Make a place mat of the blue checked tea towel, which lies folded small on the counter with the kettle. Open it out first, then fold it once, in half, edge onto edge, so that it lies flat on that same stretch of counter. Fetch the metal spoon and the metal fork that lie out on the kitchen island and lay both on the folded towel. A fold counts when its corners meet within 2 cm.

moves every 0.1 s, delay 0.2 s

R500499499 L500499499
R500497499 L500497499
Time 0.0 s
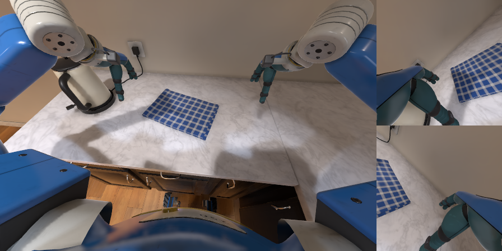C553 R561570343500600500508500600096t515488623i521606624m504606625e625555278 L448567341500600500492500400096t515512623i521394624m504394625e377554286

R500492499e500494501 L500492499e500495500
R500486499e500487500 L500486499e500487500
R500480498e500481500 L500480498e500481500
R500476498e499479501 L500476498e501479501
R500470498e499476502 L500470498e501476503
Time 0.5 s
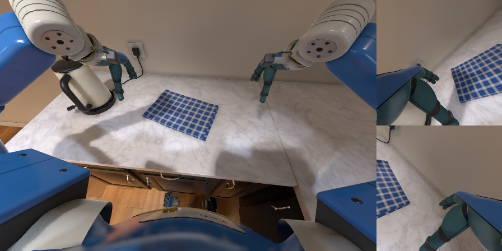C553 R561570343500600500508500600096t515488623i521606624m504606625e625555278 L448567341500600500492500400096t515512623i521394624m504394625e377554286

R500473499e499477502 L500473499e502478503
R500477499e499479501 L500477499e501479501
R500478499e500479500 L500478499e500479500
R500475499e500477500 L500475499e500476500
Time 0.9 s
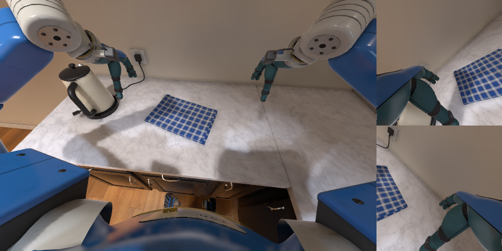C553 R561568343500600500508500600096t515488623i521606624m504606625e625554278 L448565341500600500492500400096t515512623i521394624m504394625e377553287

R500476499e500477500 L500475498e500477501
R500478498e500479500 L500478498e501479501
R501479498e500481500 L500479499e500480500
R501478499e500480500 L500478499e501480501
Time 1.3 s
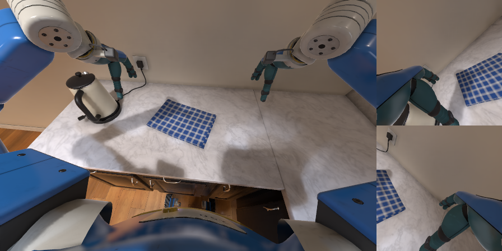C553 R561568343500600500508500600096t515488623i521606624m504606625e625554278 L448565341500600500492500400096t515512623i521394624m504394625e377553287

R500477499e499479501 L500477499e501479501
R500477499e499478501 L501477499e501478501
R500476499e500478501 L500476499e501477500
R500476499e500477500 L500476498e500477500
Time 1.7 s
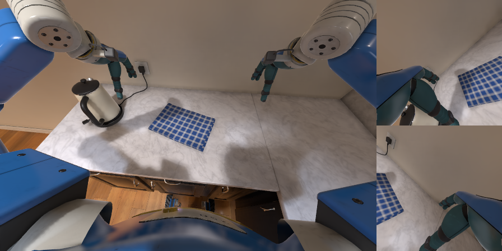C553 R561569343500600500508500600096t515488623i521606624m504606625e625554278 L448565341500600500492500400096t515512623i521394624m504394625e377553286

R500478498e500478500 L500478498e500478499
R500484498e500483499 L500484499e499482499
R500491499e501491499 L500491499
hold
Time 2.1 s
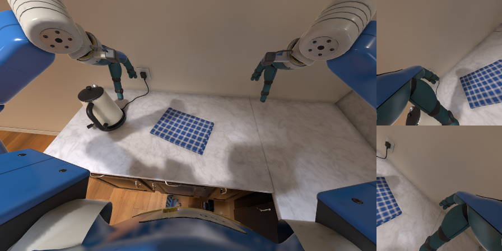C553 R561569343500600500508500600096t515488623i521606624m504606625e625555278 L448566341500600500492500400096t515512623i521394624m504394625e377554286

hold
R500498499
hold
hold
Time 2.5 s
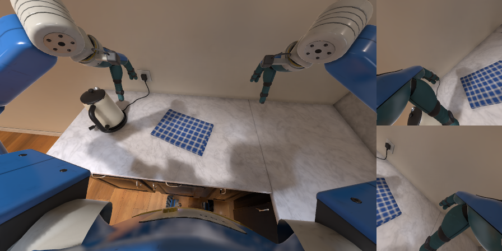C553 R561570343500600500508500600096t515488623i521606624m504606625e625555278 L448567341500600500492500400096t515512623i521394624m504394625e377554286

L506505498500507500500t500495501i500505501m500506500
L513514497500515500500t500489501i500512501m500512500
L521524497500525500500t500489501i500514501m500512500
L526530498500531500500t500487500i500511500m500512500
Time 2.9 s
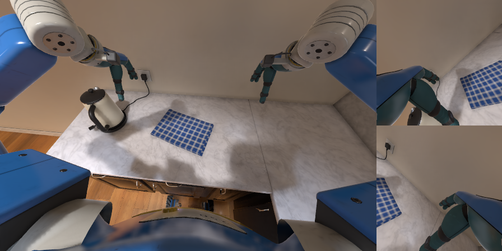C553 R561570343500600500508500600096t515488623i521606624m504606625e625555278 L449568341500600500489500401096t515511623i521396625m504395625e377554286

L530534498500535500500t500488500i500511500m500512500
L531534497501536500500t500488500i500511500m500512500
L530534497501535499500t500496500i500502500m500501500
L530534496500535499500t500486499i500508499m500504499
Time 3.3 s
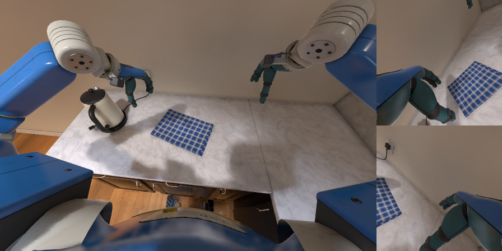C553 R561570343500600500508500600096t515488623i521606624m504606625e625555278 L459580341499600499450499413069t515495624i521412626m504411625e378564286

L530533497500535500500t500498500i500502500m500501500
L530533497500536500500t500488499i500509499m500507499
L530534497500536500500t500503500i500499500m500502500
L530534497501535500500
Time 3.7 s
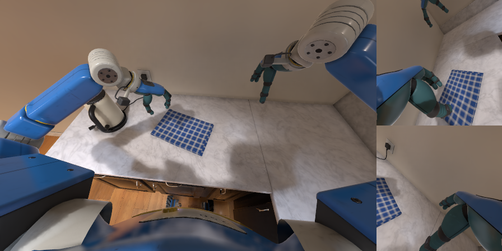C553 R561570343500600500508500600096t515488623i521606624m504606625e625555278 L472595340500600500414500449050t515484624i521421625m504417625e384575290

L530533497501535500500
L529533497500535499500
L529534497500535499500
L528534496501535500500
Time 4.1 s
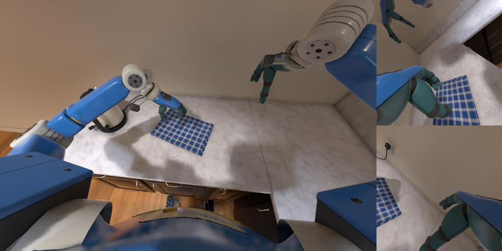C553 R561570343500600500508500600096t515488623i521606624m504606625e625555278 L484610339499600500400499498051t515486624i521420625m504420625e395583297

L526532496501535500500
L523530496500535500500
L520529495500535500500
L517528494500535500500
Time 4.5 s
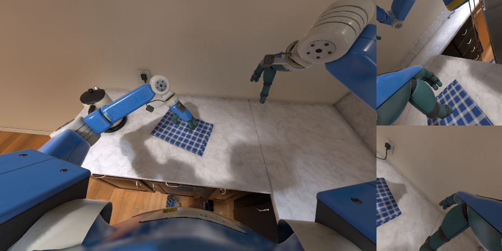C553 R561570343500600500508500600096t515488623i521606624m504606625e625555278 L496624338500600500412500547052t515486624i521420625m504420625e411589306

L516528494500535500500
L516527495500535499500
L517528495500535499500
L516527494501534500500
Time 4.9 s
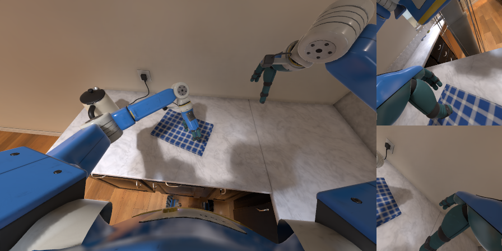C553 R561570342500600500508500600096t515488623i521606624m504606625e625555278 L504637336500600499446501584052t515486624i521420625m504420625e428590312

L513522495501528500500
L509515496500521500500
L503507497500511500500
L500502498
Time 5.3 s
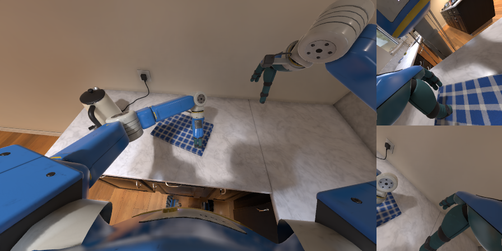C553 R561570342500600500508500600096t515488623i521606624m504606625e624555277 L510649335500600498490502599052t515486624i521420625m504419625e446589314

hold
hold
hold
hold
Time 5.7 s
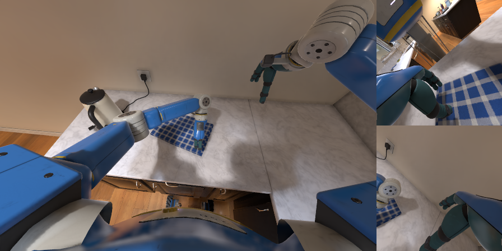C553 R561570342500600500508500600096t515488623i521606624m504606625e624555278 L511651334500600498500502600052t515486624i521420625m504419625e450589314

L499498499
L499497498
hold
hold
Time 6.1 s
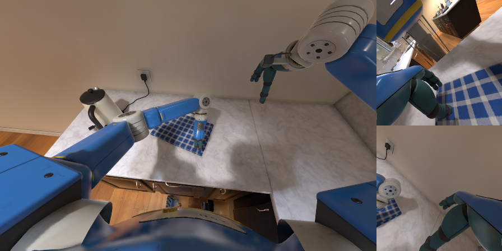C553 R561570342500600500508500600096t515488623i521606624m504606625e624555278 L511651334500600498499502600052t515486624i521420625m504420625e450589314

L498499499
hold
hold
L499499499
L499501499
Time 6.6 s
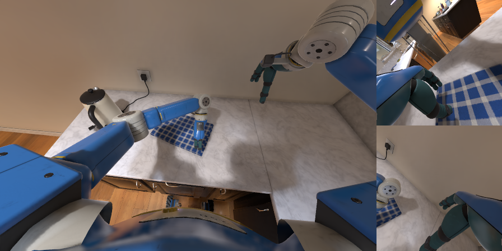C553 R561570342500600500508500600096t515488623i521606624m504606625e624555278 L511651334500600498499502600052t515486624i521420625m504419625e450589314

L499503499
L499504499
L499503499
L499503499
L499503499
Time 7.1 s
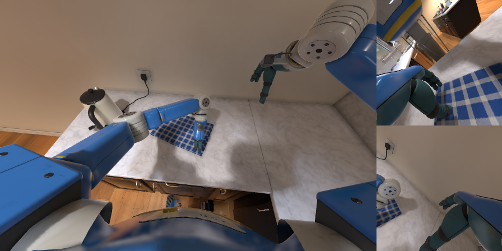C553 R561570342500600500508500600096t515488623i521606624m504606625e624555278 L511652334500600498499502600052t515486624i521420625m504420625e450590314

L499504498
L499504498
L499503499e503496502
L499503499e502494503
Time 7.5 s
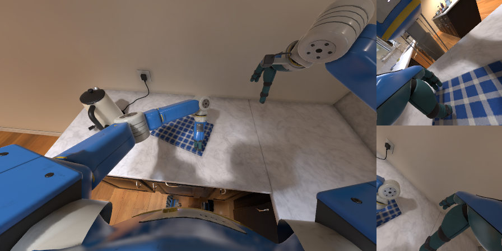C553 R561570342500600500508500600096t515488623i521606624m504606625e624555278 L511654334500600498499502600052t515486624i521420625m504420625e451590314

L498503499e502495503
L498503499e502498501
L499503500e503499500
L499504499
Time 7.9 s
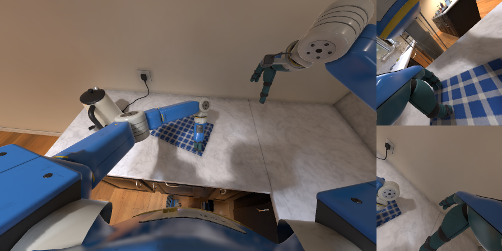C553 R561570342500600500508500600096t515488623i521606624m504606625e624555278 L511656334500600498499502600052t515486624i521420625m504419625e451589314

L499499499
L499498499m500500501
Lm500500501
hold
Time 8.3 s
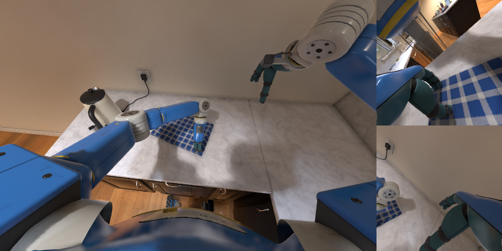C553 R561570343500600500508500600096t515488623i521606624m504606625e624555278 L511657334500600498499502600052t515486624i521420625m504419625e452589315

hold
hold
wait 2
L499500499
hold
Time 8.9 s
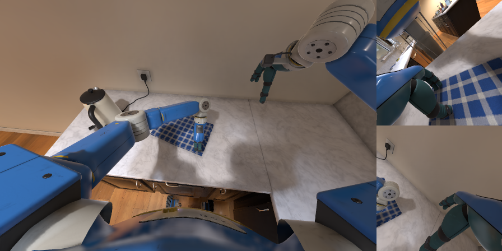C553 R561570342500600500508500600096t515488623i521606624m504606625e624555278 L511657334500600498499502600052t515487624i521420625m504420625e452589315

hold
Lt500499500i500501500m499502500
Lt500495500i500505500m500505500
Lm500505500
Lt500495500i500505500m500505500
Lt500496500i500505500m500505500
Lt500496500m500505500
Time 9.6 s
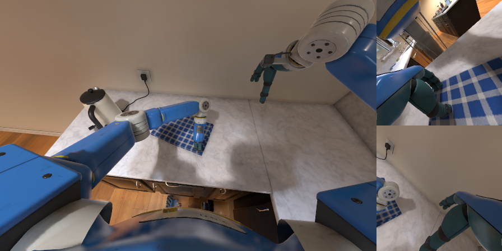C553 R561570343500600500508500600096t515488623i521606624m504606625e624555278 L511657334500600498499502600046t515483624i521423625m504423625e452589315

Li500504500m500505500
Lt500496500i500504500m500505500
Lt499496500i500504500m500505500
Lt499496500i500504500m500505500
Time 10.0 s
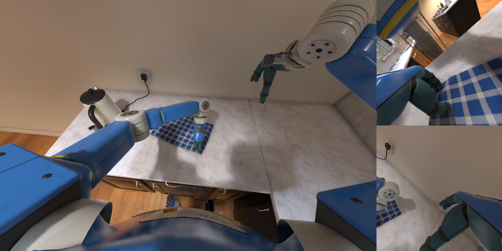C553 R561570343500600500508500600096t515488623i521606624m504606625e624555278 L511657334500600498499502600037t516480624i521428625m504428625e452589315

Lt500495500i500505500m500505500
Lt500495500m500505500
Lt500495500i500505500m500505500
Lt500495500i500505500m500505500
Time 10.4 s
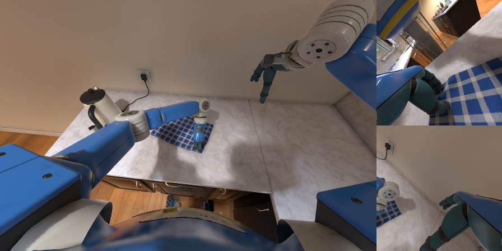C553 R561570343500600500508500600096t515488623i521606624m504606625e624555278 L511657334500600498499502600029t515477625i521432625m504434625e452589315

Lt500494500i500505500m500505500
Lt500494500i500506500m500505500
Lt500494500i500506500m500505500
Lt500493500i500507500m500505500
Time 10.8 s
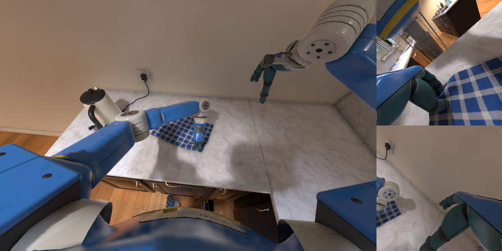C553 R561570343500600500508500600096t515488623i521606624m504606625e624555278 L511657334500600498499502600019t515472625i521437626m504439625e452589315

Lt500493499i500507499m500505499
Lt500493499i500508499m500506500
Lt500493499i500508499m500505500
Li500507499m500505500
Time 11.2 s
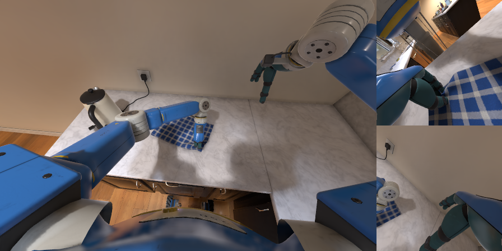C553 R561570343500600500508500600096t515488623i521606624m504606625e624555278 L511657334500600498499502600007t515466625i521443626m504445625e452589315

Lt500493499i500508498m500506499
L499500500t501493498i500506498m500503499
Lt501487496i499509497m500504498
Lt502481494i498512496m500506497
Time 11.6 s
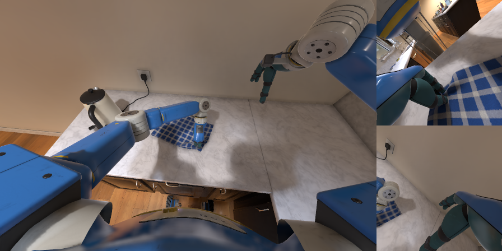C553 R561570343500600500508500600096t515488623i521606624m504606625e624555278 L511657334500600498499502600001t515464625i521447626m504449626e452589315

hold
L499499499m501506497
hold
hold
hold
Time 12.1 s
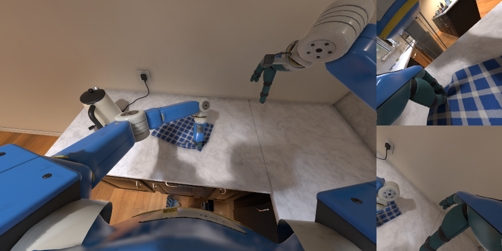C553 R561570343500600500508500600096t515488623i521606624m504606625e624555278 L511656334500600498499502600000t514463625i521449626m504450626e452589315

L499498499
L498495500500498500500
L496492501501496500500
L495487502501494500500
L495483503501492499500
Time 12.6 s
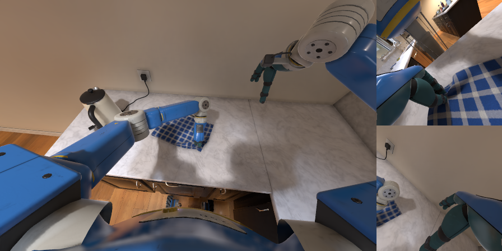C553 R561570342500600500508500600096t515488623i521606624m504606625e624555278 L511655334500600498498502600000t514463625i521449626m504449626e451588315

L495480503501490499500
L495481503501490500500
L496484503500493500500
L497488502500495500500
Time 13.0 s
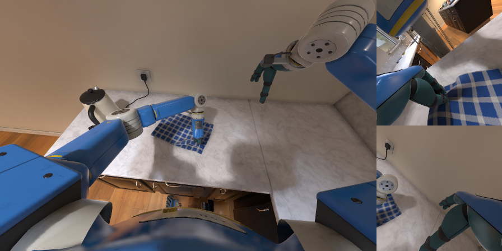C553 R561570342500600500508500600096t515488623i521606624m504606625e624555278 L510649336500600500485500599000t514463625i521449626m504449626e445587315

L498493500500497500500
L499497499
hold
hold
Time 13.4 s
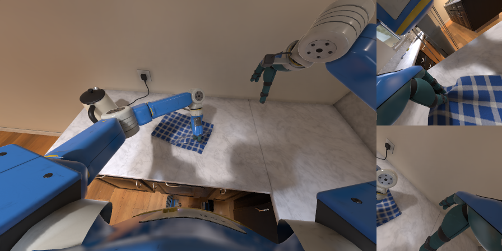C553 R561570342500600500508500600096t515488623i521606624m504606625e624555278 L509645337500600500479500598000t514463625i521449626m504449626e442586316

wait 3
R498501498t500506501i500494501m500493500 L495494505500495500500
R497504498t500512501i500488501m500488500 L490489511500489500500
R496507497t500512501i500486501m500488500 L484483519500483500500
R495509497t500512500i500489500m500488500 L480479524500478499500
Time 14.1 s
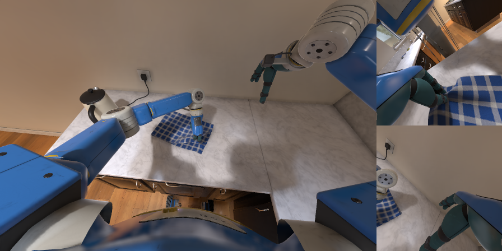C553 R561570342500600500508500600096t515489623i521604625m504605625e624555278 L509645338500600500477500597000t514463625i521449626m504449626e441586316

R494510497t500512500i500489500m500488500 L478476527500476499500
R494510497t500512500i500490500m500488500 L479477527500475500500
R495510496t500505500i500498500m500499500 L479477527500475500500e479488501
R496510496t501514499i500492499m500496499 L479477527500475500500
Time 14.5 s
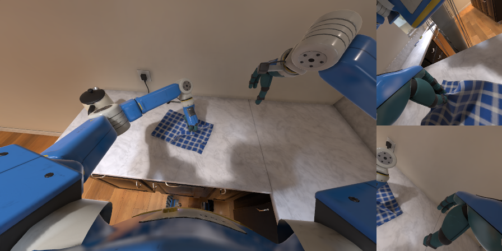C553 R560575342500600500508500600068t515505624i521587626m504589625e624557277 L502637347501600500450500587000t514463625i521449626m504449626e432584316

R496510496t500502500i500498500m500498500 L479476527500476500500
R495511497t500512499i500491499m500493499 L479476527500476500500
R494512496t499496500i500501500m500498500 L479477528501475500500
R493512496 L478479528500475499500
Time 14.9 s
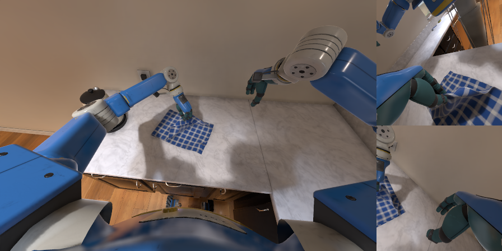C553 R558580341500600500508500600048t516517624i521579625m504582625e625560277 L493628359500600500423500564000t514463625i521449626m504449626e424579316

R492513495 L478482526499476498500
R490514495t500497500 L478486524497476496500
R489517494 L479489522495477493500
R487519493500501500500 L480492521493478491500
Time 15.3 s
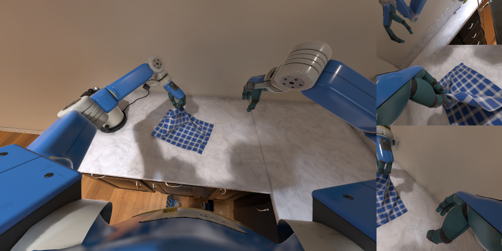C553 R556585339500600500508500600050t515514624i521580625m504580625e624563277 L485620371501600499406502533000t514463625i521449626m504449626e417576315

R485520492 L480494520493479490500
R484520492 L479495520493479489500
R484521492 L478496519493478490500e491503495
R484522491 L479496519492478490500e492502495
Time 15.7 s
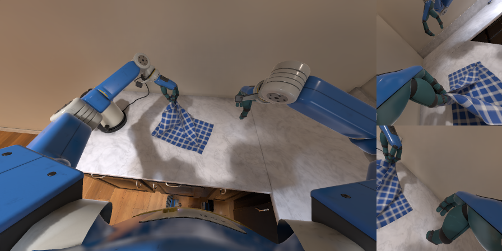C553 R551593337500600500509500600051t515513624i521580625m504580625e622568278 L477616380514599492401514500000t514463625i521449626m504449626e413577313

R484521491500501500500 L479496519492478489500
R484520491 L480496519493478489500
R484521492 L479497519493478490500
R484522492 L479497518493478490500
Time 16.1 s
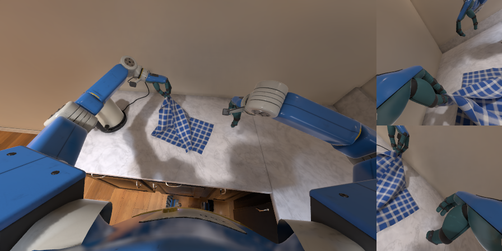C553 R544603334500600499509501600051t515513624i521580625m504580625e619574280 L469615388532594488409527468000t514463625i521449626m504449626e409578310

R484521492501501500500 L480497518493479490500
R484521491 L480497518493478490500
R484521491 L480496518493478490500
R485521492 L481496517493479490500
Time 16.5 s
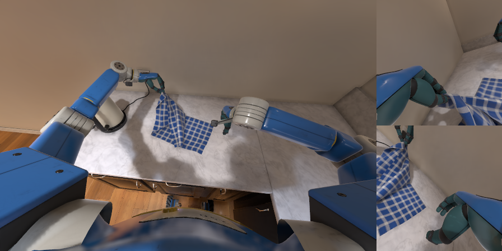C553 R538612331500600500510500599051t515513624i521580625m504580625e614581282 L461614397549587491429534439000t514463625i521449626m504449626e406581307

R488517493500501500500e490510504 L484496514494483492500
R491511495 L489498509496487494500
R496505497 L495498504498493497500
hold
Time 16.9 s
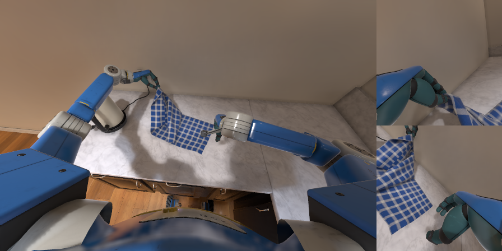C553 R532621328500600500511500599051t515513624i521580625m504580625e610587283 L454613405562579499454535418000t515463625i521449626m504450626e404583305

L501497499
hold
hold
R500499499
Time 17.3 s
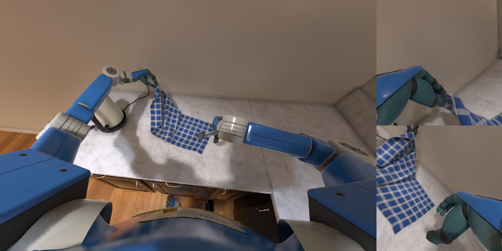C553 R531622328500600500511500599051t515513624i521580625m504580625e609588284 L452612406564577501461534415000t514463625i521449626m504450626e404583304

hold
L502498498
L503498498
hold
hold
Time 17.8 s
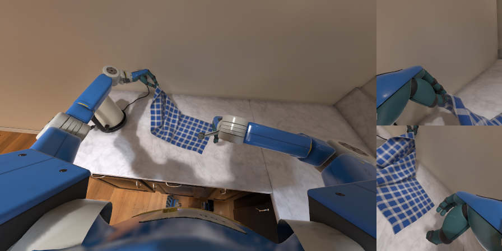C553 R530622328500600500511500599051t515513624i521580625m504580625e609588284 L453612406564577501460534415000t514463625i521449626m504450626e404583304

hold
hold
R497506502
R492515506500499500500
R486525510
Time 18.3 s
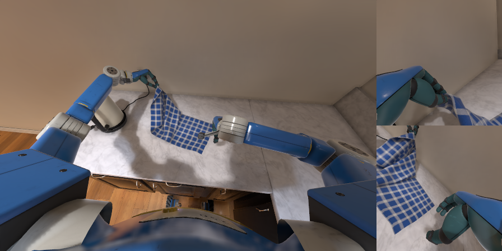C553 R530622328500600500511500599051t515513624i521580625m504580625e608588284 L453612406564577501460534415000t514463625i521449626m504450626e404583304

R482531514499499500500
R480535515
R480535515500499500500
R480536514500499500500e479512506
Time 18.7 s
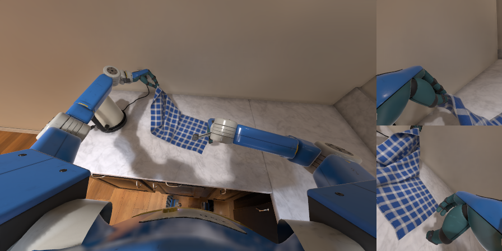C553 R525632332500600499510501599051t515513624i521580625m504580625e603593285 L453612406564577501460534415000t514463625i521449626m504450626e404583304

R481534514500499501500
R485527512500499501500
R489519508
R495509503
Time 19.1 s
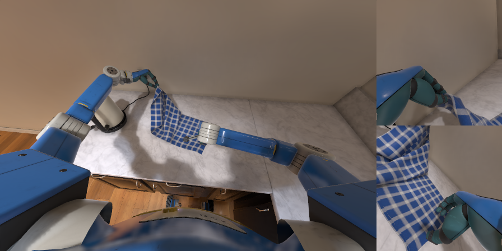C553 R517647339500600498509502600051t515513624i521580625m504580625e594599287 L453612406564577501460534415000t514463625i521449626m504450626e404583304

hold
hold
hold
R501499499
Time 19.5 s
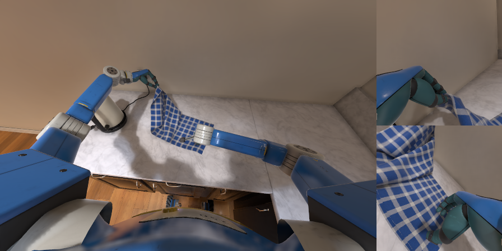C553 R514653341500600498508502600051t515513624i521580625m504580625e591601287 L453612406564577501460534415000t514463625i521449626m504450626e404583304

R500500499
R500502499
R501503499
R501503499
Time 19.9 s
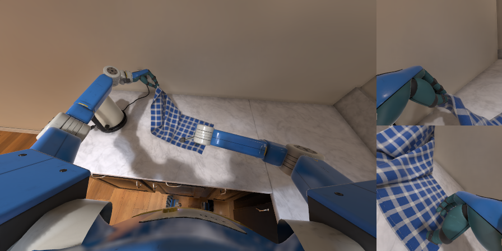C553 R513653341500600498508502600051t515513624i521580625m504580625e591601287 L453612406564577501460534415000t514463625i521449626m504450626e404583304

R501503499
R501503499
R501504499
R501503499
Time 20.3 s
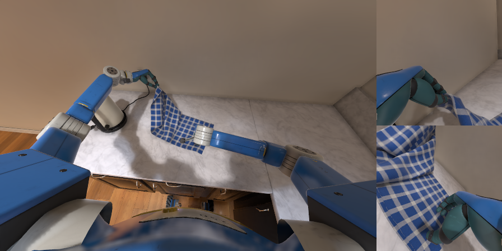C553 R513655341500600498508502600051t515513624i521580625m504580625e590602287 L453612406564577501460534415000t514463625i521449626m504450626e404583304

R501503499
R501503499
R501504499
R501504499
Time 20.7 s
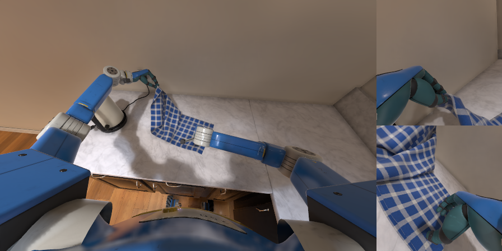C553 R513657341500600498508502600051t515513624i521580625m504580625e590602286 L453612406564577501460534415000t514463625i521449626m504450626e404583304

R501498498
Rm500501501
R501499500
hold
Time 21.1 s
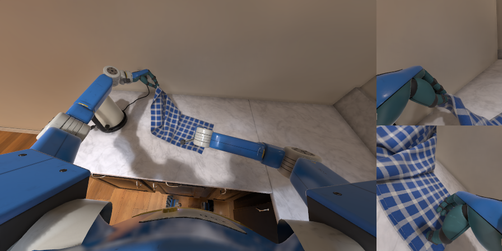C553 R513657341500600499508501600052t515513624i521580625m504580625e590603287 L453612406564577501460534415000t514463625i521449626m504450626e404583305

hold
hold
hold
hold
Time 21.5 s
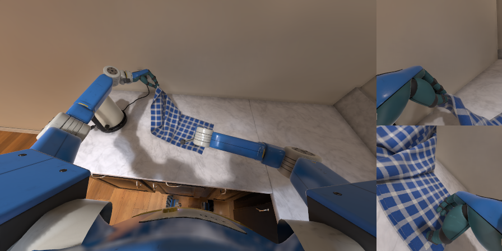C553 R514657341500600498508502600052t515513624i521580625m504580625e590603286 L453612406564577501460534415000t514463625i521449626m504450626e404583304

hold
Rm500501500
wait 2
Rt500505500i500495500m500496500
Rm500495500
Rt500505500i500495500
Rt500504500i500495500m500495500
Rt500504500m500495500
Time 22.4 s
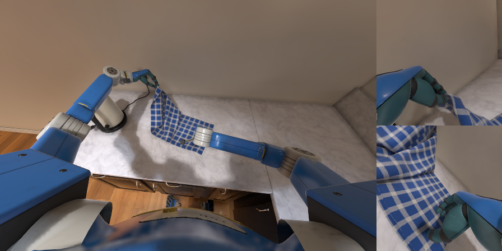C553 R513657341500600498508502600044t515517624i521576625m504576625e590603286 L453612406564577501460534415000t514463625i521449626m504450626e404583304

Ri500496500
Rt500504500i500496500m500496500
Rt500504500i500496500m500496500
Rt500504500i500495500m500496500
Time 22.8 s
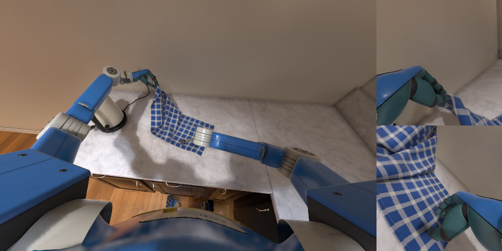C553 R513657341500600498508502600035t515521624i521572625m504571625e590603286 L453612406564577501460534415000t514463625i521449626m504450626e404583304

Rt500504500i500495500m500496500
Rt500504500i500495500m500496500
Rt500504500i500495500m500496500
Rt500504500i500495500m500496500
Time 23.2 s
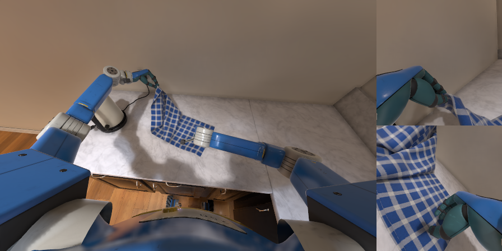C553 R513657341500600498508502600026t515525624i521567625m504566625e590602286 L453612406564577501460534415000t514463625i521449626m504450626e404583304

Rt500504500i500495500m500496500
Rt500504500i500494500m500496500
R501500498t500504500i500494500m500495500
Rt500504500i500494500m500495500
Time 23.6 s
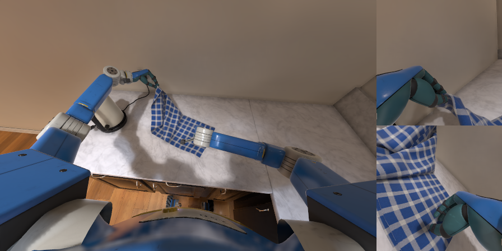C553 R513657341500600498508502600016t515530624i521561626m504561625e590602286 L453612406564577501460534415000t514463625i521449626m504450626e404583304

Rt500504500i500494500m500495500
R501499499t500504500i500493499m500495500
Rt500505500i500493499m500495500
Rt500505500i500494499m500495500
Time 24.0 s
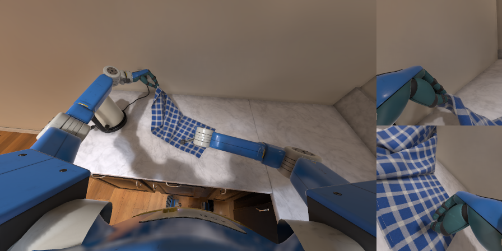C553 R513657341500600498508502600005t515535624i521555626m504556625e590603286 L453612406564577501460534415000t514463625i521449626m504450626e404583304

Rt500505500i500495499m500495500
Rt500505500m500495500
Rt500507500m500496500
Rt500508499
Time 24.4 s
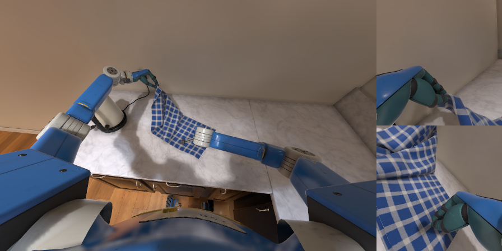C553 R514657341500600498508502600000t515538625i521549625m504550626e590603286 L453612406564577501460534415000t514463625i521449626m504450626e404583304

R501500499t500508499
Rt500508497i499495498m500498499
R501499499t501512495i499491497m500496498
Rt502518494i498488495m500495497
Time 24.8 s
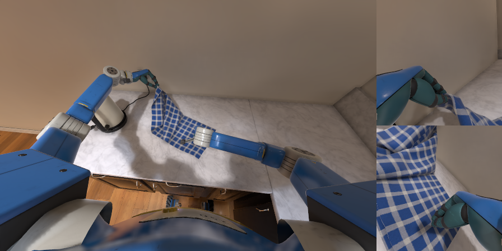C553 R513657341500600498508502600000t515541626i522550626m504547626e590603286 L453612406564577501460534415000t514463625i521449626m504450626e404583304

hold
hold
R501499499m501496498
hold
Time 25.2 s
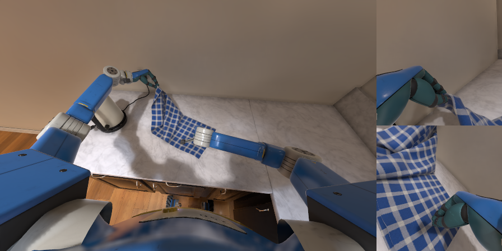C553 R513657341500600498508502600000t514543625i521550625m503546625e590603286 L453612406564577501460534415000t514463625i521449626m504450626e404583304

hold
R502493494
R503489490
R503491492
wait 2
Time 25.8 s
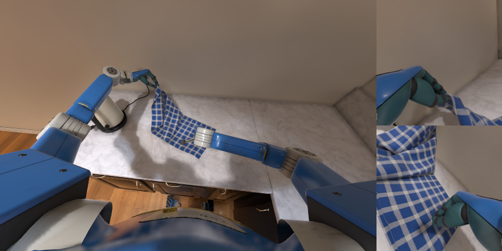C553 R514655339500600498508502600000t514543625i521550626m504546625e591602286 L453612406564577501460534415000t514463625i521449626m504450626e404583304

Rt501500499i500501500m500504500
hold
R501498499i500499500
Rt501503499i500497499m501501500
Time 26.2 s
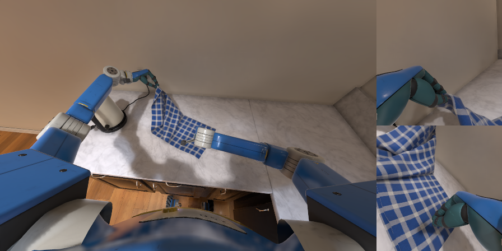C553 R514655339500600498508502600000t515543625i521552626m504548625e592602285 L453612406564577501460534415000t514463625i521449626m504450626e404583304

Rt501504499
Rt501499500i500501500m500504501
Rt500485501i501515502m499516502
Rt500474500i501523501m500526501
Rt500476500i499526499m500527500
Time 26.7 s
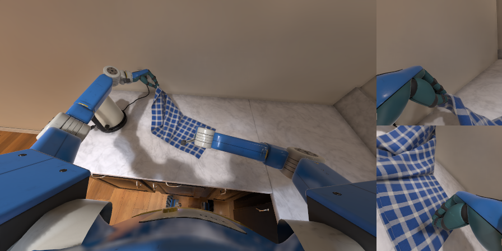C553 R514654339500600498508502600000t515541625i522553626m504552626e592602286 L453612406564577501460534415000t514463625i521449626m504450626e404583304

Rt500482499i499518498m500517499
Ri499509498
Rm500502499
hold
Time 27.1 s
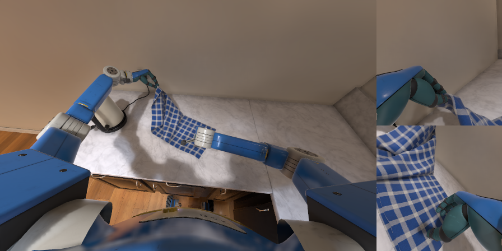C553 R514654339500600498508502600050t515515625i521580626m504581626e592602286 L453612406564577501460534415000t514463625i521449626m504450626e404583304

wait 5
R501498498
hold
R501498498
hold
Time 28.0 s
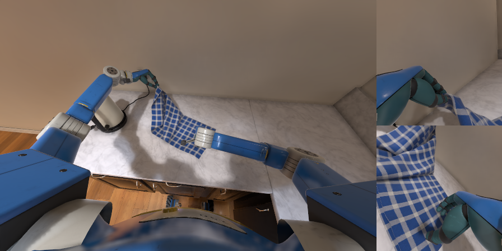C553 R514654338500600498508502600054t515512625i521581625m504581625e592602285 L453612406564577501460534415000t514463625i521449626m504450626e404583304

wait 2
R501500499
R501502499
R501503499
R501503499
R501503499
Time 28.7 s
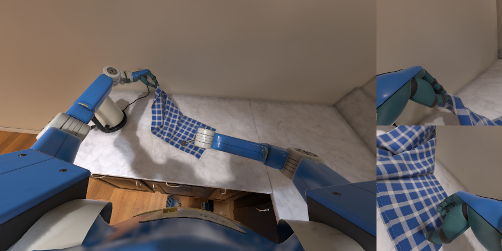C553 R514655338500600498508502600054t515512625i521581625m504581625e592602285 L453612406564577501460534415000t514463625i521449626m504450626e404583304

R501504499
R501504499
R501503499
R501499499
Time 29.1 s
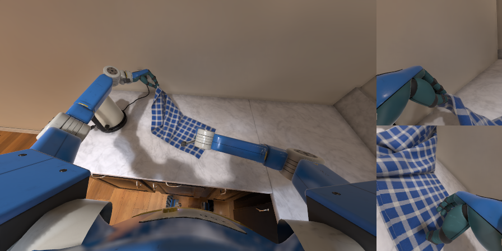C553 R514657338500600498508502600054t515512625i521581625m504581625e592603285 L453612406564577501460534415000t514463625i521449626m504450626e404583304

hold
hold
R501499499
hold
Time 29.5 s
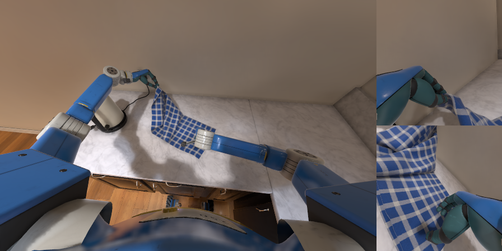C553 R514657339500600498508502600054t515512625i521581625m504581625e591603285 L453612406564577501460534415000t514463625i521449626m504450626e404583304

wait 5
Rt500506500i500495500m500495500
R501500499
Ri500495500m500495500
Rt500505500i500496500m500495500
R500500498i500496500m500495500
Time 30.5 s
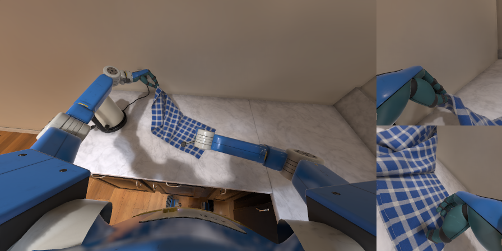C553 R514657339500600498508502600047t515516625i521578625m504578625e592603285 L453612406564577501460534415000t514463625i521449626m504450626e404583304

Rt500504499i500496500m500495500
Rt500505499i500496500m500495500
Rt500504500i500496500m500495500
Ri500496500m500495500
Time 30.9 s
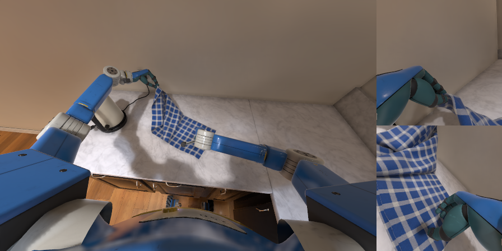C553 R514657338500600498508502600038t515521625i521573625m504573625e591603285 L453612406564577501460534415000t514463625i521449626m504450626e404583304

Rt500503500i500496500m500495500
Rt500504500i500496500m500495500
Rt500505500i500496500m500495500
Ri500496500m500495500
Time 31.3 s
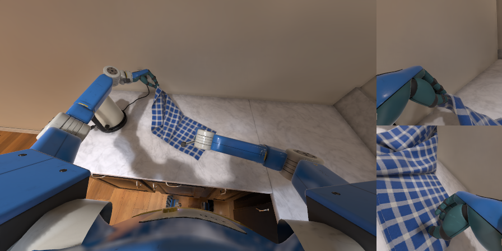C553 R514657338500600498508502600029t515524624i521569625m504568625e591603285 L453612406564577501460534415000t514463625i521449626m504450626e404583304

Rt500504500i500496500m500495500
Rt500505500i500496500m500495500
Ri500496500m500495500
Rt500505500i500496500m500495500
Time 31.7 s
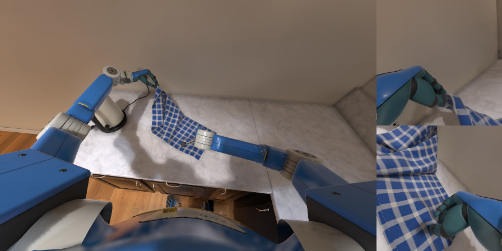C553 R514657338500600498508502600019t515529624i521564625m504562625e591603285 L453612406564577501460534415000t514463625i521449626m504450626e404583304

Rt500505500i500496500m500495500
Rt500505500i500496500m500495500
Rt500505500i500496501m500495500
Rt500506500i500496501m500494500
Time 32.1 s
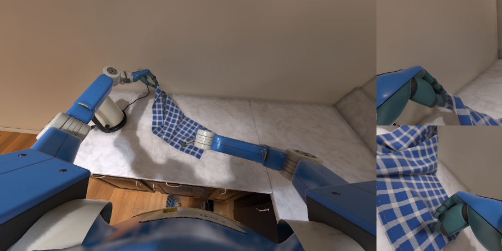C553 R514657338500600498508502600009t515534625i521559625m504557625e591603285 L453612406564577501460534415000t514463625i521449626m504450626e404583304

Rt500507500i500494500m500494500
Rt499503499i500492499m500493499
Ri500492498
R502500499t499510497i500494498m500497498
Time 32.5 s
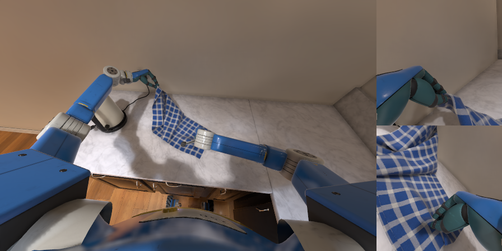C553 R514657339500600498508502600002t516536626i521555627m504552626e591603285 L453612406564577501460534415000t514463625i521449626m504450626e404583304

Rt500516495i499493497m501496497
Rt500521494i499491496m501495497
R501500499
hold
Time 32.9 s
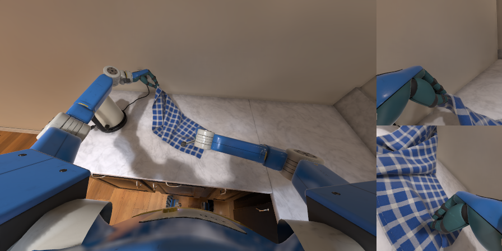C553 R514657338500600498508502600000t516536626i522552626m504550626e592603285 L453612406564577501460534415000t514463625i521449626m504450626e404583304

Ri498489496
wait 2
R501494501
R502487503
R502478506
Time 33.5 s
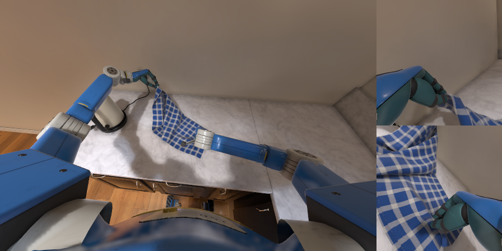C553 R514657338500600498508502600000t516537626i521553626m504550626e592603285 L453612406564577501460534415000t514463625i521449626m504450626e404583304

R502473507
R502470508
R502469508
R502475506e502488510
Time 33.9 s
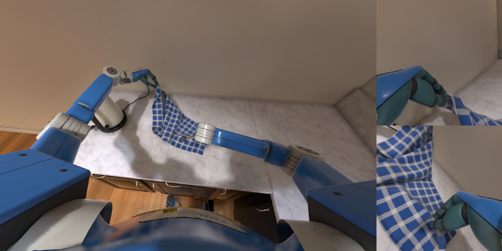C553 R515648341500600498508502600000t516537626i521553626m504550626e592601287 L453612406564577501460534415000t514463625i521449626m504450626e404583304

R502481504
R502489501
R501495500
hold
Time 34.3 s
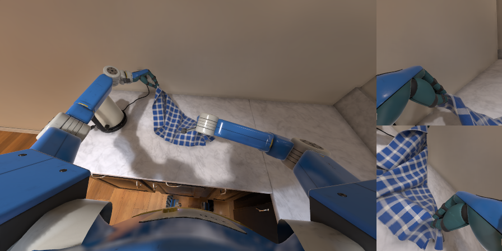C553 R515639344500600498508502600000t516537626i521553626m504550626e592596290 L453612406564577501460534415000t514463625i521449626m504450626e404583304

hold
hold
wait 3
R502503500
R502507502499500500500
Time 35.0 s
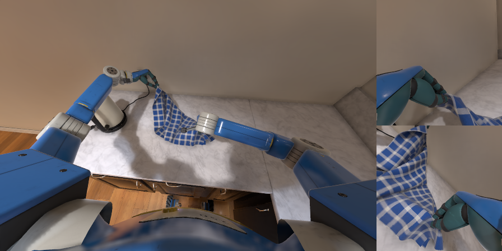C553 R515639344500600498508502600000t516537626i521553626m504550626e592596291 L453612406564577501460534415000t514463625i521449626m504450626e404583304

R503512505497500501500
R503516508497500501500
R504518509
R503518508
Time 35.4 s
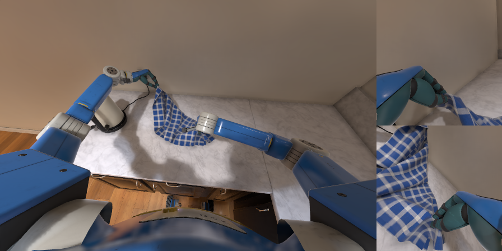C553 R516643346499600495508505600000t516537626i521553626m504550626e592597290 L453612406564577501460534415000t514463625i521449626m504450626e404583304

R503517507502500500500
R503517506503500500500
R503514505503500500500
R503510504
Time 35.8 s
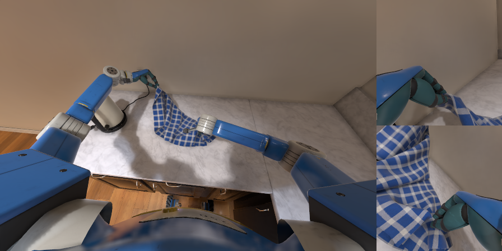C553 R517651349499600496508504600000t516537626i521553626m504550626e591599289 L453612406564577501460534415000t514463625i521449626m504450626e404583304

R503504502502500500500
hold
R501499499
hold
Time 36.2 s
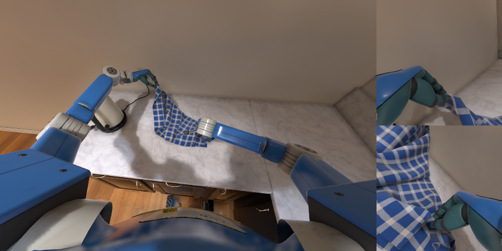C553 R517655351500600499508501600000t516537626i521553626m504550626e590600288 L453612406564577501460534415000t514463625i521449626m504450626e404583304

hold
R500499496500501500500
R499499492500502500500e499500501
R498500488500504500500
R498500485499505500500
R498501483499505500500
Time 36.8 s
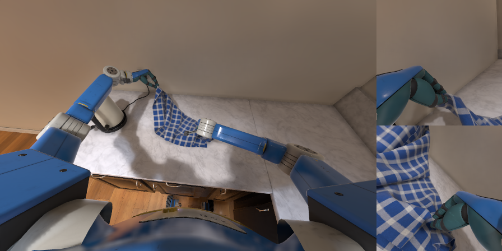C553 R517655350500600499510501600000t516537626i521553626m504550626e590601288 L453612406564577501460534415000t514463625i521449626m504450626e404583304

R498500483500505500500
R498499486500504500500
R499499489500503500500
R500499494500502500500
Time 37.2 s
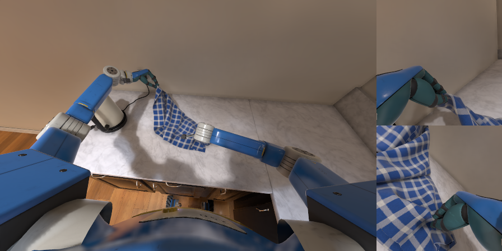C553 R516655344500600498517502599000t516537626i521553626m504550626e590603286 L453612406564577501460534415000t514463625i521449626m504450626e404583304

hold
hold
hold
hold
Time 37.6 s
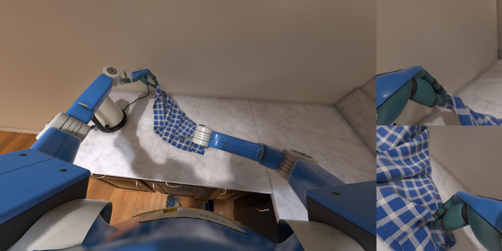C553 R515655341499600498520502598000t516537626i521553626m504550626e589604285 L453612406564577501460534415000t514463625i521449626m504450626e404583304

R501499499t500515495i500492497m500497498
Rt499498499i500509501m500512501
Rt499479499i500525500m500526500
Rt499472499i499527499m500529500
Rt499474499i500519499m500519499
Rt500487499i500512499m500512499
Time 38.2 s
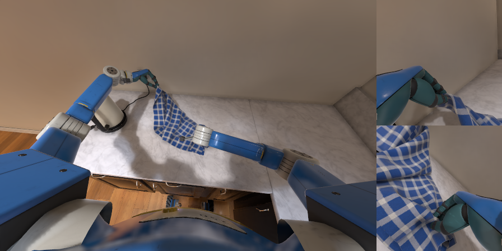C553 R515655341499600498520502598024t515528625i521567627m504567627e589604285 L453612406564577501460534415000t514463625i521449626m504450626e404583304

hold
hold
hold
hold
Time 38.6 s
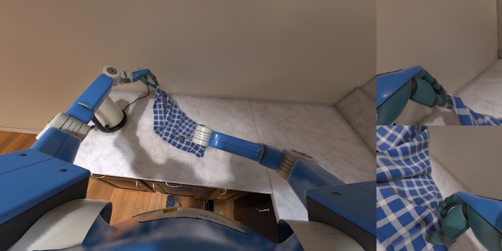C553 R515655341499600498520502598059t515510624i521584626m504584626e589604285 L453612406564577501460534415000t514463625i521449626m504450626e404583304

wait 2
R499497496505500499500
R498495494509500498500
R497495492512500498500
R498495492511500498500
R499496494507500498500
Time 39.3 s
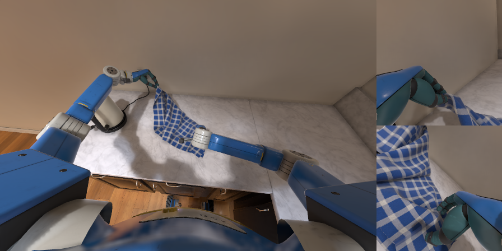C553 R515655341501600504520496598060t515509624i521584626m504584626e589605284 L453612406564577501460534415000t514463625i521449626m504450626e404583304

R500498498503500499500
hold
hold
hold
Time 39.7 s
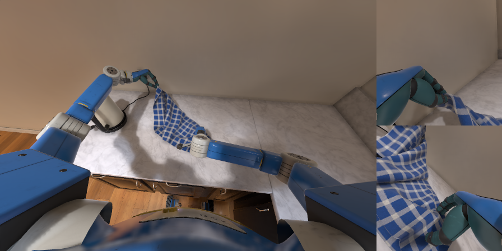C553 R514654340503599515519485597060t515509624i521584626m504584626e589606283 L453612406564577501460534415000t514463625i521449626m504450626e404583304

hold
R501499499
R501501499
R501503499
R501499499
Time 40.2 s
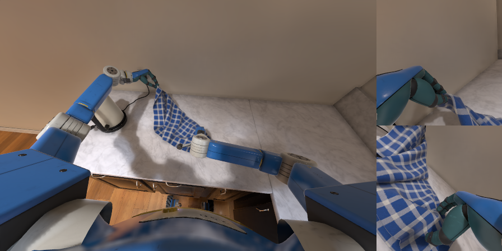C553 R514654340503599515519485597060t515509624i521584626m504584626e588607283 L453612406564577501460534415000t514463625i521449626m504450626e404583304

R501496499
hold
hold
hold
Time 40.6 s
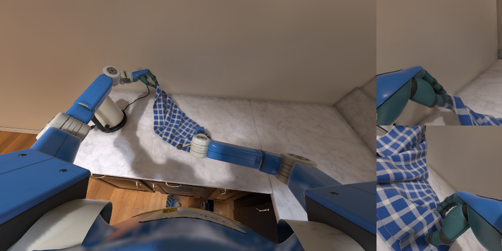C553 R514654340503599515519485597060t515509624i521584626m504584626e588607283 L453612406564577501460534415000t514463625i521449626m504450626e404583304

hold
hold
R501500499
R501502499
R501504499
R501497499
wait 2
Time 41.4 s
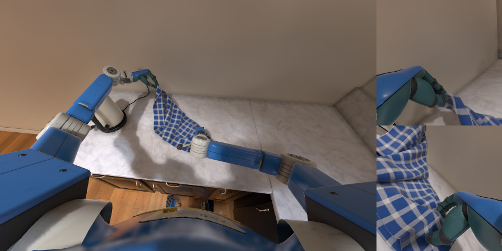C553 R514655340503599515519485597060t515509624i521584626m504584626e588607282 L453612406564577501460534415000t514463625i521449626m504450626e404583304

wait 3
R500500499
R500501499
R501503498
R501504498
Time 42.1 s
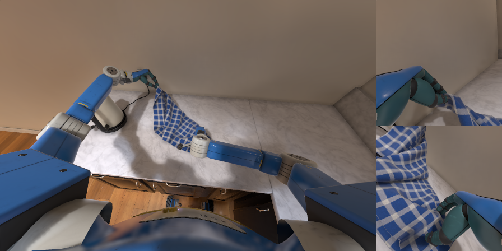C553 R514654340503599515519485597060t515509624i521584626m504584626e588607283 L453612406564577501460534415000t514463625i521449626m504450626e404583304

R501504499
R501497499
hold
hold
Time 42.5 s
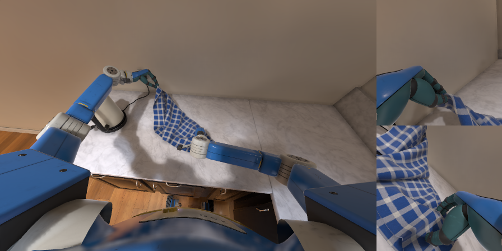C553 R514656340503599515519485597060t515509624i521584626m504584626e588607282 L453612406564577501460534415000t514463625i521449626m504450626e404583304

hold
hold
hold
hold
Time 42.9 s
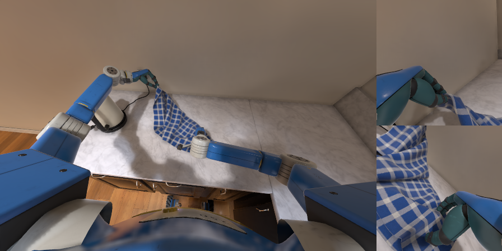C553 R514655340503599515519485597060t515509624i521584626m504584626e588607282 L453612406564577501460534415000t514463625i521449626m504450626e404583304

hold
R500501499
R500503499
R501504499
R501499499
hold
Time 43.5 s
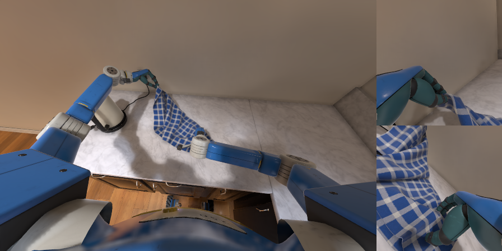C553 R514656340503599515519485597060t515509624i521584626m504584626e588608282 L453612406564577501460534415000t514463625i521449626m504450626e404583304

hold
R501499499
hold
hold
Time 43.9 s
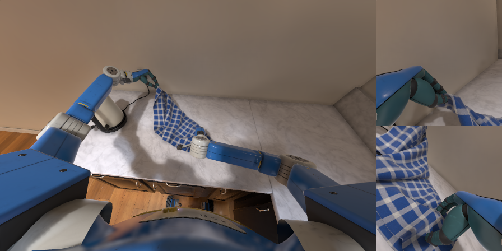C553 R514656340503599515519485597060t515509624i521584626m504584626e588608282 L453612406564577501460534415000t514463625i521449626m504450626e404583304

R501499502
R501499505
R501499510
R501499513
R501499515
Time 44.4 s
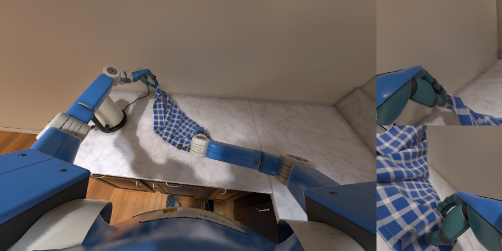C553 R514656341503599515519485597060t515509624i521584626m504584626e588607282 L453612406564577501460534415000t514463625i521449626m504450626e404583304

R501499514
R502499514
R502499514
R501499511
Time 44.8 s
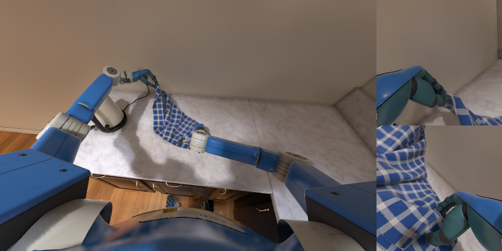C553 R514656347503599515519485597060t515509624i521584626m504584626e586606284 L453612406564577501460534415000t514463625i521449626m504450626e404583304

R501499508
hold
R501499501t500500501
hold
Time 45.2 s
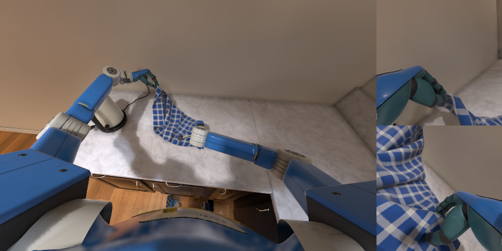C553 R514656352503599515519485597060t515509624i521584626m504584626e585606286 L453612406564577501460534415000t514463625i521449626m504450626e404583304

hold
Rt501501500
hold
R502494498e502496503 L502493497
R505484497e506493504 L504484494
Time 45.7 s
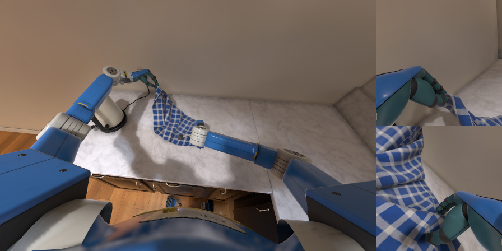C553 R514656352503599515519485597060t515509625i521584626m504584626e585605286 L453612406564577501460534415000t514463625i521449626m504450626e404583304

R510472496e512490504 L506472490
R515461493e518487502 L508460485
R519461490500499503500e523486498 L510454480501499500500
R522469490499498508500 L511452476503498499500
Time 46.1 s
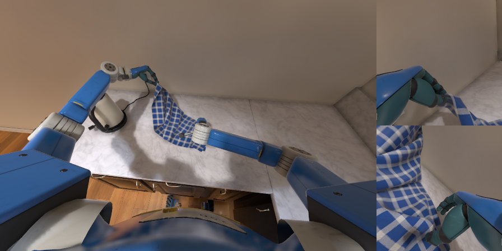C553 R517648351503599515519485597060t516509625i521584626m504584626e588603287 L455605403564577501460534415000t514463625i521449626m504450626e401582302

R522479490498498511500 L511454473503497498500
R522483491498497513500 L511453473504497498500
R523486490499497513500 L511455472504497499500
R524487490499497513500 L510455472504497498500
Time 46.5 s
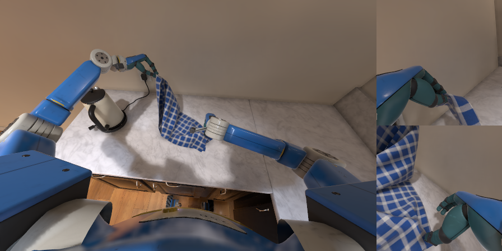C553 R525637348491599513518488598060t516509625i521584626m504584626e600598283 L458586395565576506464538415000t514463625i521449626m504450626e390576297

R524487489498497513500 L510455472503497498500e482476486
R524487490498497513500 L510455471504497498500e483473486
R524488490499497513500 L511455471504497499500
R522488490499497513500 L510455472504497498500
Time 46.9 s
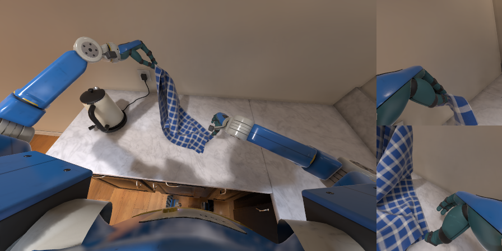C553 R533631344473596510516494599060t516509625i521584626m504584626e613594272 L462568384566574514469543415000t514463625i521449626m504450626e382567290

R521489490499497513500 L510454472504497498500
R518490491499498513500e520477476 L510455473503497498500
R515491492499498513500e517479478 L509453474503496499500
R513492493500499513500e513484479 L507453475502496499500
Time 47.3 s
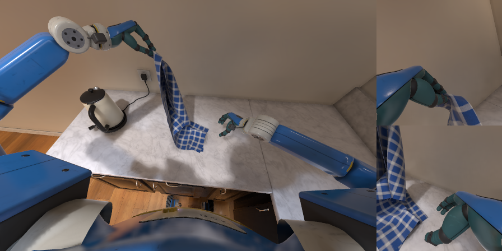C553 R541627340455589507512498599060t516509625i521584626m504584626e624586260 L466550373566572521474549417000t514463625i521449626m504450626e376555284

R511494493501500513500e510489479 L506453475502496499500
R509495493502500513500 L506452476502496499500
R508495493502500513500 L507453476502496500500
R507496494502500512500 L507453476502496500500
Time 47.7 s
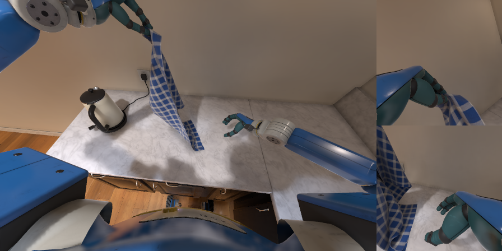C553 R546624337439579507511500599060t516509625i521584626m504584626e630579251 L469531363566570528480552417000t514463625i521449626m504450626e374544281

R506497494501500512500 L506452476502496500500
R505497494501500513500 L506453476502496499500
R504496494501500513500 L506453476502496499500
R505496494502500513500 L506452476502496499500
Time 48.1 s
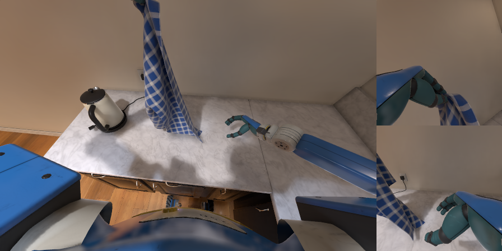C553 R548622335426567508511500599060t516509625i521584626m504584626e633575244 L472511354564569534485554417000t514463625i521449626m504450626e375536281

R504497494502500511500 L506457479502496500500
R503497496501500509500 L504466483502497500500
R502498497500500506500 L503478489
L500490494
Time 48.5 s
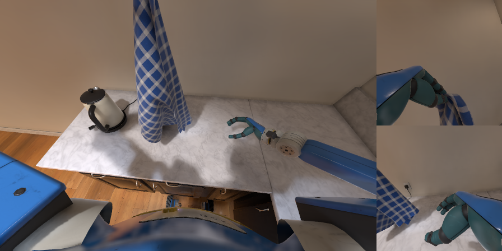C553 R549621334416553510511500599060t516509625i521584626m504584626e634570242 L474493346562568539490557418000t514463625i521449626m504450626e379528285

hold
hold
hold
hold
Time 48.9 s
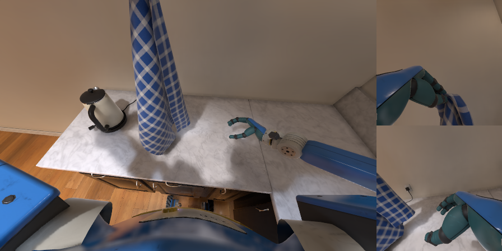C553 R550620333414550510511500599060t516509625i521584626m504584626e635566243 L475490344562567540490557418000t514463625i521449626m504450626e380525286

hold
hold
hold
L499499499
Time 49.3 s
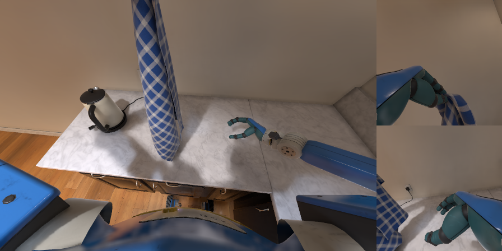C553 R550620333414550510511500599060t516509625i521584626m504584626e635566244 L475490344562567540490557418000t514463625i521449626m504450626e380525286

R498498499 L498499499
hold
hold
hold
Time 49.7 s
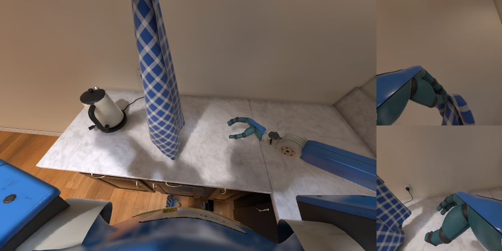C553 R549620333414550510511500599060t516509625i521584626m504584626e635567243 L474490344562567540490557418000t514463625i521449626m504450626e380525286

hold
hold
hold
hold
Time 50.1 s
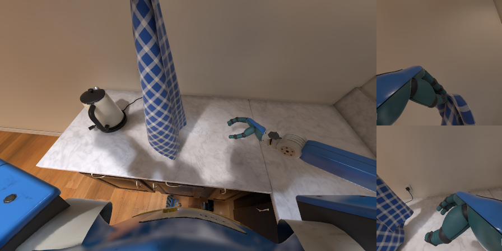C553 R549620333414550510511500599060t516509625i521584626m504584626e635567243 L474490344562567540490557418000t514463625i521449626m504450626e380525286

hold
hold
hold
hold
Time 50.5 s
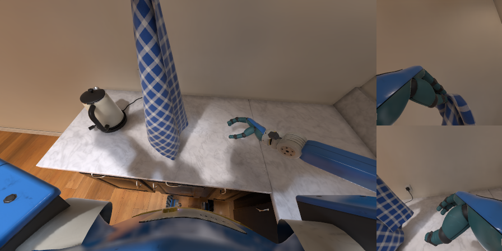C553 R549620333414550510511500599060t516509625i521584626m504584626e635567243 L474490344562567540490557418000t514463625i521449626m504450626e380525286

hold
hold
hold
hold
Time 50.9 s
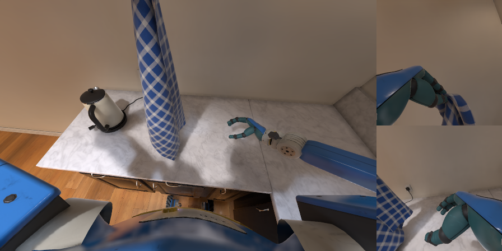C553 R549620333414550510511500599060t516509625i521584626m504584626e635567243 L474490344562567540490557418000t514463625i521449626m504450626e380525286

hold
hold
hold
hold
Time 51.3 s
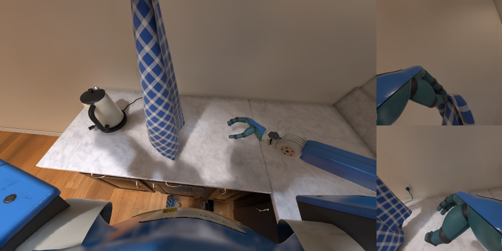C553 R549620333414550510511500599060t516509625i521584626m504584626e635567243 L474490344562567540490557418000t514463625i521449626m504450626e380525286

hold
hold
hold
hold
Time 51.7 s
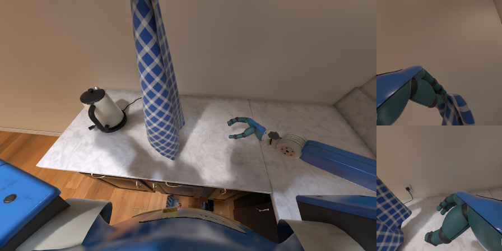C553 R549620333414550510511500599060t516509625i521584626m504584626e635567243 L474490344562567540490557418000t514463625i521449626m504450626e380525286

hold
hold
hold
hold
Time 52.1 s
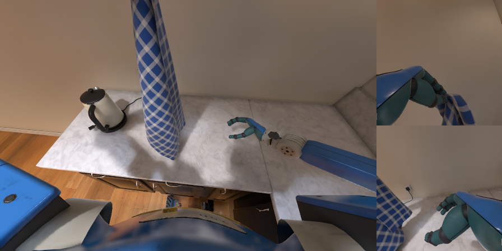C553 R549620333414550510511500599060t516509625i521584626m504584626e635567243 L474490344562567540490557418000t514463625i521449626m504450626e380525286

hold
hold
hold
hold
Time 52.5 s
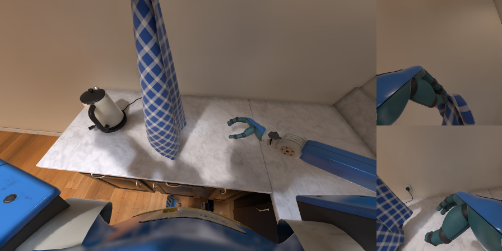C553 R549620333414550510511500599060t516509625i521584626m504584626e635567243 L474490344562567540490557418000t514463625i521449626m504450626e380525286

hold
hold
hold
hold
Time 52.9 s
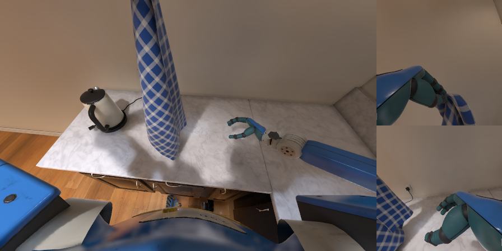C553 R549620333414550510511500599060t516509625i521584626m504584626e635567243 L474490344562567540490557418000t514463625i521449626m504450626e380525286

hold
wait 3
Re500499502
Re500498502 Le499498497
Re500497504
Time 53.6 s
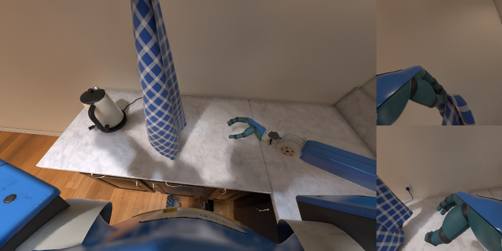C553 R549620333414550510511500599060t516509625i521584626m504584626e635567243 L474490344562567540490557418000t514463625i521449626m504450626e380525286

hold
Re500498503
hold
Re500498503
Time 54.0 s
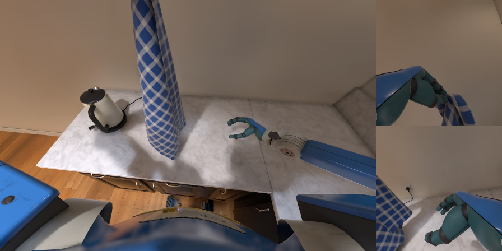C553 R549620333414550510511500599060t516509625i521584626m504584626e635566244 L474490344562567540490557418000t514463625i521449626m504450626e380525285

hold
hold
R495499498501503501500t500503500i500496500m500495500e499508497 L500496499500496500500
R491498498502505503500 L501493501499493499500
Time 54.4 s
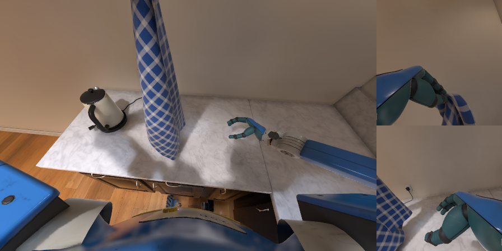C553 R549620333414550509511500599060t516509625i521584626m504584626e635565244 L474490344562567540490557418000t514463625i521449626m504450626e380525285

R485497498504509506500t500503500i500495500m500495500 L504488502498490499500
R482497498504512507500t499504500i500495500m500496500 L505486503497487499500
R481497498504512507500 L505484504498485499500
R481496498504512507500t500504500 L505485504498484499500
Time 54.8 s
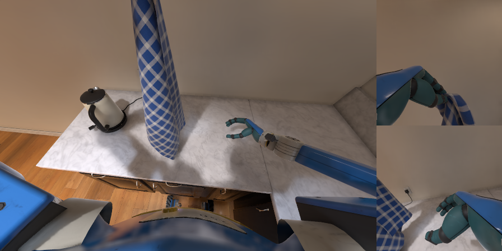C553 R546620333413546516517498598053t516512625i521580626m504580626e634573241 L475488345559568544498556417000t514463625i521449626m504450626e382522288

R481497498504512507500t500503499i500497499m500498499e474549481 L505485504497484499500
R480497498503512507500i500500499m500500499e469548481 L504485504497484499500
R479497498503512507500i500501500e463548481 L504484505498485499500
R479496497504512507500m500501500e457547479 L504484505498485499500
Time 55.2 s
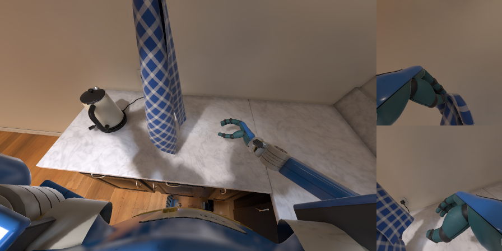C553 R538619334413536533534496594045t515516625i521576625m504577625e625594232 L477482348550569553517552416000t514463625i521449626m504450626e391514295

R479497498504512507500e452544479 L504485504497485499500
R480497498504512507500 L504485504497485499500
R479497498504512506500 L504485504498485499500
R479497498503512506500 L505485505498485499500e526477500
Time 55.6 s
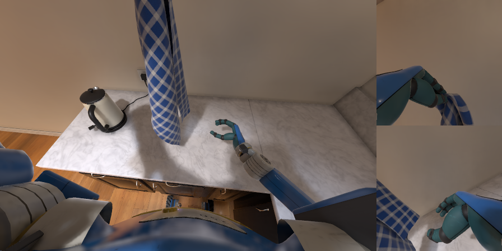C553 R530617334417525550550496586045t515517624i521577625m504577625e608613224 L478476351538571560536548420000t514463625i521449626m504450626e402505299

R479497498503512507500 L505485505497485499500e525473494
R480497498504511507500e438516481 L504485504498485499500e525474492
R483497498503509506500e451509487 L504487502498488500500e521480493
R487498498502507504500e466505492 L503490502499491500500e516486495
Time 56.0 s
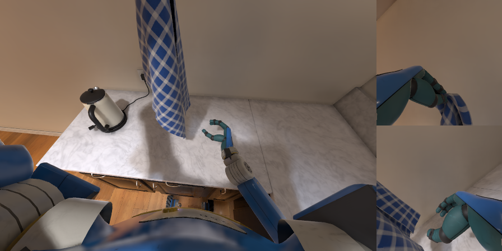C553 R522616334425515564565498576045t515517624i521577625m504577625e582625214 L480471354526573563553544428000t514463625i521449626m504450626e413495299

R493498499 Le509492497
hold
hold
hold
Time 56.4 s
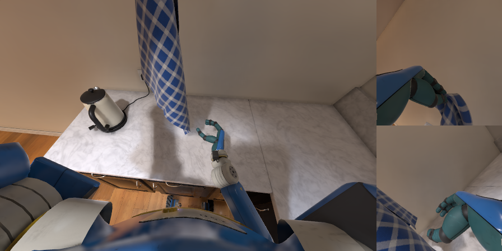C553 R517615334431509572573499569045t515517624i521577625m504577625e567628210 L481467356517574565563542435000t514463625i521449626m504450626e420489297

hold
hold
hold
hold
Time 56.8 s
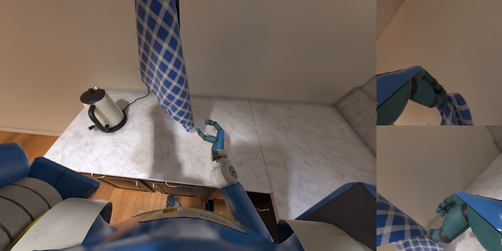C553 R517615334431509572572500569045t515517624i521577625m504577625e567628210 L481467356517574565563543435000t514463625i521449626m504450626e420489297

R501499499 L501498498
hold
hold
hold
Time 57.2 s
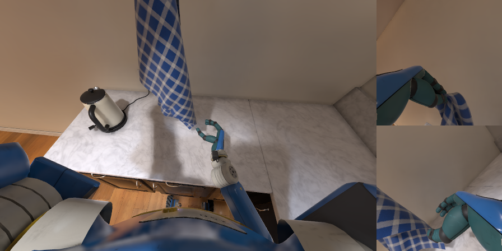C553 R517615334431509572572500569045t515517624i521577625m504577625e567628210 L481467356518574565562543435000t514463625i521449626m504450626e420489297

hold
hold
hold
hold
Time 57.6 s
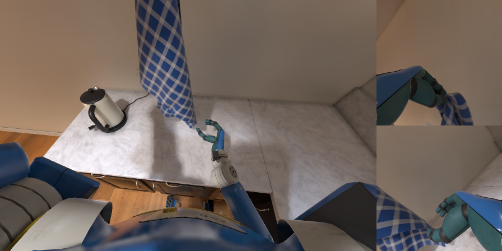C553 R517615334431509572572500569045t515517624i521577625m504577625e567628210 L481467356518574565562543435000t514463625i521449626m504450626e420489297

hold
hold
hold
hold
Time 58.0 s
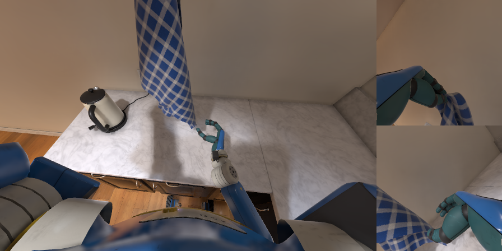C553 R517615334431509572572500569045t515517624i521577625m504577625e567628210 L481467356518574565562543435000t514463625i521449626m504450626e420489297

hold
hold
hold
hold
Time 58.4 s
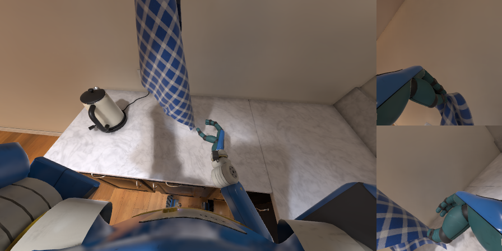C553 R517615334431509572572500569045t515517624i521577625m504577625e568628210 L481467356518574565562543435000t514463625i521449626m504450626e420489297

hold
hold
hold
hold
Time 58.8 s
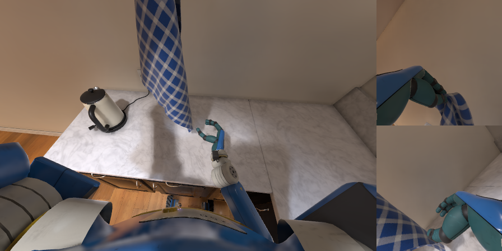C553 R517615334431509572572500569045t515517624i521577625m504577625e567628210 L481467356518574565562543435000t514463625i521449626m504450626e420489297

hold
hold
hold
hold
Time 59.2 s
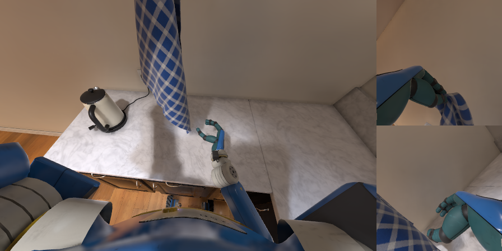C553 R517615334431509572572500569045t515517624i521577625m504577625e567628210 L481467356518574565562543435000t514463625i521449626m504450626e420489297

hold
hold
hold
hold
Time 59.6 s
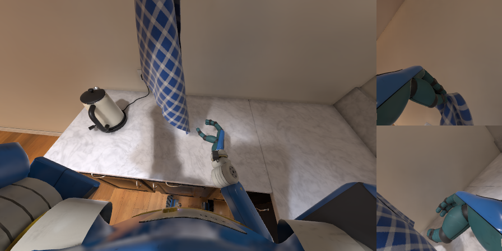C553 R517615334431509572572500569045t515517624i521577625m504577625e567628210 L481467356518574565562543435000t514463625i521449626m504450626e420489297

hold
hold
hold
hold
hold
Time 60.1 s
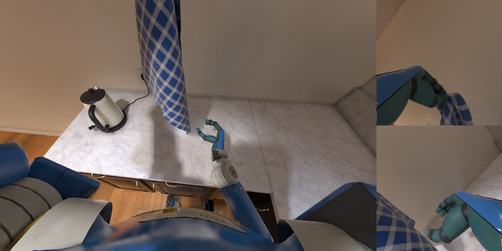C553 R517615334431509572572500569045t515517624i521577625m504577625e567628210 L481467356518574565562543435000t514463625i521449626m504450626e420489297

hold
hold
hold
hold
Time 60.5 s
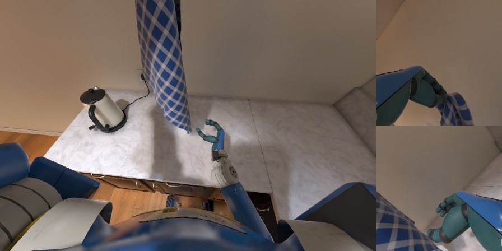C553 R517615334431509572572500569045t515517624i521577625m504577625e567628210 L481467356518574565562543435000t514463625i521449626m504450626e420489297

hold
hold
hold
hold
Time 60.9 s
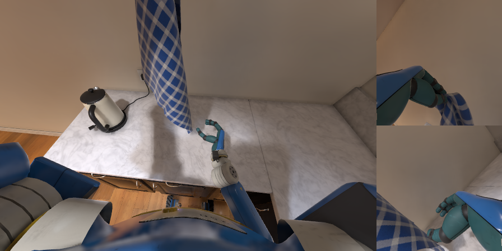C553 R517615334431509572572500569045t515517624i521577625m504577625e567628210 L481467356518574565562543435000t514463625i521449626m504450626e420489297

hold
hold
hold
hold
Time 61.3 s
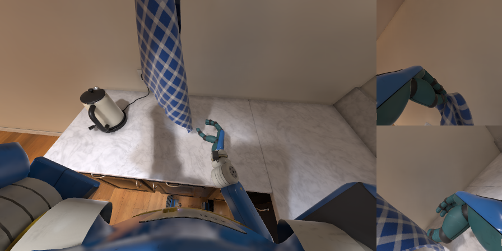C553 R517615334431509572572500569045t515517624i521577625m504577625e567628210 L481467356518574565562543435000t514463625i521449626m504450626e420489297

hold
hold
hold
hold
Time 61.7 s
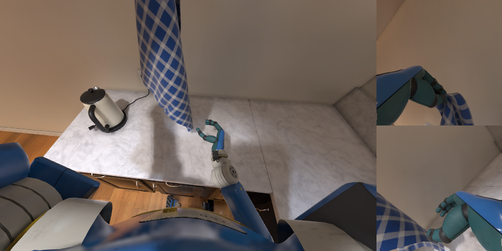C553 R517615334431509572572500569045t515517624i521577625m504577625e567628210 L481467356518574565562543435000t514463625i521449626m504450626e420489297

hold
hold
hold
hold
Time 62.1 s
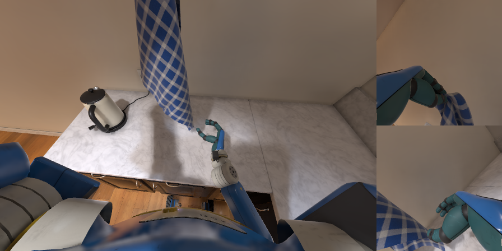C553 R517615334431509572572500569045t515517624i521577625m504577625e567628210 L481467356518574565562543435000t514463625i521449626m504450626e420489297

hold
hold
hold
hold
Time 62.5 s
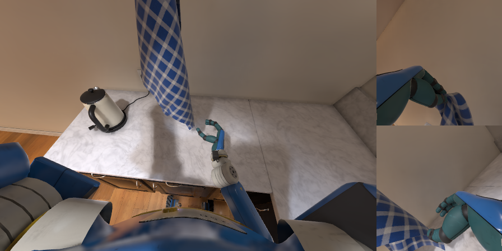C553 R517615334431509572572500569045t515517624i521577625m504577625e567628210 L481467356518574565562543435000t514463625i521449626m504450626e420489297

hold
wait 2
R501498500500499500500 L500498498500502500500
R503498502500497500500 L499498498500504500500e492499495
R504499505500495500500 L499499498500507500500e487499492
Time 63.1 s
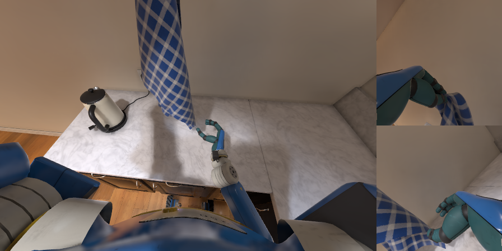C553 R517615334431509572572500569045t515517624i521577625m504577625e568628210 L481467356518574565562543434000t514463625i521449626m504450626e420489297

R505499506500494500500 L499499498500510500500
R506499507500494500500 L499499498500511500500
R506499507500494500500 L499498499500511499500
R506499508500493500500 L499498499500512499500
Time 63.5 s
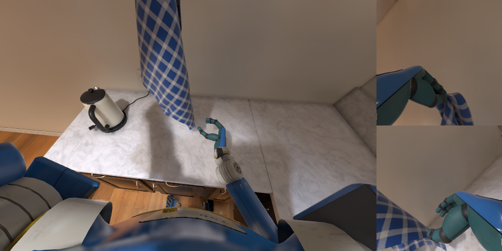C553 R518615337426509567567500574045t515517624i521577625m504577625e575628215 L481467356525574562554543428000t514463625i521449626m504450626e415489295

R506498507500493500500 L499498499500512500500
R506498507500493500500 L499498499500512500500
R506499507500493500500 L499498499500511500500
R506499507500493500500 L499499499500511500500
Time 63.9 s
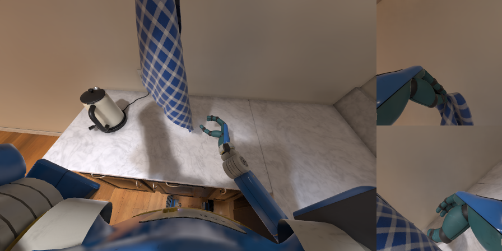C553 R520615340420509560560500580045t515517624i521577625m504577625e586625221 L481467356535574557542542420000t514463625i521449626m504450626e410493295

R506498507501493500500 L499499499500511500500
R505498507500494500500 L498499499500512500500
R505499507500494500500 L499498499500512500500
R505498507500493500500 L498498499500511499500
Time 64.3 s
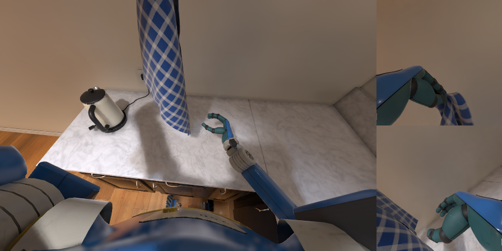C553 R523616343415509551551500586045t515517624i521577625m504577625e596622228 L481467356543574551528542414000t514463625i521449626m504450626e405497295

R506499507500493500500 L499498499500511499500
R506498507500493500500 L499498499500511500500
R505499507500494500500 L499499499500511500500
R504498506500495500500 L499498499500509500500
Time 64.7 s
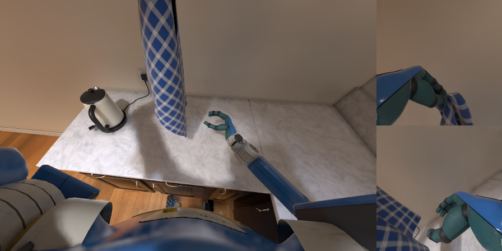C553 R525615346410508543543500590045t515517624i521577625m504577625e604617235 L481467356552574543514542410000t514463625i521449626m504450626e402500295

R504498504500496500500 L499498499500506500500
L500498498501504500500
hold
L500499497500500500500
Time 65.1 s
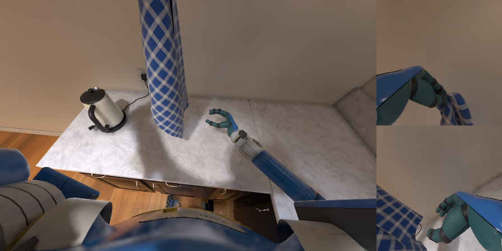C553 R526615348407508536537500593045t515517624i521577625m504577625e609612240 L481467356556574537504542409000t514463625i521449626m504450626e400503296

hold
hold
hold
hold
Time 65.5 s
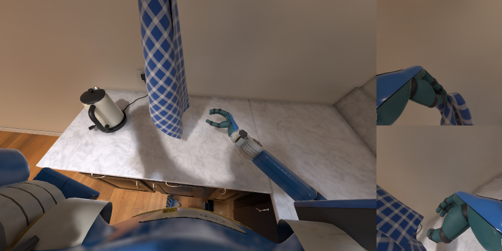C553 R526615348407508536537500593045t515517624i521577625m504577625e609612241 L480467356556574537503542410000t514463625i521449626m504450626e400503296

hold
hold
L500498498
hold
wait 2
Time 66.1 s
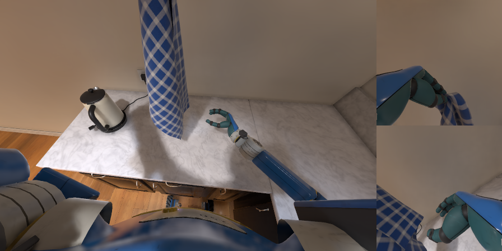C553 R526615348407508536537500593045t515517624i521577625m504577625e609612241 L481467356556574537503542409000t514463625i521449626m504450626e400503296

hold
hold
hold
hold
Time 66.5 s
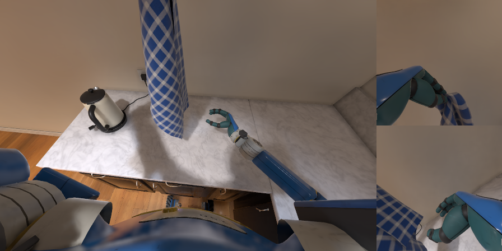C553 R526615348407508536537500593045t515517624i521577625m504577625e609612241 L481467356556574537503542409000t514463625i521449626m504450626e400503296

hold
hold
hold
hold
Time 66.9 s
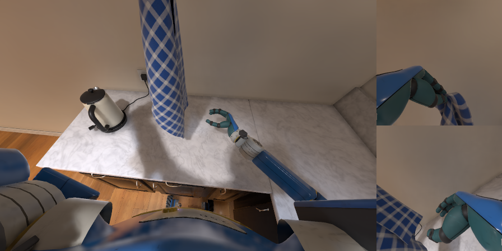C553 R526615348407508536537500593045t515517624i521577625m504577625e609612241 L481467356556574537503542409000t514463625i521449626m504450626e400503296

hold
hold
hold
hold
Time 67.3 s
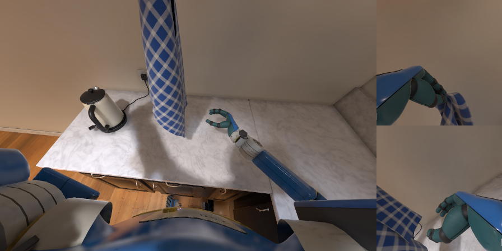C553 R526615348407508536537500593045t515517624i521577625m504577625e609612241 L481467356556574537503542409000t514463625i521449626m504450626e400503296

hold
hold
hold
hold
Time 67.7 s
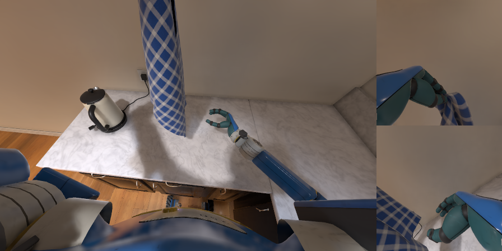C553 R526615348407508536537500593045t515517624i521577625m504577625e609612241 L481467356556574537503542409000t514463625i521449626m504450626e400503296

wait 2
L500499499500501503500
L501499499500502506500
R500499499 L502498500501504510500
L502498500501505513500
L502498500501505515500
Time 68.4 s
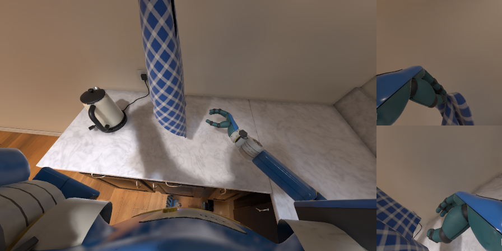C553 R526615348407508536537500593045t515517624i521577625m504577625e609612241 L481468356553577536499542409000t514463625i521449626m504450626e401503296

L502498500501505515500
L503498500501505515500
L502499500501505515500
L502499500501505515500
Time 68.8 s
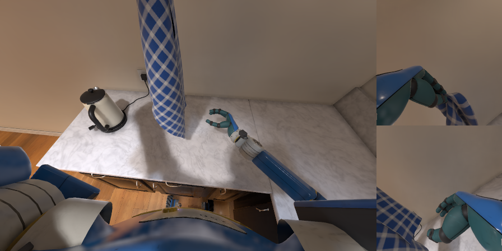C553 R526615348407508536537500593045t515517624i521577625m504577625e609612241 L481468357538586533483542411000t514463625i521449626m504450626e406499298

L502499500501505515500
L502499500501505515500
L502499500501505514500
L502498500502505514500
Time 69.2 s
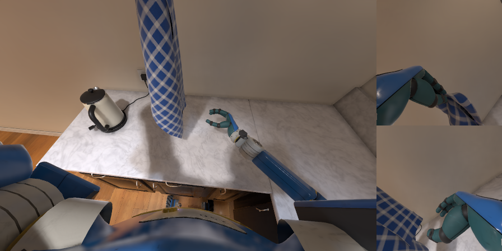C553 R526615348407508536537500593045t515517624i521577625m504577625e609612241 L481468357521592532468537413000t514463625i521449626m504450626e412496299

L502499500502505515500
L501499500501505515500
L502500500501505515500
L502500500501505515500
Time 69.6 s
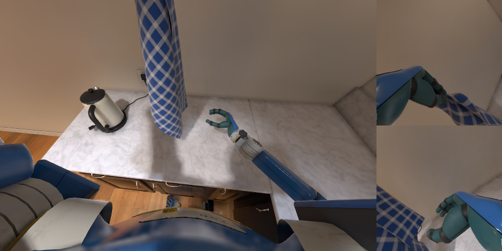C553 R526615348407508536537500593045t515517624i521577625m504577625e609612241 L481469358503594533455531416000t514463625i521449626m504450626e418492299

L502499500501505515500
L501499500501505514500
L502500500501505514500e512493497
L501500500501505515500
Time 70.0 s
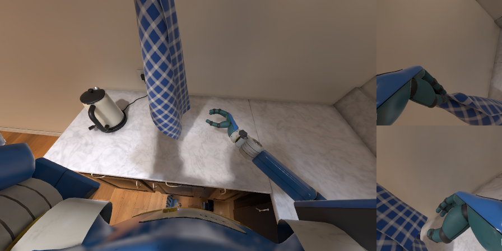C553 R526615348407508536537500593045t515517624i521577625m504577625e609612241 L482469359486593534443520420000t514463625i521449626m504449626e424489299

L501500499501505515500
L501500500501505515500
L502500500501505514500
L501500500501505515500
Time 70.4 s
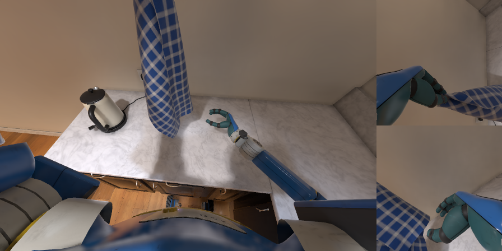C553 R526615348407508536537500593045t515517624i521577625m504577625e609612241 L482469360469588537434508425000t514463625i521449626m504449626e429487299

L501501500502505514500
L500501499501504512500
L500500498501503509500
hold
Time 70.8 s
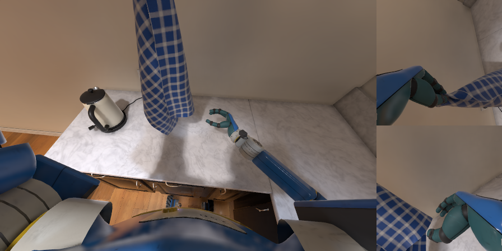C553 R526615348407508536537500593045t515517624i521577625m504577625e609612241 L482470361455579541429495430000t514463625i521449626m504449626e433485298

hold
hold
hold
hold
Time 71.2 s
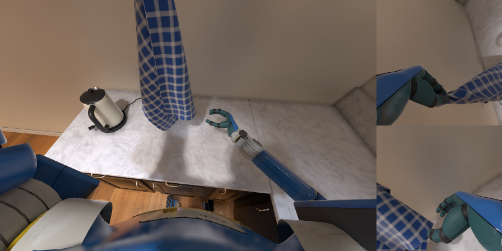C553 R526615348407508536537500593045t515517624i521577625m504577625e609612241 L482470361451576542428491432000t514463625i521449626m504449626e434485298

hold
hold
L498499499
L497499499
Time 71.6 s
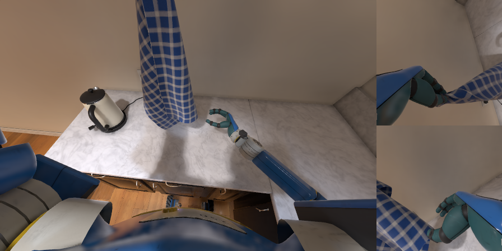C553 R526615348407508536537500593045t515517624i521577625m504577625e609612241 L482470361451576542428491431000t514463625i521449626m504449626e434485298

hold
hold
hold
hold
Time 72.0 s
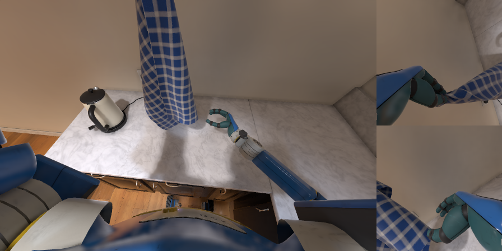C553 R526615348407508536537500593045t515517624i521577625m504577625e609612241 L482470361451576542428491431000t514463625i521449626m504449626e434485298

hold
hold
hold
hold
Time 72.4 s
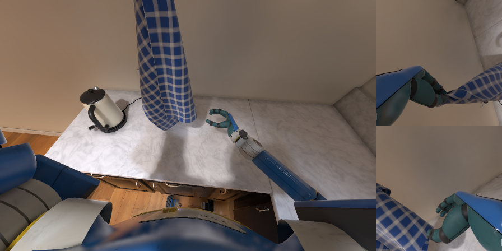C553 R526615348407508536537500593045t515517624i521577625m504577625e609612241 L482470361451576542428491431000t514463625i521449626m504449626e434485298

hold
hold
hold
hold
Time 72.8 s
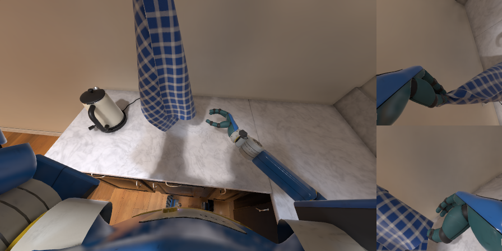C553 R526615348407508536537500593045t515517624i521577625m504577625e609612241 L482470361451576542428491431000t514463625i521449626m504449626e434485298

hold
hold
hold
hold
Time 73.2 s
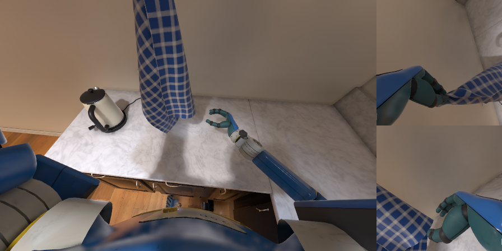C553 R526615348407508536537500593045t515517624i521577625m504577625e609612241 L482470361451576542428491431000t514463625i521449626m504449626e434485298

hold
hold
hold
hold
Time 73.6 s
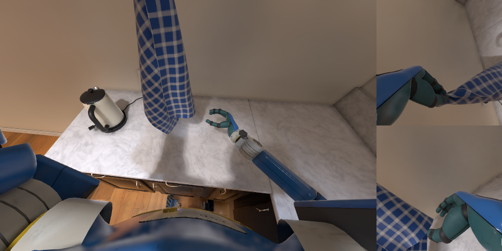C553 R526615348407508536537500593045t515517624i521577625m504577625e609612241 L482470361451576542428491431000t514463625i521449626m504449626e434485298

hold
hold
hold
hold
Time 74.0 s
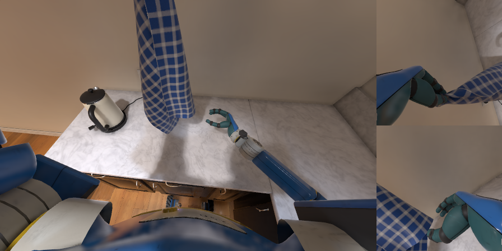C553 R526615348407508536537500593045t515517624i521577625m504577625e609612241 L482470361451576542428491431000t514463625i521449626m504449626e434485298

hold
hold
hold
hold
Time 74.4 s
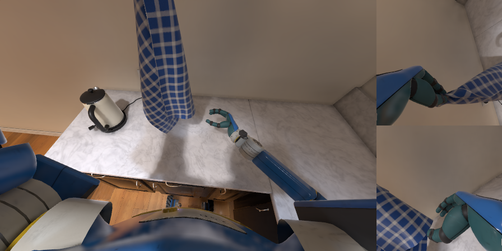C553 R526615348407508536537500593045t515517624i521577625m504577625e609612241 L482470361451576542428491431000t514463625i521449626m504449626e434485298

hold
hold
hold
hold
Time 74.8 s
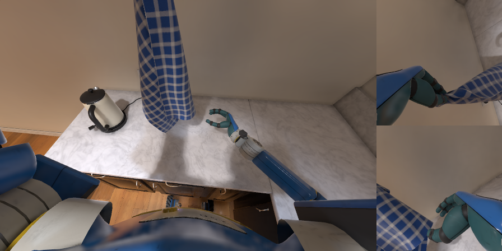C553 R526615348407508536537500593045t515517624i521577625m504577625e609612241 L482470361451576542428491431000t514463625i521449626m504449626e434485298

hold
hold
hold
hold
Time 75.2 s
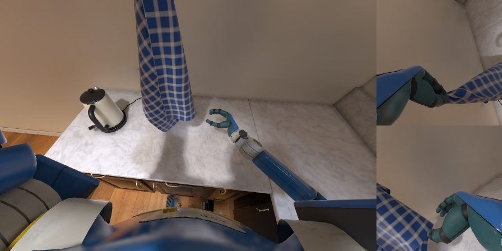C553 R526615348407508536537500593045t515517624i521577625m504577625e609612241 L482470361451576542428491431000t514463625i521449626m504449626e434485298

hold
hold
hold
hold
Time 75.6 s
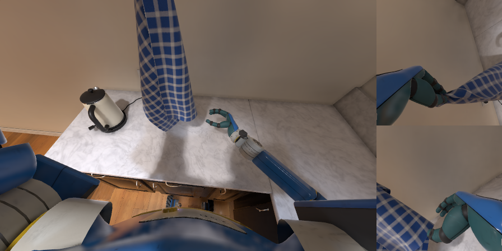C553 R526615348407508536537500593045t515517624i521577625m504577625e609612241 L482470361451576542428491431000t514463625i521449626m504449626e434485298

hold
hold
hold
hold
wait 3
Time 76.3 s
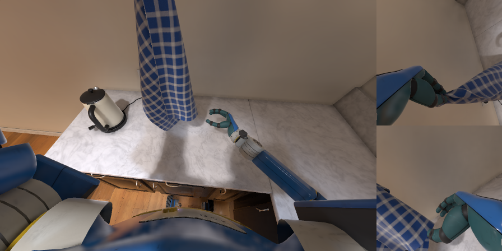C553 R526615348407508536537500593045t515517624i521577625m504577625e609612241 L482470361451576542428491431000t514463625i521449626m504449626e434485298

hold
hold
hold
hold
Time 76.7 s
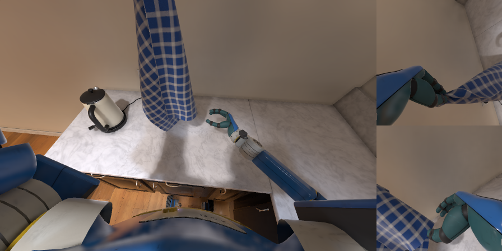C553 R526615348407508536537500593045t515517624i521577625m504577625e609612241 L482470361451576542428491431000t514463625i521449626m504449626e434485298

hold
hold
hold
hold
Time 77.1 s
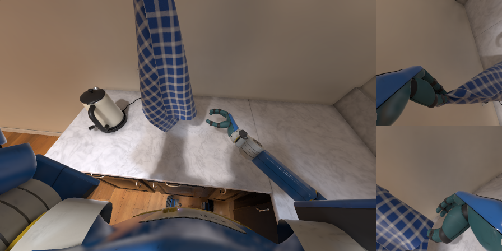C553 R526615348407508536537500593045t515517624i521577625m504577625e609612241 L482470361451576542428491431000t514463625i521449626m504449626e434485298

hold
hold
hold
hold
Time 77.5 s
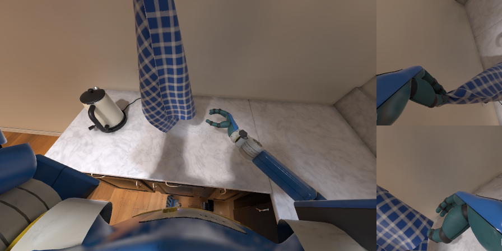C553 R526615348407508536537500593045t515517624i521577625m504577625e609612241 L482470361451576542428491431000t514463625i521449626m504449626e434485298

hold
hold
hold
hold
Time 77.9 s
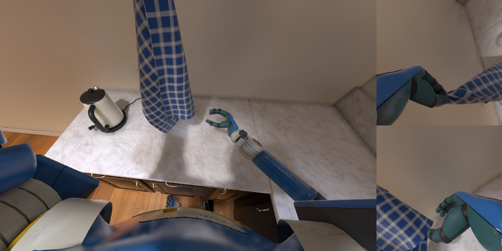C553 R526615348407508536537500593045t515517624i521577625m504577625e609612241 L482470361451576542428491431000t514463625i521449626m504449626e434485298

hold
hold
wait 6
R496499499500502500500t500490500i500509500m500510500
R493499498500505500500t500478500i500521500m500521500
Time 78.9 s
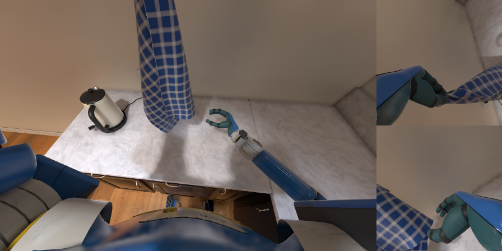C553 R526615348407508536537500593045t515517624i521577625m504577625e609612241 L482470361451576542428491431000t514463625i521449626m504449626e434485298

R489499498500508500500t501476500i500524499m500524500
R487499497500510500500m500520500
R486498497500512500500t500489498i500507499e467522488
R486499497500512500500i500505499
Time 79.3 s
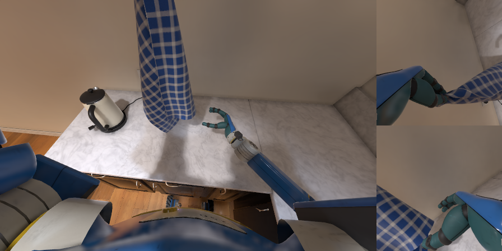C553 R523615348410508544544500590089t515495624i521599625m504599625e604616238 L482470361451576542428491431000t514463625i521449626m504449626e434485298

R485499498500511500500
R485500499500511500500
R486499499500512500500
R487499499500512500500
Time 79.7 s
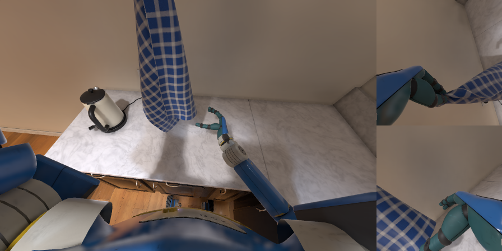C553 R518616349419508558558500581096t515488623i521606624m504606625e590625233 L482470361451576542428491431000t514463625i521449626m504449626e434485298

R487499500500510499500e459510493
R487499502500508499500e470506500
R487498505500505500500e483503509
R487498508e490501513
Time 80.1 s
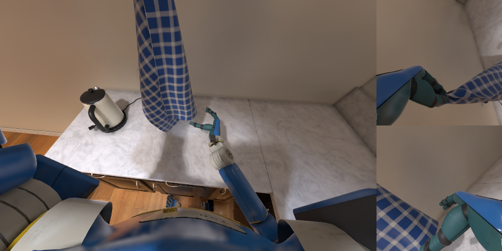C553 R514616349429509570570500572096t515488623i521606624m504606625e572630228 L482470361451576542428491431000t514463625i521449626m504449626e435485299

R488499510e492501514
R489499510e491501514
R489499510e491501513
R489498510e490500513
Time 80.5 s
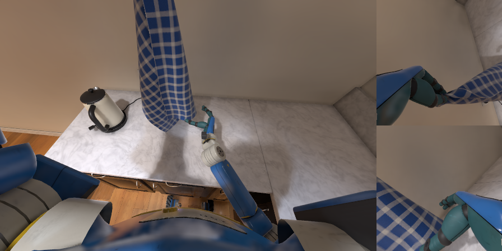C553 R508616353431509572572500569096t515488622i521606624m504606625e565631232 L482470361451576542428491431000t514463625i521449626m504449626e434485298

R489498510e491500513 L500498497
R490499510e491500513
R492499508e493500511
R494498505e494500508
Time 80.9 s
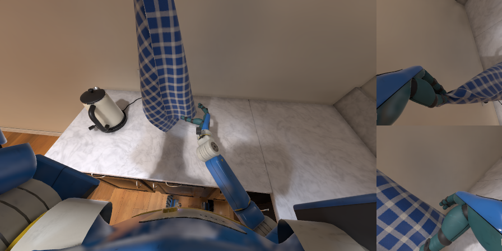C553 R504616358431509572572500569096t515488622i521606624m504606625e561631237 L482470361451576542428491431000t514463625i521449626m504449626e434485298

R497498502e497500505
Re499499502
hold
hold
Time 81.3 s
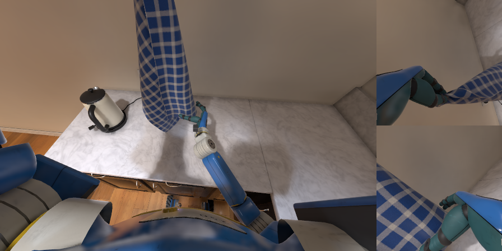C553 R502616360431509572572500569096t515488622i521606624m504606625e559631240 L482470361451576542428491431000t514463625i521449626m504449626e435485298

hold
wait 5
Rt500504501i500496501m500498500
Rt500512502i500490502m500495500
Ri500491501
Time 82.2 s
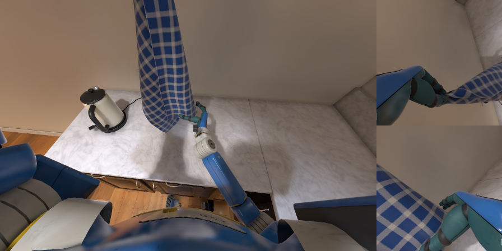C553 R502616360431509572572500569096t515488623i521606624m504606625e559631240 L482470361451576542428491431000t514463625i521449626m504449626e434485298

Rt500509501i500494500m500495500
Rt500506500i500496500m500495500
Rt500505500i500495500m500495500
Rt500505500i500494500m500495500
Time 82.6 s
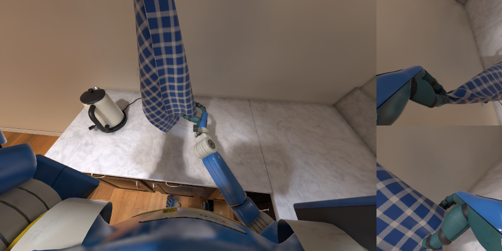C553 R502616360431509572572500569083t515500624i521596625m504600625e559631240 L482470361451576542428491431000t514463625i521449626m504449626e434485298

Rt500506500i500495500m500495500
Rt500505500i500495500m500495500
Rt500505500i500495500m500495500
Rt500504500i500495500m500495500
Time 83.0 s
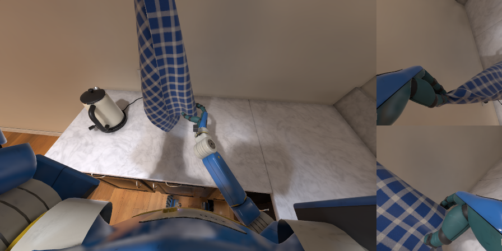C553 R502616360431509572572500569070t515506624i521589625m504594625e559631240 L482470361451576542428491431000t514463625i521449626m504449626e434485298

Rt500504500i500495500m500495500
Rt500504500i500495500m500495500
Rt500504500i500495500m500495500
Rt500504500i500495500m500495500
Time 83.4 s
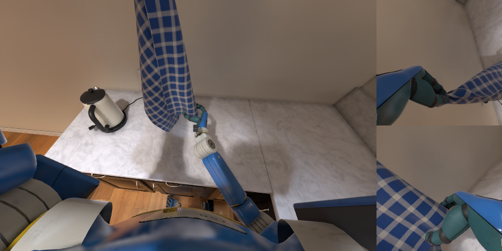C553 R502616360431509572572500569059t515511624i521583625m504588625e559631240 L482470361451576542428491431000t514463625i521449626m504449626e434485298

Ri500495500m500495500
Rt500498500i500495500m500495500
Ri500495500m500495500
Ri500495500m500495500
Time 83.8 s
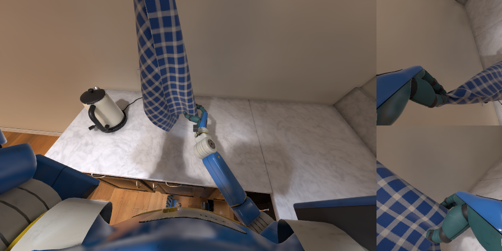C553 R502616360431509572572500569049t515515624i521577625m504582625e559631240 L482470361451576542428491431000t514463625i521449626m504449626e434485298

Ri500495500m500495500
Ri500495500m500495500
Ri500495500m500495500
Ri500495500m500495500
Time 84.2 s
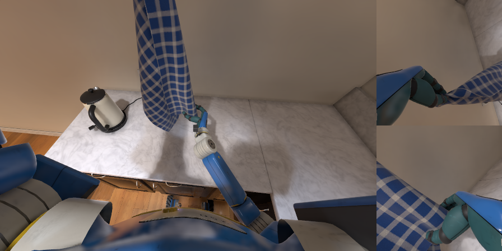C553 R502616360431509572572500569046t515512624i521571625m504576625e559631240 L482470361451576542428491431000t514463625i521449626m504449626e434485298

Ri500495500m500495500
Ri500495500m500495500
Ri500495500m500495500
Ri500495500m500495500
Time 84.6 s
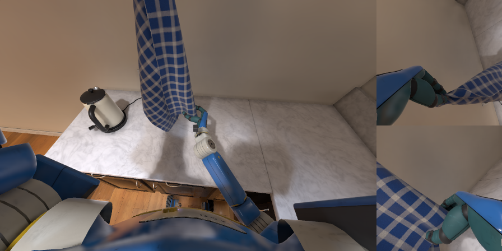C553 R502616360431509572572500569040t515512624i521565625m504569625e559631240 L482470361451576542428491431000t514463625i521449626m504449626e434485298

Ri500495500m500495500
Ri500495500m500495500
Ri500494500m500495500
Ri500494500m500495500
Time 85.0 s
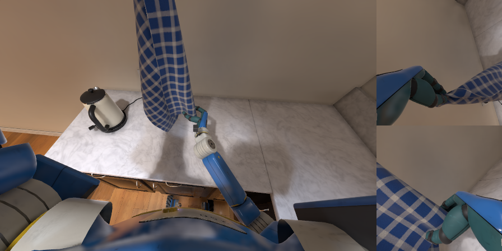C553 R502616360431509572572500569034t515512624i521559626m504563625e559631240 L482470361451576542428491431000t514463625i521449626m504449626e434485298

Ri500494500m500495500
Ri500494499m500495500
Ri500494498m500495500
Rm500495500
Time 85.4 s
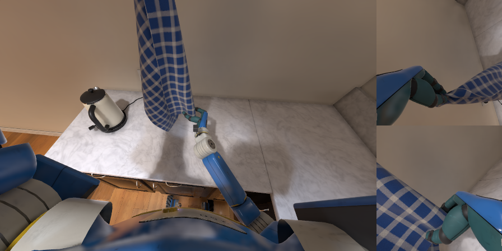C553 R502616360431509572572500569027t515512624i521552626m504557625e559631240 L482470361451576542428491431000t514463625i521449626m504449626e434485298

Rm500495500
Rm500494500
Rt500505500i500501501m500497500
Rt500513499i500499500m500499499
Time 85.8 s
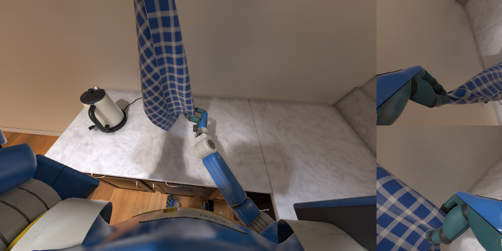C553 R502616360431509572572500569022t515512624i521547624m504551626e559631240 L482470361451576542428491431000t514463625i521449626m504449626e434485298

Rt500518498i499495498m500498498
Rt501519497i499491496m500495497
Rm500495498
Rt501509498m500496499
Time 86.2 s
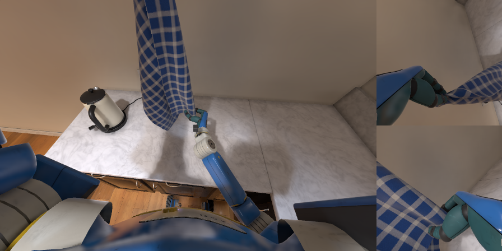C553 R502616360431509572572500569005t515526623i520544623m504548624e559631240 L482470361451576542428491431000t514463625i521449626m504449626e434485298

hold
Rt500510498m501497499
hold
hold
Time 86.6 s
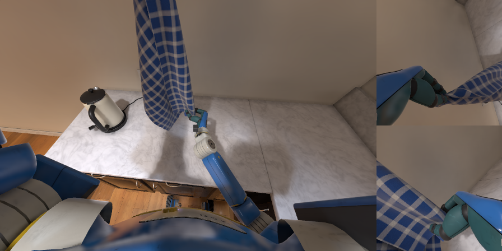C553 R502616360431509572572500569001t516529623i521544623m504545624e559631240 L482470361451576542428491431000t514463625i521449626m504449626e434485298

Rt500510498
hold
hold
hold
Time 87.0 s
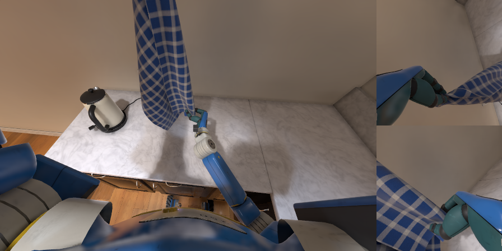C553 R502616360431509572572500569001t516529624i521544623m505545624e559631240 L482470361451576542428491431000t514463625i521449626m504449626e434485298

hold
Rt500510497
hold
hold
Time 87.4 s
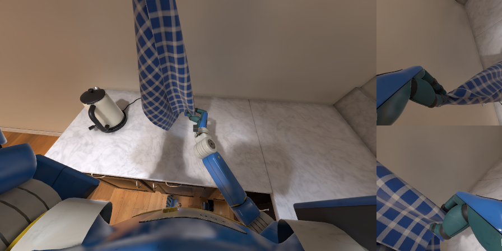C553 R502616360431509572572500569001t516529624i521545624m505545624e559631240 L482470361451576542428491431000t514463625i521449626m504449626e434485298

R507498495499498498500e517499504 L497506499498498497500
R515497491497496495500e540496509 L494514501496495494500
R523497487495492492500e560490512 L490524503494493490500
R529497484493490489500e570481512 L488531504493491487500
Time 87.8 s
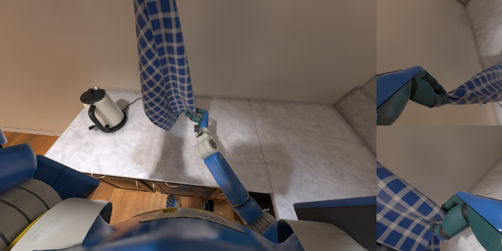C553 R504616359430511570571500571001t516529623i521545624m505545624e561631241 L481472361452578540429492430000t514463625i521449626m504449626e434485299

R533496481492488488500e574473511 L486535504492490485500
R532495480492488488500e571466510 L485535504492490485500
R532496480492488488500e568459510 L483535503491490485500
R531496481492488488500e563452509 L483535503491490485500
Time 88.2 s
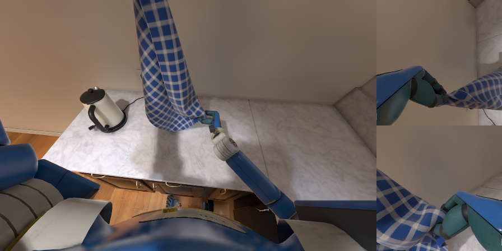C553 R515616352424529558560497580001t516529623i521545624m505545624e588624245 L476486363464589526437497422000t514463625i521449626m504449626e424492302

R530498481492488488500e557447507 L483536503491490485500
R528500482492488488500 L484536503492490485500
R525503482492489487500 L484536503494490486500e470523495
R522506484491490487500 L483535503496491488500
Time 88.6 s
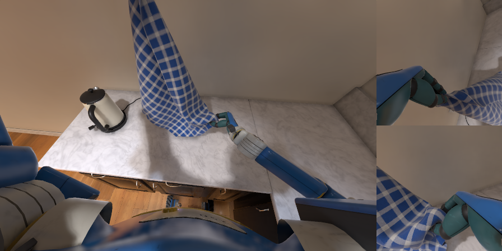C553 R528616344422548541545498589001t516529624i521545624m505545624e614606248 L470502364481598511449500414000t514463625i521449626m504449626e412502304

R519508485491490486500 L482537503499491489500
R516510486491490485500 L483537502501491490500
R513512487491491484500 L483537502502491491500
R512514487491491484500 L484537502502491492500
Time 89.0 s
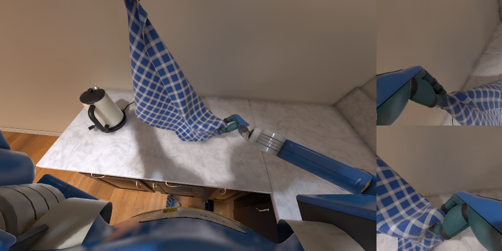C553 R537620337429566523532502595001t516529624i521545624m505545624e628584250 L464517366498600505462504408000t514463625i521449626m504449626e399512301

R511515487491491484500 L484538502503491492500
R511516487491492484500 L484537502503491492500e476515479
R511516487491492485500 L484537502502491491500e479513479
R510516488491492485500 L485535501502492492500e481512479
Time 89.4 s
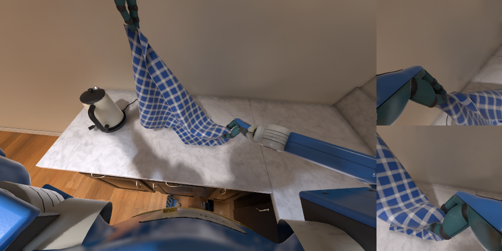C553 R543627331444583505521508598001t516529624i521545624m505545624e631572255 L458534367508599510475511404000t514463625i521449626m504449626e387521294

R509514490493493487500 L488530500502493493500
R506510492495495491500 L491521501502495495500
R503504495497497495500 L495510500501497497500
hold
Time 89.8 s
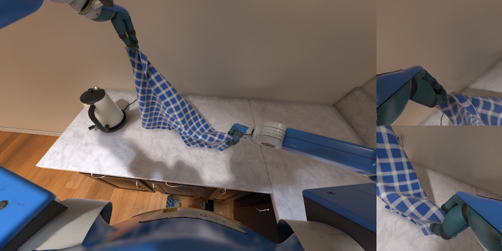C553 R548634327461592491513515598001t516529624i521545624m505545624e631568260 L453548369518597514487516402000t515463625i521449626m504450626e380526285

hold
hold
L501498499
hold
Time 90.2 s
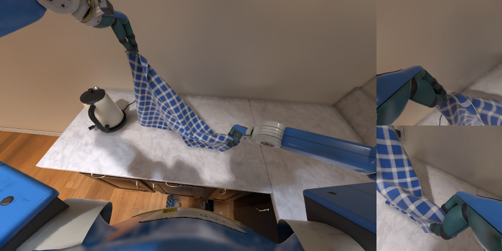C553 R548635326464593488511517598001t516529624i521545624m505545624e631568261 L452550369519597515489517402000t515463625i521449626m504450626e378527283

R500499499
hold
hold
hold
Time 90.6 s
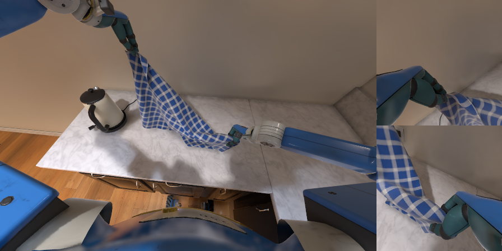C553 R548635326464593488511517598001t516529623i521545624m505545624e631568261 L452550369519597515489517402000t515463625i521449626m504450626e378527284

hold
hold
hold
hold
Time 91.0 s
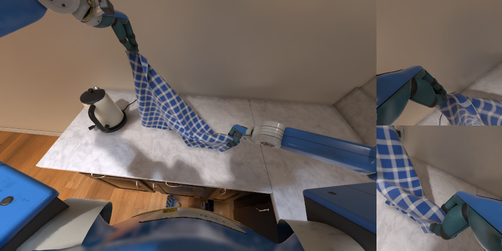C553 R548635326464593488511517598001t516529624i521545624m505545624e631568261 L452550369519597515489517402000t515463625i521449626m504450626e378527284

hold
R501501498499500499500 L501503498
R502504497498499498500 L501508498
R503508496498499497500 L502514499
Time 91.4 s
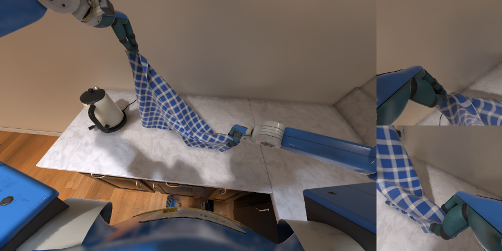C553 R548635326464593488511517598001t516529624i521545624m505545624e631568261 L452550369519597515489517402000t515463625i521449626m504450626e378527284

R503510495497499496500 L503517499
R504512494496499495500 L504520499
R504511495497499494500 L504520499
R503511496497499494500 L503520499
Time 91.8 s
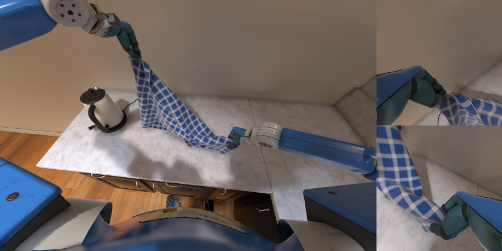C553 R549639324469594484511520597001t516529623i521545624m505545624e630569262 L453556369519597515489517402000t515463625i521449626m504450626e378528284

R501511498497499495500 L503518498
R500513503500499494500e493508511 L502517498
R499515508504498493500 L501515499
R497515511505498492500 L500514499
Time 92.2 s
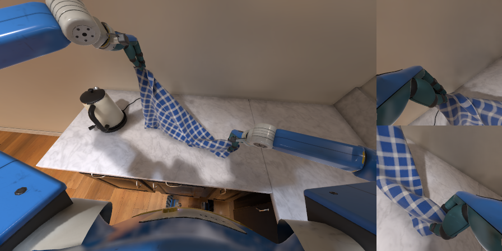C553 R551644323477595480511524597001t516529623i521545624m505545624e628572264 L455565369519597515489517402000t515463625i521449626m504450626e378531284

R496514512506499492500 L500512499
R495513513508499491500 L500511498
R495513511509499490500 L500511498
R496510509509499491500 L500508499
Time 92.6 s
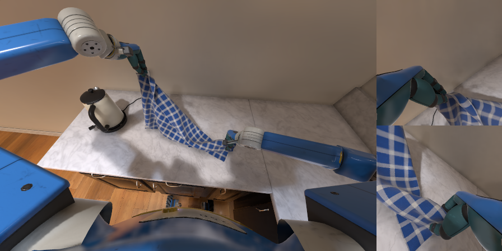C553 R550651329488598487511515598001t516529623i521545624m505545624e624578269 L455571369519597515489517402000t515463625i521449626m504450626e377533285

R497506506508500494500 L500505499
R498503502504500497500
hold
hold
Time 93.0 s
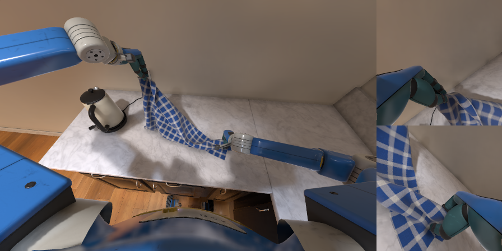C553 R549656333499600498511502599000t516529623i521545624m505545624e620585271 L455575369519597515489517402000t515463625i521449626m504450626e377535285

R500499499501500500500
hold
hold
hold
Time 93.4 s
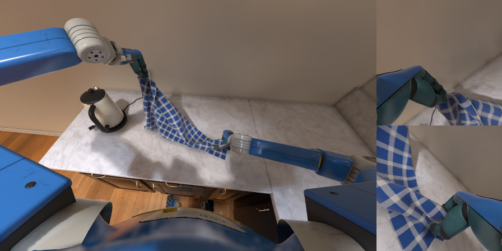C553 R549656333499600499511502599000t516530623i521545624m505545624e619585272 L455575369519597515489517402000t515463625i521449626m504450626e377535285

hold
hold
L502499499
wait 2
L500498499
hold
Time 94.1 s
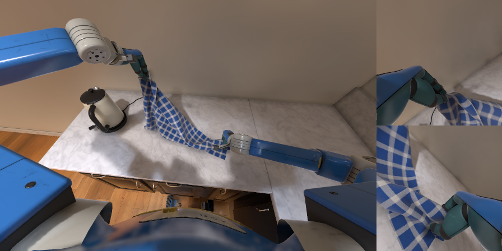C553 R549656333499600498511502599000t516530623i521545624m505545624e619586271 L455575369519597515489517402000t514463625i521449626m504450626e377535285

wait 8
R501501499
R501503499
R500504499
R500498499i499493497
hold
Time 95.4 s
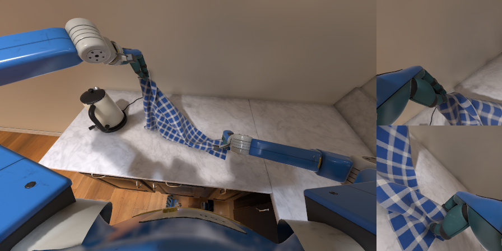C553 R549656333499600499511501599000t516530623i521545624m505545624e619586271 L455575369519597515489517402000t514463625i521449626m504450626e377535285

hold
hold
hold
hold
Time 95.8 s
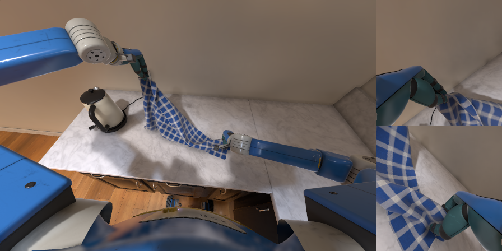C553 R549656333499600498511502599000t516529623i522544624m505545624e619586271 L455575369519597515489517402000t514463625i521449626m504450626e377535285

hold
Ri498494498
R501499500t500502500i500506502m499508502
R501499501500501500500t499484502i502530505m498532504
R501499502t499470501i501547504m499549502
R501499502500501500500t500470501i500543501m500538500
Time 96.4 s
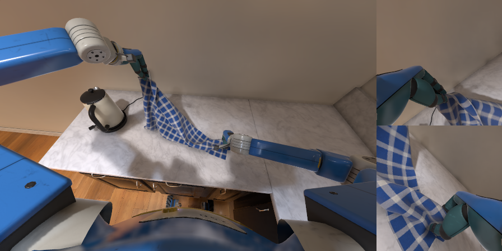C553 R549656333499600498511502599003t516529624i521546624m505549625e619586271 L455575369519597515489517402000t514463625i521449626m504450626e377535285

R501498502500501500500t500480499i498526498
R501498502500502500500t500492499i499515496m501509498
R501499502
R501499502500501500500i500507497m500503499
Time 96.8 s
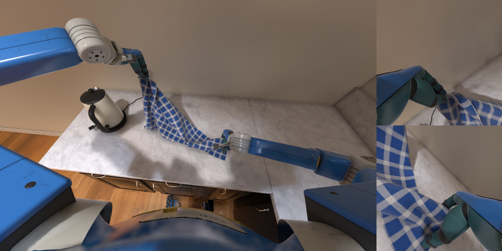C553 R549656334499600498513502599077t515498625i521588629m504593627e619586272 L455575369519597515489517402000t514463625i521449626m504450626e377535285

R501499502500501500500i500503499
R501499502500502500500
R501499502
R501499502500501500500
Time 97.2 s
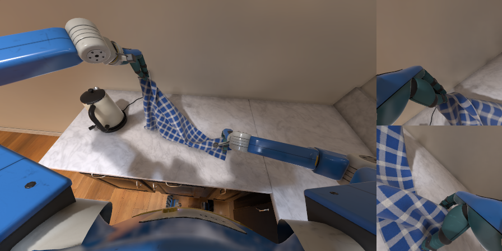C553 R550656336499600498515502599085t515497624i521597626m504597626e618586273 L455575369519597515489517402000t514463625i521449626m504450626e377535285

R501500502500501500500
R501500502
R501500502501501500500
R501500502501502500500
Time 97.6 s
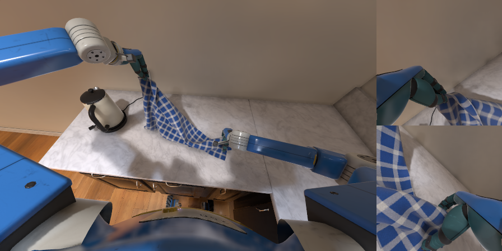C553 R550657337499600498517502598085t515497624i521596626m504597626e617587273 L455575369519597515489517402000t514463625i521449626m504450626e377535285

R501500501
R501499501500501500500
R501499502500501500500
R501500502
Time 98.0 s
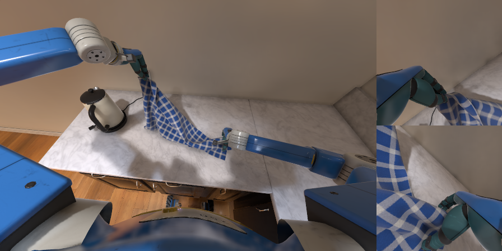C553 R550657338499600498519502598085t515497624i521596626m504597626e617587273 L455575369519597515489517402000t514463625i521449626m504450626e377535285

R501500502500501500500
R501500502500502500500
R502500502
R501500502500501500500
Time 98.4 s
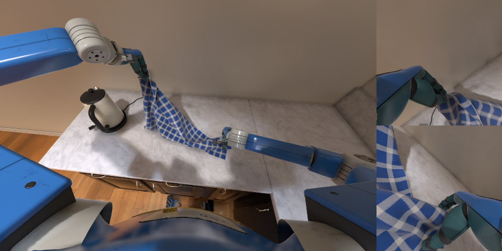C553 R550657339499600498520502598085t515497624i521596626m504597626e616588274 L455575369519597515489517402000t514463625i521449626m504450626e377535285

R501499502500501500500
R501499502500502500500m500501500
R502500503
R501500502500501500500
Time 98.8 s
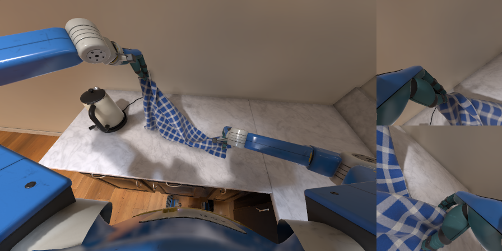C553 R551657341499600498522502597085t515497624i521596626m504596625e616588275 L455575369519597515489517402000t514463625i521449626m504450626e377535285

R501499502500501500500
R501499502m500502500
R501500501500501500500m500501500
hold
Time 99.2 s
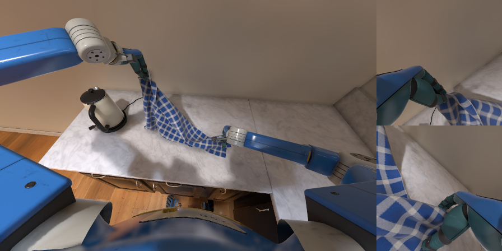C553 R551657342499600498524502597085t515497624i521596626m504597625e615588275 L455575369519597515489517402000t514463625i521449626m504450626e377535285

R501499499
Rt501501500
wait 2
R500494499t500511500i500490500m500489500
R500489498t500513500i500489500m500488500
R500481497t500512500i500490500m500488500
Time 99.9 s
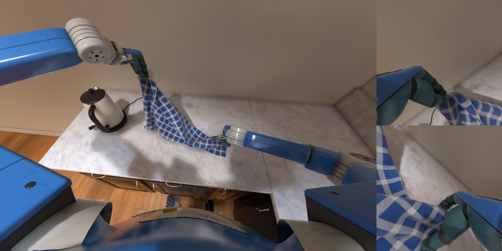C553 R551658342499600498525502597084t515497624i521596626m504597625e615588275 L455575369519597515489517402000t514463625i521449626m504450626e377535285

R500476496t500511500i500490500m500488500
R499475495t500510500i500489500m500490500
R498477492500499500500t500503500i500499500m500499500
R496484489500497500500t500501500i500497500m500497500
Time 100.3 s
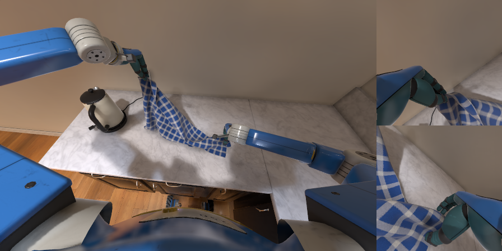C553 R551651341499600498525502597057t516511624i521584626m504582626e617586275 L455575369519597515489517402000t514463625i521449626m504450626e377535285

R494491486500495499500i500497500
R494497484500494499500t500506499i500492499m500495499
R493499484500494500500t500502500i500498500m500499500e504497497
R493499484500494500500t500507499i500496499m500497499
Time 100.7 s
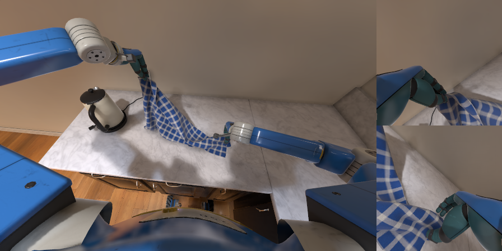C553 R550645337500600498521502598046t516516624i521577626m504577626e618583275 L455575369519597515489517402000t514463625i521449626m504450626e377535285

R493499484500494500500t499500500i500502500m500501500
R494501485500494500500
R495503487500495500500
R497506491
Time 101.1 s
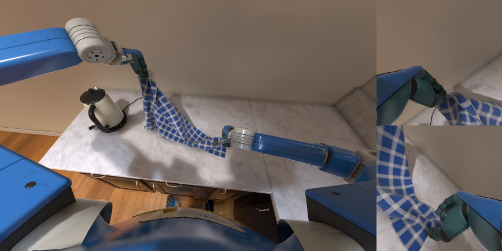C553 R547645331500600498512502599038t515521624i521573625m504574625e620583273 L455575369519597515489517402000t514463625i521449626m504450626e377535285

R499508495
R500507499
R500505500
hold
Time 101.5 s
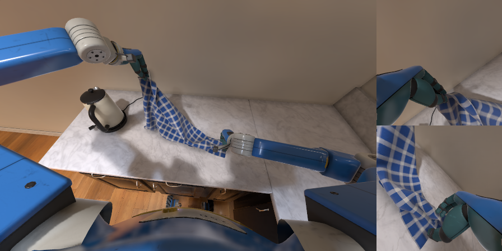C553 R545647328500600498508502600041t515519624i521575625m504576625e620584272 L455575369519597515489517402000t514463625i521449626m504450626e377535285

hold
hold
R499499496t500502500i500499500
R498500492t501506500i500496500m500498500
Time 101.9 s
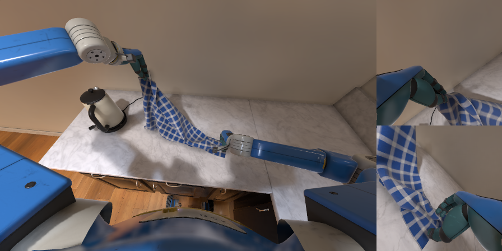C553 R545649328500600498508502600041t515519624i521575625m504576625e620585271 L455575369519597515489517402000t514463625i521449626m504450626e377535285

R496501488t500502500i500499500m500499500
R495501485t500506500i500496500m500498500
R495503485t500498500i501500500
R495506487
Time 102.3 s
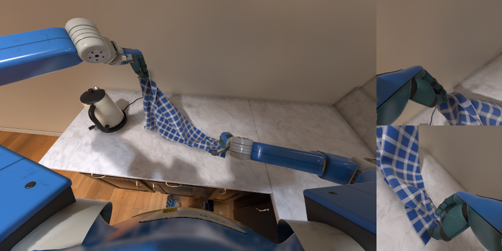C553 R544649325500600498508502600036t515523624i521573625m504574625e619586270 L455575369519597515489517402000t514463625i521449626m504450626e377535285

R497510492e498505499
R499512498i500501500
R501510506
R502507510
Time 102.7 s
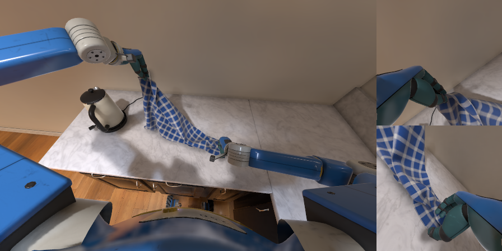C553 R542653321500600498508502600037t515521624i522573625m504573625e619589269 L455575369519597515489517402000t514463625i521449626m504450626e377535285

R502502511
R501500508
R501499504
hold
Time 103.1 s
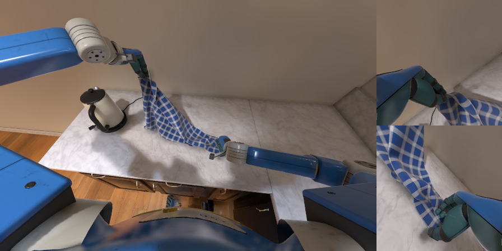C553 R543656325500600498508502600037t515521624i521573625m504573625e618589270 L455575369519597515489517402000t514463625i521449626m504450626e377535285

hold
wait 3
R500501499
R500503499
R500504499
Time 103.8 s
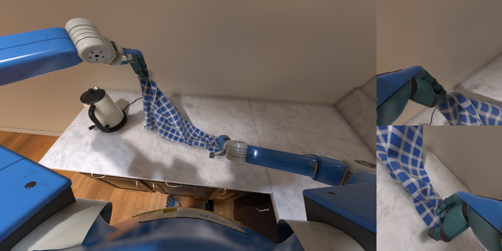C553 R543656325500600498508502600037t515521624i521573625m504573625e617589270 L455575369519597515489517402000t514463625i521449626m504450626e377535285

R501504499
R500499499
R501498499
hold
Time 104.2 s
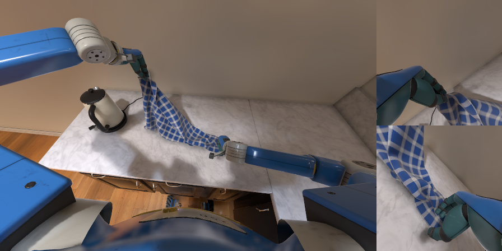C553 R543657326500600499508501600037t515521624i521573625m504573625e617590270 L455575369519597515489517402000t514463625i521449626m504450626e377535285

hold
hold
hold
Rm499501501
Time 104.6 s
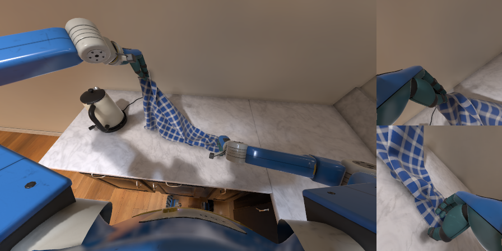C553 R543657326500600498508502600037t515521624i521573625m504573625e617590270 L455575369519597515489517402000t514463625i521449626m504450626e377535285

hold
R500500499
hold
Rm501500500
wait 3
Rt500504500i500496500m500495500
Ri500495500
Rm500495500
Rt500503500i500495500m500495500
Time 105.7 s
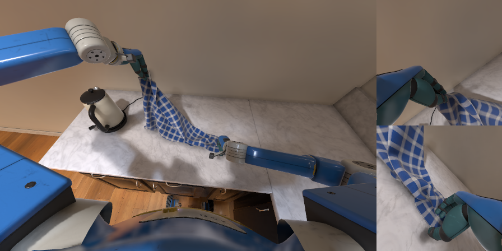C553 R543657326500600498508501600034t515522624i521571625m504571625e617590270 L455575369519597515489517402000t514463625i521449626m504450626e377535285

Rt500503500i500495500m500495500
Rt500503500i500495500m500495500
Rt500503500i500495500m500495500
Rt500503500i500495500m500495500
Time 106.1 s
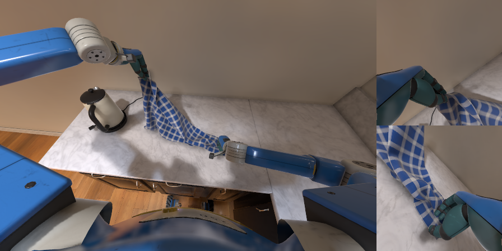C553 R543657325500600498508502600024t515526624i521565625m504565625e617590270 L455575369519597515489517402000t514463625i521449626m504450626e377535285

Rt500503500i500495500m500495500
Rt500504500i500495500m500495500
Rt499504500i500495500m500495500
Rt499504500i500494500m500495500
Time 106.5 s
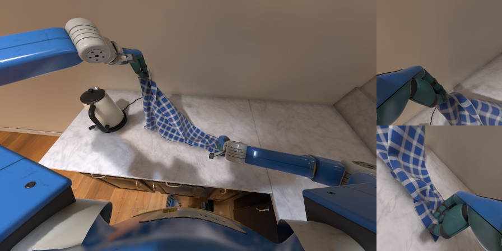C553 R543657325500600498508502600015t516529624i521559626m504559625e617590270 L455575369519597515489517402000t514463625i521449626m504450626e377535285

Rt500504500i500494500m500495500
Rt500504500i500494500m500495500
Rt500504500i500494499m500495500
R501500499t500504500i500494498m500495499
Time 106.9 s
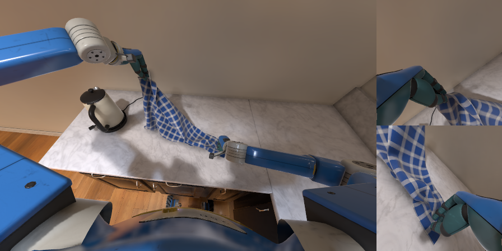C553 R543657325500600498508502600004t515534624i521553626m504553626e617590270 L455575369519597515489517402000t514463625i521449626m504450626e377535285

Rt500504500m500496500
Rt500505500
Rt500505500
Rt500506500
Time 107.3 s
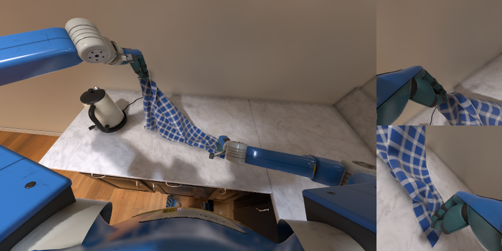C553 R543657326500600498508502600000t515537625i522548625m504547625e617590270 L455575369519597515489517402000t514463625i521449626m504450626e377535285

Rt500507500
Rt500508499
Rt501506498i499499500m500498499
Rt501512496i498494498m500497498
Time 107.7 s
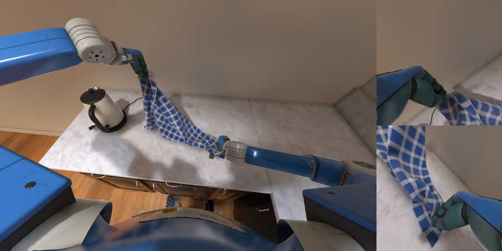C553 R543657326500600498508502600000t515540626i522549625m504547626e617590270 L455575369519597515489517402000t514463625i521449626m504450626e377535285

R501500498t501517494i498490496m500495497
R501500495t502518494i498488495
R501499491t502517494
R502499486
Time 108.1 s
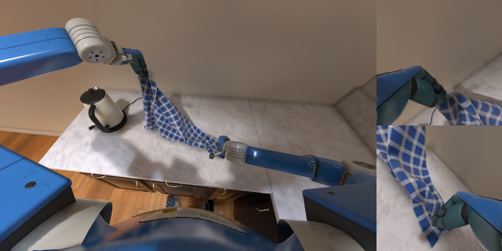C553 R543657325500600498508502600000t514542625i521550625m504547625e617590270 L455575369519597515489517402000t514463625i521449626m504450626e377535285

R502499482
R502499480
R502499481
R503500481
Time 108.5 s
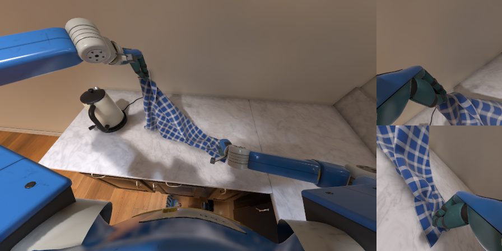C553 R544657320500600498508502600000t514542625i520550625m504547625e619590267 L455575369519597515489517402000t514463625i521449626m504450626e377535285

R502499481
R502499481
R502498482e505497494
R502495486
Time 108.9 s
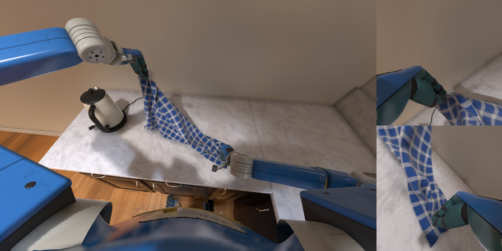C553 R544657312500600498508502600000t514542625i520550625m504547625e621591263 L455575369519597515489517402000t514463625i521449626m504450626e377535285

R502492491
R501490495
R500491498
R500494500
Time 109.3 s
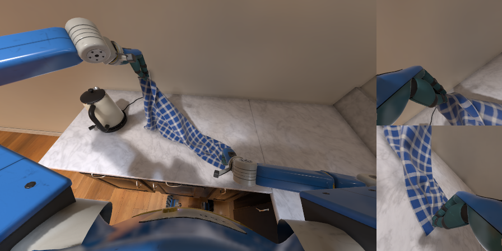C553 R545655307500600498508502600000t514542625i520550625m504547625e622590260 L455575369519597515489517402000t514463625i521449626m504450626e377535285

hold
Rt501501499i501501500m500503500
Rt501500499m500504500
Ri501501500
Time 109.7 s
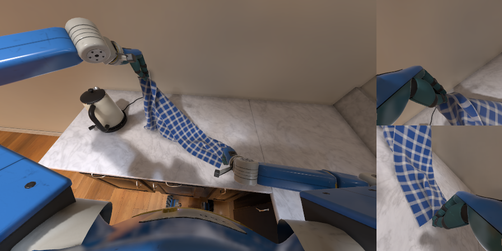C553 R545653307500600498508502600000t514542625i520550625m504547625e623589261 L455575369519597515489517402000t514463625i521449626m504450626e377535285

Rt501503499i501498500m500501500
Rt501501499i501500500m500502500
Rt501491501i500510502m500509501
Rt500477501i501524502m500519502
Rt500474500i500523500m501522500
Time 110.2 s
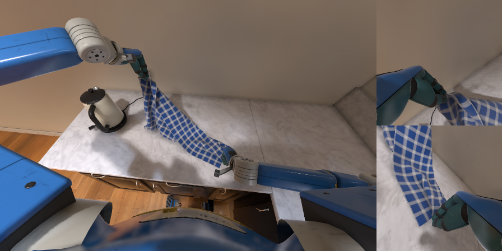C553 R545653307500600498508502600000t514542624i522552626m504551625e623589261 L455575369519597515489517402000t514463625i521449626m504450626e377535285

Rt500481499i499516499m501515499
Ri499509498m500512499
hold
Ri500502499
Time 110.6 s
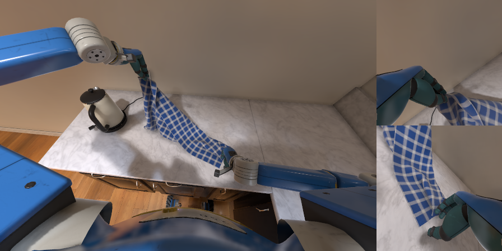C553 R545653307500600498508502600041t515518625i522575627m504572626e623589261 L455575369519597515489517402000t514463625i521449626m504450626e377535285

hold
hold
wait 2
R496498500500496500500t501503500i500498500m500499500
R492496501500491500500t501508499i500495499m500497499
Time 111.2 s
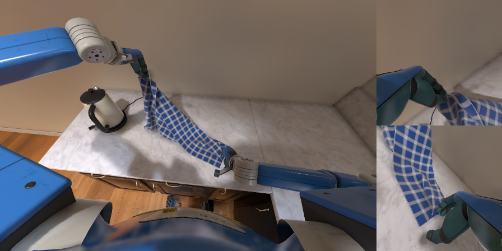C553 R545653307500600498508502600050t515514624i521579626m504579625e623589261 L455575369519597515489517402000t514463625i521449626m504450626e377535285

R487494503500486501500t500504500i500498500m500499500
R484493503500483501500t500507499i500496499m500497499
R483494504500481500500t500498500i500501500m500499500
R484495504500480500500
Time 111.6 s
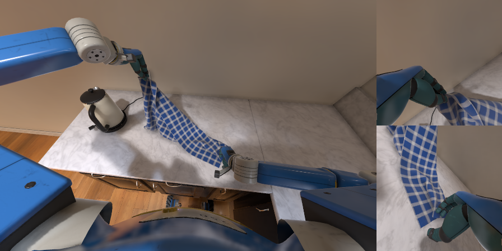C553 R542652308500600498497502600042t515520624i521576625m504577625e623587262 L455575369519597515489517402000t514463625i521449626m504450626e377535285

R486499505500480501500t500496501e499487514
R489503505500481501500
R493506504500485500500
R496506502500489500500
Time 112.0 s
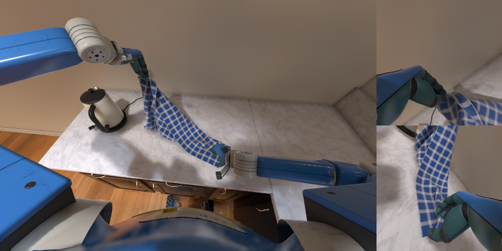C553 R535651310501600498469502595043t515518624i521576625m504576625e622583267 L455575369519597515489517402000t514463625i521449626m504450626e377535285

R499503501500494500500
hold
hold
hold
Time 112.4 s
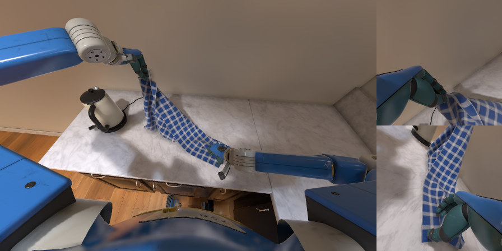C553 R533654312501600499453502589044t515517625i521576625m504576625e622581270 L455575369519597515489517402000t514463625i521449626m504450626e377535285

R499501498500495501500
R497503497500490501500
R497503497500488500500
R497502498500489500500
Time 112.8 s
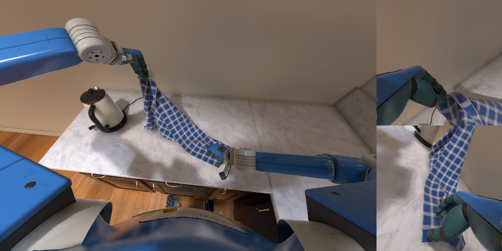C553 R533654312500600498449502586044t515517625i521576625m504576625e622581270 L455575369519597515489517402000t514463625i521449626m504450626e377535285

R498501498500493500500
hold
hold
hold
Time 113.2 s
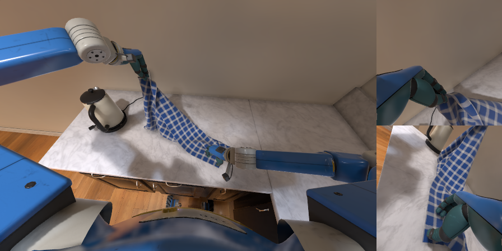C553 R532656311501600498439502579044t515517625i521576625m504576625e623578271 L455575369519597515489517402000t514463625i521449626m504450626e377535285

R500499499
R500501499
R500503499
R500504499
R500504499
R501504499
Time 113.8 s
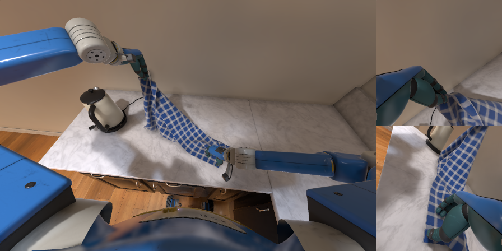C553 R532656311501600498439502579044t515517625i521576625m504576625e622579271 L455575369519597515489517402000t514463625i521449626m504450626e377535285

R501503499
R501499499
Ri500500501
hold
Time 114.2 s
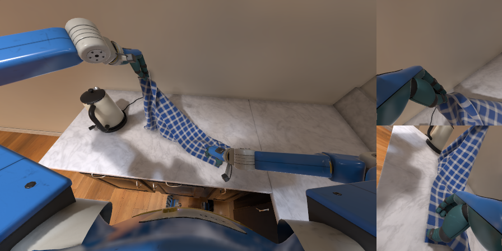C553 R531658311500600499439501579044t515517625i521576625m504576625e622580271 L455575369519597515489517402000t514463625i521449626m504450626e377535285

R500499499
hold
hold
Ri500501500
R501500499
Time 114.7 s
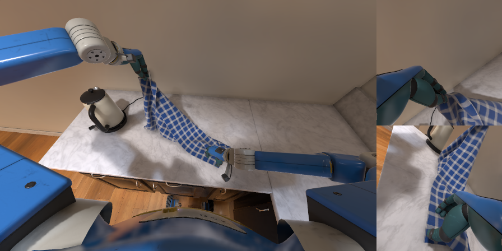C553 R531657311501600499439502579044t515517625i521576626m504576625e622580271 L455575369519597515489517402000t514463625i521449626m504450626e377535285

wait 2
Rt500506500i500494500m500496501
hold
R501501499i500494500m500495500
Rt500505500i500494500m500494500
Rt500505500i500494500m500494500
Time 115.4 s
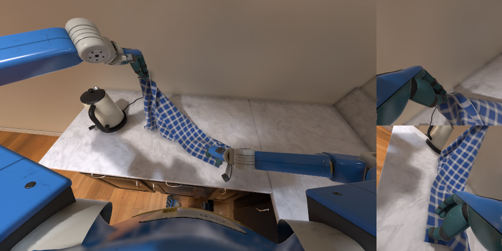C553 R532657311501600499439501579035t515522625i521572626m504573626e622580271 L455575369519597515489517402000t514463625i521449626m504450626e377535285

Rt500505500i500494500m500495500
Rt500505500i500493500m500494500
Rt500505500i500493500m500494500
R501500499t500505500i500493500m500494500
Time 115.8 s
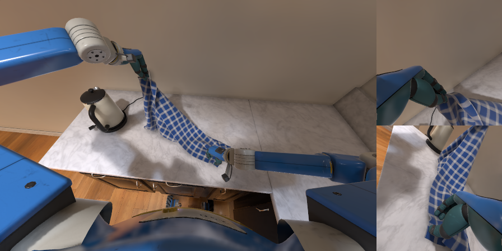C553 R532657311500600499439501579024t515527625i521566626m504566625e622580271 L455575369519597515489517402000t514463625i521449626m504450626e377535285

Rt500506500i500493500m500494500
R501501499t500506500i500493500m500494500
Rt500506499i500493499m500494499
Rt500507500i500492499m500494500
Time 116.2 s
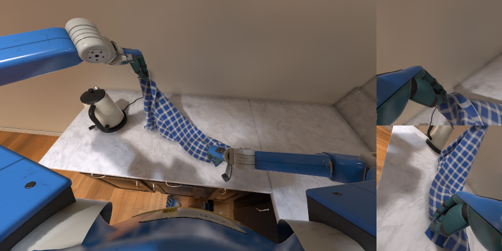C553 R532657311501600499439501579011t515532625i521558626m504559626e622580271 L455575369519597515489517402000t514463625i521449626m504450626e377535285

R501500498i500493499m500494500
Rt500506500i500494499m500495500
R501501499t500509499m500493499
Rt500509497i499495498m501497498
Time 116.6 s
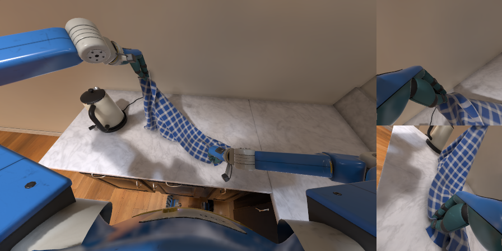C553 R532657311501600499439502579000t515537626i522551626m504553626e622580271 L455575369519597515489517402000t514463625i521449626m504450626e377535285

Rt501515496i498491497m501496498
R501501499t501520493i498488495m501494497
Rm500495498
hold
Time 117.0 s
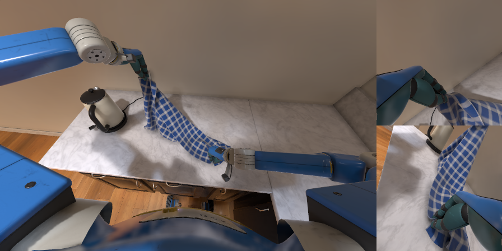C553 R532657311501600498439502579000t515537626i521551626m504549625e622580271 L455575369519597515489517402000t514463625i521449626m504450626e377535285

hold
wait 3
R503491501500499501500 L497495499
R506481503499498502500 L494490500
R508468505499497503500 L490484500
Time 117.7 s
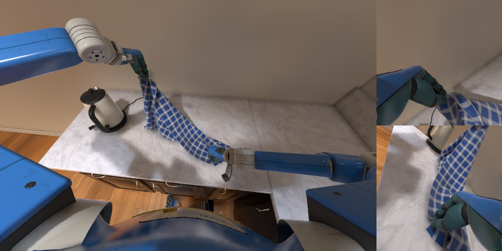C553 R532657311501600498439502579000t515539626i522551626m504548625e622580271 L455575369519597515489517402000t514463625i521449626m504450626e377535285

R510460506498497504500 L487480500
R512455507498497505500 L485476501
R513455508498497504500 L485475501
R514456509498497503500 L488480502500500498500
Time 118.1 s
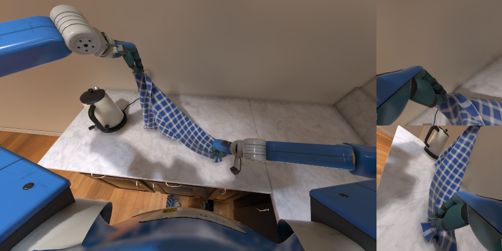C553 R535644314496600496436501577000t514540625i522552626m504546624e626569271 L450568370519597515489517402000t514463625i521449626m504450626e376533282

R514457511 L492486502500501496500
R515457512499499501500e503459492 L494489502499501495500
R515458513499500501500e502462491 L494488502499501495500
R516459513498500502500 L493487502500501495500
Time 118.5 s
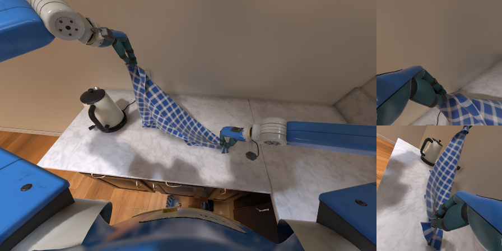C553 R541626318493600494433500574000t514540625i522551626m504546624e630550268 L446561371523596514489517402000t514463625i521449626m504450626e375530279

R517458513 L493487502500501496500
R517458512499499501500 L494487501500500496500
R516458512499499501500 L495486502500501495500
R516458512499499502500 L494486503500501495500
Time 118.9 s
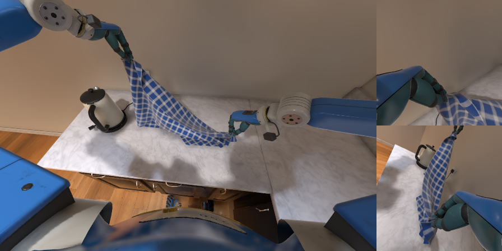C553 R547609324491599492433500574000t514540625i522551626m504545624e631536263 L443557373529595513489517402000t515463625i521449626m504450626e375530278

R516458513498499501500 L494487503500501495500
R516459513498499501500 L494487503499501496500
R516459513 L494487504499501496500
R516458513499500501500 L495487504500501495500
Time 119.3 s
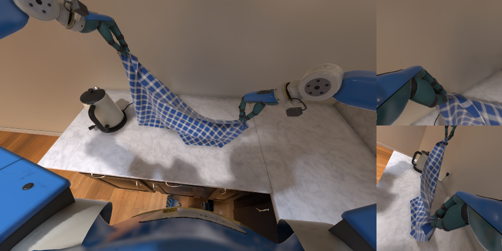C553 R554592330490599490432500573000t514539625i522551626m504546624e632530258 L441552374536592513489518402000t515463625i521449626m504450626e374529277

R515459514499500501500 L496488504500500495500
R515460517499499501500 L496487505499500496500
R514461520499499501500e495494513 L496486506
R512463524e493494518 L497486508500500499500
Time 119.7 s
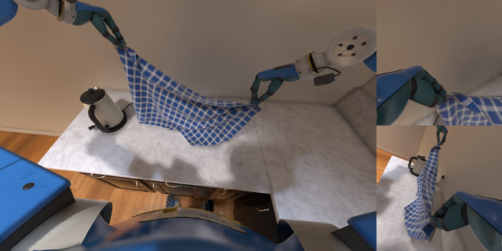C553 R560575336488599489431500573000t514539625i522551626m504546624e631527257 L439547376542590511489517402000t515463625i521449626m504450626e374529277

R511465527e491495523 L497486509
R510466529e490496525 L498485509
R510467529 L498485509
R510467530 L499486510
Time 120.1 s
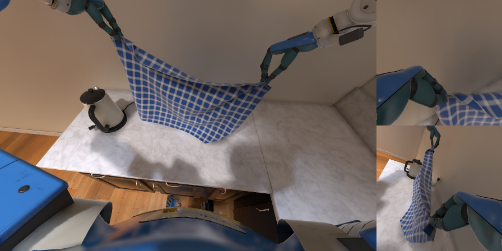C553 R565560347487598488431500572000t514539625i522551626m504546624e628525263 L438541380544589511489517402000t515463625i521449626m504450626e376530281

R510467529 L499487510
R510466530 L500486510
R510467529 L499486510
R509467529 L500486511
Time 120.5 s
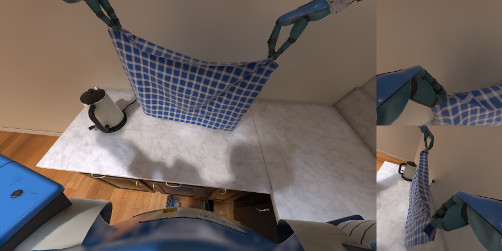C553 R569547360487598488431500572000t514540625i522551626m504546624e623523274 L437536385543589511489517402000t515463625i521449626m504450626e379529286

R509467528 L499487510
R507472523 L500489508
R506480516 L499492505
R504489507 L500494501
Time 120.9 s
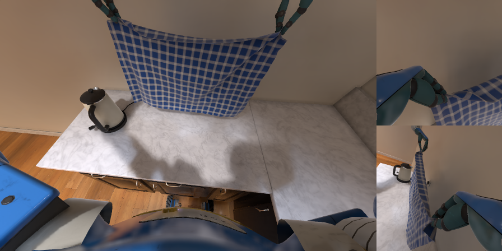C553 R573534372487598488431500572000t514540625i522551626m504546624e613519287 L437531390544589511489517402000t515463625i521449626m504450626e382529291

R502495501
hold
hold
hold
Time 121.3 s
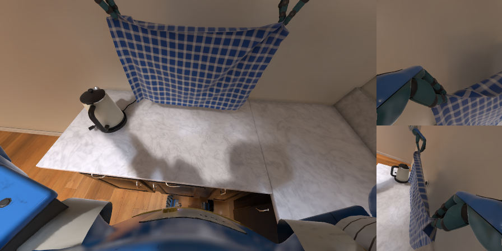C553 R574530376487598488431500572000t514540625i522551626m504546624e607517292 L437530391544589511489517402000t515463625i521449626m504450626e384528292

L500499499
R500499498
hold
hold
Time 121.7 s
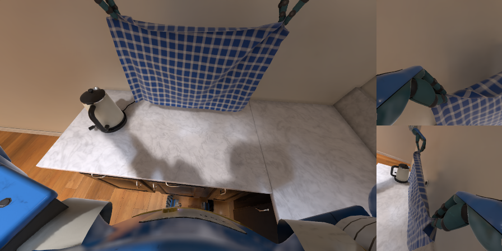C553 R574530376487599488431500572000t514540625i522551626m504546624e607517292 L437530391543589511489517402000t515463625i521449626m504450626e384528293

hold
hold
hold
hold
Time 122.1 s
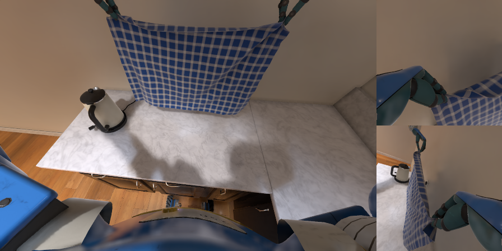C553 R574530376487599488431500572000t514540625i522551626m504546624e607517292 L437530391543589511489517402000t515463625i521449626m504450626e384528293

hold
hold
hold
hold
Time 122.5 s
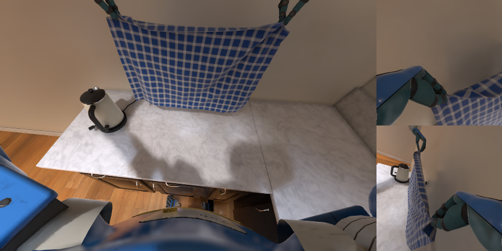C553 R574530376487599488431500572000t514540625i522551626m504546624e607517292 L437530391543589511489517402000t515463625i521449626m504450626e384528293

hold
hold
hold
hold
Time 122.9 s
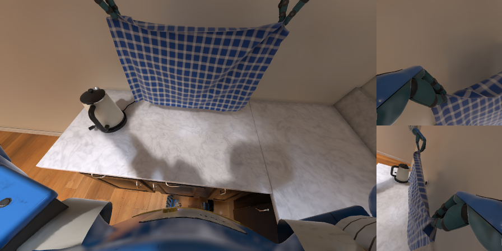C553 R574530376487599488431500572000t514540625i522551626m504546624e607517292 L437530391543589511489517402000t515463625i521449626m504450626e384528293

hold
hold
hold
hold
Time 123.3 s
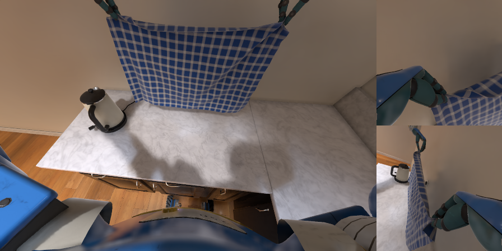C553 R574530376487599488431500572000t514540625i522551626m504546624e607517292 L437530391543589511489517402000t515463625i521449626m504450626e384528293

hold
hold
hold
hold
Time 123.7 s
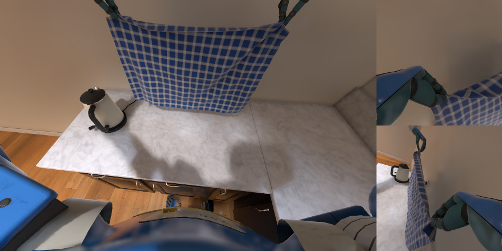C553 R574530376487599488431500572000t514540625i522551626m504546624e607517292 L437530391543589511489517402000t515463625i521449626m504450626e384528293

hold
hold
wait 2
R501500503501503501500 L501500503501501500500e503499503
R502502508502506502500e499500501 L502501509502501500500
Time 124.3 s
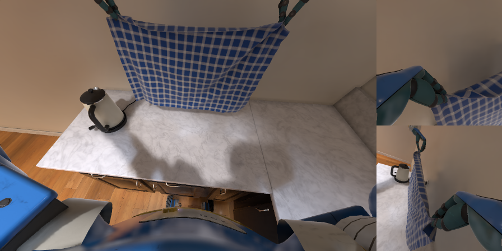C553 R574530376487599488431500572000t514540625i522551626m504546624e607517292 L437530391543589511489517402000t515463625i521449626m504450626e384528293

R503504514503510503500e500501501 L503503515503500499500
R503504519505512504500e501503501 L504505519504500499500
R504506522505513505500 L503506521504500499500
R503506521505514505500 L504505522504500500500
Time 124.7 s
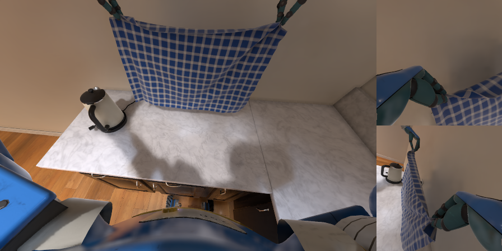C553 R575532381483598493439495579000t514540625i522551626m504546624e607517291 L438532396544589513489520403000t515463625i521449626m504450626e386528295

R503506521505514505500 L504505522504499500500
R503505520505514504500 L504505521505500500500
R503505520505514504500 L503505520505500499500
R502505520505514505500 L503505521505500499500
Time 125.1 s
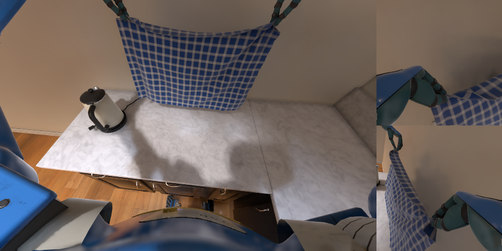C553 R576534391476597503456486589000t514540625i522551626m504546624e608520291 L439534406545588518489525404000t515463625i521449626m504450626e390531300

R502506521505514505500 L503506521504500499500
R502506520505513504500 L503506520504500500500
R502505516504511503500 L503504517504499500500
R502502511503508503500 L502502512
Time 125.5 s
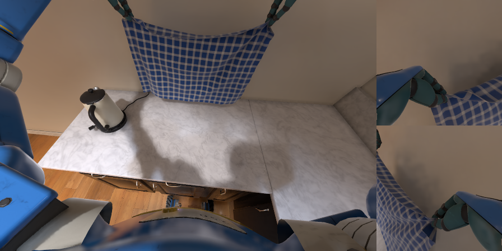C553 R576537400472595515476478594000t514540625i522551626m504546624e608522292 L440537415546586523489531406000t515463625i521449626m504450626e395534306

R501500504 L501500505502500500500
hold
R500498497501500500500
hold
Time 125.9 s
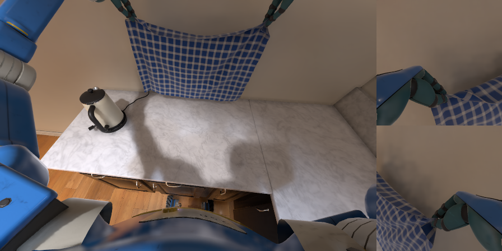C553 R577539405470593520485475596000t514540625i522551626m504546624e608523293 L441539420546585526489534407000t515463625i521449626m504450626e399535309

hold
hold
hold
hold
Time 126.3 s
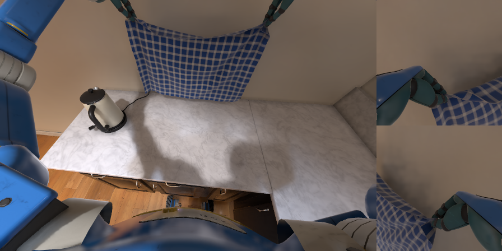C553 R577539405470593521485474595000t514540625i522551626m504546624e608523293 L441539420546585526489535407000t515463625i521449626m504450626e399536309

hold
hold
hold
hold
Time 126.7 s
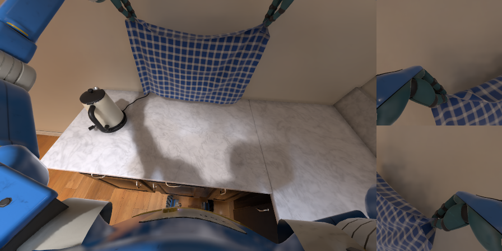C553 R577539405470593521485474595000t514540625i522551626m504546624e608523293 L441539420546585526489534407000t515463625i521449626m504450626e399536309

hold
hold
hold
hold
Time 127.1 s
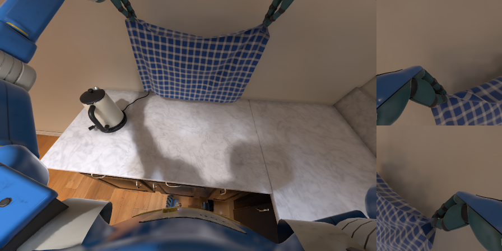C553 R577539405470593521485474595000t514540625i522551626m504546624e608523293 L441539420546585526489534407000t515463625i521449626m504450626e399536309

hold
hold
hold
hold
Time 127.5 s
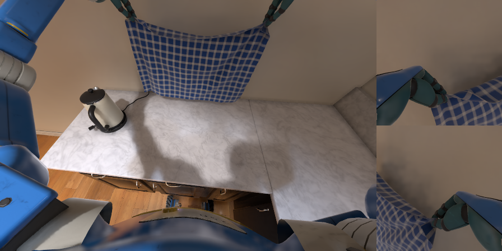C553 R577539405470593521485474595000t514540625i522551626m504546624e608523293 L441539420546585526489534407000t515463625i521449626m504450626e399536309

hold
hold
hold
hold
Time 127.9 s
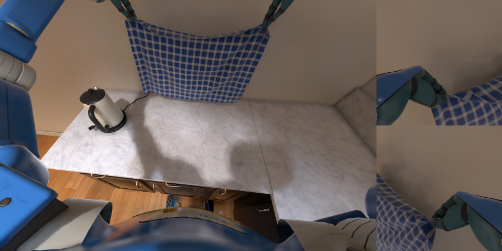C553 R577539405470593521485474595000t514540625i522551626m504546624e608523293 L441539420546585526489534407000t515463625i521449626m504450626e399536309

hold
hold
hold
hold
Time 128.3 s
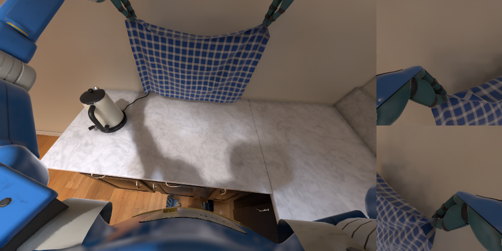C553 R577539405470593521485474595000t514540625i522551626m504546624e608523293 L441539420546585526489534407000t515463625i521449626m504450626e399536309

hold
hold
hold
hold
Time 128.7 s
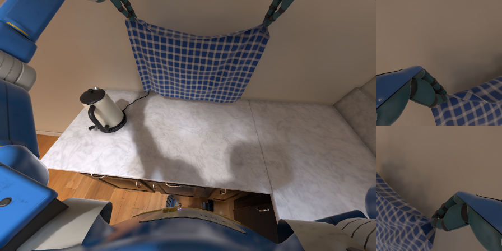C553 R577539405470593521485474595000t514540625i522551626m504546624e608523293 L441539420546585526489534407000t515463625i521449626m504450626e399536309

hold
R501499498503501500500e502498497
R502499498506501500500
R503498496509501500500
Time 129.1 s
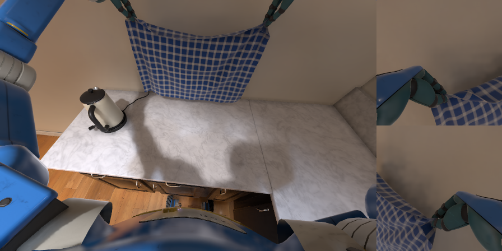C553 R577539405470593521485474595000t514540625i522551626m504546624e608523293 L441539420546585526489534407000t515463625i521449626m504450626e399536309

R504499495511500500500
R505499495513500500500
R505499496513501501500
R504499496513501501500
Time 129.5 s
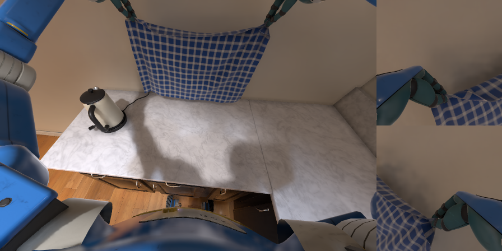C553 R578539405471589534486461591000t514540625i522551626m504546624e613524288 L441539420546585526489534407000t515463625i521449626m504450626e399536309

R504500497513501501500
R504500497513501501500
R504500496513501501500 L500498498
R503500496511500500500
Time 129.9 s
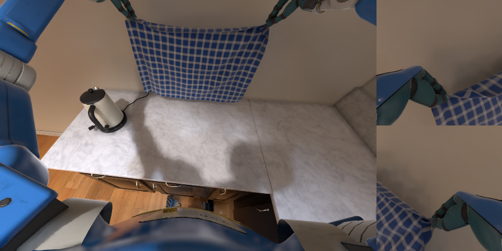C553 R580539405470581550488445582000t514540625i522551626m504546624e619526282 L441539420546585526489534407000t515463625i521449626m504450626e399536309

R502499497508500500500
hold
hold
hold
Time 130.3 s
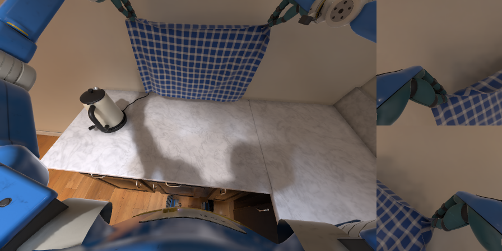C553 R581539405470573561489434574000t514540625i522551626m504546624e622528278 L441539420546585526489534407000t515463625i521449626m504450626e399536309

hold
hold
R499498497
hold
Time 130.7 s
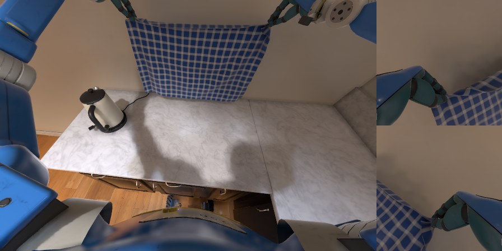C553 R581539405470573561489434574000t514540625i522551626m504546624e622528278 L441539420546585526489534407000t515463625i521449626m504450626e399536309

R499498497
hold
hold
hold
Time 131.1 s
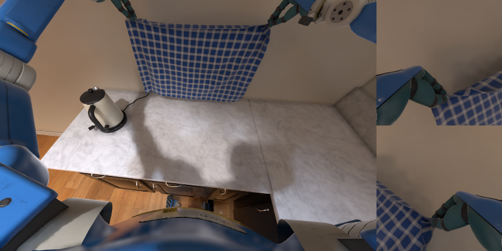C553 R581539405470573561489434574000t514540625i522551626m504546624e622528278 L441539420546585526489534407000t515463625i521449626m504450626e399536309

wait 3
R499504497500499500500 L500505497
R498511495499498500500 L499512496
R498520493498498499500 L499522495
R498525492497497499500 L498527493e489512492
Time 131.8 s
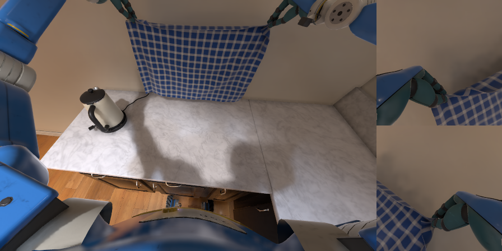C553 R581540404470573561488434574000t514540625i522551626m504546624e622529278 L441541420546585526489534407000t515463625i521449626m504450626e398536309

R498527489497497500500 L498530489e486510490
R497528485496496500500 L497530485
R496529477495496498500 L497530478501500500500
R495532471494495497500 L496532471
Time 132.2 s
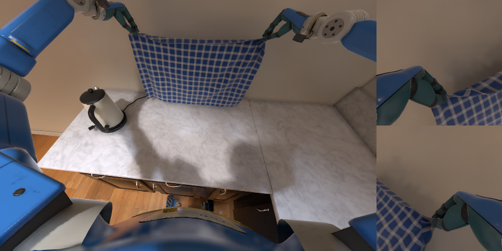C553 R580551401468576556485437576000t514540625i522551626m504546624e624533276 L440552417545585526489535407000t515463625i521449626m504450626e393540305

R494530467495494497500 L496531466502500500500
R494530465495494498500e509504481 L496531464502499501500
R495530465494495498500 L497530464
R495530465494495497500 L497530465501500501500
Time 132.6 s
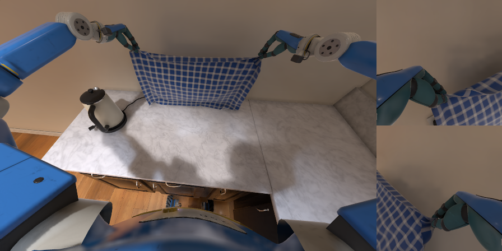C553 R578565389467581548477444579000t514540625i522551626m504546624e628536270 L439566406545585529490537408000t515463625i521449626m504450626e383545295

R495531466494494497500 L497530466501500500500
R495531466494494497500 L497531465501500500500
R495530466494494497500 L496531465502500501500
R495529466494494498500 L496531465
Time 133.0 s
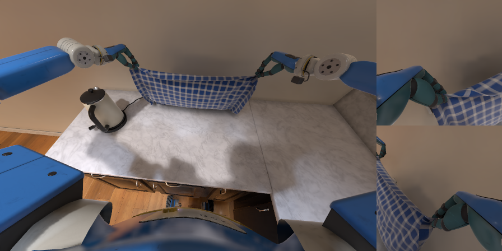C553 R577578375467586539469451581000t514540625i522551626m504546624e631536262 L438579392544585531490538408000t515463625i521449626m504450626e375544283

R494530465494494498500 L497531464501500501500
R494530466494495497500 L497530465501499500500
R494530466494495497500 L497531465502499500500
R495530466494494497500 L496530465502500501500
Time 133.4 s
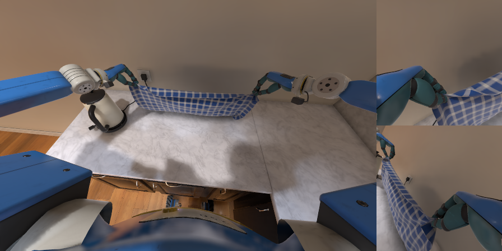C553 R575591361467590529461459582000t514540625i522551626m504546624e634538255 L436592378542584533490540409000t515463625i521449626m504450626e370545273

R495529466495494496500 L496529465500500502500
R495527468496494496500 L496527466499499502500
R495526468496494495500 L497526467499499502500
R494526468496494495500 L497525468499499502500
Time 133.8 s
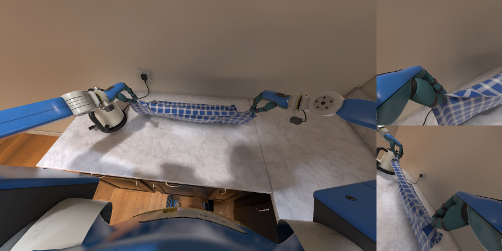C553 R573604347470593520452467582000t514540625i522551626m504546624e635539250 L435605365541585534490542410000t515463625i521449626m504450626e367552262

R494526468496494495500e500495497 L497525468498499502500
R495525468496494495500e500497497 L497525467498499502500
R495525468496494495500 L497525467499500503500
R495526467495494495500 L497525467499500503500
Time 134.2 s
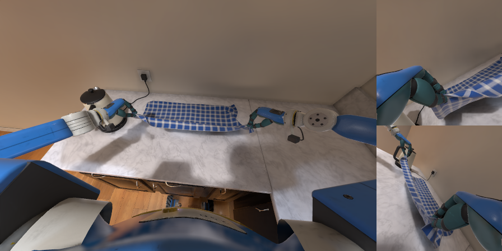C553 R571616334476596512443475579000t514540625i522551626m504546624e635539248 L433616352538586533490540409000t515463625i521449626m504450626e365559251

R494525468496494495500 L497524468498499502500e501512475
R494526468496494494500 L497525467498499502500e502512473
R494526468496494494500 L497525467499499502500e504514471
R495526468496494495500 L497525468499499502500e505515470
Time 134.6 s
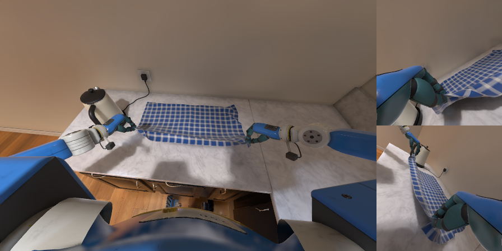C553 R569627321482598505435484575000t514540625i522551626m504546624e635539246 L432627339535588532490537408000t515463625i521449626m504450626e365565240

R495526468496494495500 L497525468498499502500e507514471
R494526468496494495500 L497524468498499502500e508513471
R495525473497494495500 L498524473498499503500
R496524480498495495500 L499523481498499504500
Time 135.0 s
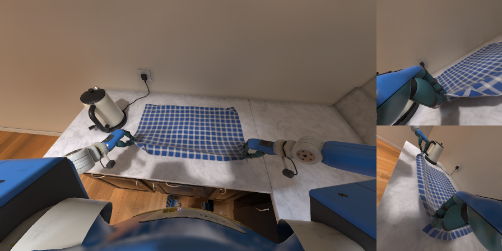C553 R567639308489599498428494569000t514540625i522551626m504546624e636542246 L431638326532590531490535407000t515463625i521449626m504450626e368571227

R497521492500495496500 L499519492497499504500
R499518502502495497500 L500516502496499504500
R500516508503496497500 L502513509496499504500
R500515509503496497500 L502512510496499505500
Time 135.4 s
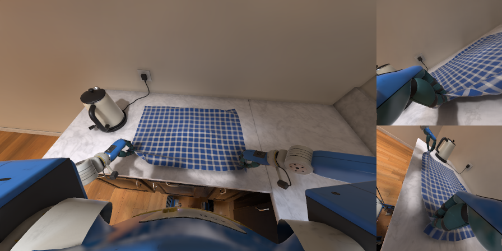C553 R565648302496600496423499564000t514540625i522551626m504546624e636548248 L430647320527592528490532406000t515463625i521449626m504450626e370576221

R501512507502497497500 L501509507497499504500
R501507504502498498500 L501506504498500503500
R500503501 L500502501499500501500
hold
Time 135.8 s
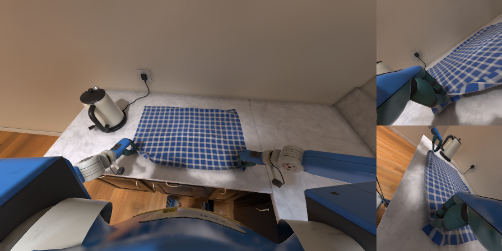C553 R566654305500600499420500560000t514540625i522551626m504546624e635554251 L430652323521595524490526404000t515463625i521449626m504450626e370578228

hold
L500499499
hold
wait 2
R501499500
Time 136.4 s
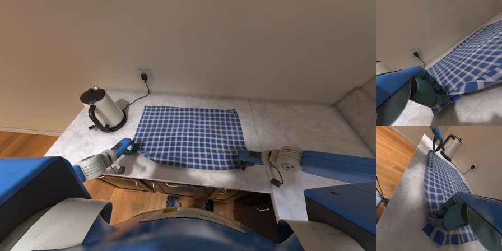C553 R566655306500600500420500559000t514540625i522551626m504546624e635555251 L430652323520595523489526404000t515463625i521449626m504450626e370579230

hold
hold
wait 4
R500495495 L500496496
R499491491 L499493492
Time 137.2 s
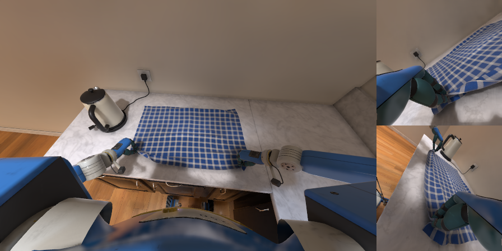C553 R566655306500600500420500560000t514540625i522551626m504546624e635555251 L430652323520595523489526404000t515463625i521449626m504450626e370579230

R499486485 L498490487
R498484481 L497488483
R498485477 L497489480
R497489476 L497491477
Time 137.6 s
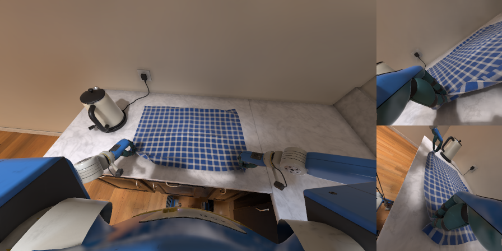C553 R566651302500600500420500559000t514540625i522551626m504546624e636552248 L430650320520595523489526404000t515463625i521449626m504450626e369576227

R497494475 L497495475
R498497476 L497498474
R498501479 L498501476e505493478
R498504483 L498504482
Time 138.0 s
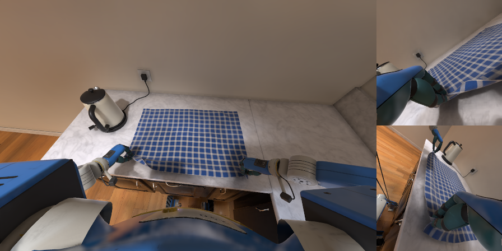C553 R565648292500600500420500560000t514540625i522552626m504546624e637548242 L429647311520595523489526404000t515463625i521449626m504450626e370571219

R499508494 L499506493
R500510504 L500508504
R501511510500499500500 L501508509
R501511510 L501508510
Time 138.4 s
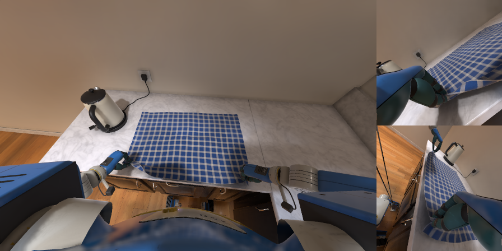C553 R564651288500600500420500560000t514540625i522551626m504546624e637549240 L428650306520595524489526404000t515463625i521449626m504450626e371571213

R501508508 L501507507
R501505504 L500504505
R500502501 L500501501
R500500500
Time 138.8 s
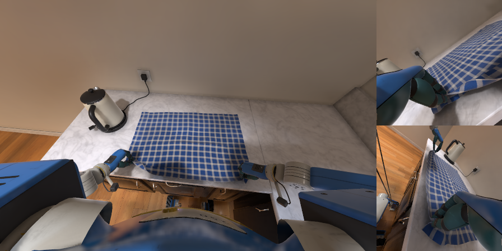C553 R565655291500600500419500559000t514540625i522551626m504546624e637553242 L429653309520595523489526404000t515463625i521449626m504450626e372575215

L500499499
hold
hold
hold
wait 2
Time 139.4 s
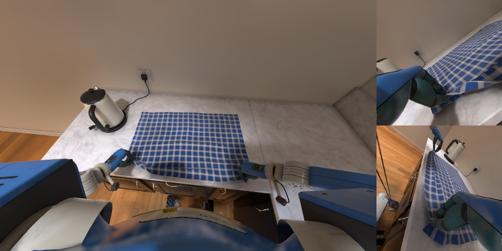C553 R565656292500600500419500559000t514540625i522551626m504546624e637554243 L429653310520595523489526404000t515463625i521449626m504450626e372576216

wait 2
Rt502511496i499493497m500504500 Lt502489496i500505498m500501498
Rt501495499i500511501m500511501 Lt501504499i501491501m499488500
Rt502486499i499519500m499522502 Lt500516500i500482501m500480500
Rt502481500i499521499m499525503 Lt500519500i500479500m500483500
R500499499t500482500m500516500 Li500484499m500486500
Rt499490500m501508499
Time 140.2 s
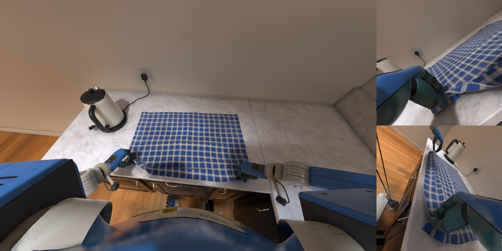C553 R565656292500600500419500559007t515537624i522560626m504557625e637554243 L429653310520595523489526404011t515466624i521442626m504439626e372576216

Rm501503499 Lt500502500
hold
hold
hold
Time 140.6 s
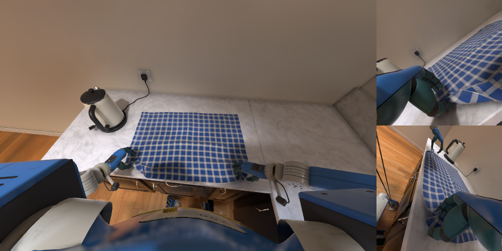C553 R565656292500600500419500559039t515520624i521574625m504574625e637554243 L428653310520595523489526404040t515481625i521426626m504426626e372576216

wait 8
R500493500 L500494499
R501486500 L499487498
R502477502 L498479499
R501471505500501500500 L498472500
R502471510500505500500 L499472504499500501500
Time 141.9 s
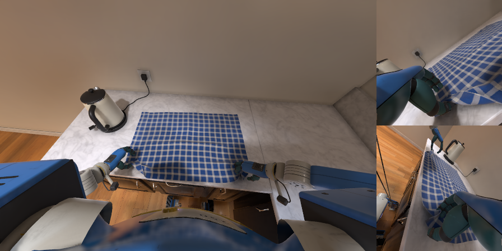C553 R565653292500600500419500559040t515519624i521574625m504574625e637552242 L428651309520595523489526404040t515481625i521426625m504426626e371574216

R503477513500510500500 L499477508497499502500
R503482515500516500500 L500481512495499504500
R503485516500521500500 L501484514494500505500
R504487517500523500500 L501486515494500505500e493473540
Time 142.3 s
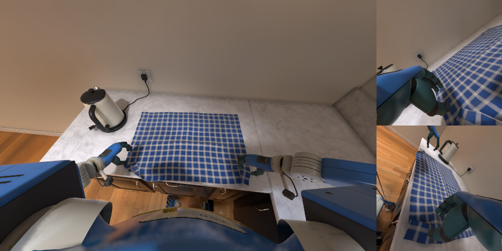C553 R566642296500600500424500565040t515519624i521574625m504574625e637544241 L428641311519596522490524403040t515481625i521426625m504426626e367564221

R504487519500524500500 L501486515494499505500e496474540
R504487520501524501500 L500486516494499506500e499476539
R504487521501524500500 L500486518493500506500e500482533
R505486522500524500500 L500485519493500506500e502488530
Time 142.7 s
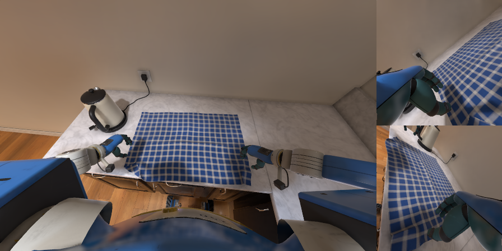C553 R567637303500600500447501585040t515519624i521574625m504574625e637545240 L428635317512598513489515402040t515481625i521426625m504425626e364553236

R504487521500524500500 L500485518494499506500
R503489517500520500500 L500487515495499505500
R502491512501515500500 L501490510496500503500
R501494506501509500500 L501494504
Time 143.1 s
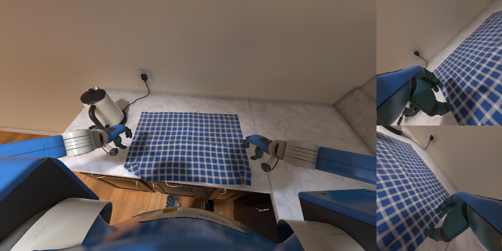C553 R569632313500600500479500598040t515519624i521574625m504574625e637550243 L427630325503600504489504401040t515481625i521426625m504425626e365548249

L500497500
L500498499500500500500
hold
R501499499
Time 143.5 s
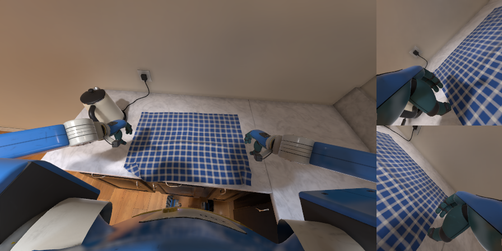C553 R570630316500600500494500600040t515519624i521574625m504574625e636554245 L427628327500600500489500401040t515481625i521426625m504425626e365549252

R501500500t500495500i500505500m500505500 L501500497499501501500t500508500i500492500m500492500
R500501502e498502505 L502503493497503501500t500520500i500480500m500482500
R500503505500501500500e498504508 L504507489494506502500m500482500
R500505508500503500500e497510510 L506511484490509503500m500488499
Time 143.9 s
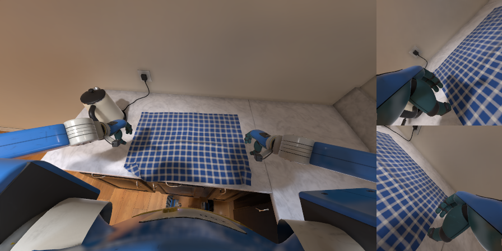C553 R570630316500600500494500600042t515519624i521575625m504575625e636554246 L427628327500600499488499401043t515482625i521424626m504424626e365549252

R500507510500503500500 L508513481487511504500
R500507510500503500500 L508515479486512505500
R500507510500503499500 L508515479487512505500
R500507510500503499500 L509515478487512504500
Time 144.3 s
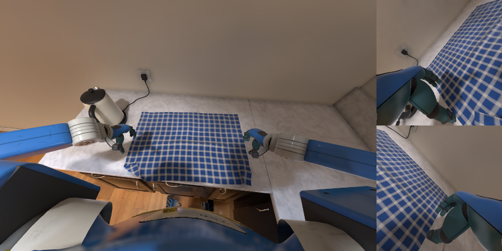C553 R570632320500600500497500600050t515515624i521579625m504579625e636557249 L430632321495599486477486404079t515500625i521406626m504406625e365551254

R500507510500503500500 L508515478487512504500
R500506509500503500500 L507516480487511504500
R500504507 L505516484490509503500
R500502504 L501516488
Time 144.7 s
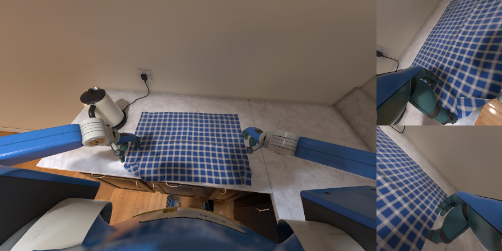C553 R570636324500600499502501600050t515515624i521579625m504579625e634562252 L433639312485594470463466413080t515501625i521406626m504406625e366559258

L499516491
L498516493500500500500
L497515492
L495511491
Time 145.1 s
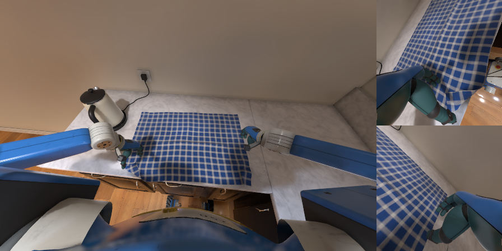C553 R570638326501600499503501600050t515515624i521579625m504579625e633565253 L433646306480591463457458420080t515501625i521406626m504406625e367565259

R500499499500501500500 L494507488
L492503485
L491500483
L492499484
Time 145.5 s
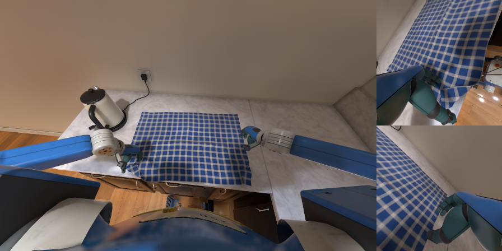C553 R570638326501600499504501600050t515515624i521579625m504579625e634565254 L432651303480591463457458420080t515501625i521406626m504406625e367566257

L492499483
L491499483
L491498483
L492498484
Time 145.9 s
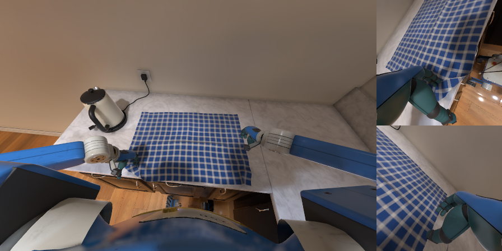C553 R570638326501600499504501600050t515515624i521579625m504579625e634565254 L428652297480591463457458420080t515501625i521406626m504406625e366560253

L492499483
L491499483
L490499482
L490498481
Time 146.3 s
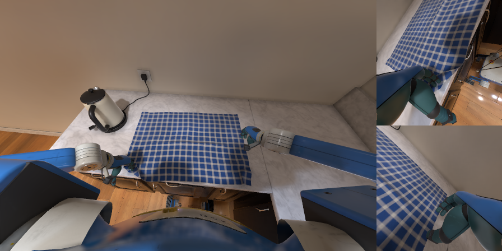C553 R570638326501600499504501600050t515515624i521579625m504579625e633565254 L425652290480591463457458420080t515501625i521406626m504406625e365552250

L490498480
L489497479
L488495481
L485489488
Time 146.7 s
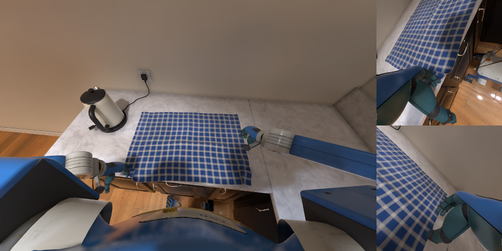C553 R570638327501600499504501600050t515515624i521579625m504579625e634565254 L420652283480591463457458420080t515501625i521406626m504406625e365543249

L485485494
L488485498
L492489499
L496494500
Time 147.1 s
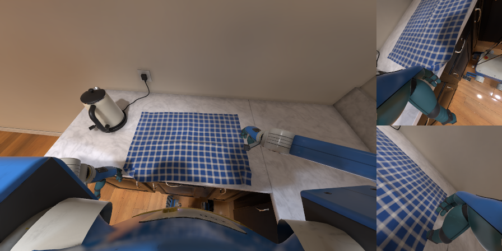C553 R570638327501600499504501600050t515515624i521579625m504579625e634565254 L415648278480591463457458420080t515501625i521406626m504406625e368528251

hold
hold
hold
hold
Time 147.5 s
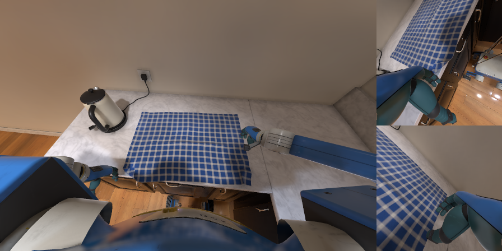C553 R570638327501600499504501600050t515515624i521579625m504579625e633565254 L412645278480591463457458420080t515501625i521406626m504406625e371522253

L499499499
hold
hold
hold
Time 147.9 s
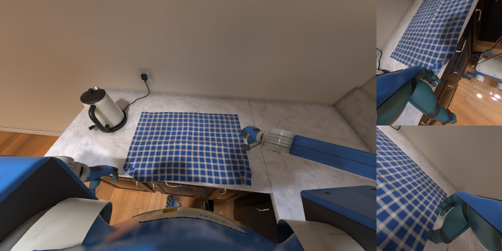C553 R570638327501600499504501600050t515515624i521579625m504579625e633565254 L412645278480591463457458420080t515501625i521406626m504406625e371523253

L503498501500505500500
L506497504500511500500
L510496506500518500500
L512494508500523500500
L514493509500526500500
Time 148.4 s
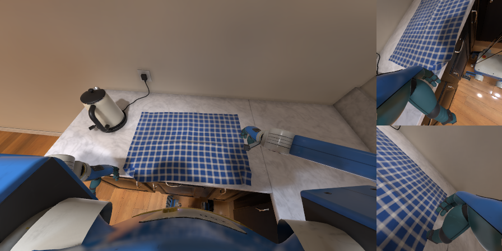C553 R570638327501600499504501600050t515515624i521579625m504579625e634565254 L413645279477591464451458424080t515501625i521406626m504406625e370523253

L514493510500527500500
L514494509500527500500
L513494509500526500500
L513495508500526500500
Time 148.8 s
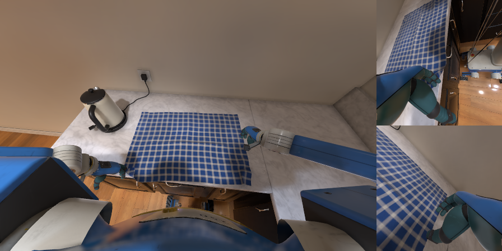C553 R570638327501600499504501600050t515515624i521579625m504579625e633565254 L418643283466590474428457445080t515501625i521406626m504406625e368529252

L514497507500525500500
L520501505500517500500
L526505504500508500500
L528509503500503500500
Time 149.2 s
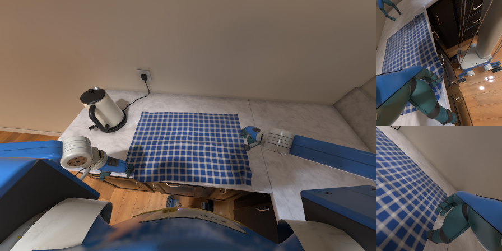C553 R570638327501600499504501600050t515515624i521579625m504579625e633565254 L423641287459590488413457475080t515501625i521406626m504406625e366541251

L525513502
L514515501
L503515500
L495513499
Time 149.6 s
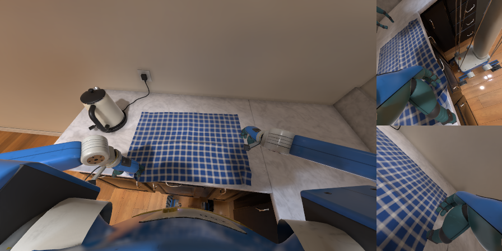C553 R570638327501600499504501600050t515515624i521579625m504579625e634565254 L434645289458590491411457482080t515501625i521406626m504406625e366563253

L492511499
L488506500
L485502501
L483499501
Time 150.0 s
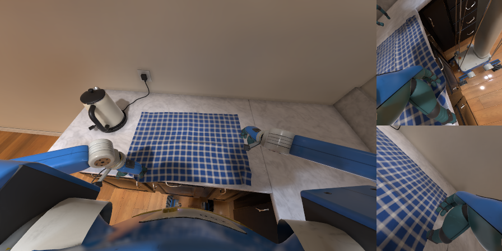C553 R570638327501600499504501600050t515515624i521579625m504579625e633565254 L433651289458590491411457482080t515501625i521406626m504406625e366567252

L483499501
L484499500
L484499499
L483498497
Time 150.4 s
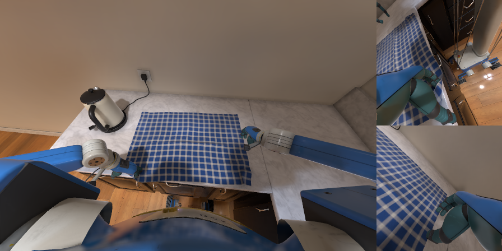C553 R570638326501600499504501600050t515515624i521579625m504579625e633565254 L427652290458590491411457482080t515501625i521406626m504406625e365561250

L484498496
L485498495
L485498494
L484498493
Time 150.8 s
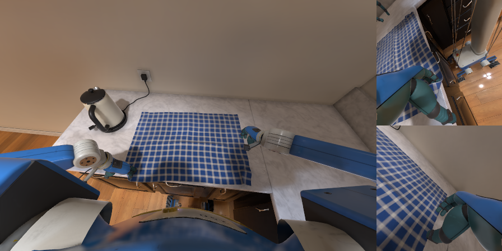C553 R570638327501600499504501600050t515515624i521579625m504579625e633565254 L420652290458590491411457482080t515501625i521406626m504406625e365552249

L484498492
L484498491
L483497490
L482497489
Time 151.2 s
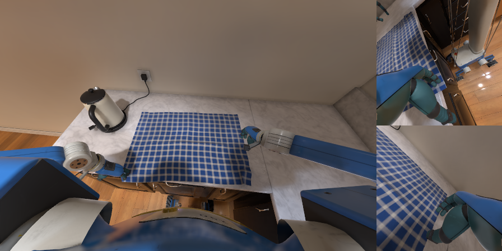C553 R570638327501600499504501600050t515515624i521579625m504579625e634565254 L413652287458590491411457482080t515501625i521406626m504406625e365543249

L481497489
L481496490
L481494491
L480488495
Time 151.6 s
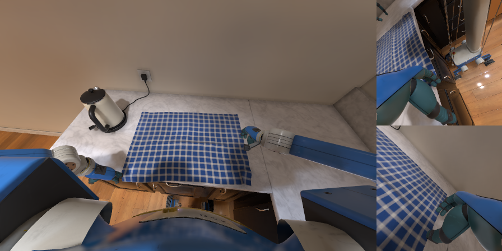C553 R570638327501600499504501600050t515515624i521579625m504579625e634565254 L406651283458590491411457482080t515501625i521406626m504406625e367533250

L480484498
L483484501
L488488501
L494493500
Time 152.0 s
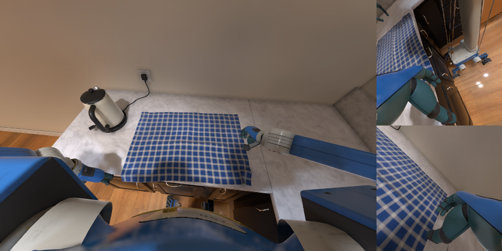C553 R570638327501600499504501600050t515515624i521579625m504579625e634565254 L398647281458590491411457482080t515501625i521406626m504406625e372521254

hold
hold
hold
hold
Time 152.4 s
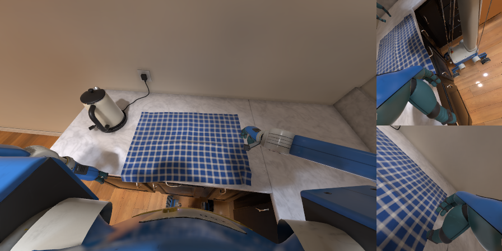C553 R570638327501600499504501600050t515515624i521579625m504579625e633565254 L394644282458590491411457482080t515501625i521406626m504406625e374516255

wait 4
R501499500t501504500i500499500m500499500 L505497507501495498500t500490500i500511500m500512500
R501501501t501508499i500496500m500498500 L510495516502490497500
R502503503t500503500i500499500m500499500 L516493526503484495500t500491500i500511500m500512500
R502504504t500505500i500496500m500498500 L519493533504479494500t500491500m500505500
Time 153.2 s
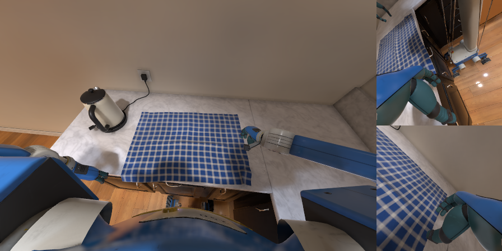C553 R570638327501600499504501600049t515515624i521579625m504579625e634565254 L395644283459591491411458480076t515499625i521408626m504408625e374516255

R503504505t500497500i500500501m500499500 L521492537504477493500t500491500i500505500m500505500
R502504505t500497500i500500501 L522492537504477493500t500502500i500501500m501500500
R502505505i500501500 L521493537505477493500t500499500i500505500m500503500
R502506504 L521494536505477493500t500497500i500503500
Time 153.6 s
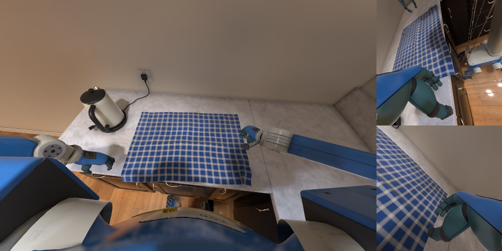C553 R570640329501600499504501600041t515520624i521576625m504577625e633566255 L403642296470594485418467454052t515487625i521420626m504420625e371521254

R502506504 L521498535505477494500t500495499m500501500
R502507504 L519502534505476495500m500501500
R502508505 L518506533506476496500t500497500i500503500m500502500
R501509505e499504502 L517509531507476497500t501500500i500500499m500501500e495562494
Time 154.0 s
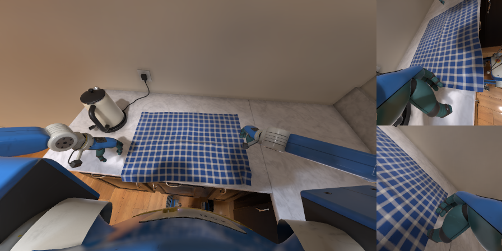C553 R571642331500600499504501600045t515517624i521577626m504577625e632568256 L412640311484597483434477428047t515484625i521423626m504422625e367533252

R501509505500501500500e497507504 L516512530508476497500t500501500i500499500
R502509505 L516513530508476498500t500501500
R502511504499501501500 L516514531507476498500
R502510505 L517514529507477498500
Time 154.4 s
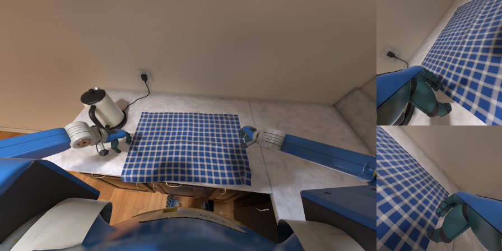C553 R572647333501600499504501600045t515517624i521577625m504577625e631571257 L419645325494599488462487408044t515483624i521424625m504423625e365558250

R501508504 L514513524506480498500
R501505502 L510508516504486499500
R501502500 L505503508502493500500
hold
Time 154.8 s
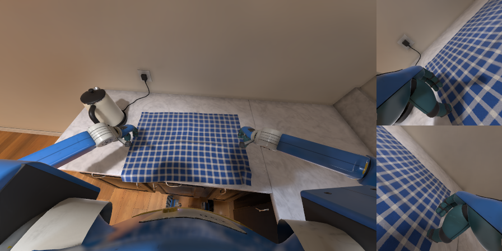C553 R572651335500600498505502600045t515517624i521577625m504577625e630574258 L426650338500600497493497400046t515483624i521423626m504423625e372583251

L500499498
hold
R500499499
hold
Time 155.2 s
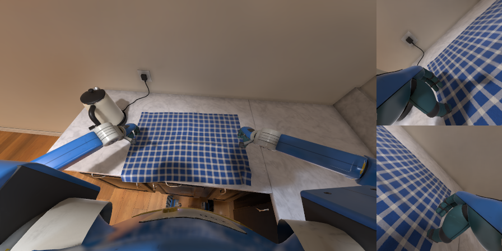C553 R572652336500600498505502600045t515517624i521577625m504577625e630575258 L427652340500600498500498400046t515483624i521423626m504423625e374588252

R500500499 L501500499
R500503499 L501503499
R500506499 L500507499
R500508499 L500509499
R500508499 L500508499
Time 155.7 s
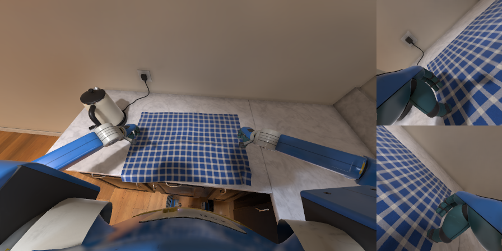C553 R572653336500600498505502600045t515517624i521577625m504577625e630575258 L427652340500600498499498400046t515483624i521423626m504423625e374588252

R500505499 L500504499
hold
R500499499
hold
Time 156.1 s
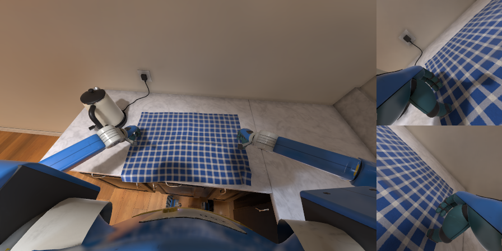C553 R572656336500600498505502600045t515517624i521577625m504577625e629577258 L427656340500600498499498400046t515483624i521423626m504423625e375590252

hold
R500499499 L500500499
R500501499 L500502499
R500503499 L500503499
R500504499 L500503499
R500504499 L500504499
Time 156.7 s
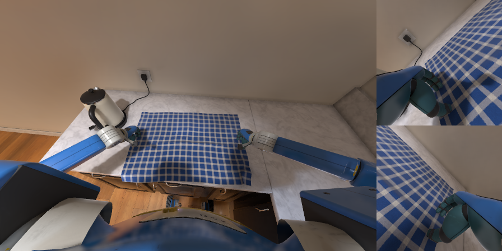C553 R572657336500600498505502600045t515517624i521577625m504577625e629578258 L427657340500600498499498400046t515483624i521423626m504423625e375591252

R500504499 L500504499
R500498499 L500498498
R500498499
hold
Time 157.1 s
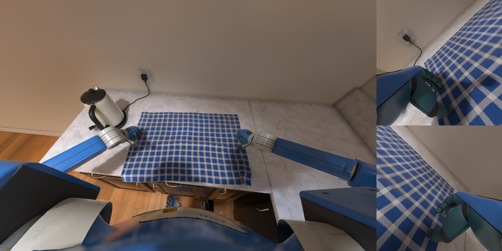C553 R572658336500600499505501600044t515517624i521576625m504577625e628579258 L427658341500600499499499400045t515483624i521423625m504423625e376592252

hold
hold
hold
L500499499
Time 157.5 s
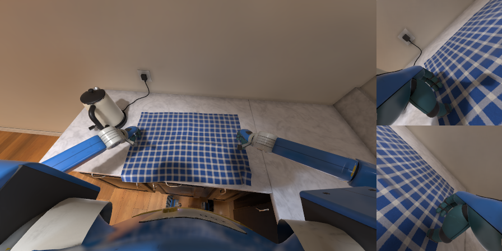C553 R572658336500600498505502600044t515517624i521577625m504577625e628579258 L427657340500600498499498400045t515483624i521423626m504423625e376591251

R500500499 L500500500
R500501499 L500501500
R500501499 L500501499
hold
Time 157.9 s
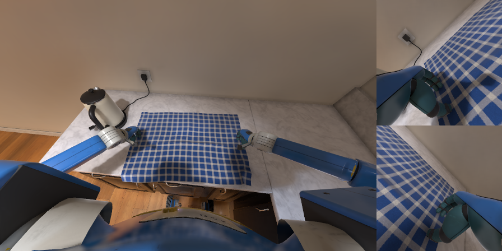C553 R572658336500600499505501600045t515517624i521577625m504577625e628579258 L427658340500600498499498400045t515483624i521423626m504423625e376591252

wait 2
L500501501
R500501499m500501501 L500501503
L500501507499502500500
L501501509i500499500m500499501
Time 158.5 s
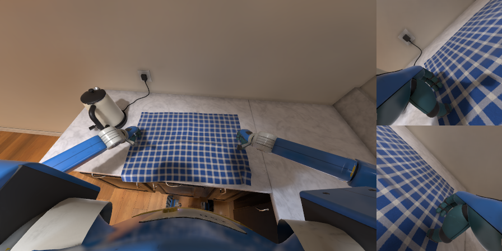C553 R572658336500600499505501600044t515517624i521577625m504577625e628579258 L427658341500600499499499400045t515483624i521424625m504424625e376592252

L501501511500502500500
L501501511500502500500
L500501511499503500500m500498501
L500501510499503500500i500498500m500497501
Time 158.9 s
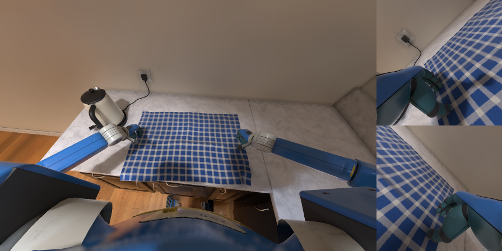C553 R572658336500600499505501600045t515517624i521577625m504577625e628579258 L427658344500600499497499400044t515483624i521424625m504424625e377592255

L501501509
L501501506499501500500
L500501503499501500500m500497501
L500501501
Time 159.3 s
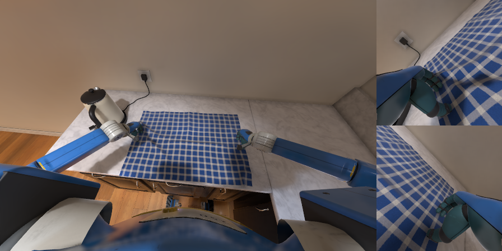C553 R572658336500600499505501600045t515517624i521577625m504577625e628579258 L427658349500600499494499400045t515484624i521423625m504424625e377592259

Lm500496501
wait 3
Rt500505500i500495500m500495500 Lt500495500i500505500m500504500
Lm500505500
Ri500495500m500495500 Lt500495500i500505500m500505500
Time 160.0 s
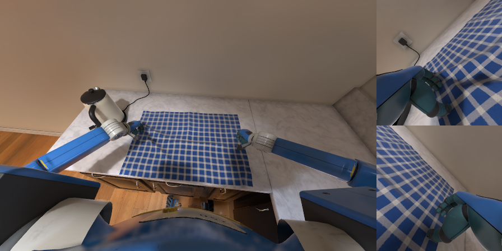C553 R572658336500600499505501600045t515517624i521577625m504577625e628579258 L428658350500600498493498400046t515484624i521422625m504423625e377592260

Rt500504500i500495500m500495500 Lt500496500i500505500m500505500
Ri500495500m500496500 Lt500496500i500505500m500505500
Rt500504500i500495500m500496500 Lt500496500i500505500m500505500
Rt500504500i500495500m500496500 Lt500496500i500505500m500505500
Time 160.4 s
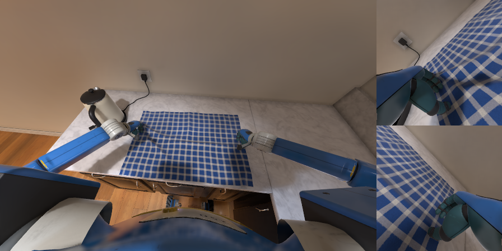C553 R572658336500600499505501600034t515522624i521571625m504571625e628579258 L428658350500600498493498400035t515478625i521428625m504429625e378592259

Rt500504500i500494500m500496500 L500502498t500495500i500505500m500504500
Rt500504500i500494500m500496500 Lt500495500i500505500m500504500
Rt500505500i500494500m500496500 Lt500495500i500505500m500504500
Rt500505500i500494500m500496500 Lt500495500i500505500m500504500
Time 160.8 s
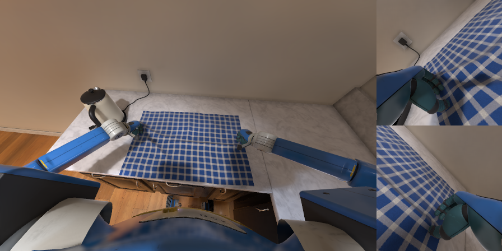C553 R572658336500600499505501600025t515525624i521566626m504566625e628579258 L428658350500600498493498400024t515473625i521434625m504435625e378592260

Rt500505500i500494500m500496501 Lt500495500i500505500m500504500
Rt500505500i500493500m500496501 Lt500495500i500505500m500504500
Rt500505500i500493499m500495500 Lt499495500i500505500m500504500
Rt500505500i500493499m500494500 Lt499494500i500505500m500504500
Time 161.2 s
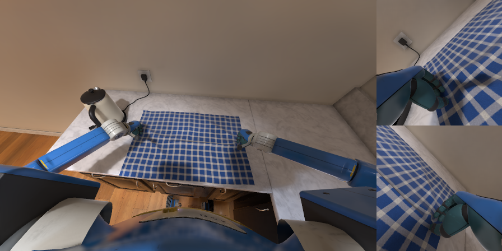C553 R572658336500600499505501600015t515530625i521559626m504561625e628579258 L428658350500600498493498400013t516468625i521440625m504440625e378592260

Rt499505500i500493499m500494500 Lt500494499i500505500m500504500
Rt499506500m500495500 Lt500493499i500506500m500504500
R501501499t500506500i500495499m500495500 Lt500494499i500506499m500505500
Rt500508499m500494500 Lt500495500i500507498m500505500
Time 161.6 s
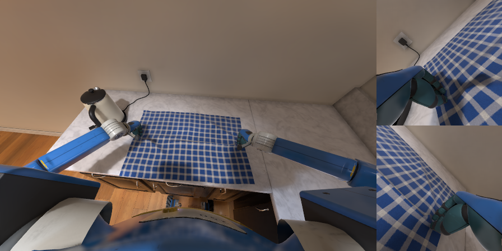C553 R572658336500600499505501600003t516535625i521552626m504554626e628579258 L428658350500600498493498400003t515463625i521445626m504444625e378592260

Rt500506498m500499499 L500501499t500495500m500505500
Rt500512496i499493497m500497498 Lt500494500m500505500
Rt501517494i499490496m500496497 L499502499i499502499m500501499
Rt501519494i499489496m500495498 Lt501491497i499506498m500502499
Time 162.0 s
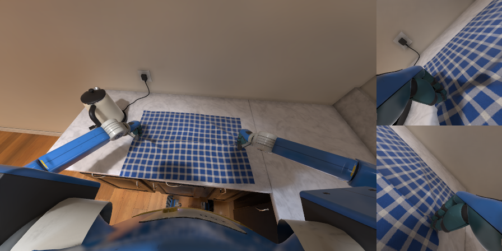C553 R572658336500600499505501600000t515536626i521550626m504550626e628579258 L428658350500600498493498400000t515459625i522449626m504449625e378592260

Lt501485495i498511496m500505498
Lt502483494i498513495m500507498
Rm501494497 L500501499
Li499513495
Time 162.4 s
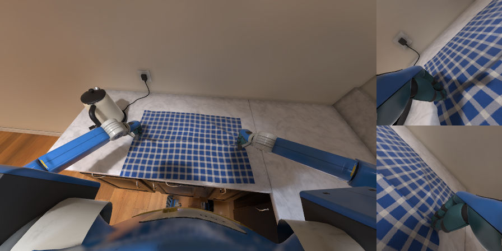C553 R572658336499600499505501600000t515537625i522548625m504550626e628579259 L428658350500600498493498400000t514456625i521449626m504451625e377592260

hold
R501501499
hold
L500498499
L500495498
L500491497t503483494
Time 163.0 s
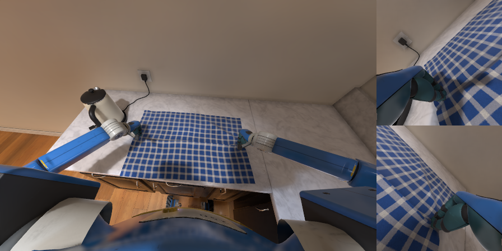C553 R572658336499600499505501600000t515537626i522545624m504551626e628579258 L428658350500600498493498400000t513456625i520450625m503453625e378592260

L499491492501500500500
L499493488502501500500
L500496490
L500498495501500500500
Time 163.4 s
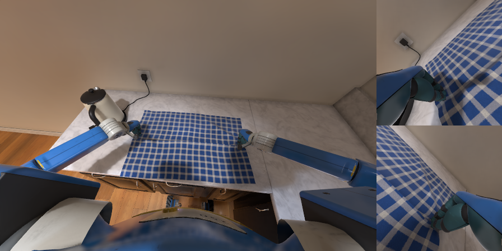C553 R572658336500600498505502600000t515537626i522545624m504551626e629579258 L428655348500600498493498400000t513456625i520450625m503453625e377590258

Lt502501499i501500500m501497500
hold
Lt501501499i501499500m501497500
Lt501499499m500498500
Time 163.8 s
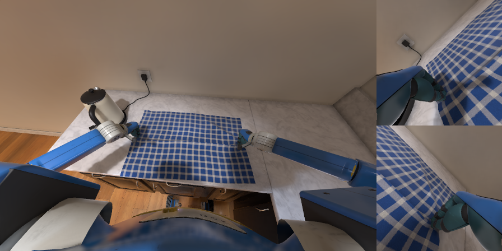C553 R572658336500600499505501600000t515537626i522545624m504551626e629579258 L427655346500600500492500400000t513457625i521450626m503453626e376590256

Li500498500
Lt501507500i501489502m500491501
Lt501522501i502472503m500476501
Lt501530500i502465502m500473501
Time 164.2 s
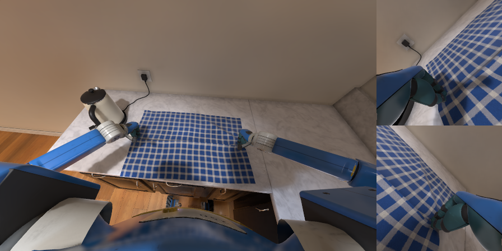C553 R572658336500600499505501600000t515537626i522545624m504551626e629579258 L427655346500600500492500400000t514460625i521451625m504450625e376590256

Lt500525499i499474499m500476499
Li499486497m500486499
Lt501505499i499495497
Lt501501500
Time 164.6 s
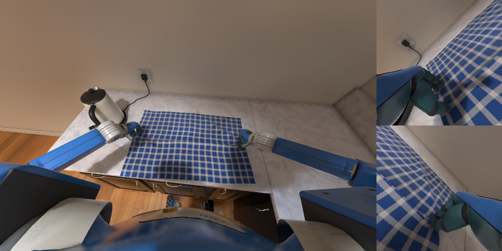C553 R572658336500600499505501600000t515537626i522545624m504551626e629579258 L427655346500600500492500400049t515486625i523421628m504423626e376590256

hold
hold
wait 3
L501501500
L501503500
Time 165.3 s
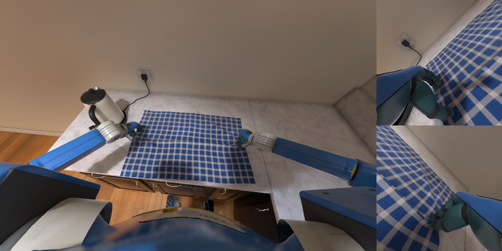C553 R572658336500600499505501600000t515537626i522545624m504551626e629579258 L427655346500600500492500400060t515491624i522416625m504416626e376590256

L501503499
L500503499
L500504499
L501504499
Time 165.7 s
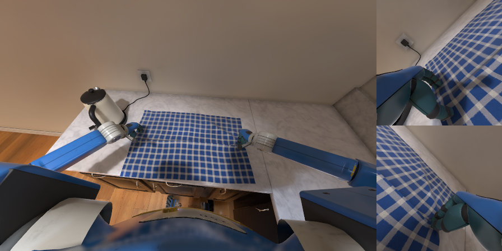C553 R572658336500600499505502600000t515537626i522545624m504551626e629579258 L427656346500600500492500400060t515491624i522416625m504416626e376590256

L501503500
L500503500
R501499499 L501498499
hold
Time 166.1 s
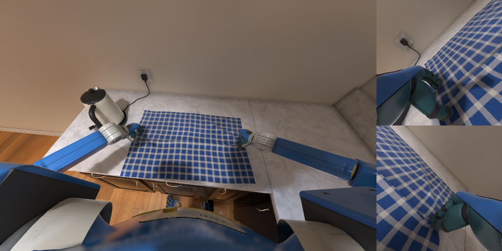C553 R572658336500600499505501600000t515537626i522545624m504551626e629579258 L427658346500600500492500400060t515491624i522416625m504416625e376591256

hold
R500500500
L500499499
hold
hold
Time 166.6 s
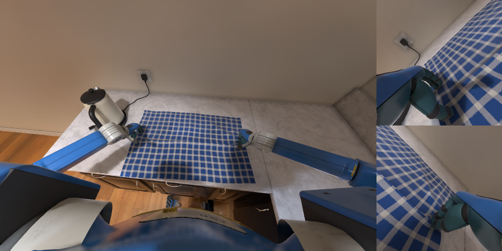C553 R572657336500600498505502600000t514538625i522544623m504551626e629578258 L427658346500600500492500400060t515491624i522416625m504416625e376591256

L500501499
hold
L500501499m501499500
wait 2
Lt500497500i499503500m500502500
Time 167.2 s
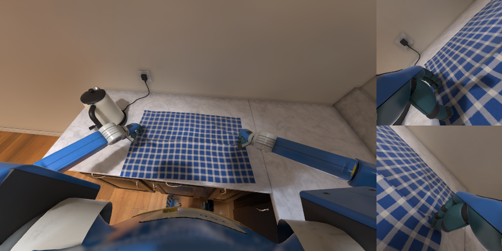C553 R572657336500600498505502600000t514538625i522544624m504551626e628579258 L427658346500600500492500400060t515491624i522416625m504416625e376591256

L500501499t500495500i499505500m500505500
L500502499
Lt500495500i500505500m500505500
Li500505500m500504500
L500503499t500496500i500505500m500504500
Lt500496500i500505500m499504500
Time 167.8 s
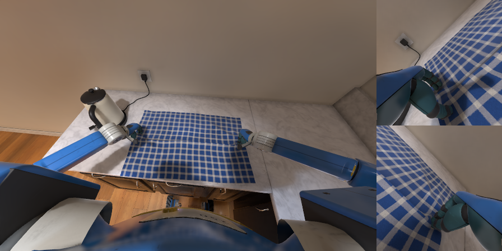C553 R572657336500600498505502600000t514538625i522544624m504551626e628579259 L427658346500600500492500400052t515487624i521420625m505420625e376592256

Lt500496500i500505500m499504501
Lt500495500i500505500m500504501
Lt500495500i500505500m500505500
Lt500495500i500505500m500505500
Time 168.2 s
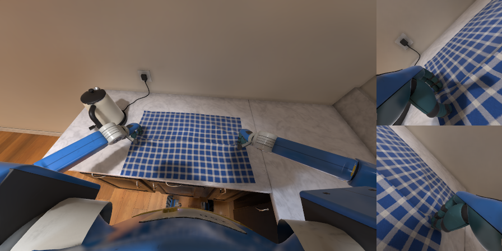C553 R572657336500600498505502600000t514538625i522544624m504551626e628579259 L427658346500600500492500400044t515484624i521425625m504425625e376592256

L499502498t500495500i500505500m500505500
L499503498t500495500i500505500m500505500
Lt500495500i500506500m500505500
Lt500495500i500506500m500505500
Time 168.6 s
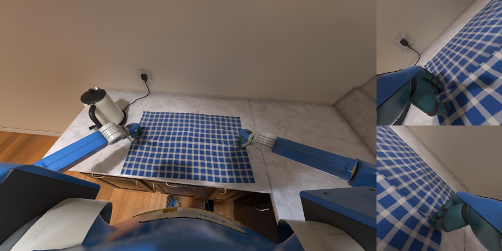C553 R572657336500600498505502600000t514538625i522544624m504551626e628579259 L427658346500600500492500400034t515480625i521431626m504431625e376592256

Lt500494500i500506500m500505500
Lt500494500i500506500m500505500
Lt500494500i500506500m500505500
Lt500494500i500506500m500505500
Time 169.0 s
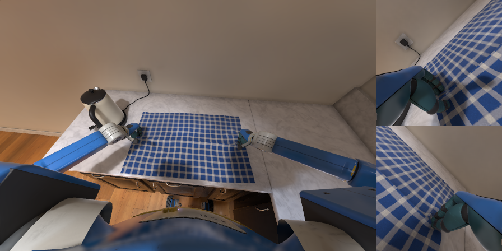C553 R572657336500600498505502600000t514538625i522544624m504551626e628579259 L427658346500600500492500400023t515475625i521437626m504437625e376592256

Lt500494499i500506499m500505500
L499502498t500493499i500507499m500505500
Lt500494500i500506500m500505500
L499502499m500504500
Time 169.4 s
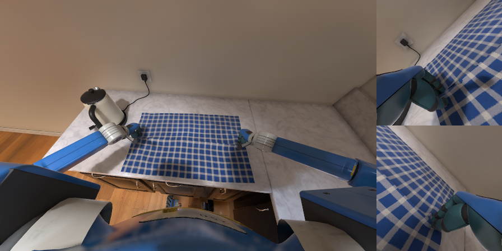C553 R572657336500600498505502600000t514538625i522544624m504551626e628579259 L427658346500600500492500400010t515469625i521444626m504443625e376592256

L500503499t500495500i500505499m500505500
Lt500494499i500505498m500505500
Lt500496500m500505500
Lt501493498i500505498m500501499
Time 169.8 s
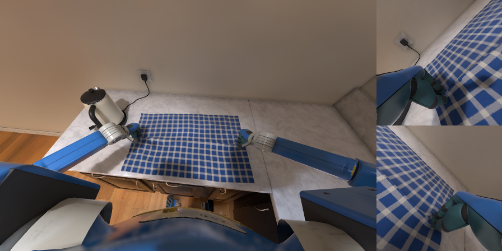C553 R572657336500600498505502600000t514538625i522544624m504551626e628579259 L427658346500600500492500400001t515464625i521449626m504449625e376592256

L499503498t502487496i499509497m500502498
Lt502482494i499512496m501504498
hold
hold
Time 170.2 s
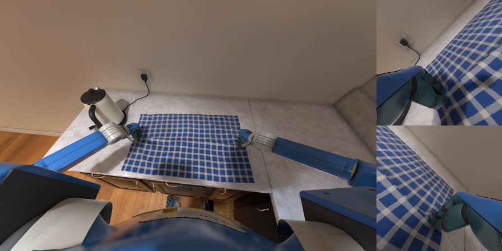C553 R572657336500600498505502600000t514538625i522544624m504551626e628579259 L427658346500600500492500400000t515464625i522450626m504450625e376592256

Lm500505497
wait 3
R500496500
R500491500
R500488500
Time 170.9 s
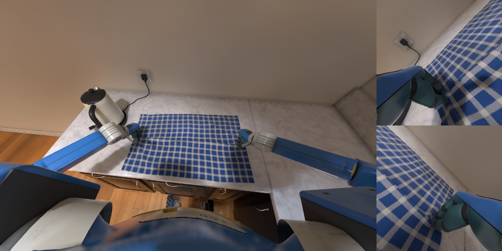C553 R572657336500600498505502600000t514538625i522544624m504551626e628579259 L427658346500600500492500400000t515463625i524451625m504451625e376591256

R500488500
hold
hold
hold
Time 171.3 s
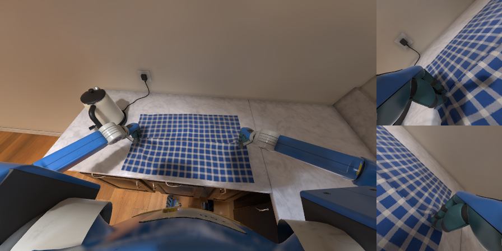C553 R572653336500600498505502600000t514538625i522544624m504551626e629576258 L427658346500600500492500400000t515463625i524451625m504451625e376591256

hold
hold
R499499500
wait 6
R498499499501501500500t502515495i499496499m500496498
R498500499502502500500t502501498i500509502m500509500
R498500499t501482500i502527504m500521501
R499499499501501500500t502475500i500535501m500531500
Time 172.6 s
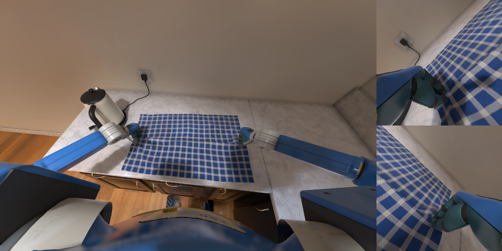C553 R572653336500600499506501600000t514539625i522545624m504551626e629577258 L427658346500600500492500400000t515463625i524451625m504451625e376591256

Rt500472500i500529500m500523500
Rt500483499i498517498m500515499
hold
hold
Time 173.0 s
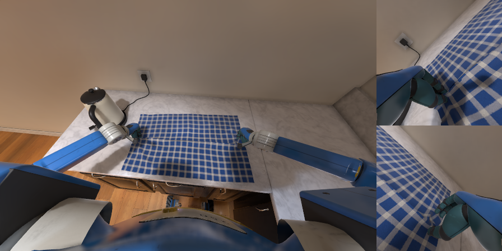C553 R571653336500600501507499600045t515518625i522577626m504579626e629578258 L427658346500600500492500400000t515463625i524451625m504451625e376591256

hold
hold
hold
hold
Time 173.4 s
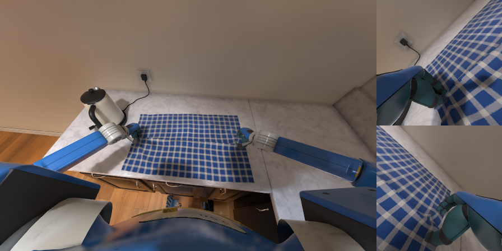C553 R572653336500600501507499600060t515509624i521584625m504585626e629578258 L427658346500600500492500400000t515463625i524451625m504451625e376591256

hold
R499502503499500499500t500502500i500499500
R498505505t500507500i500497500m500498499
Rt500505500i500495500m500495500
R498500501t500505500i500497500m500498500
R499499500t500500501i500498500m500497500
Rt500499500
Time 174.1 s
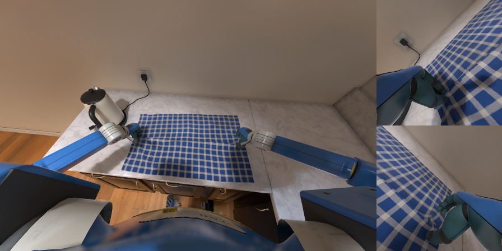C553 R571655337500600500507500600053t515514624i521582625m504583625e628579259 L427658346500600500492500400000t515463625i524451625m504451625e376591256

Rt500499500
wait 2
R500500500
R500502500
R500503499
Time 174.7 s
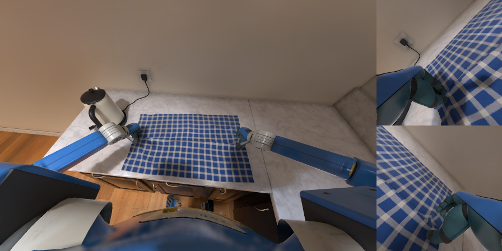C553 R571655337500600500507500600051t515514624i521580625m504580625e628579259 L427658346500600500492500400000t515463625i524451625m504451625e376591256

R499504499
R499504500
R499504500
R500504500
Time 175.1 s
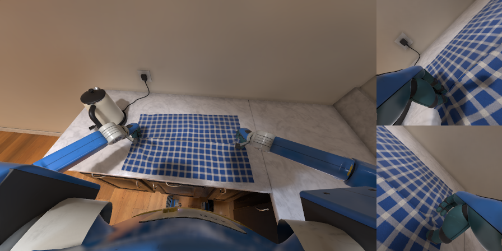C553 R571657337500600500507500600051t515514624i521580625m504580625e627580259 L427658346500600500492500400000t515463625i524451625m504451625e376591256

R500504499
R500499500 L500499500
R500499499
hold
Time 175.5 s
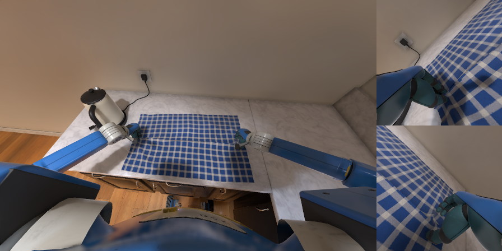C553 R571658338500600500507500600051t515514624i521580625m504579625e627581259 L427658346500600500492500400000t515463625i524451625m504451625e376591256

R500499499
hold
hold
Rm501501501
R500500499
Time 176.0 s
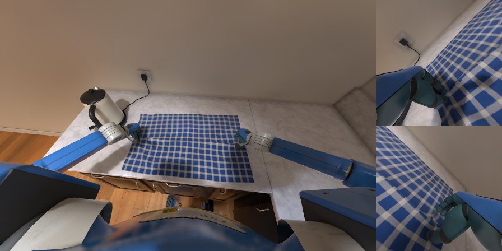C553 R571658337500600500507500600051t515514624i521580625m504580625e627581259 L427658346500600500492500400000t515463625i524451625m504451625e376591256

R500501499
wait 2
R500502499t500505500i500495500m500495500
hold
Ri500495500m500495500
Rt500504500i500495500m500495500
Rt500504500i500495500m500495500
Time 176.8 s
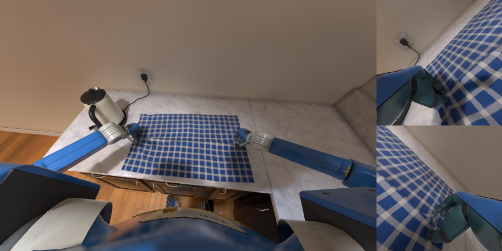C553 R571658338501600500507500600045t515516624i521576625m504576625e627581259 L427658346500600500492500400000t515463625i524451625m504451625e376591256

Rt500504500i500495500m500495500
R501503499t500505500i500495500m500495500
Rt500505500i500495500m500495500
Rt500505500i500495500m500495500
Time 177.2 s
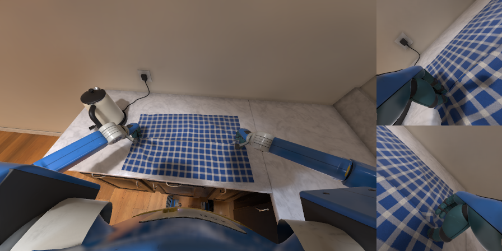C553 R571658338500600500507500600037t515519624i521571625m505571625e627581259 L427658346500600500492500400000t515463625i524451625m504451625e376591256

R501502498t500505500i500495500m500495500
Rt500506500i500495500m500495500
Rt500506500i500495500m500495500
R501503499t500506500i500495500m500495500
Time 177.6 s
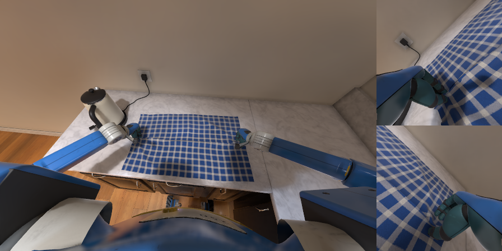C553 R571658338500600500507500600028t515522625i521565625m505565625e627581259 L427658346500600500492500400000t515463625i524451625m504451625e377591256

Rt501506500i500495500m500495500
R501502499t501507500i500495500m500495500
Rt501507500i500494500m500495500
Rt500507500i500494500m500495500
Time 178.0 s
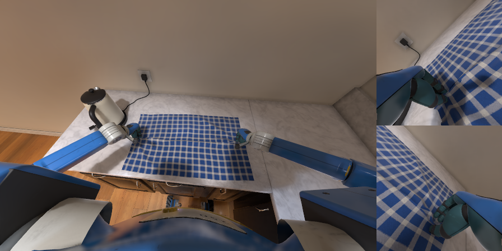C553 R571658338500600500507500600017t514528625i521560626m505559625e627581259 L427658346500600500492500400000t515463625i524451625m504451625e377591256

Rt500507500i500494500m500495500
Rt500507499i500493499m500495500
Rt500508499i500493498m500495500
Rt500504499i500496499
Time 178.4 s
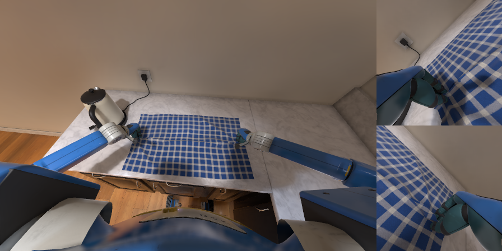C553 R571658338500600500507500600005t515534625i521554626m505553626e627581259 L427658346500600500492500400000t515463625i524451625m504451625e377591256

Rt501510497i499494498m500497498
Rt501516495i499491497m500496497
Rt502519494i499489496m500495497
hold
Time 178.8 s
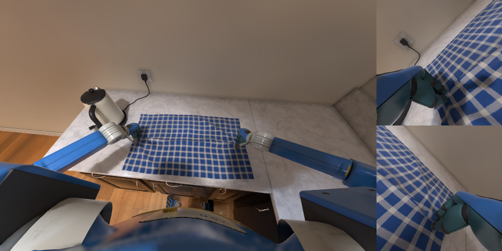C553 R571658338500600500507500600001t515534625i521550626m504551626e627581259 L427658346500600500492500400000t515463625i524451625m504451625e377591256

hold
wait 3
R501497499 L500494500
R502490499 L500487501
R502481499 L501479503
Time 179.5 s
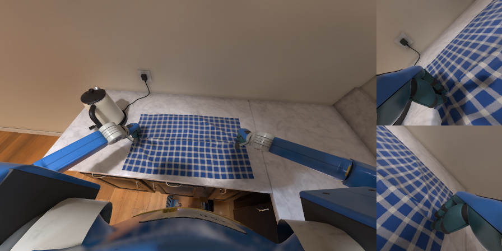C553 R571658338500600500507500600000t515535625i522549625m504551626e627581259 L427658346500600500492500400000t515463625i524451625m504451625e377591256

R501474498 L501474503
R501470498501501500500 L501471503
R501469499 L500469503
R501465499501501500500 L500465503501501500500
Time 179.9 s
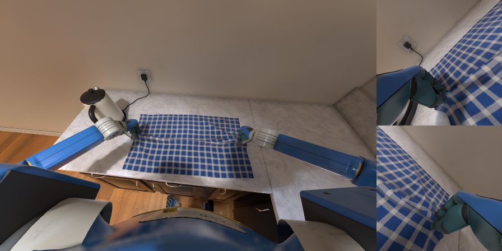C553 R571650337500600500508500600000t515535625i522548625m504551626e629577258 L427649347500600500492500400000t515463625i524451625m504451625e375588257

R501461499502501500500 L500461504502501500500
R501458499502501500500e506475500 L500458504503501500500
R501458499502501500500e506473500 L500457504503501500500
R501457499503501500500 L500456504
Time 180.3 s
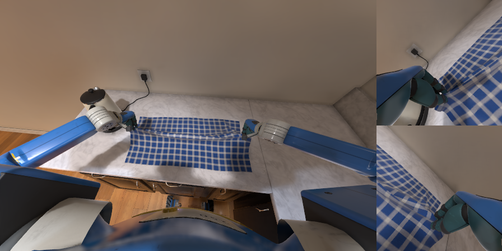C553 R572635337500600502509498600000t515535625i522548625m504551626e631570257 L427635349500600502491502400000t515463625i524451625m504451625e372581259

R500457499 L500457505502501499500
R501457503502501500500 L501457508503501499500
R501460508503501499500 L501460512503501500500
R503464515503501499500 L502463520503501500500
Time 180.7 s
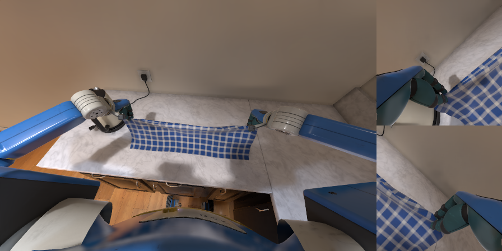C553 R572618337500600505510495599000t515535625i522548625m504551626e634559257 L427617352501600505490506401000t515463625i524451625m504451625e369572261

R504468524503501500500 L503468528503501500500
R505476534503500500500 L505476537503500500500
R505484541503500500500 L505484542503500499500
R505491544503500500500 L505491545503500499500
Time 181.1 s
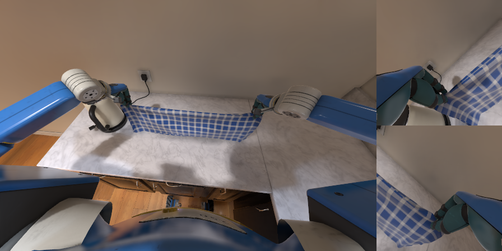C553 R573604346501600510512490599000t515535625i522548625m504551626e633554260 L428603362501600510489510401000t515463625i524451625m504451625e370568268

R506494545503500500500e488508527 L505494545504500500500
R506496544503500499500 L506495544504500500500
R506495544504500499500 L506495544504500500500
R506495545504500500500 L506495545504500500500
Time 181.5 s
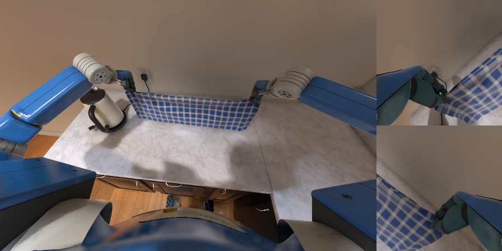C553 R575600364501599513512487598000t515535625i522548625m504551626e629557269 L430600380502599513489514402000t515463625i524451625m504451625e378572281

R506496544504500500500 L505496544503500500500
R506496544503500499500 L505496544503500500500
R506496543503500499500 L505496543504500500500
R505496536503500500500 L504497536
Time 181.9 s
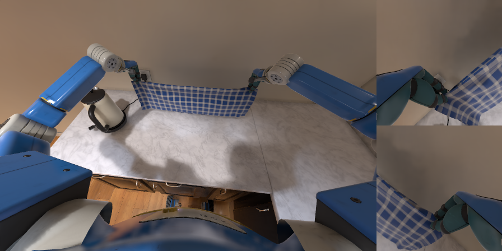C553 R578599383502599517511483598000t515535625i522548625m504551626e623560280 L433598400502599517489517402000t515463625i524451625m504451625e388574295

R503497525503500500500 L503497525503500500500
R502497511 L501497511e509495509
L500497502
R500497497
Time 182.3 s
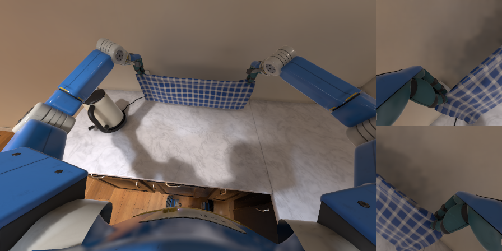C553 R579599397502598520511480597000t515535625i522548625m504551626e615562288 L434598413502598520489520403000t515463625i524451625m504451625e397573304

hold
hold
hold
hold
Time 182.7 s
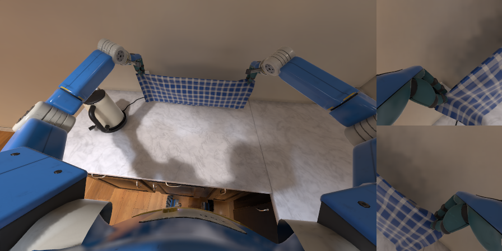C553 R579599398502598520511479597000t515535625i522548625m504551626e615562290 L434598414502598521489521403000t515463625i524451625m504451625e398573305

R501498498 L499498499
L499498498
hold
hold
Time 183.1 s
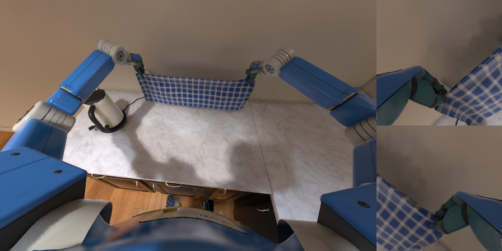C553 R579599397502598520511480597000t515535625i522548625m504551626e615562289 L434598414502598521489521403000t515463625i524451625m504451625e398573305

hold
hold
hold
hold
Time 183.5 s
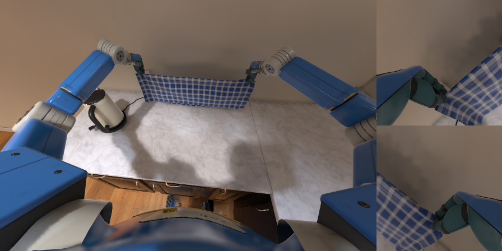C553 R579599397502598520511480597000t515535625i522548625m504551626e615562289 L434598414502598521489521403000t515463625i524451625m504451625e398573305

hold
hold
hold
hold
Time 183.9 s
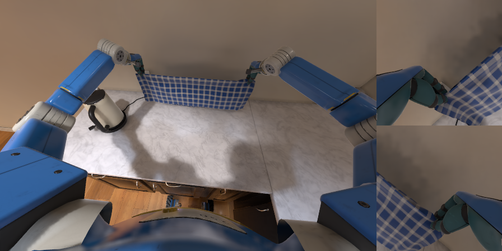C553 R579599397502598520511480597000t515535625i522548625m504551626e615562289 L434598414502598521489521403000t515463625i524451625m504451625e398573305

hold
hold
hold
hold
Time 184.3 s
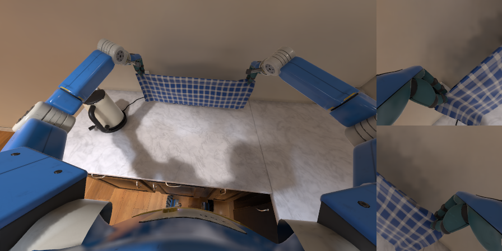C553 R579599397502598520511480597000t515535625i522548625m504551626e615562289 L434598414502598521489521403000t515463625i524451625m504451625e398573305

hold
hold
hold
hold
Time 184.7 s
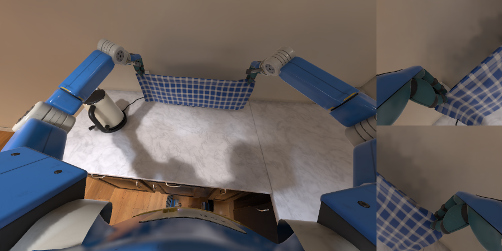C553 R579599397502598520511480597000t515535625i522548625m504551626e615562289 L434598414502598521489521403000t515463625i524451625m504451625e398573305

R499502493501500500500 L499502492
R498507486 L498507485501500500500
R497512477502500499500 L497513476502500499500
R496515470503500499500e513505482 L496515470503500499500
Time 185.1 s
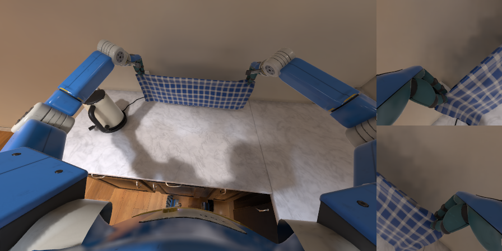C553 R579600396502598521511479597000t515535625i522548625m504551626e615563288 L434599412502598521489521403000t515463625i524451625m504451625e397573304

R495517466504500500500 L496518466503500500500
R495518466504500500500 L496519465503500500500
R495520466504500500500 L497519465504500499500
R496520466504500499500 L497520466504500499500
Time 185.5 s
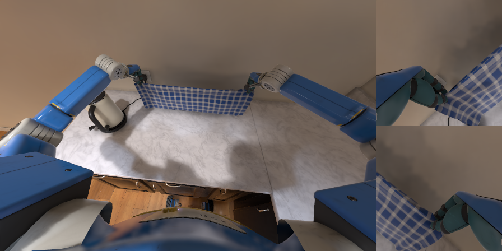C553 R577607385503597525511474596000t515535625i522548625m504551626e621565281 L433607401502597525489525404000t515463625i524451625m504451625e389578294

R496520466504499499500 L496521466504500500500
R496521466503499500500 L496521466504500500500
R497523466504500500500 L496522465504500499500
R497523466505500499500 L496522466505500499500
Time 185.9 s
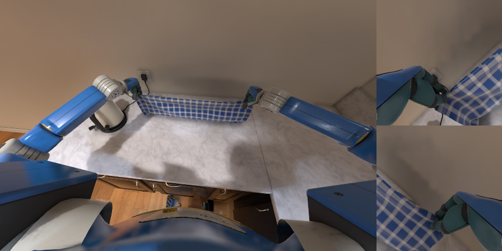C553 R576615371504595531510469594000t515535625i522548625m504551626e626570270 L431615387503595531489531405000t515463625i524451625m504451625e382584281

R496523466506500499500e505514475 L496523467506500499500
R496523467506500499500e503514476 L497523467506500499500
R497524467506500500500e501516475 L497524467506500499500
R497524467506500500500e500517474 L497523467506500500500
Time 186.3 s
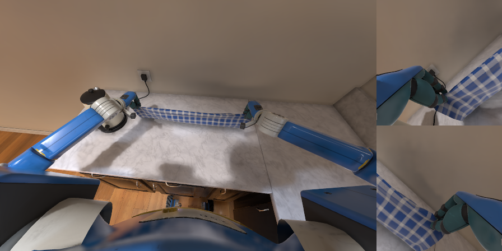C553 R574625358505592538510461592000t515535625i522548625m504551626e629575260 L430625374505592538490538408000t515463625i524451625m504451625e378590265

R497524467506500499500 L497524466506500500500
R496522467506500499500 L496522467506500499500
R496520468505500499500 L496520468505500499500
R497518471505500499500 L497517471505499500500
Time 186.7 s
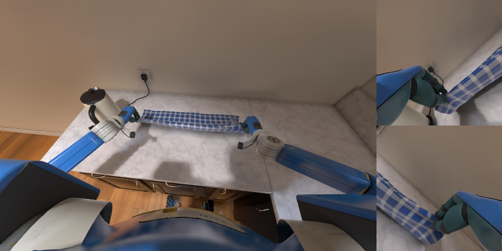C553 R573635345505589546510454588000t515535625i522548625m504551626e630582249 L428635361505589546490546412000t515463625i524451625m504451625e379598248

R498516473505500499500 L497516473504499500500
R497516473504500500500e497509479 L497516473504500500500
R497514473504500500500e497507480 L497515473504500499500
R497514473505500499500e496508479 L497514473505500499500
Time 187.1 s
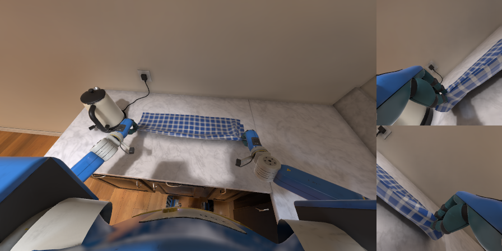C553 R572643334506585552509447585000t515535625i522548625m504551626e628588238 L427642350506586551491552415000t515463625i524450625m504451625e385604231

R497514472505500499500e494508478 L497514472505500500500
R497514473504500500500e494507479 L497514472505500500500
R497511477503500500500e495506483 L497511477
R498508484503500499500e496505488 L498507484502500500500
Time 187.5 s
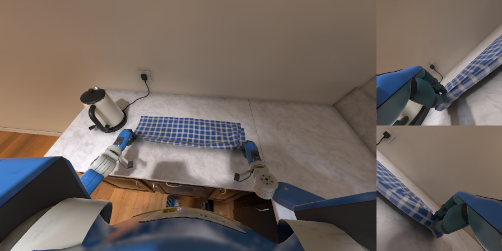C553 R570649323507582557509442581000t515535625i522548625m504551626e627591229 L426649339506582557491557419000t515463625i524450625m504451625e393608216

R499504492 L499503492502500500500
hold
hold
hold
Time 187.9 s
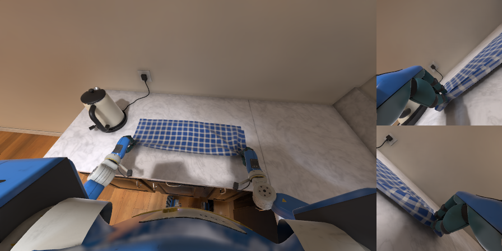C553 R570652318507579560508439579000t515535625i522548625m504551626e625593224 L425652333506580560491560421000t515463625i524450625m504451625e400610208

hold
L500499499
hold
hold
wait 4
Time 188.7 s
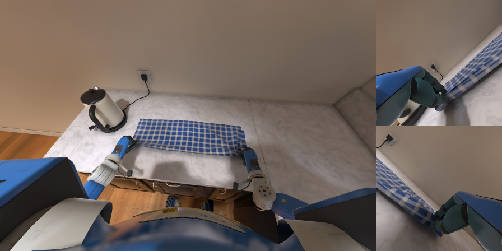C553 R570652318507580560509440579000t515535625i522548625m504551626e625593224 L425652333506580560491560421000t515463625i524450625m504451625e400610207

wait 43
R501494502497500501500 L500494502496500500500
R501488504492500501500 L500489505492500500500
R501482508488500502500 L500483509488500501500e454472533
R501478511485500502500 L500479512485500502500
R501476512483500502500 L501477513483500502500
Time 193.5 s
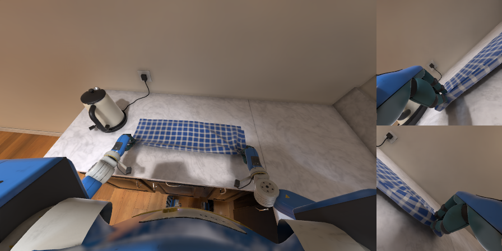C553 R570650319506584554509446583000t515535625i522548625m504551626e626591226 L425649335506584554491554416000t515463625i524450625m504451625e394607211

R501475512482500502500 L501476512482500502500
R501476509482500502500 L501476510482500502500
R501475507482500502500 L501475507482501502500
R501474504482500503500 L500473505482501502500
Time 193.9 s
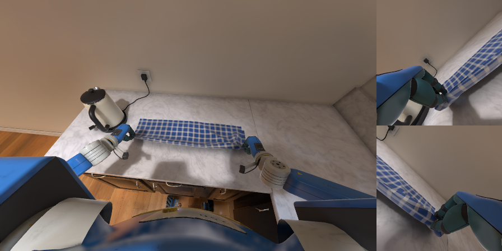C553 R571641323504594533511467594000t515535625i522548625m504551626e632580235 L426641339504595532490532406000t515463625i524451625m504451625e376591230

R500472502482500503500e505466525 L500472502482500502500
R500468498482500502500 L500468499483500502500
R500464495482500502500 L500465495483500502500
R500464490483500502500 L499464491483500502500
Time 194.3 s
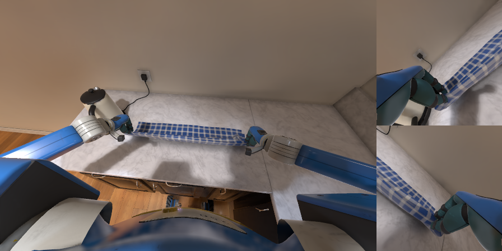C553 R571630324501600508511492599000t515535625i522548625m504551626e634568246 L426631340501600507489507401000t515463625i524451625m504451625e368574248

R499465487483500502500 L499464488483500501500
R499467486483500502500 L499466487483500501500
R499468487484500503500 L499467487484500502500
R499469486489500502500 L499468486489500501500
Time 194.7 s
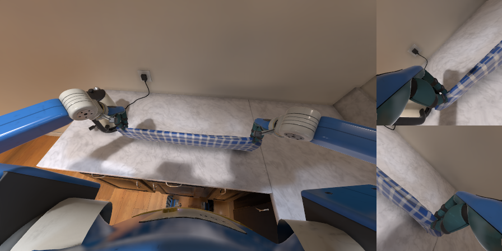C553 R570616319499599484511516598000t515535625i522548625m504551626e635556252 L425616336498599483489483402000t515463625i524451625m504451625e366560257

R498469484 L498469485
R498474484498500500500 L498474484
R499480486 L499480486
R500490491 L500489492
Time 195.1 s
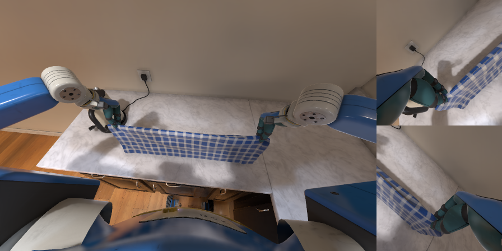C553 R569604313497596472510529595000t515535625i522548625m504551626e635547251 L424604329497596471490471405000t515463625i524451625m504451625e366550259

R500496497
hold
hold
hold
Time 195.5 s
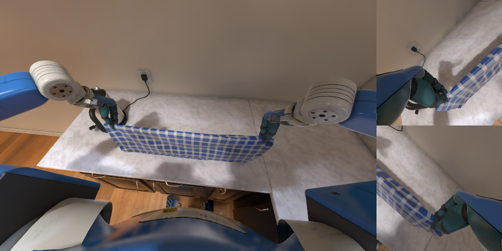C553 R569600311497596471510529595000t515535625i522548625m504551626e635543251 L424600328497596471490471405000t515463625i524451625m504451625e366544257

hold
hold
hold
hold
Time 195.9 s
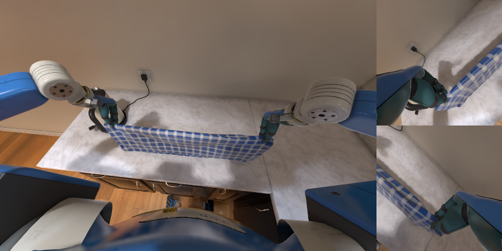C553 R569600311497596471510529595000t515535625i522548625m504551626e635543250 L424601328497596471490471405000t515463625i524451625m504451625e366544257

hold
hold
hold
hold
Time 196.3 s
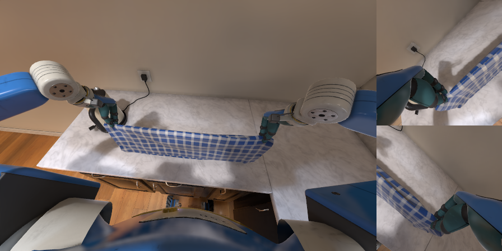C553 R569600311497596471510529595000t515535625i522548625m504551626e635543250 L424601328497596471490471405000t515463625i524451625m504451625e366544257

hold
hold
hold
hold
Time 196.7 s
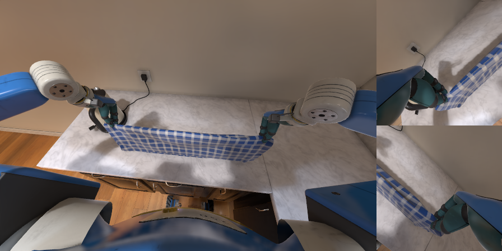C553 R569600311497596471510529595000t515535625i522548625m504551626e635543250 L424601328497596471490471405000t515463625i524451625m504451625e366544257

hold
hold
hold
hold
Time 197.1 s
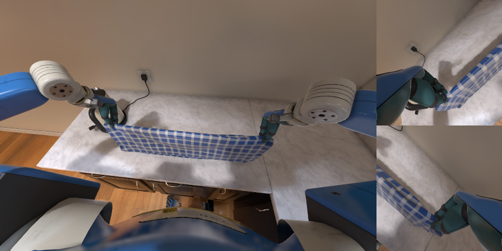C553 R569600311497596471510529595000t515535625i522548625m504551626e635543250 L424601328497596471490471405000t515463625i524451625m504451625e366544257

R501502505 L500502504
R502507513 L500506511
R503513522 L502512521
R503517528 L503517528
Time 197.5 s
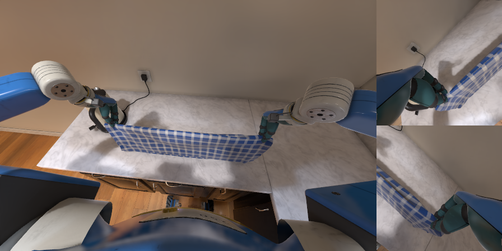C553 R569601313497596471510529595000t515535625i522548625m504551626e635544251 L424601329497596471490471405000t515463625i524451625m504451625e366545258

R504519531 L504519530499501501500
R504520531499500500500 L504520530
R504521530 L505520530499500501500
R504521530 L504521529
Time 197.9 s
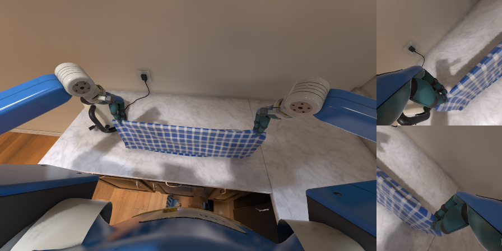C553 R571609324496595470510530595000t515535625i522548625m504551626e634553258 L426609340497595470489469405000t515463625i524451625m504451625e369558267

R504522530500500500500 L504522529500500500500
R504522530499500500500 L504523530500500500500
R504523530499500500500 L504522530499500500500
R504523530 L503523530
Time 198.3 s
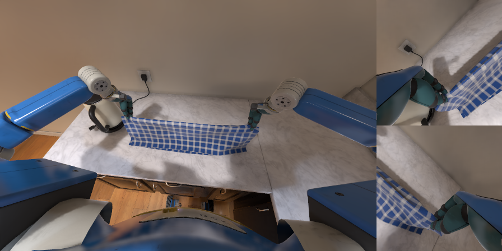C553 R572618337496595468510532594000t515535625i522548625m504551626e630562267 L427618353497595468489468406000t515463625i524451625m504451625e375569278

R504523529500500500500 L503523530499500500500
R504523528499500500500 L504523529
R504523529e483511522 L504523529500500501500
R504523529499500500500 L503523528500500501500
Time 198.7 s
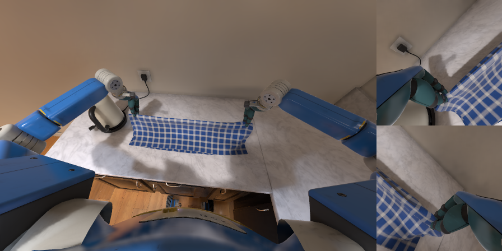C553 R573629350496594466510534594000t515535625i522548625m504551626e624570274 L429629366497594466489465407000t515463625i524451625m504451625e383576287

R504521528 L503521527
R503520527 L504520527500500500500
R503518525500500500500 L503518525
R503517523 L503517523500500500500
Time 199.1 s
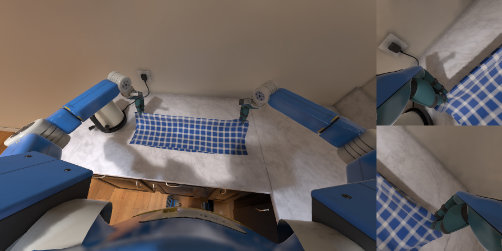C553 R575638362496593464510536593000t515535625i522548625m504551626e617574283 L430638378496593465490464407000t515463625i524451625m504451625e392581296

R503516523 L503516523
R503515523500501500500 L503516523500500501500
R503516523 L503516523499500501500
R503515522500500500500 L503515522
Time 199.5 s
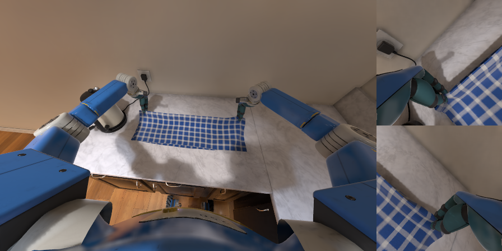C553 R576646373496593464510537592000t515535625i522548625m504551626e609578290 L431646388496593463490463408000t515463625i524451625m504451625e403583304

R503513518 L502512518
R502508513 L501508512
R501503505 L501503505
R500499500
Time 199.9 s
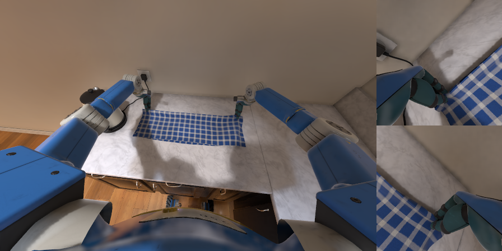C553 R577653381495593463510538592000t515535625i522548625m504551626e598580297 L432653397496592462490462408000t515463625i524451625m504451625e417582312

hold
hold
hold
hold
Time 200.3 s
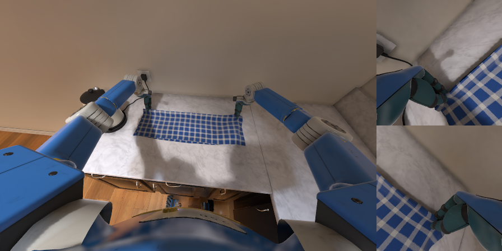C553 R577653383496593463510537592000t515535625i522548625m504551626e596581298 L432654398496593463490462408000t515463625i524451625m504451625e420581314

hold
L500497498
L500497497
hold
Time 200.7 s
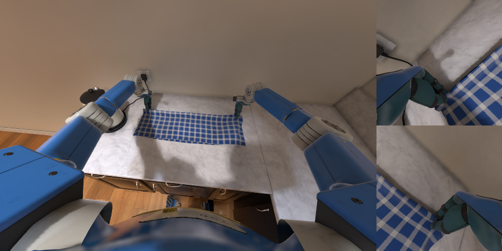C553 R577653383496593463510537592000t515535625i522548625m504551626e596581298 L432654398496593463490462408000t515463625i524451625m504451625e420581314

hold
R500498499499500500500
hold
R500500500501500500500 L500500501
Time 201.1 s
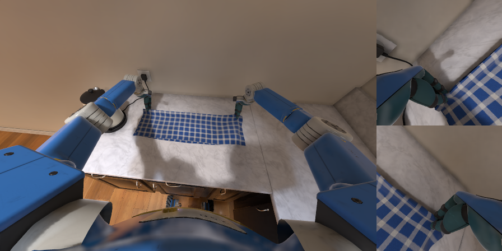C553 R577653383496593463510537592000t515535625i522548625m504551626e596581298 L432653398496593463490462408000t515463625i524451625m504451625e420581314

R500504503503500499500 L501503504503501500500
R501505504503500499500 L502503505
R500502502 L501501502502500500500
hold
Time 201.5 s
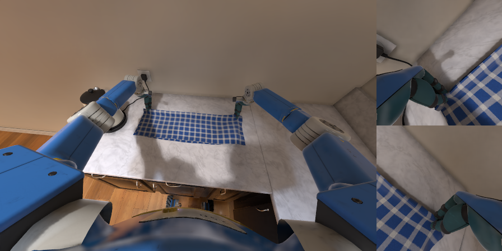C553 R577655384496593465511536593000t515535625i522548625m504551626e595581299 L432655400495593465489464407000t515463625i524451625m504451625e421581314

hold
hold
hold
hold
hold
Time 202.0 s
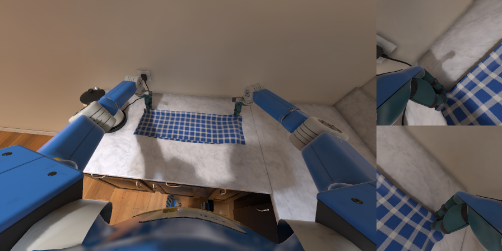C553 R577655384496594465511535593000t515535625i522548625m504551626e595581299 L433655401496594465490465407000t515463625i524451625m504451625e422581314

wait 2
R499498498t501516495i498494498m500496498 Lt501486495i497508497m500501499
Rt501504498i499506501m500506500 Lt501497498i498497500m500491501
Rt500491499i500518501m500518501 Lt500510499i498483501m500485501
Rt500486500i500521500m500515500 Lt500515500i499483500m500482501
Rt500485500i500518499m500513499 Lt500516500i499480499m500487500
Rt500492500m500507499 Lt500509500i499488499m500490500
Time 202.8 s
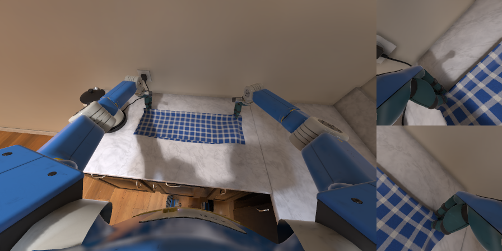C553 R577655384496594465511535593005t515536624i521555626m504558626e595581299 L433655401496594465490465407004t515464624i522447627m504444625e422581314

Ri500503500 Lt500503500i499494500
Li500499500
hold
hold
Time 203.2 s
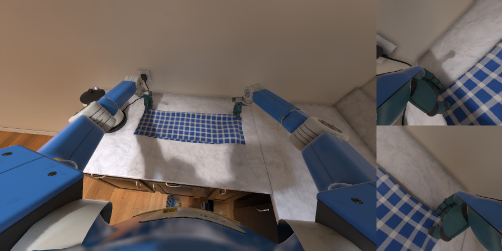C553 R577655384496594465511535593035t515522625i521572625m504571625e595581299 L433655401496594465490465407035t515479624i521428626m504429625e422581314

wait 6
R500493499502500500500 L500493498502500499500
R500486499503500500500 L500486498503500499500
R501477497505500500500 L499477498505500499500
R501472495506500500500 L500472496506500499500
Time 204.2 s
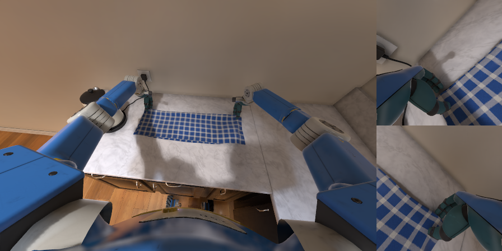C553 R577654384496594467511533594035t515521625i521572626m504572625e595581298 L432654400496594467489467406036t515479625i521428626m504428626e421582314

R502470488508500499500 L498470487508499498500
R502471478509500499500e533490477 L495472477509499498500e455500474
R502477463509500499500 L491478463509500499500
R502483451508500499500 L490483453508500499500
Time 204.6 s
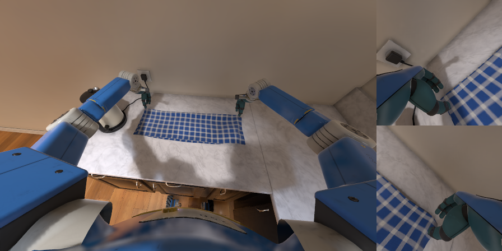C553 R578643382497597476511524596035t515521625i521572626m504572625e604579293 L432643398498597476490476403036t515479625i521428626m504428626e409582308

R503487445508500500500 L489487447508500498500
R503488445508500500500 L488488447508500498500
R503489446508500500500 L488489447508500499500
R503490449507499499500 L489489450507500499500
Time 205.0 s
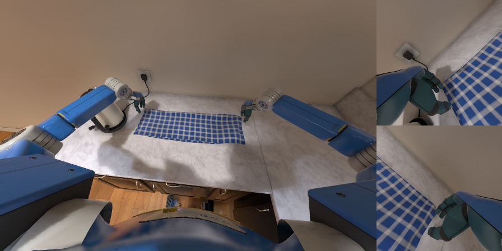C553 R579637363499599489511511599035t515521625i521572626m504572625e621575277 L428637380499599489489489401036t515479625i521428626m504428626e388582290

R502492458506499499500 L491491459506500499500
R501493469504500500500 L494494470504500499500
R501496483 L497497484
R501499495500500500500
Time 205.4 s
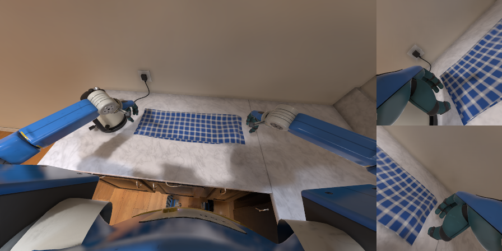C553 R580633345500600500511500599035t515521625i521572626m504572625e631570259 L424633363500600500489500401036t515479625i521428626m504428626e374577272

R500500501
Re500497503
hold
hold
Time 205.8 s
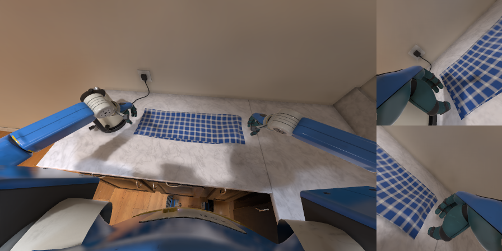C553 R580633342500600500511500599035t515521625i521572626m504572625e632568255 L424633360500600500489500401036t515479625i521428626m504428626e372575267

hold
hold
hold
R501500500
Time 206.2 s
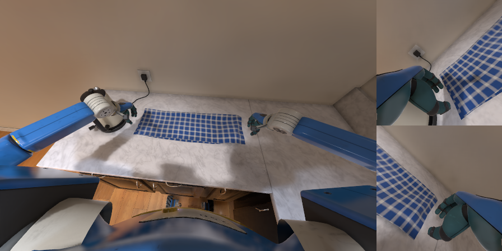C553 R580632343500600500511500599035t515521625i521572626m504572625e632567256 L424633360500600500489500401036t515479625i521428626m504428626e372575268

hold
R501499499
hold
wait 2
R501503495504500500500
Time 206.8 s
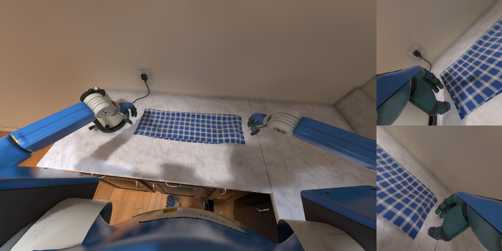C553 R580633343500600500511500599035t515521625i521572626m504572625e632567256 L424633360500600500489500401036t515479625i521428626m504428626e372575268

R501507489508500499500
R501512482512500498500
R500514479515500498500
R500517477517500498500
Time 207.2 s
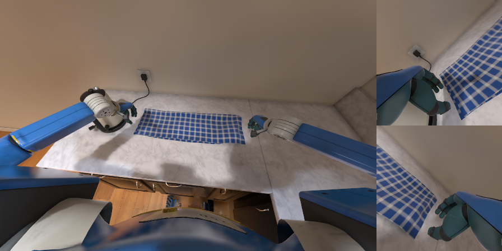C553 R581635340501600507511493599035t515521625i521572626m504572625e633568252 L424633360500600500489500401036t515479625i521428626m504428626e372575267

R500518477518500498500
R500518477518500498500
R501518477518500498500
R501518477518501498500e488528461
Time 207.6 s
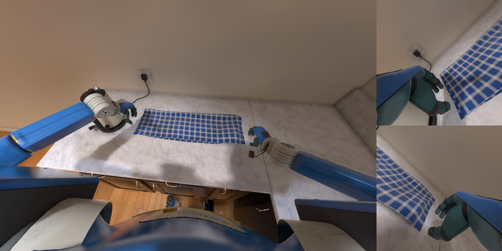C553 R581642332503595531510469595035t515521625i521572626m504572625e633575240 L424633360500600500489500401036t515479625i521428626m504428626e372575268

R501518478517501498500
R500514482514500498500
R501510486511500498500
R501505493 L500499500
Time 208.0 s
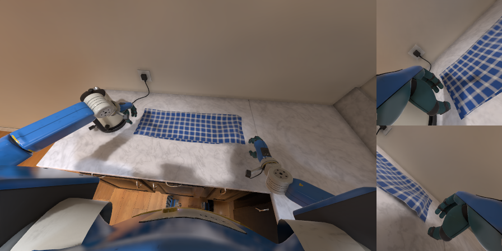C553 R581649324506585552510447584035t515521625i521572626m504572625e629586224 L424633360500600500489500401036t515479625i521428626m504428626e372575268

hold
hold
R500499499
hold
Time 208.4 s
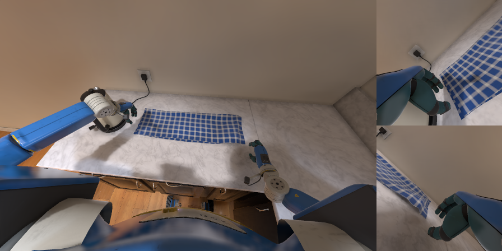C553 R582651322507581558509441580035t515521625i521572626m504572625e625590217 L424633360500600500489500401036t515479625i521428626m504428626e373575268

R499496503499500500500t500493500i500507500m500507500 L501499501t500507500i500493500m500493500
R498492512496500501500 L503500507
R496486524492500501500 L505502515
R494480535488499501500 L507504523
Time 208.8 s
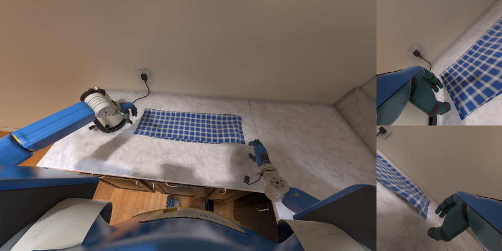C553 R581651324507582557510442581042t515518625i522575626m504575626e626590218 L424633361500600500489500401042t515482625i521425626m504424626e373576269

R492477542485499502500e511483555 L509506527
R492477543484500502500e508481558 L509506528501501500500
R493479543484500502500e502483557 L509507528
R493483543485500502500e496487555 L508507527
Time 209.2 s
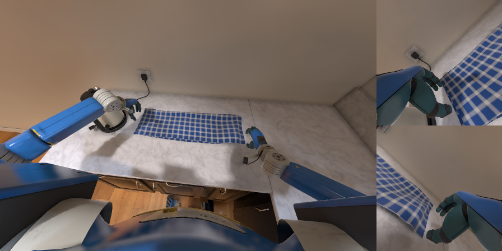C553 R579644338505591542510457590049t515515625i522579626m504579626e629586234 L427635371501600500489500401049t515485625i521421626m504421626e377580275

R492490545486500502500 L508507526
R493499545488500502500 L507507526
R494505546490500502500 L507509525
R495509545491500501500 L506510524
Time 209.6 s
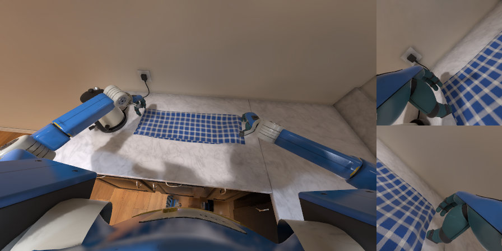C553 R575639356503597522511477597049t515515625i522579626m504579626e628581256 L430639382501600500488500401049t515485625i521421626m504421626e385585284

R495510544491500501500 L506509523
R496510544491500501500 L505509523
R496509539492500501500 L504508520
R497507530494500501500e475497532 L504507515
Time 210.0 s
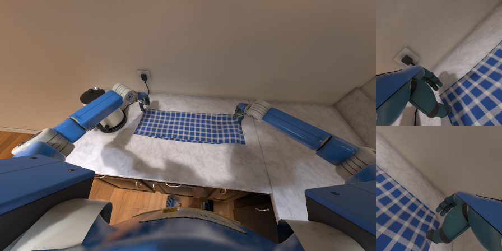C553 R573644374501600508511492599049t515515625i522579626m504579626e618583275 L433644393501600500488500401049t515485625i521421626m504421626e393588292

R498504519497500500500 L503503509
R500500507499500500500
L500497499
hold
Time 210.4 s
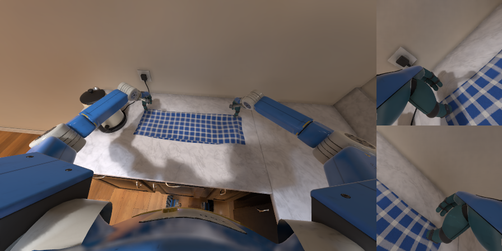C553 R572647386500600500511500599049t515515625i522579626m504579626e608582287 L434647399501600500488500401049t515485625i521421626m504421626e399589297

hold
R500502499 L500502499
R500505500 L500505500
R500509499 L500509499
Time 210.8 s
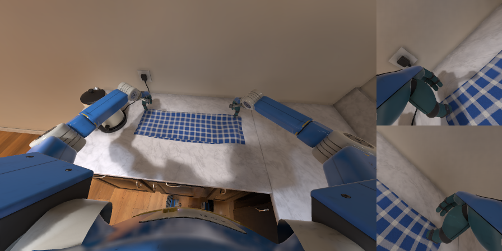C553 R572647386500600500511500599049t515515625i522579626m504579626e608583288 L434647399501600501488501401049t515485625i521421626m504421626e399589298

R501511499 L500510499500499501500
R501512499 L500512498
R501511499 L500511498
R501509499 L500509499
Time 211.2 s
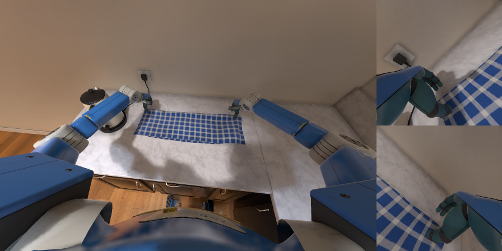C553 R572651386500600500511500599049t515515625i522579626m504579626e607584288 L434651399500600500489500401049t515485625i521421626m504421626e401590297

R500506499 L500506499
R500503499 L500503499
hold
hold
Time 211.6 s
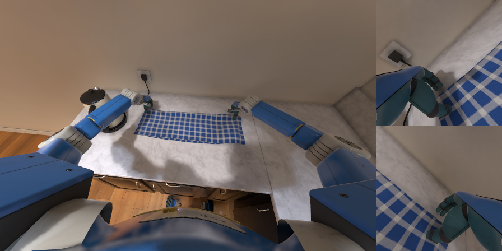C553 R573655386500600500511500599049t515515625i522579626m504579626e605586288 L434655399500600500489500401049t515485625i521421626m504421626e402592297

hold
hold
hold
R499498499
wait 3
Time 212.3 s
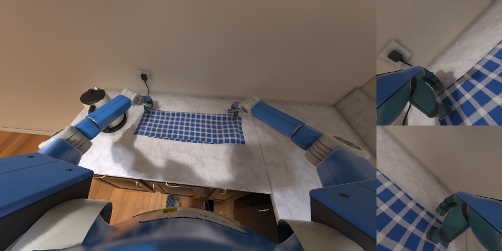C553 R572656386500600500511500599049t515515625i522579626m504579626e605587288 L434656399500600500489500401049t515485625i521421626m504421626e402592297

L500499499
R500501498 L500501499
R500503498 L500503499
R500504499 L500504498
R500503499 L500503498
R501503499 L500503499
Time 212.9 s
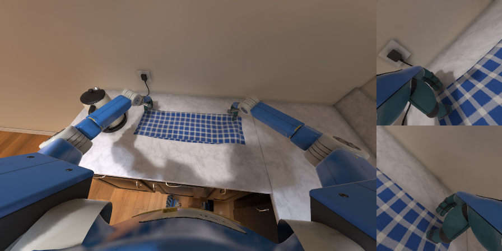C553 R572656386500600500511500599049t515515625i522579626m504579626e605587288 L434656399500600500489500401049t515485625i521421626m504421626e403592298

R501503499 L500503499
R500498499 L500498498
hold
hold
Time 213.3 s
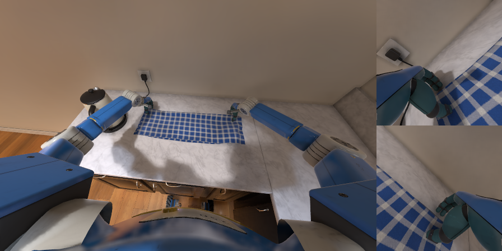C553 R572658386500600500511500599049t515514625i522579626m504579626e604588288 L434658399500600501489501401050t515486625i521421626m504421626e403593298

hold
hold
hold
hold
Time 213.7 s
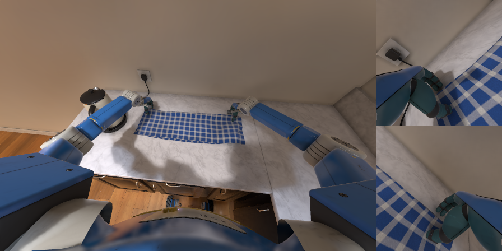C553 R572658386500600500511500599049t515514625i522579626m504579626e604588288 L434658399500600500489500401050t515486625i521421626m504421626e403593297

hold
R501500499 L501500499
R501502499 L501502499
R500498499 L500498499
R500498499 Lt501500500
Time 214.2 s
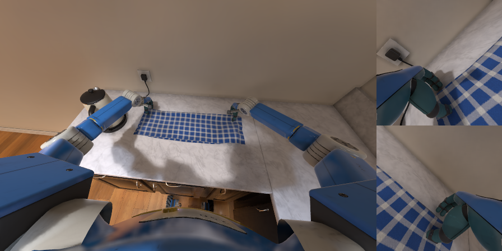C553 R572658386500600500511500599049t515514625i522579626m504579626e604588288 L434658399500600500489500401050t515486625i521421626m504421626e403593297

hold
hold
hold
hold
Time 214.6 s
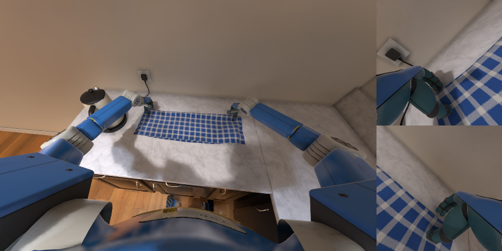C553 R572658386500600500511500599050t515514625i522579626m504579626e604588288 L434658399500600500489500401050t515486625i521421626m504421626e403593297

Lt500499500
R500500499 L501500499
R500502499 L501502499
R500503498 L500503499
R500498499 L500498499
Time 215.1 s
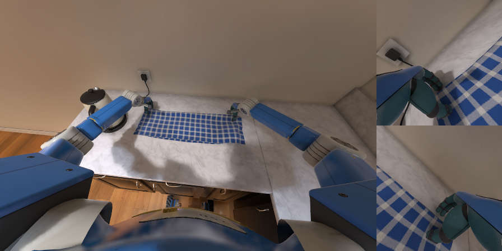C553 R572658386500600500511500599050t515514625i522579626m504579626e604588288 L434658399500600500489500401050t515486624i521421626m504421626e403593298

hold
hold
R500499499
hold
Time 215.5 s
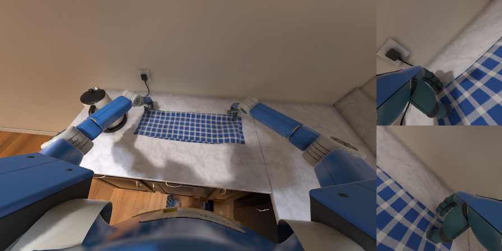C553 R572658386500600500511500599049t515515625i522579626m504579626e604588288 L434658399500600500489500401050t515485624i521421626m504421626e403593298

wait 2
L500499499
R500500499 L500500499
R500501499 L500501499
hold
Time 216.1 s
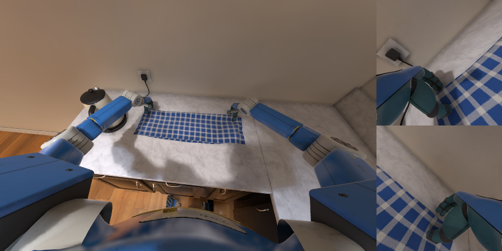C553 R572658386500600500511500599050t515514625i522579626m504579626e604588288 L434658399500600500489500401050t515485625i521421626m504421626e403593297

R500501499
L501501499t500501500
hold
Rt500504500i500497500m500497500 Lt500498500i500503500m500503500
Rt500507500i500495500m500495500 Lt500495500i500505500m500505500
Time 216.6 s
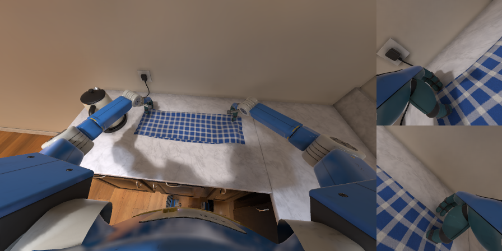C553 R572658386500600500511500599049t515514624i522579626m504579626e604588288 L434658399500600500489500401050t515485624i521421626m504421626e403593298

Ri500494500m500495500 Li500506500m500506500
Ri500494500m500495500 Lt500495500i500506500m500506500
Rt500505500i500494500m500495500 Lt500495500i500506500m500506500
Ri500494500m500495500 Li500506500m500506500
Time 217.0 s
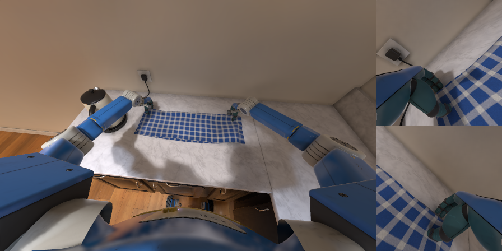C553 R572658386500600500511500599040t515519625i521574626m504574626e604588288 L434658399500600500489500401042t515483624i521426626m504426626e403593298

Rt500505500i500494500m500495500 Lt500495500i500506500m500506500
Rt500505500i500494500m500494500 L500502500t500495500i500506500m500506500
Rt500506500i500494500m500494500 Lt500494500i500506500m500506500
R500502500t500507500i500494500m500494500 Lt500494500i500506500m500506500
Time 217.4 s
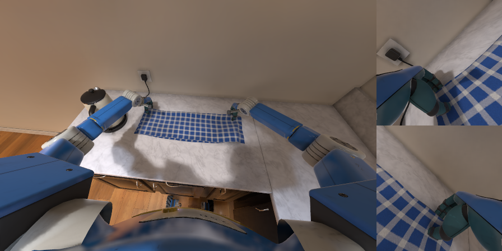C553 R572658386500600500511500599030t515522625i521566626m504568626e604588289 L434658399500600500489500401031t515480625i521434626m504434626e403593298

Rt500507500i500493500m500494500 L500503500t500493500i500507500m500506500
R500503500t500507500i500493500m500494500 Lt501493500i500507500m500506500
Rt500507499i500493499m500494499 Lt501493499i500507499m500506499
Rt500508499i500493499m500494499 Lt500493499i500507499m500506499
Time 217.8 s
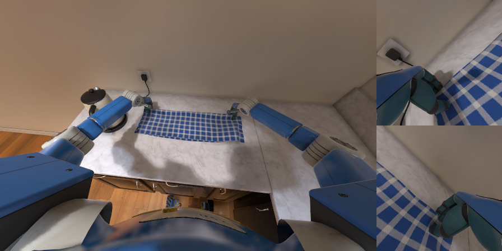C553 R572658387500600500511500599017t515527625i521559626m504560626e604588289 L434658400500600500489500401019t515475625i521441626m504441626e404593299

Rt500508500i500494500m500495500 L501503500t500493499i500507499m500506499
Rt500506500i500495500m500496501 Lt500495500m500505500
Rt500501499i499494498m500495500 Lt500495500i500505499m500505500
Rm500494500 Lt500495500m500505500
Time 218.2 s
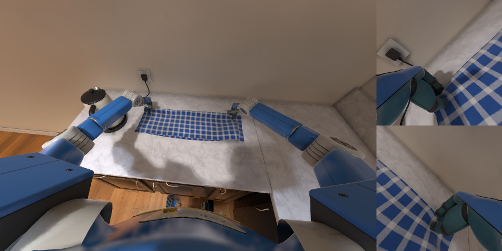C553 R572658387500600500511500599005t515533625i522553626m504554625e604588289 L434658400500600501489501401005t515468624i521449625m504447625e404593299

Rt500507499m500498499 L500504500t501495499i499503499m501502499
Rt501513497i500496498m500498498 L500504499t501489497i499507497m501504498
Rt502519495i499494497m501498497 Lt502483495i498510496m501506497
Rt502520494i499492496m501496497 L500503499i499511496
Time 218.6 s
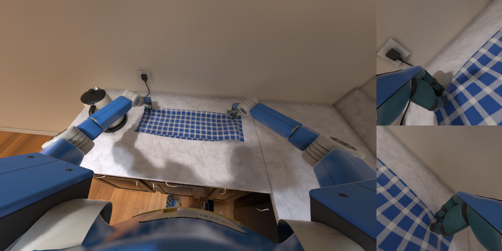C553 R572658387500600500511500599003t514531625i521548625m504550626e604588289 L434658400500600501489501401003t515468625i521450626m504450626e404593299

hold
hold
Lt501483495
hold
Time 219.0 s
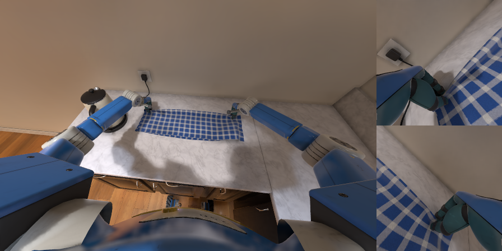C553 R572658387500600501511499599001t514533625i521547625m505551625e604588289 L434657400500600501489501401000t515467625i522453625m504451625e403593299

hold
R500498496 L500499497499500500500
R500492492 L499493494
R500483488 L498485491
R500476484 L498476488m500505497
R499473481 L498472485
R499473479 L498472483
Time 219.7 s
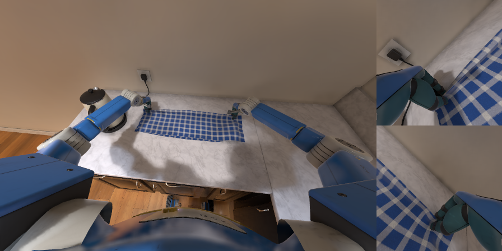C553 R572655383500600500511500599001t514534625i521547625m505551625e607587285 L433655397500600500489500401000t515467625i522453625m504451625e401592295

R499473478499500500500 L498473481499501500500
R498473478498500500500 L498473480498501500500m501505498
R497471475497500500500 L497471477497500500500
R497468471497500500500 L496468473497500500500
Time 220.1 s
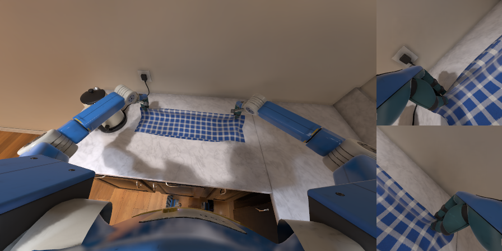C553 R572644376500600500511500599001t514534625i521547625m505551625e614583281 L433644391500600500489500401000t515467625i522453625m504452625e393589292

R497467469497500500500e516480489 L496466470497500500500i498509496
R497468468496500500500 L496467468497500500500
R497467468496500501500 L496467468496500500500
R496468469497500501500 L496468468496500500500
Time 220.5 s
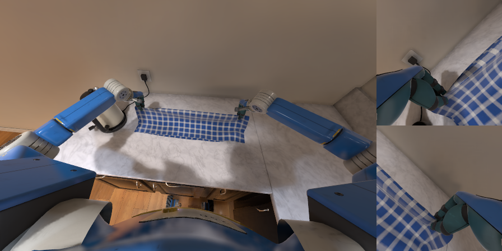C553 R571632364500600497511503599001t514534625i521547625m505551625e621576275 L431632380499600496489496401000t515467625i522453625m504452626e385583286

R496470468497500500500 L497469468496500500500
R496471466496500500500 L496471466496500501500e484476486
R496473464495500501500 L496473464496500501500
R496477462495500501500 L496476462496500500500
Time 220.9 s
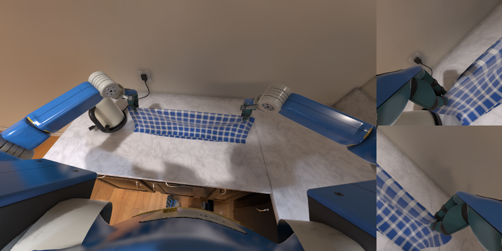C553 R569620352500600493511507599001t514534625i521547625m505551625e626569271 L430620367499600492489492401000t515467625i522453624m504452626e378575279

R496481460495500500500 L496481461495500500500
R496484459494500500500 L495484460494500500500
R496487459494500501500e507482485 L495486459494500500500
R496489460494500501500e507480485 L495488459494500500500
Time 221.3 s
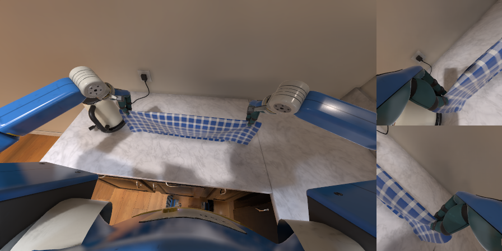C553 R567610336499599487511513598001t514534625i521547625m505551625e631561265 L428610352498599487489486402000t515467625i522453624m504452626e371565271

R497492466495500501500 L496491466495500501500
R497493475496500501500 L497493475496500501500
R499496487 L499495487
hold
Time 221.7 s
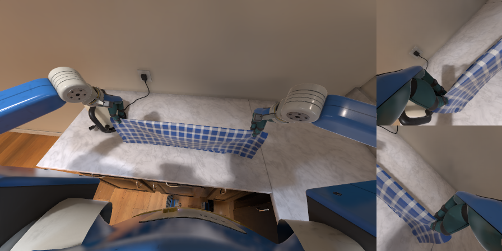C553 R566606320498598479511521597001t514534625i521547625m505551625e634553258 L426605336497598479489479403000t515467625i522453624m504452626e367553262

L500499500
hold
R500498499
R500498498
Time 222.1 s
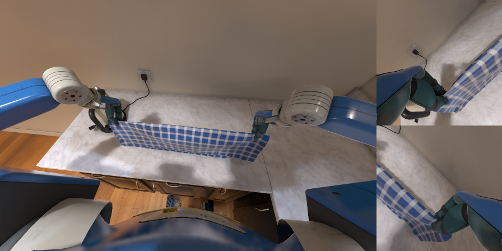C553 R565605317498597477511523597001t514534625i521547624m505551625e634552257 L426605333497597477489477403000t515467625i522453624m504452626e366550260

hold
L499498498
hold
L500499498
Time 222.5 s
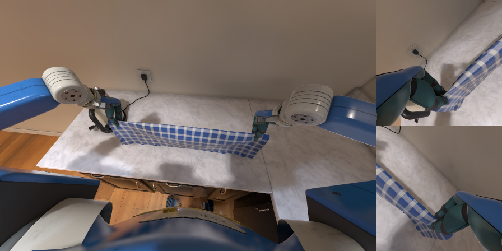C553 R565605317498597477511523597001t514534625i521547624m505551625e634552257 L426605333497597477489477403000t515467625i522453624m504452626e366550260

L500499498
hold
hold
hold
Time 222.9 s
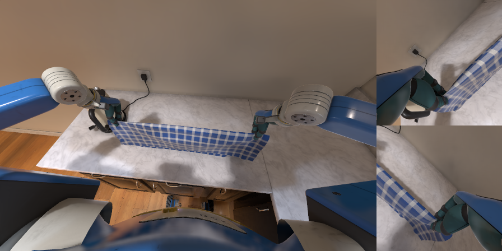C553 R565605317498597477511523597001t514534625i521547624m505551625e634552257 L426605333497597477489477403000t515467625i522453624m504452626e366550259

hold
hold
hold
hold
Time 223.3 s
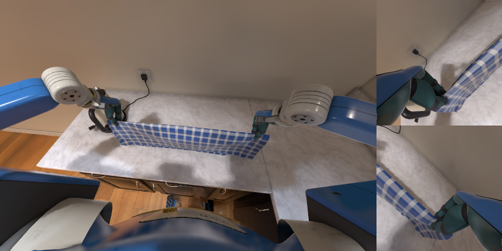C553 R565605317498597477511523597001t514534625i521547624m505551625e634552257 L426605333497597477489477403000t515467625i522453624m504452626e366550259

hold
hold
hold
hold
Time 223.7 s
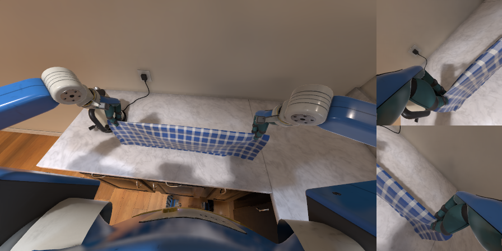C553 R565605317498597477511523597001t514534625i521547624m505551625e634552257 L426605333497597477489477403000t515467625i522453624m504452626e366550259

hold
hold
hold
hold
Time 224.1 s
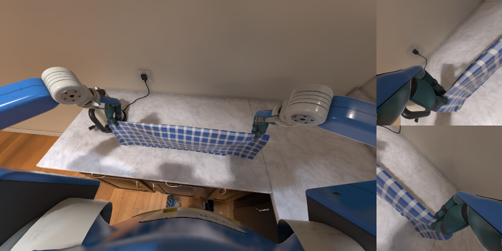C553 R565605317498597477511523597001t514534625i521547624m505551625e634552257 L426605333497597477489477403000t515467625i522453624m504452626e366550259

hold
hold
hold
hold
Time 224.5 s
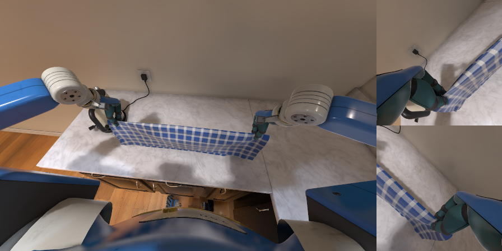C553 R565605317498597477511523597001t514534625i521547625m505551625e634552257 L426605333497597477489477403000t515467625i522454624m504452626e366550259

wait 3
R501499499496500500500
R501499499492500501500
R501499501487500501500
R501499502484500502500
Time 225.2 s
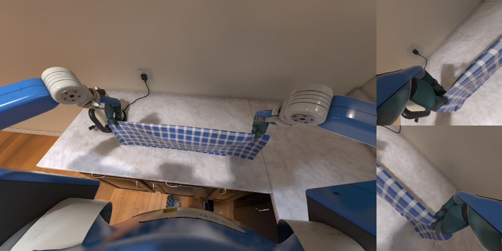C553 R565605317498597476511525596001t514534625i521547625m505551625e634552258 L426605333497597477489477403000t515467625i522454624m504452626e366550259

R501499502482500502500
R501500501481500502500
R500500501481500502500
R500500501482500502500
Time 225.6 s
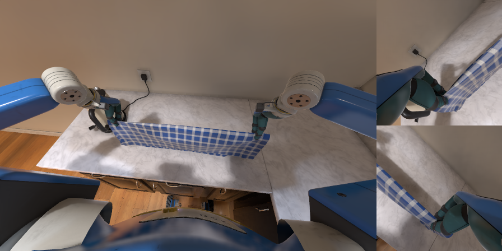C553 R566605317495589455510545589001t514534625i521547625m505551625e632555264 L426605333497597477489477403000t515467625i522453624m504452626e366550259

R501500501482500502500
R501500500482500502500
R501500500485500502500e491504515
R501499500490500501500
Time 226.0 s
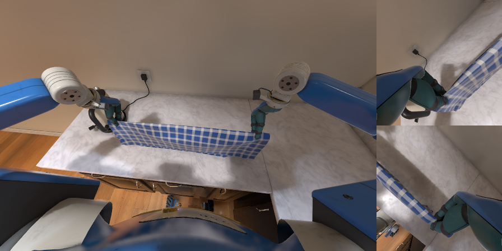C553 R566605317493574433509567573001t514534625i521547625m505551625e627559273 L426605333497597477489477403000t515467625i522453624m504452626e366550259

R501499499495500501500
hold
R500499498500500500500
hold
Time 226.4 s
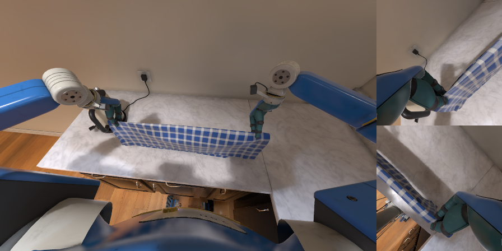C553 R566605317491562422507579562001t514534625i521547625m505551625e625561277 L426605332497597477489477403000t515467625i522453624m504452626e366550259

hold
hold
hold
R502499500
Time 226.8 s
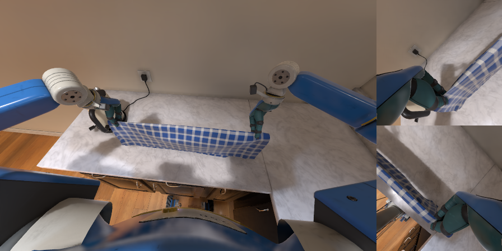C553 R565605317491562422507579561001t514534625i521547625m505551625e624561278 L426605333497597477489477403000t515467625i522453624m504452626e366550259

hold
hold
hold
hold
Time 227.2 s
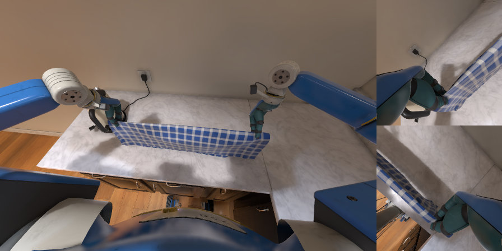C553 R566605317491562422507579561001t514534625i521547625m505551625e624561278 L426605333497597477489477403000t515467625i522453624m504452626e366550259

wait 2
B498500500
B489500500
R500499498 B474501500
B460502500
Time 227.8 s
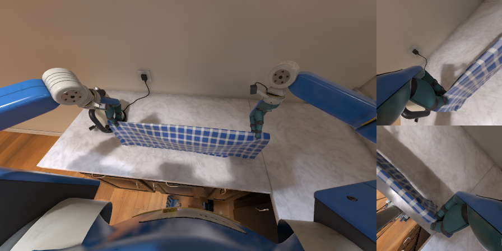C553 R566605317491562422507579561001t514534625i521547625m505551625e624561277 L426605332497597477489477403000t515467625i522453624m504452626e366550259

B449502500
B443502500
B440502500
B443502501
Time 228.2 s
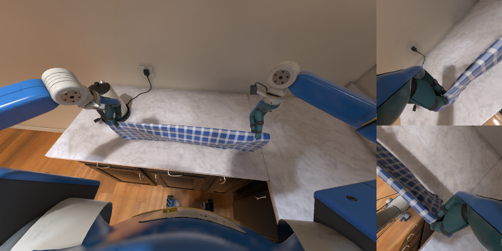C553 R566606316491562422507579561001t514534625i521547625m505551625e625561279 L426605332497597477489477403000t515467625i522453624m504452626e366549261

B451501501
B462501500
R502501504 L501500504499500500500 B476501500
hold
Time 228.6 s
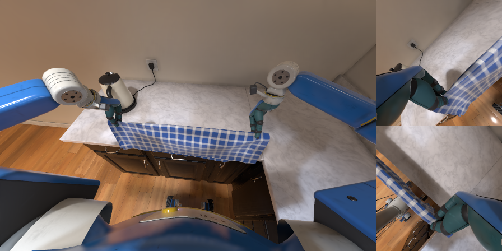C553 R566605318491562422507578562001t514534625i521547625m505551625e625561281 L426605333497597478489478403000t515467625i522453624m504452626e367550263

hold
hold
hold
hold
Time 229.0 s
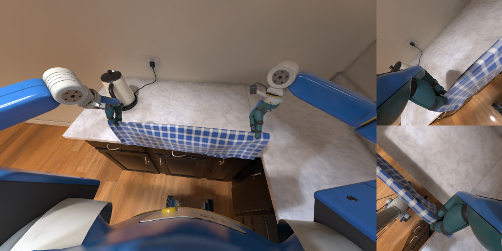C553 R566606318491562422507578562001t514534625i521547625m505551625e624561278 L426605333497597477489477403000t515467625i522453624m504452626e366550260

L500497494
hold
hold
hold
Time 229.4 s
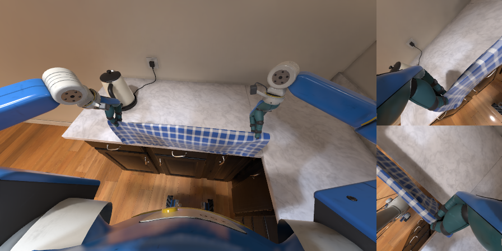C553 R566605317491562422507579562001t514534625i521547625m505551625e624561278 L426605333497597477489477403000t515467625i522453624m504452626e366550259

hold
hold
hold
hold
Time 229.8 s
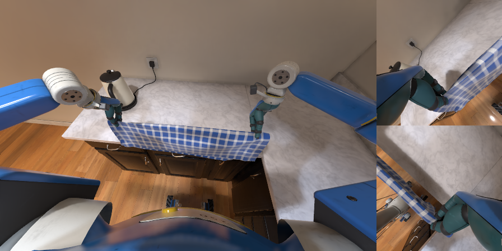C553 R566606317491562422507579561001t514534625i521547625m505551625e624561277 L426605332497597477489477403000t515467625i522453624m504452626e366550259

hold
hold
hold
hold
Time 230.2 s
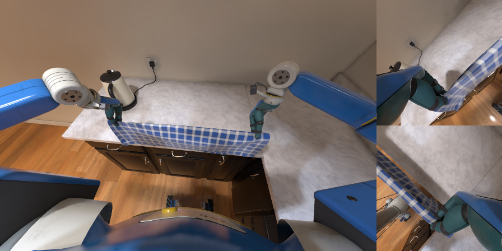C553 R566605317491562422507579561001t514534625i521547625m505551625e624561278 L426605333497597477489477403000t515467625i522453624m504452626e366550259

hold
hold
hold
hold
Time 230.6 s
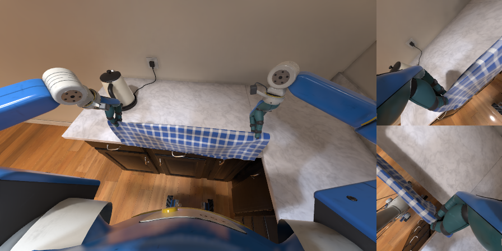C553 R566606317491562422507579561001t514534625i521547625m505551625e624561277 L426605332497597477489477403000t515467625i522453624m504452626e366550259

hold
hold
hold
hold
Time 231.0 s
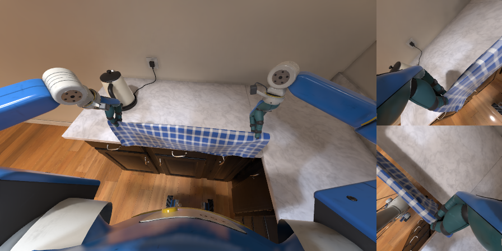C553 R566606317491562422507579561001t514534625i521548625m505551625e624561277 L426605332497597477489477403000t515467625i522453624m504452626e366550259

hold
hold
hold
hold
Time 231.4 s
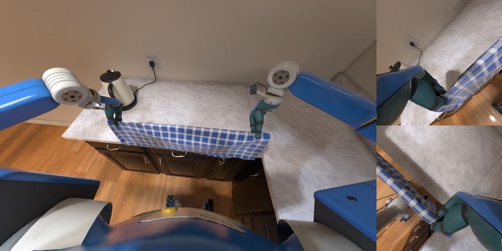C553 R566606317491562422507579561001t514534625i521548625m505551625e624561277 L426605332497597477489477403000t515467625i522453624m504452626e366550259

hold
hold
hold
hold
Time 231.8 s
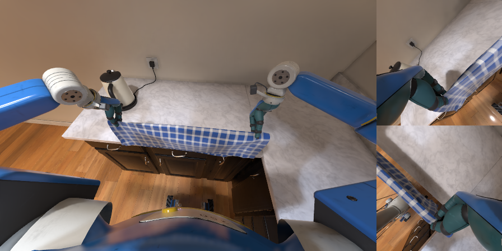C553 R566606317491562422507579561001t514534625i521548625m505551625e624561277 L426605332497597477489477403000t515467625i522453624m504452626e366550259

hold
hold
hold
hold
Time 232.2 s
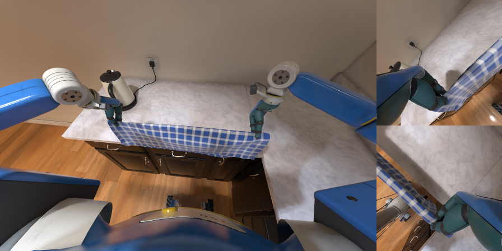C553 R566606317491562422507579561001t514534625i521548625m505551625e624561277 L426605332497597477489477403000t515467625i522453624m504452626e366550259

hold
hold
hold
hold
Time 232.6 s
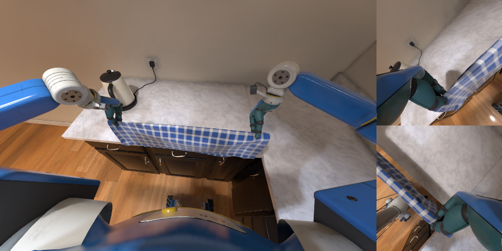C553 R566606317491562422507579561001t514534625i521548625m505551625e624561277 L426605332497597477489477403000t515467625i522453624m504452626e366550259

hold
R500501496504500499500 L500501496498500500500
R500504492509500499500 L500504494496500500500
R499506488514500499500 L500508491495500501500
R499508486517500498500 L500511488493500501500
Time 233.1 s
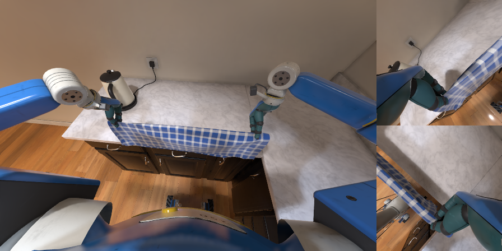C553 R566606316492565424508576564001t514534625i521548625m505551625e625561277 L426606332497597475489475404000t515467625i522453624m504452626e366550259

R499510486519500498500 L500513488492500501500
R499513487519500498500 L499515490493500501500
R499521489519500498500 L499522493499500500500
R499528492518500498500 L500528495505500499500
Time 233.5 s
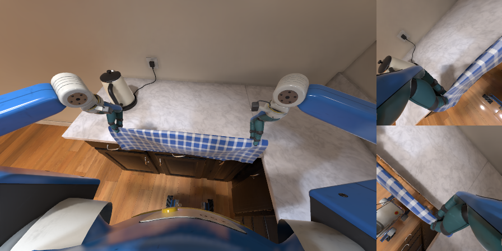C553 R565611313494581442509558581001t514534625i521548625m505551625e630559268 L426611328496594466490465407000t515467625i522453624m504452626e367553261

R500531494518500498500 L500532496508500499500
R500530497518500498500 L500531499508500499500
R501525507515500499500 L501525509507500499500
R502517519510500500500 L502517520505500500500
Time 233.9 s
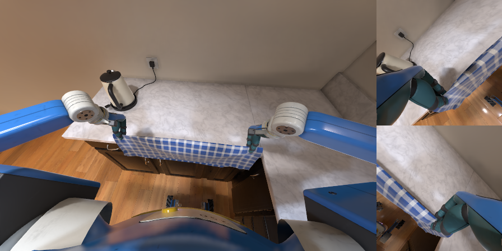C553 R565623311497594465511535593001t514534625i521548625m505551625e633560258 L426623326497596471489471405000t515467625i522453624m504452626e366557258

R504510529506500500500 L504510529504500500500
R505506533503500499500 L504505534503500500500
R505503534503500499500 L504502534503500500500
R504502533 L504502533
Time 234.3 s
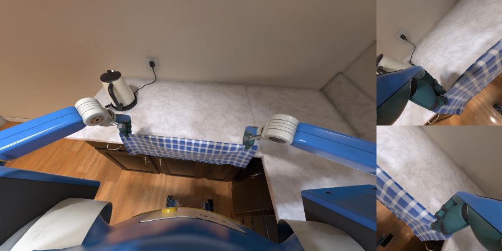C553 R566631320497597478511522597001t514534625i521548625m505551625e633566257 L427631336498597478489478403000t515467625i522453624m504452626e368567260

R504502532503500500500 L504502532503500500500
R505503532503500500500 L504503532503500500500
R505505532 L504505532
R504507534502500500500e489508519 L505507534502500499500
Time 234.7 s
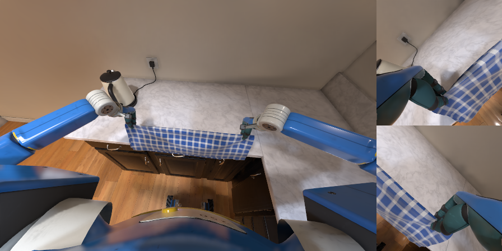C553 R567632334498598481511519598001t514534625i521548625m505551625e629570263 L428632350498598481489481403000t515467625i522453624m504452626e373575269

R504509534e488508519 L505509534
R505510534e487509519 L504510534502500500500
R505511533e486510519 L504511533
R505511533502500499500e485510519 L504511533
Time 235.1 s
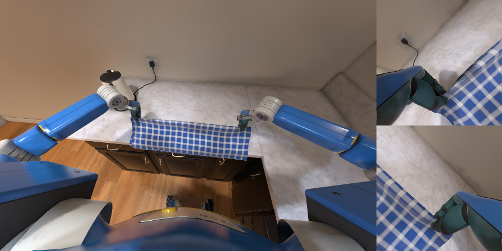C553 R569636349498598482511518598001t514534625i521548625m505551625e625574270 L430636365498598482489482402000t515467625i522453624m504452626e380582279

R504512533e484509519 L504512533
R504514532 L504512533502500500500
R504513531 L504513530
R504512529502500500500 L503512528
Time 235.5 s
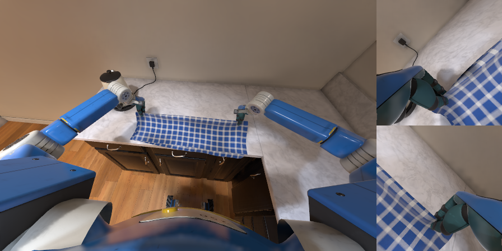C553 R571642363499599483511517598001t514534625i521548625m505551625e619578278 L431642379498599483489483402000t515467625i522453624m504452626e388586288

R504511527 L503512527
R504512525 L504512526502500500500
R503512524 L504512525
R503513524 L503512524
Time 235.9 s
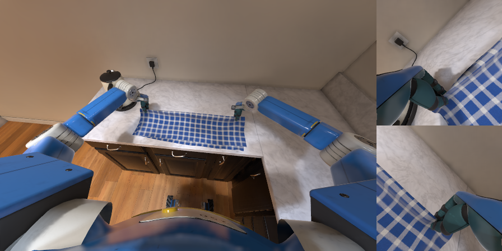C553 R572648375498599484511516598001t514534625i521548625m505551625e612581285 L433648391498599484489484402000t515467625i522453624m504452626e398588297

R503513525502500500500 L503512525
R503512524 L503512524
R503509520 L503509520
R502506514 L502506513
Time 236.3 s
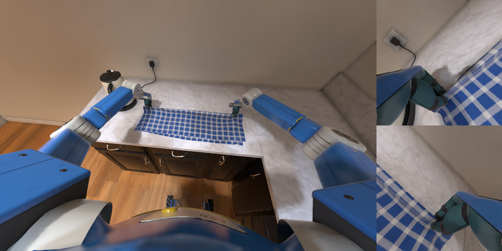C553 R574654386498599485511515598001t514534625i521548625m505551625e603584292 L434654402499599485489485402000t515467625i522453624m504452626e409588305

R501502507 L501502506502500500500
R500499501
hold
hold
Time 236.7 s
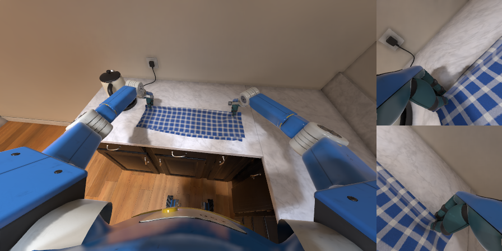C553 R574657391498599486511514598001t514534625i521548625m505551625e596584296 L435657407499599486489486402000t515467625i522453624m504452626e418586310

hold
hold
hold
L500498500
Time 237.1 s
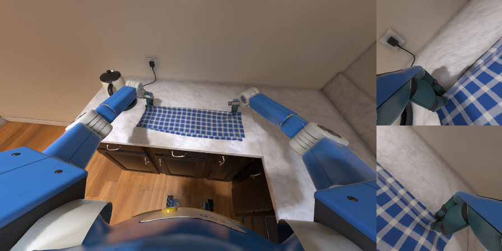C553 R574657392499599486511514598001t514534625i521548625m505551625e596584296 L435657407499599486489486402000t515467625i522453624m504452626e418587310

hold
hold
L500499498
hold
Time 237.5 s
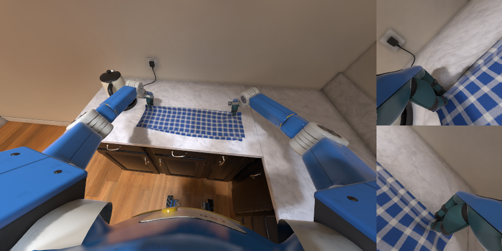C553 R574657392499599486511514598001t514534625i521548625m505551625e596584296 L435657408499599486489486402000t515467625i522453624m504452626e419586311

hold
R500498500t502515496i499494498m500498499 L500498499t501485496i498505498m500503498
R501498501t501505498i500506501m499507500 L501497500t501495498i499493501m500492500
R501497502t501492499i500519501m499516500 L501497501t500507499i500481502m500483500
R500497502500501500500t501487500i500521500m500513500 Lt500512499i500478501m500479500
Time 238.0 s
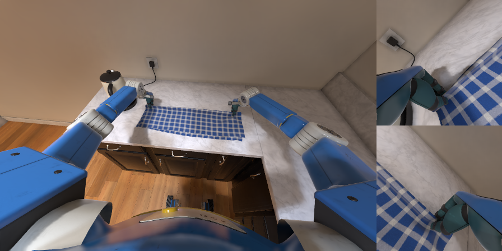C553 R574657392499599486511514598001t514534625i521549625m505552625e596584296 L435657408499599486489486402000t515467625i521453625m504451626e419586311

Rt500485500i500519499m500514500 L501497500i500481500
Rt500492500i500509499 L500497499i500489499m500491500
Ri500503500
hold
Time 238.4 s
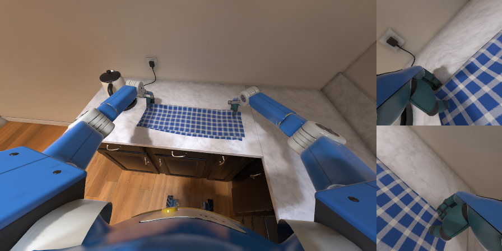C553 R574656393498599486512514598032t515523624i521571625m504569625e595584297 L435657409499599486489486402032t515477624i521431626m504430625e420586311

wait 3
Rt500501500
hold
hold
R500498498 L500497497
hold
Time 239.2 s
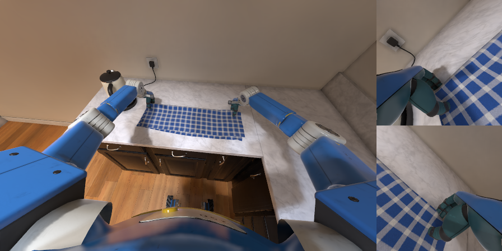C553 R574656393498599486512514598035t515522624i521572625m504572625e595584297 L435657409499599486489486402036t515479624i521428626m504428626e420586311

L500498498
R499498498
hold
hold
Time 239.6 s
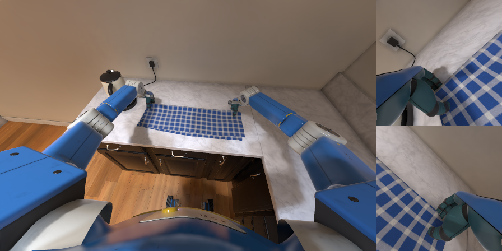C553 R574656393498599486512514598035t515522624i521572625m504572625e595584297 L435656409499599486489486402036t515479624i521428626m504428626e420586311

hold
R500493499501500500500 L501492498
R500486499502500500500 L501485498501500500500
R500478499503499500500 L500478498502500500500
R501474496503500500500 L500473497503500500500
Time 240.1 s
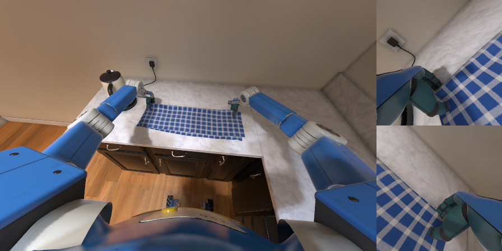C553 R574655393498599486512514598035t515522624i521572625m504572625e595584297 L435656409499599486489486402036t515479624i521428626m504428626e419586311

R502474487504502500500e521491489 L498471490504500500500
R504479476504505499500 L496472481504500500500
R506490462503507499500 L494477471504500499500e463500477
R508498452503509500500 L493481463503500499500
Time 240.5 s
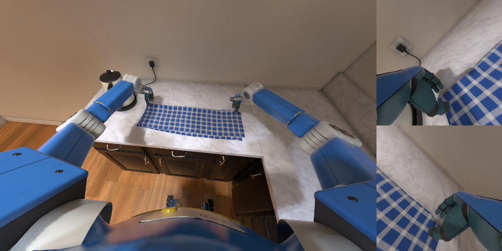C553 R574646391498600491513509599035t515522624i521572625m504572625e602581293 L435646408498600490489490401036t515479624i521428626m504428626e412585308

R509502447503511500500 L492486459502500499500
R508503446502511499500 L493486459502500499500
R508504447502511499500 L492487459503501499500
R508504450502510499500e519499468 L492488461
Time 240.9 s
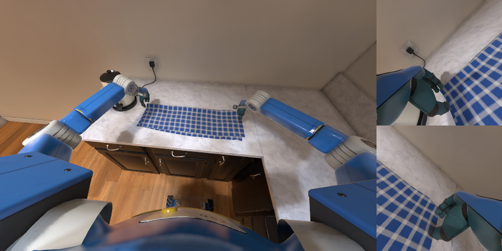C553 R578645374499600496525504597035t515522624i521572625m504572625e615582280 L432638395499600495489495401036t515479624i521428626m504428626e396585296

R506503458502508500500 L493490467502500500500
R504502469501506500500 L496492477
R503501483 L498496488
hold
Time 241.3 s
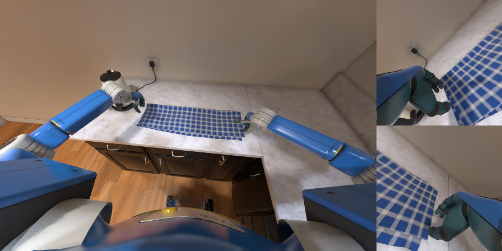C553 R581646354499600500538500592035t515522624i521572625m504572625e624582267 L429634380499600500488500401036t515479624i521428626m504428626e384584284

L500500500
hold
hold
hold
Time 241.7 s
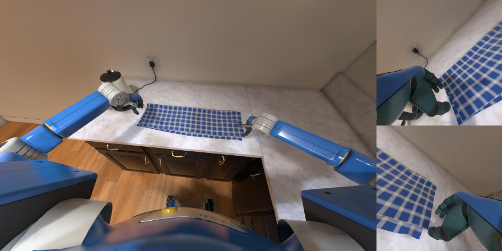C553 R581647350499600500541500591035t515522624i521572625m504572625e625582264 L429633377499600500488500401036t515479624i521428626m504428626e382583281

R498507497499507498500t500496500i500503500m500503500
R496516497498514496500
R494521497498518495500i500503500
R494519498498517496500
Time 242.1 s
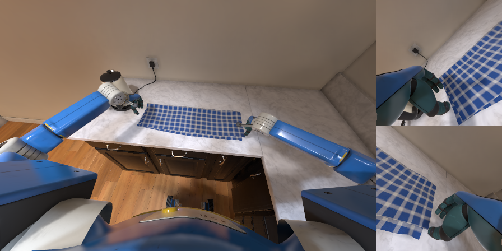C553 R581648350500600500544500590036t515521624i521572625m504572625e624583265 L429633377499600500488500401036t515479624i521428626m504428626e382583281

R496511498498510497500 L500499499
R499503498
hold
hold
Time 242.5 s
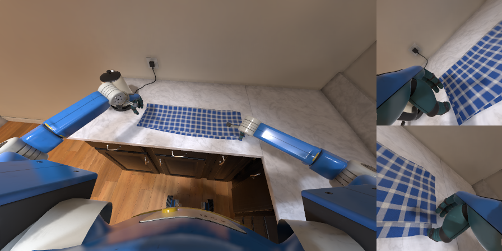C553 R579656349505600496562500578042t515518624i521575625m504575625e617592269 L429633376499600499488499401036t515479624i521428626m504428626e382583281

hold
hold
hold
hold
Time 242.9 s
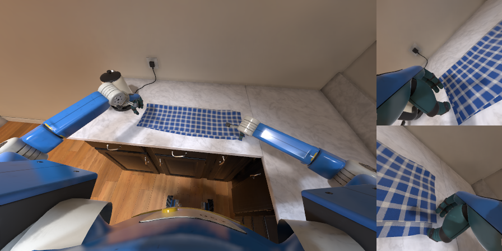C553 R579656349506600496562500578042t515518624i521575625m504575625e616592270 L429633377499600500488500401036t515479624i521428626m504428626e382583281

R500501501
R500503502501500501500
hold
R500500500
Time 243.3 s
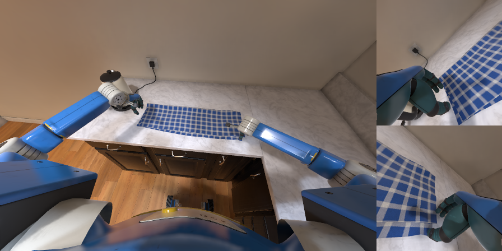C553 R580656349506600495562500578042t515518624i521575625m504575625e616592270 L429633377499600500488499401036t515479624i521428626m504428626e382583281

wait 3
R500499499
R500500499
R500501499
R501501498
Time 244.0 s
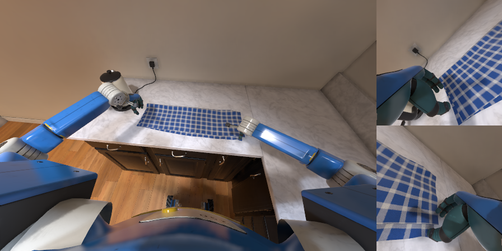C553 R579657350505600496562500578042t515518624i521575625m504575625e616592270 L429633377499600500488499401036t515479624i521428626m504428626e382583281

hold
R500499499
R500499499
hold
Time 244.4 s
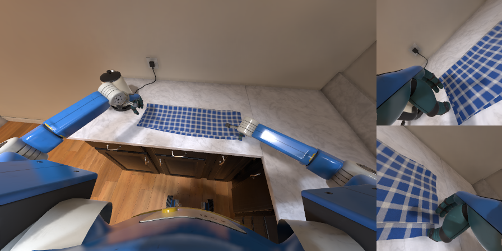C553 R579658350505600496562500578042t515518624i521575625m504575625e616593269 L429633377499600500488499401036t515479624i521428626m504428626e382583281

hold
Rt500513500i500488500m500489500
R500499497
R500499496t500512500i500488500m500489500
R499499496t500503499i500497499m500499500
R499499496t501507498i500494498m500498499
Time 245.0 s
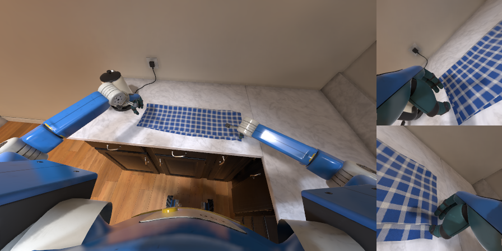C553 R579658349505600496562500578021t515529624i521565626m504565625e616593269 L429633377499600500488499401036t515479624i521428626m504428626e382583281

R499500496t501512496i500492497m500496498
R500501496m500496499
R500501496
R500501496m500499500
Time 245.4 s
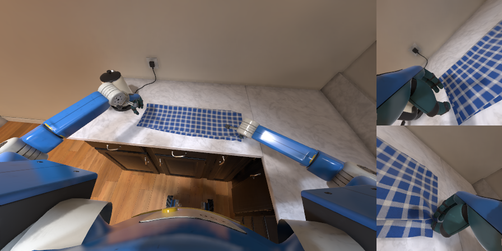C553 R579659348505600496562500578006t516538622i521557623m504561624e616593268 L429633377499600500488499401036t515479624i521428626m504428626e382583281

R500501496i499498500
R500501497t500501500m500499500
Ri500499500
Rt500499501
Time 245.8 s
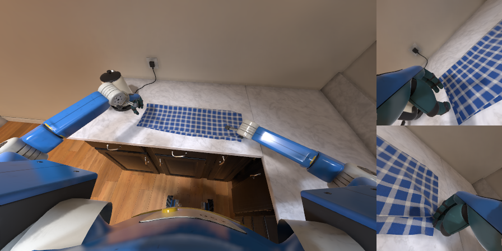C553 R579659347505600497562500578001t516542621i521555623m504560624e616593268 L429633377499600500488500401036t515479624i521428626m504428626e382583281

Rt500498502i500500501
Rt500497502i500502501m500501501
Rt500497501
Rt500497501i500502501m500500501
hold
Rt500502499i500499500m500498499
Rt501507498i500496499m500496499
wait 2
Rt500504499i500497500m500498500
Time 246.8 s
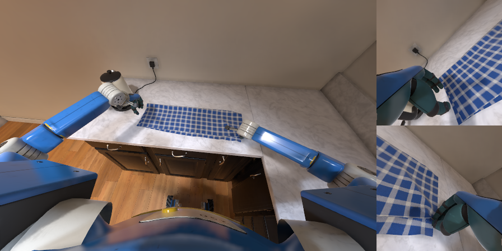C553 R579659347505600497562500578000t516541622i521554623m504558624e616593268 L429633377499600500488500401036t515479624i521428626m504428626e382583281

hold
Rt501504499i500496499
R500502498t501505498m500498499
Rt501506498i500495498
R500496500
R500490500
R501485501
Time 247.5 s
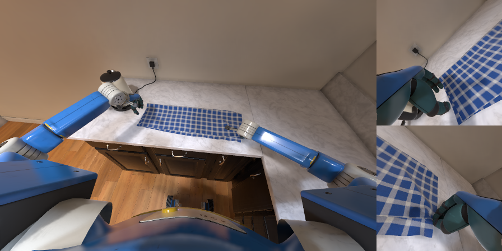C553 R579659347505600497562499578000t515544622i521552624m504554623e616593268 L429633377499600500488500401036t515479624i521428626m504428626e382583281

R501482500
R500485500t501497503i500500502m500499502
R500491500i500499502
R500497499t501499502i500497501m500498502
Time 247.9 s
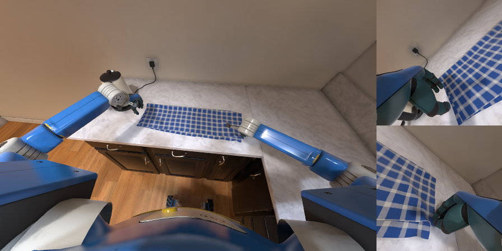C553 R579654347505600496562500578000t514544622i521552624m504554623e617591268 L429633377499600500488499401036t515479624i521428626m504428626e382583281

Rt501502500i499496499m500499500
R500499499t501508497i499493497m500497498
Rt501510496i499492497m500496498
Rt501504499i500496499m500499500
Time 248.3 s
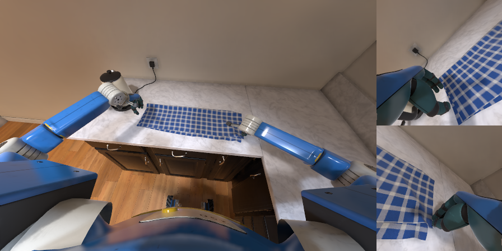C553 R579652348505600496562500578000t515541625i521552626m504552626e618591268 L429633377499600500488499401036t515479624i521428626m504428626e382583281

hold
R500500498501503500500t501502500i500498499m500501501
R498503495503511499500t501494500i500508501m500508501
R497505493503513499500t501484501i501516501m500514501
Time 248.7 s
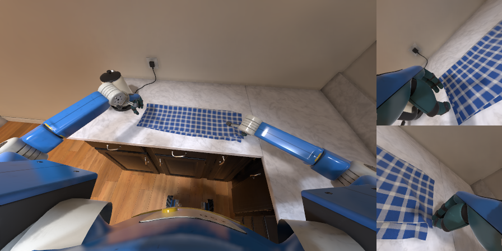C553 R579652348505600496562500578000t514542624i522551626m504551625e617591268 L429633377499600500488499401036t515479624i521428626m504428626e382583281

R498503495502508499500t501484500i501519501m500516500
Rt500485500i500516499m500513500
Ri499509498m500509499
hold
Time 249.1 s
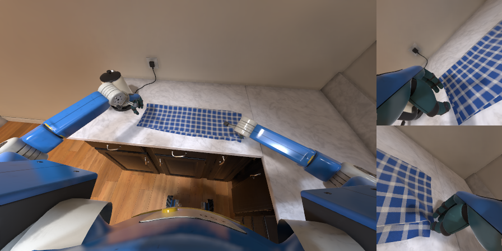C553 R578654346506600499572497569018t515530625i522562627m504563626e615595269 L429633377499600500488499401036t515479624i521428626m504428626e382583281

Rm500502500
Ri500501500
hold
R500498499
hold
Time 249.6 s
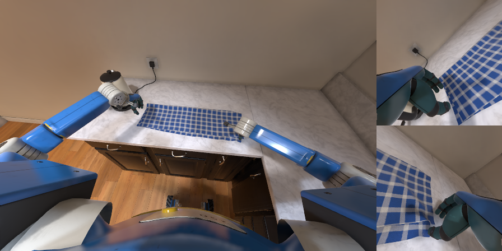C553 R578654346506600499572496569035t515521625i521572625m504572625e615595269 L429633377499600500488499401036t515479624i521428626m504428626e382583281

hold
R501502499
R501506499
R500508499
R500507499500501500500
hold
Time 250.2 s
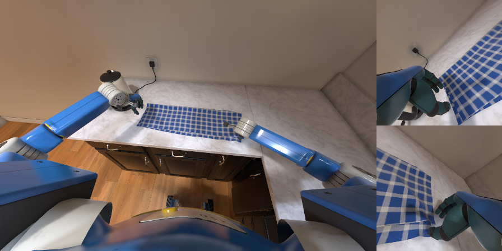C553 R578655346506600499572496569035t515521625i521572625m504572625e614595269 L429633377499600500488499401036t515479624i521428626m504428626e382583281

hold
hold
R500500499
R499501499
R498502499
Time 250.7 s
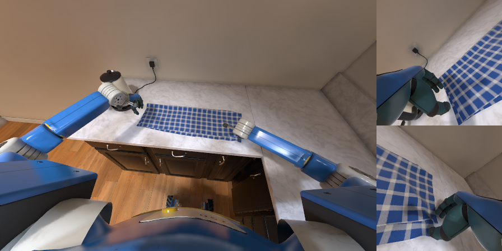C553 R578657346506600499573496568035t515521625i521572625m504572625e614596268 L429633377499600500488499401036t515479624i521428626m504428626e382583281

R499503499
R500503499
R500499499
Rt501500500
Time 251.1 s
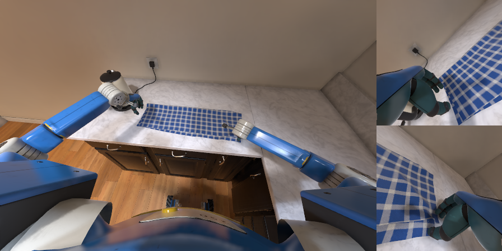C553 R577658346506600499573496568035t514521625i521572625m504572625e613597269 L429633377499600500488499401036t515479624i521428626m504428626e382583281

hold
R501499499
hold
hold
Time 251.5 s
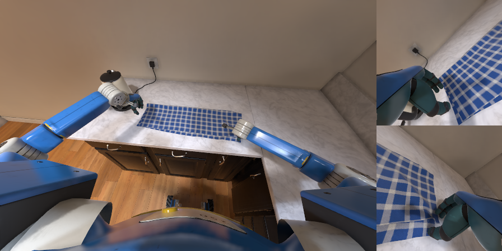C553 R577658346506600499573497568035t515522625i521572625m504572625e613597269 L429633377499600500488499401036t515479624i521428626m504428626e382583281

hold
R500500499
R500501499
R501502499
R501502499
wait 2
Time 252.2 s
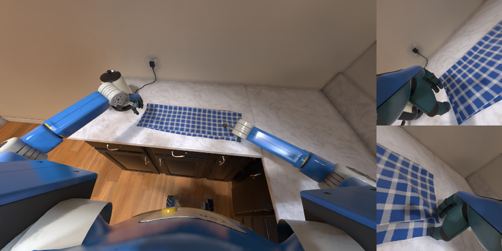C553 R577658347506600499573497568035t515522624i521572625m504572625e613597269 L429633377499600500488500401036t515479624i521428626m504428626e382583281

hold
Rt501505500i500495500m500495500
R500502498
R499502497t500505500i500495500m500495500
R498502496t500505500i500496500m500496500
R498502496t500502500i500499500m500499500
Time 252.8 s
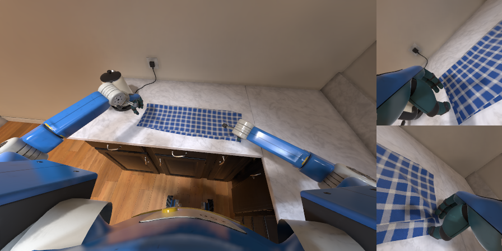C553 R577658347506600499573497568029t515524624i521568625m504569625e613597269 L429633377499600500488500401036t515479624i521428626m504428626e382583281

R498502496t501507499i500495499m500497499
Rt501511497i500492498m500495498
R499502497
hold
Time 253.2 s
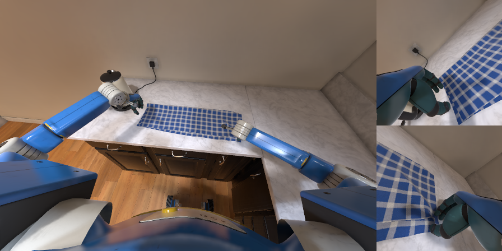C553 R576658345506600499573497568020t515530624i521565625m504565625e613598269 L429633377499600500488500401036t515479624i521428626m504428626e382583281

R500500499t500501500i500499500m500499500
Rt500497501i500501501m500500501
Rt500496502i500502501m500501501
Rt500496502
Rm500500501
Rt500496501
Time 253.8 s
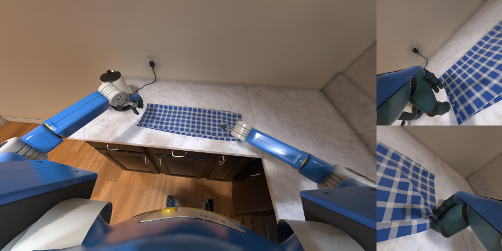C553 R576659345506600499573496568009t515536623i521559624m504561624e613598268 L429633377499600500488500401036t515479624i521428626m504428626e382583281

Ri500501501
Rt500501500i500498500m500498499
Rt501505499i500495499m500496499
Rt501509497i499493498m501495498
Rt501508497
Rt501507498i500496499
Ri500496499
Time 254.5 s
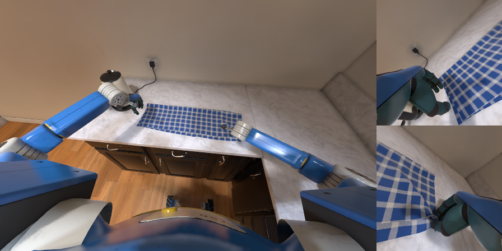C553 R576659345506600499573496568003t516539622i521556624m504558624e613598268 L429633377499600500488500401036t515479624i521428626m504428626e382583281

R500499498
R500498499m500498500
Ri500495498
hold
Rt501506498m500498499
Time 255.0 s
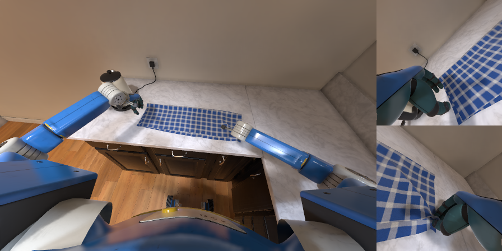C553 R576659345506600499573496568001t516540622i521555624m505557624e613598268 L429633377499600500488500401036t515479624i521428626m504428626e382583281

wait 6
R500498498
R500497498
R501496499
R501494500
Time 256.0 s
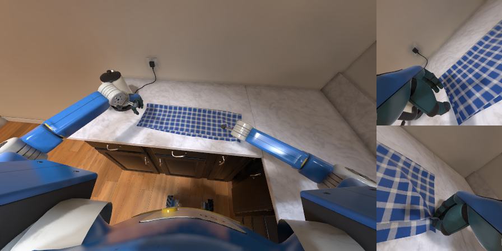C553 R576658345506600499573497568000t516540622i521555624m505556624e613598268 L429633377499600500488499401036t515479624i521428626m504428626e382583281

R501490500
R500488500
R501488500
R501491500
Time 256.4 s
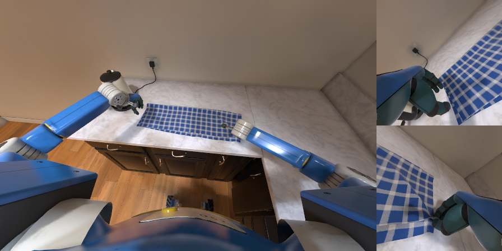C553 R576656345506600499573496568000t516540622i521555624m505556624e613597268 L429633377499600500488499401036t515479624i521428626m504428626e382583281

R501494499
R500497499
hold
hold
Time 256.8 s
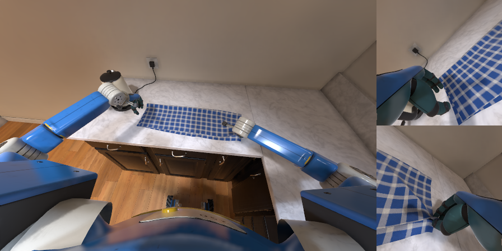C553 R576653345506600499573497568000t516540622i521555624m505556624e614596269 L429633377499600500488499401036t515479624i521428626m504428626e382583281

hold
hold
R501500499
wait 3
R501503499
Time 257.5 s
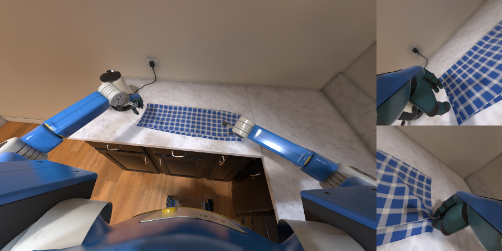C553 R576653345506600499573496568000t516540622i521555624m505556624e614596269 L429633377499600500488499401036t515479624i521428626m504428626e382583281

R501507498
R501509498500499500500
R501508498
R501505498
R501501499
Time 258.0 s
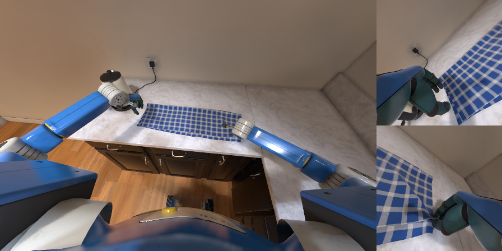C553 R576656345506600499573497569000t516540622i521555624m505556624e613597268 L429633377499600500488499401036t515479624i521428626m504428626e382583281

hold
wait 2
R500498498
R499498496t500502499i500498499m499500500
R499499495t500495501i500504501m499504501
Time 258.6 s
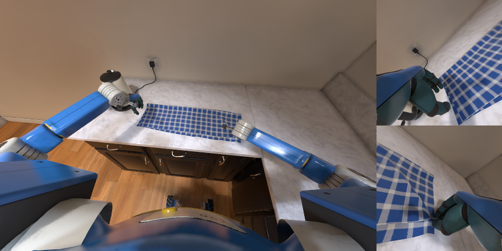C553 R576658345506600499572497569000t516540622i521555624m505556624e613597268 L429633377499600500488499401036t515479624i521428626m504428626e382583281

R499499496t499490502i500508501m500507501
Rt499490502
Ri500505501
hold
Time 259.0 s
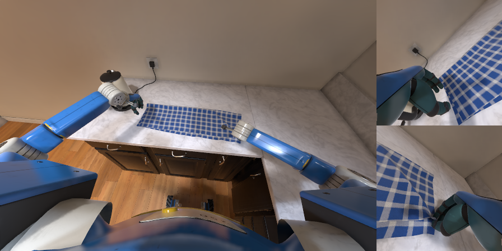C553 R576657344506600499572496569007t515537623i521559625m504560625e613598267 L429633377499600500488499401036t515479624i521428626m504428626e382583281

hold
R500498496
R499498494
R499498491500501500500
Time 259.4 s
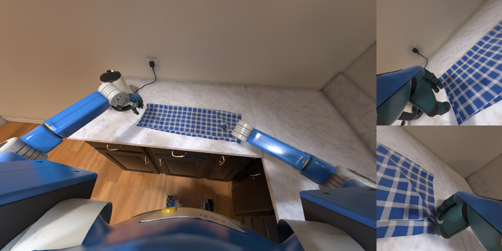C553 R576657344506600499572497569018t515530624i521564626m504563625e613598267 L429633377499600500488499401036t515479624i521428626m504428626e382583281

R498499489
R498498488
R498497488e504497498
R498494490500497500500e505494498
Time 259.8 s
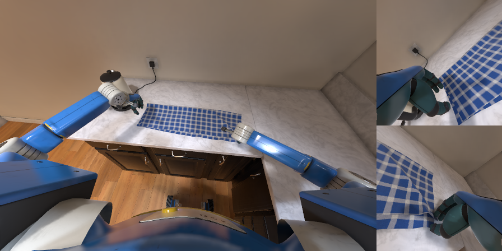C553 R575657340506600499573497568018t515530624i521564626m504563625e614598266 L429633377499600500488499401036t515479624i521428626m504428626e382583281

R496490492500494500500
R496486493500491500500
R496484495500490500500
R496486496500491500500
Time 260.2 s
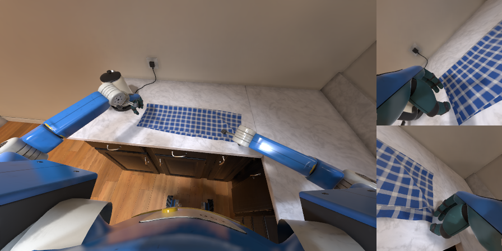C553 R574655337506600499569496572018t515530624i521564626m504563625e616596264 L429633377499600500488499401036t515479624i521428626m504428626e382583281

R497489498500493500500
R499494498
R500496499
hold
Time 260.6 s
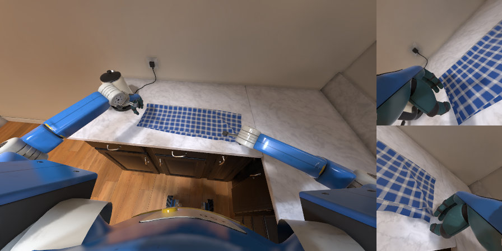C553 R572650336507600500560496580018t515530624i521564626m504563625e619593263 L429633377499600500488499401036t515479624i521428626m504428626e382583281

hold
hold
R497500501499496501500 L501503497t500496501i500506500m500505500
R493501502499492502500 L503508496
R488502504498487503500 L504513494t500495500i500506500m500505500
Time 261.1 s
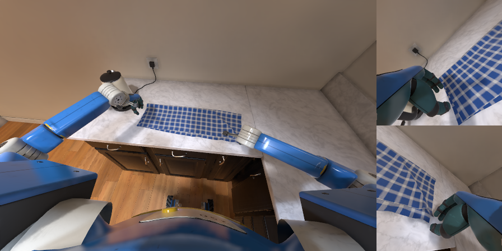C553 R572650336507600500560496580018t515530624i521564626m504563625e619593263 L429633377499600500488499401036t515479624i521428626m504428626e382583281

R485502505498483504500 L505517493t500494500i500506500m500506500
R484503506497482504500 L505519492t500494500i500506500m500505500
R484503505497482504500 L505520492i500506500m500506500
R486504504498484504500e502493505 L505518493501500499500t500495500i500506500m500506500
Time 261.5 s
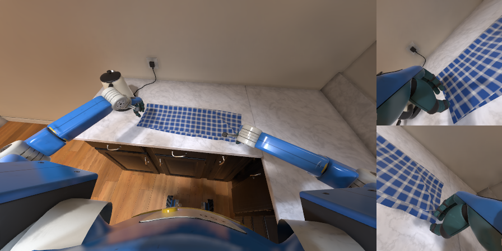C553 R567651337503600498545501589018t515530624i521564626m504563625e620591263 L430639375499600500488499401024t515474624i521435626m504434626e383586280

R490505503499487503500 L504518494t500495500i500506500m500506500
R493505501499491502500 L502516495t500494500i500507500m500506500
R495505500499493501500 L502515496t500495500i500507500m500506500
R496506500500494500500 L501514496t500494499m500506499
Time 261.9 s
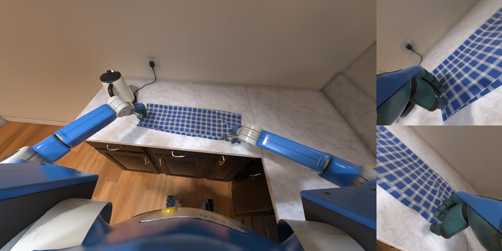C553 R561653340499600494524506597018t515530624i521564626m504563625e621589265 L432647372500600500488500401010t515467625i521443626m504442626e384590278

R496506500500494500500 L502514496t500494499
R497505499499495500500 L502511497t500495500
R498503499499497501500 L501508497t500496500m500501500
Lt500497499i499504499m500501500
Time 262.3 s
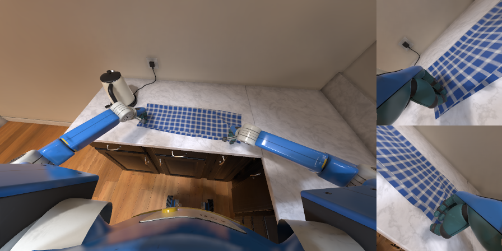C553 R559656340499600493515507599018t515530624i521564626m504563625e620589266 L433654371500600500488500401000t515461624i522449626m504449625e385593276

Lt501493497i499506497m500503499
Lt500497499i499504499m500501500
Lm500501500
Lt501496499
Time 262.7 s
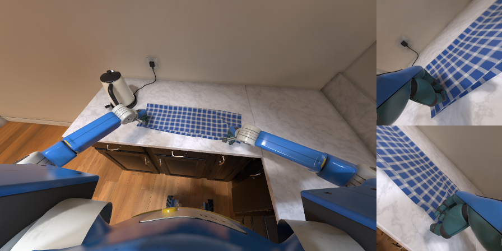C553 R559657340499600492512508599018t515530624i521564626m504563625e620589266 L433656371500600500488500401000t515459624i521450625m504450625e386595276

Lt501496499
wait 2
Lt501497499i500501500
L501499500
hold
Lt501497499i500502499
hold
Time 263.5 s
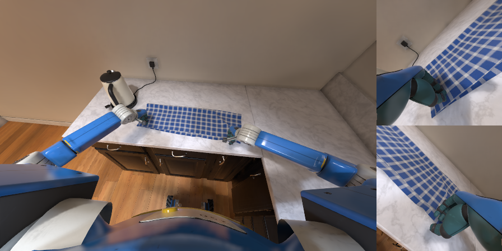C553 R559657340499600492512508599018t515530624i521564626m504563625e620589266 L433656371500600500488500401000t514460624i521449626m504451625e386595276

hold
R500501499501499499500 L500501499t501497499i500503499
R500503499 L499502498t501496499
R500503499 L499502498
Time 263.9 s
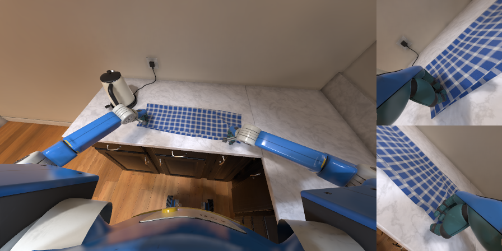C553 R559657340499600492512508599018t515530624i521564626m504563625e620589266 L433657371500600500488500401000t515459624i521449626m504450625e386595276

hold
hold
hold
R500500499
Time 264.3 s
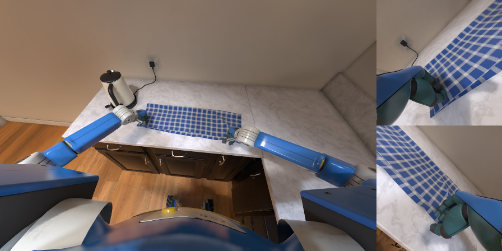C553 R559658340500600493511507599018t515530624i521563625m504563625e620590266 L433658371500600500488500401000t515459624i522449626m504450625e386595276

R500501499
R500503498
R500503498
hold
R500503498
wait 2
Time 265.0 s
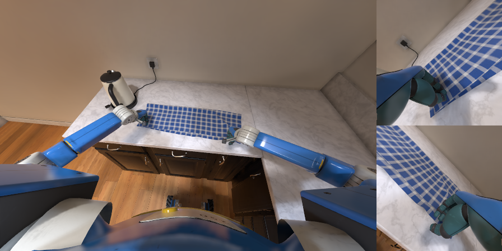C553 R559659341500600494511506599018t515530624i521562625m504563625e620590266 L433658371500600500488500401000t515459624i522449626m504450625e387595276

Lt501497499
L501500499
hold
Ri500502500 L500501499
L500500500
Ri500502501 L500500500t501495498i499508497m500502499
L501500500t501490496i499510496m500503498
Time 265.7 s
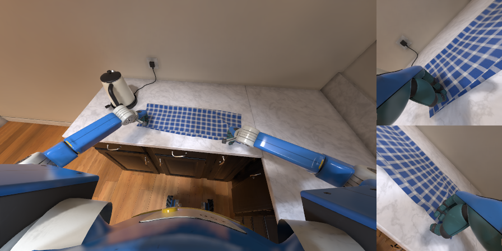C553 R559659341500600494511506599018t515530624i521562625m504563625e619590266 L433658371500600500488500401000t515459624i522449626m504450625e387595276

Rm499501501 Lt502487496i498511496m500504498
Ri501502501
L500499499
Ri501503501
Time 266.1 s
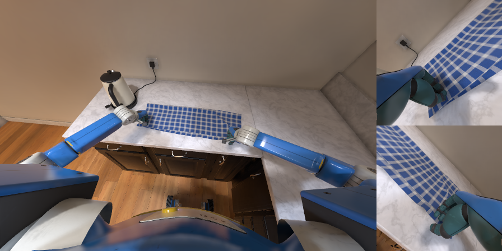C553 R559659341500600494511506599018t515530624i521563625m504563625e619590266 L433658371500600500488500401000t514458624i521451625m504452624e387596276

Rm501500500 Lt503488495i500511495
hold
L497500500
L494500501i498510496
L492500501
L492500500
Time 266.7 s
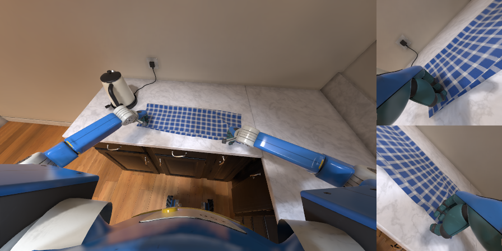C553 R559659341500600494511506599018t515530624i521563625m505563625e619590266 L432658371500600500488500401000t514457624i522452625m504452624e387596276

L492501500
Ri500504501m499500500 L492500501
L491500501
L492501501
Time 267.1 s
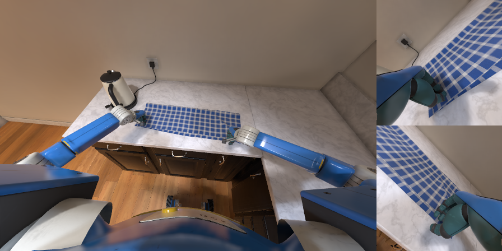C553 R559659341500600494511506599018t515530624i521563625m505563625e619590266 L429659371500600500488500401000t513458624i520452625m504452624e386595276

L495501500
hold
hold
L499500500
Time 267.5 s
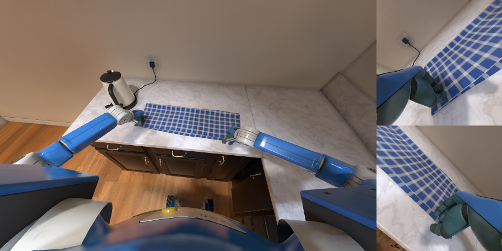C553 R559659341500600494511506599018t515530624i521563625m504563625e619590266 L427659372500600500488500401000t513458624i520452625m504452624e385594275

hold
Rm501500500
hold
L499501500
L497501500
L496500500
L495500500
L496501500
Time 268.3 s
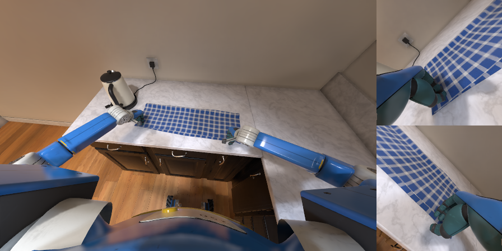C553 R559659341500600494511506599018t515530624i521563626m505563625e619590266 L426659372500600500488500401000t513458624i520452625m504452624e384593275

Ri500504500m499500500
hold
hold
hold
R501499498 L498497499
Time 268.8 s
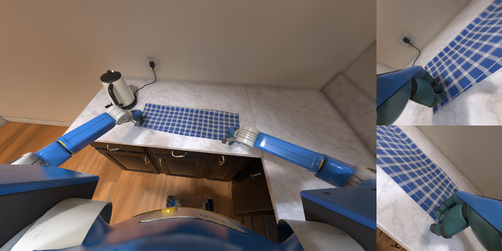C553 R559659341499600494511506599018t515530624i521564625m504563625e619590266 L425659372500600500488500401000t513458624i520452625m504452624e384593275

R501495498i501503501 L499493499499499500500
R501489498499500500500 L500487500
R503483499i500499500 L500481501i500510496
R512480501i500497500 L499478501
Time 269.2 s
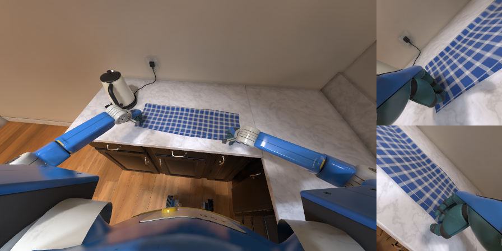C553 R559658340500600493511507599020t515530624i521567625m504563625e620590265 L425657371500600499489499401000t513458624i520452625m504452625e384592274

R522479504502500500500 L498478502
R530478507503500500500i500498500 L497478503t503491497i499504498m500501499
R533478508503500500500 L497479504
R534479509503500500500 L497479505
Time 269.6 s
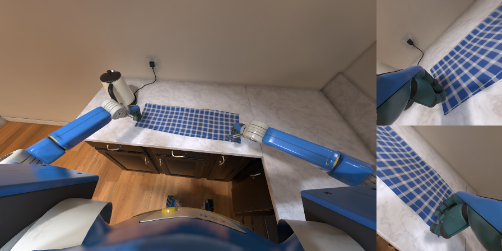C553 R565650341500600495511505599019t515530624i522564626m504563625e623585264 L424649372500600500489500401000t513458624i522453625m504452625e382589275

R533480509 L496479505t503496499i500501500m501500500
R528483507502500500500 L497483503t502498499i500499500m500499500
R520487505502500500500 L498488501t502498499
R511493502 L499492501
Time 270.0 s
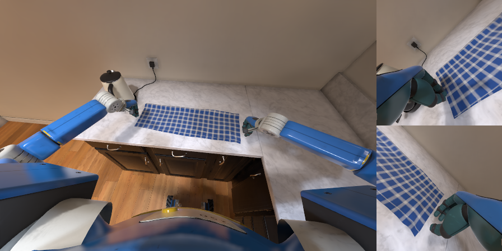C553 R578642345500600498511502599018t515530624i522564626m504563625e629575259 L422641375500600499489499401000t513459624i521452625m504451625e380585277

L499496500i501499500m500501500
hold
hold
Lt501497499
R499497498t500494500i500506500m500506500 L501498498t501498499i501496501
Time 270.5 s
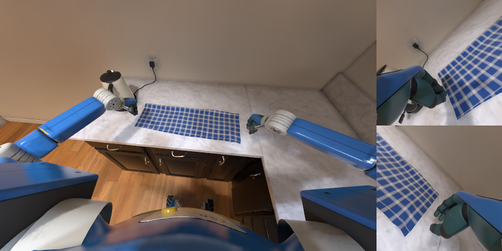C553 R582640347500600499511501599018t515530624i522564626m504563625e631572258 L422639375500600499489499401000t513460624i522452625m504451625e380584277

R496491497e501494503 L506491494t501503500i501492502m500495501
R493482497 L512482489t501511501i501484502m500487501
R489472496 L520472484t501517501i501483501m500482501
R485464494 L525465480500499501500i500483500m500485500
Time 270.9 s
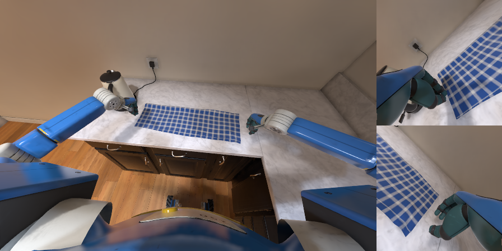C553 R581637346500600499511501599028t515525624i522569626m504568625e631571258 L423637374500600499489499401000t513461624i522450626m504448625e380583277

R483460493501499499500 L528461477i499489499
R483460493 L529460477500499500500
R483460493500499500500 L529460477t501500500
R484460494 L529461477
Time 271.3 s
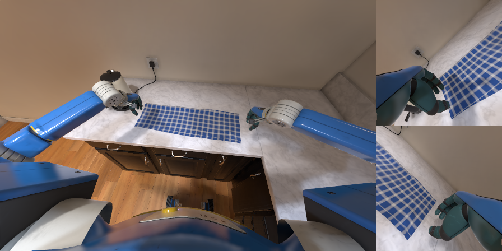C553 R575623344501600500510500599030t515524624i522570626m504569625e632565260 L434623366499600500490500400030t514476624i522431626m504431625e378580277

R484461494500499500500 L529461477500499500500
R483460494500499500500 L529461477i499501500
R483460494e497484514 L529460477
R483461494500499500500e496485515 L528461478i500501500e510488523
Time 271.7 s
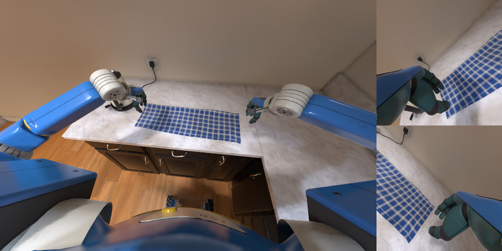C553 R569607342501600500509500600030t515524624i522570626m504569625e631560263 L446607357499600501492500400031t515476624i522430626m504431625e378576280

R487468494 L522469482
R490476496 L516477486500499500500
R495487497 L509488492
hold
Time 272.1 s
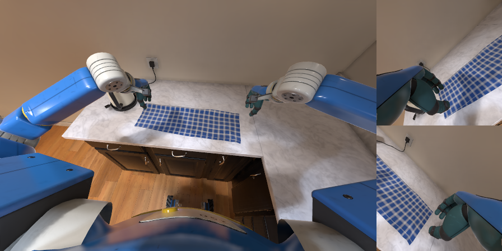C553 R562593340501600500508499600030t515524624i522570626m504569625e630554268 L456593349499600501492501400031t515476624i521431626m504431625e382572289

L500498499
hold
hold
B500500502
B500502506
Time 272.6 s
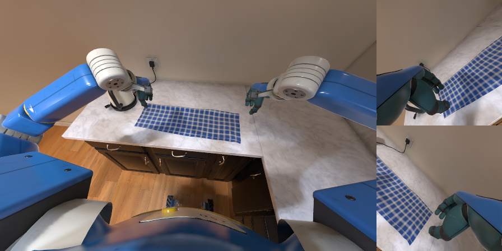C553 R561591340500600500508500600030t515524624i522570626m504569625e629553269 L457591348499600500492500400031t515476624i521431626m504431625e383571291

B501504513
B501506521
R496498500 B501507529
L496500499 B501509536
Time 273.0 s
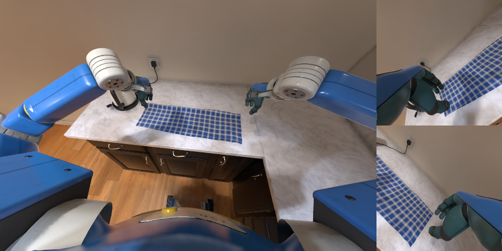C553 R561591340500600500508500600030t515524624i522570626m504569625e628553269 L457591348499600501493500400031t515476624i521431626m504431625e382571291

B501511542
B501513549
B501515555
B502516560
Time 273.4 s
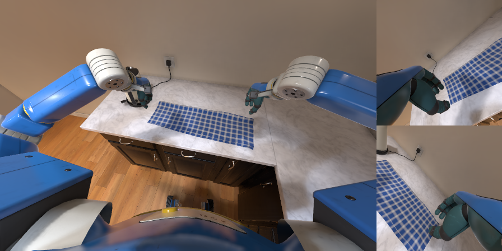C553 R561591340500600500508500600030t515524624i522570626m504569625e628553269 L457591348499600500493500400031t515476624i521431626m504431625e382571291

B502517565
B501518570
B501520574
B502521579
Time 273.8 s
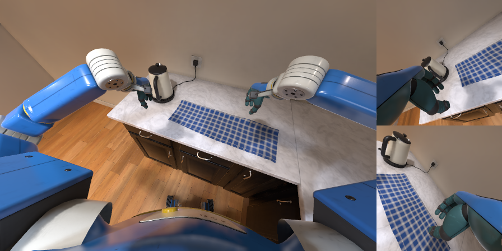C553 R561591340500600500508500600030t515524624i522570626m504569625e629553269 L457591348499600500492500400031t515476624i521431626m504431625e383571291

B502521581
B501522584
B501523584
B502523586
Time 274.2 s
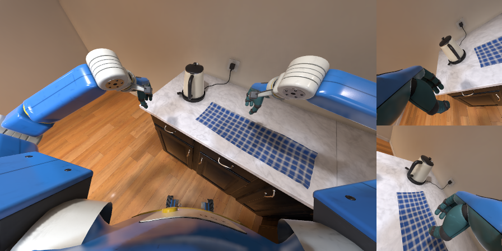C553 R561591340500600500508500600030t515524624i522570626m504569625e629553269 L457591348499600500492500400031t515476624i521431626m504431625e383571291

B502523586
B501523585
B501522584
B502522584
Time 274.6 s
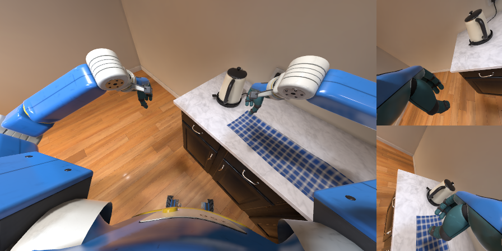C553 R561591340500600500508500600030t515524624i522570626m504569625e629553269 L457591348500600500492500400031t515476624i521431626m504431625e383571291

B502521581
B501520577
B501519573
B502519570
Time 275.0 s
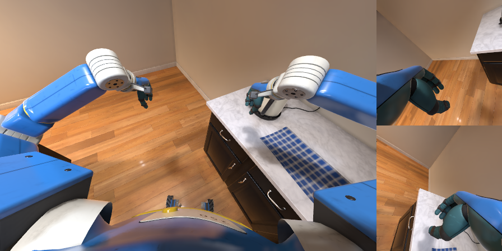C553 R561591340501600500508500600030t515524624i522570626m504569625e629553269 L457591348500600500492500400031t515476624i521431626m504431625e383571291

B502518565
B501516560
B501514555
B501512548
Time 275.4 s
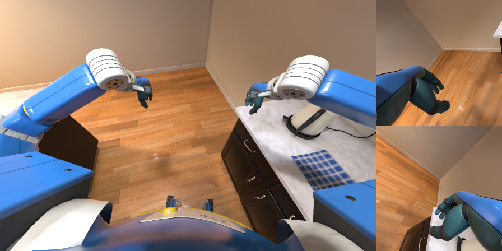C553 R561591340501600500508500600030t515524624i522570626m504569625e630553269 L457591348500600500492500400031t515476624i521431626m504431625e383571291

B501511542
B501509535
B501507528
B501506520
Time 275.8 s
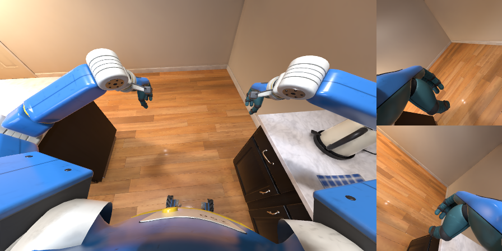C553 R562591340501600500508500600030t515524624i522570626m504569625e630553269 L458591348500600500492500400031t515476624i521431626m504431625e384571291

B501504513
B500502506
B500500505
B501501509
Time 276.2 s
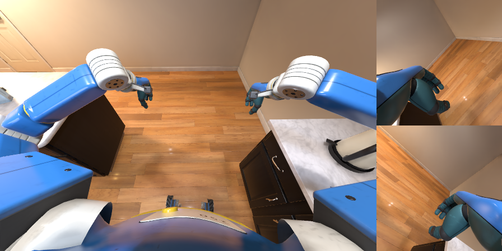C553 R562591340501600500508500600030t515524624i522570626m504569625e630553269 L458591348500600500492500400031t515476624i521431626m504431625e384571291

B503503515
B504505523
B505507530
B505508537
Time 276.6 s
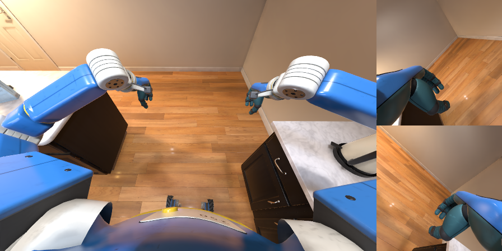C553 R561591340500600500508500600030t515524624i522570626m504569625e628553270 L457591348499600501492501400031t515476624i521431626m504431625e382571292

B507509544
B508510550
B508511555
B508513561
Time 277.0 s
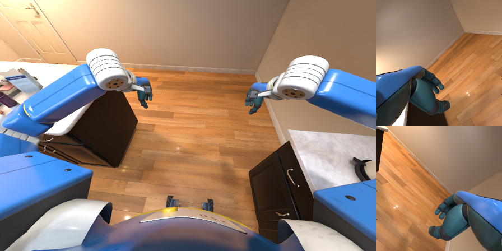C553 R561591340500600500508500600030t515524624i522570626m504569625e629553269 L457591348499600500493500400031t515476624i521431626m504431625e383571291

B510514565
B511515570
B511515574
B511516579
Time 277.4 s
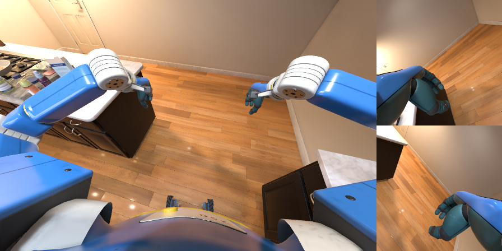C553 R561591340500600500508500600030t515524624i522570626m504569625e628553270 L457591348499600501493500400031t515476624i521431626m504431625e382571291

B511517580
B512518583
B512518585
R498498498 B512518586
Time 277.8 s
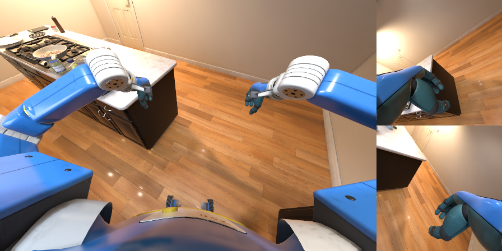C553 R561591340500600500508500600030t515524624i522570626m504569625e629553269 L457591348499600500492500400031t515476624i521431626m504431625e382571290

B512518587
B512518586
B512518585
B512518584
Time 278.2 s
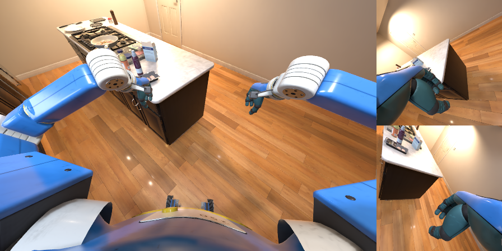C553 R561591340500600500508500600030t515524624i522570626m504569625e629553269 L457591348500600500492500400031t515476624i521431626m504431625e383571291

B512517583
B512517580
B511516576
B511515572
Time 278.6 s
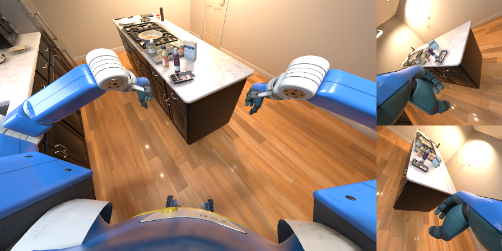C553 R561591340500600500508500600030t515524624i522570626m504569625e629553269 L457591348500600500492500400031t515476624i521431626m504431625e383571291

B510514568
B509513564
B508512558
B508511553
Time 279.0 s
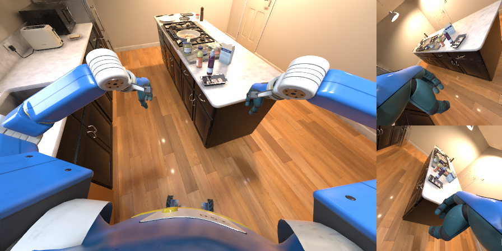C553 R561591340501600500508500600030t515524624i522570626m504569625e630553269 L457591348500600500492500400031t515476624i521431626m504431625e383571291

B507510547
B506508541
B505507535
B504506526
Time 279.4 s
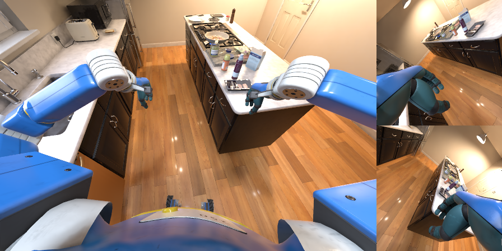C553 R562591340501600500508500600030t515524624i522570626m504569625e630553269 L457591348500600500492500400031t515476624i521431626m504431625e384571291

B503504520
B502502513
hold
hold
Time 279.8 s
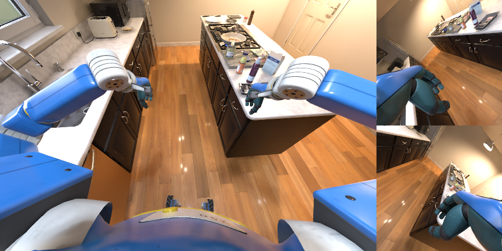C553 R562591340501600500508500600030t515524624i522570626m504569625e630553269 L458591348500600500492500400031t515476624i521431626m504431625e384571291

hold
hold
hold
hold
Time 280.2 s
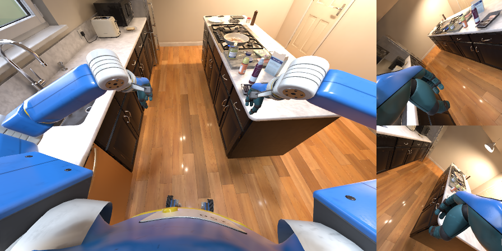C553 R561591340501600500508500600030t515524624i522570626m504569625e630553269 L457591348500600500492500400031t515476624i521431626m504431625e383571291

hold
B502500500
B506501501
B511501501
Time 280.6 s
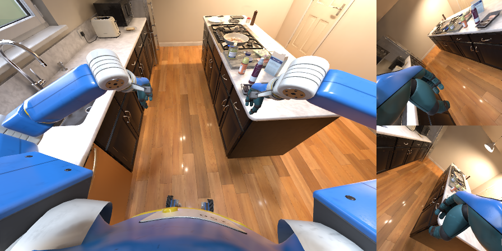C553 R561591340500600500508500600030t515524624i522570626m504569625e629553269 L457591348499600500492500400031t515476624i521431626m504431625e383571291

B515501501
B520502501
B525503502
B530503502
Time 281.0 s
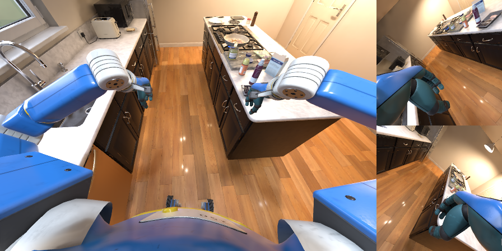C553 R561591340500600501508499600030t515524624i522570626m504569625e629553270 L457591348499600501493501400031t515476624i521431626m504431625e383571292

B534503502
B538504503
B542504503
B545505503
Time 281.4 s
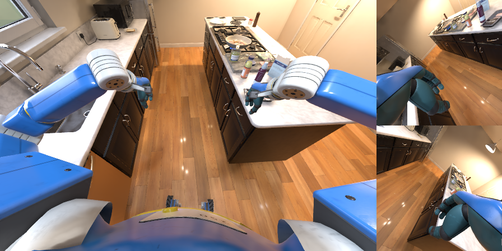C553 R561591340500600500508500600030t515524624i522570626m504569625e629553270 L457591348499600501492501400031t515476624i521431626m504431625e383571292

B550505504
B553505504
B556505504
B560506504
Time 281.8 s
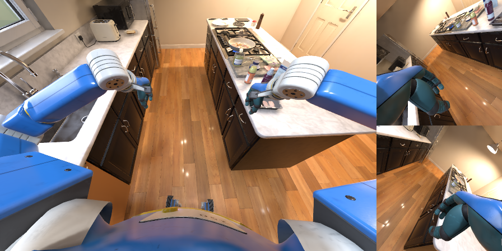C553 R561591340500600500508500600030t515524624i522570626m504569625e629553270 L457591348499600501492501400031t515476624i521431626m504431625e383571292

B562507505
B566507505
B567507505
B570507505
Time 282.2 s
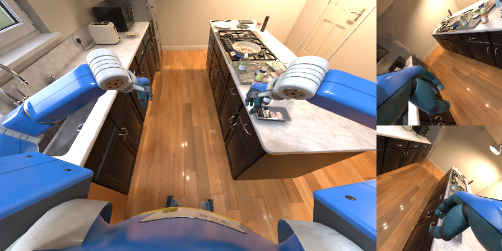C553 R561591340500600500508500600030t515524624i522570626m504569625e629553270 L457591348499600501492501400031t515476624i521431626m504431625e383571292

B570507505
B573508505
B575508506
B575508506
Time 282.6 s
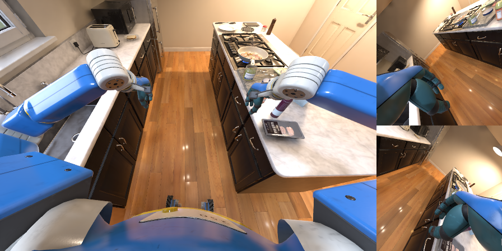C553 R561591340500600500508500600030t515524624i522570626m504569625e629553269 L457591348499600500492500400031t515476624i521431626m504431625e383571291

B575508505
B577508505
B577508506
B577508506
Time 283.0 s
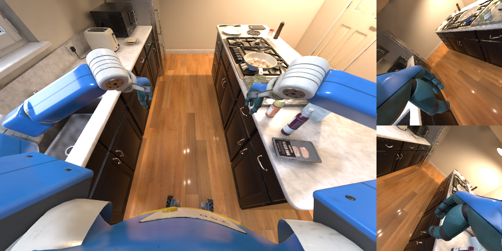C553 R561591340500600500508500600030t515524624i522570626m504569625e629553269 L457591348499600500492500400031t515476624i521431626m504431625e383571291

B575508505
B576507505
B575507506
B572507506
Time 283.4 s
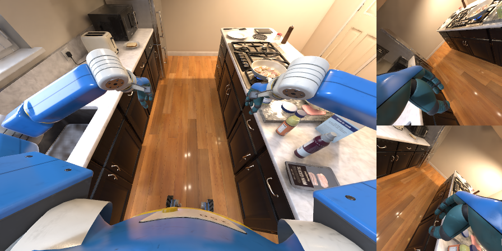C553 R561591340500600500508500600030t515524624i522570626m504569625e629553269 L457591348499600500492500400031t515476624i521431626m504431625e383571291

B572508505
B569508505
B567507505
B564506505
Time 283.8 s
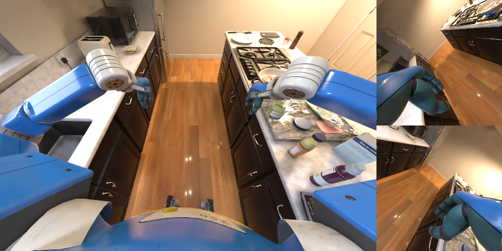C553 R561591340500600500508500600030t515524624i522570626m504569625e629553269 L457591348499600500492500400031t515476624i521431626m504431625e383571291

B562506504
B559506504
B557506504
B553506504
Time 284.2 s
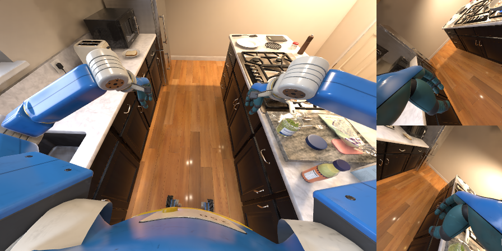C553 R561591340500600500508500600030t515524624i522570626m504569625e630553269 L457591348500600500492500400031t515476624i521431626m504431625e383571290

B549505504
B545504503
B541504503
B537504503
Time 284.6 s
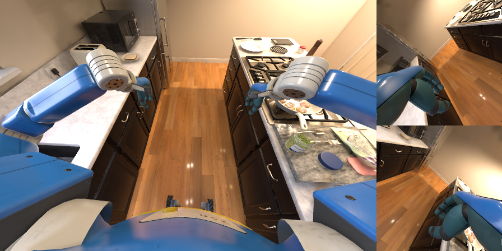C553 R561591339500600500508500600030t515524624i522570626m504569625e629553268 L457591348499600500492500400031t515476624i521431626m504431625e383571290

B533503502
B528503502
B524503502
B520502502
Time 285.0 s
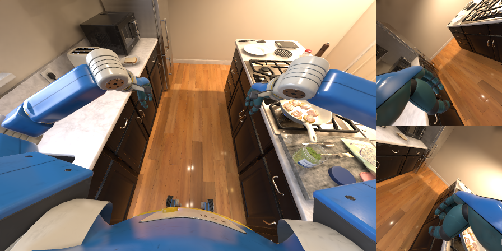C553 R561591339500600500508500600030t515524624i522570626m504569625e630553269 L457591348500600500492500400031t515476624i521431626m504431625e383571290

B515501501
B510501501
B505501500
B502501498
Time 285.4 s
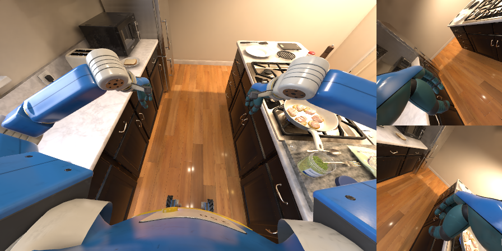C553 R561591339501600500508500600030t515524624i522570626m504569625e630553268 L457591348500600500492500400031t515476624i521431626m504431625e383571290

B503502494
B506504488
B509507480
B512510473
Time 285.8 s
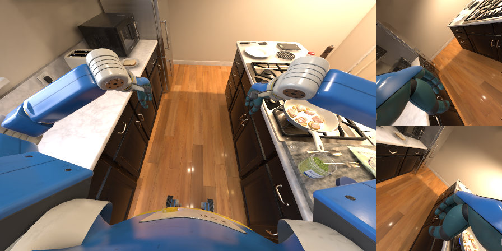C553 R561591340500600500508500600030t515524624i522570626m504569625e629553270 L457591348499600501492501400031t515476624i521431626m504431625e383571291

B516513466
B519514461
B521516455
B524518449
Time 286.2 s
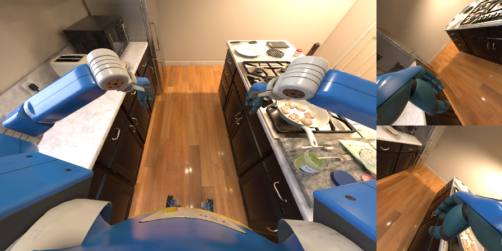C553 R561591340500600500508500600030t515524624i522570626m504569625e629553270 L457591348499600501492500400031t515476624i521431626m504431625e383571291

B528520442
B531522437
B532523433
B534525429
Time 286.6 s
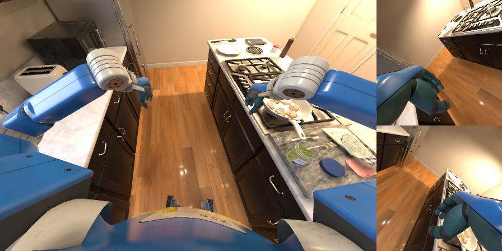C553 R561591340500600501508499600030t515524624i522570626m504569625e629553270 L457591348499600501492501400031t515476624i521431626m504431625e383571292

B536526425
B538527421
B540527419
B541528417
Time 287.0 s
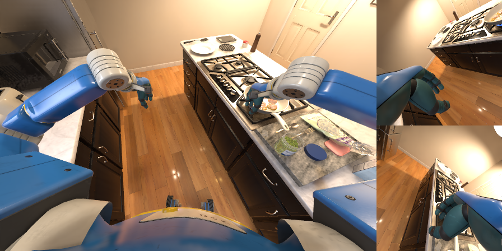C553 R561591340500600500508500600030t515524624i522570626m504569625e630553269 L457591348499600500493500400031t515476624i521431626m504431625e383571291

B542529415
B542529413
B542529414
B542529413
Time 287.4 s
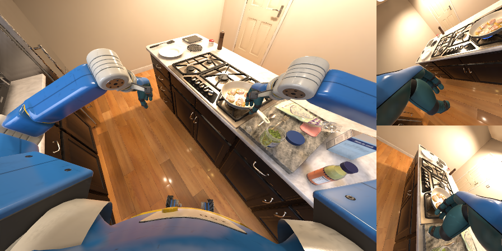C553 R562591340500600500508500600030t515524624i522570626m504569625e630553269 L457591348499600500492500400031t515476624i521431626m504431625e384571291

B542529414
B541528416
B540528418
B539527419
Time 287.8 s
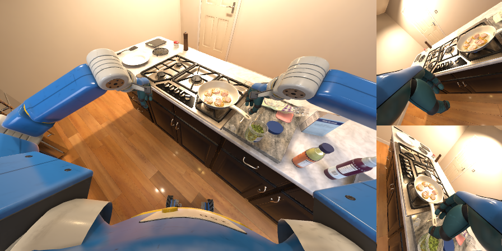C553 R562591340501600500508500600030t515524624i522570626m504569625e630553269 L458591348500600500492500400031t515476624i521431626m504431625e384571291

B538526422
B536526425
B534525430
B532523435
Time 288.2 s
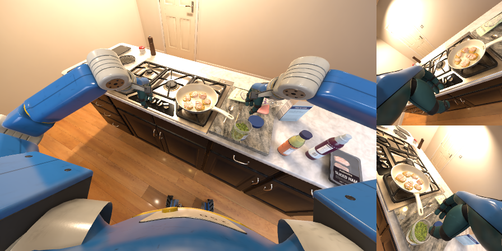C553 R562591340501600500508500600030t515524624i522570626m504569625e630553269 L458591348500600500492500400031t515476624i521431626m504431625e384571291

B529521440
B526519444
B524517450
B522516455
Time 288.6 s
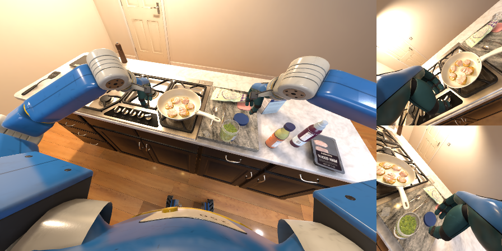C553 R562591340501600500508500600030t515524624i522570626m504569625e630553269 L458591348500600500493500400031t515476624i521431626m504431625e384571291

B518514461
B515511467
B512509475
B508507482
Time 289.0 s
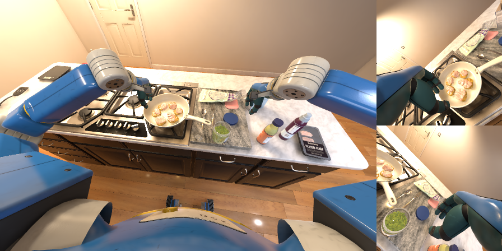C553 R561591340500600500508500600030t515524624i522570626m504569625e630553269 L457591348499600500492500400031t515476624i521431626m504431625e384571291

B505504489
B502502495
hold
hold
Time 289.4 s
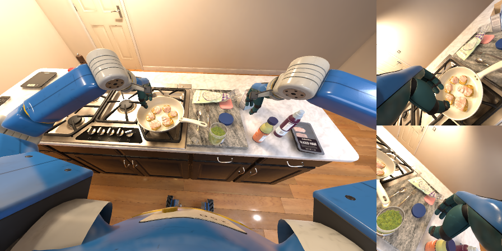C553 R562591340501600500508500600030t515524624i522570626m504569625e630553269 L457591348500600500492500400031t515476624i521431626m504431625e384571290

hold
hold
hold
R501499501500497500500 L505501502500504500500
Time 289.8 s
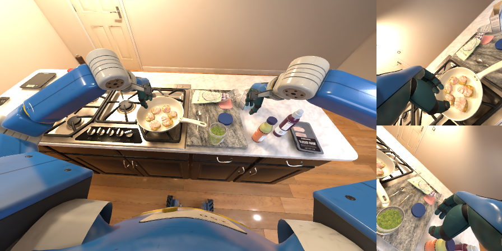C553 R561591340500600500508500600030t515524624i522570626m504569625e629553269 L457591348499600501492500400031t515476624i521431626m504431625e383571291

R501499503500493500500 L511502504500509500500
R503500505500489500500 L519504507500514500500
R504500506500486500500 L525506509500517500500
R504500507500484500500 L527508511500519500500
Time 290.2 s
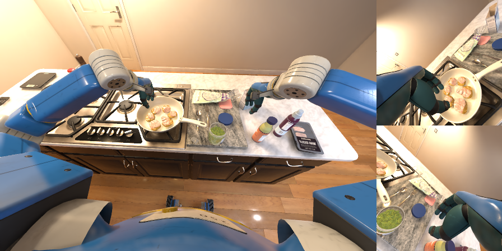C553 R562591341501600500504500600030t515524624i522570626m504569625e630553269 L459592349499600500487500401031t515476624i521431626m504431625e384571292

R504500508500483500500 L527508511500520499500
R504501508500484501500 L526507511500520499500
R503501508500484501500 L526507511500520500500
R503500507500484500500 L526507511501520500500
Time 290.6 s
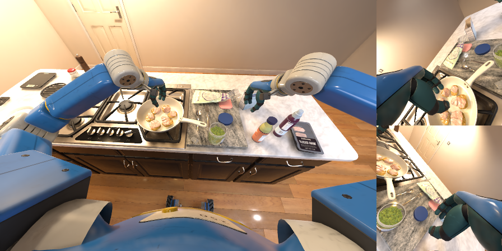C553 R563591344501600500481500598030t515524624i522570626m504569625e631552266 L470595354499600500461500408031t515476624i521431626m504431625e389574297

R503500507500484500500 L526507511500519499500
R503501508500484500500 L526508511500519499500
R503501508500484500500 L526509510500520500500
R503501508500484500500 L525509510501520500500
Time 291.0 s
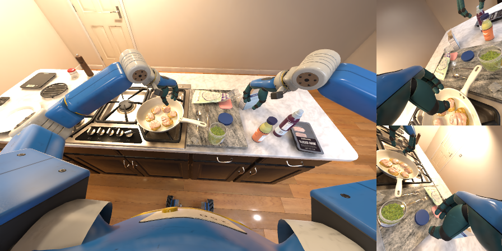C553 R565592347500600500460500591030t515524624i522570626m504569625e631553265 L481599359499600500437500422031t515476624i521431626m504431625e396577302

R503501508501483500500 L525511510500520499500
R502501509501482501500 L525513509500519499500
R503502510500481500500 L524516508500520500500
R504503511500481500500 L524517508501520500500
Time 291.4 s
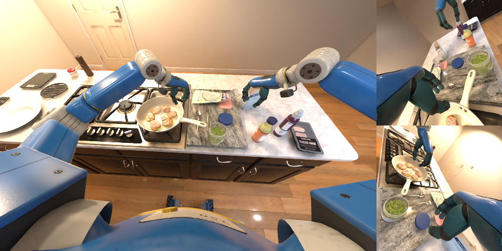C553 R566593351500600500439500579030t515524624i522570626m504569625e630555267 L492603364500600500417500444031t515476624i521431626m504431625e405578308

R504504512500481500500 L524520508500520500500
R503503513500480500500 L523521508500519499500
R503503513500480499500 L523522507500519499500
R503504512500480499500 L522522507501520500500
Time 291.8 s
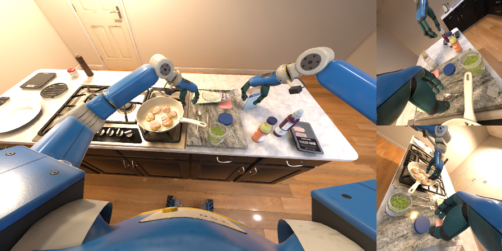C553 R568595356500600500420500560030t515524624i522570626m504569625e627560272 L502611367499600500405499469031t515476624i521431626m504431625e416580313

R502504512500481500500 L521521506501519500500
R502503510500484500500 L518517505501516500500
R501502507501489499500 L513512503500512500500
R500500502501494499500 L506506501
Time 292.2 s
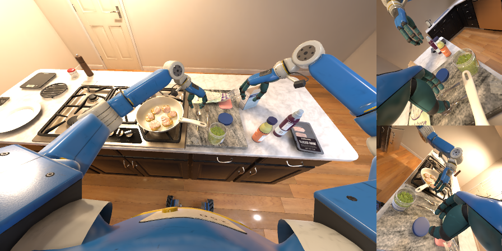C553 R569597362500600500406500535030t515524624i522570626m504569625e621563281 L512621371500600500400500497031t515476624i521431626m504431625e429582316

hold
L498498498501500500500
hold
hold
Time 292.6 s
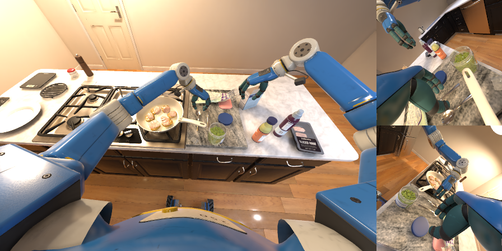C553 R570598364500600500403500525030t515524624i522570626m504569625e618564284 L515625372500600499400500508031t515476624i521431626m504431625e435581317

hold
hold
R499498500 L498499499
hold
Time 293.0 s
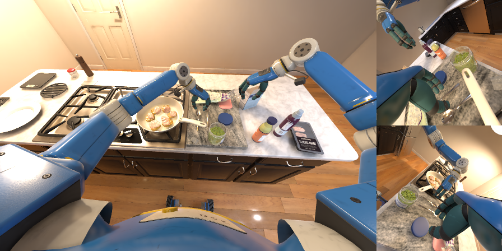C553 R570598364500600500403500525030t515524624i522570626m504569625e618564284 L515624372500600500400500508031t515476624i521431626m504431625e436581318

R498498499
hold
hold
hold
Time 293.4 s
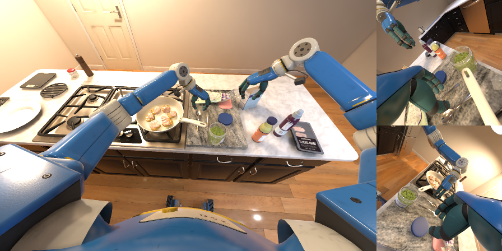C553 R570598364500600500403500525030t515524624i522570626m504569625e618564285 L515625372500600500400500508031t515476624i521431626m504431625e435581318

L498505498
L498513497
L498522496500500499500
L498526497
L498527497
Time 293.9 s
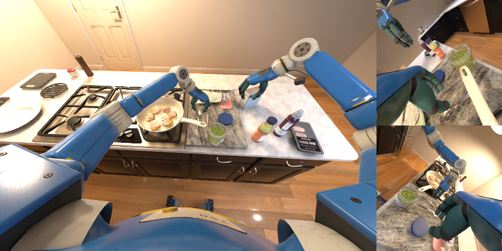C553 R570598364500600500403500525030t515524624i522570626m504569625e618564285 L515628372500600500400500508031t515476624i521431626m504431625e435583317

L499525497
L499524497
L499523497
L499518498
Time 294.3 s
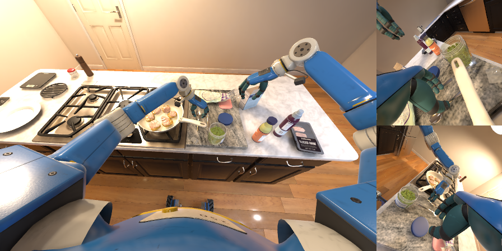C553 R570598364500600500403500525030t515524624i522570626m504569625e618564285 L515640371500600500400500508031t515476624i521431626m504431625e437588315

L499512498
L498506498
hold
L499498499
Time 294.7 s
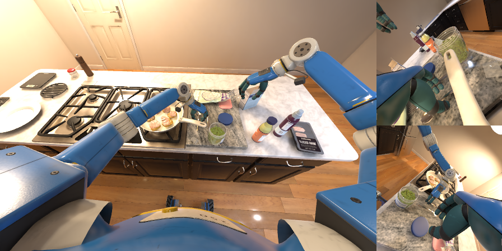C553 R570598364500600500403500525030t515524624i522570626m504569625e618564285 L515647370500600500400500508031t515476624i521431626m504431625e438591313

hold
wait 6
L499501498
L499503498
L499504499
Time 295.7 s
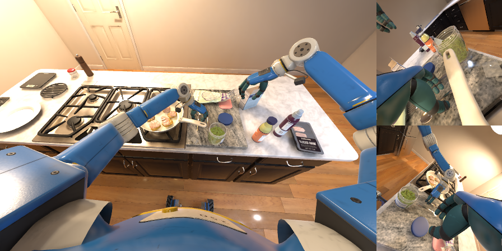C553 R570598364500600500403500525030t515524624i522570626m504569625e618564285 L515648370500600500400500508031t515476624i521431626m504431625e439591313

L499503499
L499503499
L498503498
L498503498
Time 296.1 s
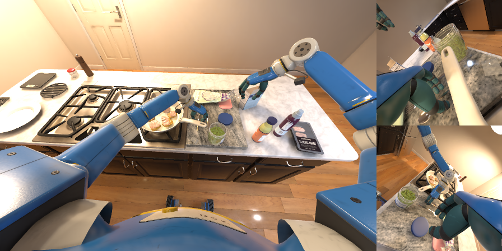C553 R570598364500600500403500525030t515524624i522570626m504569625e618564285 L515650370500600500400500508031t515476624i521431626m504431625e439592313

L499503499
L499498499
Lt500499500
hold
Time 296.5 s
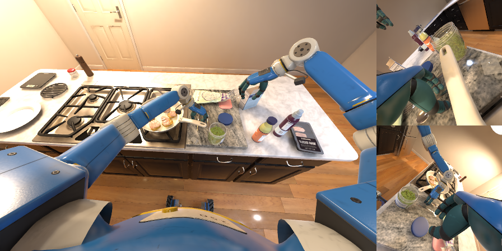C553 R570598364500600500403500525030t515524624i522570626m504569625e618564285 L515651371500600500400500508031t515477624i521431626m504431625e440592313

hold
hold
hold
hold
L499497499
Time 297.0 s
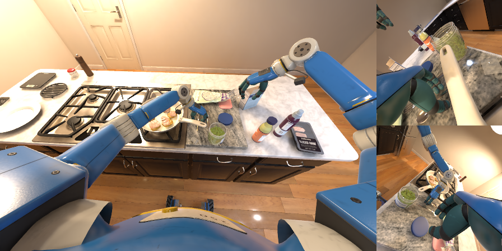C553 R570598364500600500403500525030t515524624i522570626m504569625e618564285 L515651370500600500400500508030t515476624i521431626m504431625e439592312

hold
hold
hold
Lt500495500i500506500m500505500
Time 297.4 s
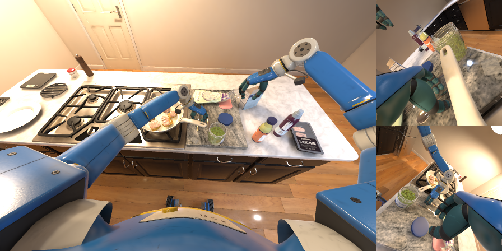C553 R570598364500600500403500525030t515524624i522570626m504569625e618564285 L515650370500600500400500508030t515476624i521431626m504431625e439592312

hold
Lt500495500i500506500m500506500
Lt500495500i500506500m500506500
Lt500496500i500506500m500506500
Lt500496500i500506500m500506500
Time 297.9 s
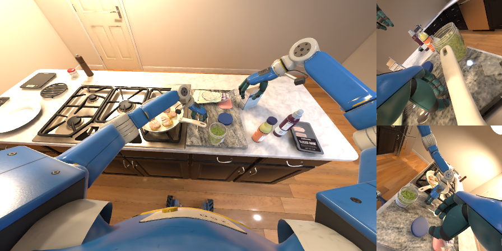C553 R570598364500600500403500525030t515524624i522570626m504569625e618564285 L515650370500600500400500508020t515471624i521437626m504436626e439592312

Lt500495500i500507500m500506500
Lt500495500i500507500m500506500
Lt500495500m500506500
Lt500498499i499504498m501501499
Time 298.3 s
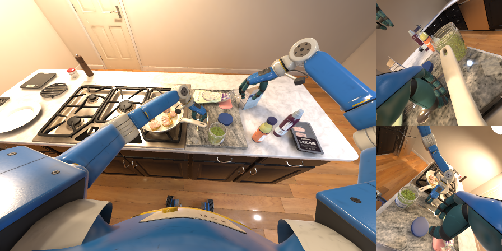C553 R570598364500600500403500525030t515524624i522570626m504569625e618564285 L515650370500600500400500508008t515466625i522444626m504443626e439592312

Lt501493497i499506497m501501498
Lt501487495i499508496m501502498
Lt502486495m500503498
Lt501489496i499507497
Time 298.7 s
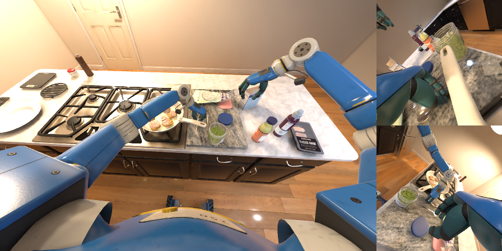C553 R570598364500600500403500525030t515524624i522570626m504569625e618564285 L515650370500600500400500508003t515465625i521447626m504446625e439592312

Li499507497m500502499
Lt500502502i500500501m500501502
Lt500501502
hold
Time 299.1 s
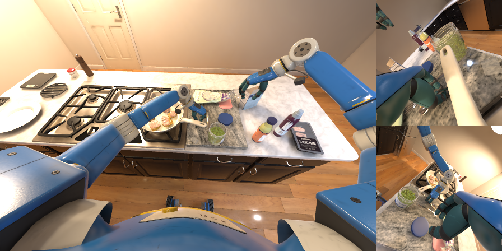C553 R570598364500600500403500525030t515524624i522570626m504569625e618564285 L515650370500600500400500508000t515458622i521450625m504449623e439592312

Lt501496500
Lt501495498i500505498m500502499
Lt501491497i499509497m500504498
Lt502488496i499511496m500505498
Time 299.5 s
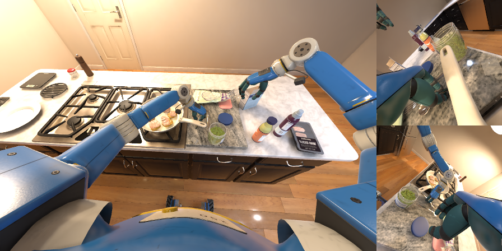C553 R570598364500600500403500525030t515524624i522570626m504569625e618564285 L515650370500600500400500508000t515460624i521448626m504449626e439592312

Lt502488496m500504498
hold
Li498510496m500504498
hold
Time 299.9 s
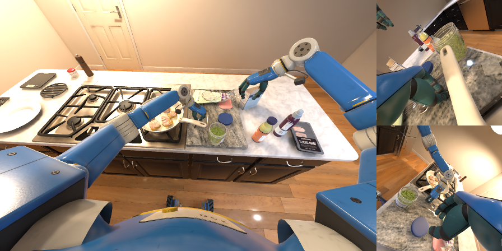C553 R570598364500600500403500525030t515524624i522570626m504569625e618564285 L515650370500600500400500508000t514459624i522450625m504452625e439592312

Li499510496
L499498500t502487495
L499498502
L499498505
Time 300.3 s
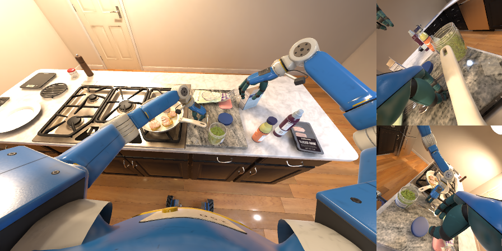C553 R570598364500600500403500525030t515524624i522570626m504569625e618564285 L515650370500600500400500508000t514459624i520451625m504452624e439592312

L499498507
L500498509
L500499510
L500499509
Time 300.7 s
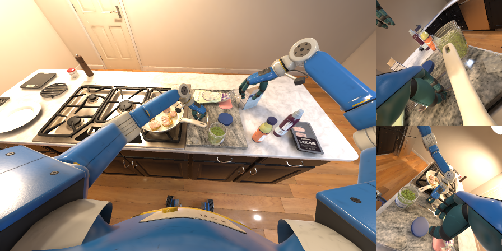C553 R570598364500600500403500525030t515524624i522570626m504569625e618564285 L515650373500600500400500508000t514458624i522451625m504452625e442591313

L499498506
L499498503
hold
hold
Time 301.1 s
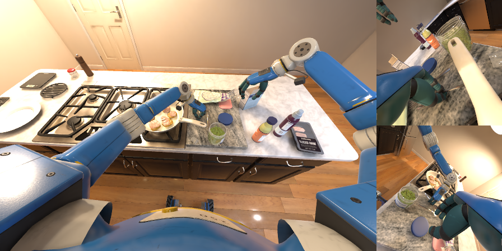C553 R570598364500600500403500525030t515524624i522570626m504569625e618564285 L515650376500600500400500508000t514458624i522451625m504452625e446588315

hold
hold
hold
L498499498
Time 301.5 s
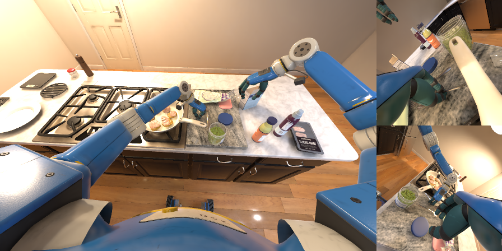C553 R570598364500600500403500525030t515524624i522570626m504569625e618564285 L515650377500600500400500508000t514458624i522451625m504452625e447588315

hold
hold
hold
Lt501494498i499505498m500502499
Lt501500500i500501500m500501500
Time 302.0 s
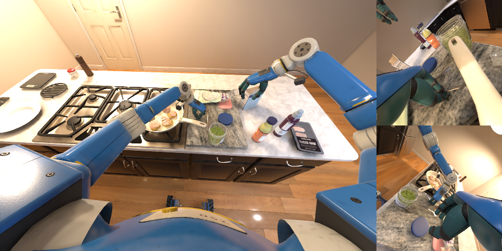C553 R570598364500600500403500525030t515524624i522570626m504569625e618564285 L515651377500600500400500508000t514458624i522451625m504452625e447588315

Lt500502500i500498501m500498500
Lt500504500i500496501m500495500
Lt500510500i501488500m499487500
Lt501512501i500485500m500484501
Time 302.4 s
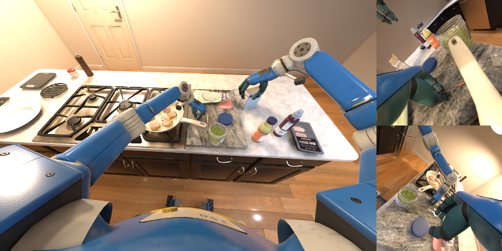C553 R570598364500600500403500525030t515524624i522570626m504569625e618564285 L515651377500600500400500508000t514460624i522449626m503451625e446588315

Lt501509500i499486500
Li499492499
Lt500502500
hold
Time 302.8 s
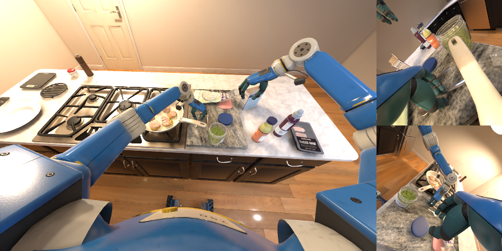C553 R570598364500600500403500525030t515524624i522570626m504569625e618564285 L515651377500600500400500508021t515471624i522435626m503435625e447588315

Li499500500m501499500
hold
hold
hold
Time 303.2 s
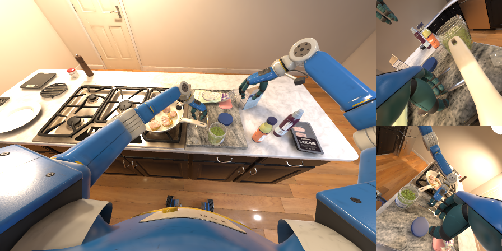C553 R570598364500600500403500525030t515524624i522570626m504569625e618564285 L515651377500600500400500508024t515473624i521434625m504434626e447588315

hold
hold
L499498497
L498497494
L498497492
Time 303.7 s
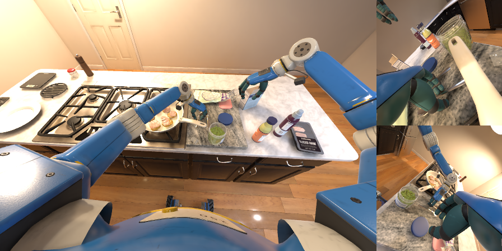C553 R570598364500600500403500525030t515524624i522570626m504569625e618564285 L515651377500600500400500508024t515473625i521434625m504434626e447588315

L498497490
L498498489
L498498489
L499497491500500500500
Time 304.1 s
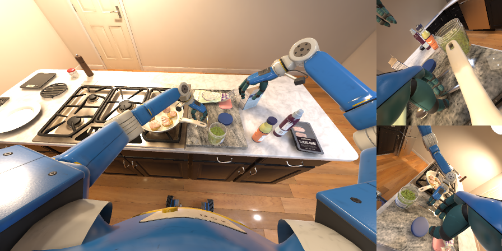C553 R570598364500600500403500525030t515524624i522570626m504569625e618564285 L515650374500600500400500508024t515473625i521434625m504434626e443590314

L499498493
L499498496
hold
hold
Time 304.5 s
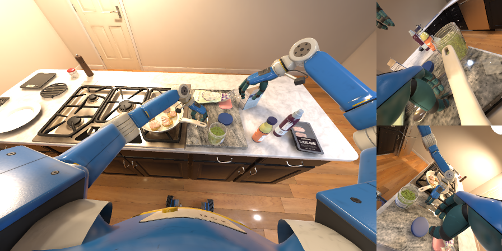C553 R570598364500600500403500525030t515524624i522570626m504569625e618564285 L515650371500600500400500508024t515473625i521434625m504434626e440592313

L498498499500503500500t500494500i500504500m500506500
L497498499500505500500
L497498499500506500500i500505500m500506500
L498498498500506500500t500495500i500505500m500506500
Lt500495500i500505500m500506500
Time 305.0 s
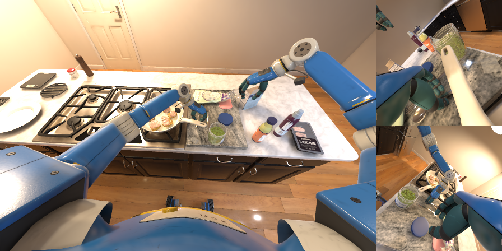C553 R570598364500600500403500525030t515524624i522570626m504569625e618564285 L514650371500600500401500511017t515469625i521437625m504438626e441591313

Lt500495500i500505500m500506500
Lt500495500i500505500m500506500
Lt500500499i500505500m500501499
Lt500500499i500505500
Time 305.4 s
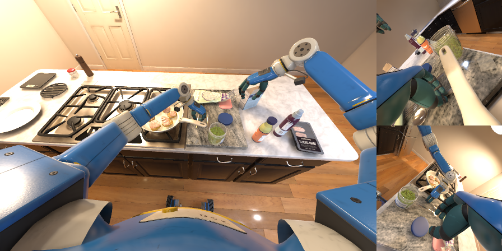C553 R570598364500600500403500525030t515524624i522570626m504569625e618564285 L514650371500600500401500516006t515464625i521442625m504444626e442590313

Lt500494498i500502499m500504498
Lt501490498i500503498m500505499
hold
hold
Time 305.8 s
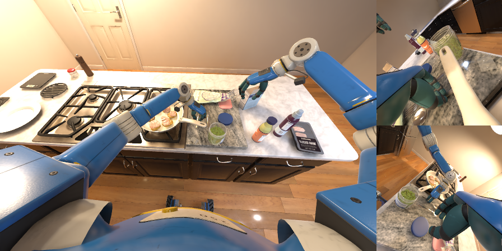C553 R570598364500600500403500525030t515524624i522570626m504569625e618564285 L514649371500600500401500516003t515464624i521447626m504446625e442590314

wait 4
Lt500497499i500501500m500502499
Lt500504500i500495500m500496499
Lt500511501i500490501m500489501
Lt500513501i500488501m500489501
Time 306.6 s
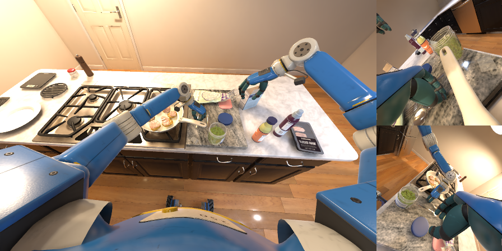C553 R570598364500600500403500525030t515524624i522570626m504569625e618564285 L514649371500600500401500516000t515459624i521447625m504447626e442590314

Lt499512501m500492500
Lt500506500i500496500
Lt500502500
hold
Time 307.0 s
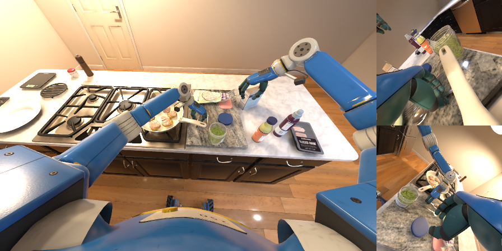C553 R570598364500600500403500525030t515524624i522570626m504569625e618564285 L514650371500600500401500516020t515470625i521436626m504436626e442590313

Lt500499500
hold
hold
hold
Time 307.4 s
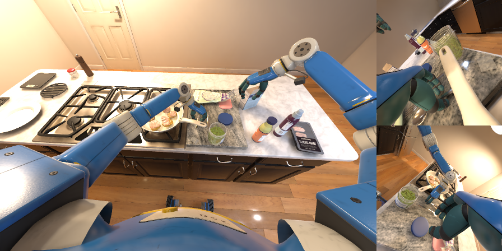C553 R570598364500600500403500525030t515524624i522570626m504569625e618564285 L514650371500600500401500516023t515472625i521435625m504435626e442591314

L499500499
L499501499
hold
hold
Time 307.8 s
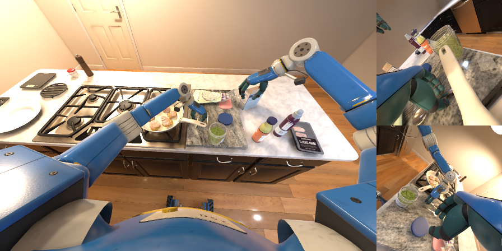C553 R570598364500600500403500525030t515524624i522570626m504569625e618564285 L514650371500600500401500516022t515472625i521435625m504435626e442591313

hold
Lt500495500i500505500m500506500
hold
Lt500495500i500505500m500506500
Lt500495500i500506500m500506500
Lt500495500i500505500m500506500
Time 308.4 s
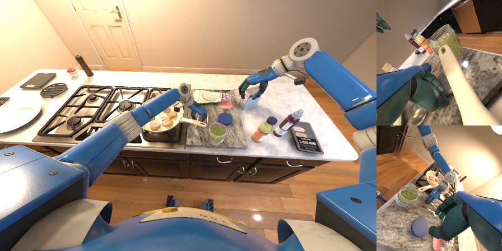C553 R570598364500600500403500525030t515524624i522570626m504569625e618564285 L514650371500600500401500516015t515468625i521438626m504439626e442591313

Lt500495500i500506500m500506500
Lt500500499i500506500m500501500
Lt500497499i500502500m500503499
Lt500492498i500504498m500504498
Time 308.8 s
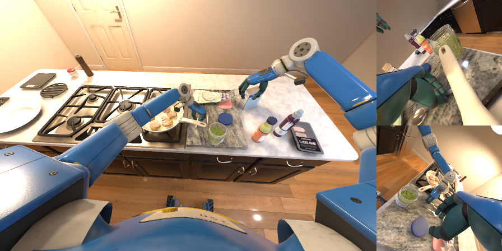C553 R570598364500600500403500525030t515524624i522570626m504569625e618564285 L514650371500600500401500516006t515464625i521444626m504444626e442591313

Lt501486496i499506497m500505497
Lt501484495i499508496m500506497
hold
hold
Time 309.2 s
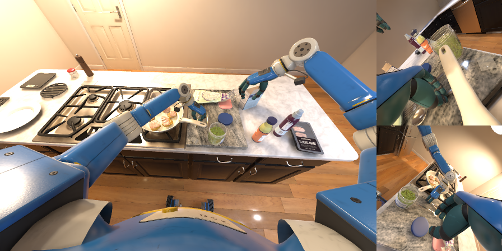C553 R570598364500600500403500525030t515524624i522570626m504569625e618564285 L514650371500600500401500516003t515464625i521446625m504445626e442591314

Li500506498
Lt502488496i500504498
Lt501494498i500499500m501505498
Lt500496499i500501500m501504498
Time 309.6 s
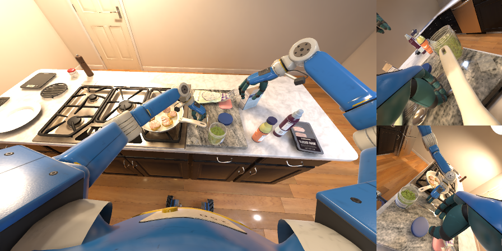C553 R570598364500600500403500525030t515524624i522570626m504569625e618564285 L514650371500600500401500516000t515461624i521449624m503445626e442591314

L499499500
hold
hold
hold
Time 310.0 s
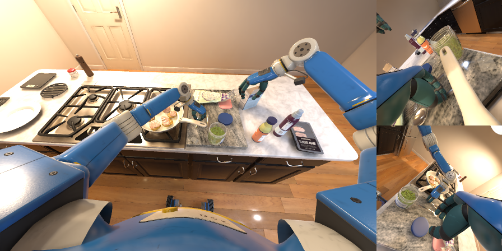C553 R570598364500600500403500525030t515524624i522570626m504569625e618564285 L514649371500600500401500516000t515459624i521448624m504447625e442590314

hold
L499499499
hold
hold
hold
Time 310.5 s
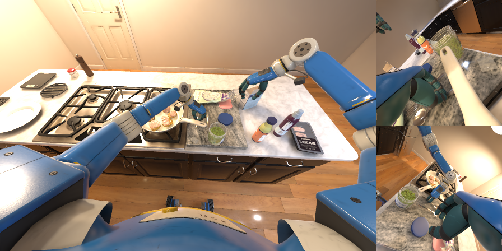C553 R570598364500600500403500525030t515524624i522570626m504569625e618564285 L514649371500600500401500516000t515459624i521448625m504447625e442590314

hold
Lt500500499i500498500m500499500
Lt500506500i500492500m500493500
Lt500511501i500488501m500491500
Lt500511501m500490500
Lt500509501
Lt500503500
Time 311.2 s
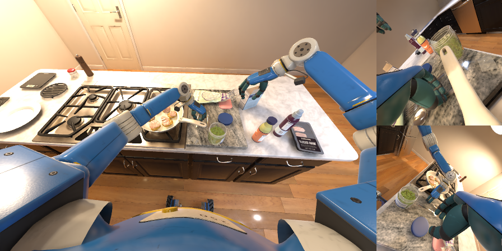C553 R570598364500600500403500525030t515524624i522570626m504569625e618564285 L514649371500600500401500516007t515464624i521442625m504442625e442590314

hold
hold
hold
hold
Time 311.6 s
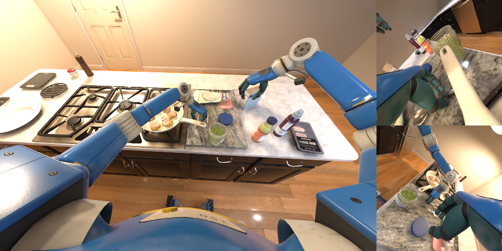C553 R570598364500600500403500525030t515524624i522570626m504569625e618564285 L514649371500600500401500516020t515471624i521436626m504436625e442590314

L499500500
L499502501
L499501504
L500500506
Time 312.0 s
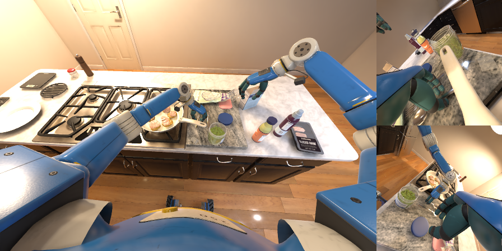C553 R570598364500600500403500525030t515524624i522570626m504569625e618564285 L514650371500600500401500516020t515471624i521436626m504435625e443590314

L500499507
L501499506
L500499505
L499499503
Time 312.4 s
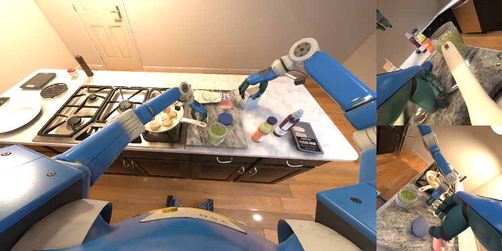C553 R570598364500600500403500525030t515524624i522570626m504569625e618564285 L515651374500600500401500516020t515471624i521436626m504435625e446589315

L499499501
hold
hold
L498496499i500499500
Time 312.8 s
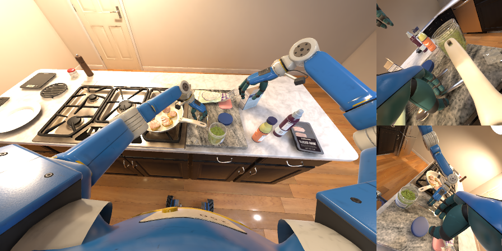C553 R570598364500600500403500525030t515524624i522570626m504569625e618564285 L515651376500600500401500516020t515471624i521436625m504435625e449587315

L498494499
hold
hold
hold
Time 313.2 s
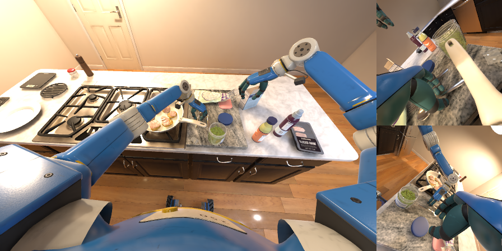C553 R570598364500600500403500525030t515524624i522570626m504569625e618564285 L515650376500600500401500516021t515471624i521436625m504435625e449587315

Lt500496500i500505500m500504500
hold
Lt500496500i500506500m500504500
Lt500496500i500506500m500504500
Lt500496500i500506500m500504500
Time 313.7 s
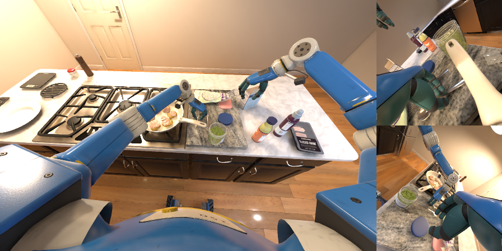C553 R569598364500600500403500525030t515524624i522570626m504569625e618564285 L515650376500600500401500516015t515468624i521439626m504438625e448587316

Lt500496500i500506499m500504500
Lt500496500i500506499m500504500
Lt500501500i500501500m500504500
Lm500505500
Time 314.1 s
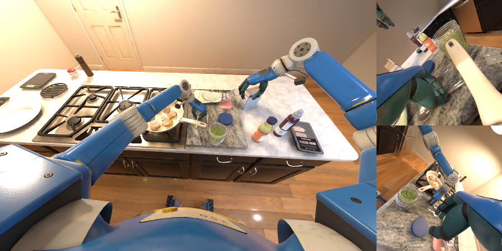C553 R569598364500600500403500525030t515524624i522570626m504569625e618564285 L515650376500600500401500516006t515464624i521445626m504443625e448587316

Lt500498499i500502499m499500500
Lt500492498i500505498m500500499
Lt501487496i499507497m500501498
Lt501485495i499509497m500503498
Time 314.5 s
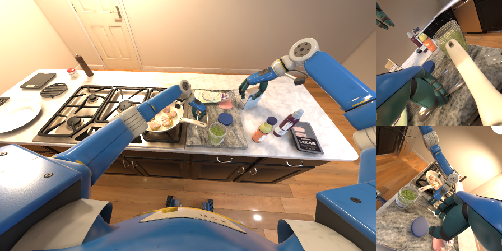C553 R570598364500600500403500525030t515524624i522570626m504569625e618564285 L515650376500600500401500516004t515466625i521446626m504447626e448587316

hold
hold
Lt501489496
Lt501494498i499507497m501502499
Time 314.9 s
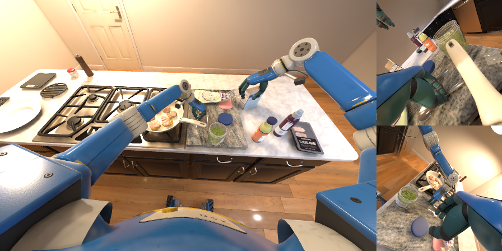C553 R570598364500600500403500525030t515524624i522570626m504569625e618564285 L515649376500600500401500516001t515462624i521447626m504446624e448587316

Lt500498500i499503498m501500500
hold
L499499499
Li500504499
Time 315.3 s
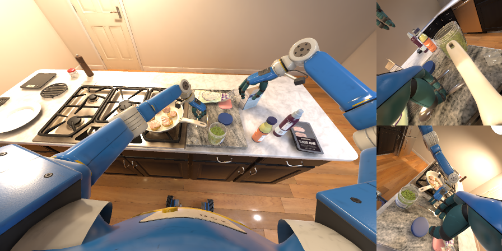C553 R570598364500600500403500525030t515524624i522570626m504569625e618564285 L515649376500600500401500516000t515458622i521448625m504447624e448587316

hold
hold
L499498499
hold
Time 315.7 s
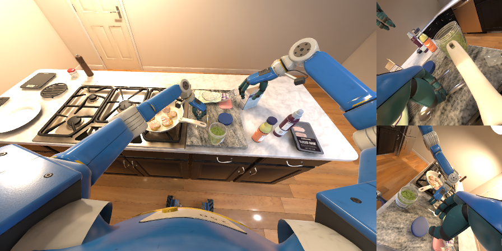C553 R570598364500600500403500525030t515524624i522570626m504569625e618564285 L515649376500600500401500516000t515458623i521448625m505447624e448587316

L499499499
Lt501497499i500505498
Lt501496499m500501500
Lt501498499i500503498m500499500
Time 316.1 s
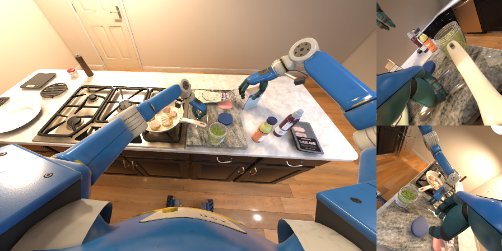C553 R569598364500600500403500525030t515524624i522570626m504569625e618564285 L515649376500600500401500516000t515458623i521448625m505447624e448587316

Lt500504501i500496500m499495501
Lt500511501i500489501m499490501
Lt500512502i500488501m500490501
Lt500512501
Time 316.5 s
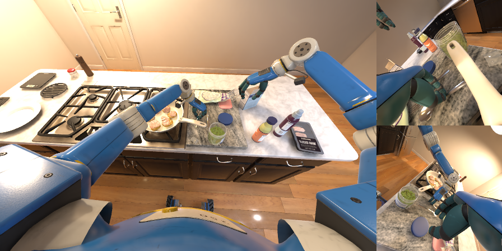C553 R570598364500600500403500525030t515524624i522570626m504569625e618564285 L515649376500600500401500516000t515458623i521448625m505446624e448587316

Lt500506501
Lt500502500m500499500
hold
Lt500499500
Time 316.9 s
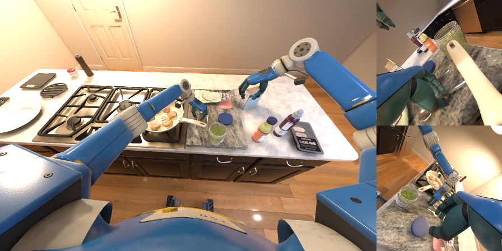C553 R570598364500600500403500525030t515524624i522570626m504569625e618564285 L515649376500600500401500516020t515471624i521436626m504436625e448587316

hold
L498500496
L497502492
L496503489
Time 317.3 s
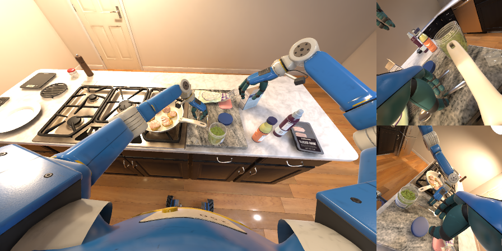C553 R570598364500600500403500525030t515524624i522570626m504569625e618564285 L515649376500600500401500516021t515471625i522436626m504436625e448587316

L496502488
L497500491
hold
hold
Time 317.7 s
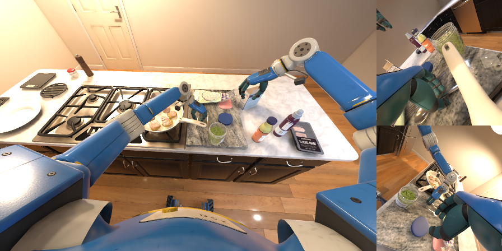C553 R570598364500600500403500525030t515524624i522570626m504569625e618564285 L514650373500600500401500516020t515471625i522436626m504436625e444590314

L499499499
L499499499
L498500499
hold
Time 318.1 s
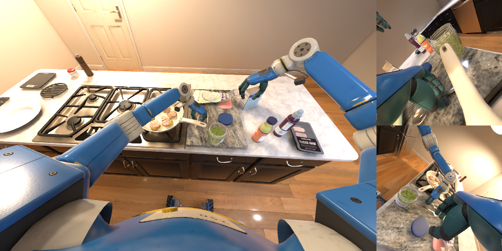C553 R570598364500600500403500525030t515524624i522570626m504569625e618564285 L514651372500600500401500516020t515471625i522436626m504436625e444590314

hold
Lt500494500i500506500m500505500
hold
Lt500494500i500507500m500505500
Lt500495500i500507499m500505500
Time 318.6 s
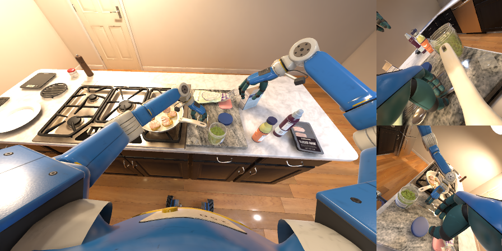C553 R570598364500600500403500525030t515524624i522570626m504569625e618564285 L514651372500600500401500516016t515468625i522437626m504438625e444590314

Lt500495500i500507499m500505500
Lt500495500i499507500m500505500
Lt500498499i499501499m500500499
Lt501493498i499504498m500501499
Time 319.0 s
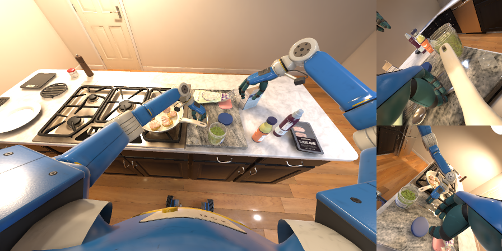C553 R570598364500600500403500525030t515524624i522570626m504569625e618564285 L514651372500600500401500516005t515464625i522444626m504444626e444590314

L499500499t501488495i499507496m500503498
Lt502485494i500509496m500504498
Lt501486495
Lm500505499
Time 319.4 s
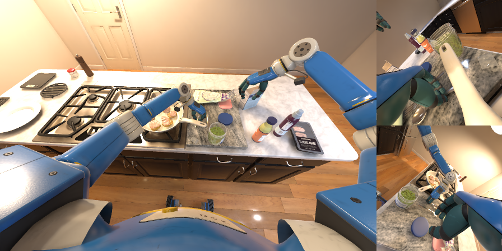C553 R570598364500600500403500525030t515524624i522570626m504569625e618564285 L514651372500600500401500516004t515463625i521445625m504444625e444590314

Li499509497
Lm500504498
hold
hold
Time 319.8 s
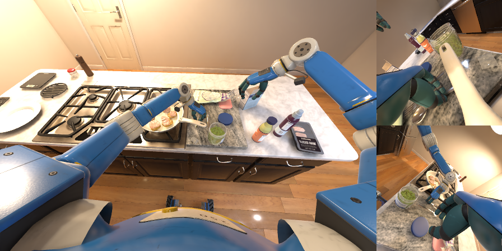C553 R570598364500600500403500525030t515524624i522570626m504569625e618564285 L514651372500600500401500516003t515463624i522445625m504444626e444590314

L499496499
L499492500
L499487502
L499484503
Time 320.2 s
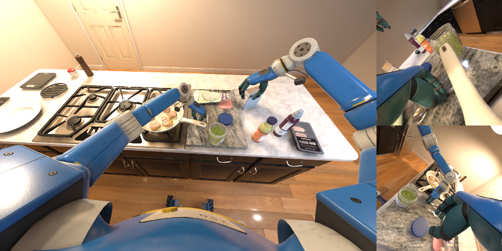C553 R570598364500600500403500525030t515524624i522570626m504569625e618564285 L514650372500600500401500516003t515463624i522445625m504444625e444590314

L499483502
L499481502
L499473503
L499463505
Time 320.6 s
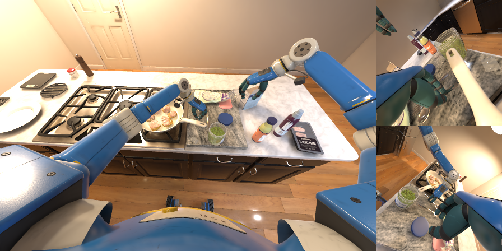C553 R570598364500600500403500525030t515524624i522570626m504569625e618564285 L514645373500600500401500516003t514462624i522445625m504444625e443588315

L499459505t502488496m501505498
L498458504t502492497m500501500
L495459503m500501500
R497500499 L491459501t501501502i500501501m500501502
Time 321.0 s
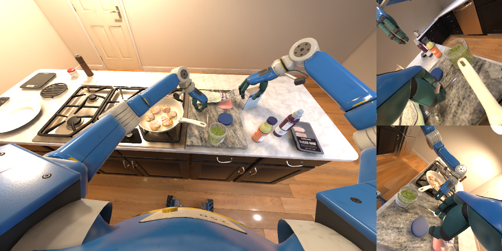C553 R570598364500600500403500525030t515524624i522570626m504569625e618564285 L514630376500600500401500516000t515457623i521448624m504448623e442583317

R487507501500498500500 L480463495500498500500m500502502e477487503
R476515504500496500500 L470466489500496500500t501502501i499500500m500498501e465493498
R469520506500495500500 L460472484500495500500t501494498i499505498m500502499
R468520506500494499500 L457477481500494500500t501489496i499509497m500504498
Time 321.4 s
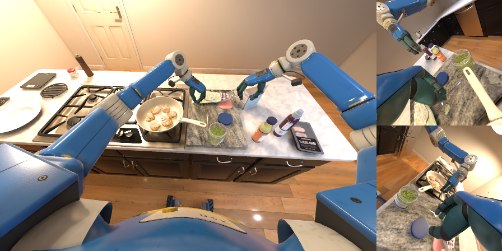C553 R566601365500600500403500523030t515524624i522570626m504569625e617564286 L509614375500600500401499515000t515459625i521448626m504448626e436577320

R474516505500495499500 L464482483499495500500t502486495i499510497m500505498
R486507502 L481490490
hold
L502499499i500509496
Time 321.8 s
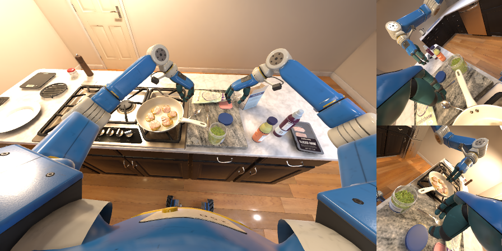C553 R556608367501600499401501516030t515524624i522570626m504569625e611569291 L495606369500600500400500507000t514457624i521449626m504450624e420578315

R502499499t501498500i500502500m500503500 L502499499t502491497i500507497m500502499
R496502501500502500500t501487500i500513500m500513500 L499498499t502495498i500503498m500499500
R488506505500505500500 L494498499500499500500t501505500i500492501m500492501
R478511510500510500500 L488498500t501515500i501486501m500489500
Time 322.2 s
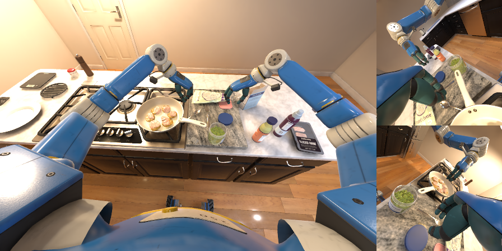C553 R556609368501600500401501517033t515523624i522571626m504571625e610569292 L494606369499600500400499507000t514457624i521449625m504450624e418578315

R471516514500513500500 L485499501t500516500i501486500m500487500
R466519516500515500500 L484499501500499500500m500490500
R466520517501516500500 L484499501500498500500i500496500
R467520517501516500500 L484498500500498500500t500502501
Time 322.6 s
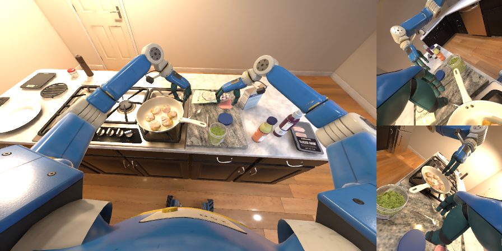C553 R547615373500600499405501531055t515511624i522582626m504582625e606572294 L490606369499600500400499506018t515470624i522436626m504438625e416578314

R468520517501516500500 L484498500500498500500t501500501i499500500
R467520517501516500500 L485498500
R467520517501516500500 L484498501500499500500
R467520517501516500500 L484498501500498500500
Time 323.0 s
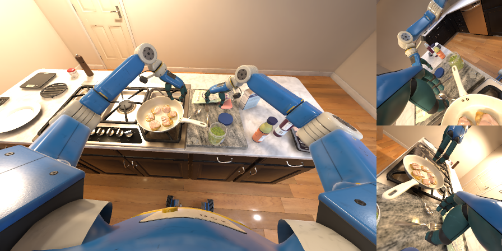C553 R533624380500600499415501552056t515511624i522582626m504582625e598576299 L484606370499600500400499503025t515473624i521434626m504434625e412578312

R468520516501515500500 L484499501
R472516514501513500500 L487498500
R479512511501510500500e478500508 L491498500500499500500
R488506506501507500500e486499506 L495498499
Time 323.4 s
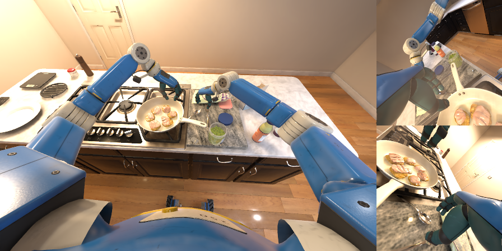C553 R520633387500600499428501569056t515511624i522582626m504582625e587580304 L478606371500600500400500502024t515473625i521434626m504434625e409577310

R496502501
hold
hold
hold
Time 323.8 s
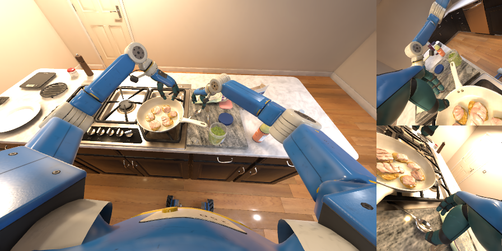C553 R516636390500600500434500575056t516511624i522582626m504582625e581580306 L476605371500600500400500501024t515473625i521434626m504434625e408577309

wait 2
R501498498 L502499499
R502498498
hold
R501498499
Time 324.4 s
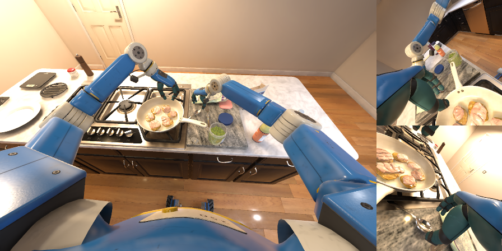C553 R516636390500600500434500575056t516511624i522582626m504582625e581580306 L476605371500600500400500501024t515473625i521434626m504434625e408577309

hold
hold
R500500498t500506500i500495500m501495500
R500502498
R500505498t500506500i500495500m500495500
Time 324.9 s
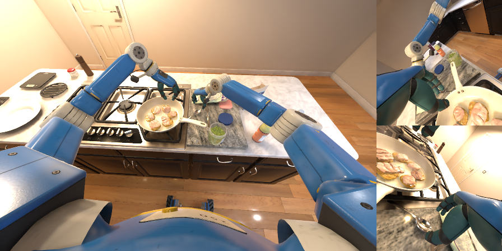C553 R516635390500600500434500575056t516511624i522582626m504582625e581580306 L476605371500600500400500501024t515473625i521434626m504434625e408577310

R500506498t500504500i500495500m500495500
R500507498t499504500i500495500m500495500
R500507498i500494500m500495500
R500507498t500504500i500494500m500495500
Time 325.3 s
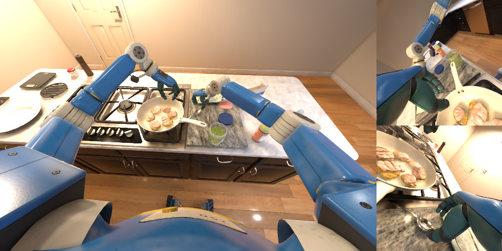C553 R516638390500600500434500575044t516517624i522576626m504576625e581581306 L476605371500600500400500501024t515473625i521434626m504434625e408577310

R500507498t500504500i500494500m500495500
R500506498t500504500i500494500m500495500
R499506498t500504500i500494500m500495500
R499506498t500504500i500494500m500495500
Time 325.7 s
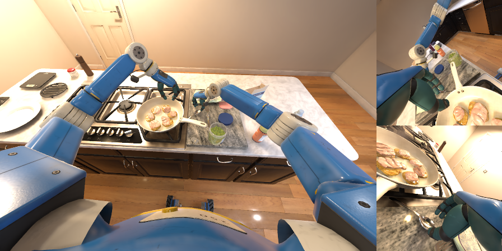C553 R515641390500600500434500575032t515522624i521569626m504570625e580583305 L476605371500600500400500501024t515473625i521434626m504434625e408577310

R500507498t500504500i500494500m500495500
R501505499t500504500i500494500m500495500
R500503498t500504500i500494500m500495500
R500501498t500505500i500494500m500495500
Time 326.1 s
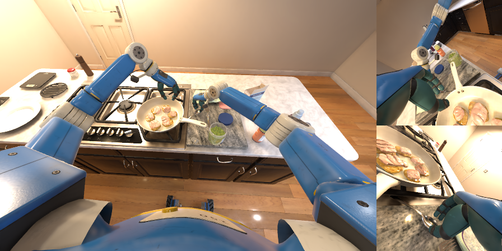C553 R515645389500600500434500575021t515526624i521562626m504564625e579584305 L476605371500600500400500501024t515473625i521434626m504434625e408577310

Rt500505500i500494500m500495500
Rt500505500i500494500m500495500
Rt500505500m500495500
Rt500505500m500495500
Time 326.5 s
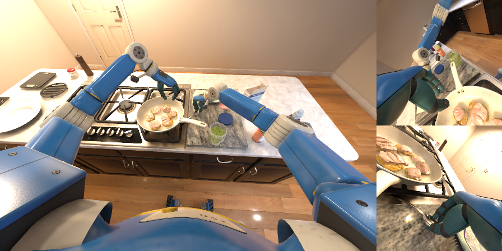C553 R515646389500600500434500575010t515531624i522555626m504557625e578585305 L476605371500600500400500501024t515473625i521434626m504434625e408577310

Rt500505500m500496500
Rt500505500
R500499499t500505500
R500501499t500501499i499499499
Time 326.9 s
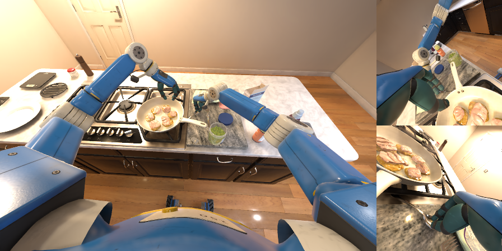C553 R515646389500600500434500575000t516537624i522551626m504552626e578585305 L476605371500600500400500501024t515473625i521434626m504434625e408577310

R501502499t500505498i499496498m500498499
R501503498t501510496i499493497m500497498
R501503498t500504499i500497499m500499499
R500504498
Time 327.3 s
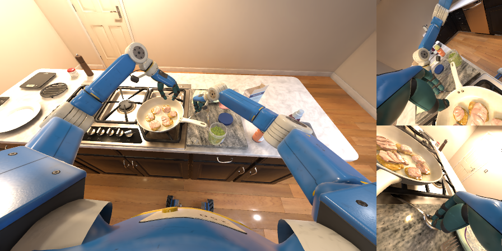C553 R515647389500600500434500575000t515540624i521551625m504550625e578585305 L476605371500600500400500501024t515473625i521434626m504434625e408577310

R501504499
R501503499
R500498498
R501497498
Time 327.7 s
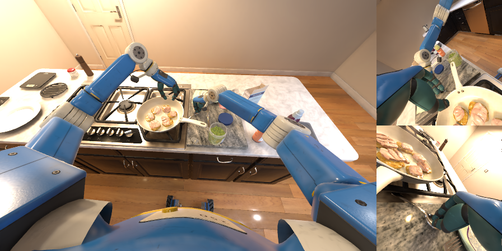C553 R515649389500600500434500575000t515541624i521551625m504550625e577586304 L476605371500600500400500501024t515473625i521434626m504434625e408577310

hold
hold
hold
hold
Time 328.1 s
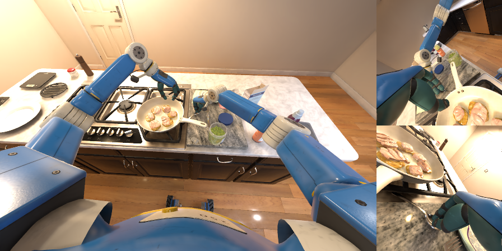C553 R515649389500600500434500575000t515541624i521551626m504550625e577586304 L476605371500600500400500501024t515473625i521434626m504434625e408577310

hold
R501499499
hold
R500500498
R500500498
R501500498
R501500498
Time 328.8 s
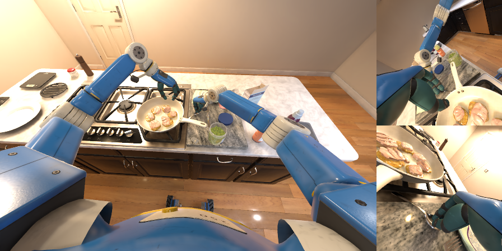C553 R515649389500600500434500575000t515541624i521551626m504550625e577586304 L476605371500600500400500501024t515473625i521434626m504434625e408577310

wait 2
R501500499t501506498i499494498m500498499
Rt502511496i499491496m500497498
R502500499500499501500t502512496
R503499500m500497499
R505499502500498500500t502511496
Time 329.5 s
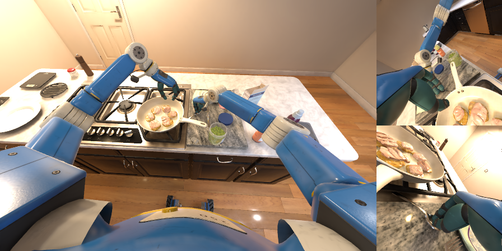C553 R515649389500600500434500575000t515542624i521550625m504549624e577586304 L476605371500600500400500501024t515473625i521434626m504434625e408577310

R506499504501496500500
R506500505500494500500
R505500505500492500500
R503500503500490500500
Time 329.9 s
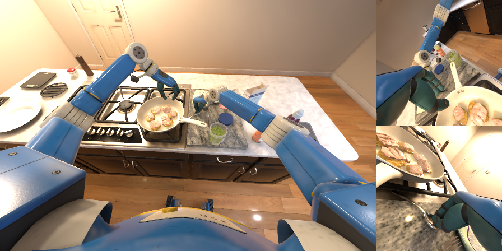C553 R516649391499600500431499572000t515543623i522550625m504548624e576586305 L476605371500600500400500501024t515473625i521434626m504434625e408577310

R501499501501488500500t501505498i499495498m500499499
R500498500501488500500t501502499i499497499m501500500
R500498500500489500500t501505499i499495499
R500499500500489500500m500499500
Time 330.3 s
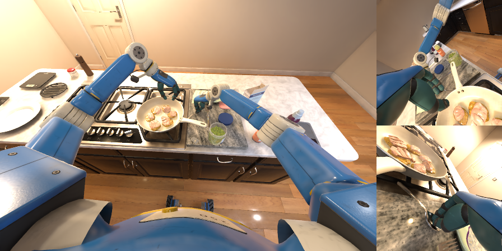C553 R517650392500600500422500562000t515543623i522550625m504548624e572585306 L476606371500600500400500501024t515473625i521434626m504434625e408577309

R499499500500489500500t501507498i499494498
R500500500500489500500t501505498
R500500501500489500500t501503499i500496499m501500500
R500500500500489500500t501504498i500496498
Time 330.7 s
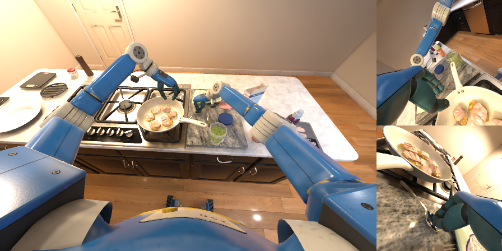C553 R516650393500600500413499549000t515542624i521550626m504549625e566583308 L476605371500600500400500501024t515473625i521434626m504434625e408577310

R500500499500491500500t501506498i499495498m500499500
R500500497t501508497i499494497
R500500496500498499500t502510497m500498499
Rt502511496i500494497
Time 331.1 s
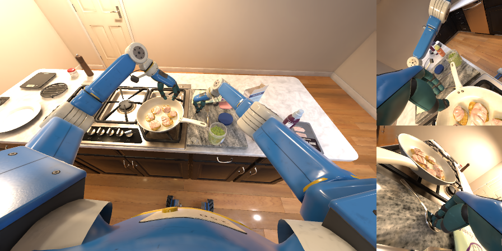C553 R516650394499600500406499535000t515541624i521549625m505549625e553577312 L476605371499600500400499501024t515473625i521434626m504434625e408577310

Rt503512496
hold
Rm500498499
R502499496500500500500
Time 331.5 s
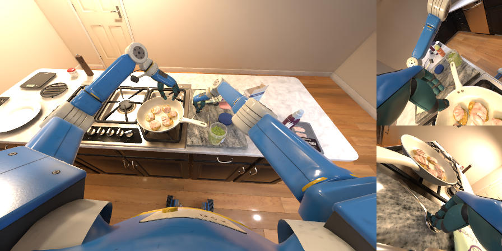C553 R516650394500600500406500533000t514541624i521547625m505548624e550575312 L476605371500600500400500501024t515473625i521434626m504434625e408577310

R502499495500498500500
R502499493500496500500
R502499491500495500500
R502499490500494500500
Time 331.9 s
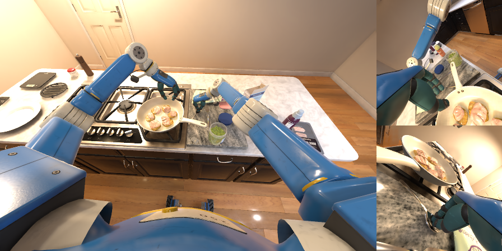C553 R516650394500600500405500532000t514541624i522547625m505548624e551575312 L476605371500600500400500501024t515473625i521434626m504434625e408577310

R502499490500494500500
R502499491500495500500
R502499492499496500500
hold
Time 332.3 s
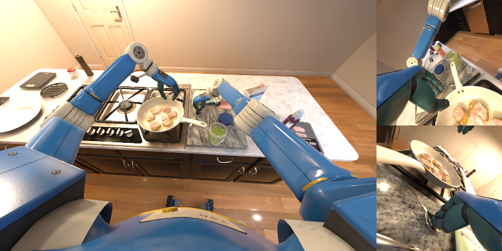C553 R516650391500600501403500524000t514541624i522547625m505548624e552576312 L476605371500600500400500501024t515473625i521434626m504434625e408577310

R501499495
R501499495500500500500
Rt503511496
R502499496
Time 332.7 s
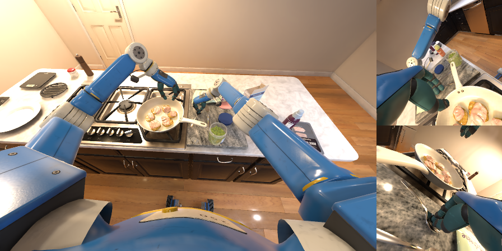C553 R516650390500600500402500520000t514541624i522547625m505548624e551575312 L476605371500600500400500501024t515473625i521434626m504434625e408577310

hold
hold
R501496497500501500500t503509497i499497499m500500499
R502494496500502500500t502497500i500508501m499509501
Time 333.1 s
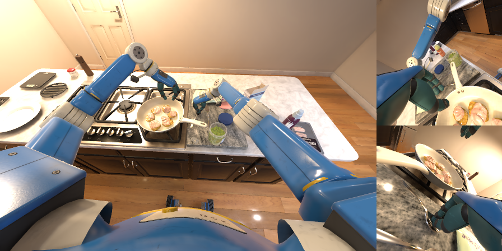C553 R516650390500600500402500520000t514541624i522547624m505548624e551575312 L476605371500600500400500501024t515473625i521434626m504434625e408577310

R503490495500503499500t501481501i501524502m499525502
R503488494500503500500t501475501i502531501m500529502
R502487495500504500500t500477500i499523499m500520500
R501490495500505500500i499514498m500511499
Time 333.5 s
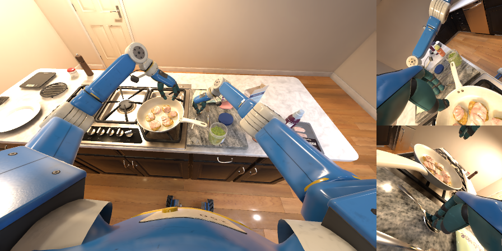C553 R517648390500600500403501522004t515537624i522555627m504558625e560579310 L476606371500600500400500501024t515473625i521434626m504434625e408577309

R501493495500505500500
R500496494500505500500
R501497495500505500500
R501498496500504501500
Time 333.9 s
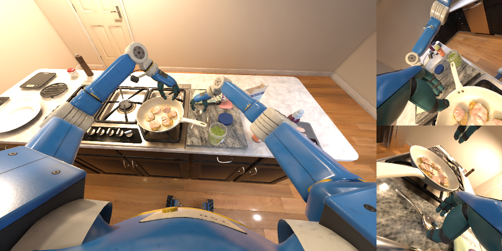C553 R516645388501600500404501528050t515515624i521579625m504579625e567582309 L476605371500600500400500501024t515473625i521434626m504434625e408577310

hold
R500498498
hold
hold
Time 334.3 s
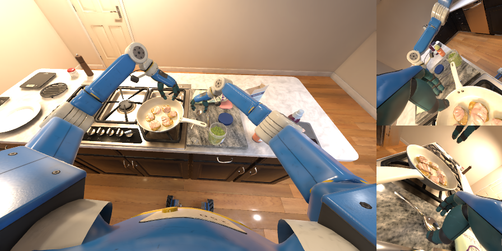C553 R517645387500600500406500534051t515514624i521580625m504580625e571583307 L476605371500600500400500501024t515473625i521434626m504434625e408577310

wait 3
R501500497501501500500t501504500i500498500m500499500
R501502497t501508500i500495500m500498500
R502505496500502500500t500503500i500498500m500499500
R501506496500502500500t500506500i500496500m500497500
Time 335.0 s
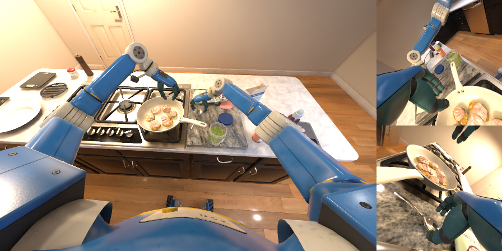C553 R516645387500600500406500534051t515514624i521580625m504580625e571584307 L476605371500600500400500501024t515473625i521434626m504434625e408577309

R501508496500502500500t500497500i500501500m500499500
R501507497
R501506498
R501504499
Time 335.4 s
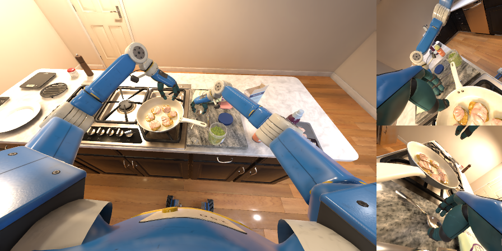C553 R517648386500600500407500536042t515520624i521576625m504577625e572586306 L476605371500600500400500501024t515473625i521434626m504434625e408577310

hold
hold
hold
Rt500505500i500495500m500495500
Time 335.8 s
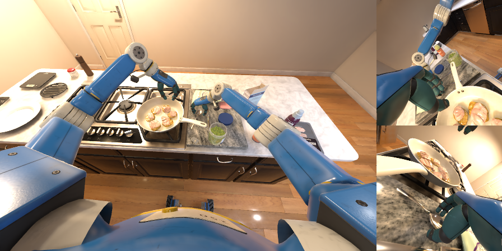C553 R517650386500600500407500537046t515516624i521578625m504578625e571586306 L476605371500600500400500501024t515473625i521434626m504434625e408577309

hold
Ri500495500m500495500
Rt500504500i500495500m500495500
Ri500495500m500495500
Rt500503500i500495500m500495500
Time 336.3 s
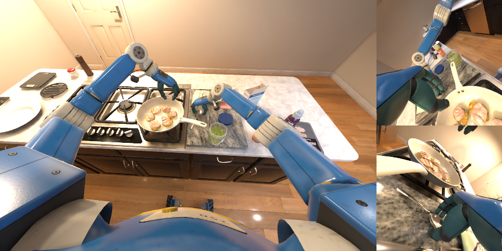C553 R517650386500600500407500537037t515520624i521573625m504573625e571586306 L476605371500600500400500501024t515473625i521434626m504434625e408577310

Rt500503500i500495500m500495500
Rt500501500i500495500m501500500
Rt500499500i500495500m500501500
Rt500503500i500499500m500498500
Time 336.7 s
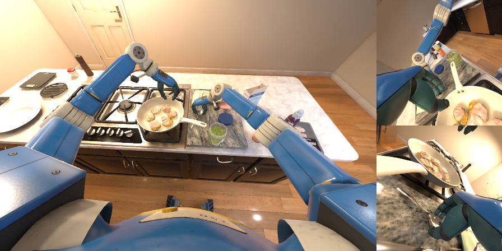C553 R517650386500600500407500537030t515523624i521567625m504568626e571586306 L476605371500600500400500501024t515473625i521434626m504434625e408577310

Rt500508499i499497499m500496499
Rt500509499
hold
Ri500497499m500497499
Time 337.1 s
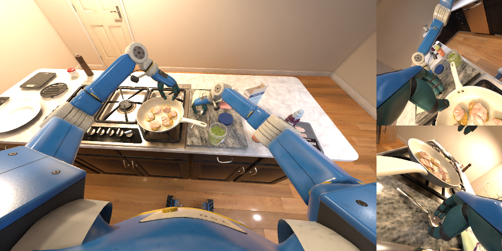C553 R517650386500600500407500537028t515523625i521565626m504567626e571586306 L476605371500600500400500501024t515473625i521434626m504434625e408577310

Ri500497500m500497500
Rt500502499
Rt500503499i500497499m500498500
Rt500502501i500497501m500496501
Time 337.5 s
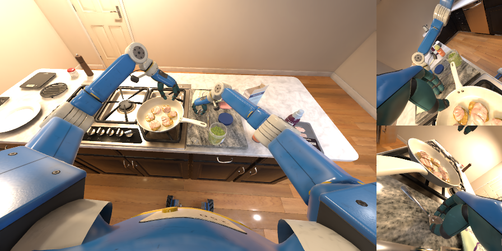C553 R517650386500600500407500537017t515530624i521561625m504563624e571586306 L476605371500600500400500501024t515473625i521434626m504434625e408577309

hold
Rt500496501i500497500m500496500
Ri500494500m500495500
Ri500494500m500495500
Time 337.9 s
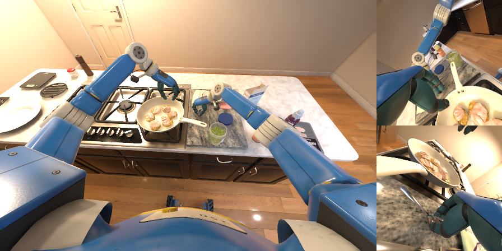C553 R517650386500600500407500537012t515532624i521559626m504560626e571586306 L476605371500600500400500501024t515473625i521434626m504434625e408577310

Ri500495500m500495500
Rt500502500i500498499m500499499
Rt500507499i500496498m500499499
Rt501512497i500494497m500498498
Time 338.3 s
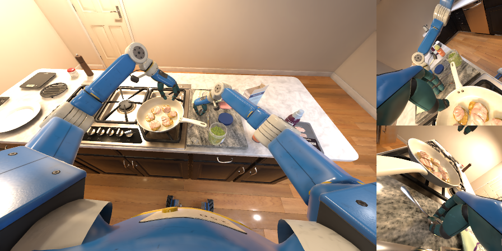C553 R517650386500600500407500537010t515528624i521553626m504554626e571586306 L476605371500600500400500501024t515473625i521434626m504434625e408577309

Rt500507498i500496498m500499499
Rt500506499i500496499m500498500
Ri499496499m500499500
Rt501506499i499495499
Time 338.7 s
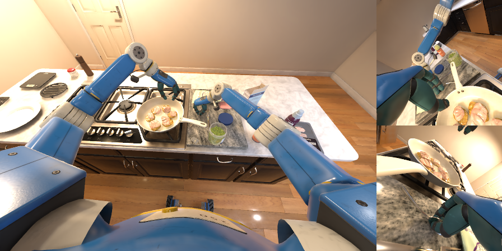C553 R517650386500600500407500537001t515535623i521549624m504552624e571586306 L476605371500600500400500501024t515473625i521434626m504434625e408577310

Rt501508498i499493498m500497500
Rt501509497i500492497m500497499
Rt501511497i500491496m500496499
Rt501512496i499490496
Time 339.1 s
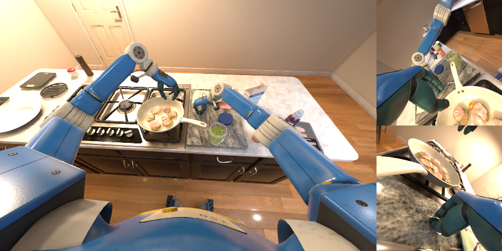C553 R517650386500600500407500537000t515536623i520549625m504551624e571586306 L476605371500600500400500501024t515473625i521434626m504434625e408577310

Rt501513496
Rt502514495i498489495m500496498
Rt502516495i499488495
hold
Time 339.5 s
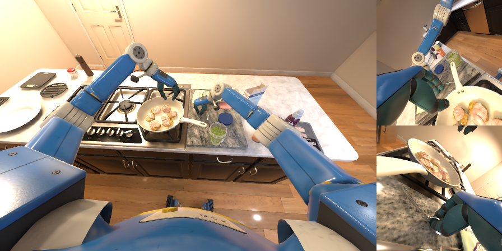C553 R517650386500600500407500537000t515536623i521548625m504550624e571586306 L476605371500600500400500501024t515473625i521434626m504434625e408577310

Rt502517494i499487494m501496498
R501498498
R501495499
R502492499
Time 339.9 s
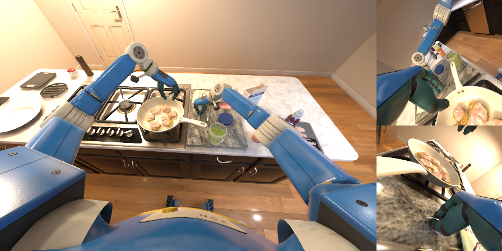C553 R517650387500600500407500537000t515536624i522547624m504549624e571586306 L476605371500600500400500501024t515473625i521434626m504434625e408577310

R502488500
R504486499t505518493
R506486500
R511487500
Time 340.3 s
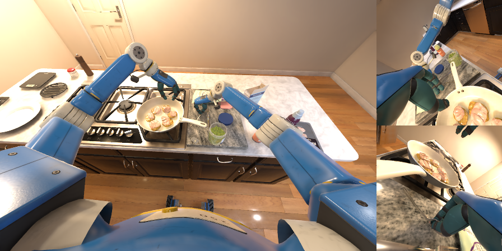C553 R517648386500600500407500537000t513536624i517547624m504549624e572586306 L476606371500600500400500501024t515473625i521434626m504434625e408577309

R515487500
R519489501
R521490501
R521490500
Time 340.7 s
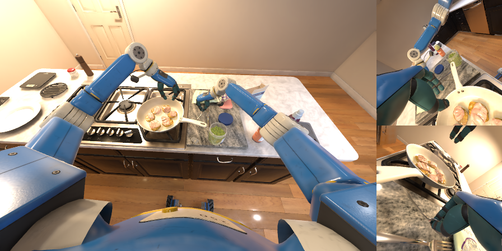C553 R521643387500600500407500537000t513536623i517548624m504549624e576584306 L476605371500600500400500501024t515473625i521434626m504434625e408577310

R520490500
R517492500
R513493500
R507495499
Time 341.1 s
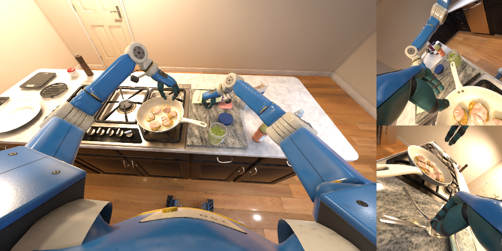C553 R530639388500600500407500537000t513536623i517548625m504549624e580583305 L476605371500600500400500501024t515473625i521434626m504434625e408577309

hold
Rt505517494i502486494
hold
hold
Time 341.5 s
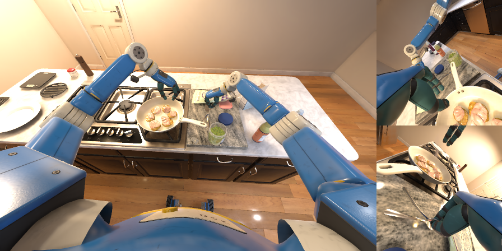C553 R533638389500600500407500537000t513536623i517548625m504549624e582582305 L476605371500600500400500501024t515473625i521434626m504434625e408577309

R506492498 L503499499
R513484497i499489495e510492500 L506499499
R521475496e518488498 L511500500
R525469495 L514500501
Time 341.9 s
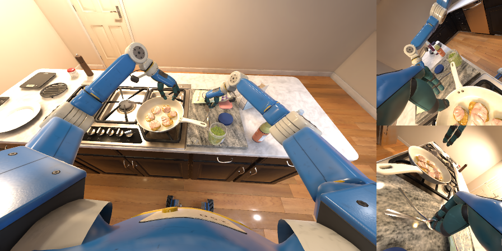C553 R534637388500600500407500536000t514536624i520547624m505549624e582582305 L476606371500600500400500501024t515473625i521434626m504434625e408577310

R528465495 L516500501
R528465494 L517501501
R528467492 L519505501
R529469490 L522508501
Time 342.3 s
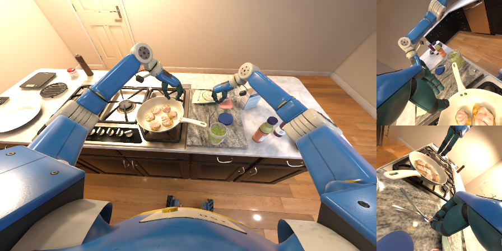C553 R543626387500600500407500537000t514536624i520547625m505549624e591577303 L481606372499600499400499501024t515473625i521434626m504434625e411577311

R530470488 L528512502
R530472485 L534516502
R529474484 L537520502
R528477483t505518493i500487494 L537521502
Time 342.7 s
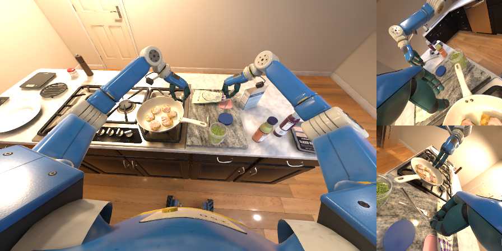C553 R555613384500600500407500537000t514536624i520547625m505549624e600572299 L491610373499600499400499501024t515473625i521434626m504434625e418579314

R527478483 L536521503
R526477483 L536520503
R526477483e517486487 L535520502
R526477483e516486487 L535520502501500499500
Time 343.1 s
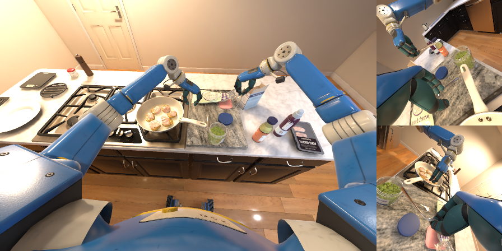C553 R567603378500600500407500537000t514536623i518548625m505549624e609569293 L506619375499600499400499501024t515473625i521434626m504434625e430581317

R527477483t506517494i502485494 L536521502
R525478483 L534520502
R520482486 L528516501
R514486490 L520511500
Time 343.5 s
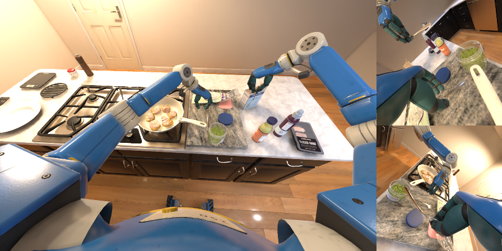C553 R578595371500600500407500537000t514536623i518548625m505548624e616564287 L521629377500600499400500501024t515473625i521434626m504434625e444583318

R506492494 L509505500
hold
R497498499
hold
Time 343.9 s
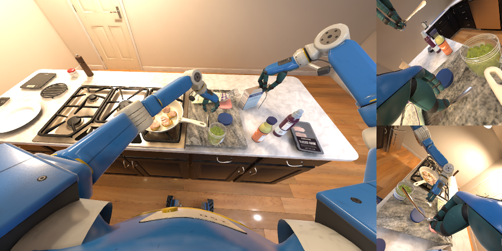C553 R585589367500600500407500537000t515536624i519547624m505548624e619561283 L530634377500600500400500501024t515473625i521434626m504434625e454582318

hold
hold
hold
R498498499 L498498498
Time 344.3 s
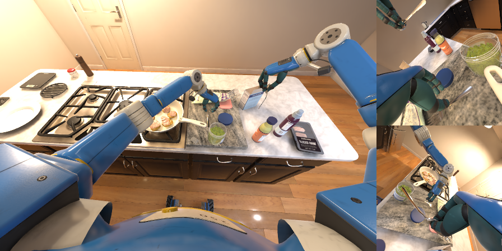C553 R585589367500600500407500537000t515536624i519547624m505548624e620561283 L530634378500600500400500501024t515473625i521434626m504434625e454582317

hold
hold
hold
hold
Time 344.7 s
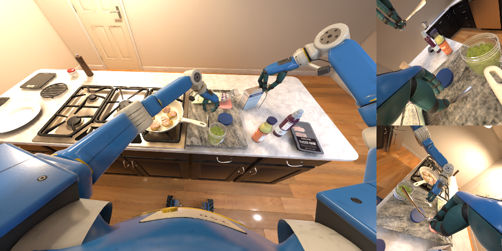C553 R585589367500600500407500537000t515536624i519547624m505548624e619561283 L530634378500600500400500501024t515473625i521434626m504434625e453582317

hold
L499502498501500500500
L499507497502500500500
L499513496504500500500
L499517495505499500500
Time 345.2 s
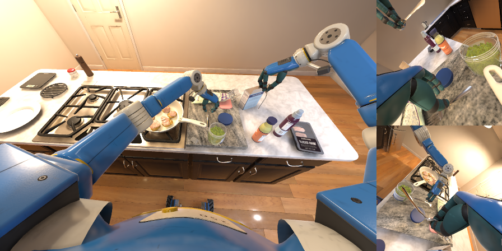C553 R585589367500600500407500537000t515536624i519547624m505548624e619561283 L530635377500600501400500501024t515473625i521434626m504434625e453582317

L498520495505499500500
L498519496505499499500
L499515496
L499510497
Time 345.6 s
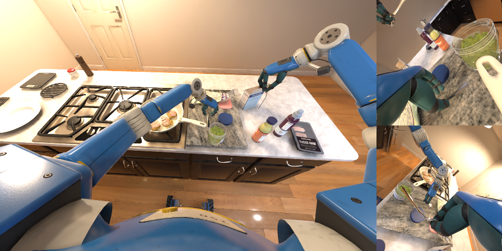C553 R585589367500600500407500537000t515536624i519547624m505548624e619561283 L530643376500600507400500500024t515473625i521434626m504434625e452587315

L499507498
L499507499
L499505499
L499503499
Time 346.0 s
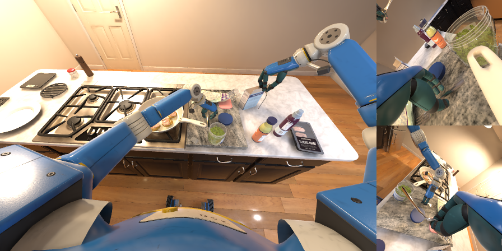C553 R585589367500600500407500537000t515536624i519547624m505548624e619561283 L530648376500600509400500499024t515473625i521434626m504434625e451590313

hold
hold
Rt505518493i500487494m500498499
hold
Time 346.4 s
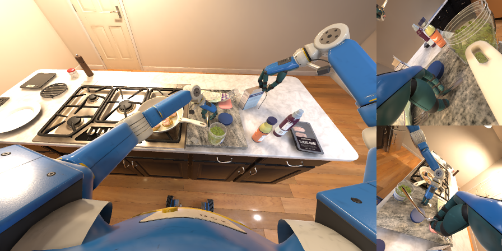C553 R585589367500600500407500537000t515536624i519547624m505548624e619561283 L530650376500600509400500499024t515473625i521434626m504434625e452591313

Ri499489495
Ri497493497m500496498 L498499498502500499500
Ri498491496 L498499497506500496500
Rt504517494i500485493 L498499497507500495500e486508496
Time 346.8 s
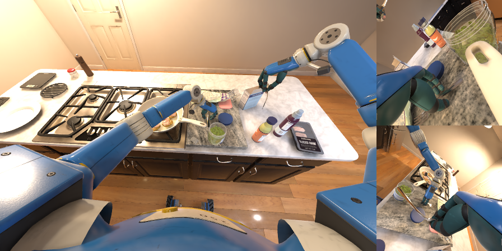C553 R585589367500600500407500537000t515536623i520548625m504549624e619561283 L530650376500600509400500499024t515473625i521434626m504434625e452591313

R498498498i499486494m500497499
Ri498488495
Ri497492496
Ri496494498
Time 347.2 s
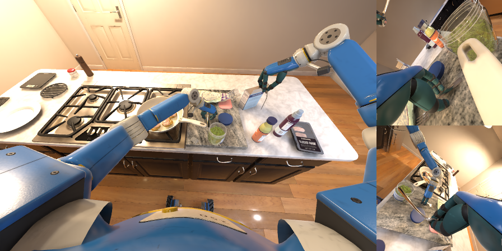C553 R585589367500600500407500537000t516536624i524546624m504550625e620561284 L530650376505599516400505499024t515473625i521434626m504434625e448593312

Ri497491496
hold
Ri499484493m501495497 Lt500494500i500506500m500504501
Ri499483492
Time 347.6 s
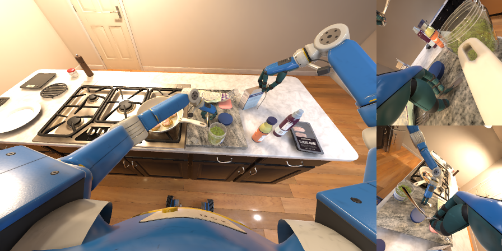C553 R585590367500600500407500537000t516538623i520549625m504549625e619561283 L530650376505599516400505500024t515473625i521434626m504434625e447593312

Li500506500m500505500
Lt500495500i500506500m500506500
Rt503518494i497489495m500495498 Lt500495500i500506500m500506500
Lt500495500i500507500m500506500
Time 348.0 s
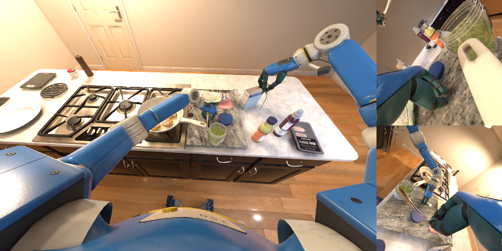C553 R585590367500600500407500537000t516536624i523547625m505549624e619561283 L530650376505599516400505500013t515467625i521440626m504438626e448593312

Lt500495500m500506500
Ri500483493 Lt500500499i500502499m500506499
Lt500495498i500506498m500502499
Lt501489496i499508497m501502498
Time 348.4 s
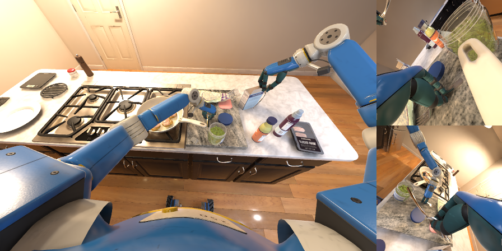C553 R585590367500600500407500537000t515537624i518549625m504548624e619561283 L530650376505599516400505500005t515464625i521444627m504444626e447593312

Ri499486494 Lt501483495i499510497m501502498
Li499510496m500503498
Ri498488495 Li499511496m500504498
hold
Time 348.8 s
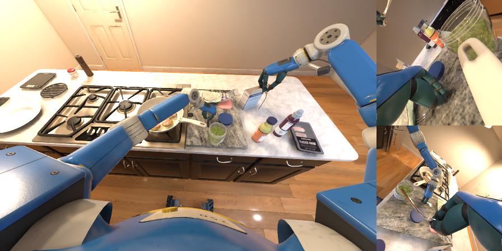C553 R585590367500600500407500537000t515536624i521547625m504548625e619561283 L530650376505599516400505499003t515463625i521445626m504445625e448593312

Rt503519493i497492496 Lt502485495
Ri495496498
Ri495494498
Ri496488495
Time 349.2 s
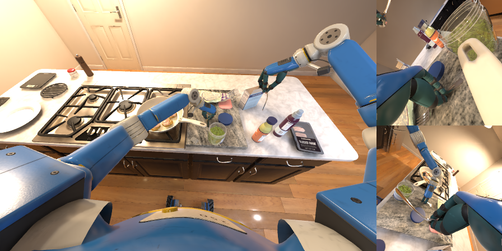C553 R585590367500600500407500537000t516536624i524547625m504549625e619561283 L530650376505599516400505499003t515463625i521445626m504445625e447593312

Rt503516494i497483493m501493497
Lt503480492i499514494m500506497
Lt503479492i499515494
Rt503519493i499485493 L499497498
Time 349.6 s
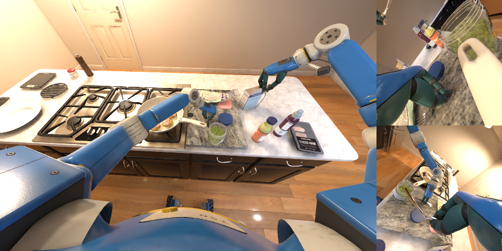C553 R585590367500600500407500537000t516537624i520548625m505548625e619561283 L530650376505599516400505499003t515463625i521445626m504445625e448593312

L499495498
L499493498
L498492498t502487495
L499489498t502487494
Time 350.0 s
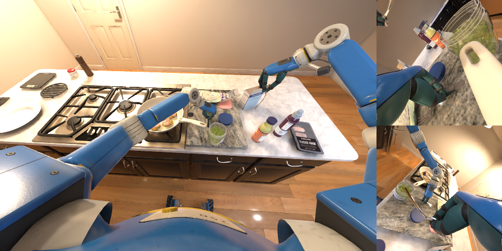C553 R585589367500600500407500537000t516536624i521548625m505547625e619561284 L530649376505599516400505500000t515457623i522449625m504448624e447593312

L499487498t503486494i498512495m501503499
L499488498
Ri498486494m500494496 L498490498
L498494498
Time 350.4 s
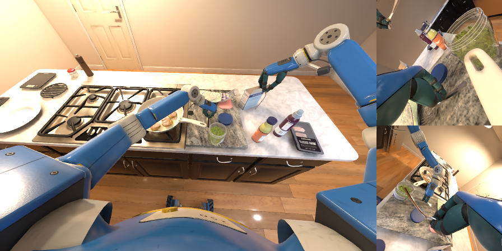C553 R585590367500600500407500537000t516536624i521548625m505547625e619561283 L530645375505599516400505500000t514455622i521449625m504449624e446592312

hold
L499498499
Ri499485493 Lt503489496i499511495m500502499
Lt501498499i500505498m499499500
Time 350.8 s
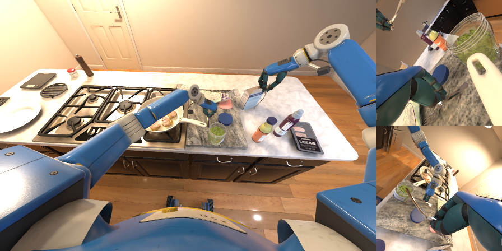C553 R585589367500600500407500537000t516536624i520548625m505547624e619561283 L530643375505599516400505499000t514456622i521449625m505449624e445592313

Lt501503500i501501499m499498501
Li501501500
hold
hold
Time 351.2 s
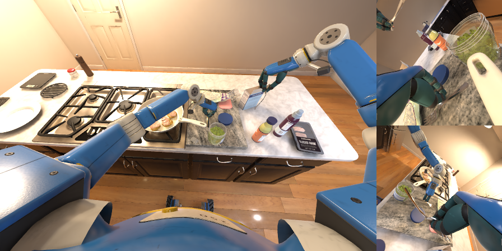C553 R585590367500600500407500537000t516536624i521548625m505547625e619561283 L530643375505599516400505500000t514458623i521449625m504448624e445592313

L499499499500500502500t501497500i499503499
L499499500500501505500t501500500i500500499m500498500
L500499500499501508500t501506501i501490502m500493501
L501499501499500510500t500510501i501486502m500491501
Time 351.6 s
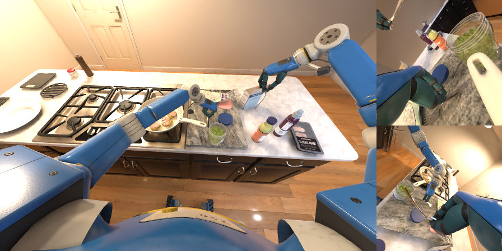C553 R585590367500600500407500537000t516536624i521548625m505547625e619561283 L530643375503599516400503500000t514459623i521449625m504447625e445591313

L501500500499500511500t500510501i500490500m500492500
L501500501499501511500t500506501m500496500
L501500501499501511500t501502501i499499499
L500500501499501511500
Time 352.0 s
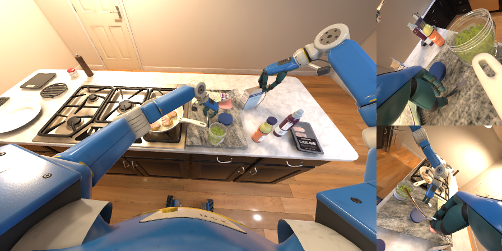C553 R585590367500600500407500537000t516536624i521548625m505547625e619561283 L530644376489598514401489501016t515468624i522438626m504438625e451587315

L500501500499500511500
L500501500499500510500
L500503500499500507500
L499505499
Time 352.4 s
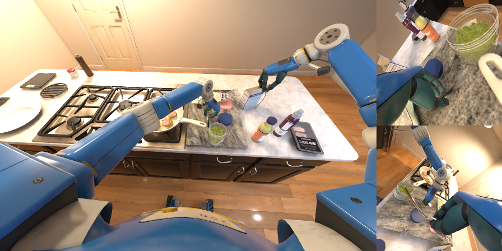C553 R585590367500600500407500537000t516536624i521548625m505547625e619561283 L530645377474596512404473502017t515469625i521437626m504437625e461581317

L498507498
L498507499
L498505499
L499503498
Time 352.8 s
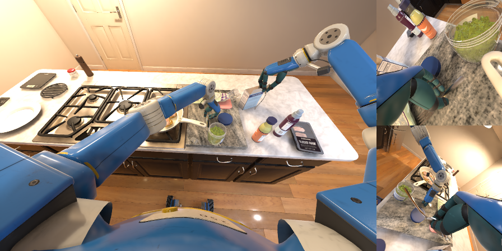C553 R585590367500600500407500537000t516536624i521548625m505547625e619561283 L530648377469595511405469502017t515469625i521437626m504437625e466579316

hold
hold
L498499498i500499500
hold
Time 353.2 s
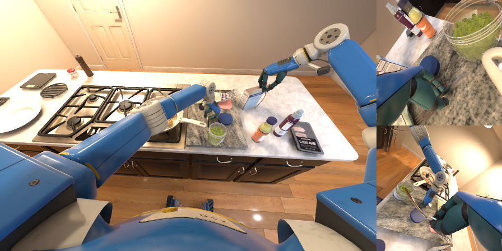C553 R585590367500600500407500537000t516536624i521548625m505547625e619561283 L530650377470595511405469502017t515469625i521438625m504437625e468580316

hold
Lt500493500i500504500m500505500
hold
Li500505500m500505500
Lt500494499i500505500m500505500
Lt500494500i500505500m500505500
Lt500499500i500499500m500506500
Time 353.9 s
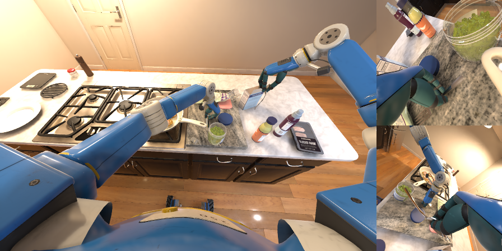C553 R585590367500600500407500537000t516536624i521548625m505547625e619561283 L530650377470595511405469502007t515463625i521442625m504442625e468580315

Lt500494498i500503499m501501499
Lt501489495i500506497m501502497
Lt501484494i499509497m501503497
Lt501486495
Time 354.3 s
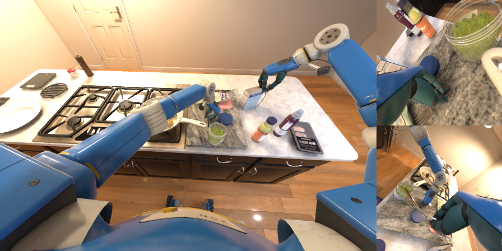C553 R585590367500600500407500537000t516536624i521548625m505547625e619561284 L530650377470595511405469502004t515463625i521443626m504445626e468580316

Lt501489497i499507498m500503499
Lt500496499i500504499m500501500
Lt500498499
hold
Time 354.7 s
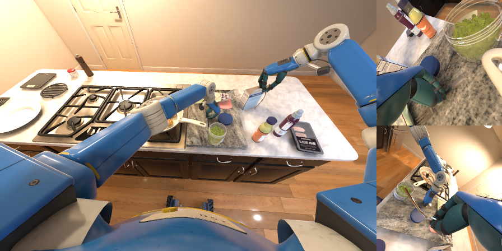C553 R585589367500600500407500537000t516536624i521548625m505547625e619561284 L530649377470595512405469502000t515456623i520445625m505446624e468579316

hold
L498498499
hold
hold
Lt501496499i500504498m500502499
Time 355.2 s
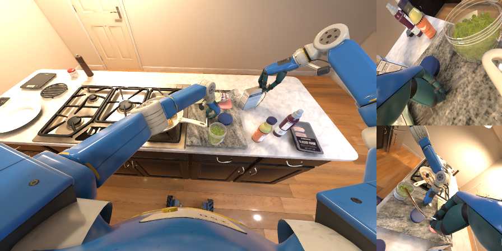C553 R585590367500600500407500537000t516536624i521548625m505547625e619561284 L530649378470595511405469502000t515457623i521445625m505446625e468579316

hold
Rt504519493i498486494 L498499498t500498500i500501500m500501500
Lt500501500i500499501m500498501
Lt500503500i500497501m500496501
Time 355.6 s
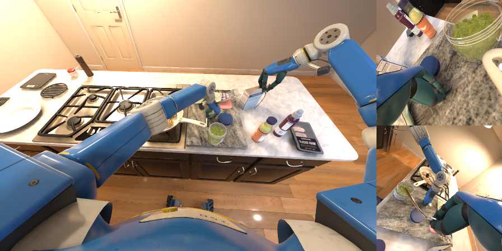C553 R585589367500600500407500537000t516536624i521548625m505547625e619561284 L530649377470595511405469502000t515457623i521446625m505447624e468579316

Ri497488495 Lt500505500i500495500m500494500
Lt500510501i500493500m500493500
Ri498486494 Lt500512501m500494500
Ri501482492 Lt500512501
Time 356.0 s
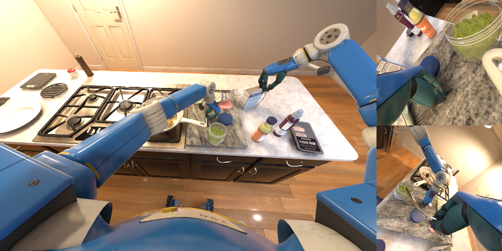C553 R585590367500600500407500537000t516536624i519549625m505547624e619561284 L530649377470595511405469502003t515460623i521442625m505442625e468579316

Lt500507501
Rt502520493i497488495 Lt500501500
Lt500498500
Lt500497500
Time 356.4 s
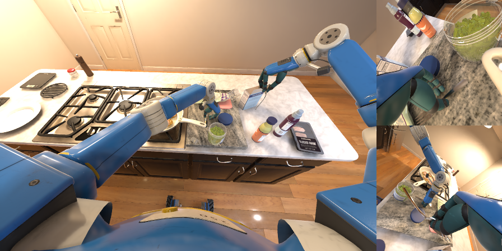C553 R585590367500600500407500537000t517536624i522547625m505547624e619561283 L530649377470595511405469502020t515472624i521438626m504437625e468579316

Ri499486494
hold
hold
Ri500485493
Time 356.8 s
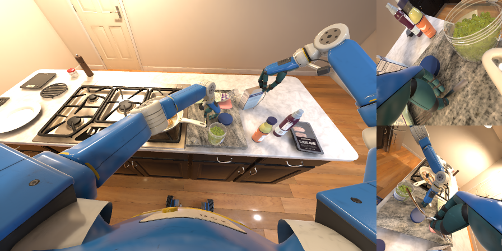C553 R585590367500600500407500537000t517536625i520548625m505547624e619561283 L530649377470595511405469502017t515470624i521438626m504437625e468579316

hold
hold
hold
L497500499501501496500
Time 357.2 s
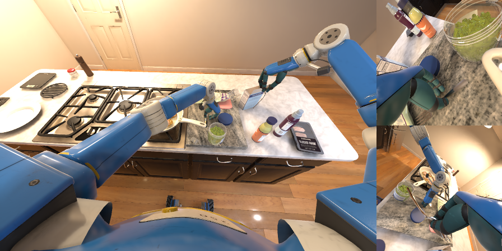C553 R585590367500600500407500537000t517536624i520548625m505547624e619561283 L530649377470595511405469502017t515469624i521438626m504437625e468579316

L495501500501501493500
L494501500502501491500
Rt501520493m499495498 L495501501502500491500i500499500
L496501500501500494500
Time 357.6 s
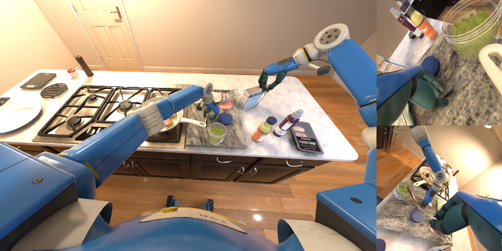C553 R585590367500600500407500537000t517536624i520548625m505547624e619561284 L530650378476596513403475503017t515469624i521438625m504437625e464581316

Li500498500
Rm501497499
hold
hold
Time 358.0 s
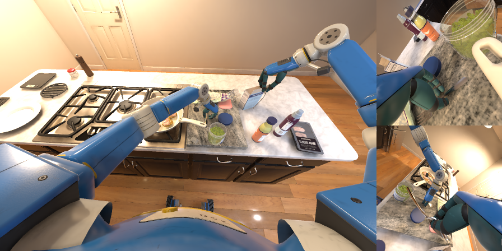C553 R585589367500600500407500537000t516537625i520549625m503547625e619561284 L530650378483597514402482503017t515469624i521438625m504437625e460585316

Rt501519493m500495497 Lt500495500i500503500m500504500
hold
Lt500495500i500504500m500505500
Rm501497498 Lt500495500i500504500m500505500
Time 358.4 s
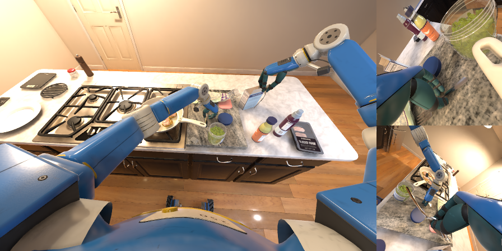C553 R585590367500600500407500537000t516537624i520549625m504547625e619561284 L529650378482597514402482503013t515467625i521439625m505439625e459585316

Lt500495500m500505500
Lt500495500i500504500m500505500
Rm501495497 Lt500497499i500501500m500501500
Lt501492497i500503499m500502499
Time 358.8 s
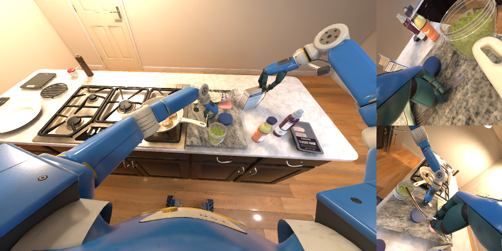C553 R585590367500600500407500537000t516537624i520549625m504548625e619561284 L529650378482597514402482503005t515463625i521443625m504444626e459585315

Lt501487495i500505498m500503498
Lt501486495i500507497m500504497
Li499508497m500506497
hold
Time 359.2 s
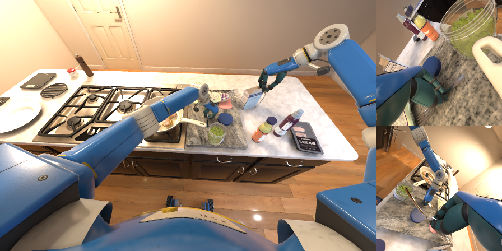C553 R585590367500600500407500537000t516537624i520549625m504548625e619561284 L529650378482597514402482503003t515462624i521443625m504444626e459585315

hold
L498497499
L498494499
L499490498
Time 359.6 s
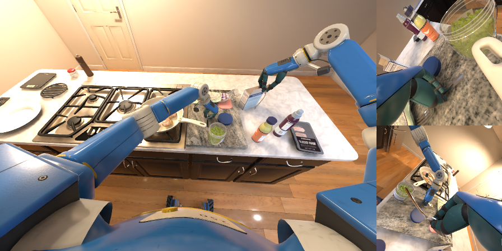C553 R585589367500600500407500537000t516537624i520549625m504548625e619561284 L529650378482597514402482503003t515461624i520444625m504445625e459585316

L499488498
L499487497
L498487497
L499488497
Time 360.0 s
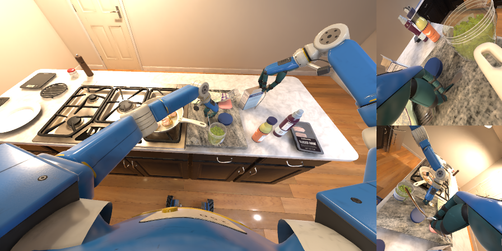C553 R585590367500600500407500537000t516537624i520549625m504548625e619561283 L529647378482597514402482503003t515461624i520443625m504445625e458584316

L499491498
hold
hold
hold
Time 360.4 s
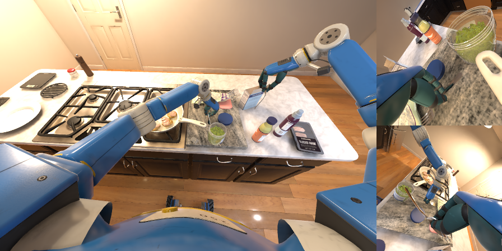C553 R585589367500600500407500537000t516537624i520549625m504548625e619561283 L529644377482597514402482503002t515461624i520443625m504445625e456583317

Rt500518493m500494497
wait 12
R498497499501501501500 L498492499500500499500
R498496499 L497486499500499497500
R497495498501502502500 L496479499500498496500
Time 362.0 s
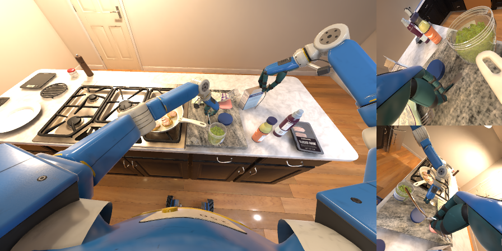C553 R585589367500600500407500537000t515537624i520549625m504548625e619561283 L529643377482597514402482503002t515461624i520443625m504445625e456583317

R496495498502502503500 L496474499499498495500
R496495498502502504500 L496471499499498495500t500488496
R497494499502502504500 L497470499499498495500
R496494499501503503500 L496471499499498495500
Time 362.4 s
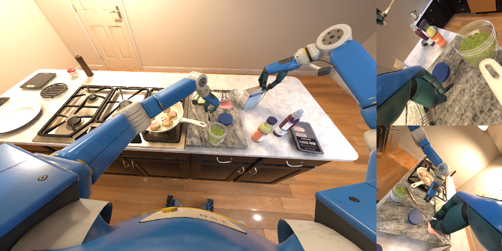C553 R584588367496600502408496539000t515537624i520549625m504548625e620562282 L529635378488598513401488501002t515461624i520443625m504445625e452583317

R495494499501503503500 L495471500499498495500
R492494499502502504500 L492472500499498494500
R490493499503502504500 L490473499500497494500
R489494499504504505500 L487475498501496492500e478500499
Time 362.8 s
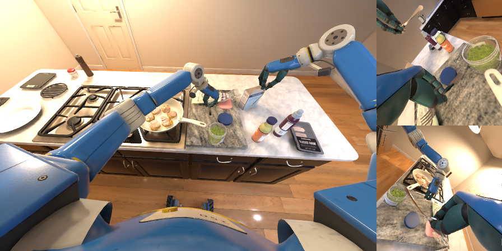C553 R582587368491600504410490542000t515537624i520549625m504548625e621563281 L528624378494599512400495498003t515461624i520444625m504445625e447581318

R490494498506506506500 L484477498503494491500
R492495498507507507500 L481479498504492489500
R493496497508507508500 L479481497505491488500
R494496497509508508500 L476483497506491488500
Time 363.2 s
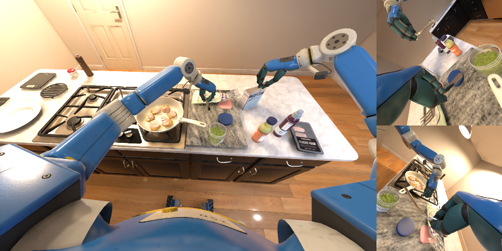C553 R579585368484598512414480547000t515537624i520549625m504548625e622565277 L523614378505599514401506491003t515461624i520444625m504445625e438582318

R493497497509508508500 L475484497506491488500
R492497498509508508500t499518493m501495497 L474484497506490488500
R492497498509507507500 L474485497506490488500
R492497498509508507500 L474485497506491488500
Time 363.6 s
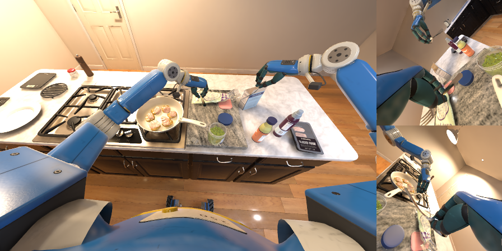C553 R576584368475593526423465553000t515537624i520549625m504548625e626570270 L514607378519595524405525479003t515461624i520444625m504445625e423588312

R491496498509508508500 L474485497506491488500
R490496498508507508500i499485493m500493496 L474485497506491488500
R490497498508507508500 L474485497506490488500
R490497498509508507500i499486494m501494496 L475486497506491488500
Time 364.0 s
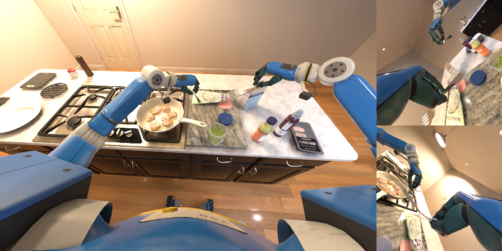C553 R573583368469586540434450556000t515537624i520548625m504548625e627575263 L504601377531588536415542469003t515462624i520444625m504445625e412594303

R490497498509508507500t500519493i497490495m501495497e501509487 L475486497506491488500
R489497498509508508500 L475486497506491488500
R489497498509508508500t502519493i500487494m501493496 L475485497506490488500
R489497498509507508500i500485493m501494497 L475485497506490488500
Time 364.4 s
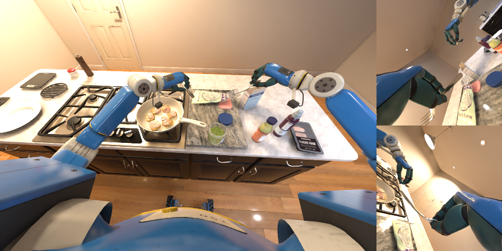C553 R569581369466577554446437556000t513536624i519548624m504549625e628579257 L494595377540578548428559463002t515462624i520444625m504445625e405601292

R489497498509507507500 L476486497506491488500
R489498498508508507500i500486494m500493496 L476486497506491488500
R488497498509508508500i498490496 L475486497506490488500
R489496499509507508500 L475486497506490488500
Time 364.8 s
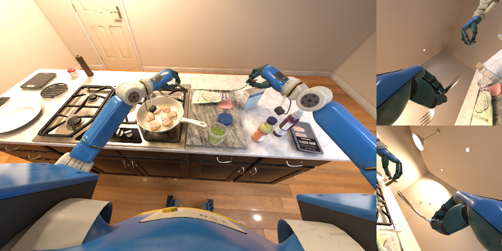C553 R565580369464565567460425552000t513536624i522547624m504549625e627584253 L484589377545566560445573460002t515462624i520444625m504445625e402607282

R489497499509508508500 L476486497506491488500
R489497499509508507500 L476486498506491488500
R490498499509508507500t504519493i499489495m502494497 L476486498506490489500
R492497499507506506500 L481488497505492491500
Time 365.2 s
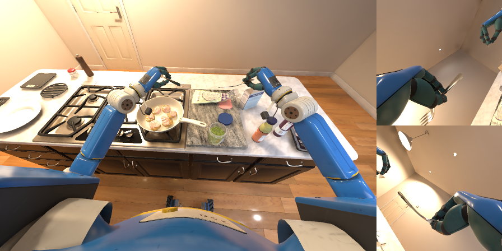C553 R560579369465552578475415546000t512537624i521547624m503549625e616602251 L475583376547553571464585460002t515462624i520444625m504445625e404614272

R494498498505505505500 L486491497504494493500
Rt506520493i500488495m501492496
L498498499
R500499499i499490496
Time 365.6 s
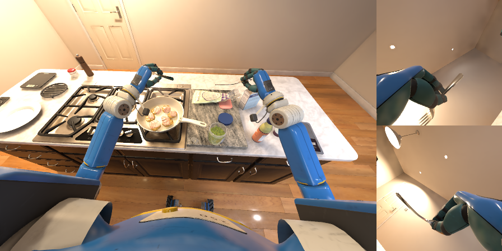C553 R558578370468542585485409540000t512536624i519546624m504549625e602616250 L467579376545543579479590463003t515462624i520444625m504445625e410620265

Ri497496498m501492495
L500498499
Ri500489495
Rt506520493i498490496
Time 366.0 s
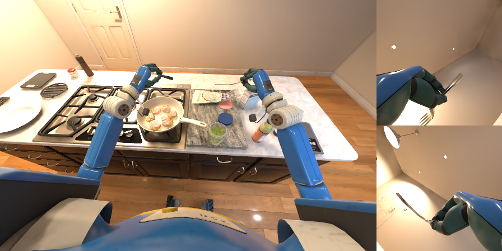C553 R558578370468542585485409540000t512536624i521547624m503549625e600617249 L467579376545543579479591463003t515462624i520444625m504445625e410620265

L500499499
L501499499
hold
Rt507520493i500488495 L500498499
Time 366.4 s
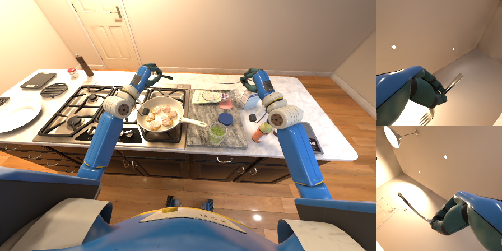C553 R558578370468542585485409540000t513536624i520547624m503549625e600617249 L467579376545543579479590463003t515462624i520444625m504445625e410620265

hold
hold
B500499497
B501495490
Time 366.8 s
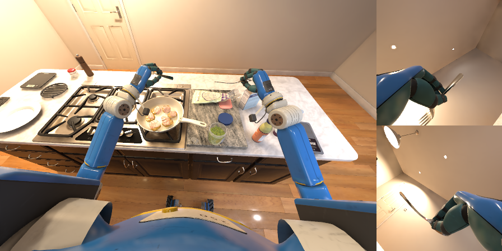C553 R558578370468542585485409540000t513536624i518547624m503548625e600617249 L468578377545543579479591463003t515462624i520444625m504445625e411620265

B502489479
B502483467
B502477455
B503473446
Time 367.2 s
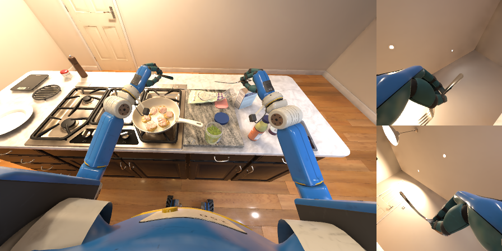C553 R558578370469542585485409540000t513536624i518547624m503548625e602617251 L468579377545542579480591463003t515462624i520444625m504445625e412620264

Lt499488496i500509497 B503469438
Rt508520492i501487494m501493496 B503465430
B503463426
B503461421
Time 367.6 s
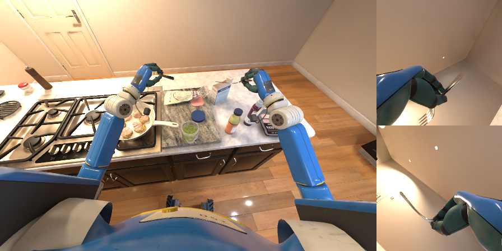C553 R559579369468542585485409540000t513536624i518547624m503548625e599616251 L468579376545543579479590463003t514462624i521444625m504445625e409620262

Ri500492496 B503461419
B503460419
B503461423
B503463426
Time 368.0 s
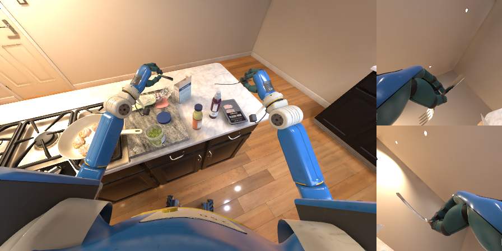C553 R558578369468542585485409540000t514536624i522547625m503548625e598617252 L468579376545543579479590463003t514462624i521444625m504445625e408620262

B503466430
B503469438
B503474447
Lt501488496 B503479456
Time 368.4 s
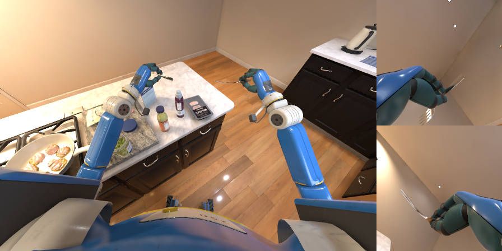C553 R558579369468542585485409540000t515537624i524548625m503548625e597617251 L467578376544543579479590463003t514462624i521444625m504445625e407620262

B502484468
B501489479
B501495490
B503498492
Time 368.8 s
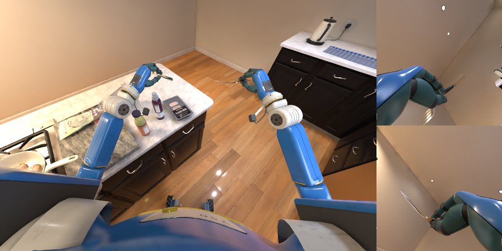C553 R557579370468542585485409540000t515537624i524548625m503548625e598617250 L467578377544543579479590463003t514462624i521444625m504445625e408620264

B508498486
Rt506519493i496489495 B514495475
B520492463
L506500502500500500500 B525489452
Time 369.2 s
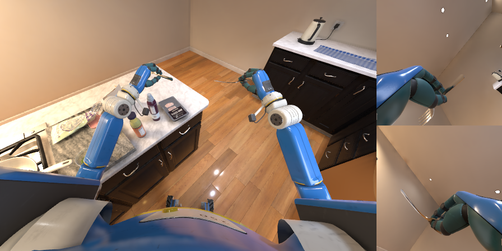C553 R558578370468542585485409539000t515537624i524548625m503548625e600617251 L467578377545542579479591463003t514462624i521444625m504445625e410620264

Ri496487494m502492495 B531487443
B535485435
B538483429
Lt502487496 B539482424
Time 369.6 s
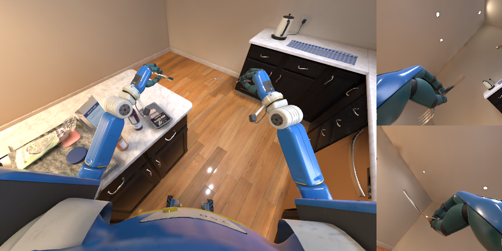C553 R558578370468542585485409540000t516537624i523549625m504548624e600617250 L468579377545542579479591463003t514462624i521444625m504445625e410620261

B541482421
B542482419
B541482421
B540482424
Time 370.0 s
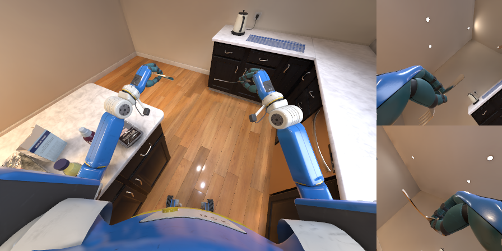C553 R558578370468542585485409540000t516537624i524548625m504548624e599617250 L468579377545542579479591463003t515462625i521444625m504445625e409620260

R501498497 B538483427
B534485434
B530487442
Ri496486493 B526489451
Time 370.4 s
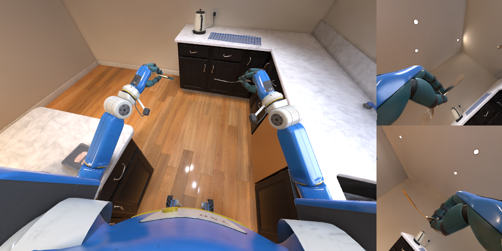C553 R558579369468542585485409540000t516537624i524548625m504548624e599617249 L468579376545542579479591463003t515462625i521444625m504445625e409620260

B521491460
B515494472
B509497483
hold
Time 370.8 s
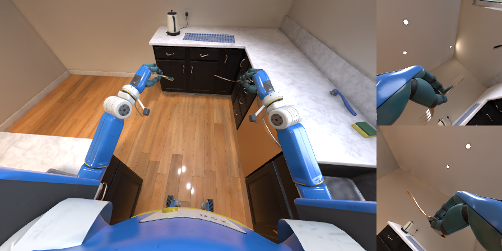C553 R557579369468542585485409540000t517537624i519549625m504547624e599617249 L467579376545542579479591463003t515462625i521444625m504445625e409620262

hold
hold
hold
Rt503519493i501485494m500495497
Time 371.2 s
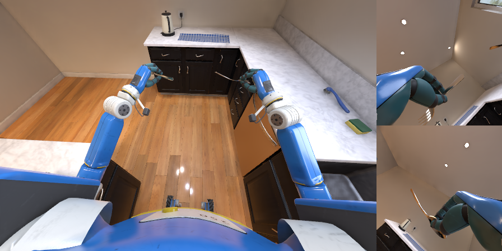C553 R557578369468542585485409539000t517537624i518549625m505546623e600617249 L467578376545542579479591463003t515462625i521444625m504445625e410620265

hold
hold
hold
hold
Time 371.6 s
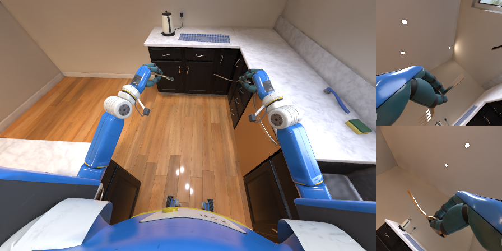C553 R558579370468542585485409540000t518537624i521549625m504546623e600617249 L468579376545542579479591463003t515462625i521444625m504445625e411620264

Rt501519493m501496498
hold
B501500500
B504500500
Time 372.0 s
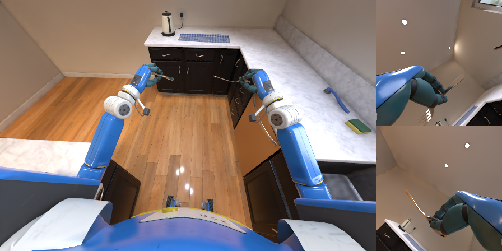C553 R558578370468542585485409539000t517536624i522548625m504546624e600617250 L468579377545542579479591463003t515462625i521444625m504445625e411620265

B508500500
B512500500
B515499500
B519499500
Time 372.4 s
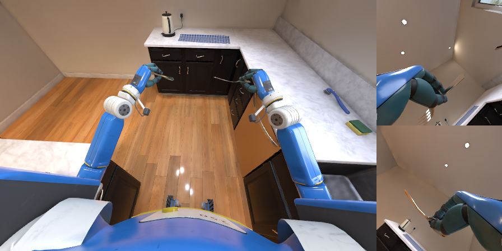C553 R558578370468542585485409539000t517536624i522548625m504546624e600617250 L468578377545542579479591463003t515462625i521444625m504445625e411621265

B523499500
Rt500519493m501495497 B527499500
B530499500
B533499500
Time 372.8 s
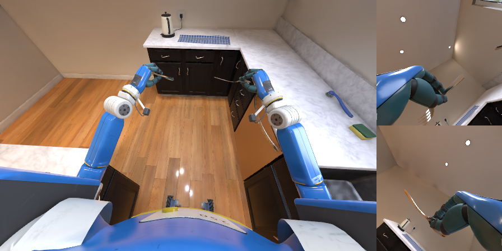C553 R558578370468542585485409539000t517536624i522548625m504546624e600617249 L468578377545542579479591463003t515462625i521444625m504445625e411620264

B536499500
B539498500
B542498500
B546498500
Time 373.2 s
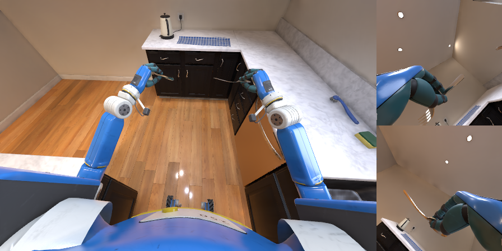C553 R558578370468542585485409540000t517536624i522548625m504547624e600617248 L468579377545542579479591463003t515462625i521444625m504445625e411620263

B549499500
B552498500
B554498500
B557498500
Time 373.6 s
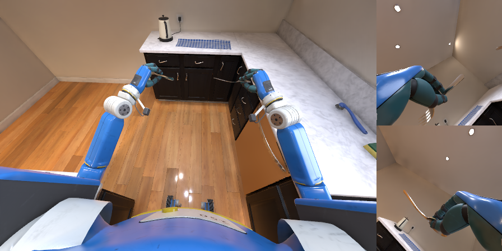C553 R558578370468542585485409539000t517536624i522548625m504547624e600617247 L468578377545542579479591463003t515462625i521444625m504445625e410620263

B559498500
B562498500
Rt499520493 B564498500
B566498500
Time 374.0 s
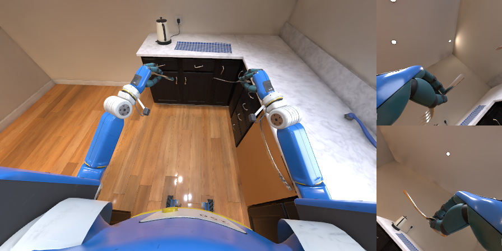C553 R558578370468542585485409539000t517536624i522548625m504547624e600617247 L468578377545542579479591463003t515462625i521444625m504445625e410620262

B567497500
B570497500
B571498500
B574498500
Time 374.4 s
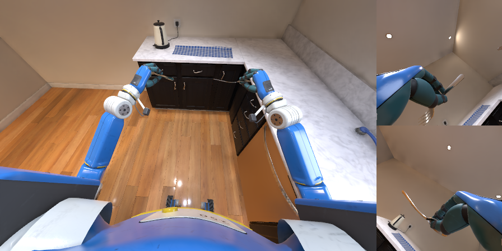C553 R558578370468542585485409540000t516536625i522548625m504547624e600617246 L468579377545542579479591463003t515462625i521444625m504445625e410620261

B574497500
B574497500
B577497500
B577497500
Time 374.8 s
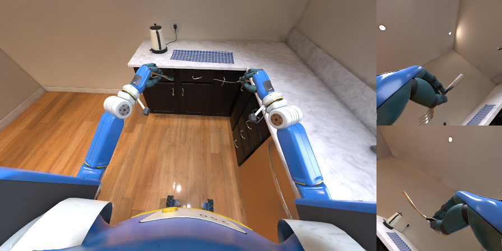C553 R558579370468542585485409540000t516536625i522548625m504547624e600617245 L468579377545542579479591463003t515462625i521444625m504445625e410620261

B577497500
B577498500
B578498501
B579497501
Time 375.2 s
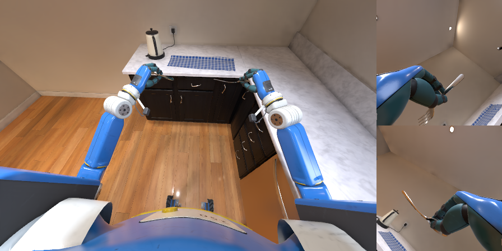C553 R558579370468542585485409540000t516536625i522548625m504547624e600617245 L468579376545542579479591463003t515462625i521444625m504445625e410620261

B579497500
B578497500
B577497500
B577497500
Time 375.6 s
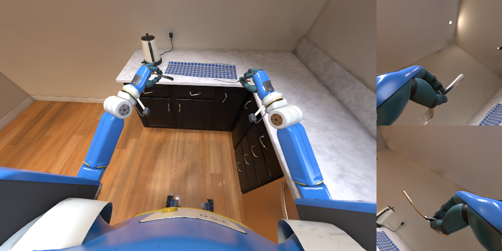C553 R558579370468542585485409540000t516536625i522548625m504547624e600617245 L468579376545542579479591463003t515462625i521444625m504445625e410620260

B576498500
B574498500
B573497500
B573497500
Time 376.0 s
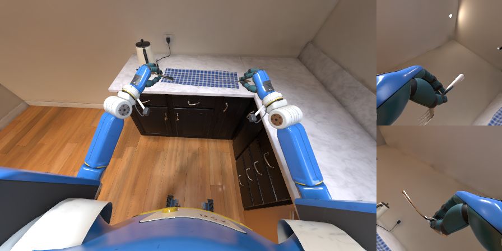C553 R558579370468542585485409540000t516536625i522548625m504547624e600617245 L467579376545542579479591463003t515462625i521444625m504445625e410620261

B571497500
B569498500
B568498500
B565498500
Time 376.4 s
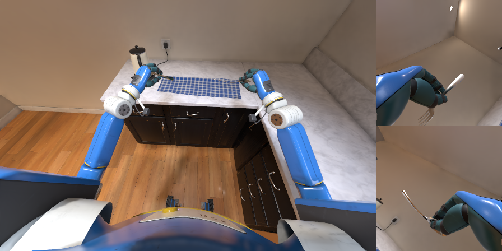C553 R558579370468542585485409540000t516536625i522548625m504547624e600617245 L468579376545542579479591463003t515462625i521444625m504445625e410620261

B564497500
B560498500
B559498500
Rt499520492i498487494 B557498500
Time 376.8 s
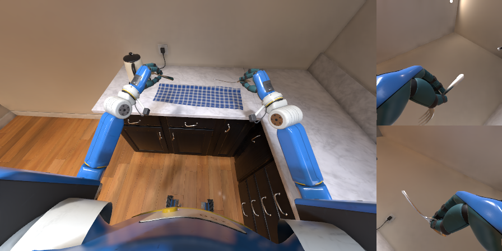C553 R558579369468542585485409540000t516536625i522548625m504547624e600617246 L468579376545542579479591463003t515462625i521444625m504445625e410620261

B555498500
B551498500
B548498500
B545498500
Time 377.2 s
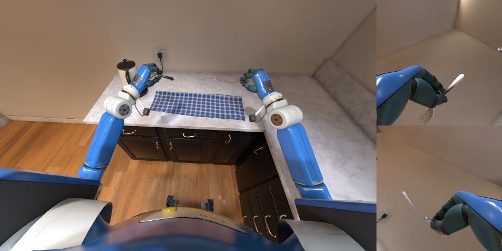C553 R558579369468542585485409540000t515536624i519547624m504547624e600617246 L468579376545542579479591463003t515462625i521444625m504445625e410620261

B542499500
B538499500
B536499500
B532498500
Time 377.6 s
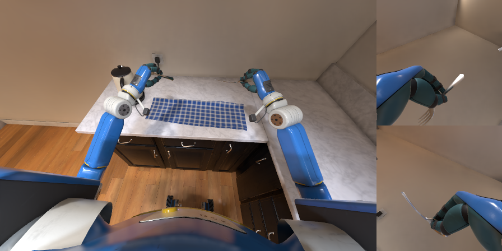C553 R558579369468542585485409540000t515536624i519547624m504547624e600617247 L468579376545542579479591463003t515462625i521444625m504445625e410620262

B529499500
B525499500
B522499500
B518499500
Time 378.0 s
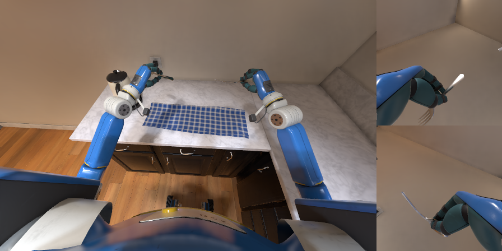C553 R558579369468542585485409540000t515536624i519547624m504547624e600617247 L468579376545542579479591463003t515462625i521444625m504445625e410620263

B515500500
B511500500
B507500500
hold
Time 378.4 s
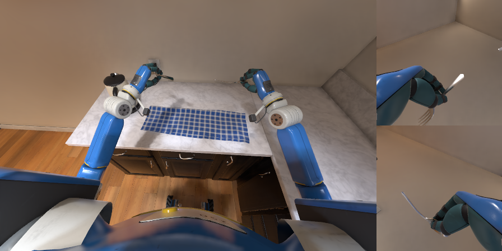C553 R558579369468542585485409540000t515536624i519547624m504547624e600617248 L467579376545542579479591463003t515462625i521444625m504445625e410620264

hold
hold
hold
hold
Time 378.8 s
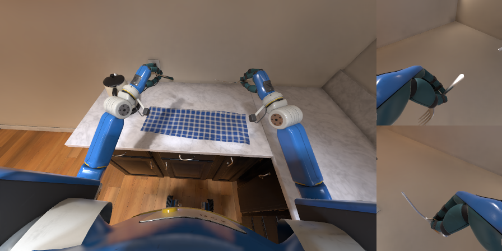C553 R558578369468542585485409540000t515536624i519547624m504547624e600617249 L468579376545542579479591463003t515462625i521444625m504445625e411620265

hold
hold
hold
hold
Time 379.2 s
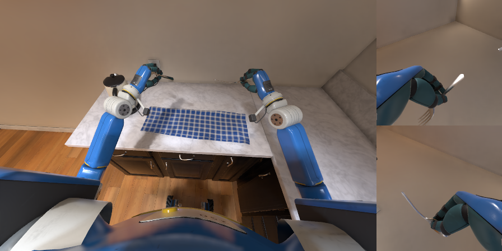C553 R558579370468542585485409540000t515536624i519547624m504547624e600617249 L468579376545542579479591463003t515462625i521444625m504445625e411620265

R499503499497499498500 L501503498498500502500
R499509500493498497500 L502509498496501504500
R498516501489497495500 L504516498494502507500
R497520501487496493500 L504521498493502509500
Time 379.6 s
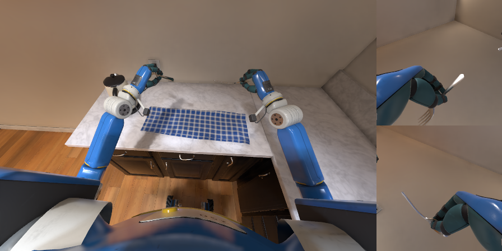C553 R557580370468545583483411542000t515536624i519547624m504547624e601616250 L468580376544544578478590462003t515462625i521444625m504445625e411620265

R497522502485496492500t500521492i501489495m501495498 L504523498492503509500
R497523502484496492500 L505524498491503509500
R497523502484496492500 L505523498491503510500
R497523502484495492500 L505523498491502510500
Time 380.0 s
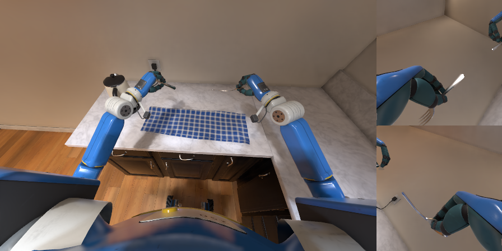C553 R556590370469563571473423557000t514536624i517547624m505547625e607611252 L469590376541557571466582454003t515462625i521444625m504445625e407619265

R497522502484495492500 L505523499491502510500
R497522502485496492500 L506524499491503510500
R496523502485496493500 L505523498492503510500
R496524502484496493500 L505523498492502510500
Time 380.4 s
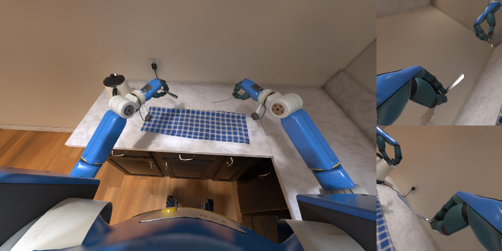C553 R555601371474581553460441570000t513536624i519547624m505548625e612604258 L472601375534571562454569445003t515462625i521444625m504445625e405616268

R496523502484496492500 L505524498492502509500
R496523502485495492500 L506524498491503509500
R496524502485495492500t502521492i500490496m500493496 L505524498491503510500
R496524503484496492500 L505523498491503510500e505497513
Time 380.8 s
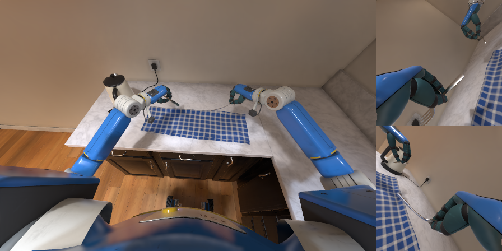C553 R554612372481593532451463579000t513536624i519547624m505548625e613598266 L474612375525582551443555439003t515462625i521444625m504445625e404614271

R495524503484496492500 L506524499491502510500e507498512
R495524503485496492500 L506523499492502509500
R496524502485496493500t503521492i502488495 L506523498492502509500
R496524502485496493500 L506524498491503510500
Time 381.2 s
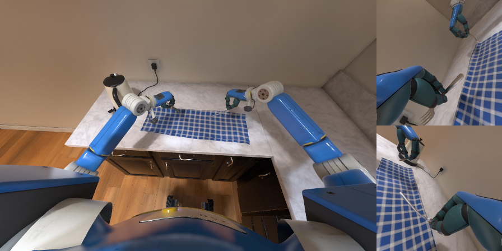C553 R553623372490599509443487581000t513536624i518548624m506548625e610594276 L476623374514591539434538435003t515462625i521444625m504445625e406613276

R496524502485495492500 L506524498491503510500
R495525503484495492500i498492496m499492495 L506524498491502509500
R495525503484496492500 L506525498492502509500
R495525503485496492500 L506524499492503510500
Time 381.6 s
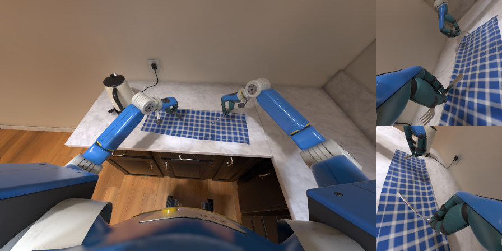C553 R552634373502599487437511577000t514536624i523547624m506548625e604591286 L478634373503596527427520434003t515462625i521444625m504445625e408611281

R495525502485496492500i499488495m501494496 L505524499491503510500
R496524502486496492500 L506523499492502509500
R496520501488496493500 L505519498493502508500
R497514500492497495500 L504513498495502506500
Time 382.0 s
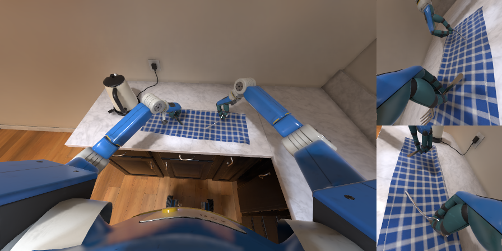C553 R550645373514593466436535568000t515537624i522549625m503548625e592588297 L480645373490598515423502436002t515462625i521444625m504445625e412609287

R499506499496499498500 L502506498
R500500499499500499500
hold
R500498498
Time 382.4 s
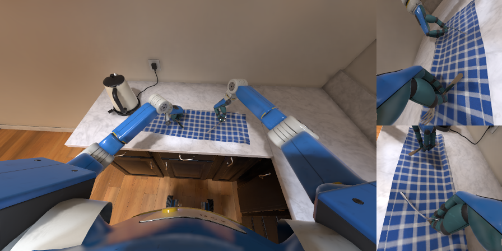C553 R550650373520588456436545562000t515537624i524548625m503548625e581585303 L481650372484598509422493437002t515462625i521444625m504445625e417609291

hold
hold
hold
Rt503519493m502492496 L500499500
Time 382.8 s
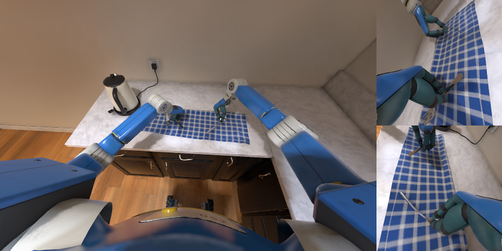C553 R550650374520588457436545562000t515537624i524548625m503548625e581585303 L481650372484598509422493437002t515462625i521444625m504445625e416609291

hold
hold
Lt500488496i499509496
hold
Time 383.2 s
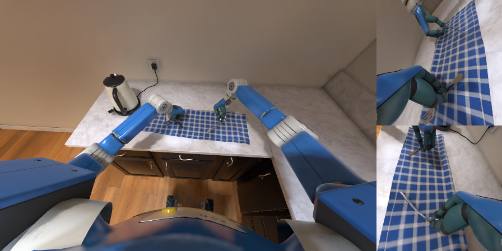C553 R550650374520588457436545562000t515537624i524548625m503548625e581585303 L481650372484598509422493437002t515462625i521444625m504445625e416609291

hold
R500500499t503520492i496487494m501492495 L500500498
R500502499 L500502498t502491496i500503499
R500504500 L500504499t502495498i500501500m500499500
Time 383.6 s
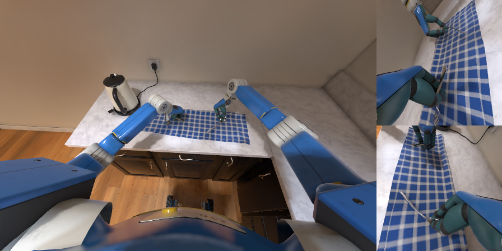C553 R550650374520588457436545562000t515537624i524548625m504548625e581585303 L481650372484598510422493437000t514457623i520448623m504448624e416609291

R501505501 L500505499t501500501i501499502m500501501
R500506501 L501505499
R500506501 L501505498i501502501m500502501
R500506500 L500506498i500501499m500499500
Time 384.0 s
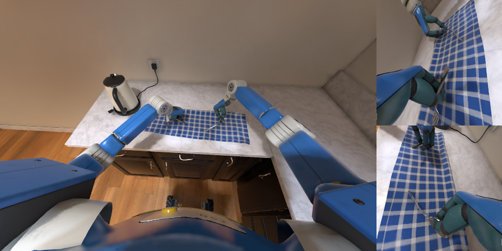C553 R550653374520588456436545562000t515537624i517549625m503547624e579585304 L481653372484598509422493437000t515458624i521446625m504448624e417609290

R501505501 L500506498t501494498i499504498m500500499
R500504500 L500504499t501489496i499506497m500502499
R500503500 L500502499t502487495i499508497m500504498
L500501499m500504499
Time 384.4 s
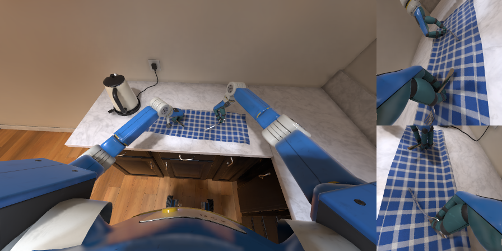C553 R550656375520588456436545562000t515537624i517549625m503547624e577586305 L481656372484598509422493437000t515457624i521447625m504448624e417610290

Lt502489496
hold
Rt503519493m502493496
hold
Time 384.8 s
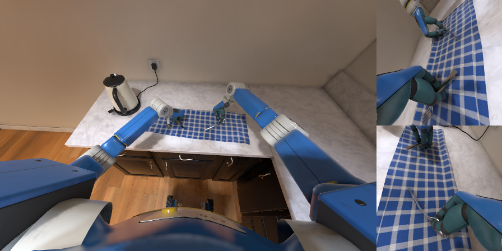C553 R550657375520588456436545562000t515537624i517549625m503547624e576586305 L481656372484598509422493437000t515456623i521447625m504450625e417610289

hold
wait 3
Rt501510497i502492497m501497498 Lt501494498i500504499m500501499
Rt500501500i500499500m500499500 Lt500500499i500501500m500501500
Rt500498500i499502500m500502500 Lt500502500i500498500m500498500
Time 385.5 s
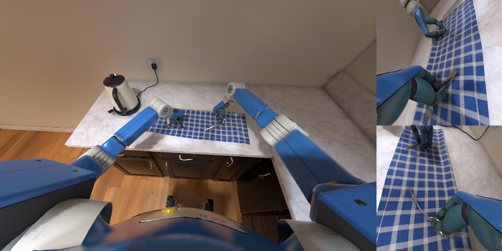C553 R550657375520588456436545562000t514537624i517549625m503547625e576586305 L481656372484598510422493437000t515456624i521447625m504450625e417610290

Rt500496500i498506501m499504500 Lt500504500i500496500m500496500
Rt500490499i498513500m499512500 Lt500510501i500488501m500493499
Rt501478499i500526499m500525500 Lt500518500i500483500m500482500
Rt501478500i502524499m500528500 Lt501516501i500487500m500484501
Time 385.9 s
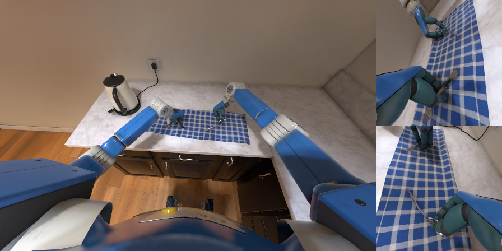C553 R550657375520588456436545562003t514534624i516553626m503551625e576586305 L481656372484598510422493437000t514459624i521444625m504447625e417610289

Rt501487500i503518499m502520500 Lm500488501
Ri505513500m502517501
Ri505510500m502514501 Lt500502500i500499500m500498500
R500503499i505509501m501513501
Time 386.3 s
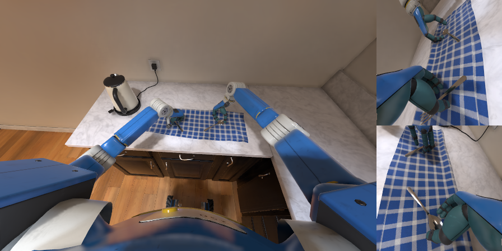C553 R550656376520588457436545562047t515513624i518576624m504574624e576585306 L481656372484598510422493437031t515476625i521430625m504430625e417610290

Ri504507501m500512502
hold
R499504498m499510502
Ri502505501m498510502
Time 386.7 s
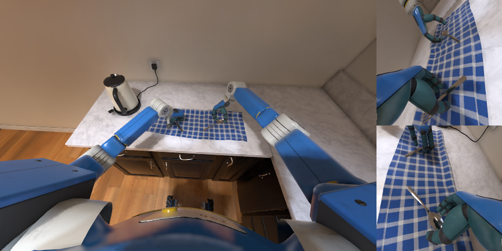C553 R550655377520588458436544563052t515513624i522581625m506579624e576585306 L481656373484598510422493437033t515477625i521429625m504429625e417610290

R498504499i501504501
R498503499m498510503
R498503499m498510503
R499503499i500503500m498509502
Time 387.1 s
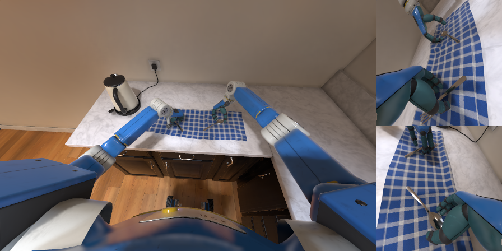C553 R550655377520588458436544563053t515513624i522581626m505580624e576585306 L481656373484598510422493437034t515477625i521429625m504429625e417610291

R499503499m498510502
R499503499i499502500
R499502499i499501500
R499502499 L500499500
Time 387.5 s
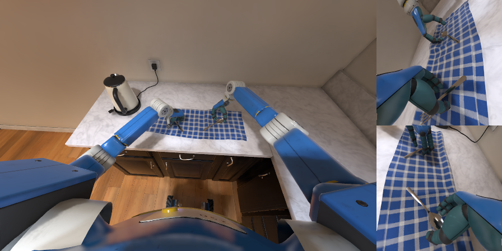C553 R549655377520588457436545562054t515513624i522583626m504580625e575585306 L481656373484598510422493437034t515477625i521429625m504429625e418610290

R499502499i499500500m499509502
R499502499i500499500
R499501499
R499501499i500498500
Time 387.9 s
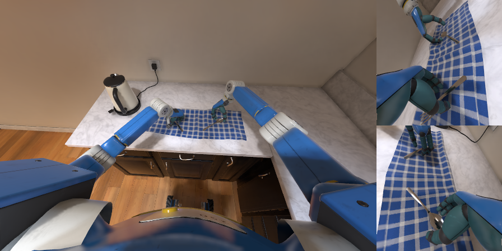C553 R549655377520588457436545562054t515513624i521583626m503581626e574584307 L481656372484598510422493437034t515477625i521429625m504429625e417610290

R498501499i500498500m500508501
R498501499
hold
hold
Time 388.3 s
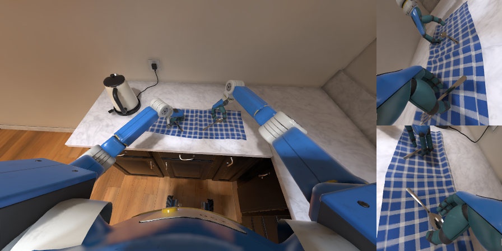C553 R549654378520588457436545562053t515513624i521581626m503581626e574584307 L481656372484598510422493437034t515477625i521429625m504429625e417610290

Rm500507500
hold
Rm501506500
hold
R500501497m500505501
R501500496m500504501
R502500494
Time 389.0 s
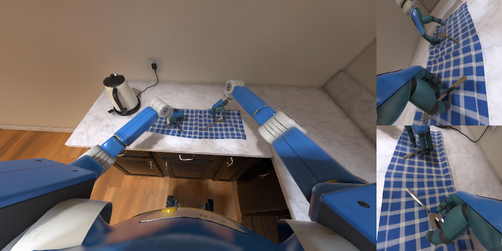C553 R549654378520588457436545562054t515513624i521581626m504582625e573584307 L481656372484598510422493437034t515477625i521429625m504429625e417610290

R504501493m500503501
R505501492m500502501
R506501492m500501501
R505501492m500500501
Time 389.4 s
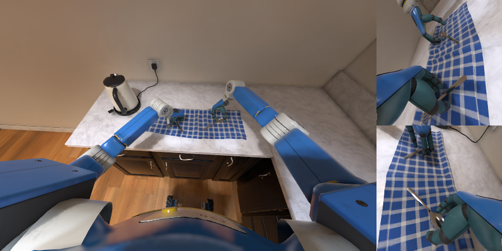C553 R549654376520588457436545562054t515513624i521581626m504584626e576585306 L481656372484598510422493437034t515477625i521429625m504429625e418610290

R505501492
R506501492m500499500
R505501492
R504501493
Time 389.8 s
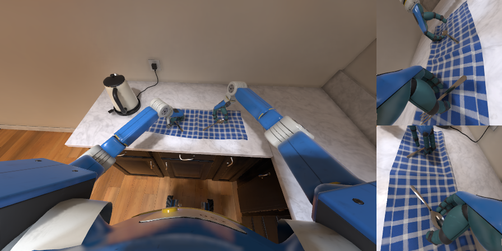C553 R551654374520588457436545562054t515513624i521581626m504582626e580586304 L481656372484598510422493437034t515477625i521429625m504429625e417610290

R504500495
R503500496
hold
hold
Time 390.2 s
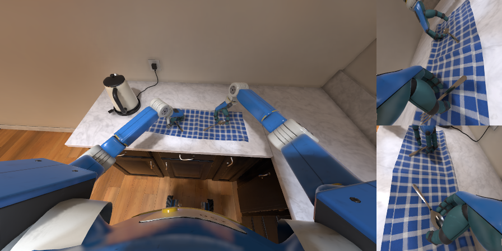C553 R553655372520588457436545562053t515513624i521581626m504581626e582587302 L481656372484598510422493437034t515477625i521429625m504429625e417610290

hold
R500497499m499500500 L501495499
R499493501 L502491498
R497488504 L502486498
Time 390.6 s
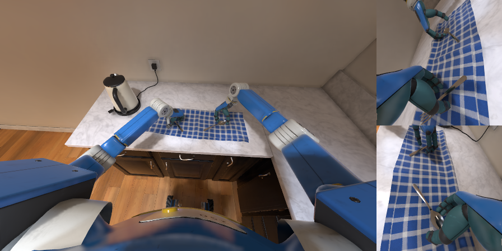C553 R553655372520588457436545562053t515513624i521581626m504581625e583588302 L481656372484598509422493437034t515477625i521429625m504429625e417610290

R496484506m500499500 L502483497
R497483506m501499500 L502481498
R500483504501501500500 L500480498
R509486500504504501500 L494479501499498499500
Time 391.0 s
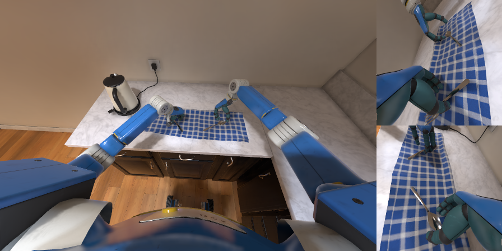C553 R552650374520588457436545562053t515513624i521581626m503581626e581585303 L482651371484598510422493437034t515477625i521429625m504429625e417609290

R518488496509508502500 L487478503498496497500
R526491492511512502500 L483477504498496496500
R530492489512513502500 L480477504498496496500
R530492489513513502500 L479478505498495496500
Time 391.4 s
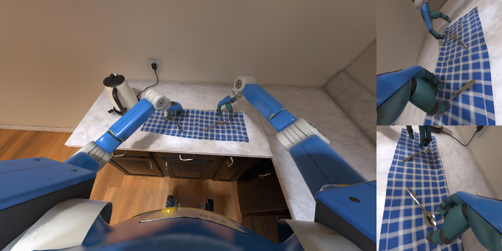C553 R556645375516591463441539570053t515513624i521581626m504580626e588585300 L479643372486599507424494435034t515477625i521429625m504429625e415607291

R530492489513513502500 L478478506498495495500
R530493490513513503500e532504466 L477478506498495495500
R529493490512513503500 L478478506498495496500
R529493489512513502500 L478478506498495496500
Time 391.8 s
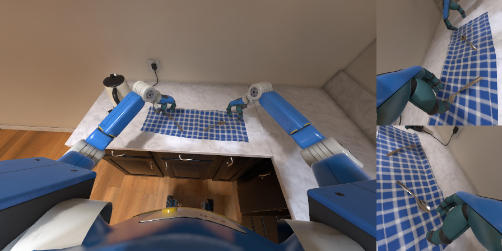C553 R568643372507597478455523586053t515513624i521581626m504580626e604590287 L470634375492600504429497430034t515477625i521429625m504429625e410604292

R528493489512512502500 L479479505498496496500
R523495491510510502500 L482482504498496496500
R517496494508508501500 L487486503
R508497497 L493493502
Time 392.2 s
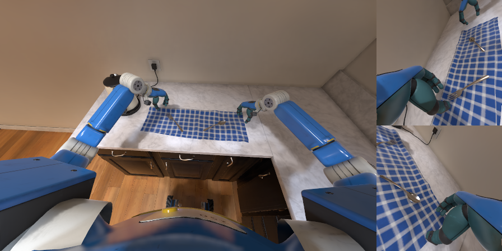C553 R580640368501600494471506595053t515513624i521581626m504580626e615591272 L461626378498600501433499426034t515477625i521429625m504429625e405601292

L497497501500499500500
R500499499500500500500
hold
hold
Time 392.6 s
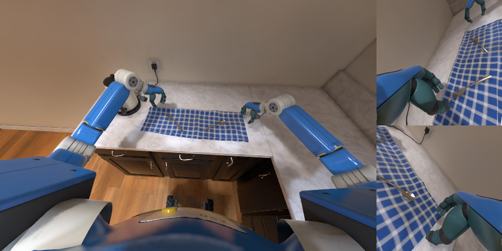C553 R583640368500600499476501597053t515513624i521581626m504580626e617592267 L459623379500600500435500424034t515477625i521429625m504429625e404599293

hold
hold
L499499498
hold
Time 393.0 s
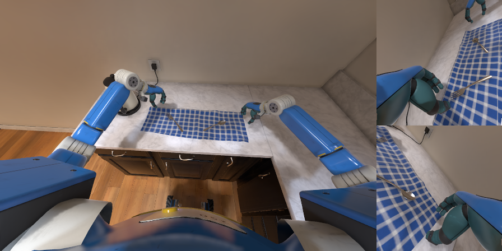C553 R583640368500600499476501597053t515513624i521581626m504580626e618592266 L459623378500600500435500424034t515477625i521429625m504429625e404599293

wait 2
R499492495t500497501i500504500m500504500 L498495495t500512500i500489500m500489500
R498485491 L496492492500498500500t500513500i500487500m500487500
R498477486 L493488488500497499500t500511500
R498472481t500499500 L491486484500496499500
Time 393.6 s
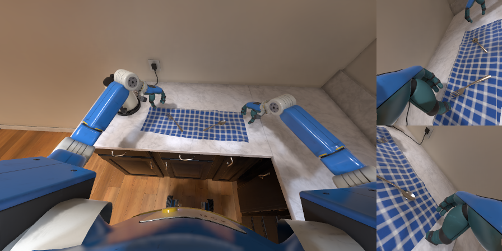C553 R583638367500600499476501597056t515511624i521583626m504582626e618592266 L458622377500600500435500424044t515483625i521423626m504423625e404599292

R498468480 L490484482500495500500
R497468479 L490484483500495500500
R497468480 L490485483500495500500
R497469481 L490485484500496500500
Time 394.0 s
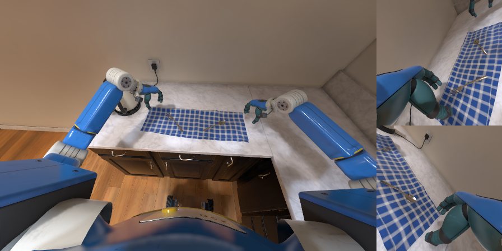C553 R583627360500600500476500597060t515510625i521584626m504584626e622588262 L455617372500600500440500420059t515490625i521416625m504416625e400599289

R497468481500500500500 L490485484500496500500
R498469480 L491485484500496500500e494500493
R498474483 L492487486500496500500
R498481488500500501500 L495490489500497500500
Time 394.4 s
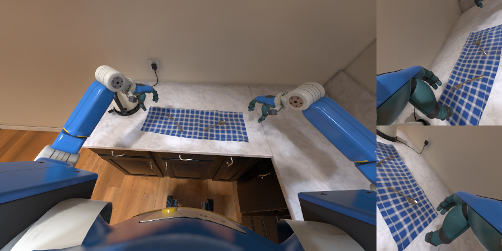C553 R581615352500600500476500597060t515509625i521585626m504584626e627582257 L451611365500600500445501416059t515490625i521416625m504416625e395598284

R499490494 L497494495
L499498498
hold
hold
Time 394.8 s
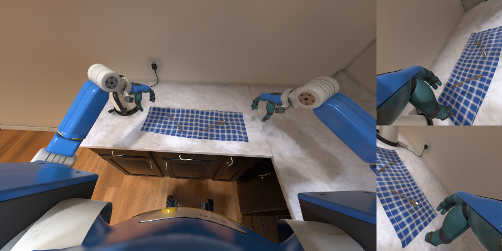C553 R581608348500600500476500597060t515509625i521585626m504584626e629578255 L449608362500600501448501414059t515490625i521416625m504416625e393599283

hold
R499498498
hold
hold
hold
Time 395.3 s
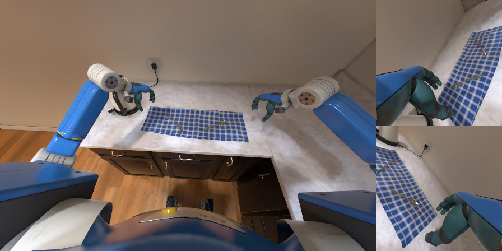C553 R581608348499600500476500597060t515509625i521585626m504584626e629578255 L449608362500600500448500415059t515490625i521416625m504416625e393599282

hold
hold
hold
hold
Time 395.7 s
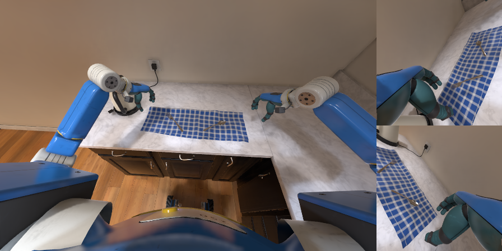C553 R581608348499600500476500597060t515509625i521585626m504584626e629578255 L449608362500600500448500415059t515490625i521416625m504416625e393598282

hold
hold
hold
hold
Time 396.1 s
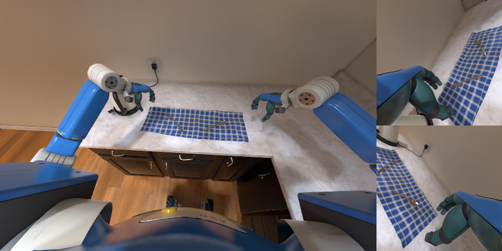C553 R581608348499600500476500597060t515509625i521585626m504584626e629578255 L449608362500600500448500415059t515490625i521416625m504416625e393599282

done
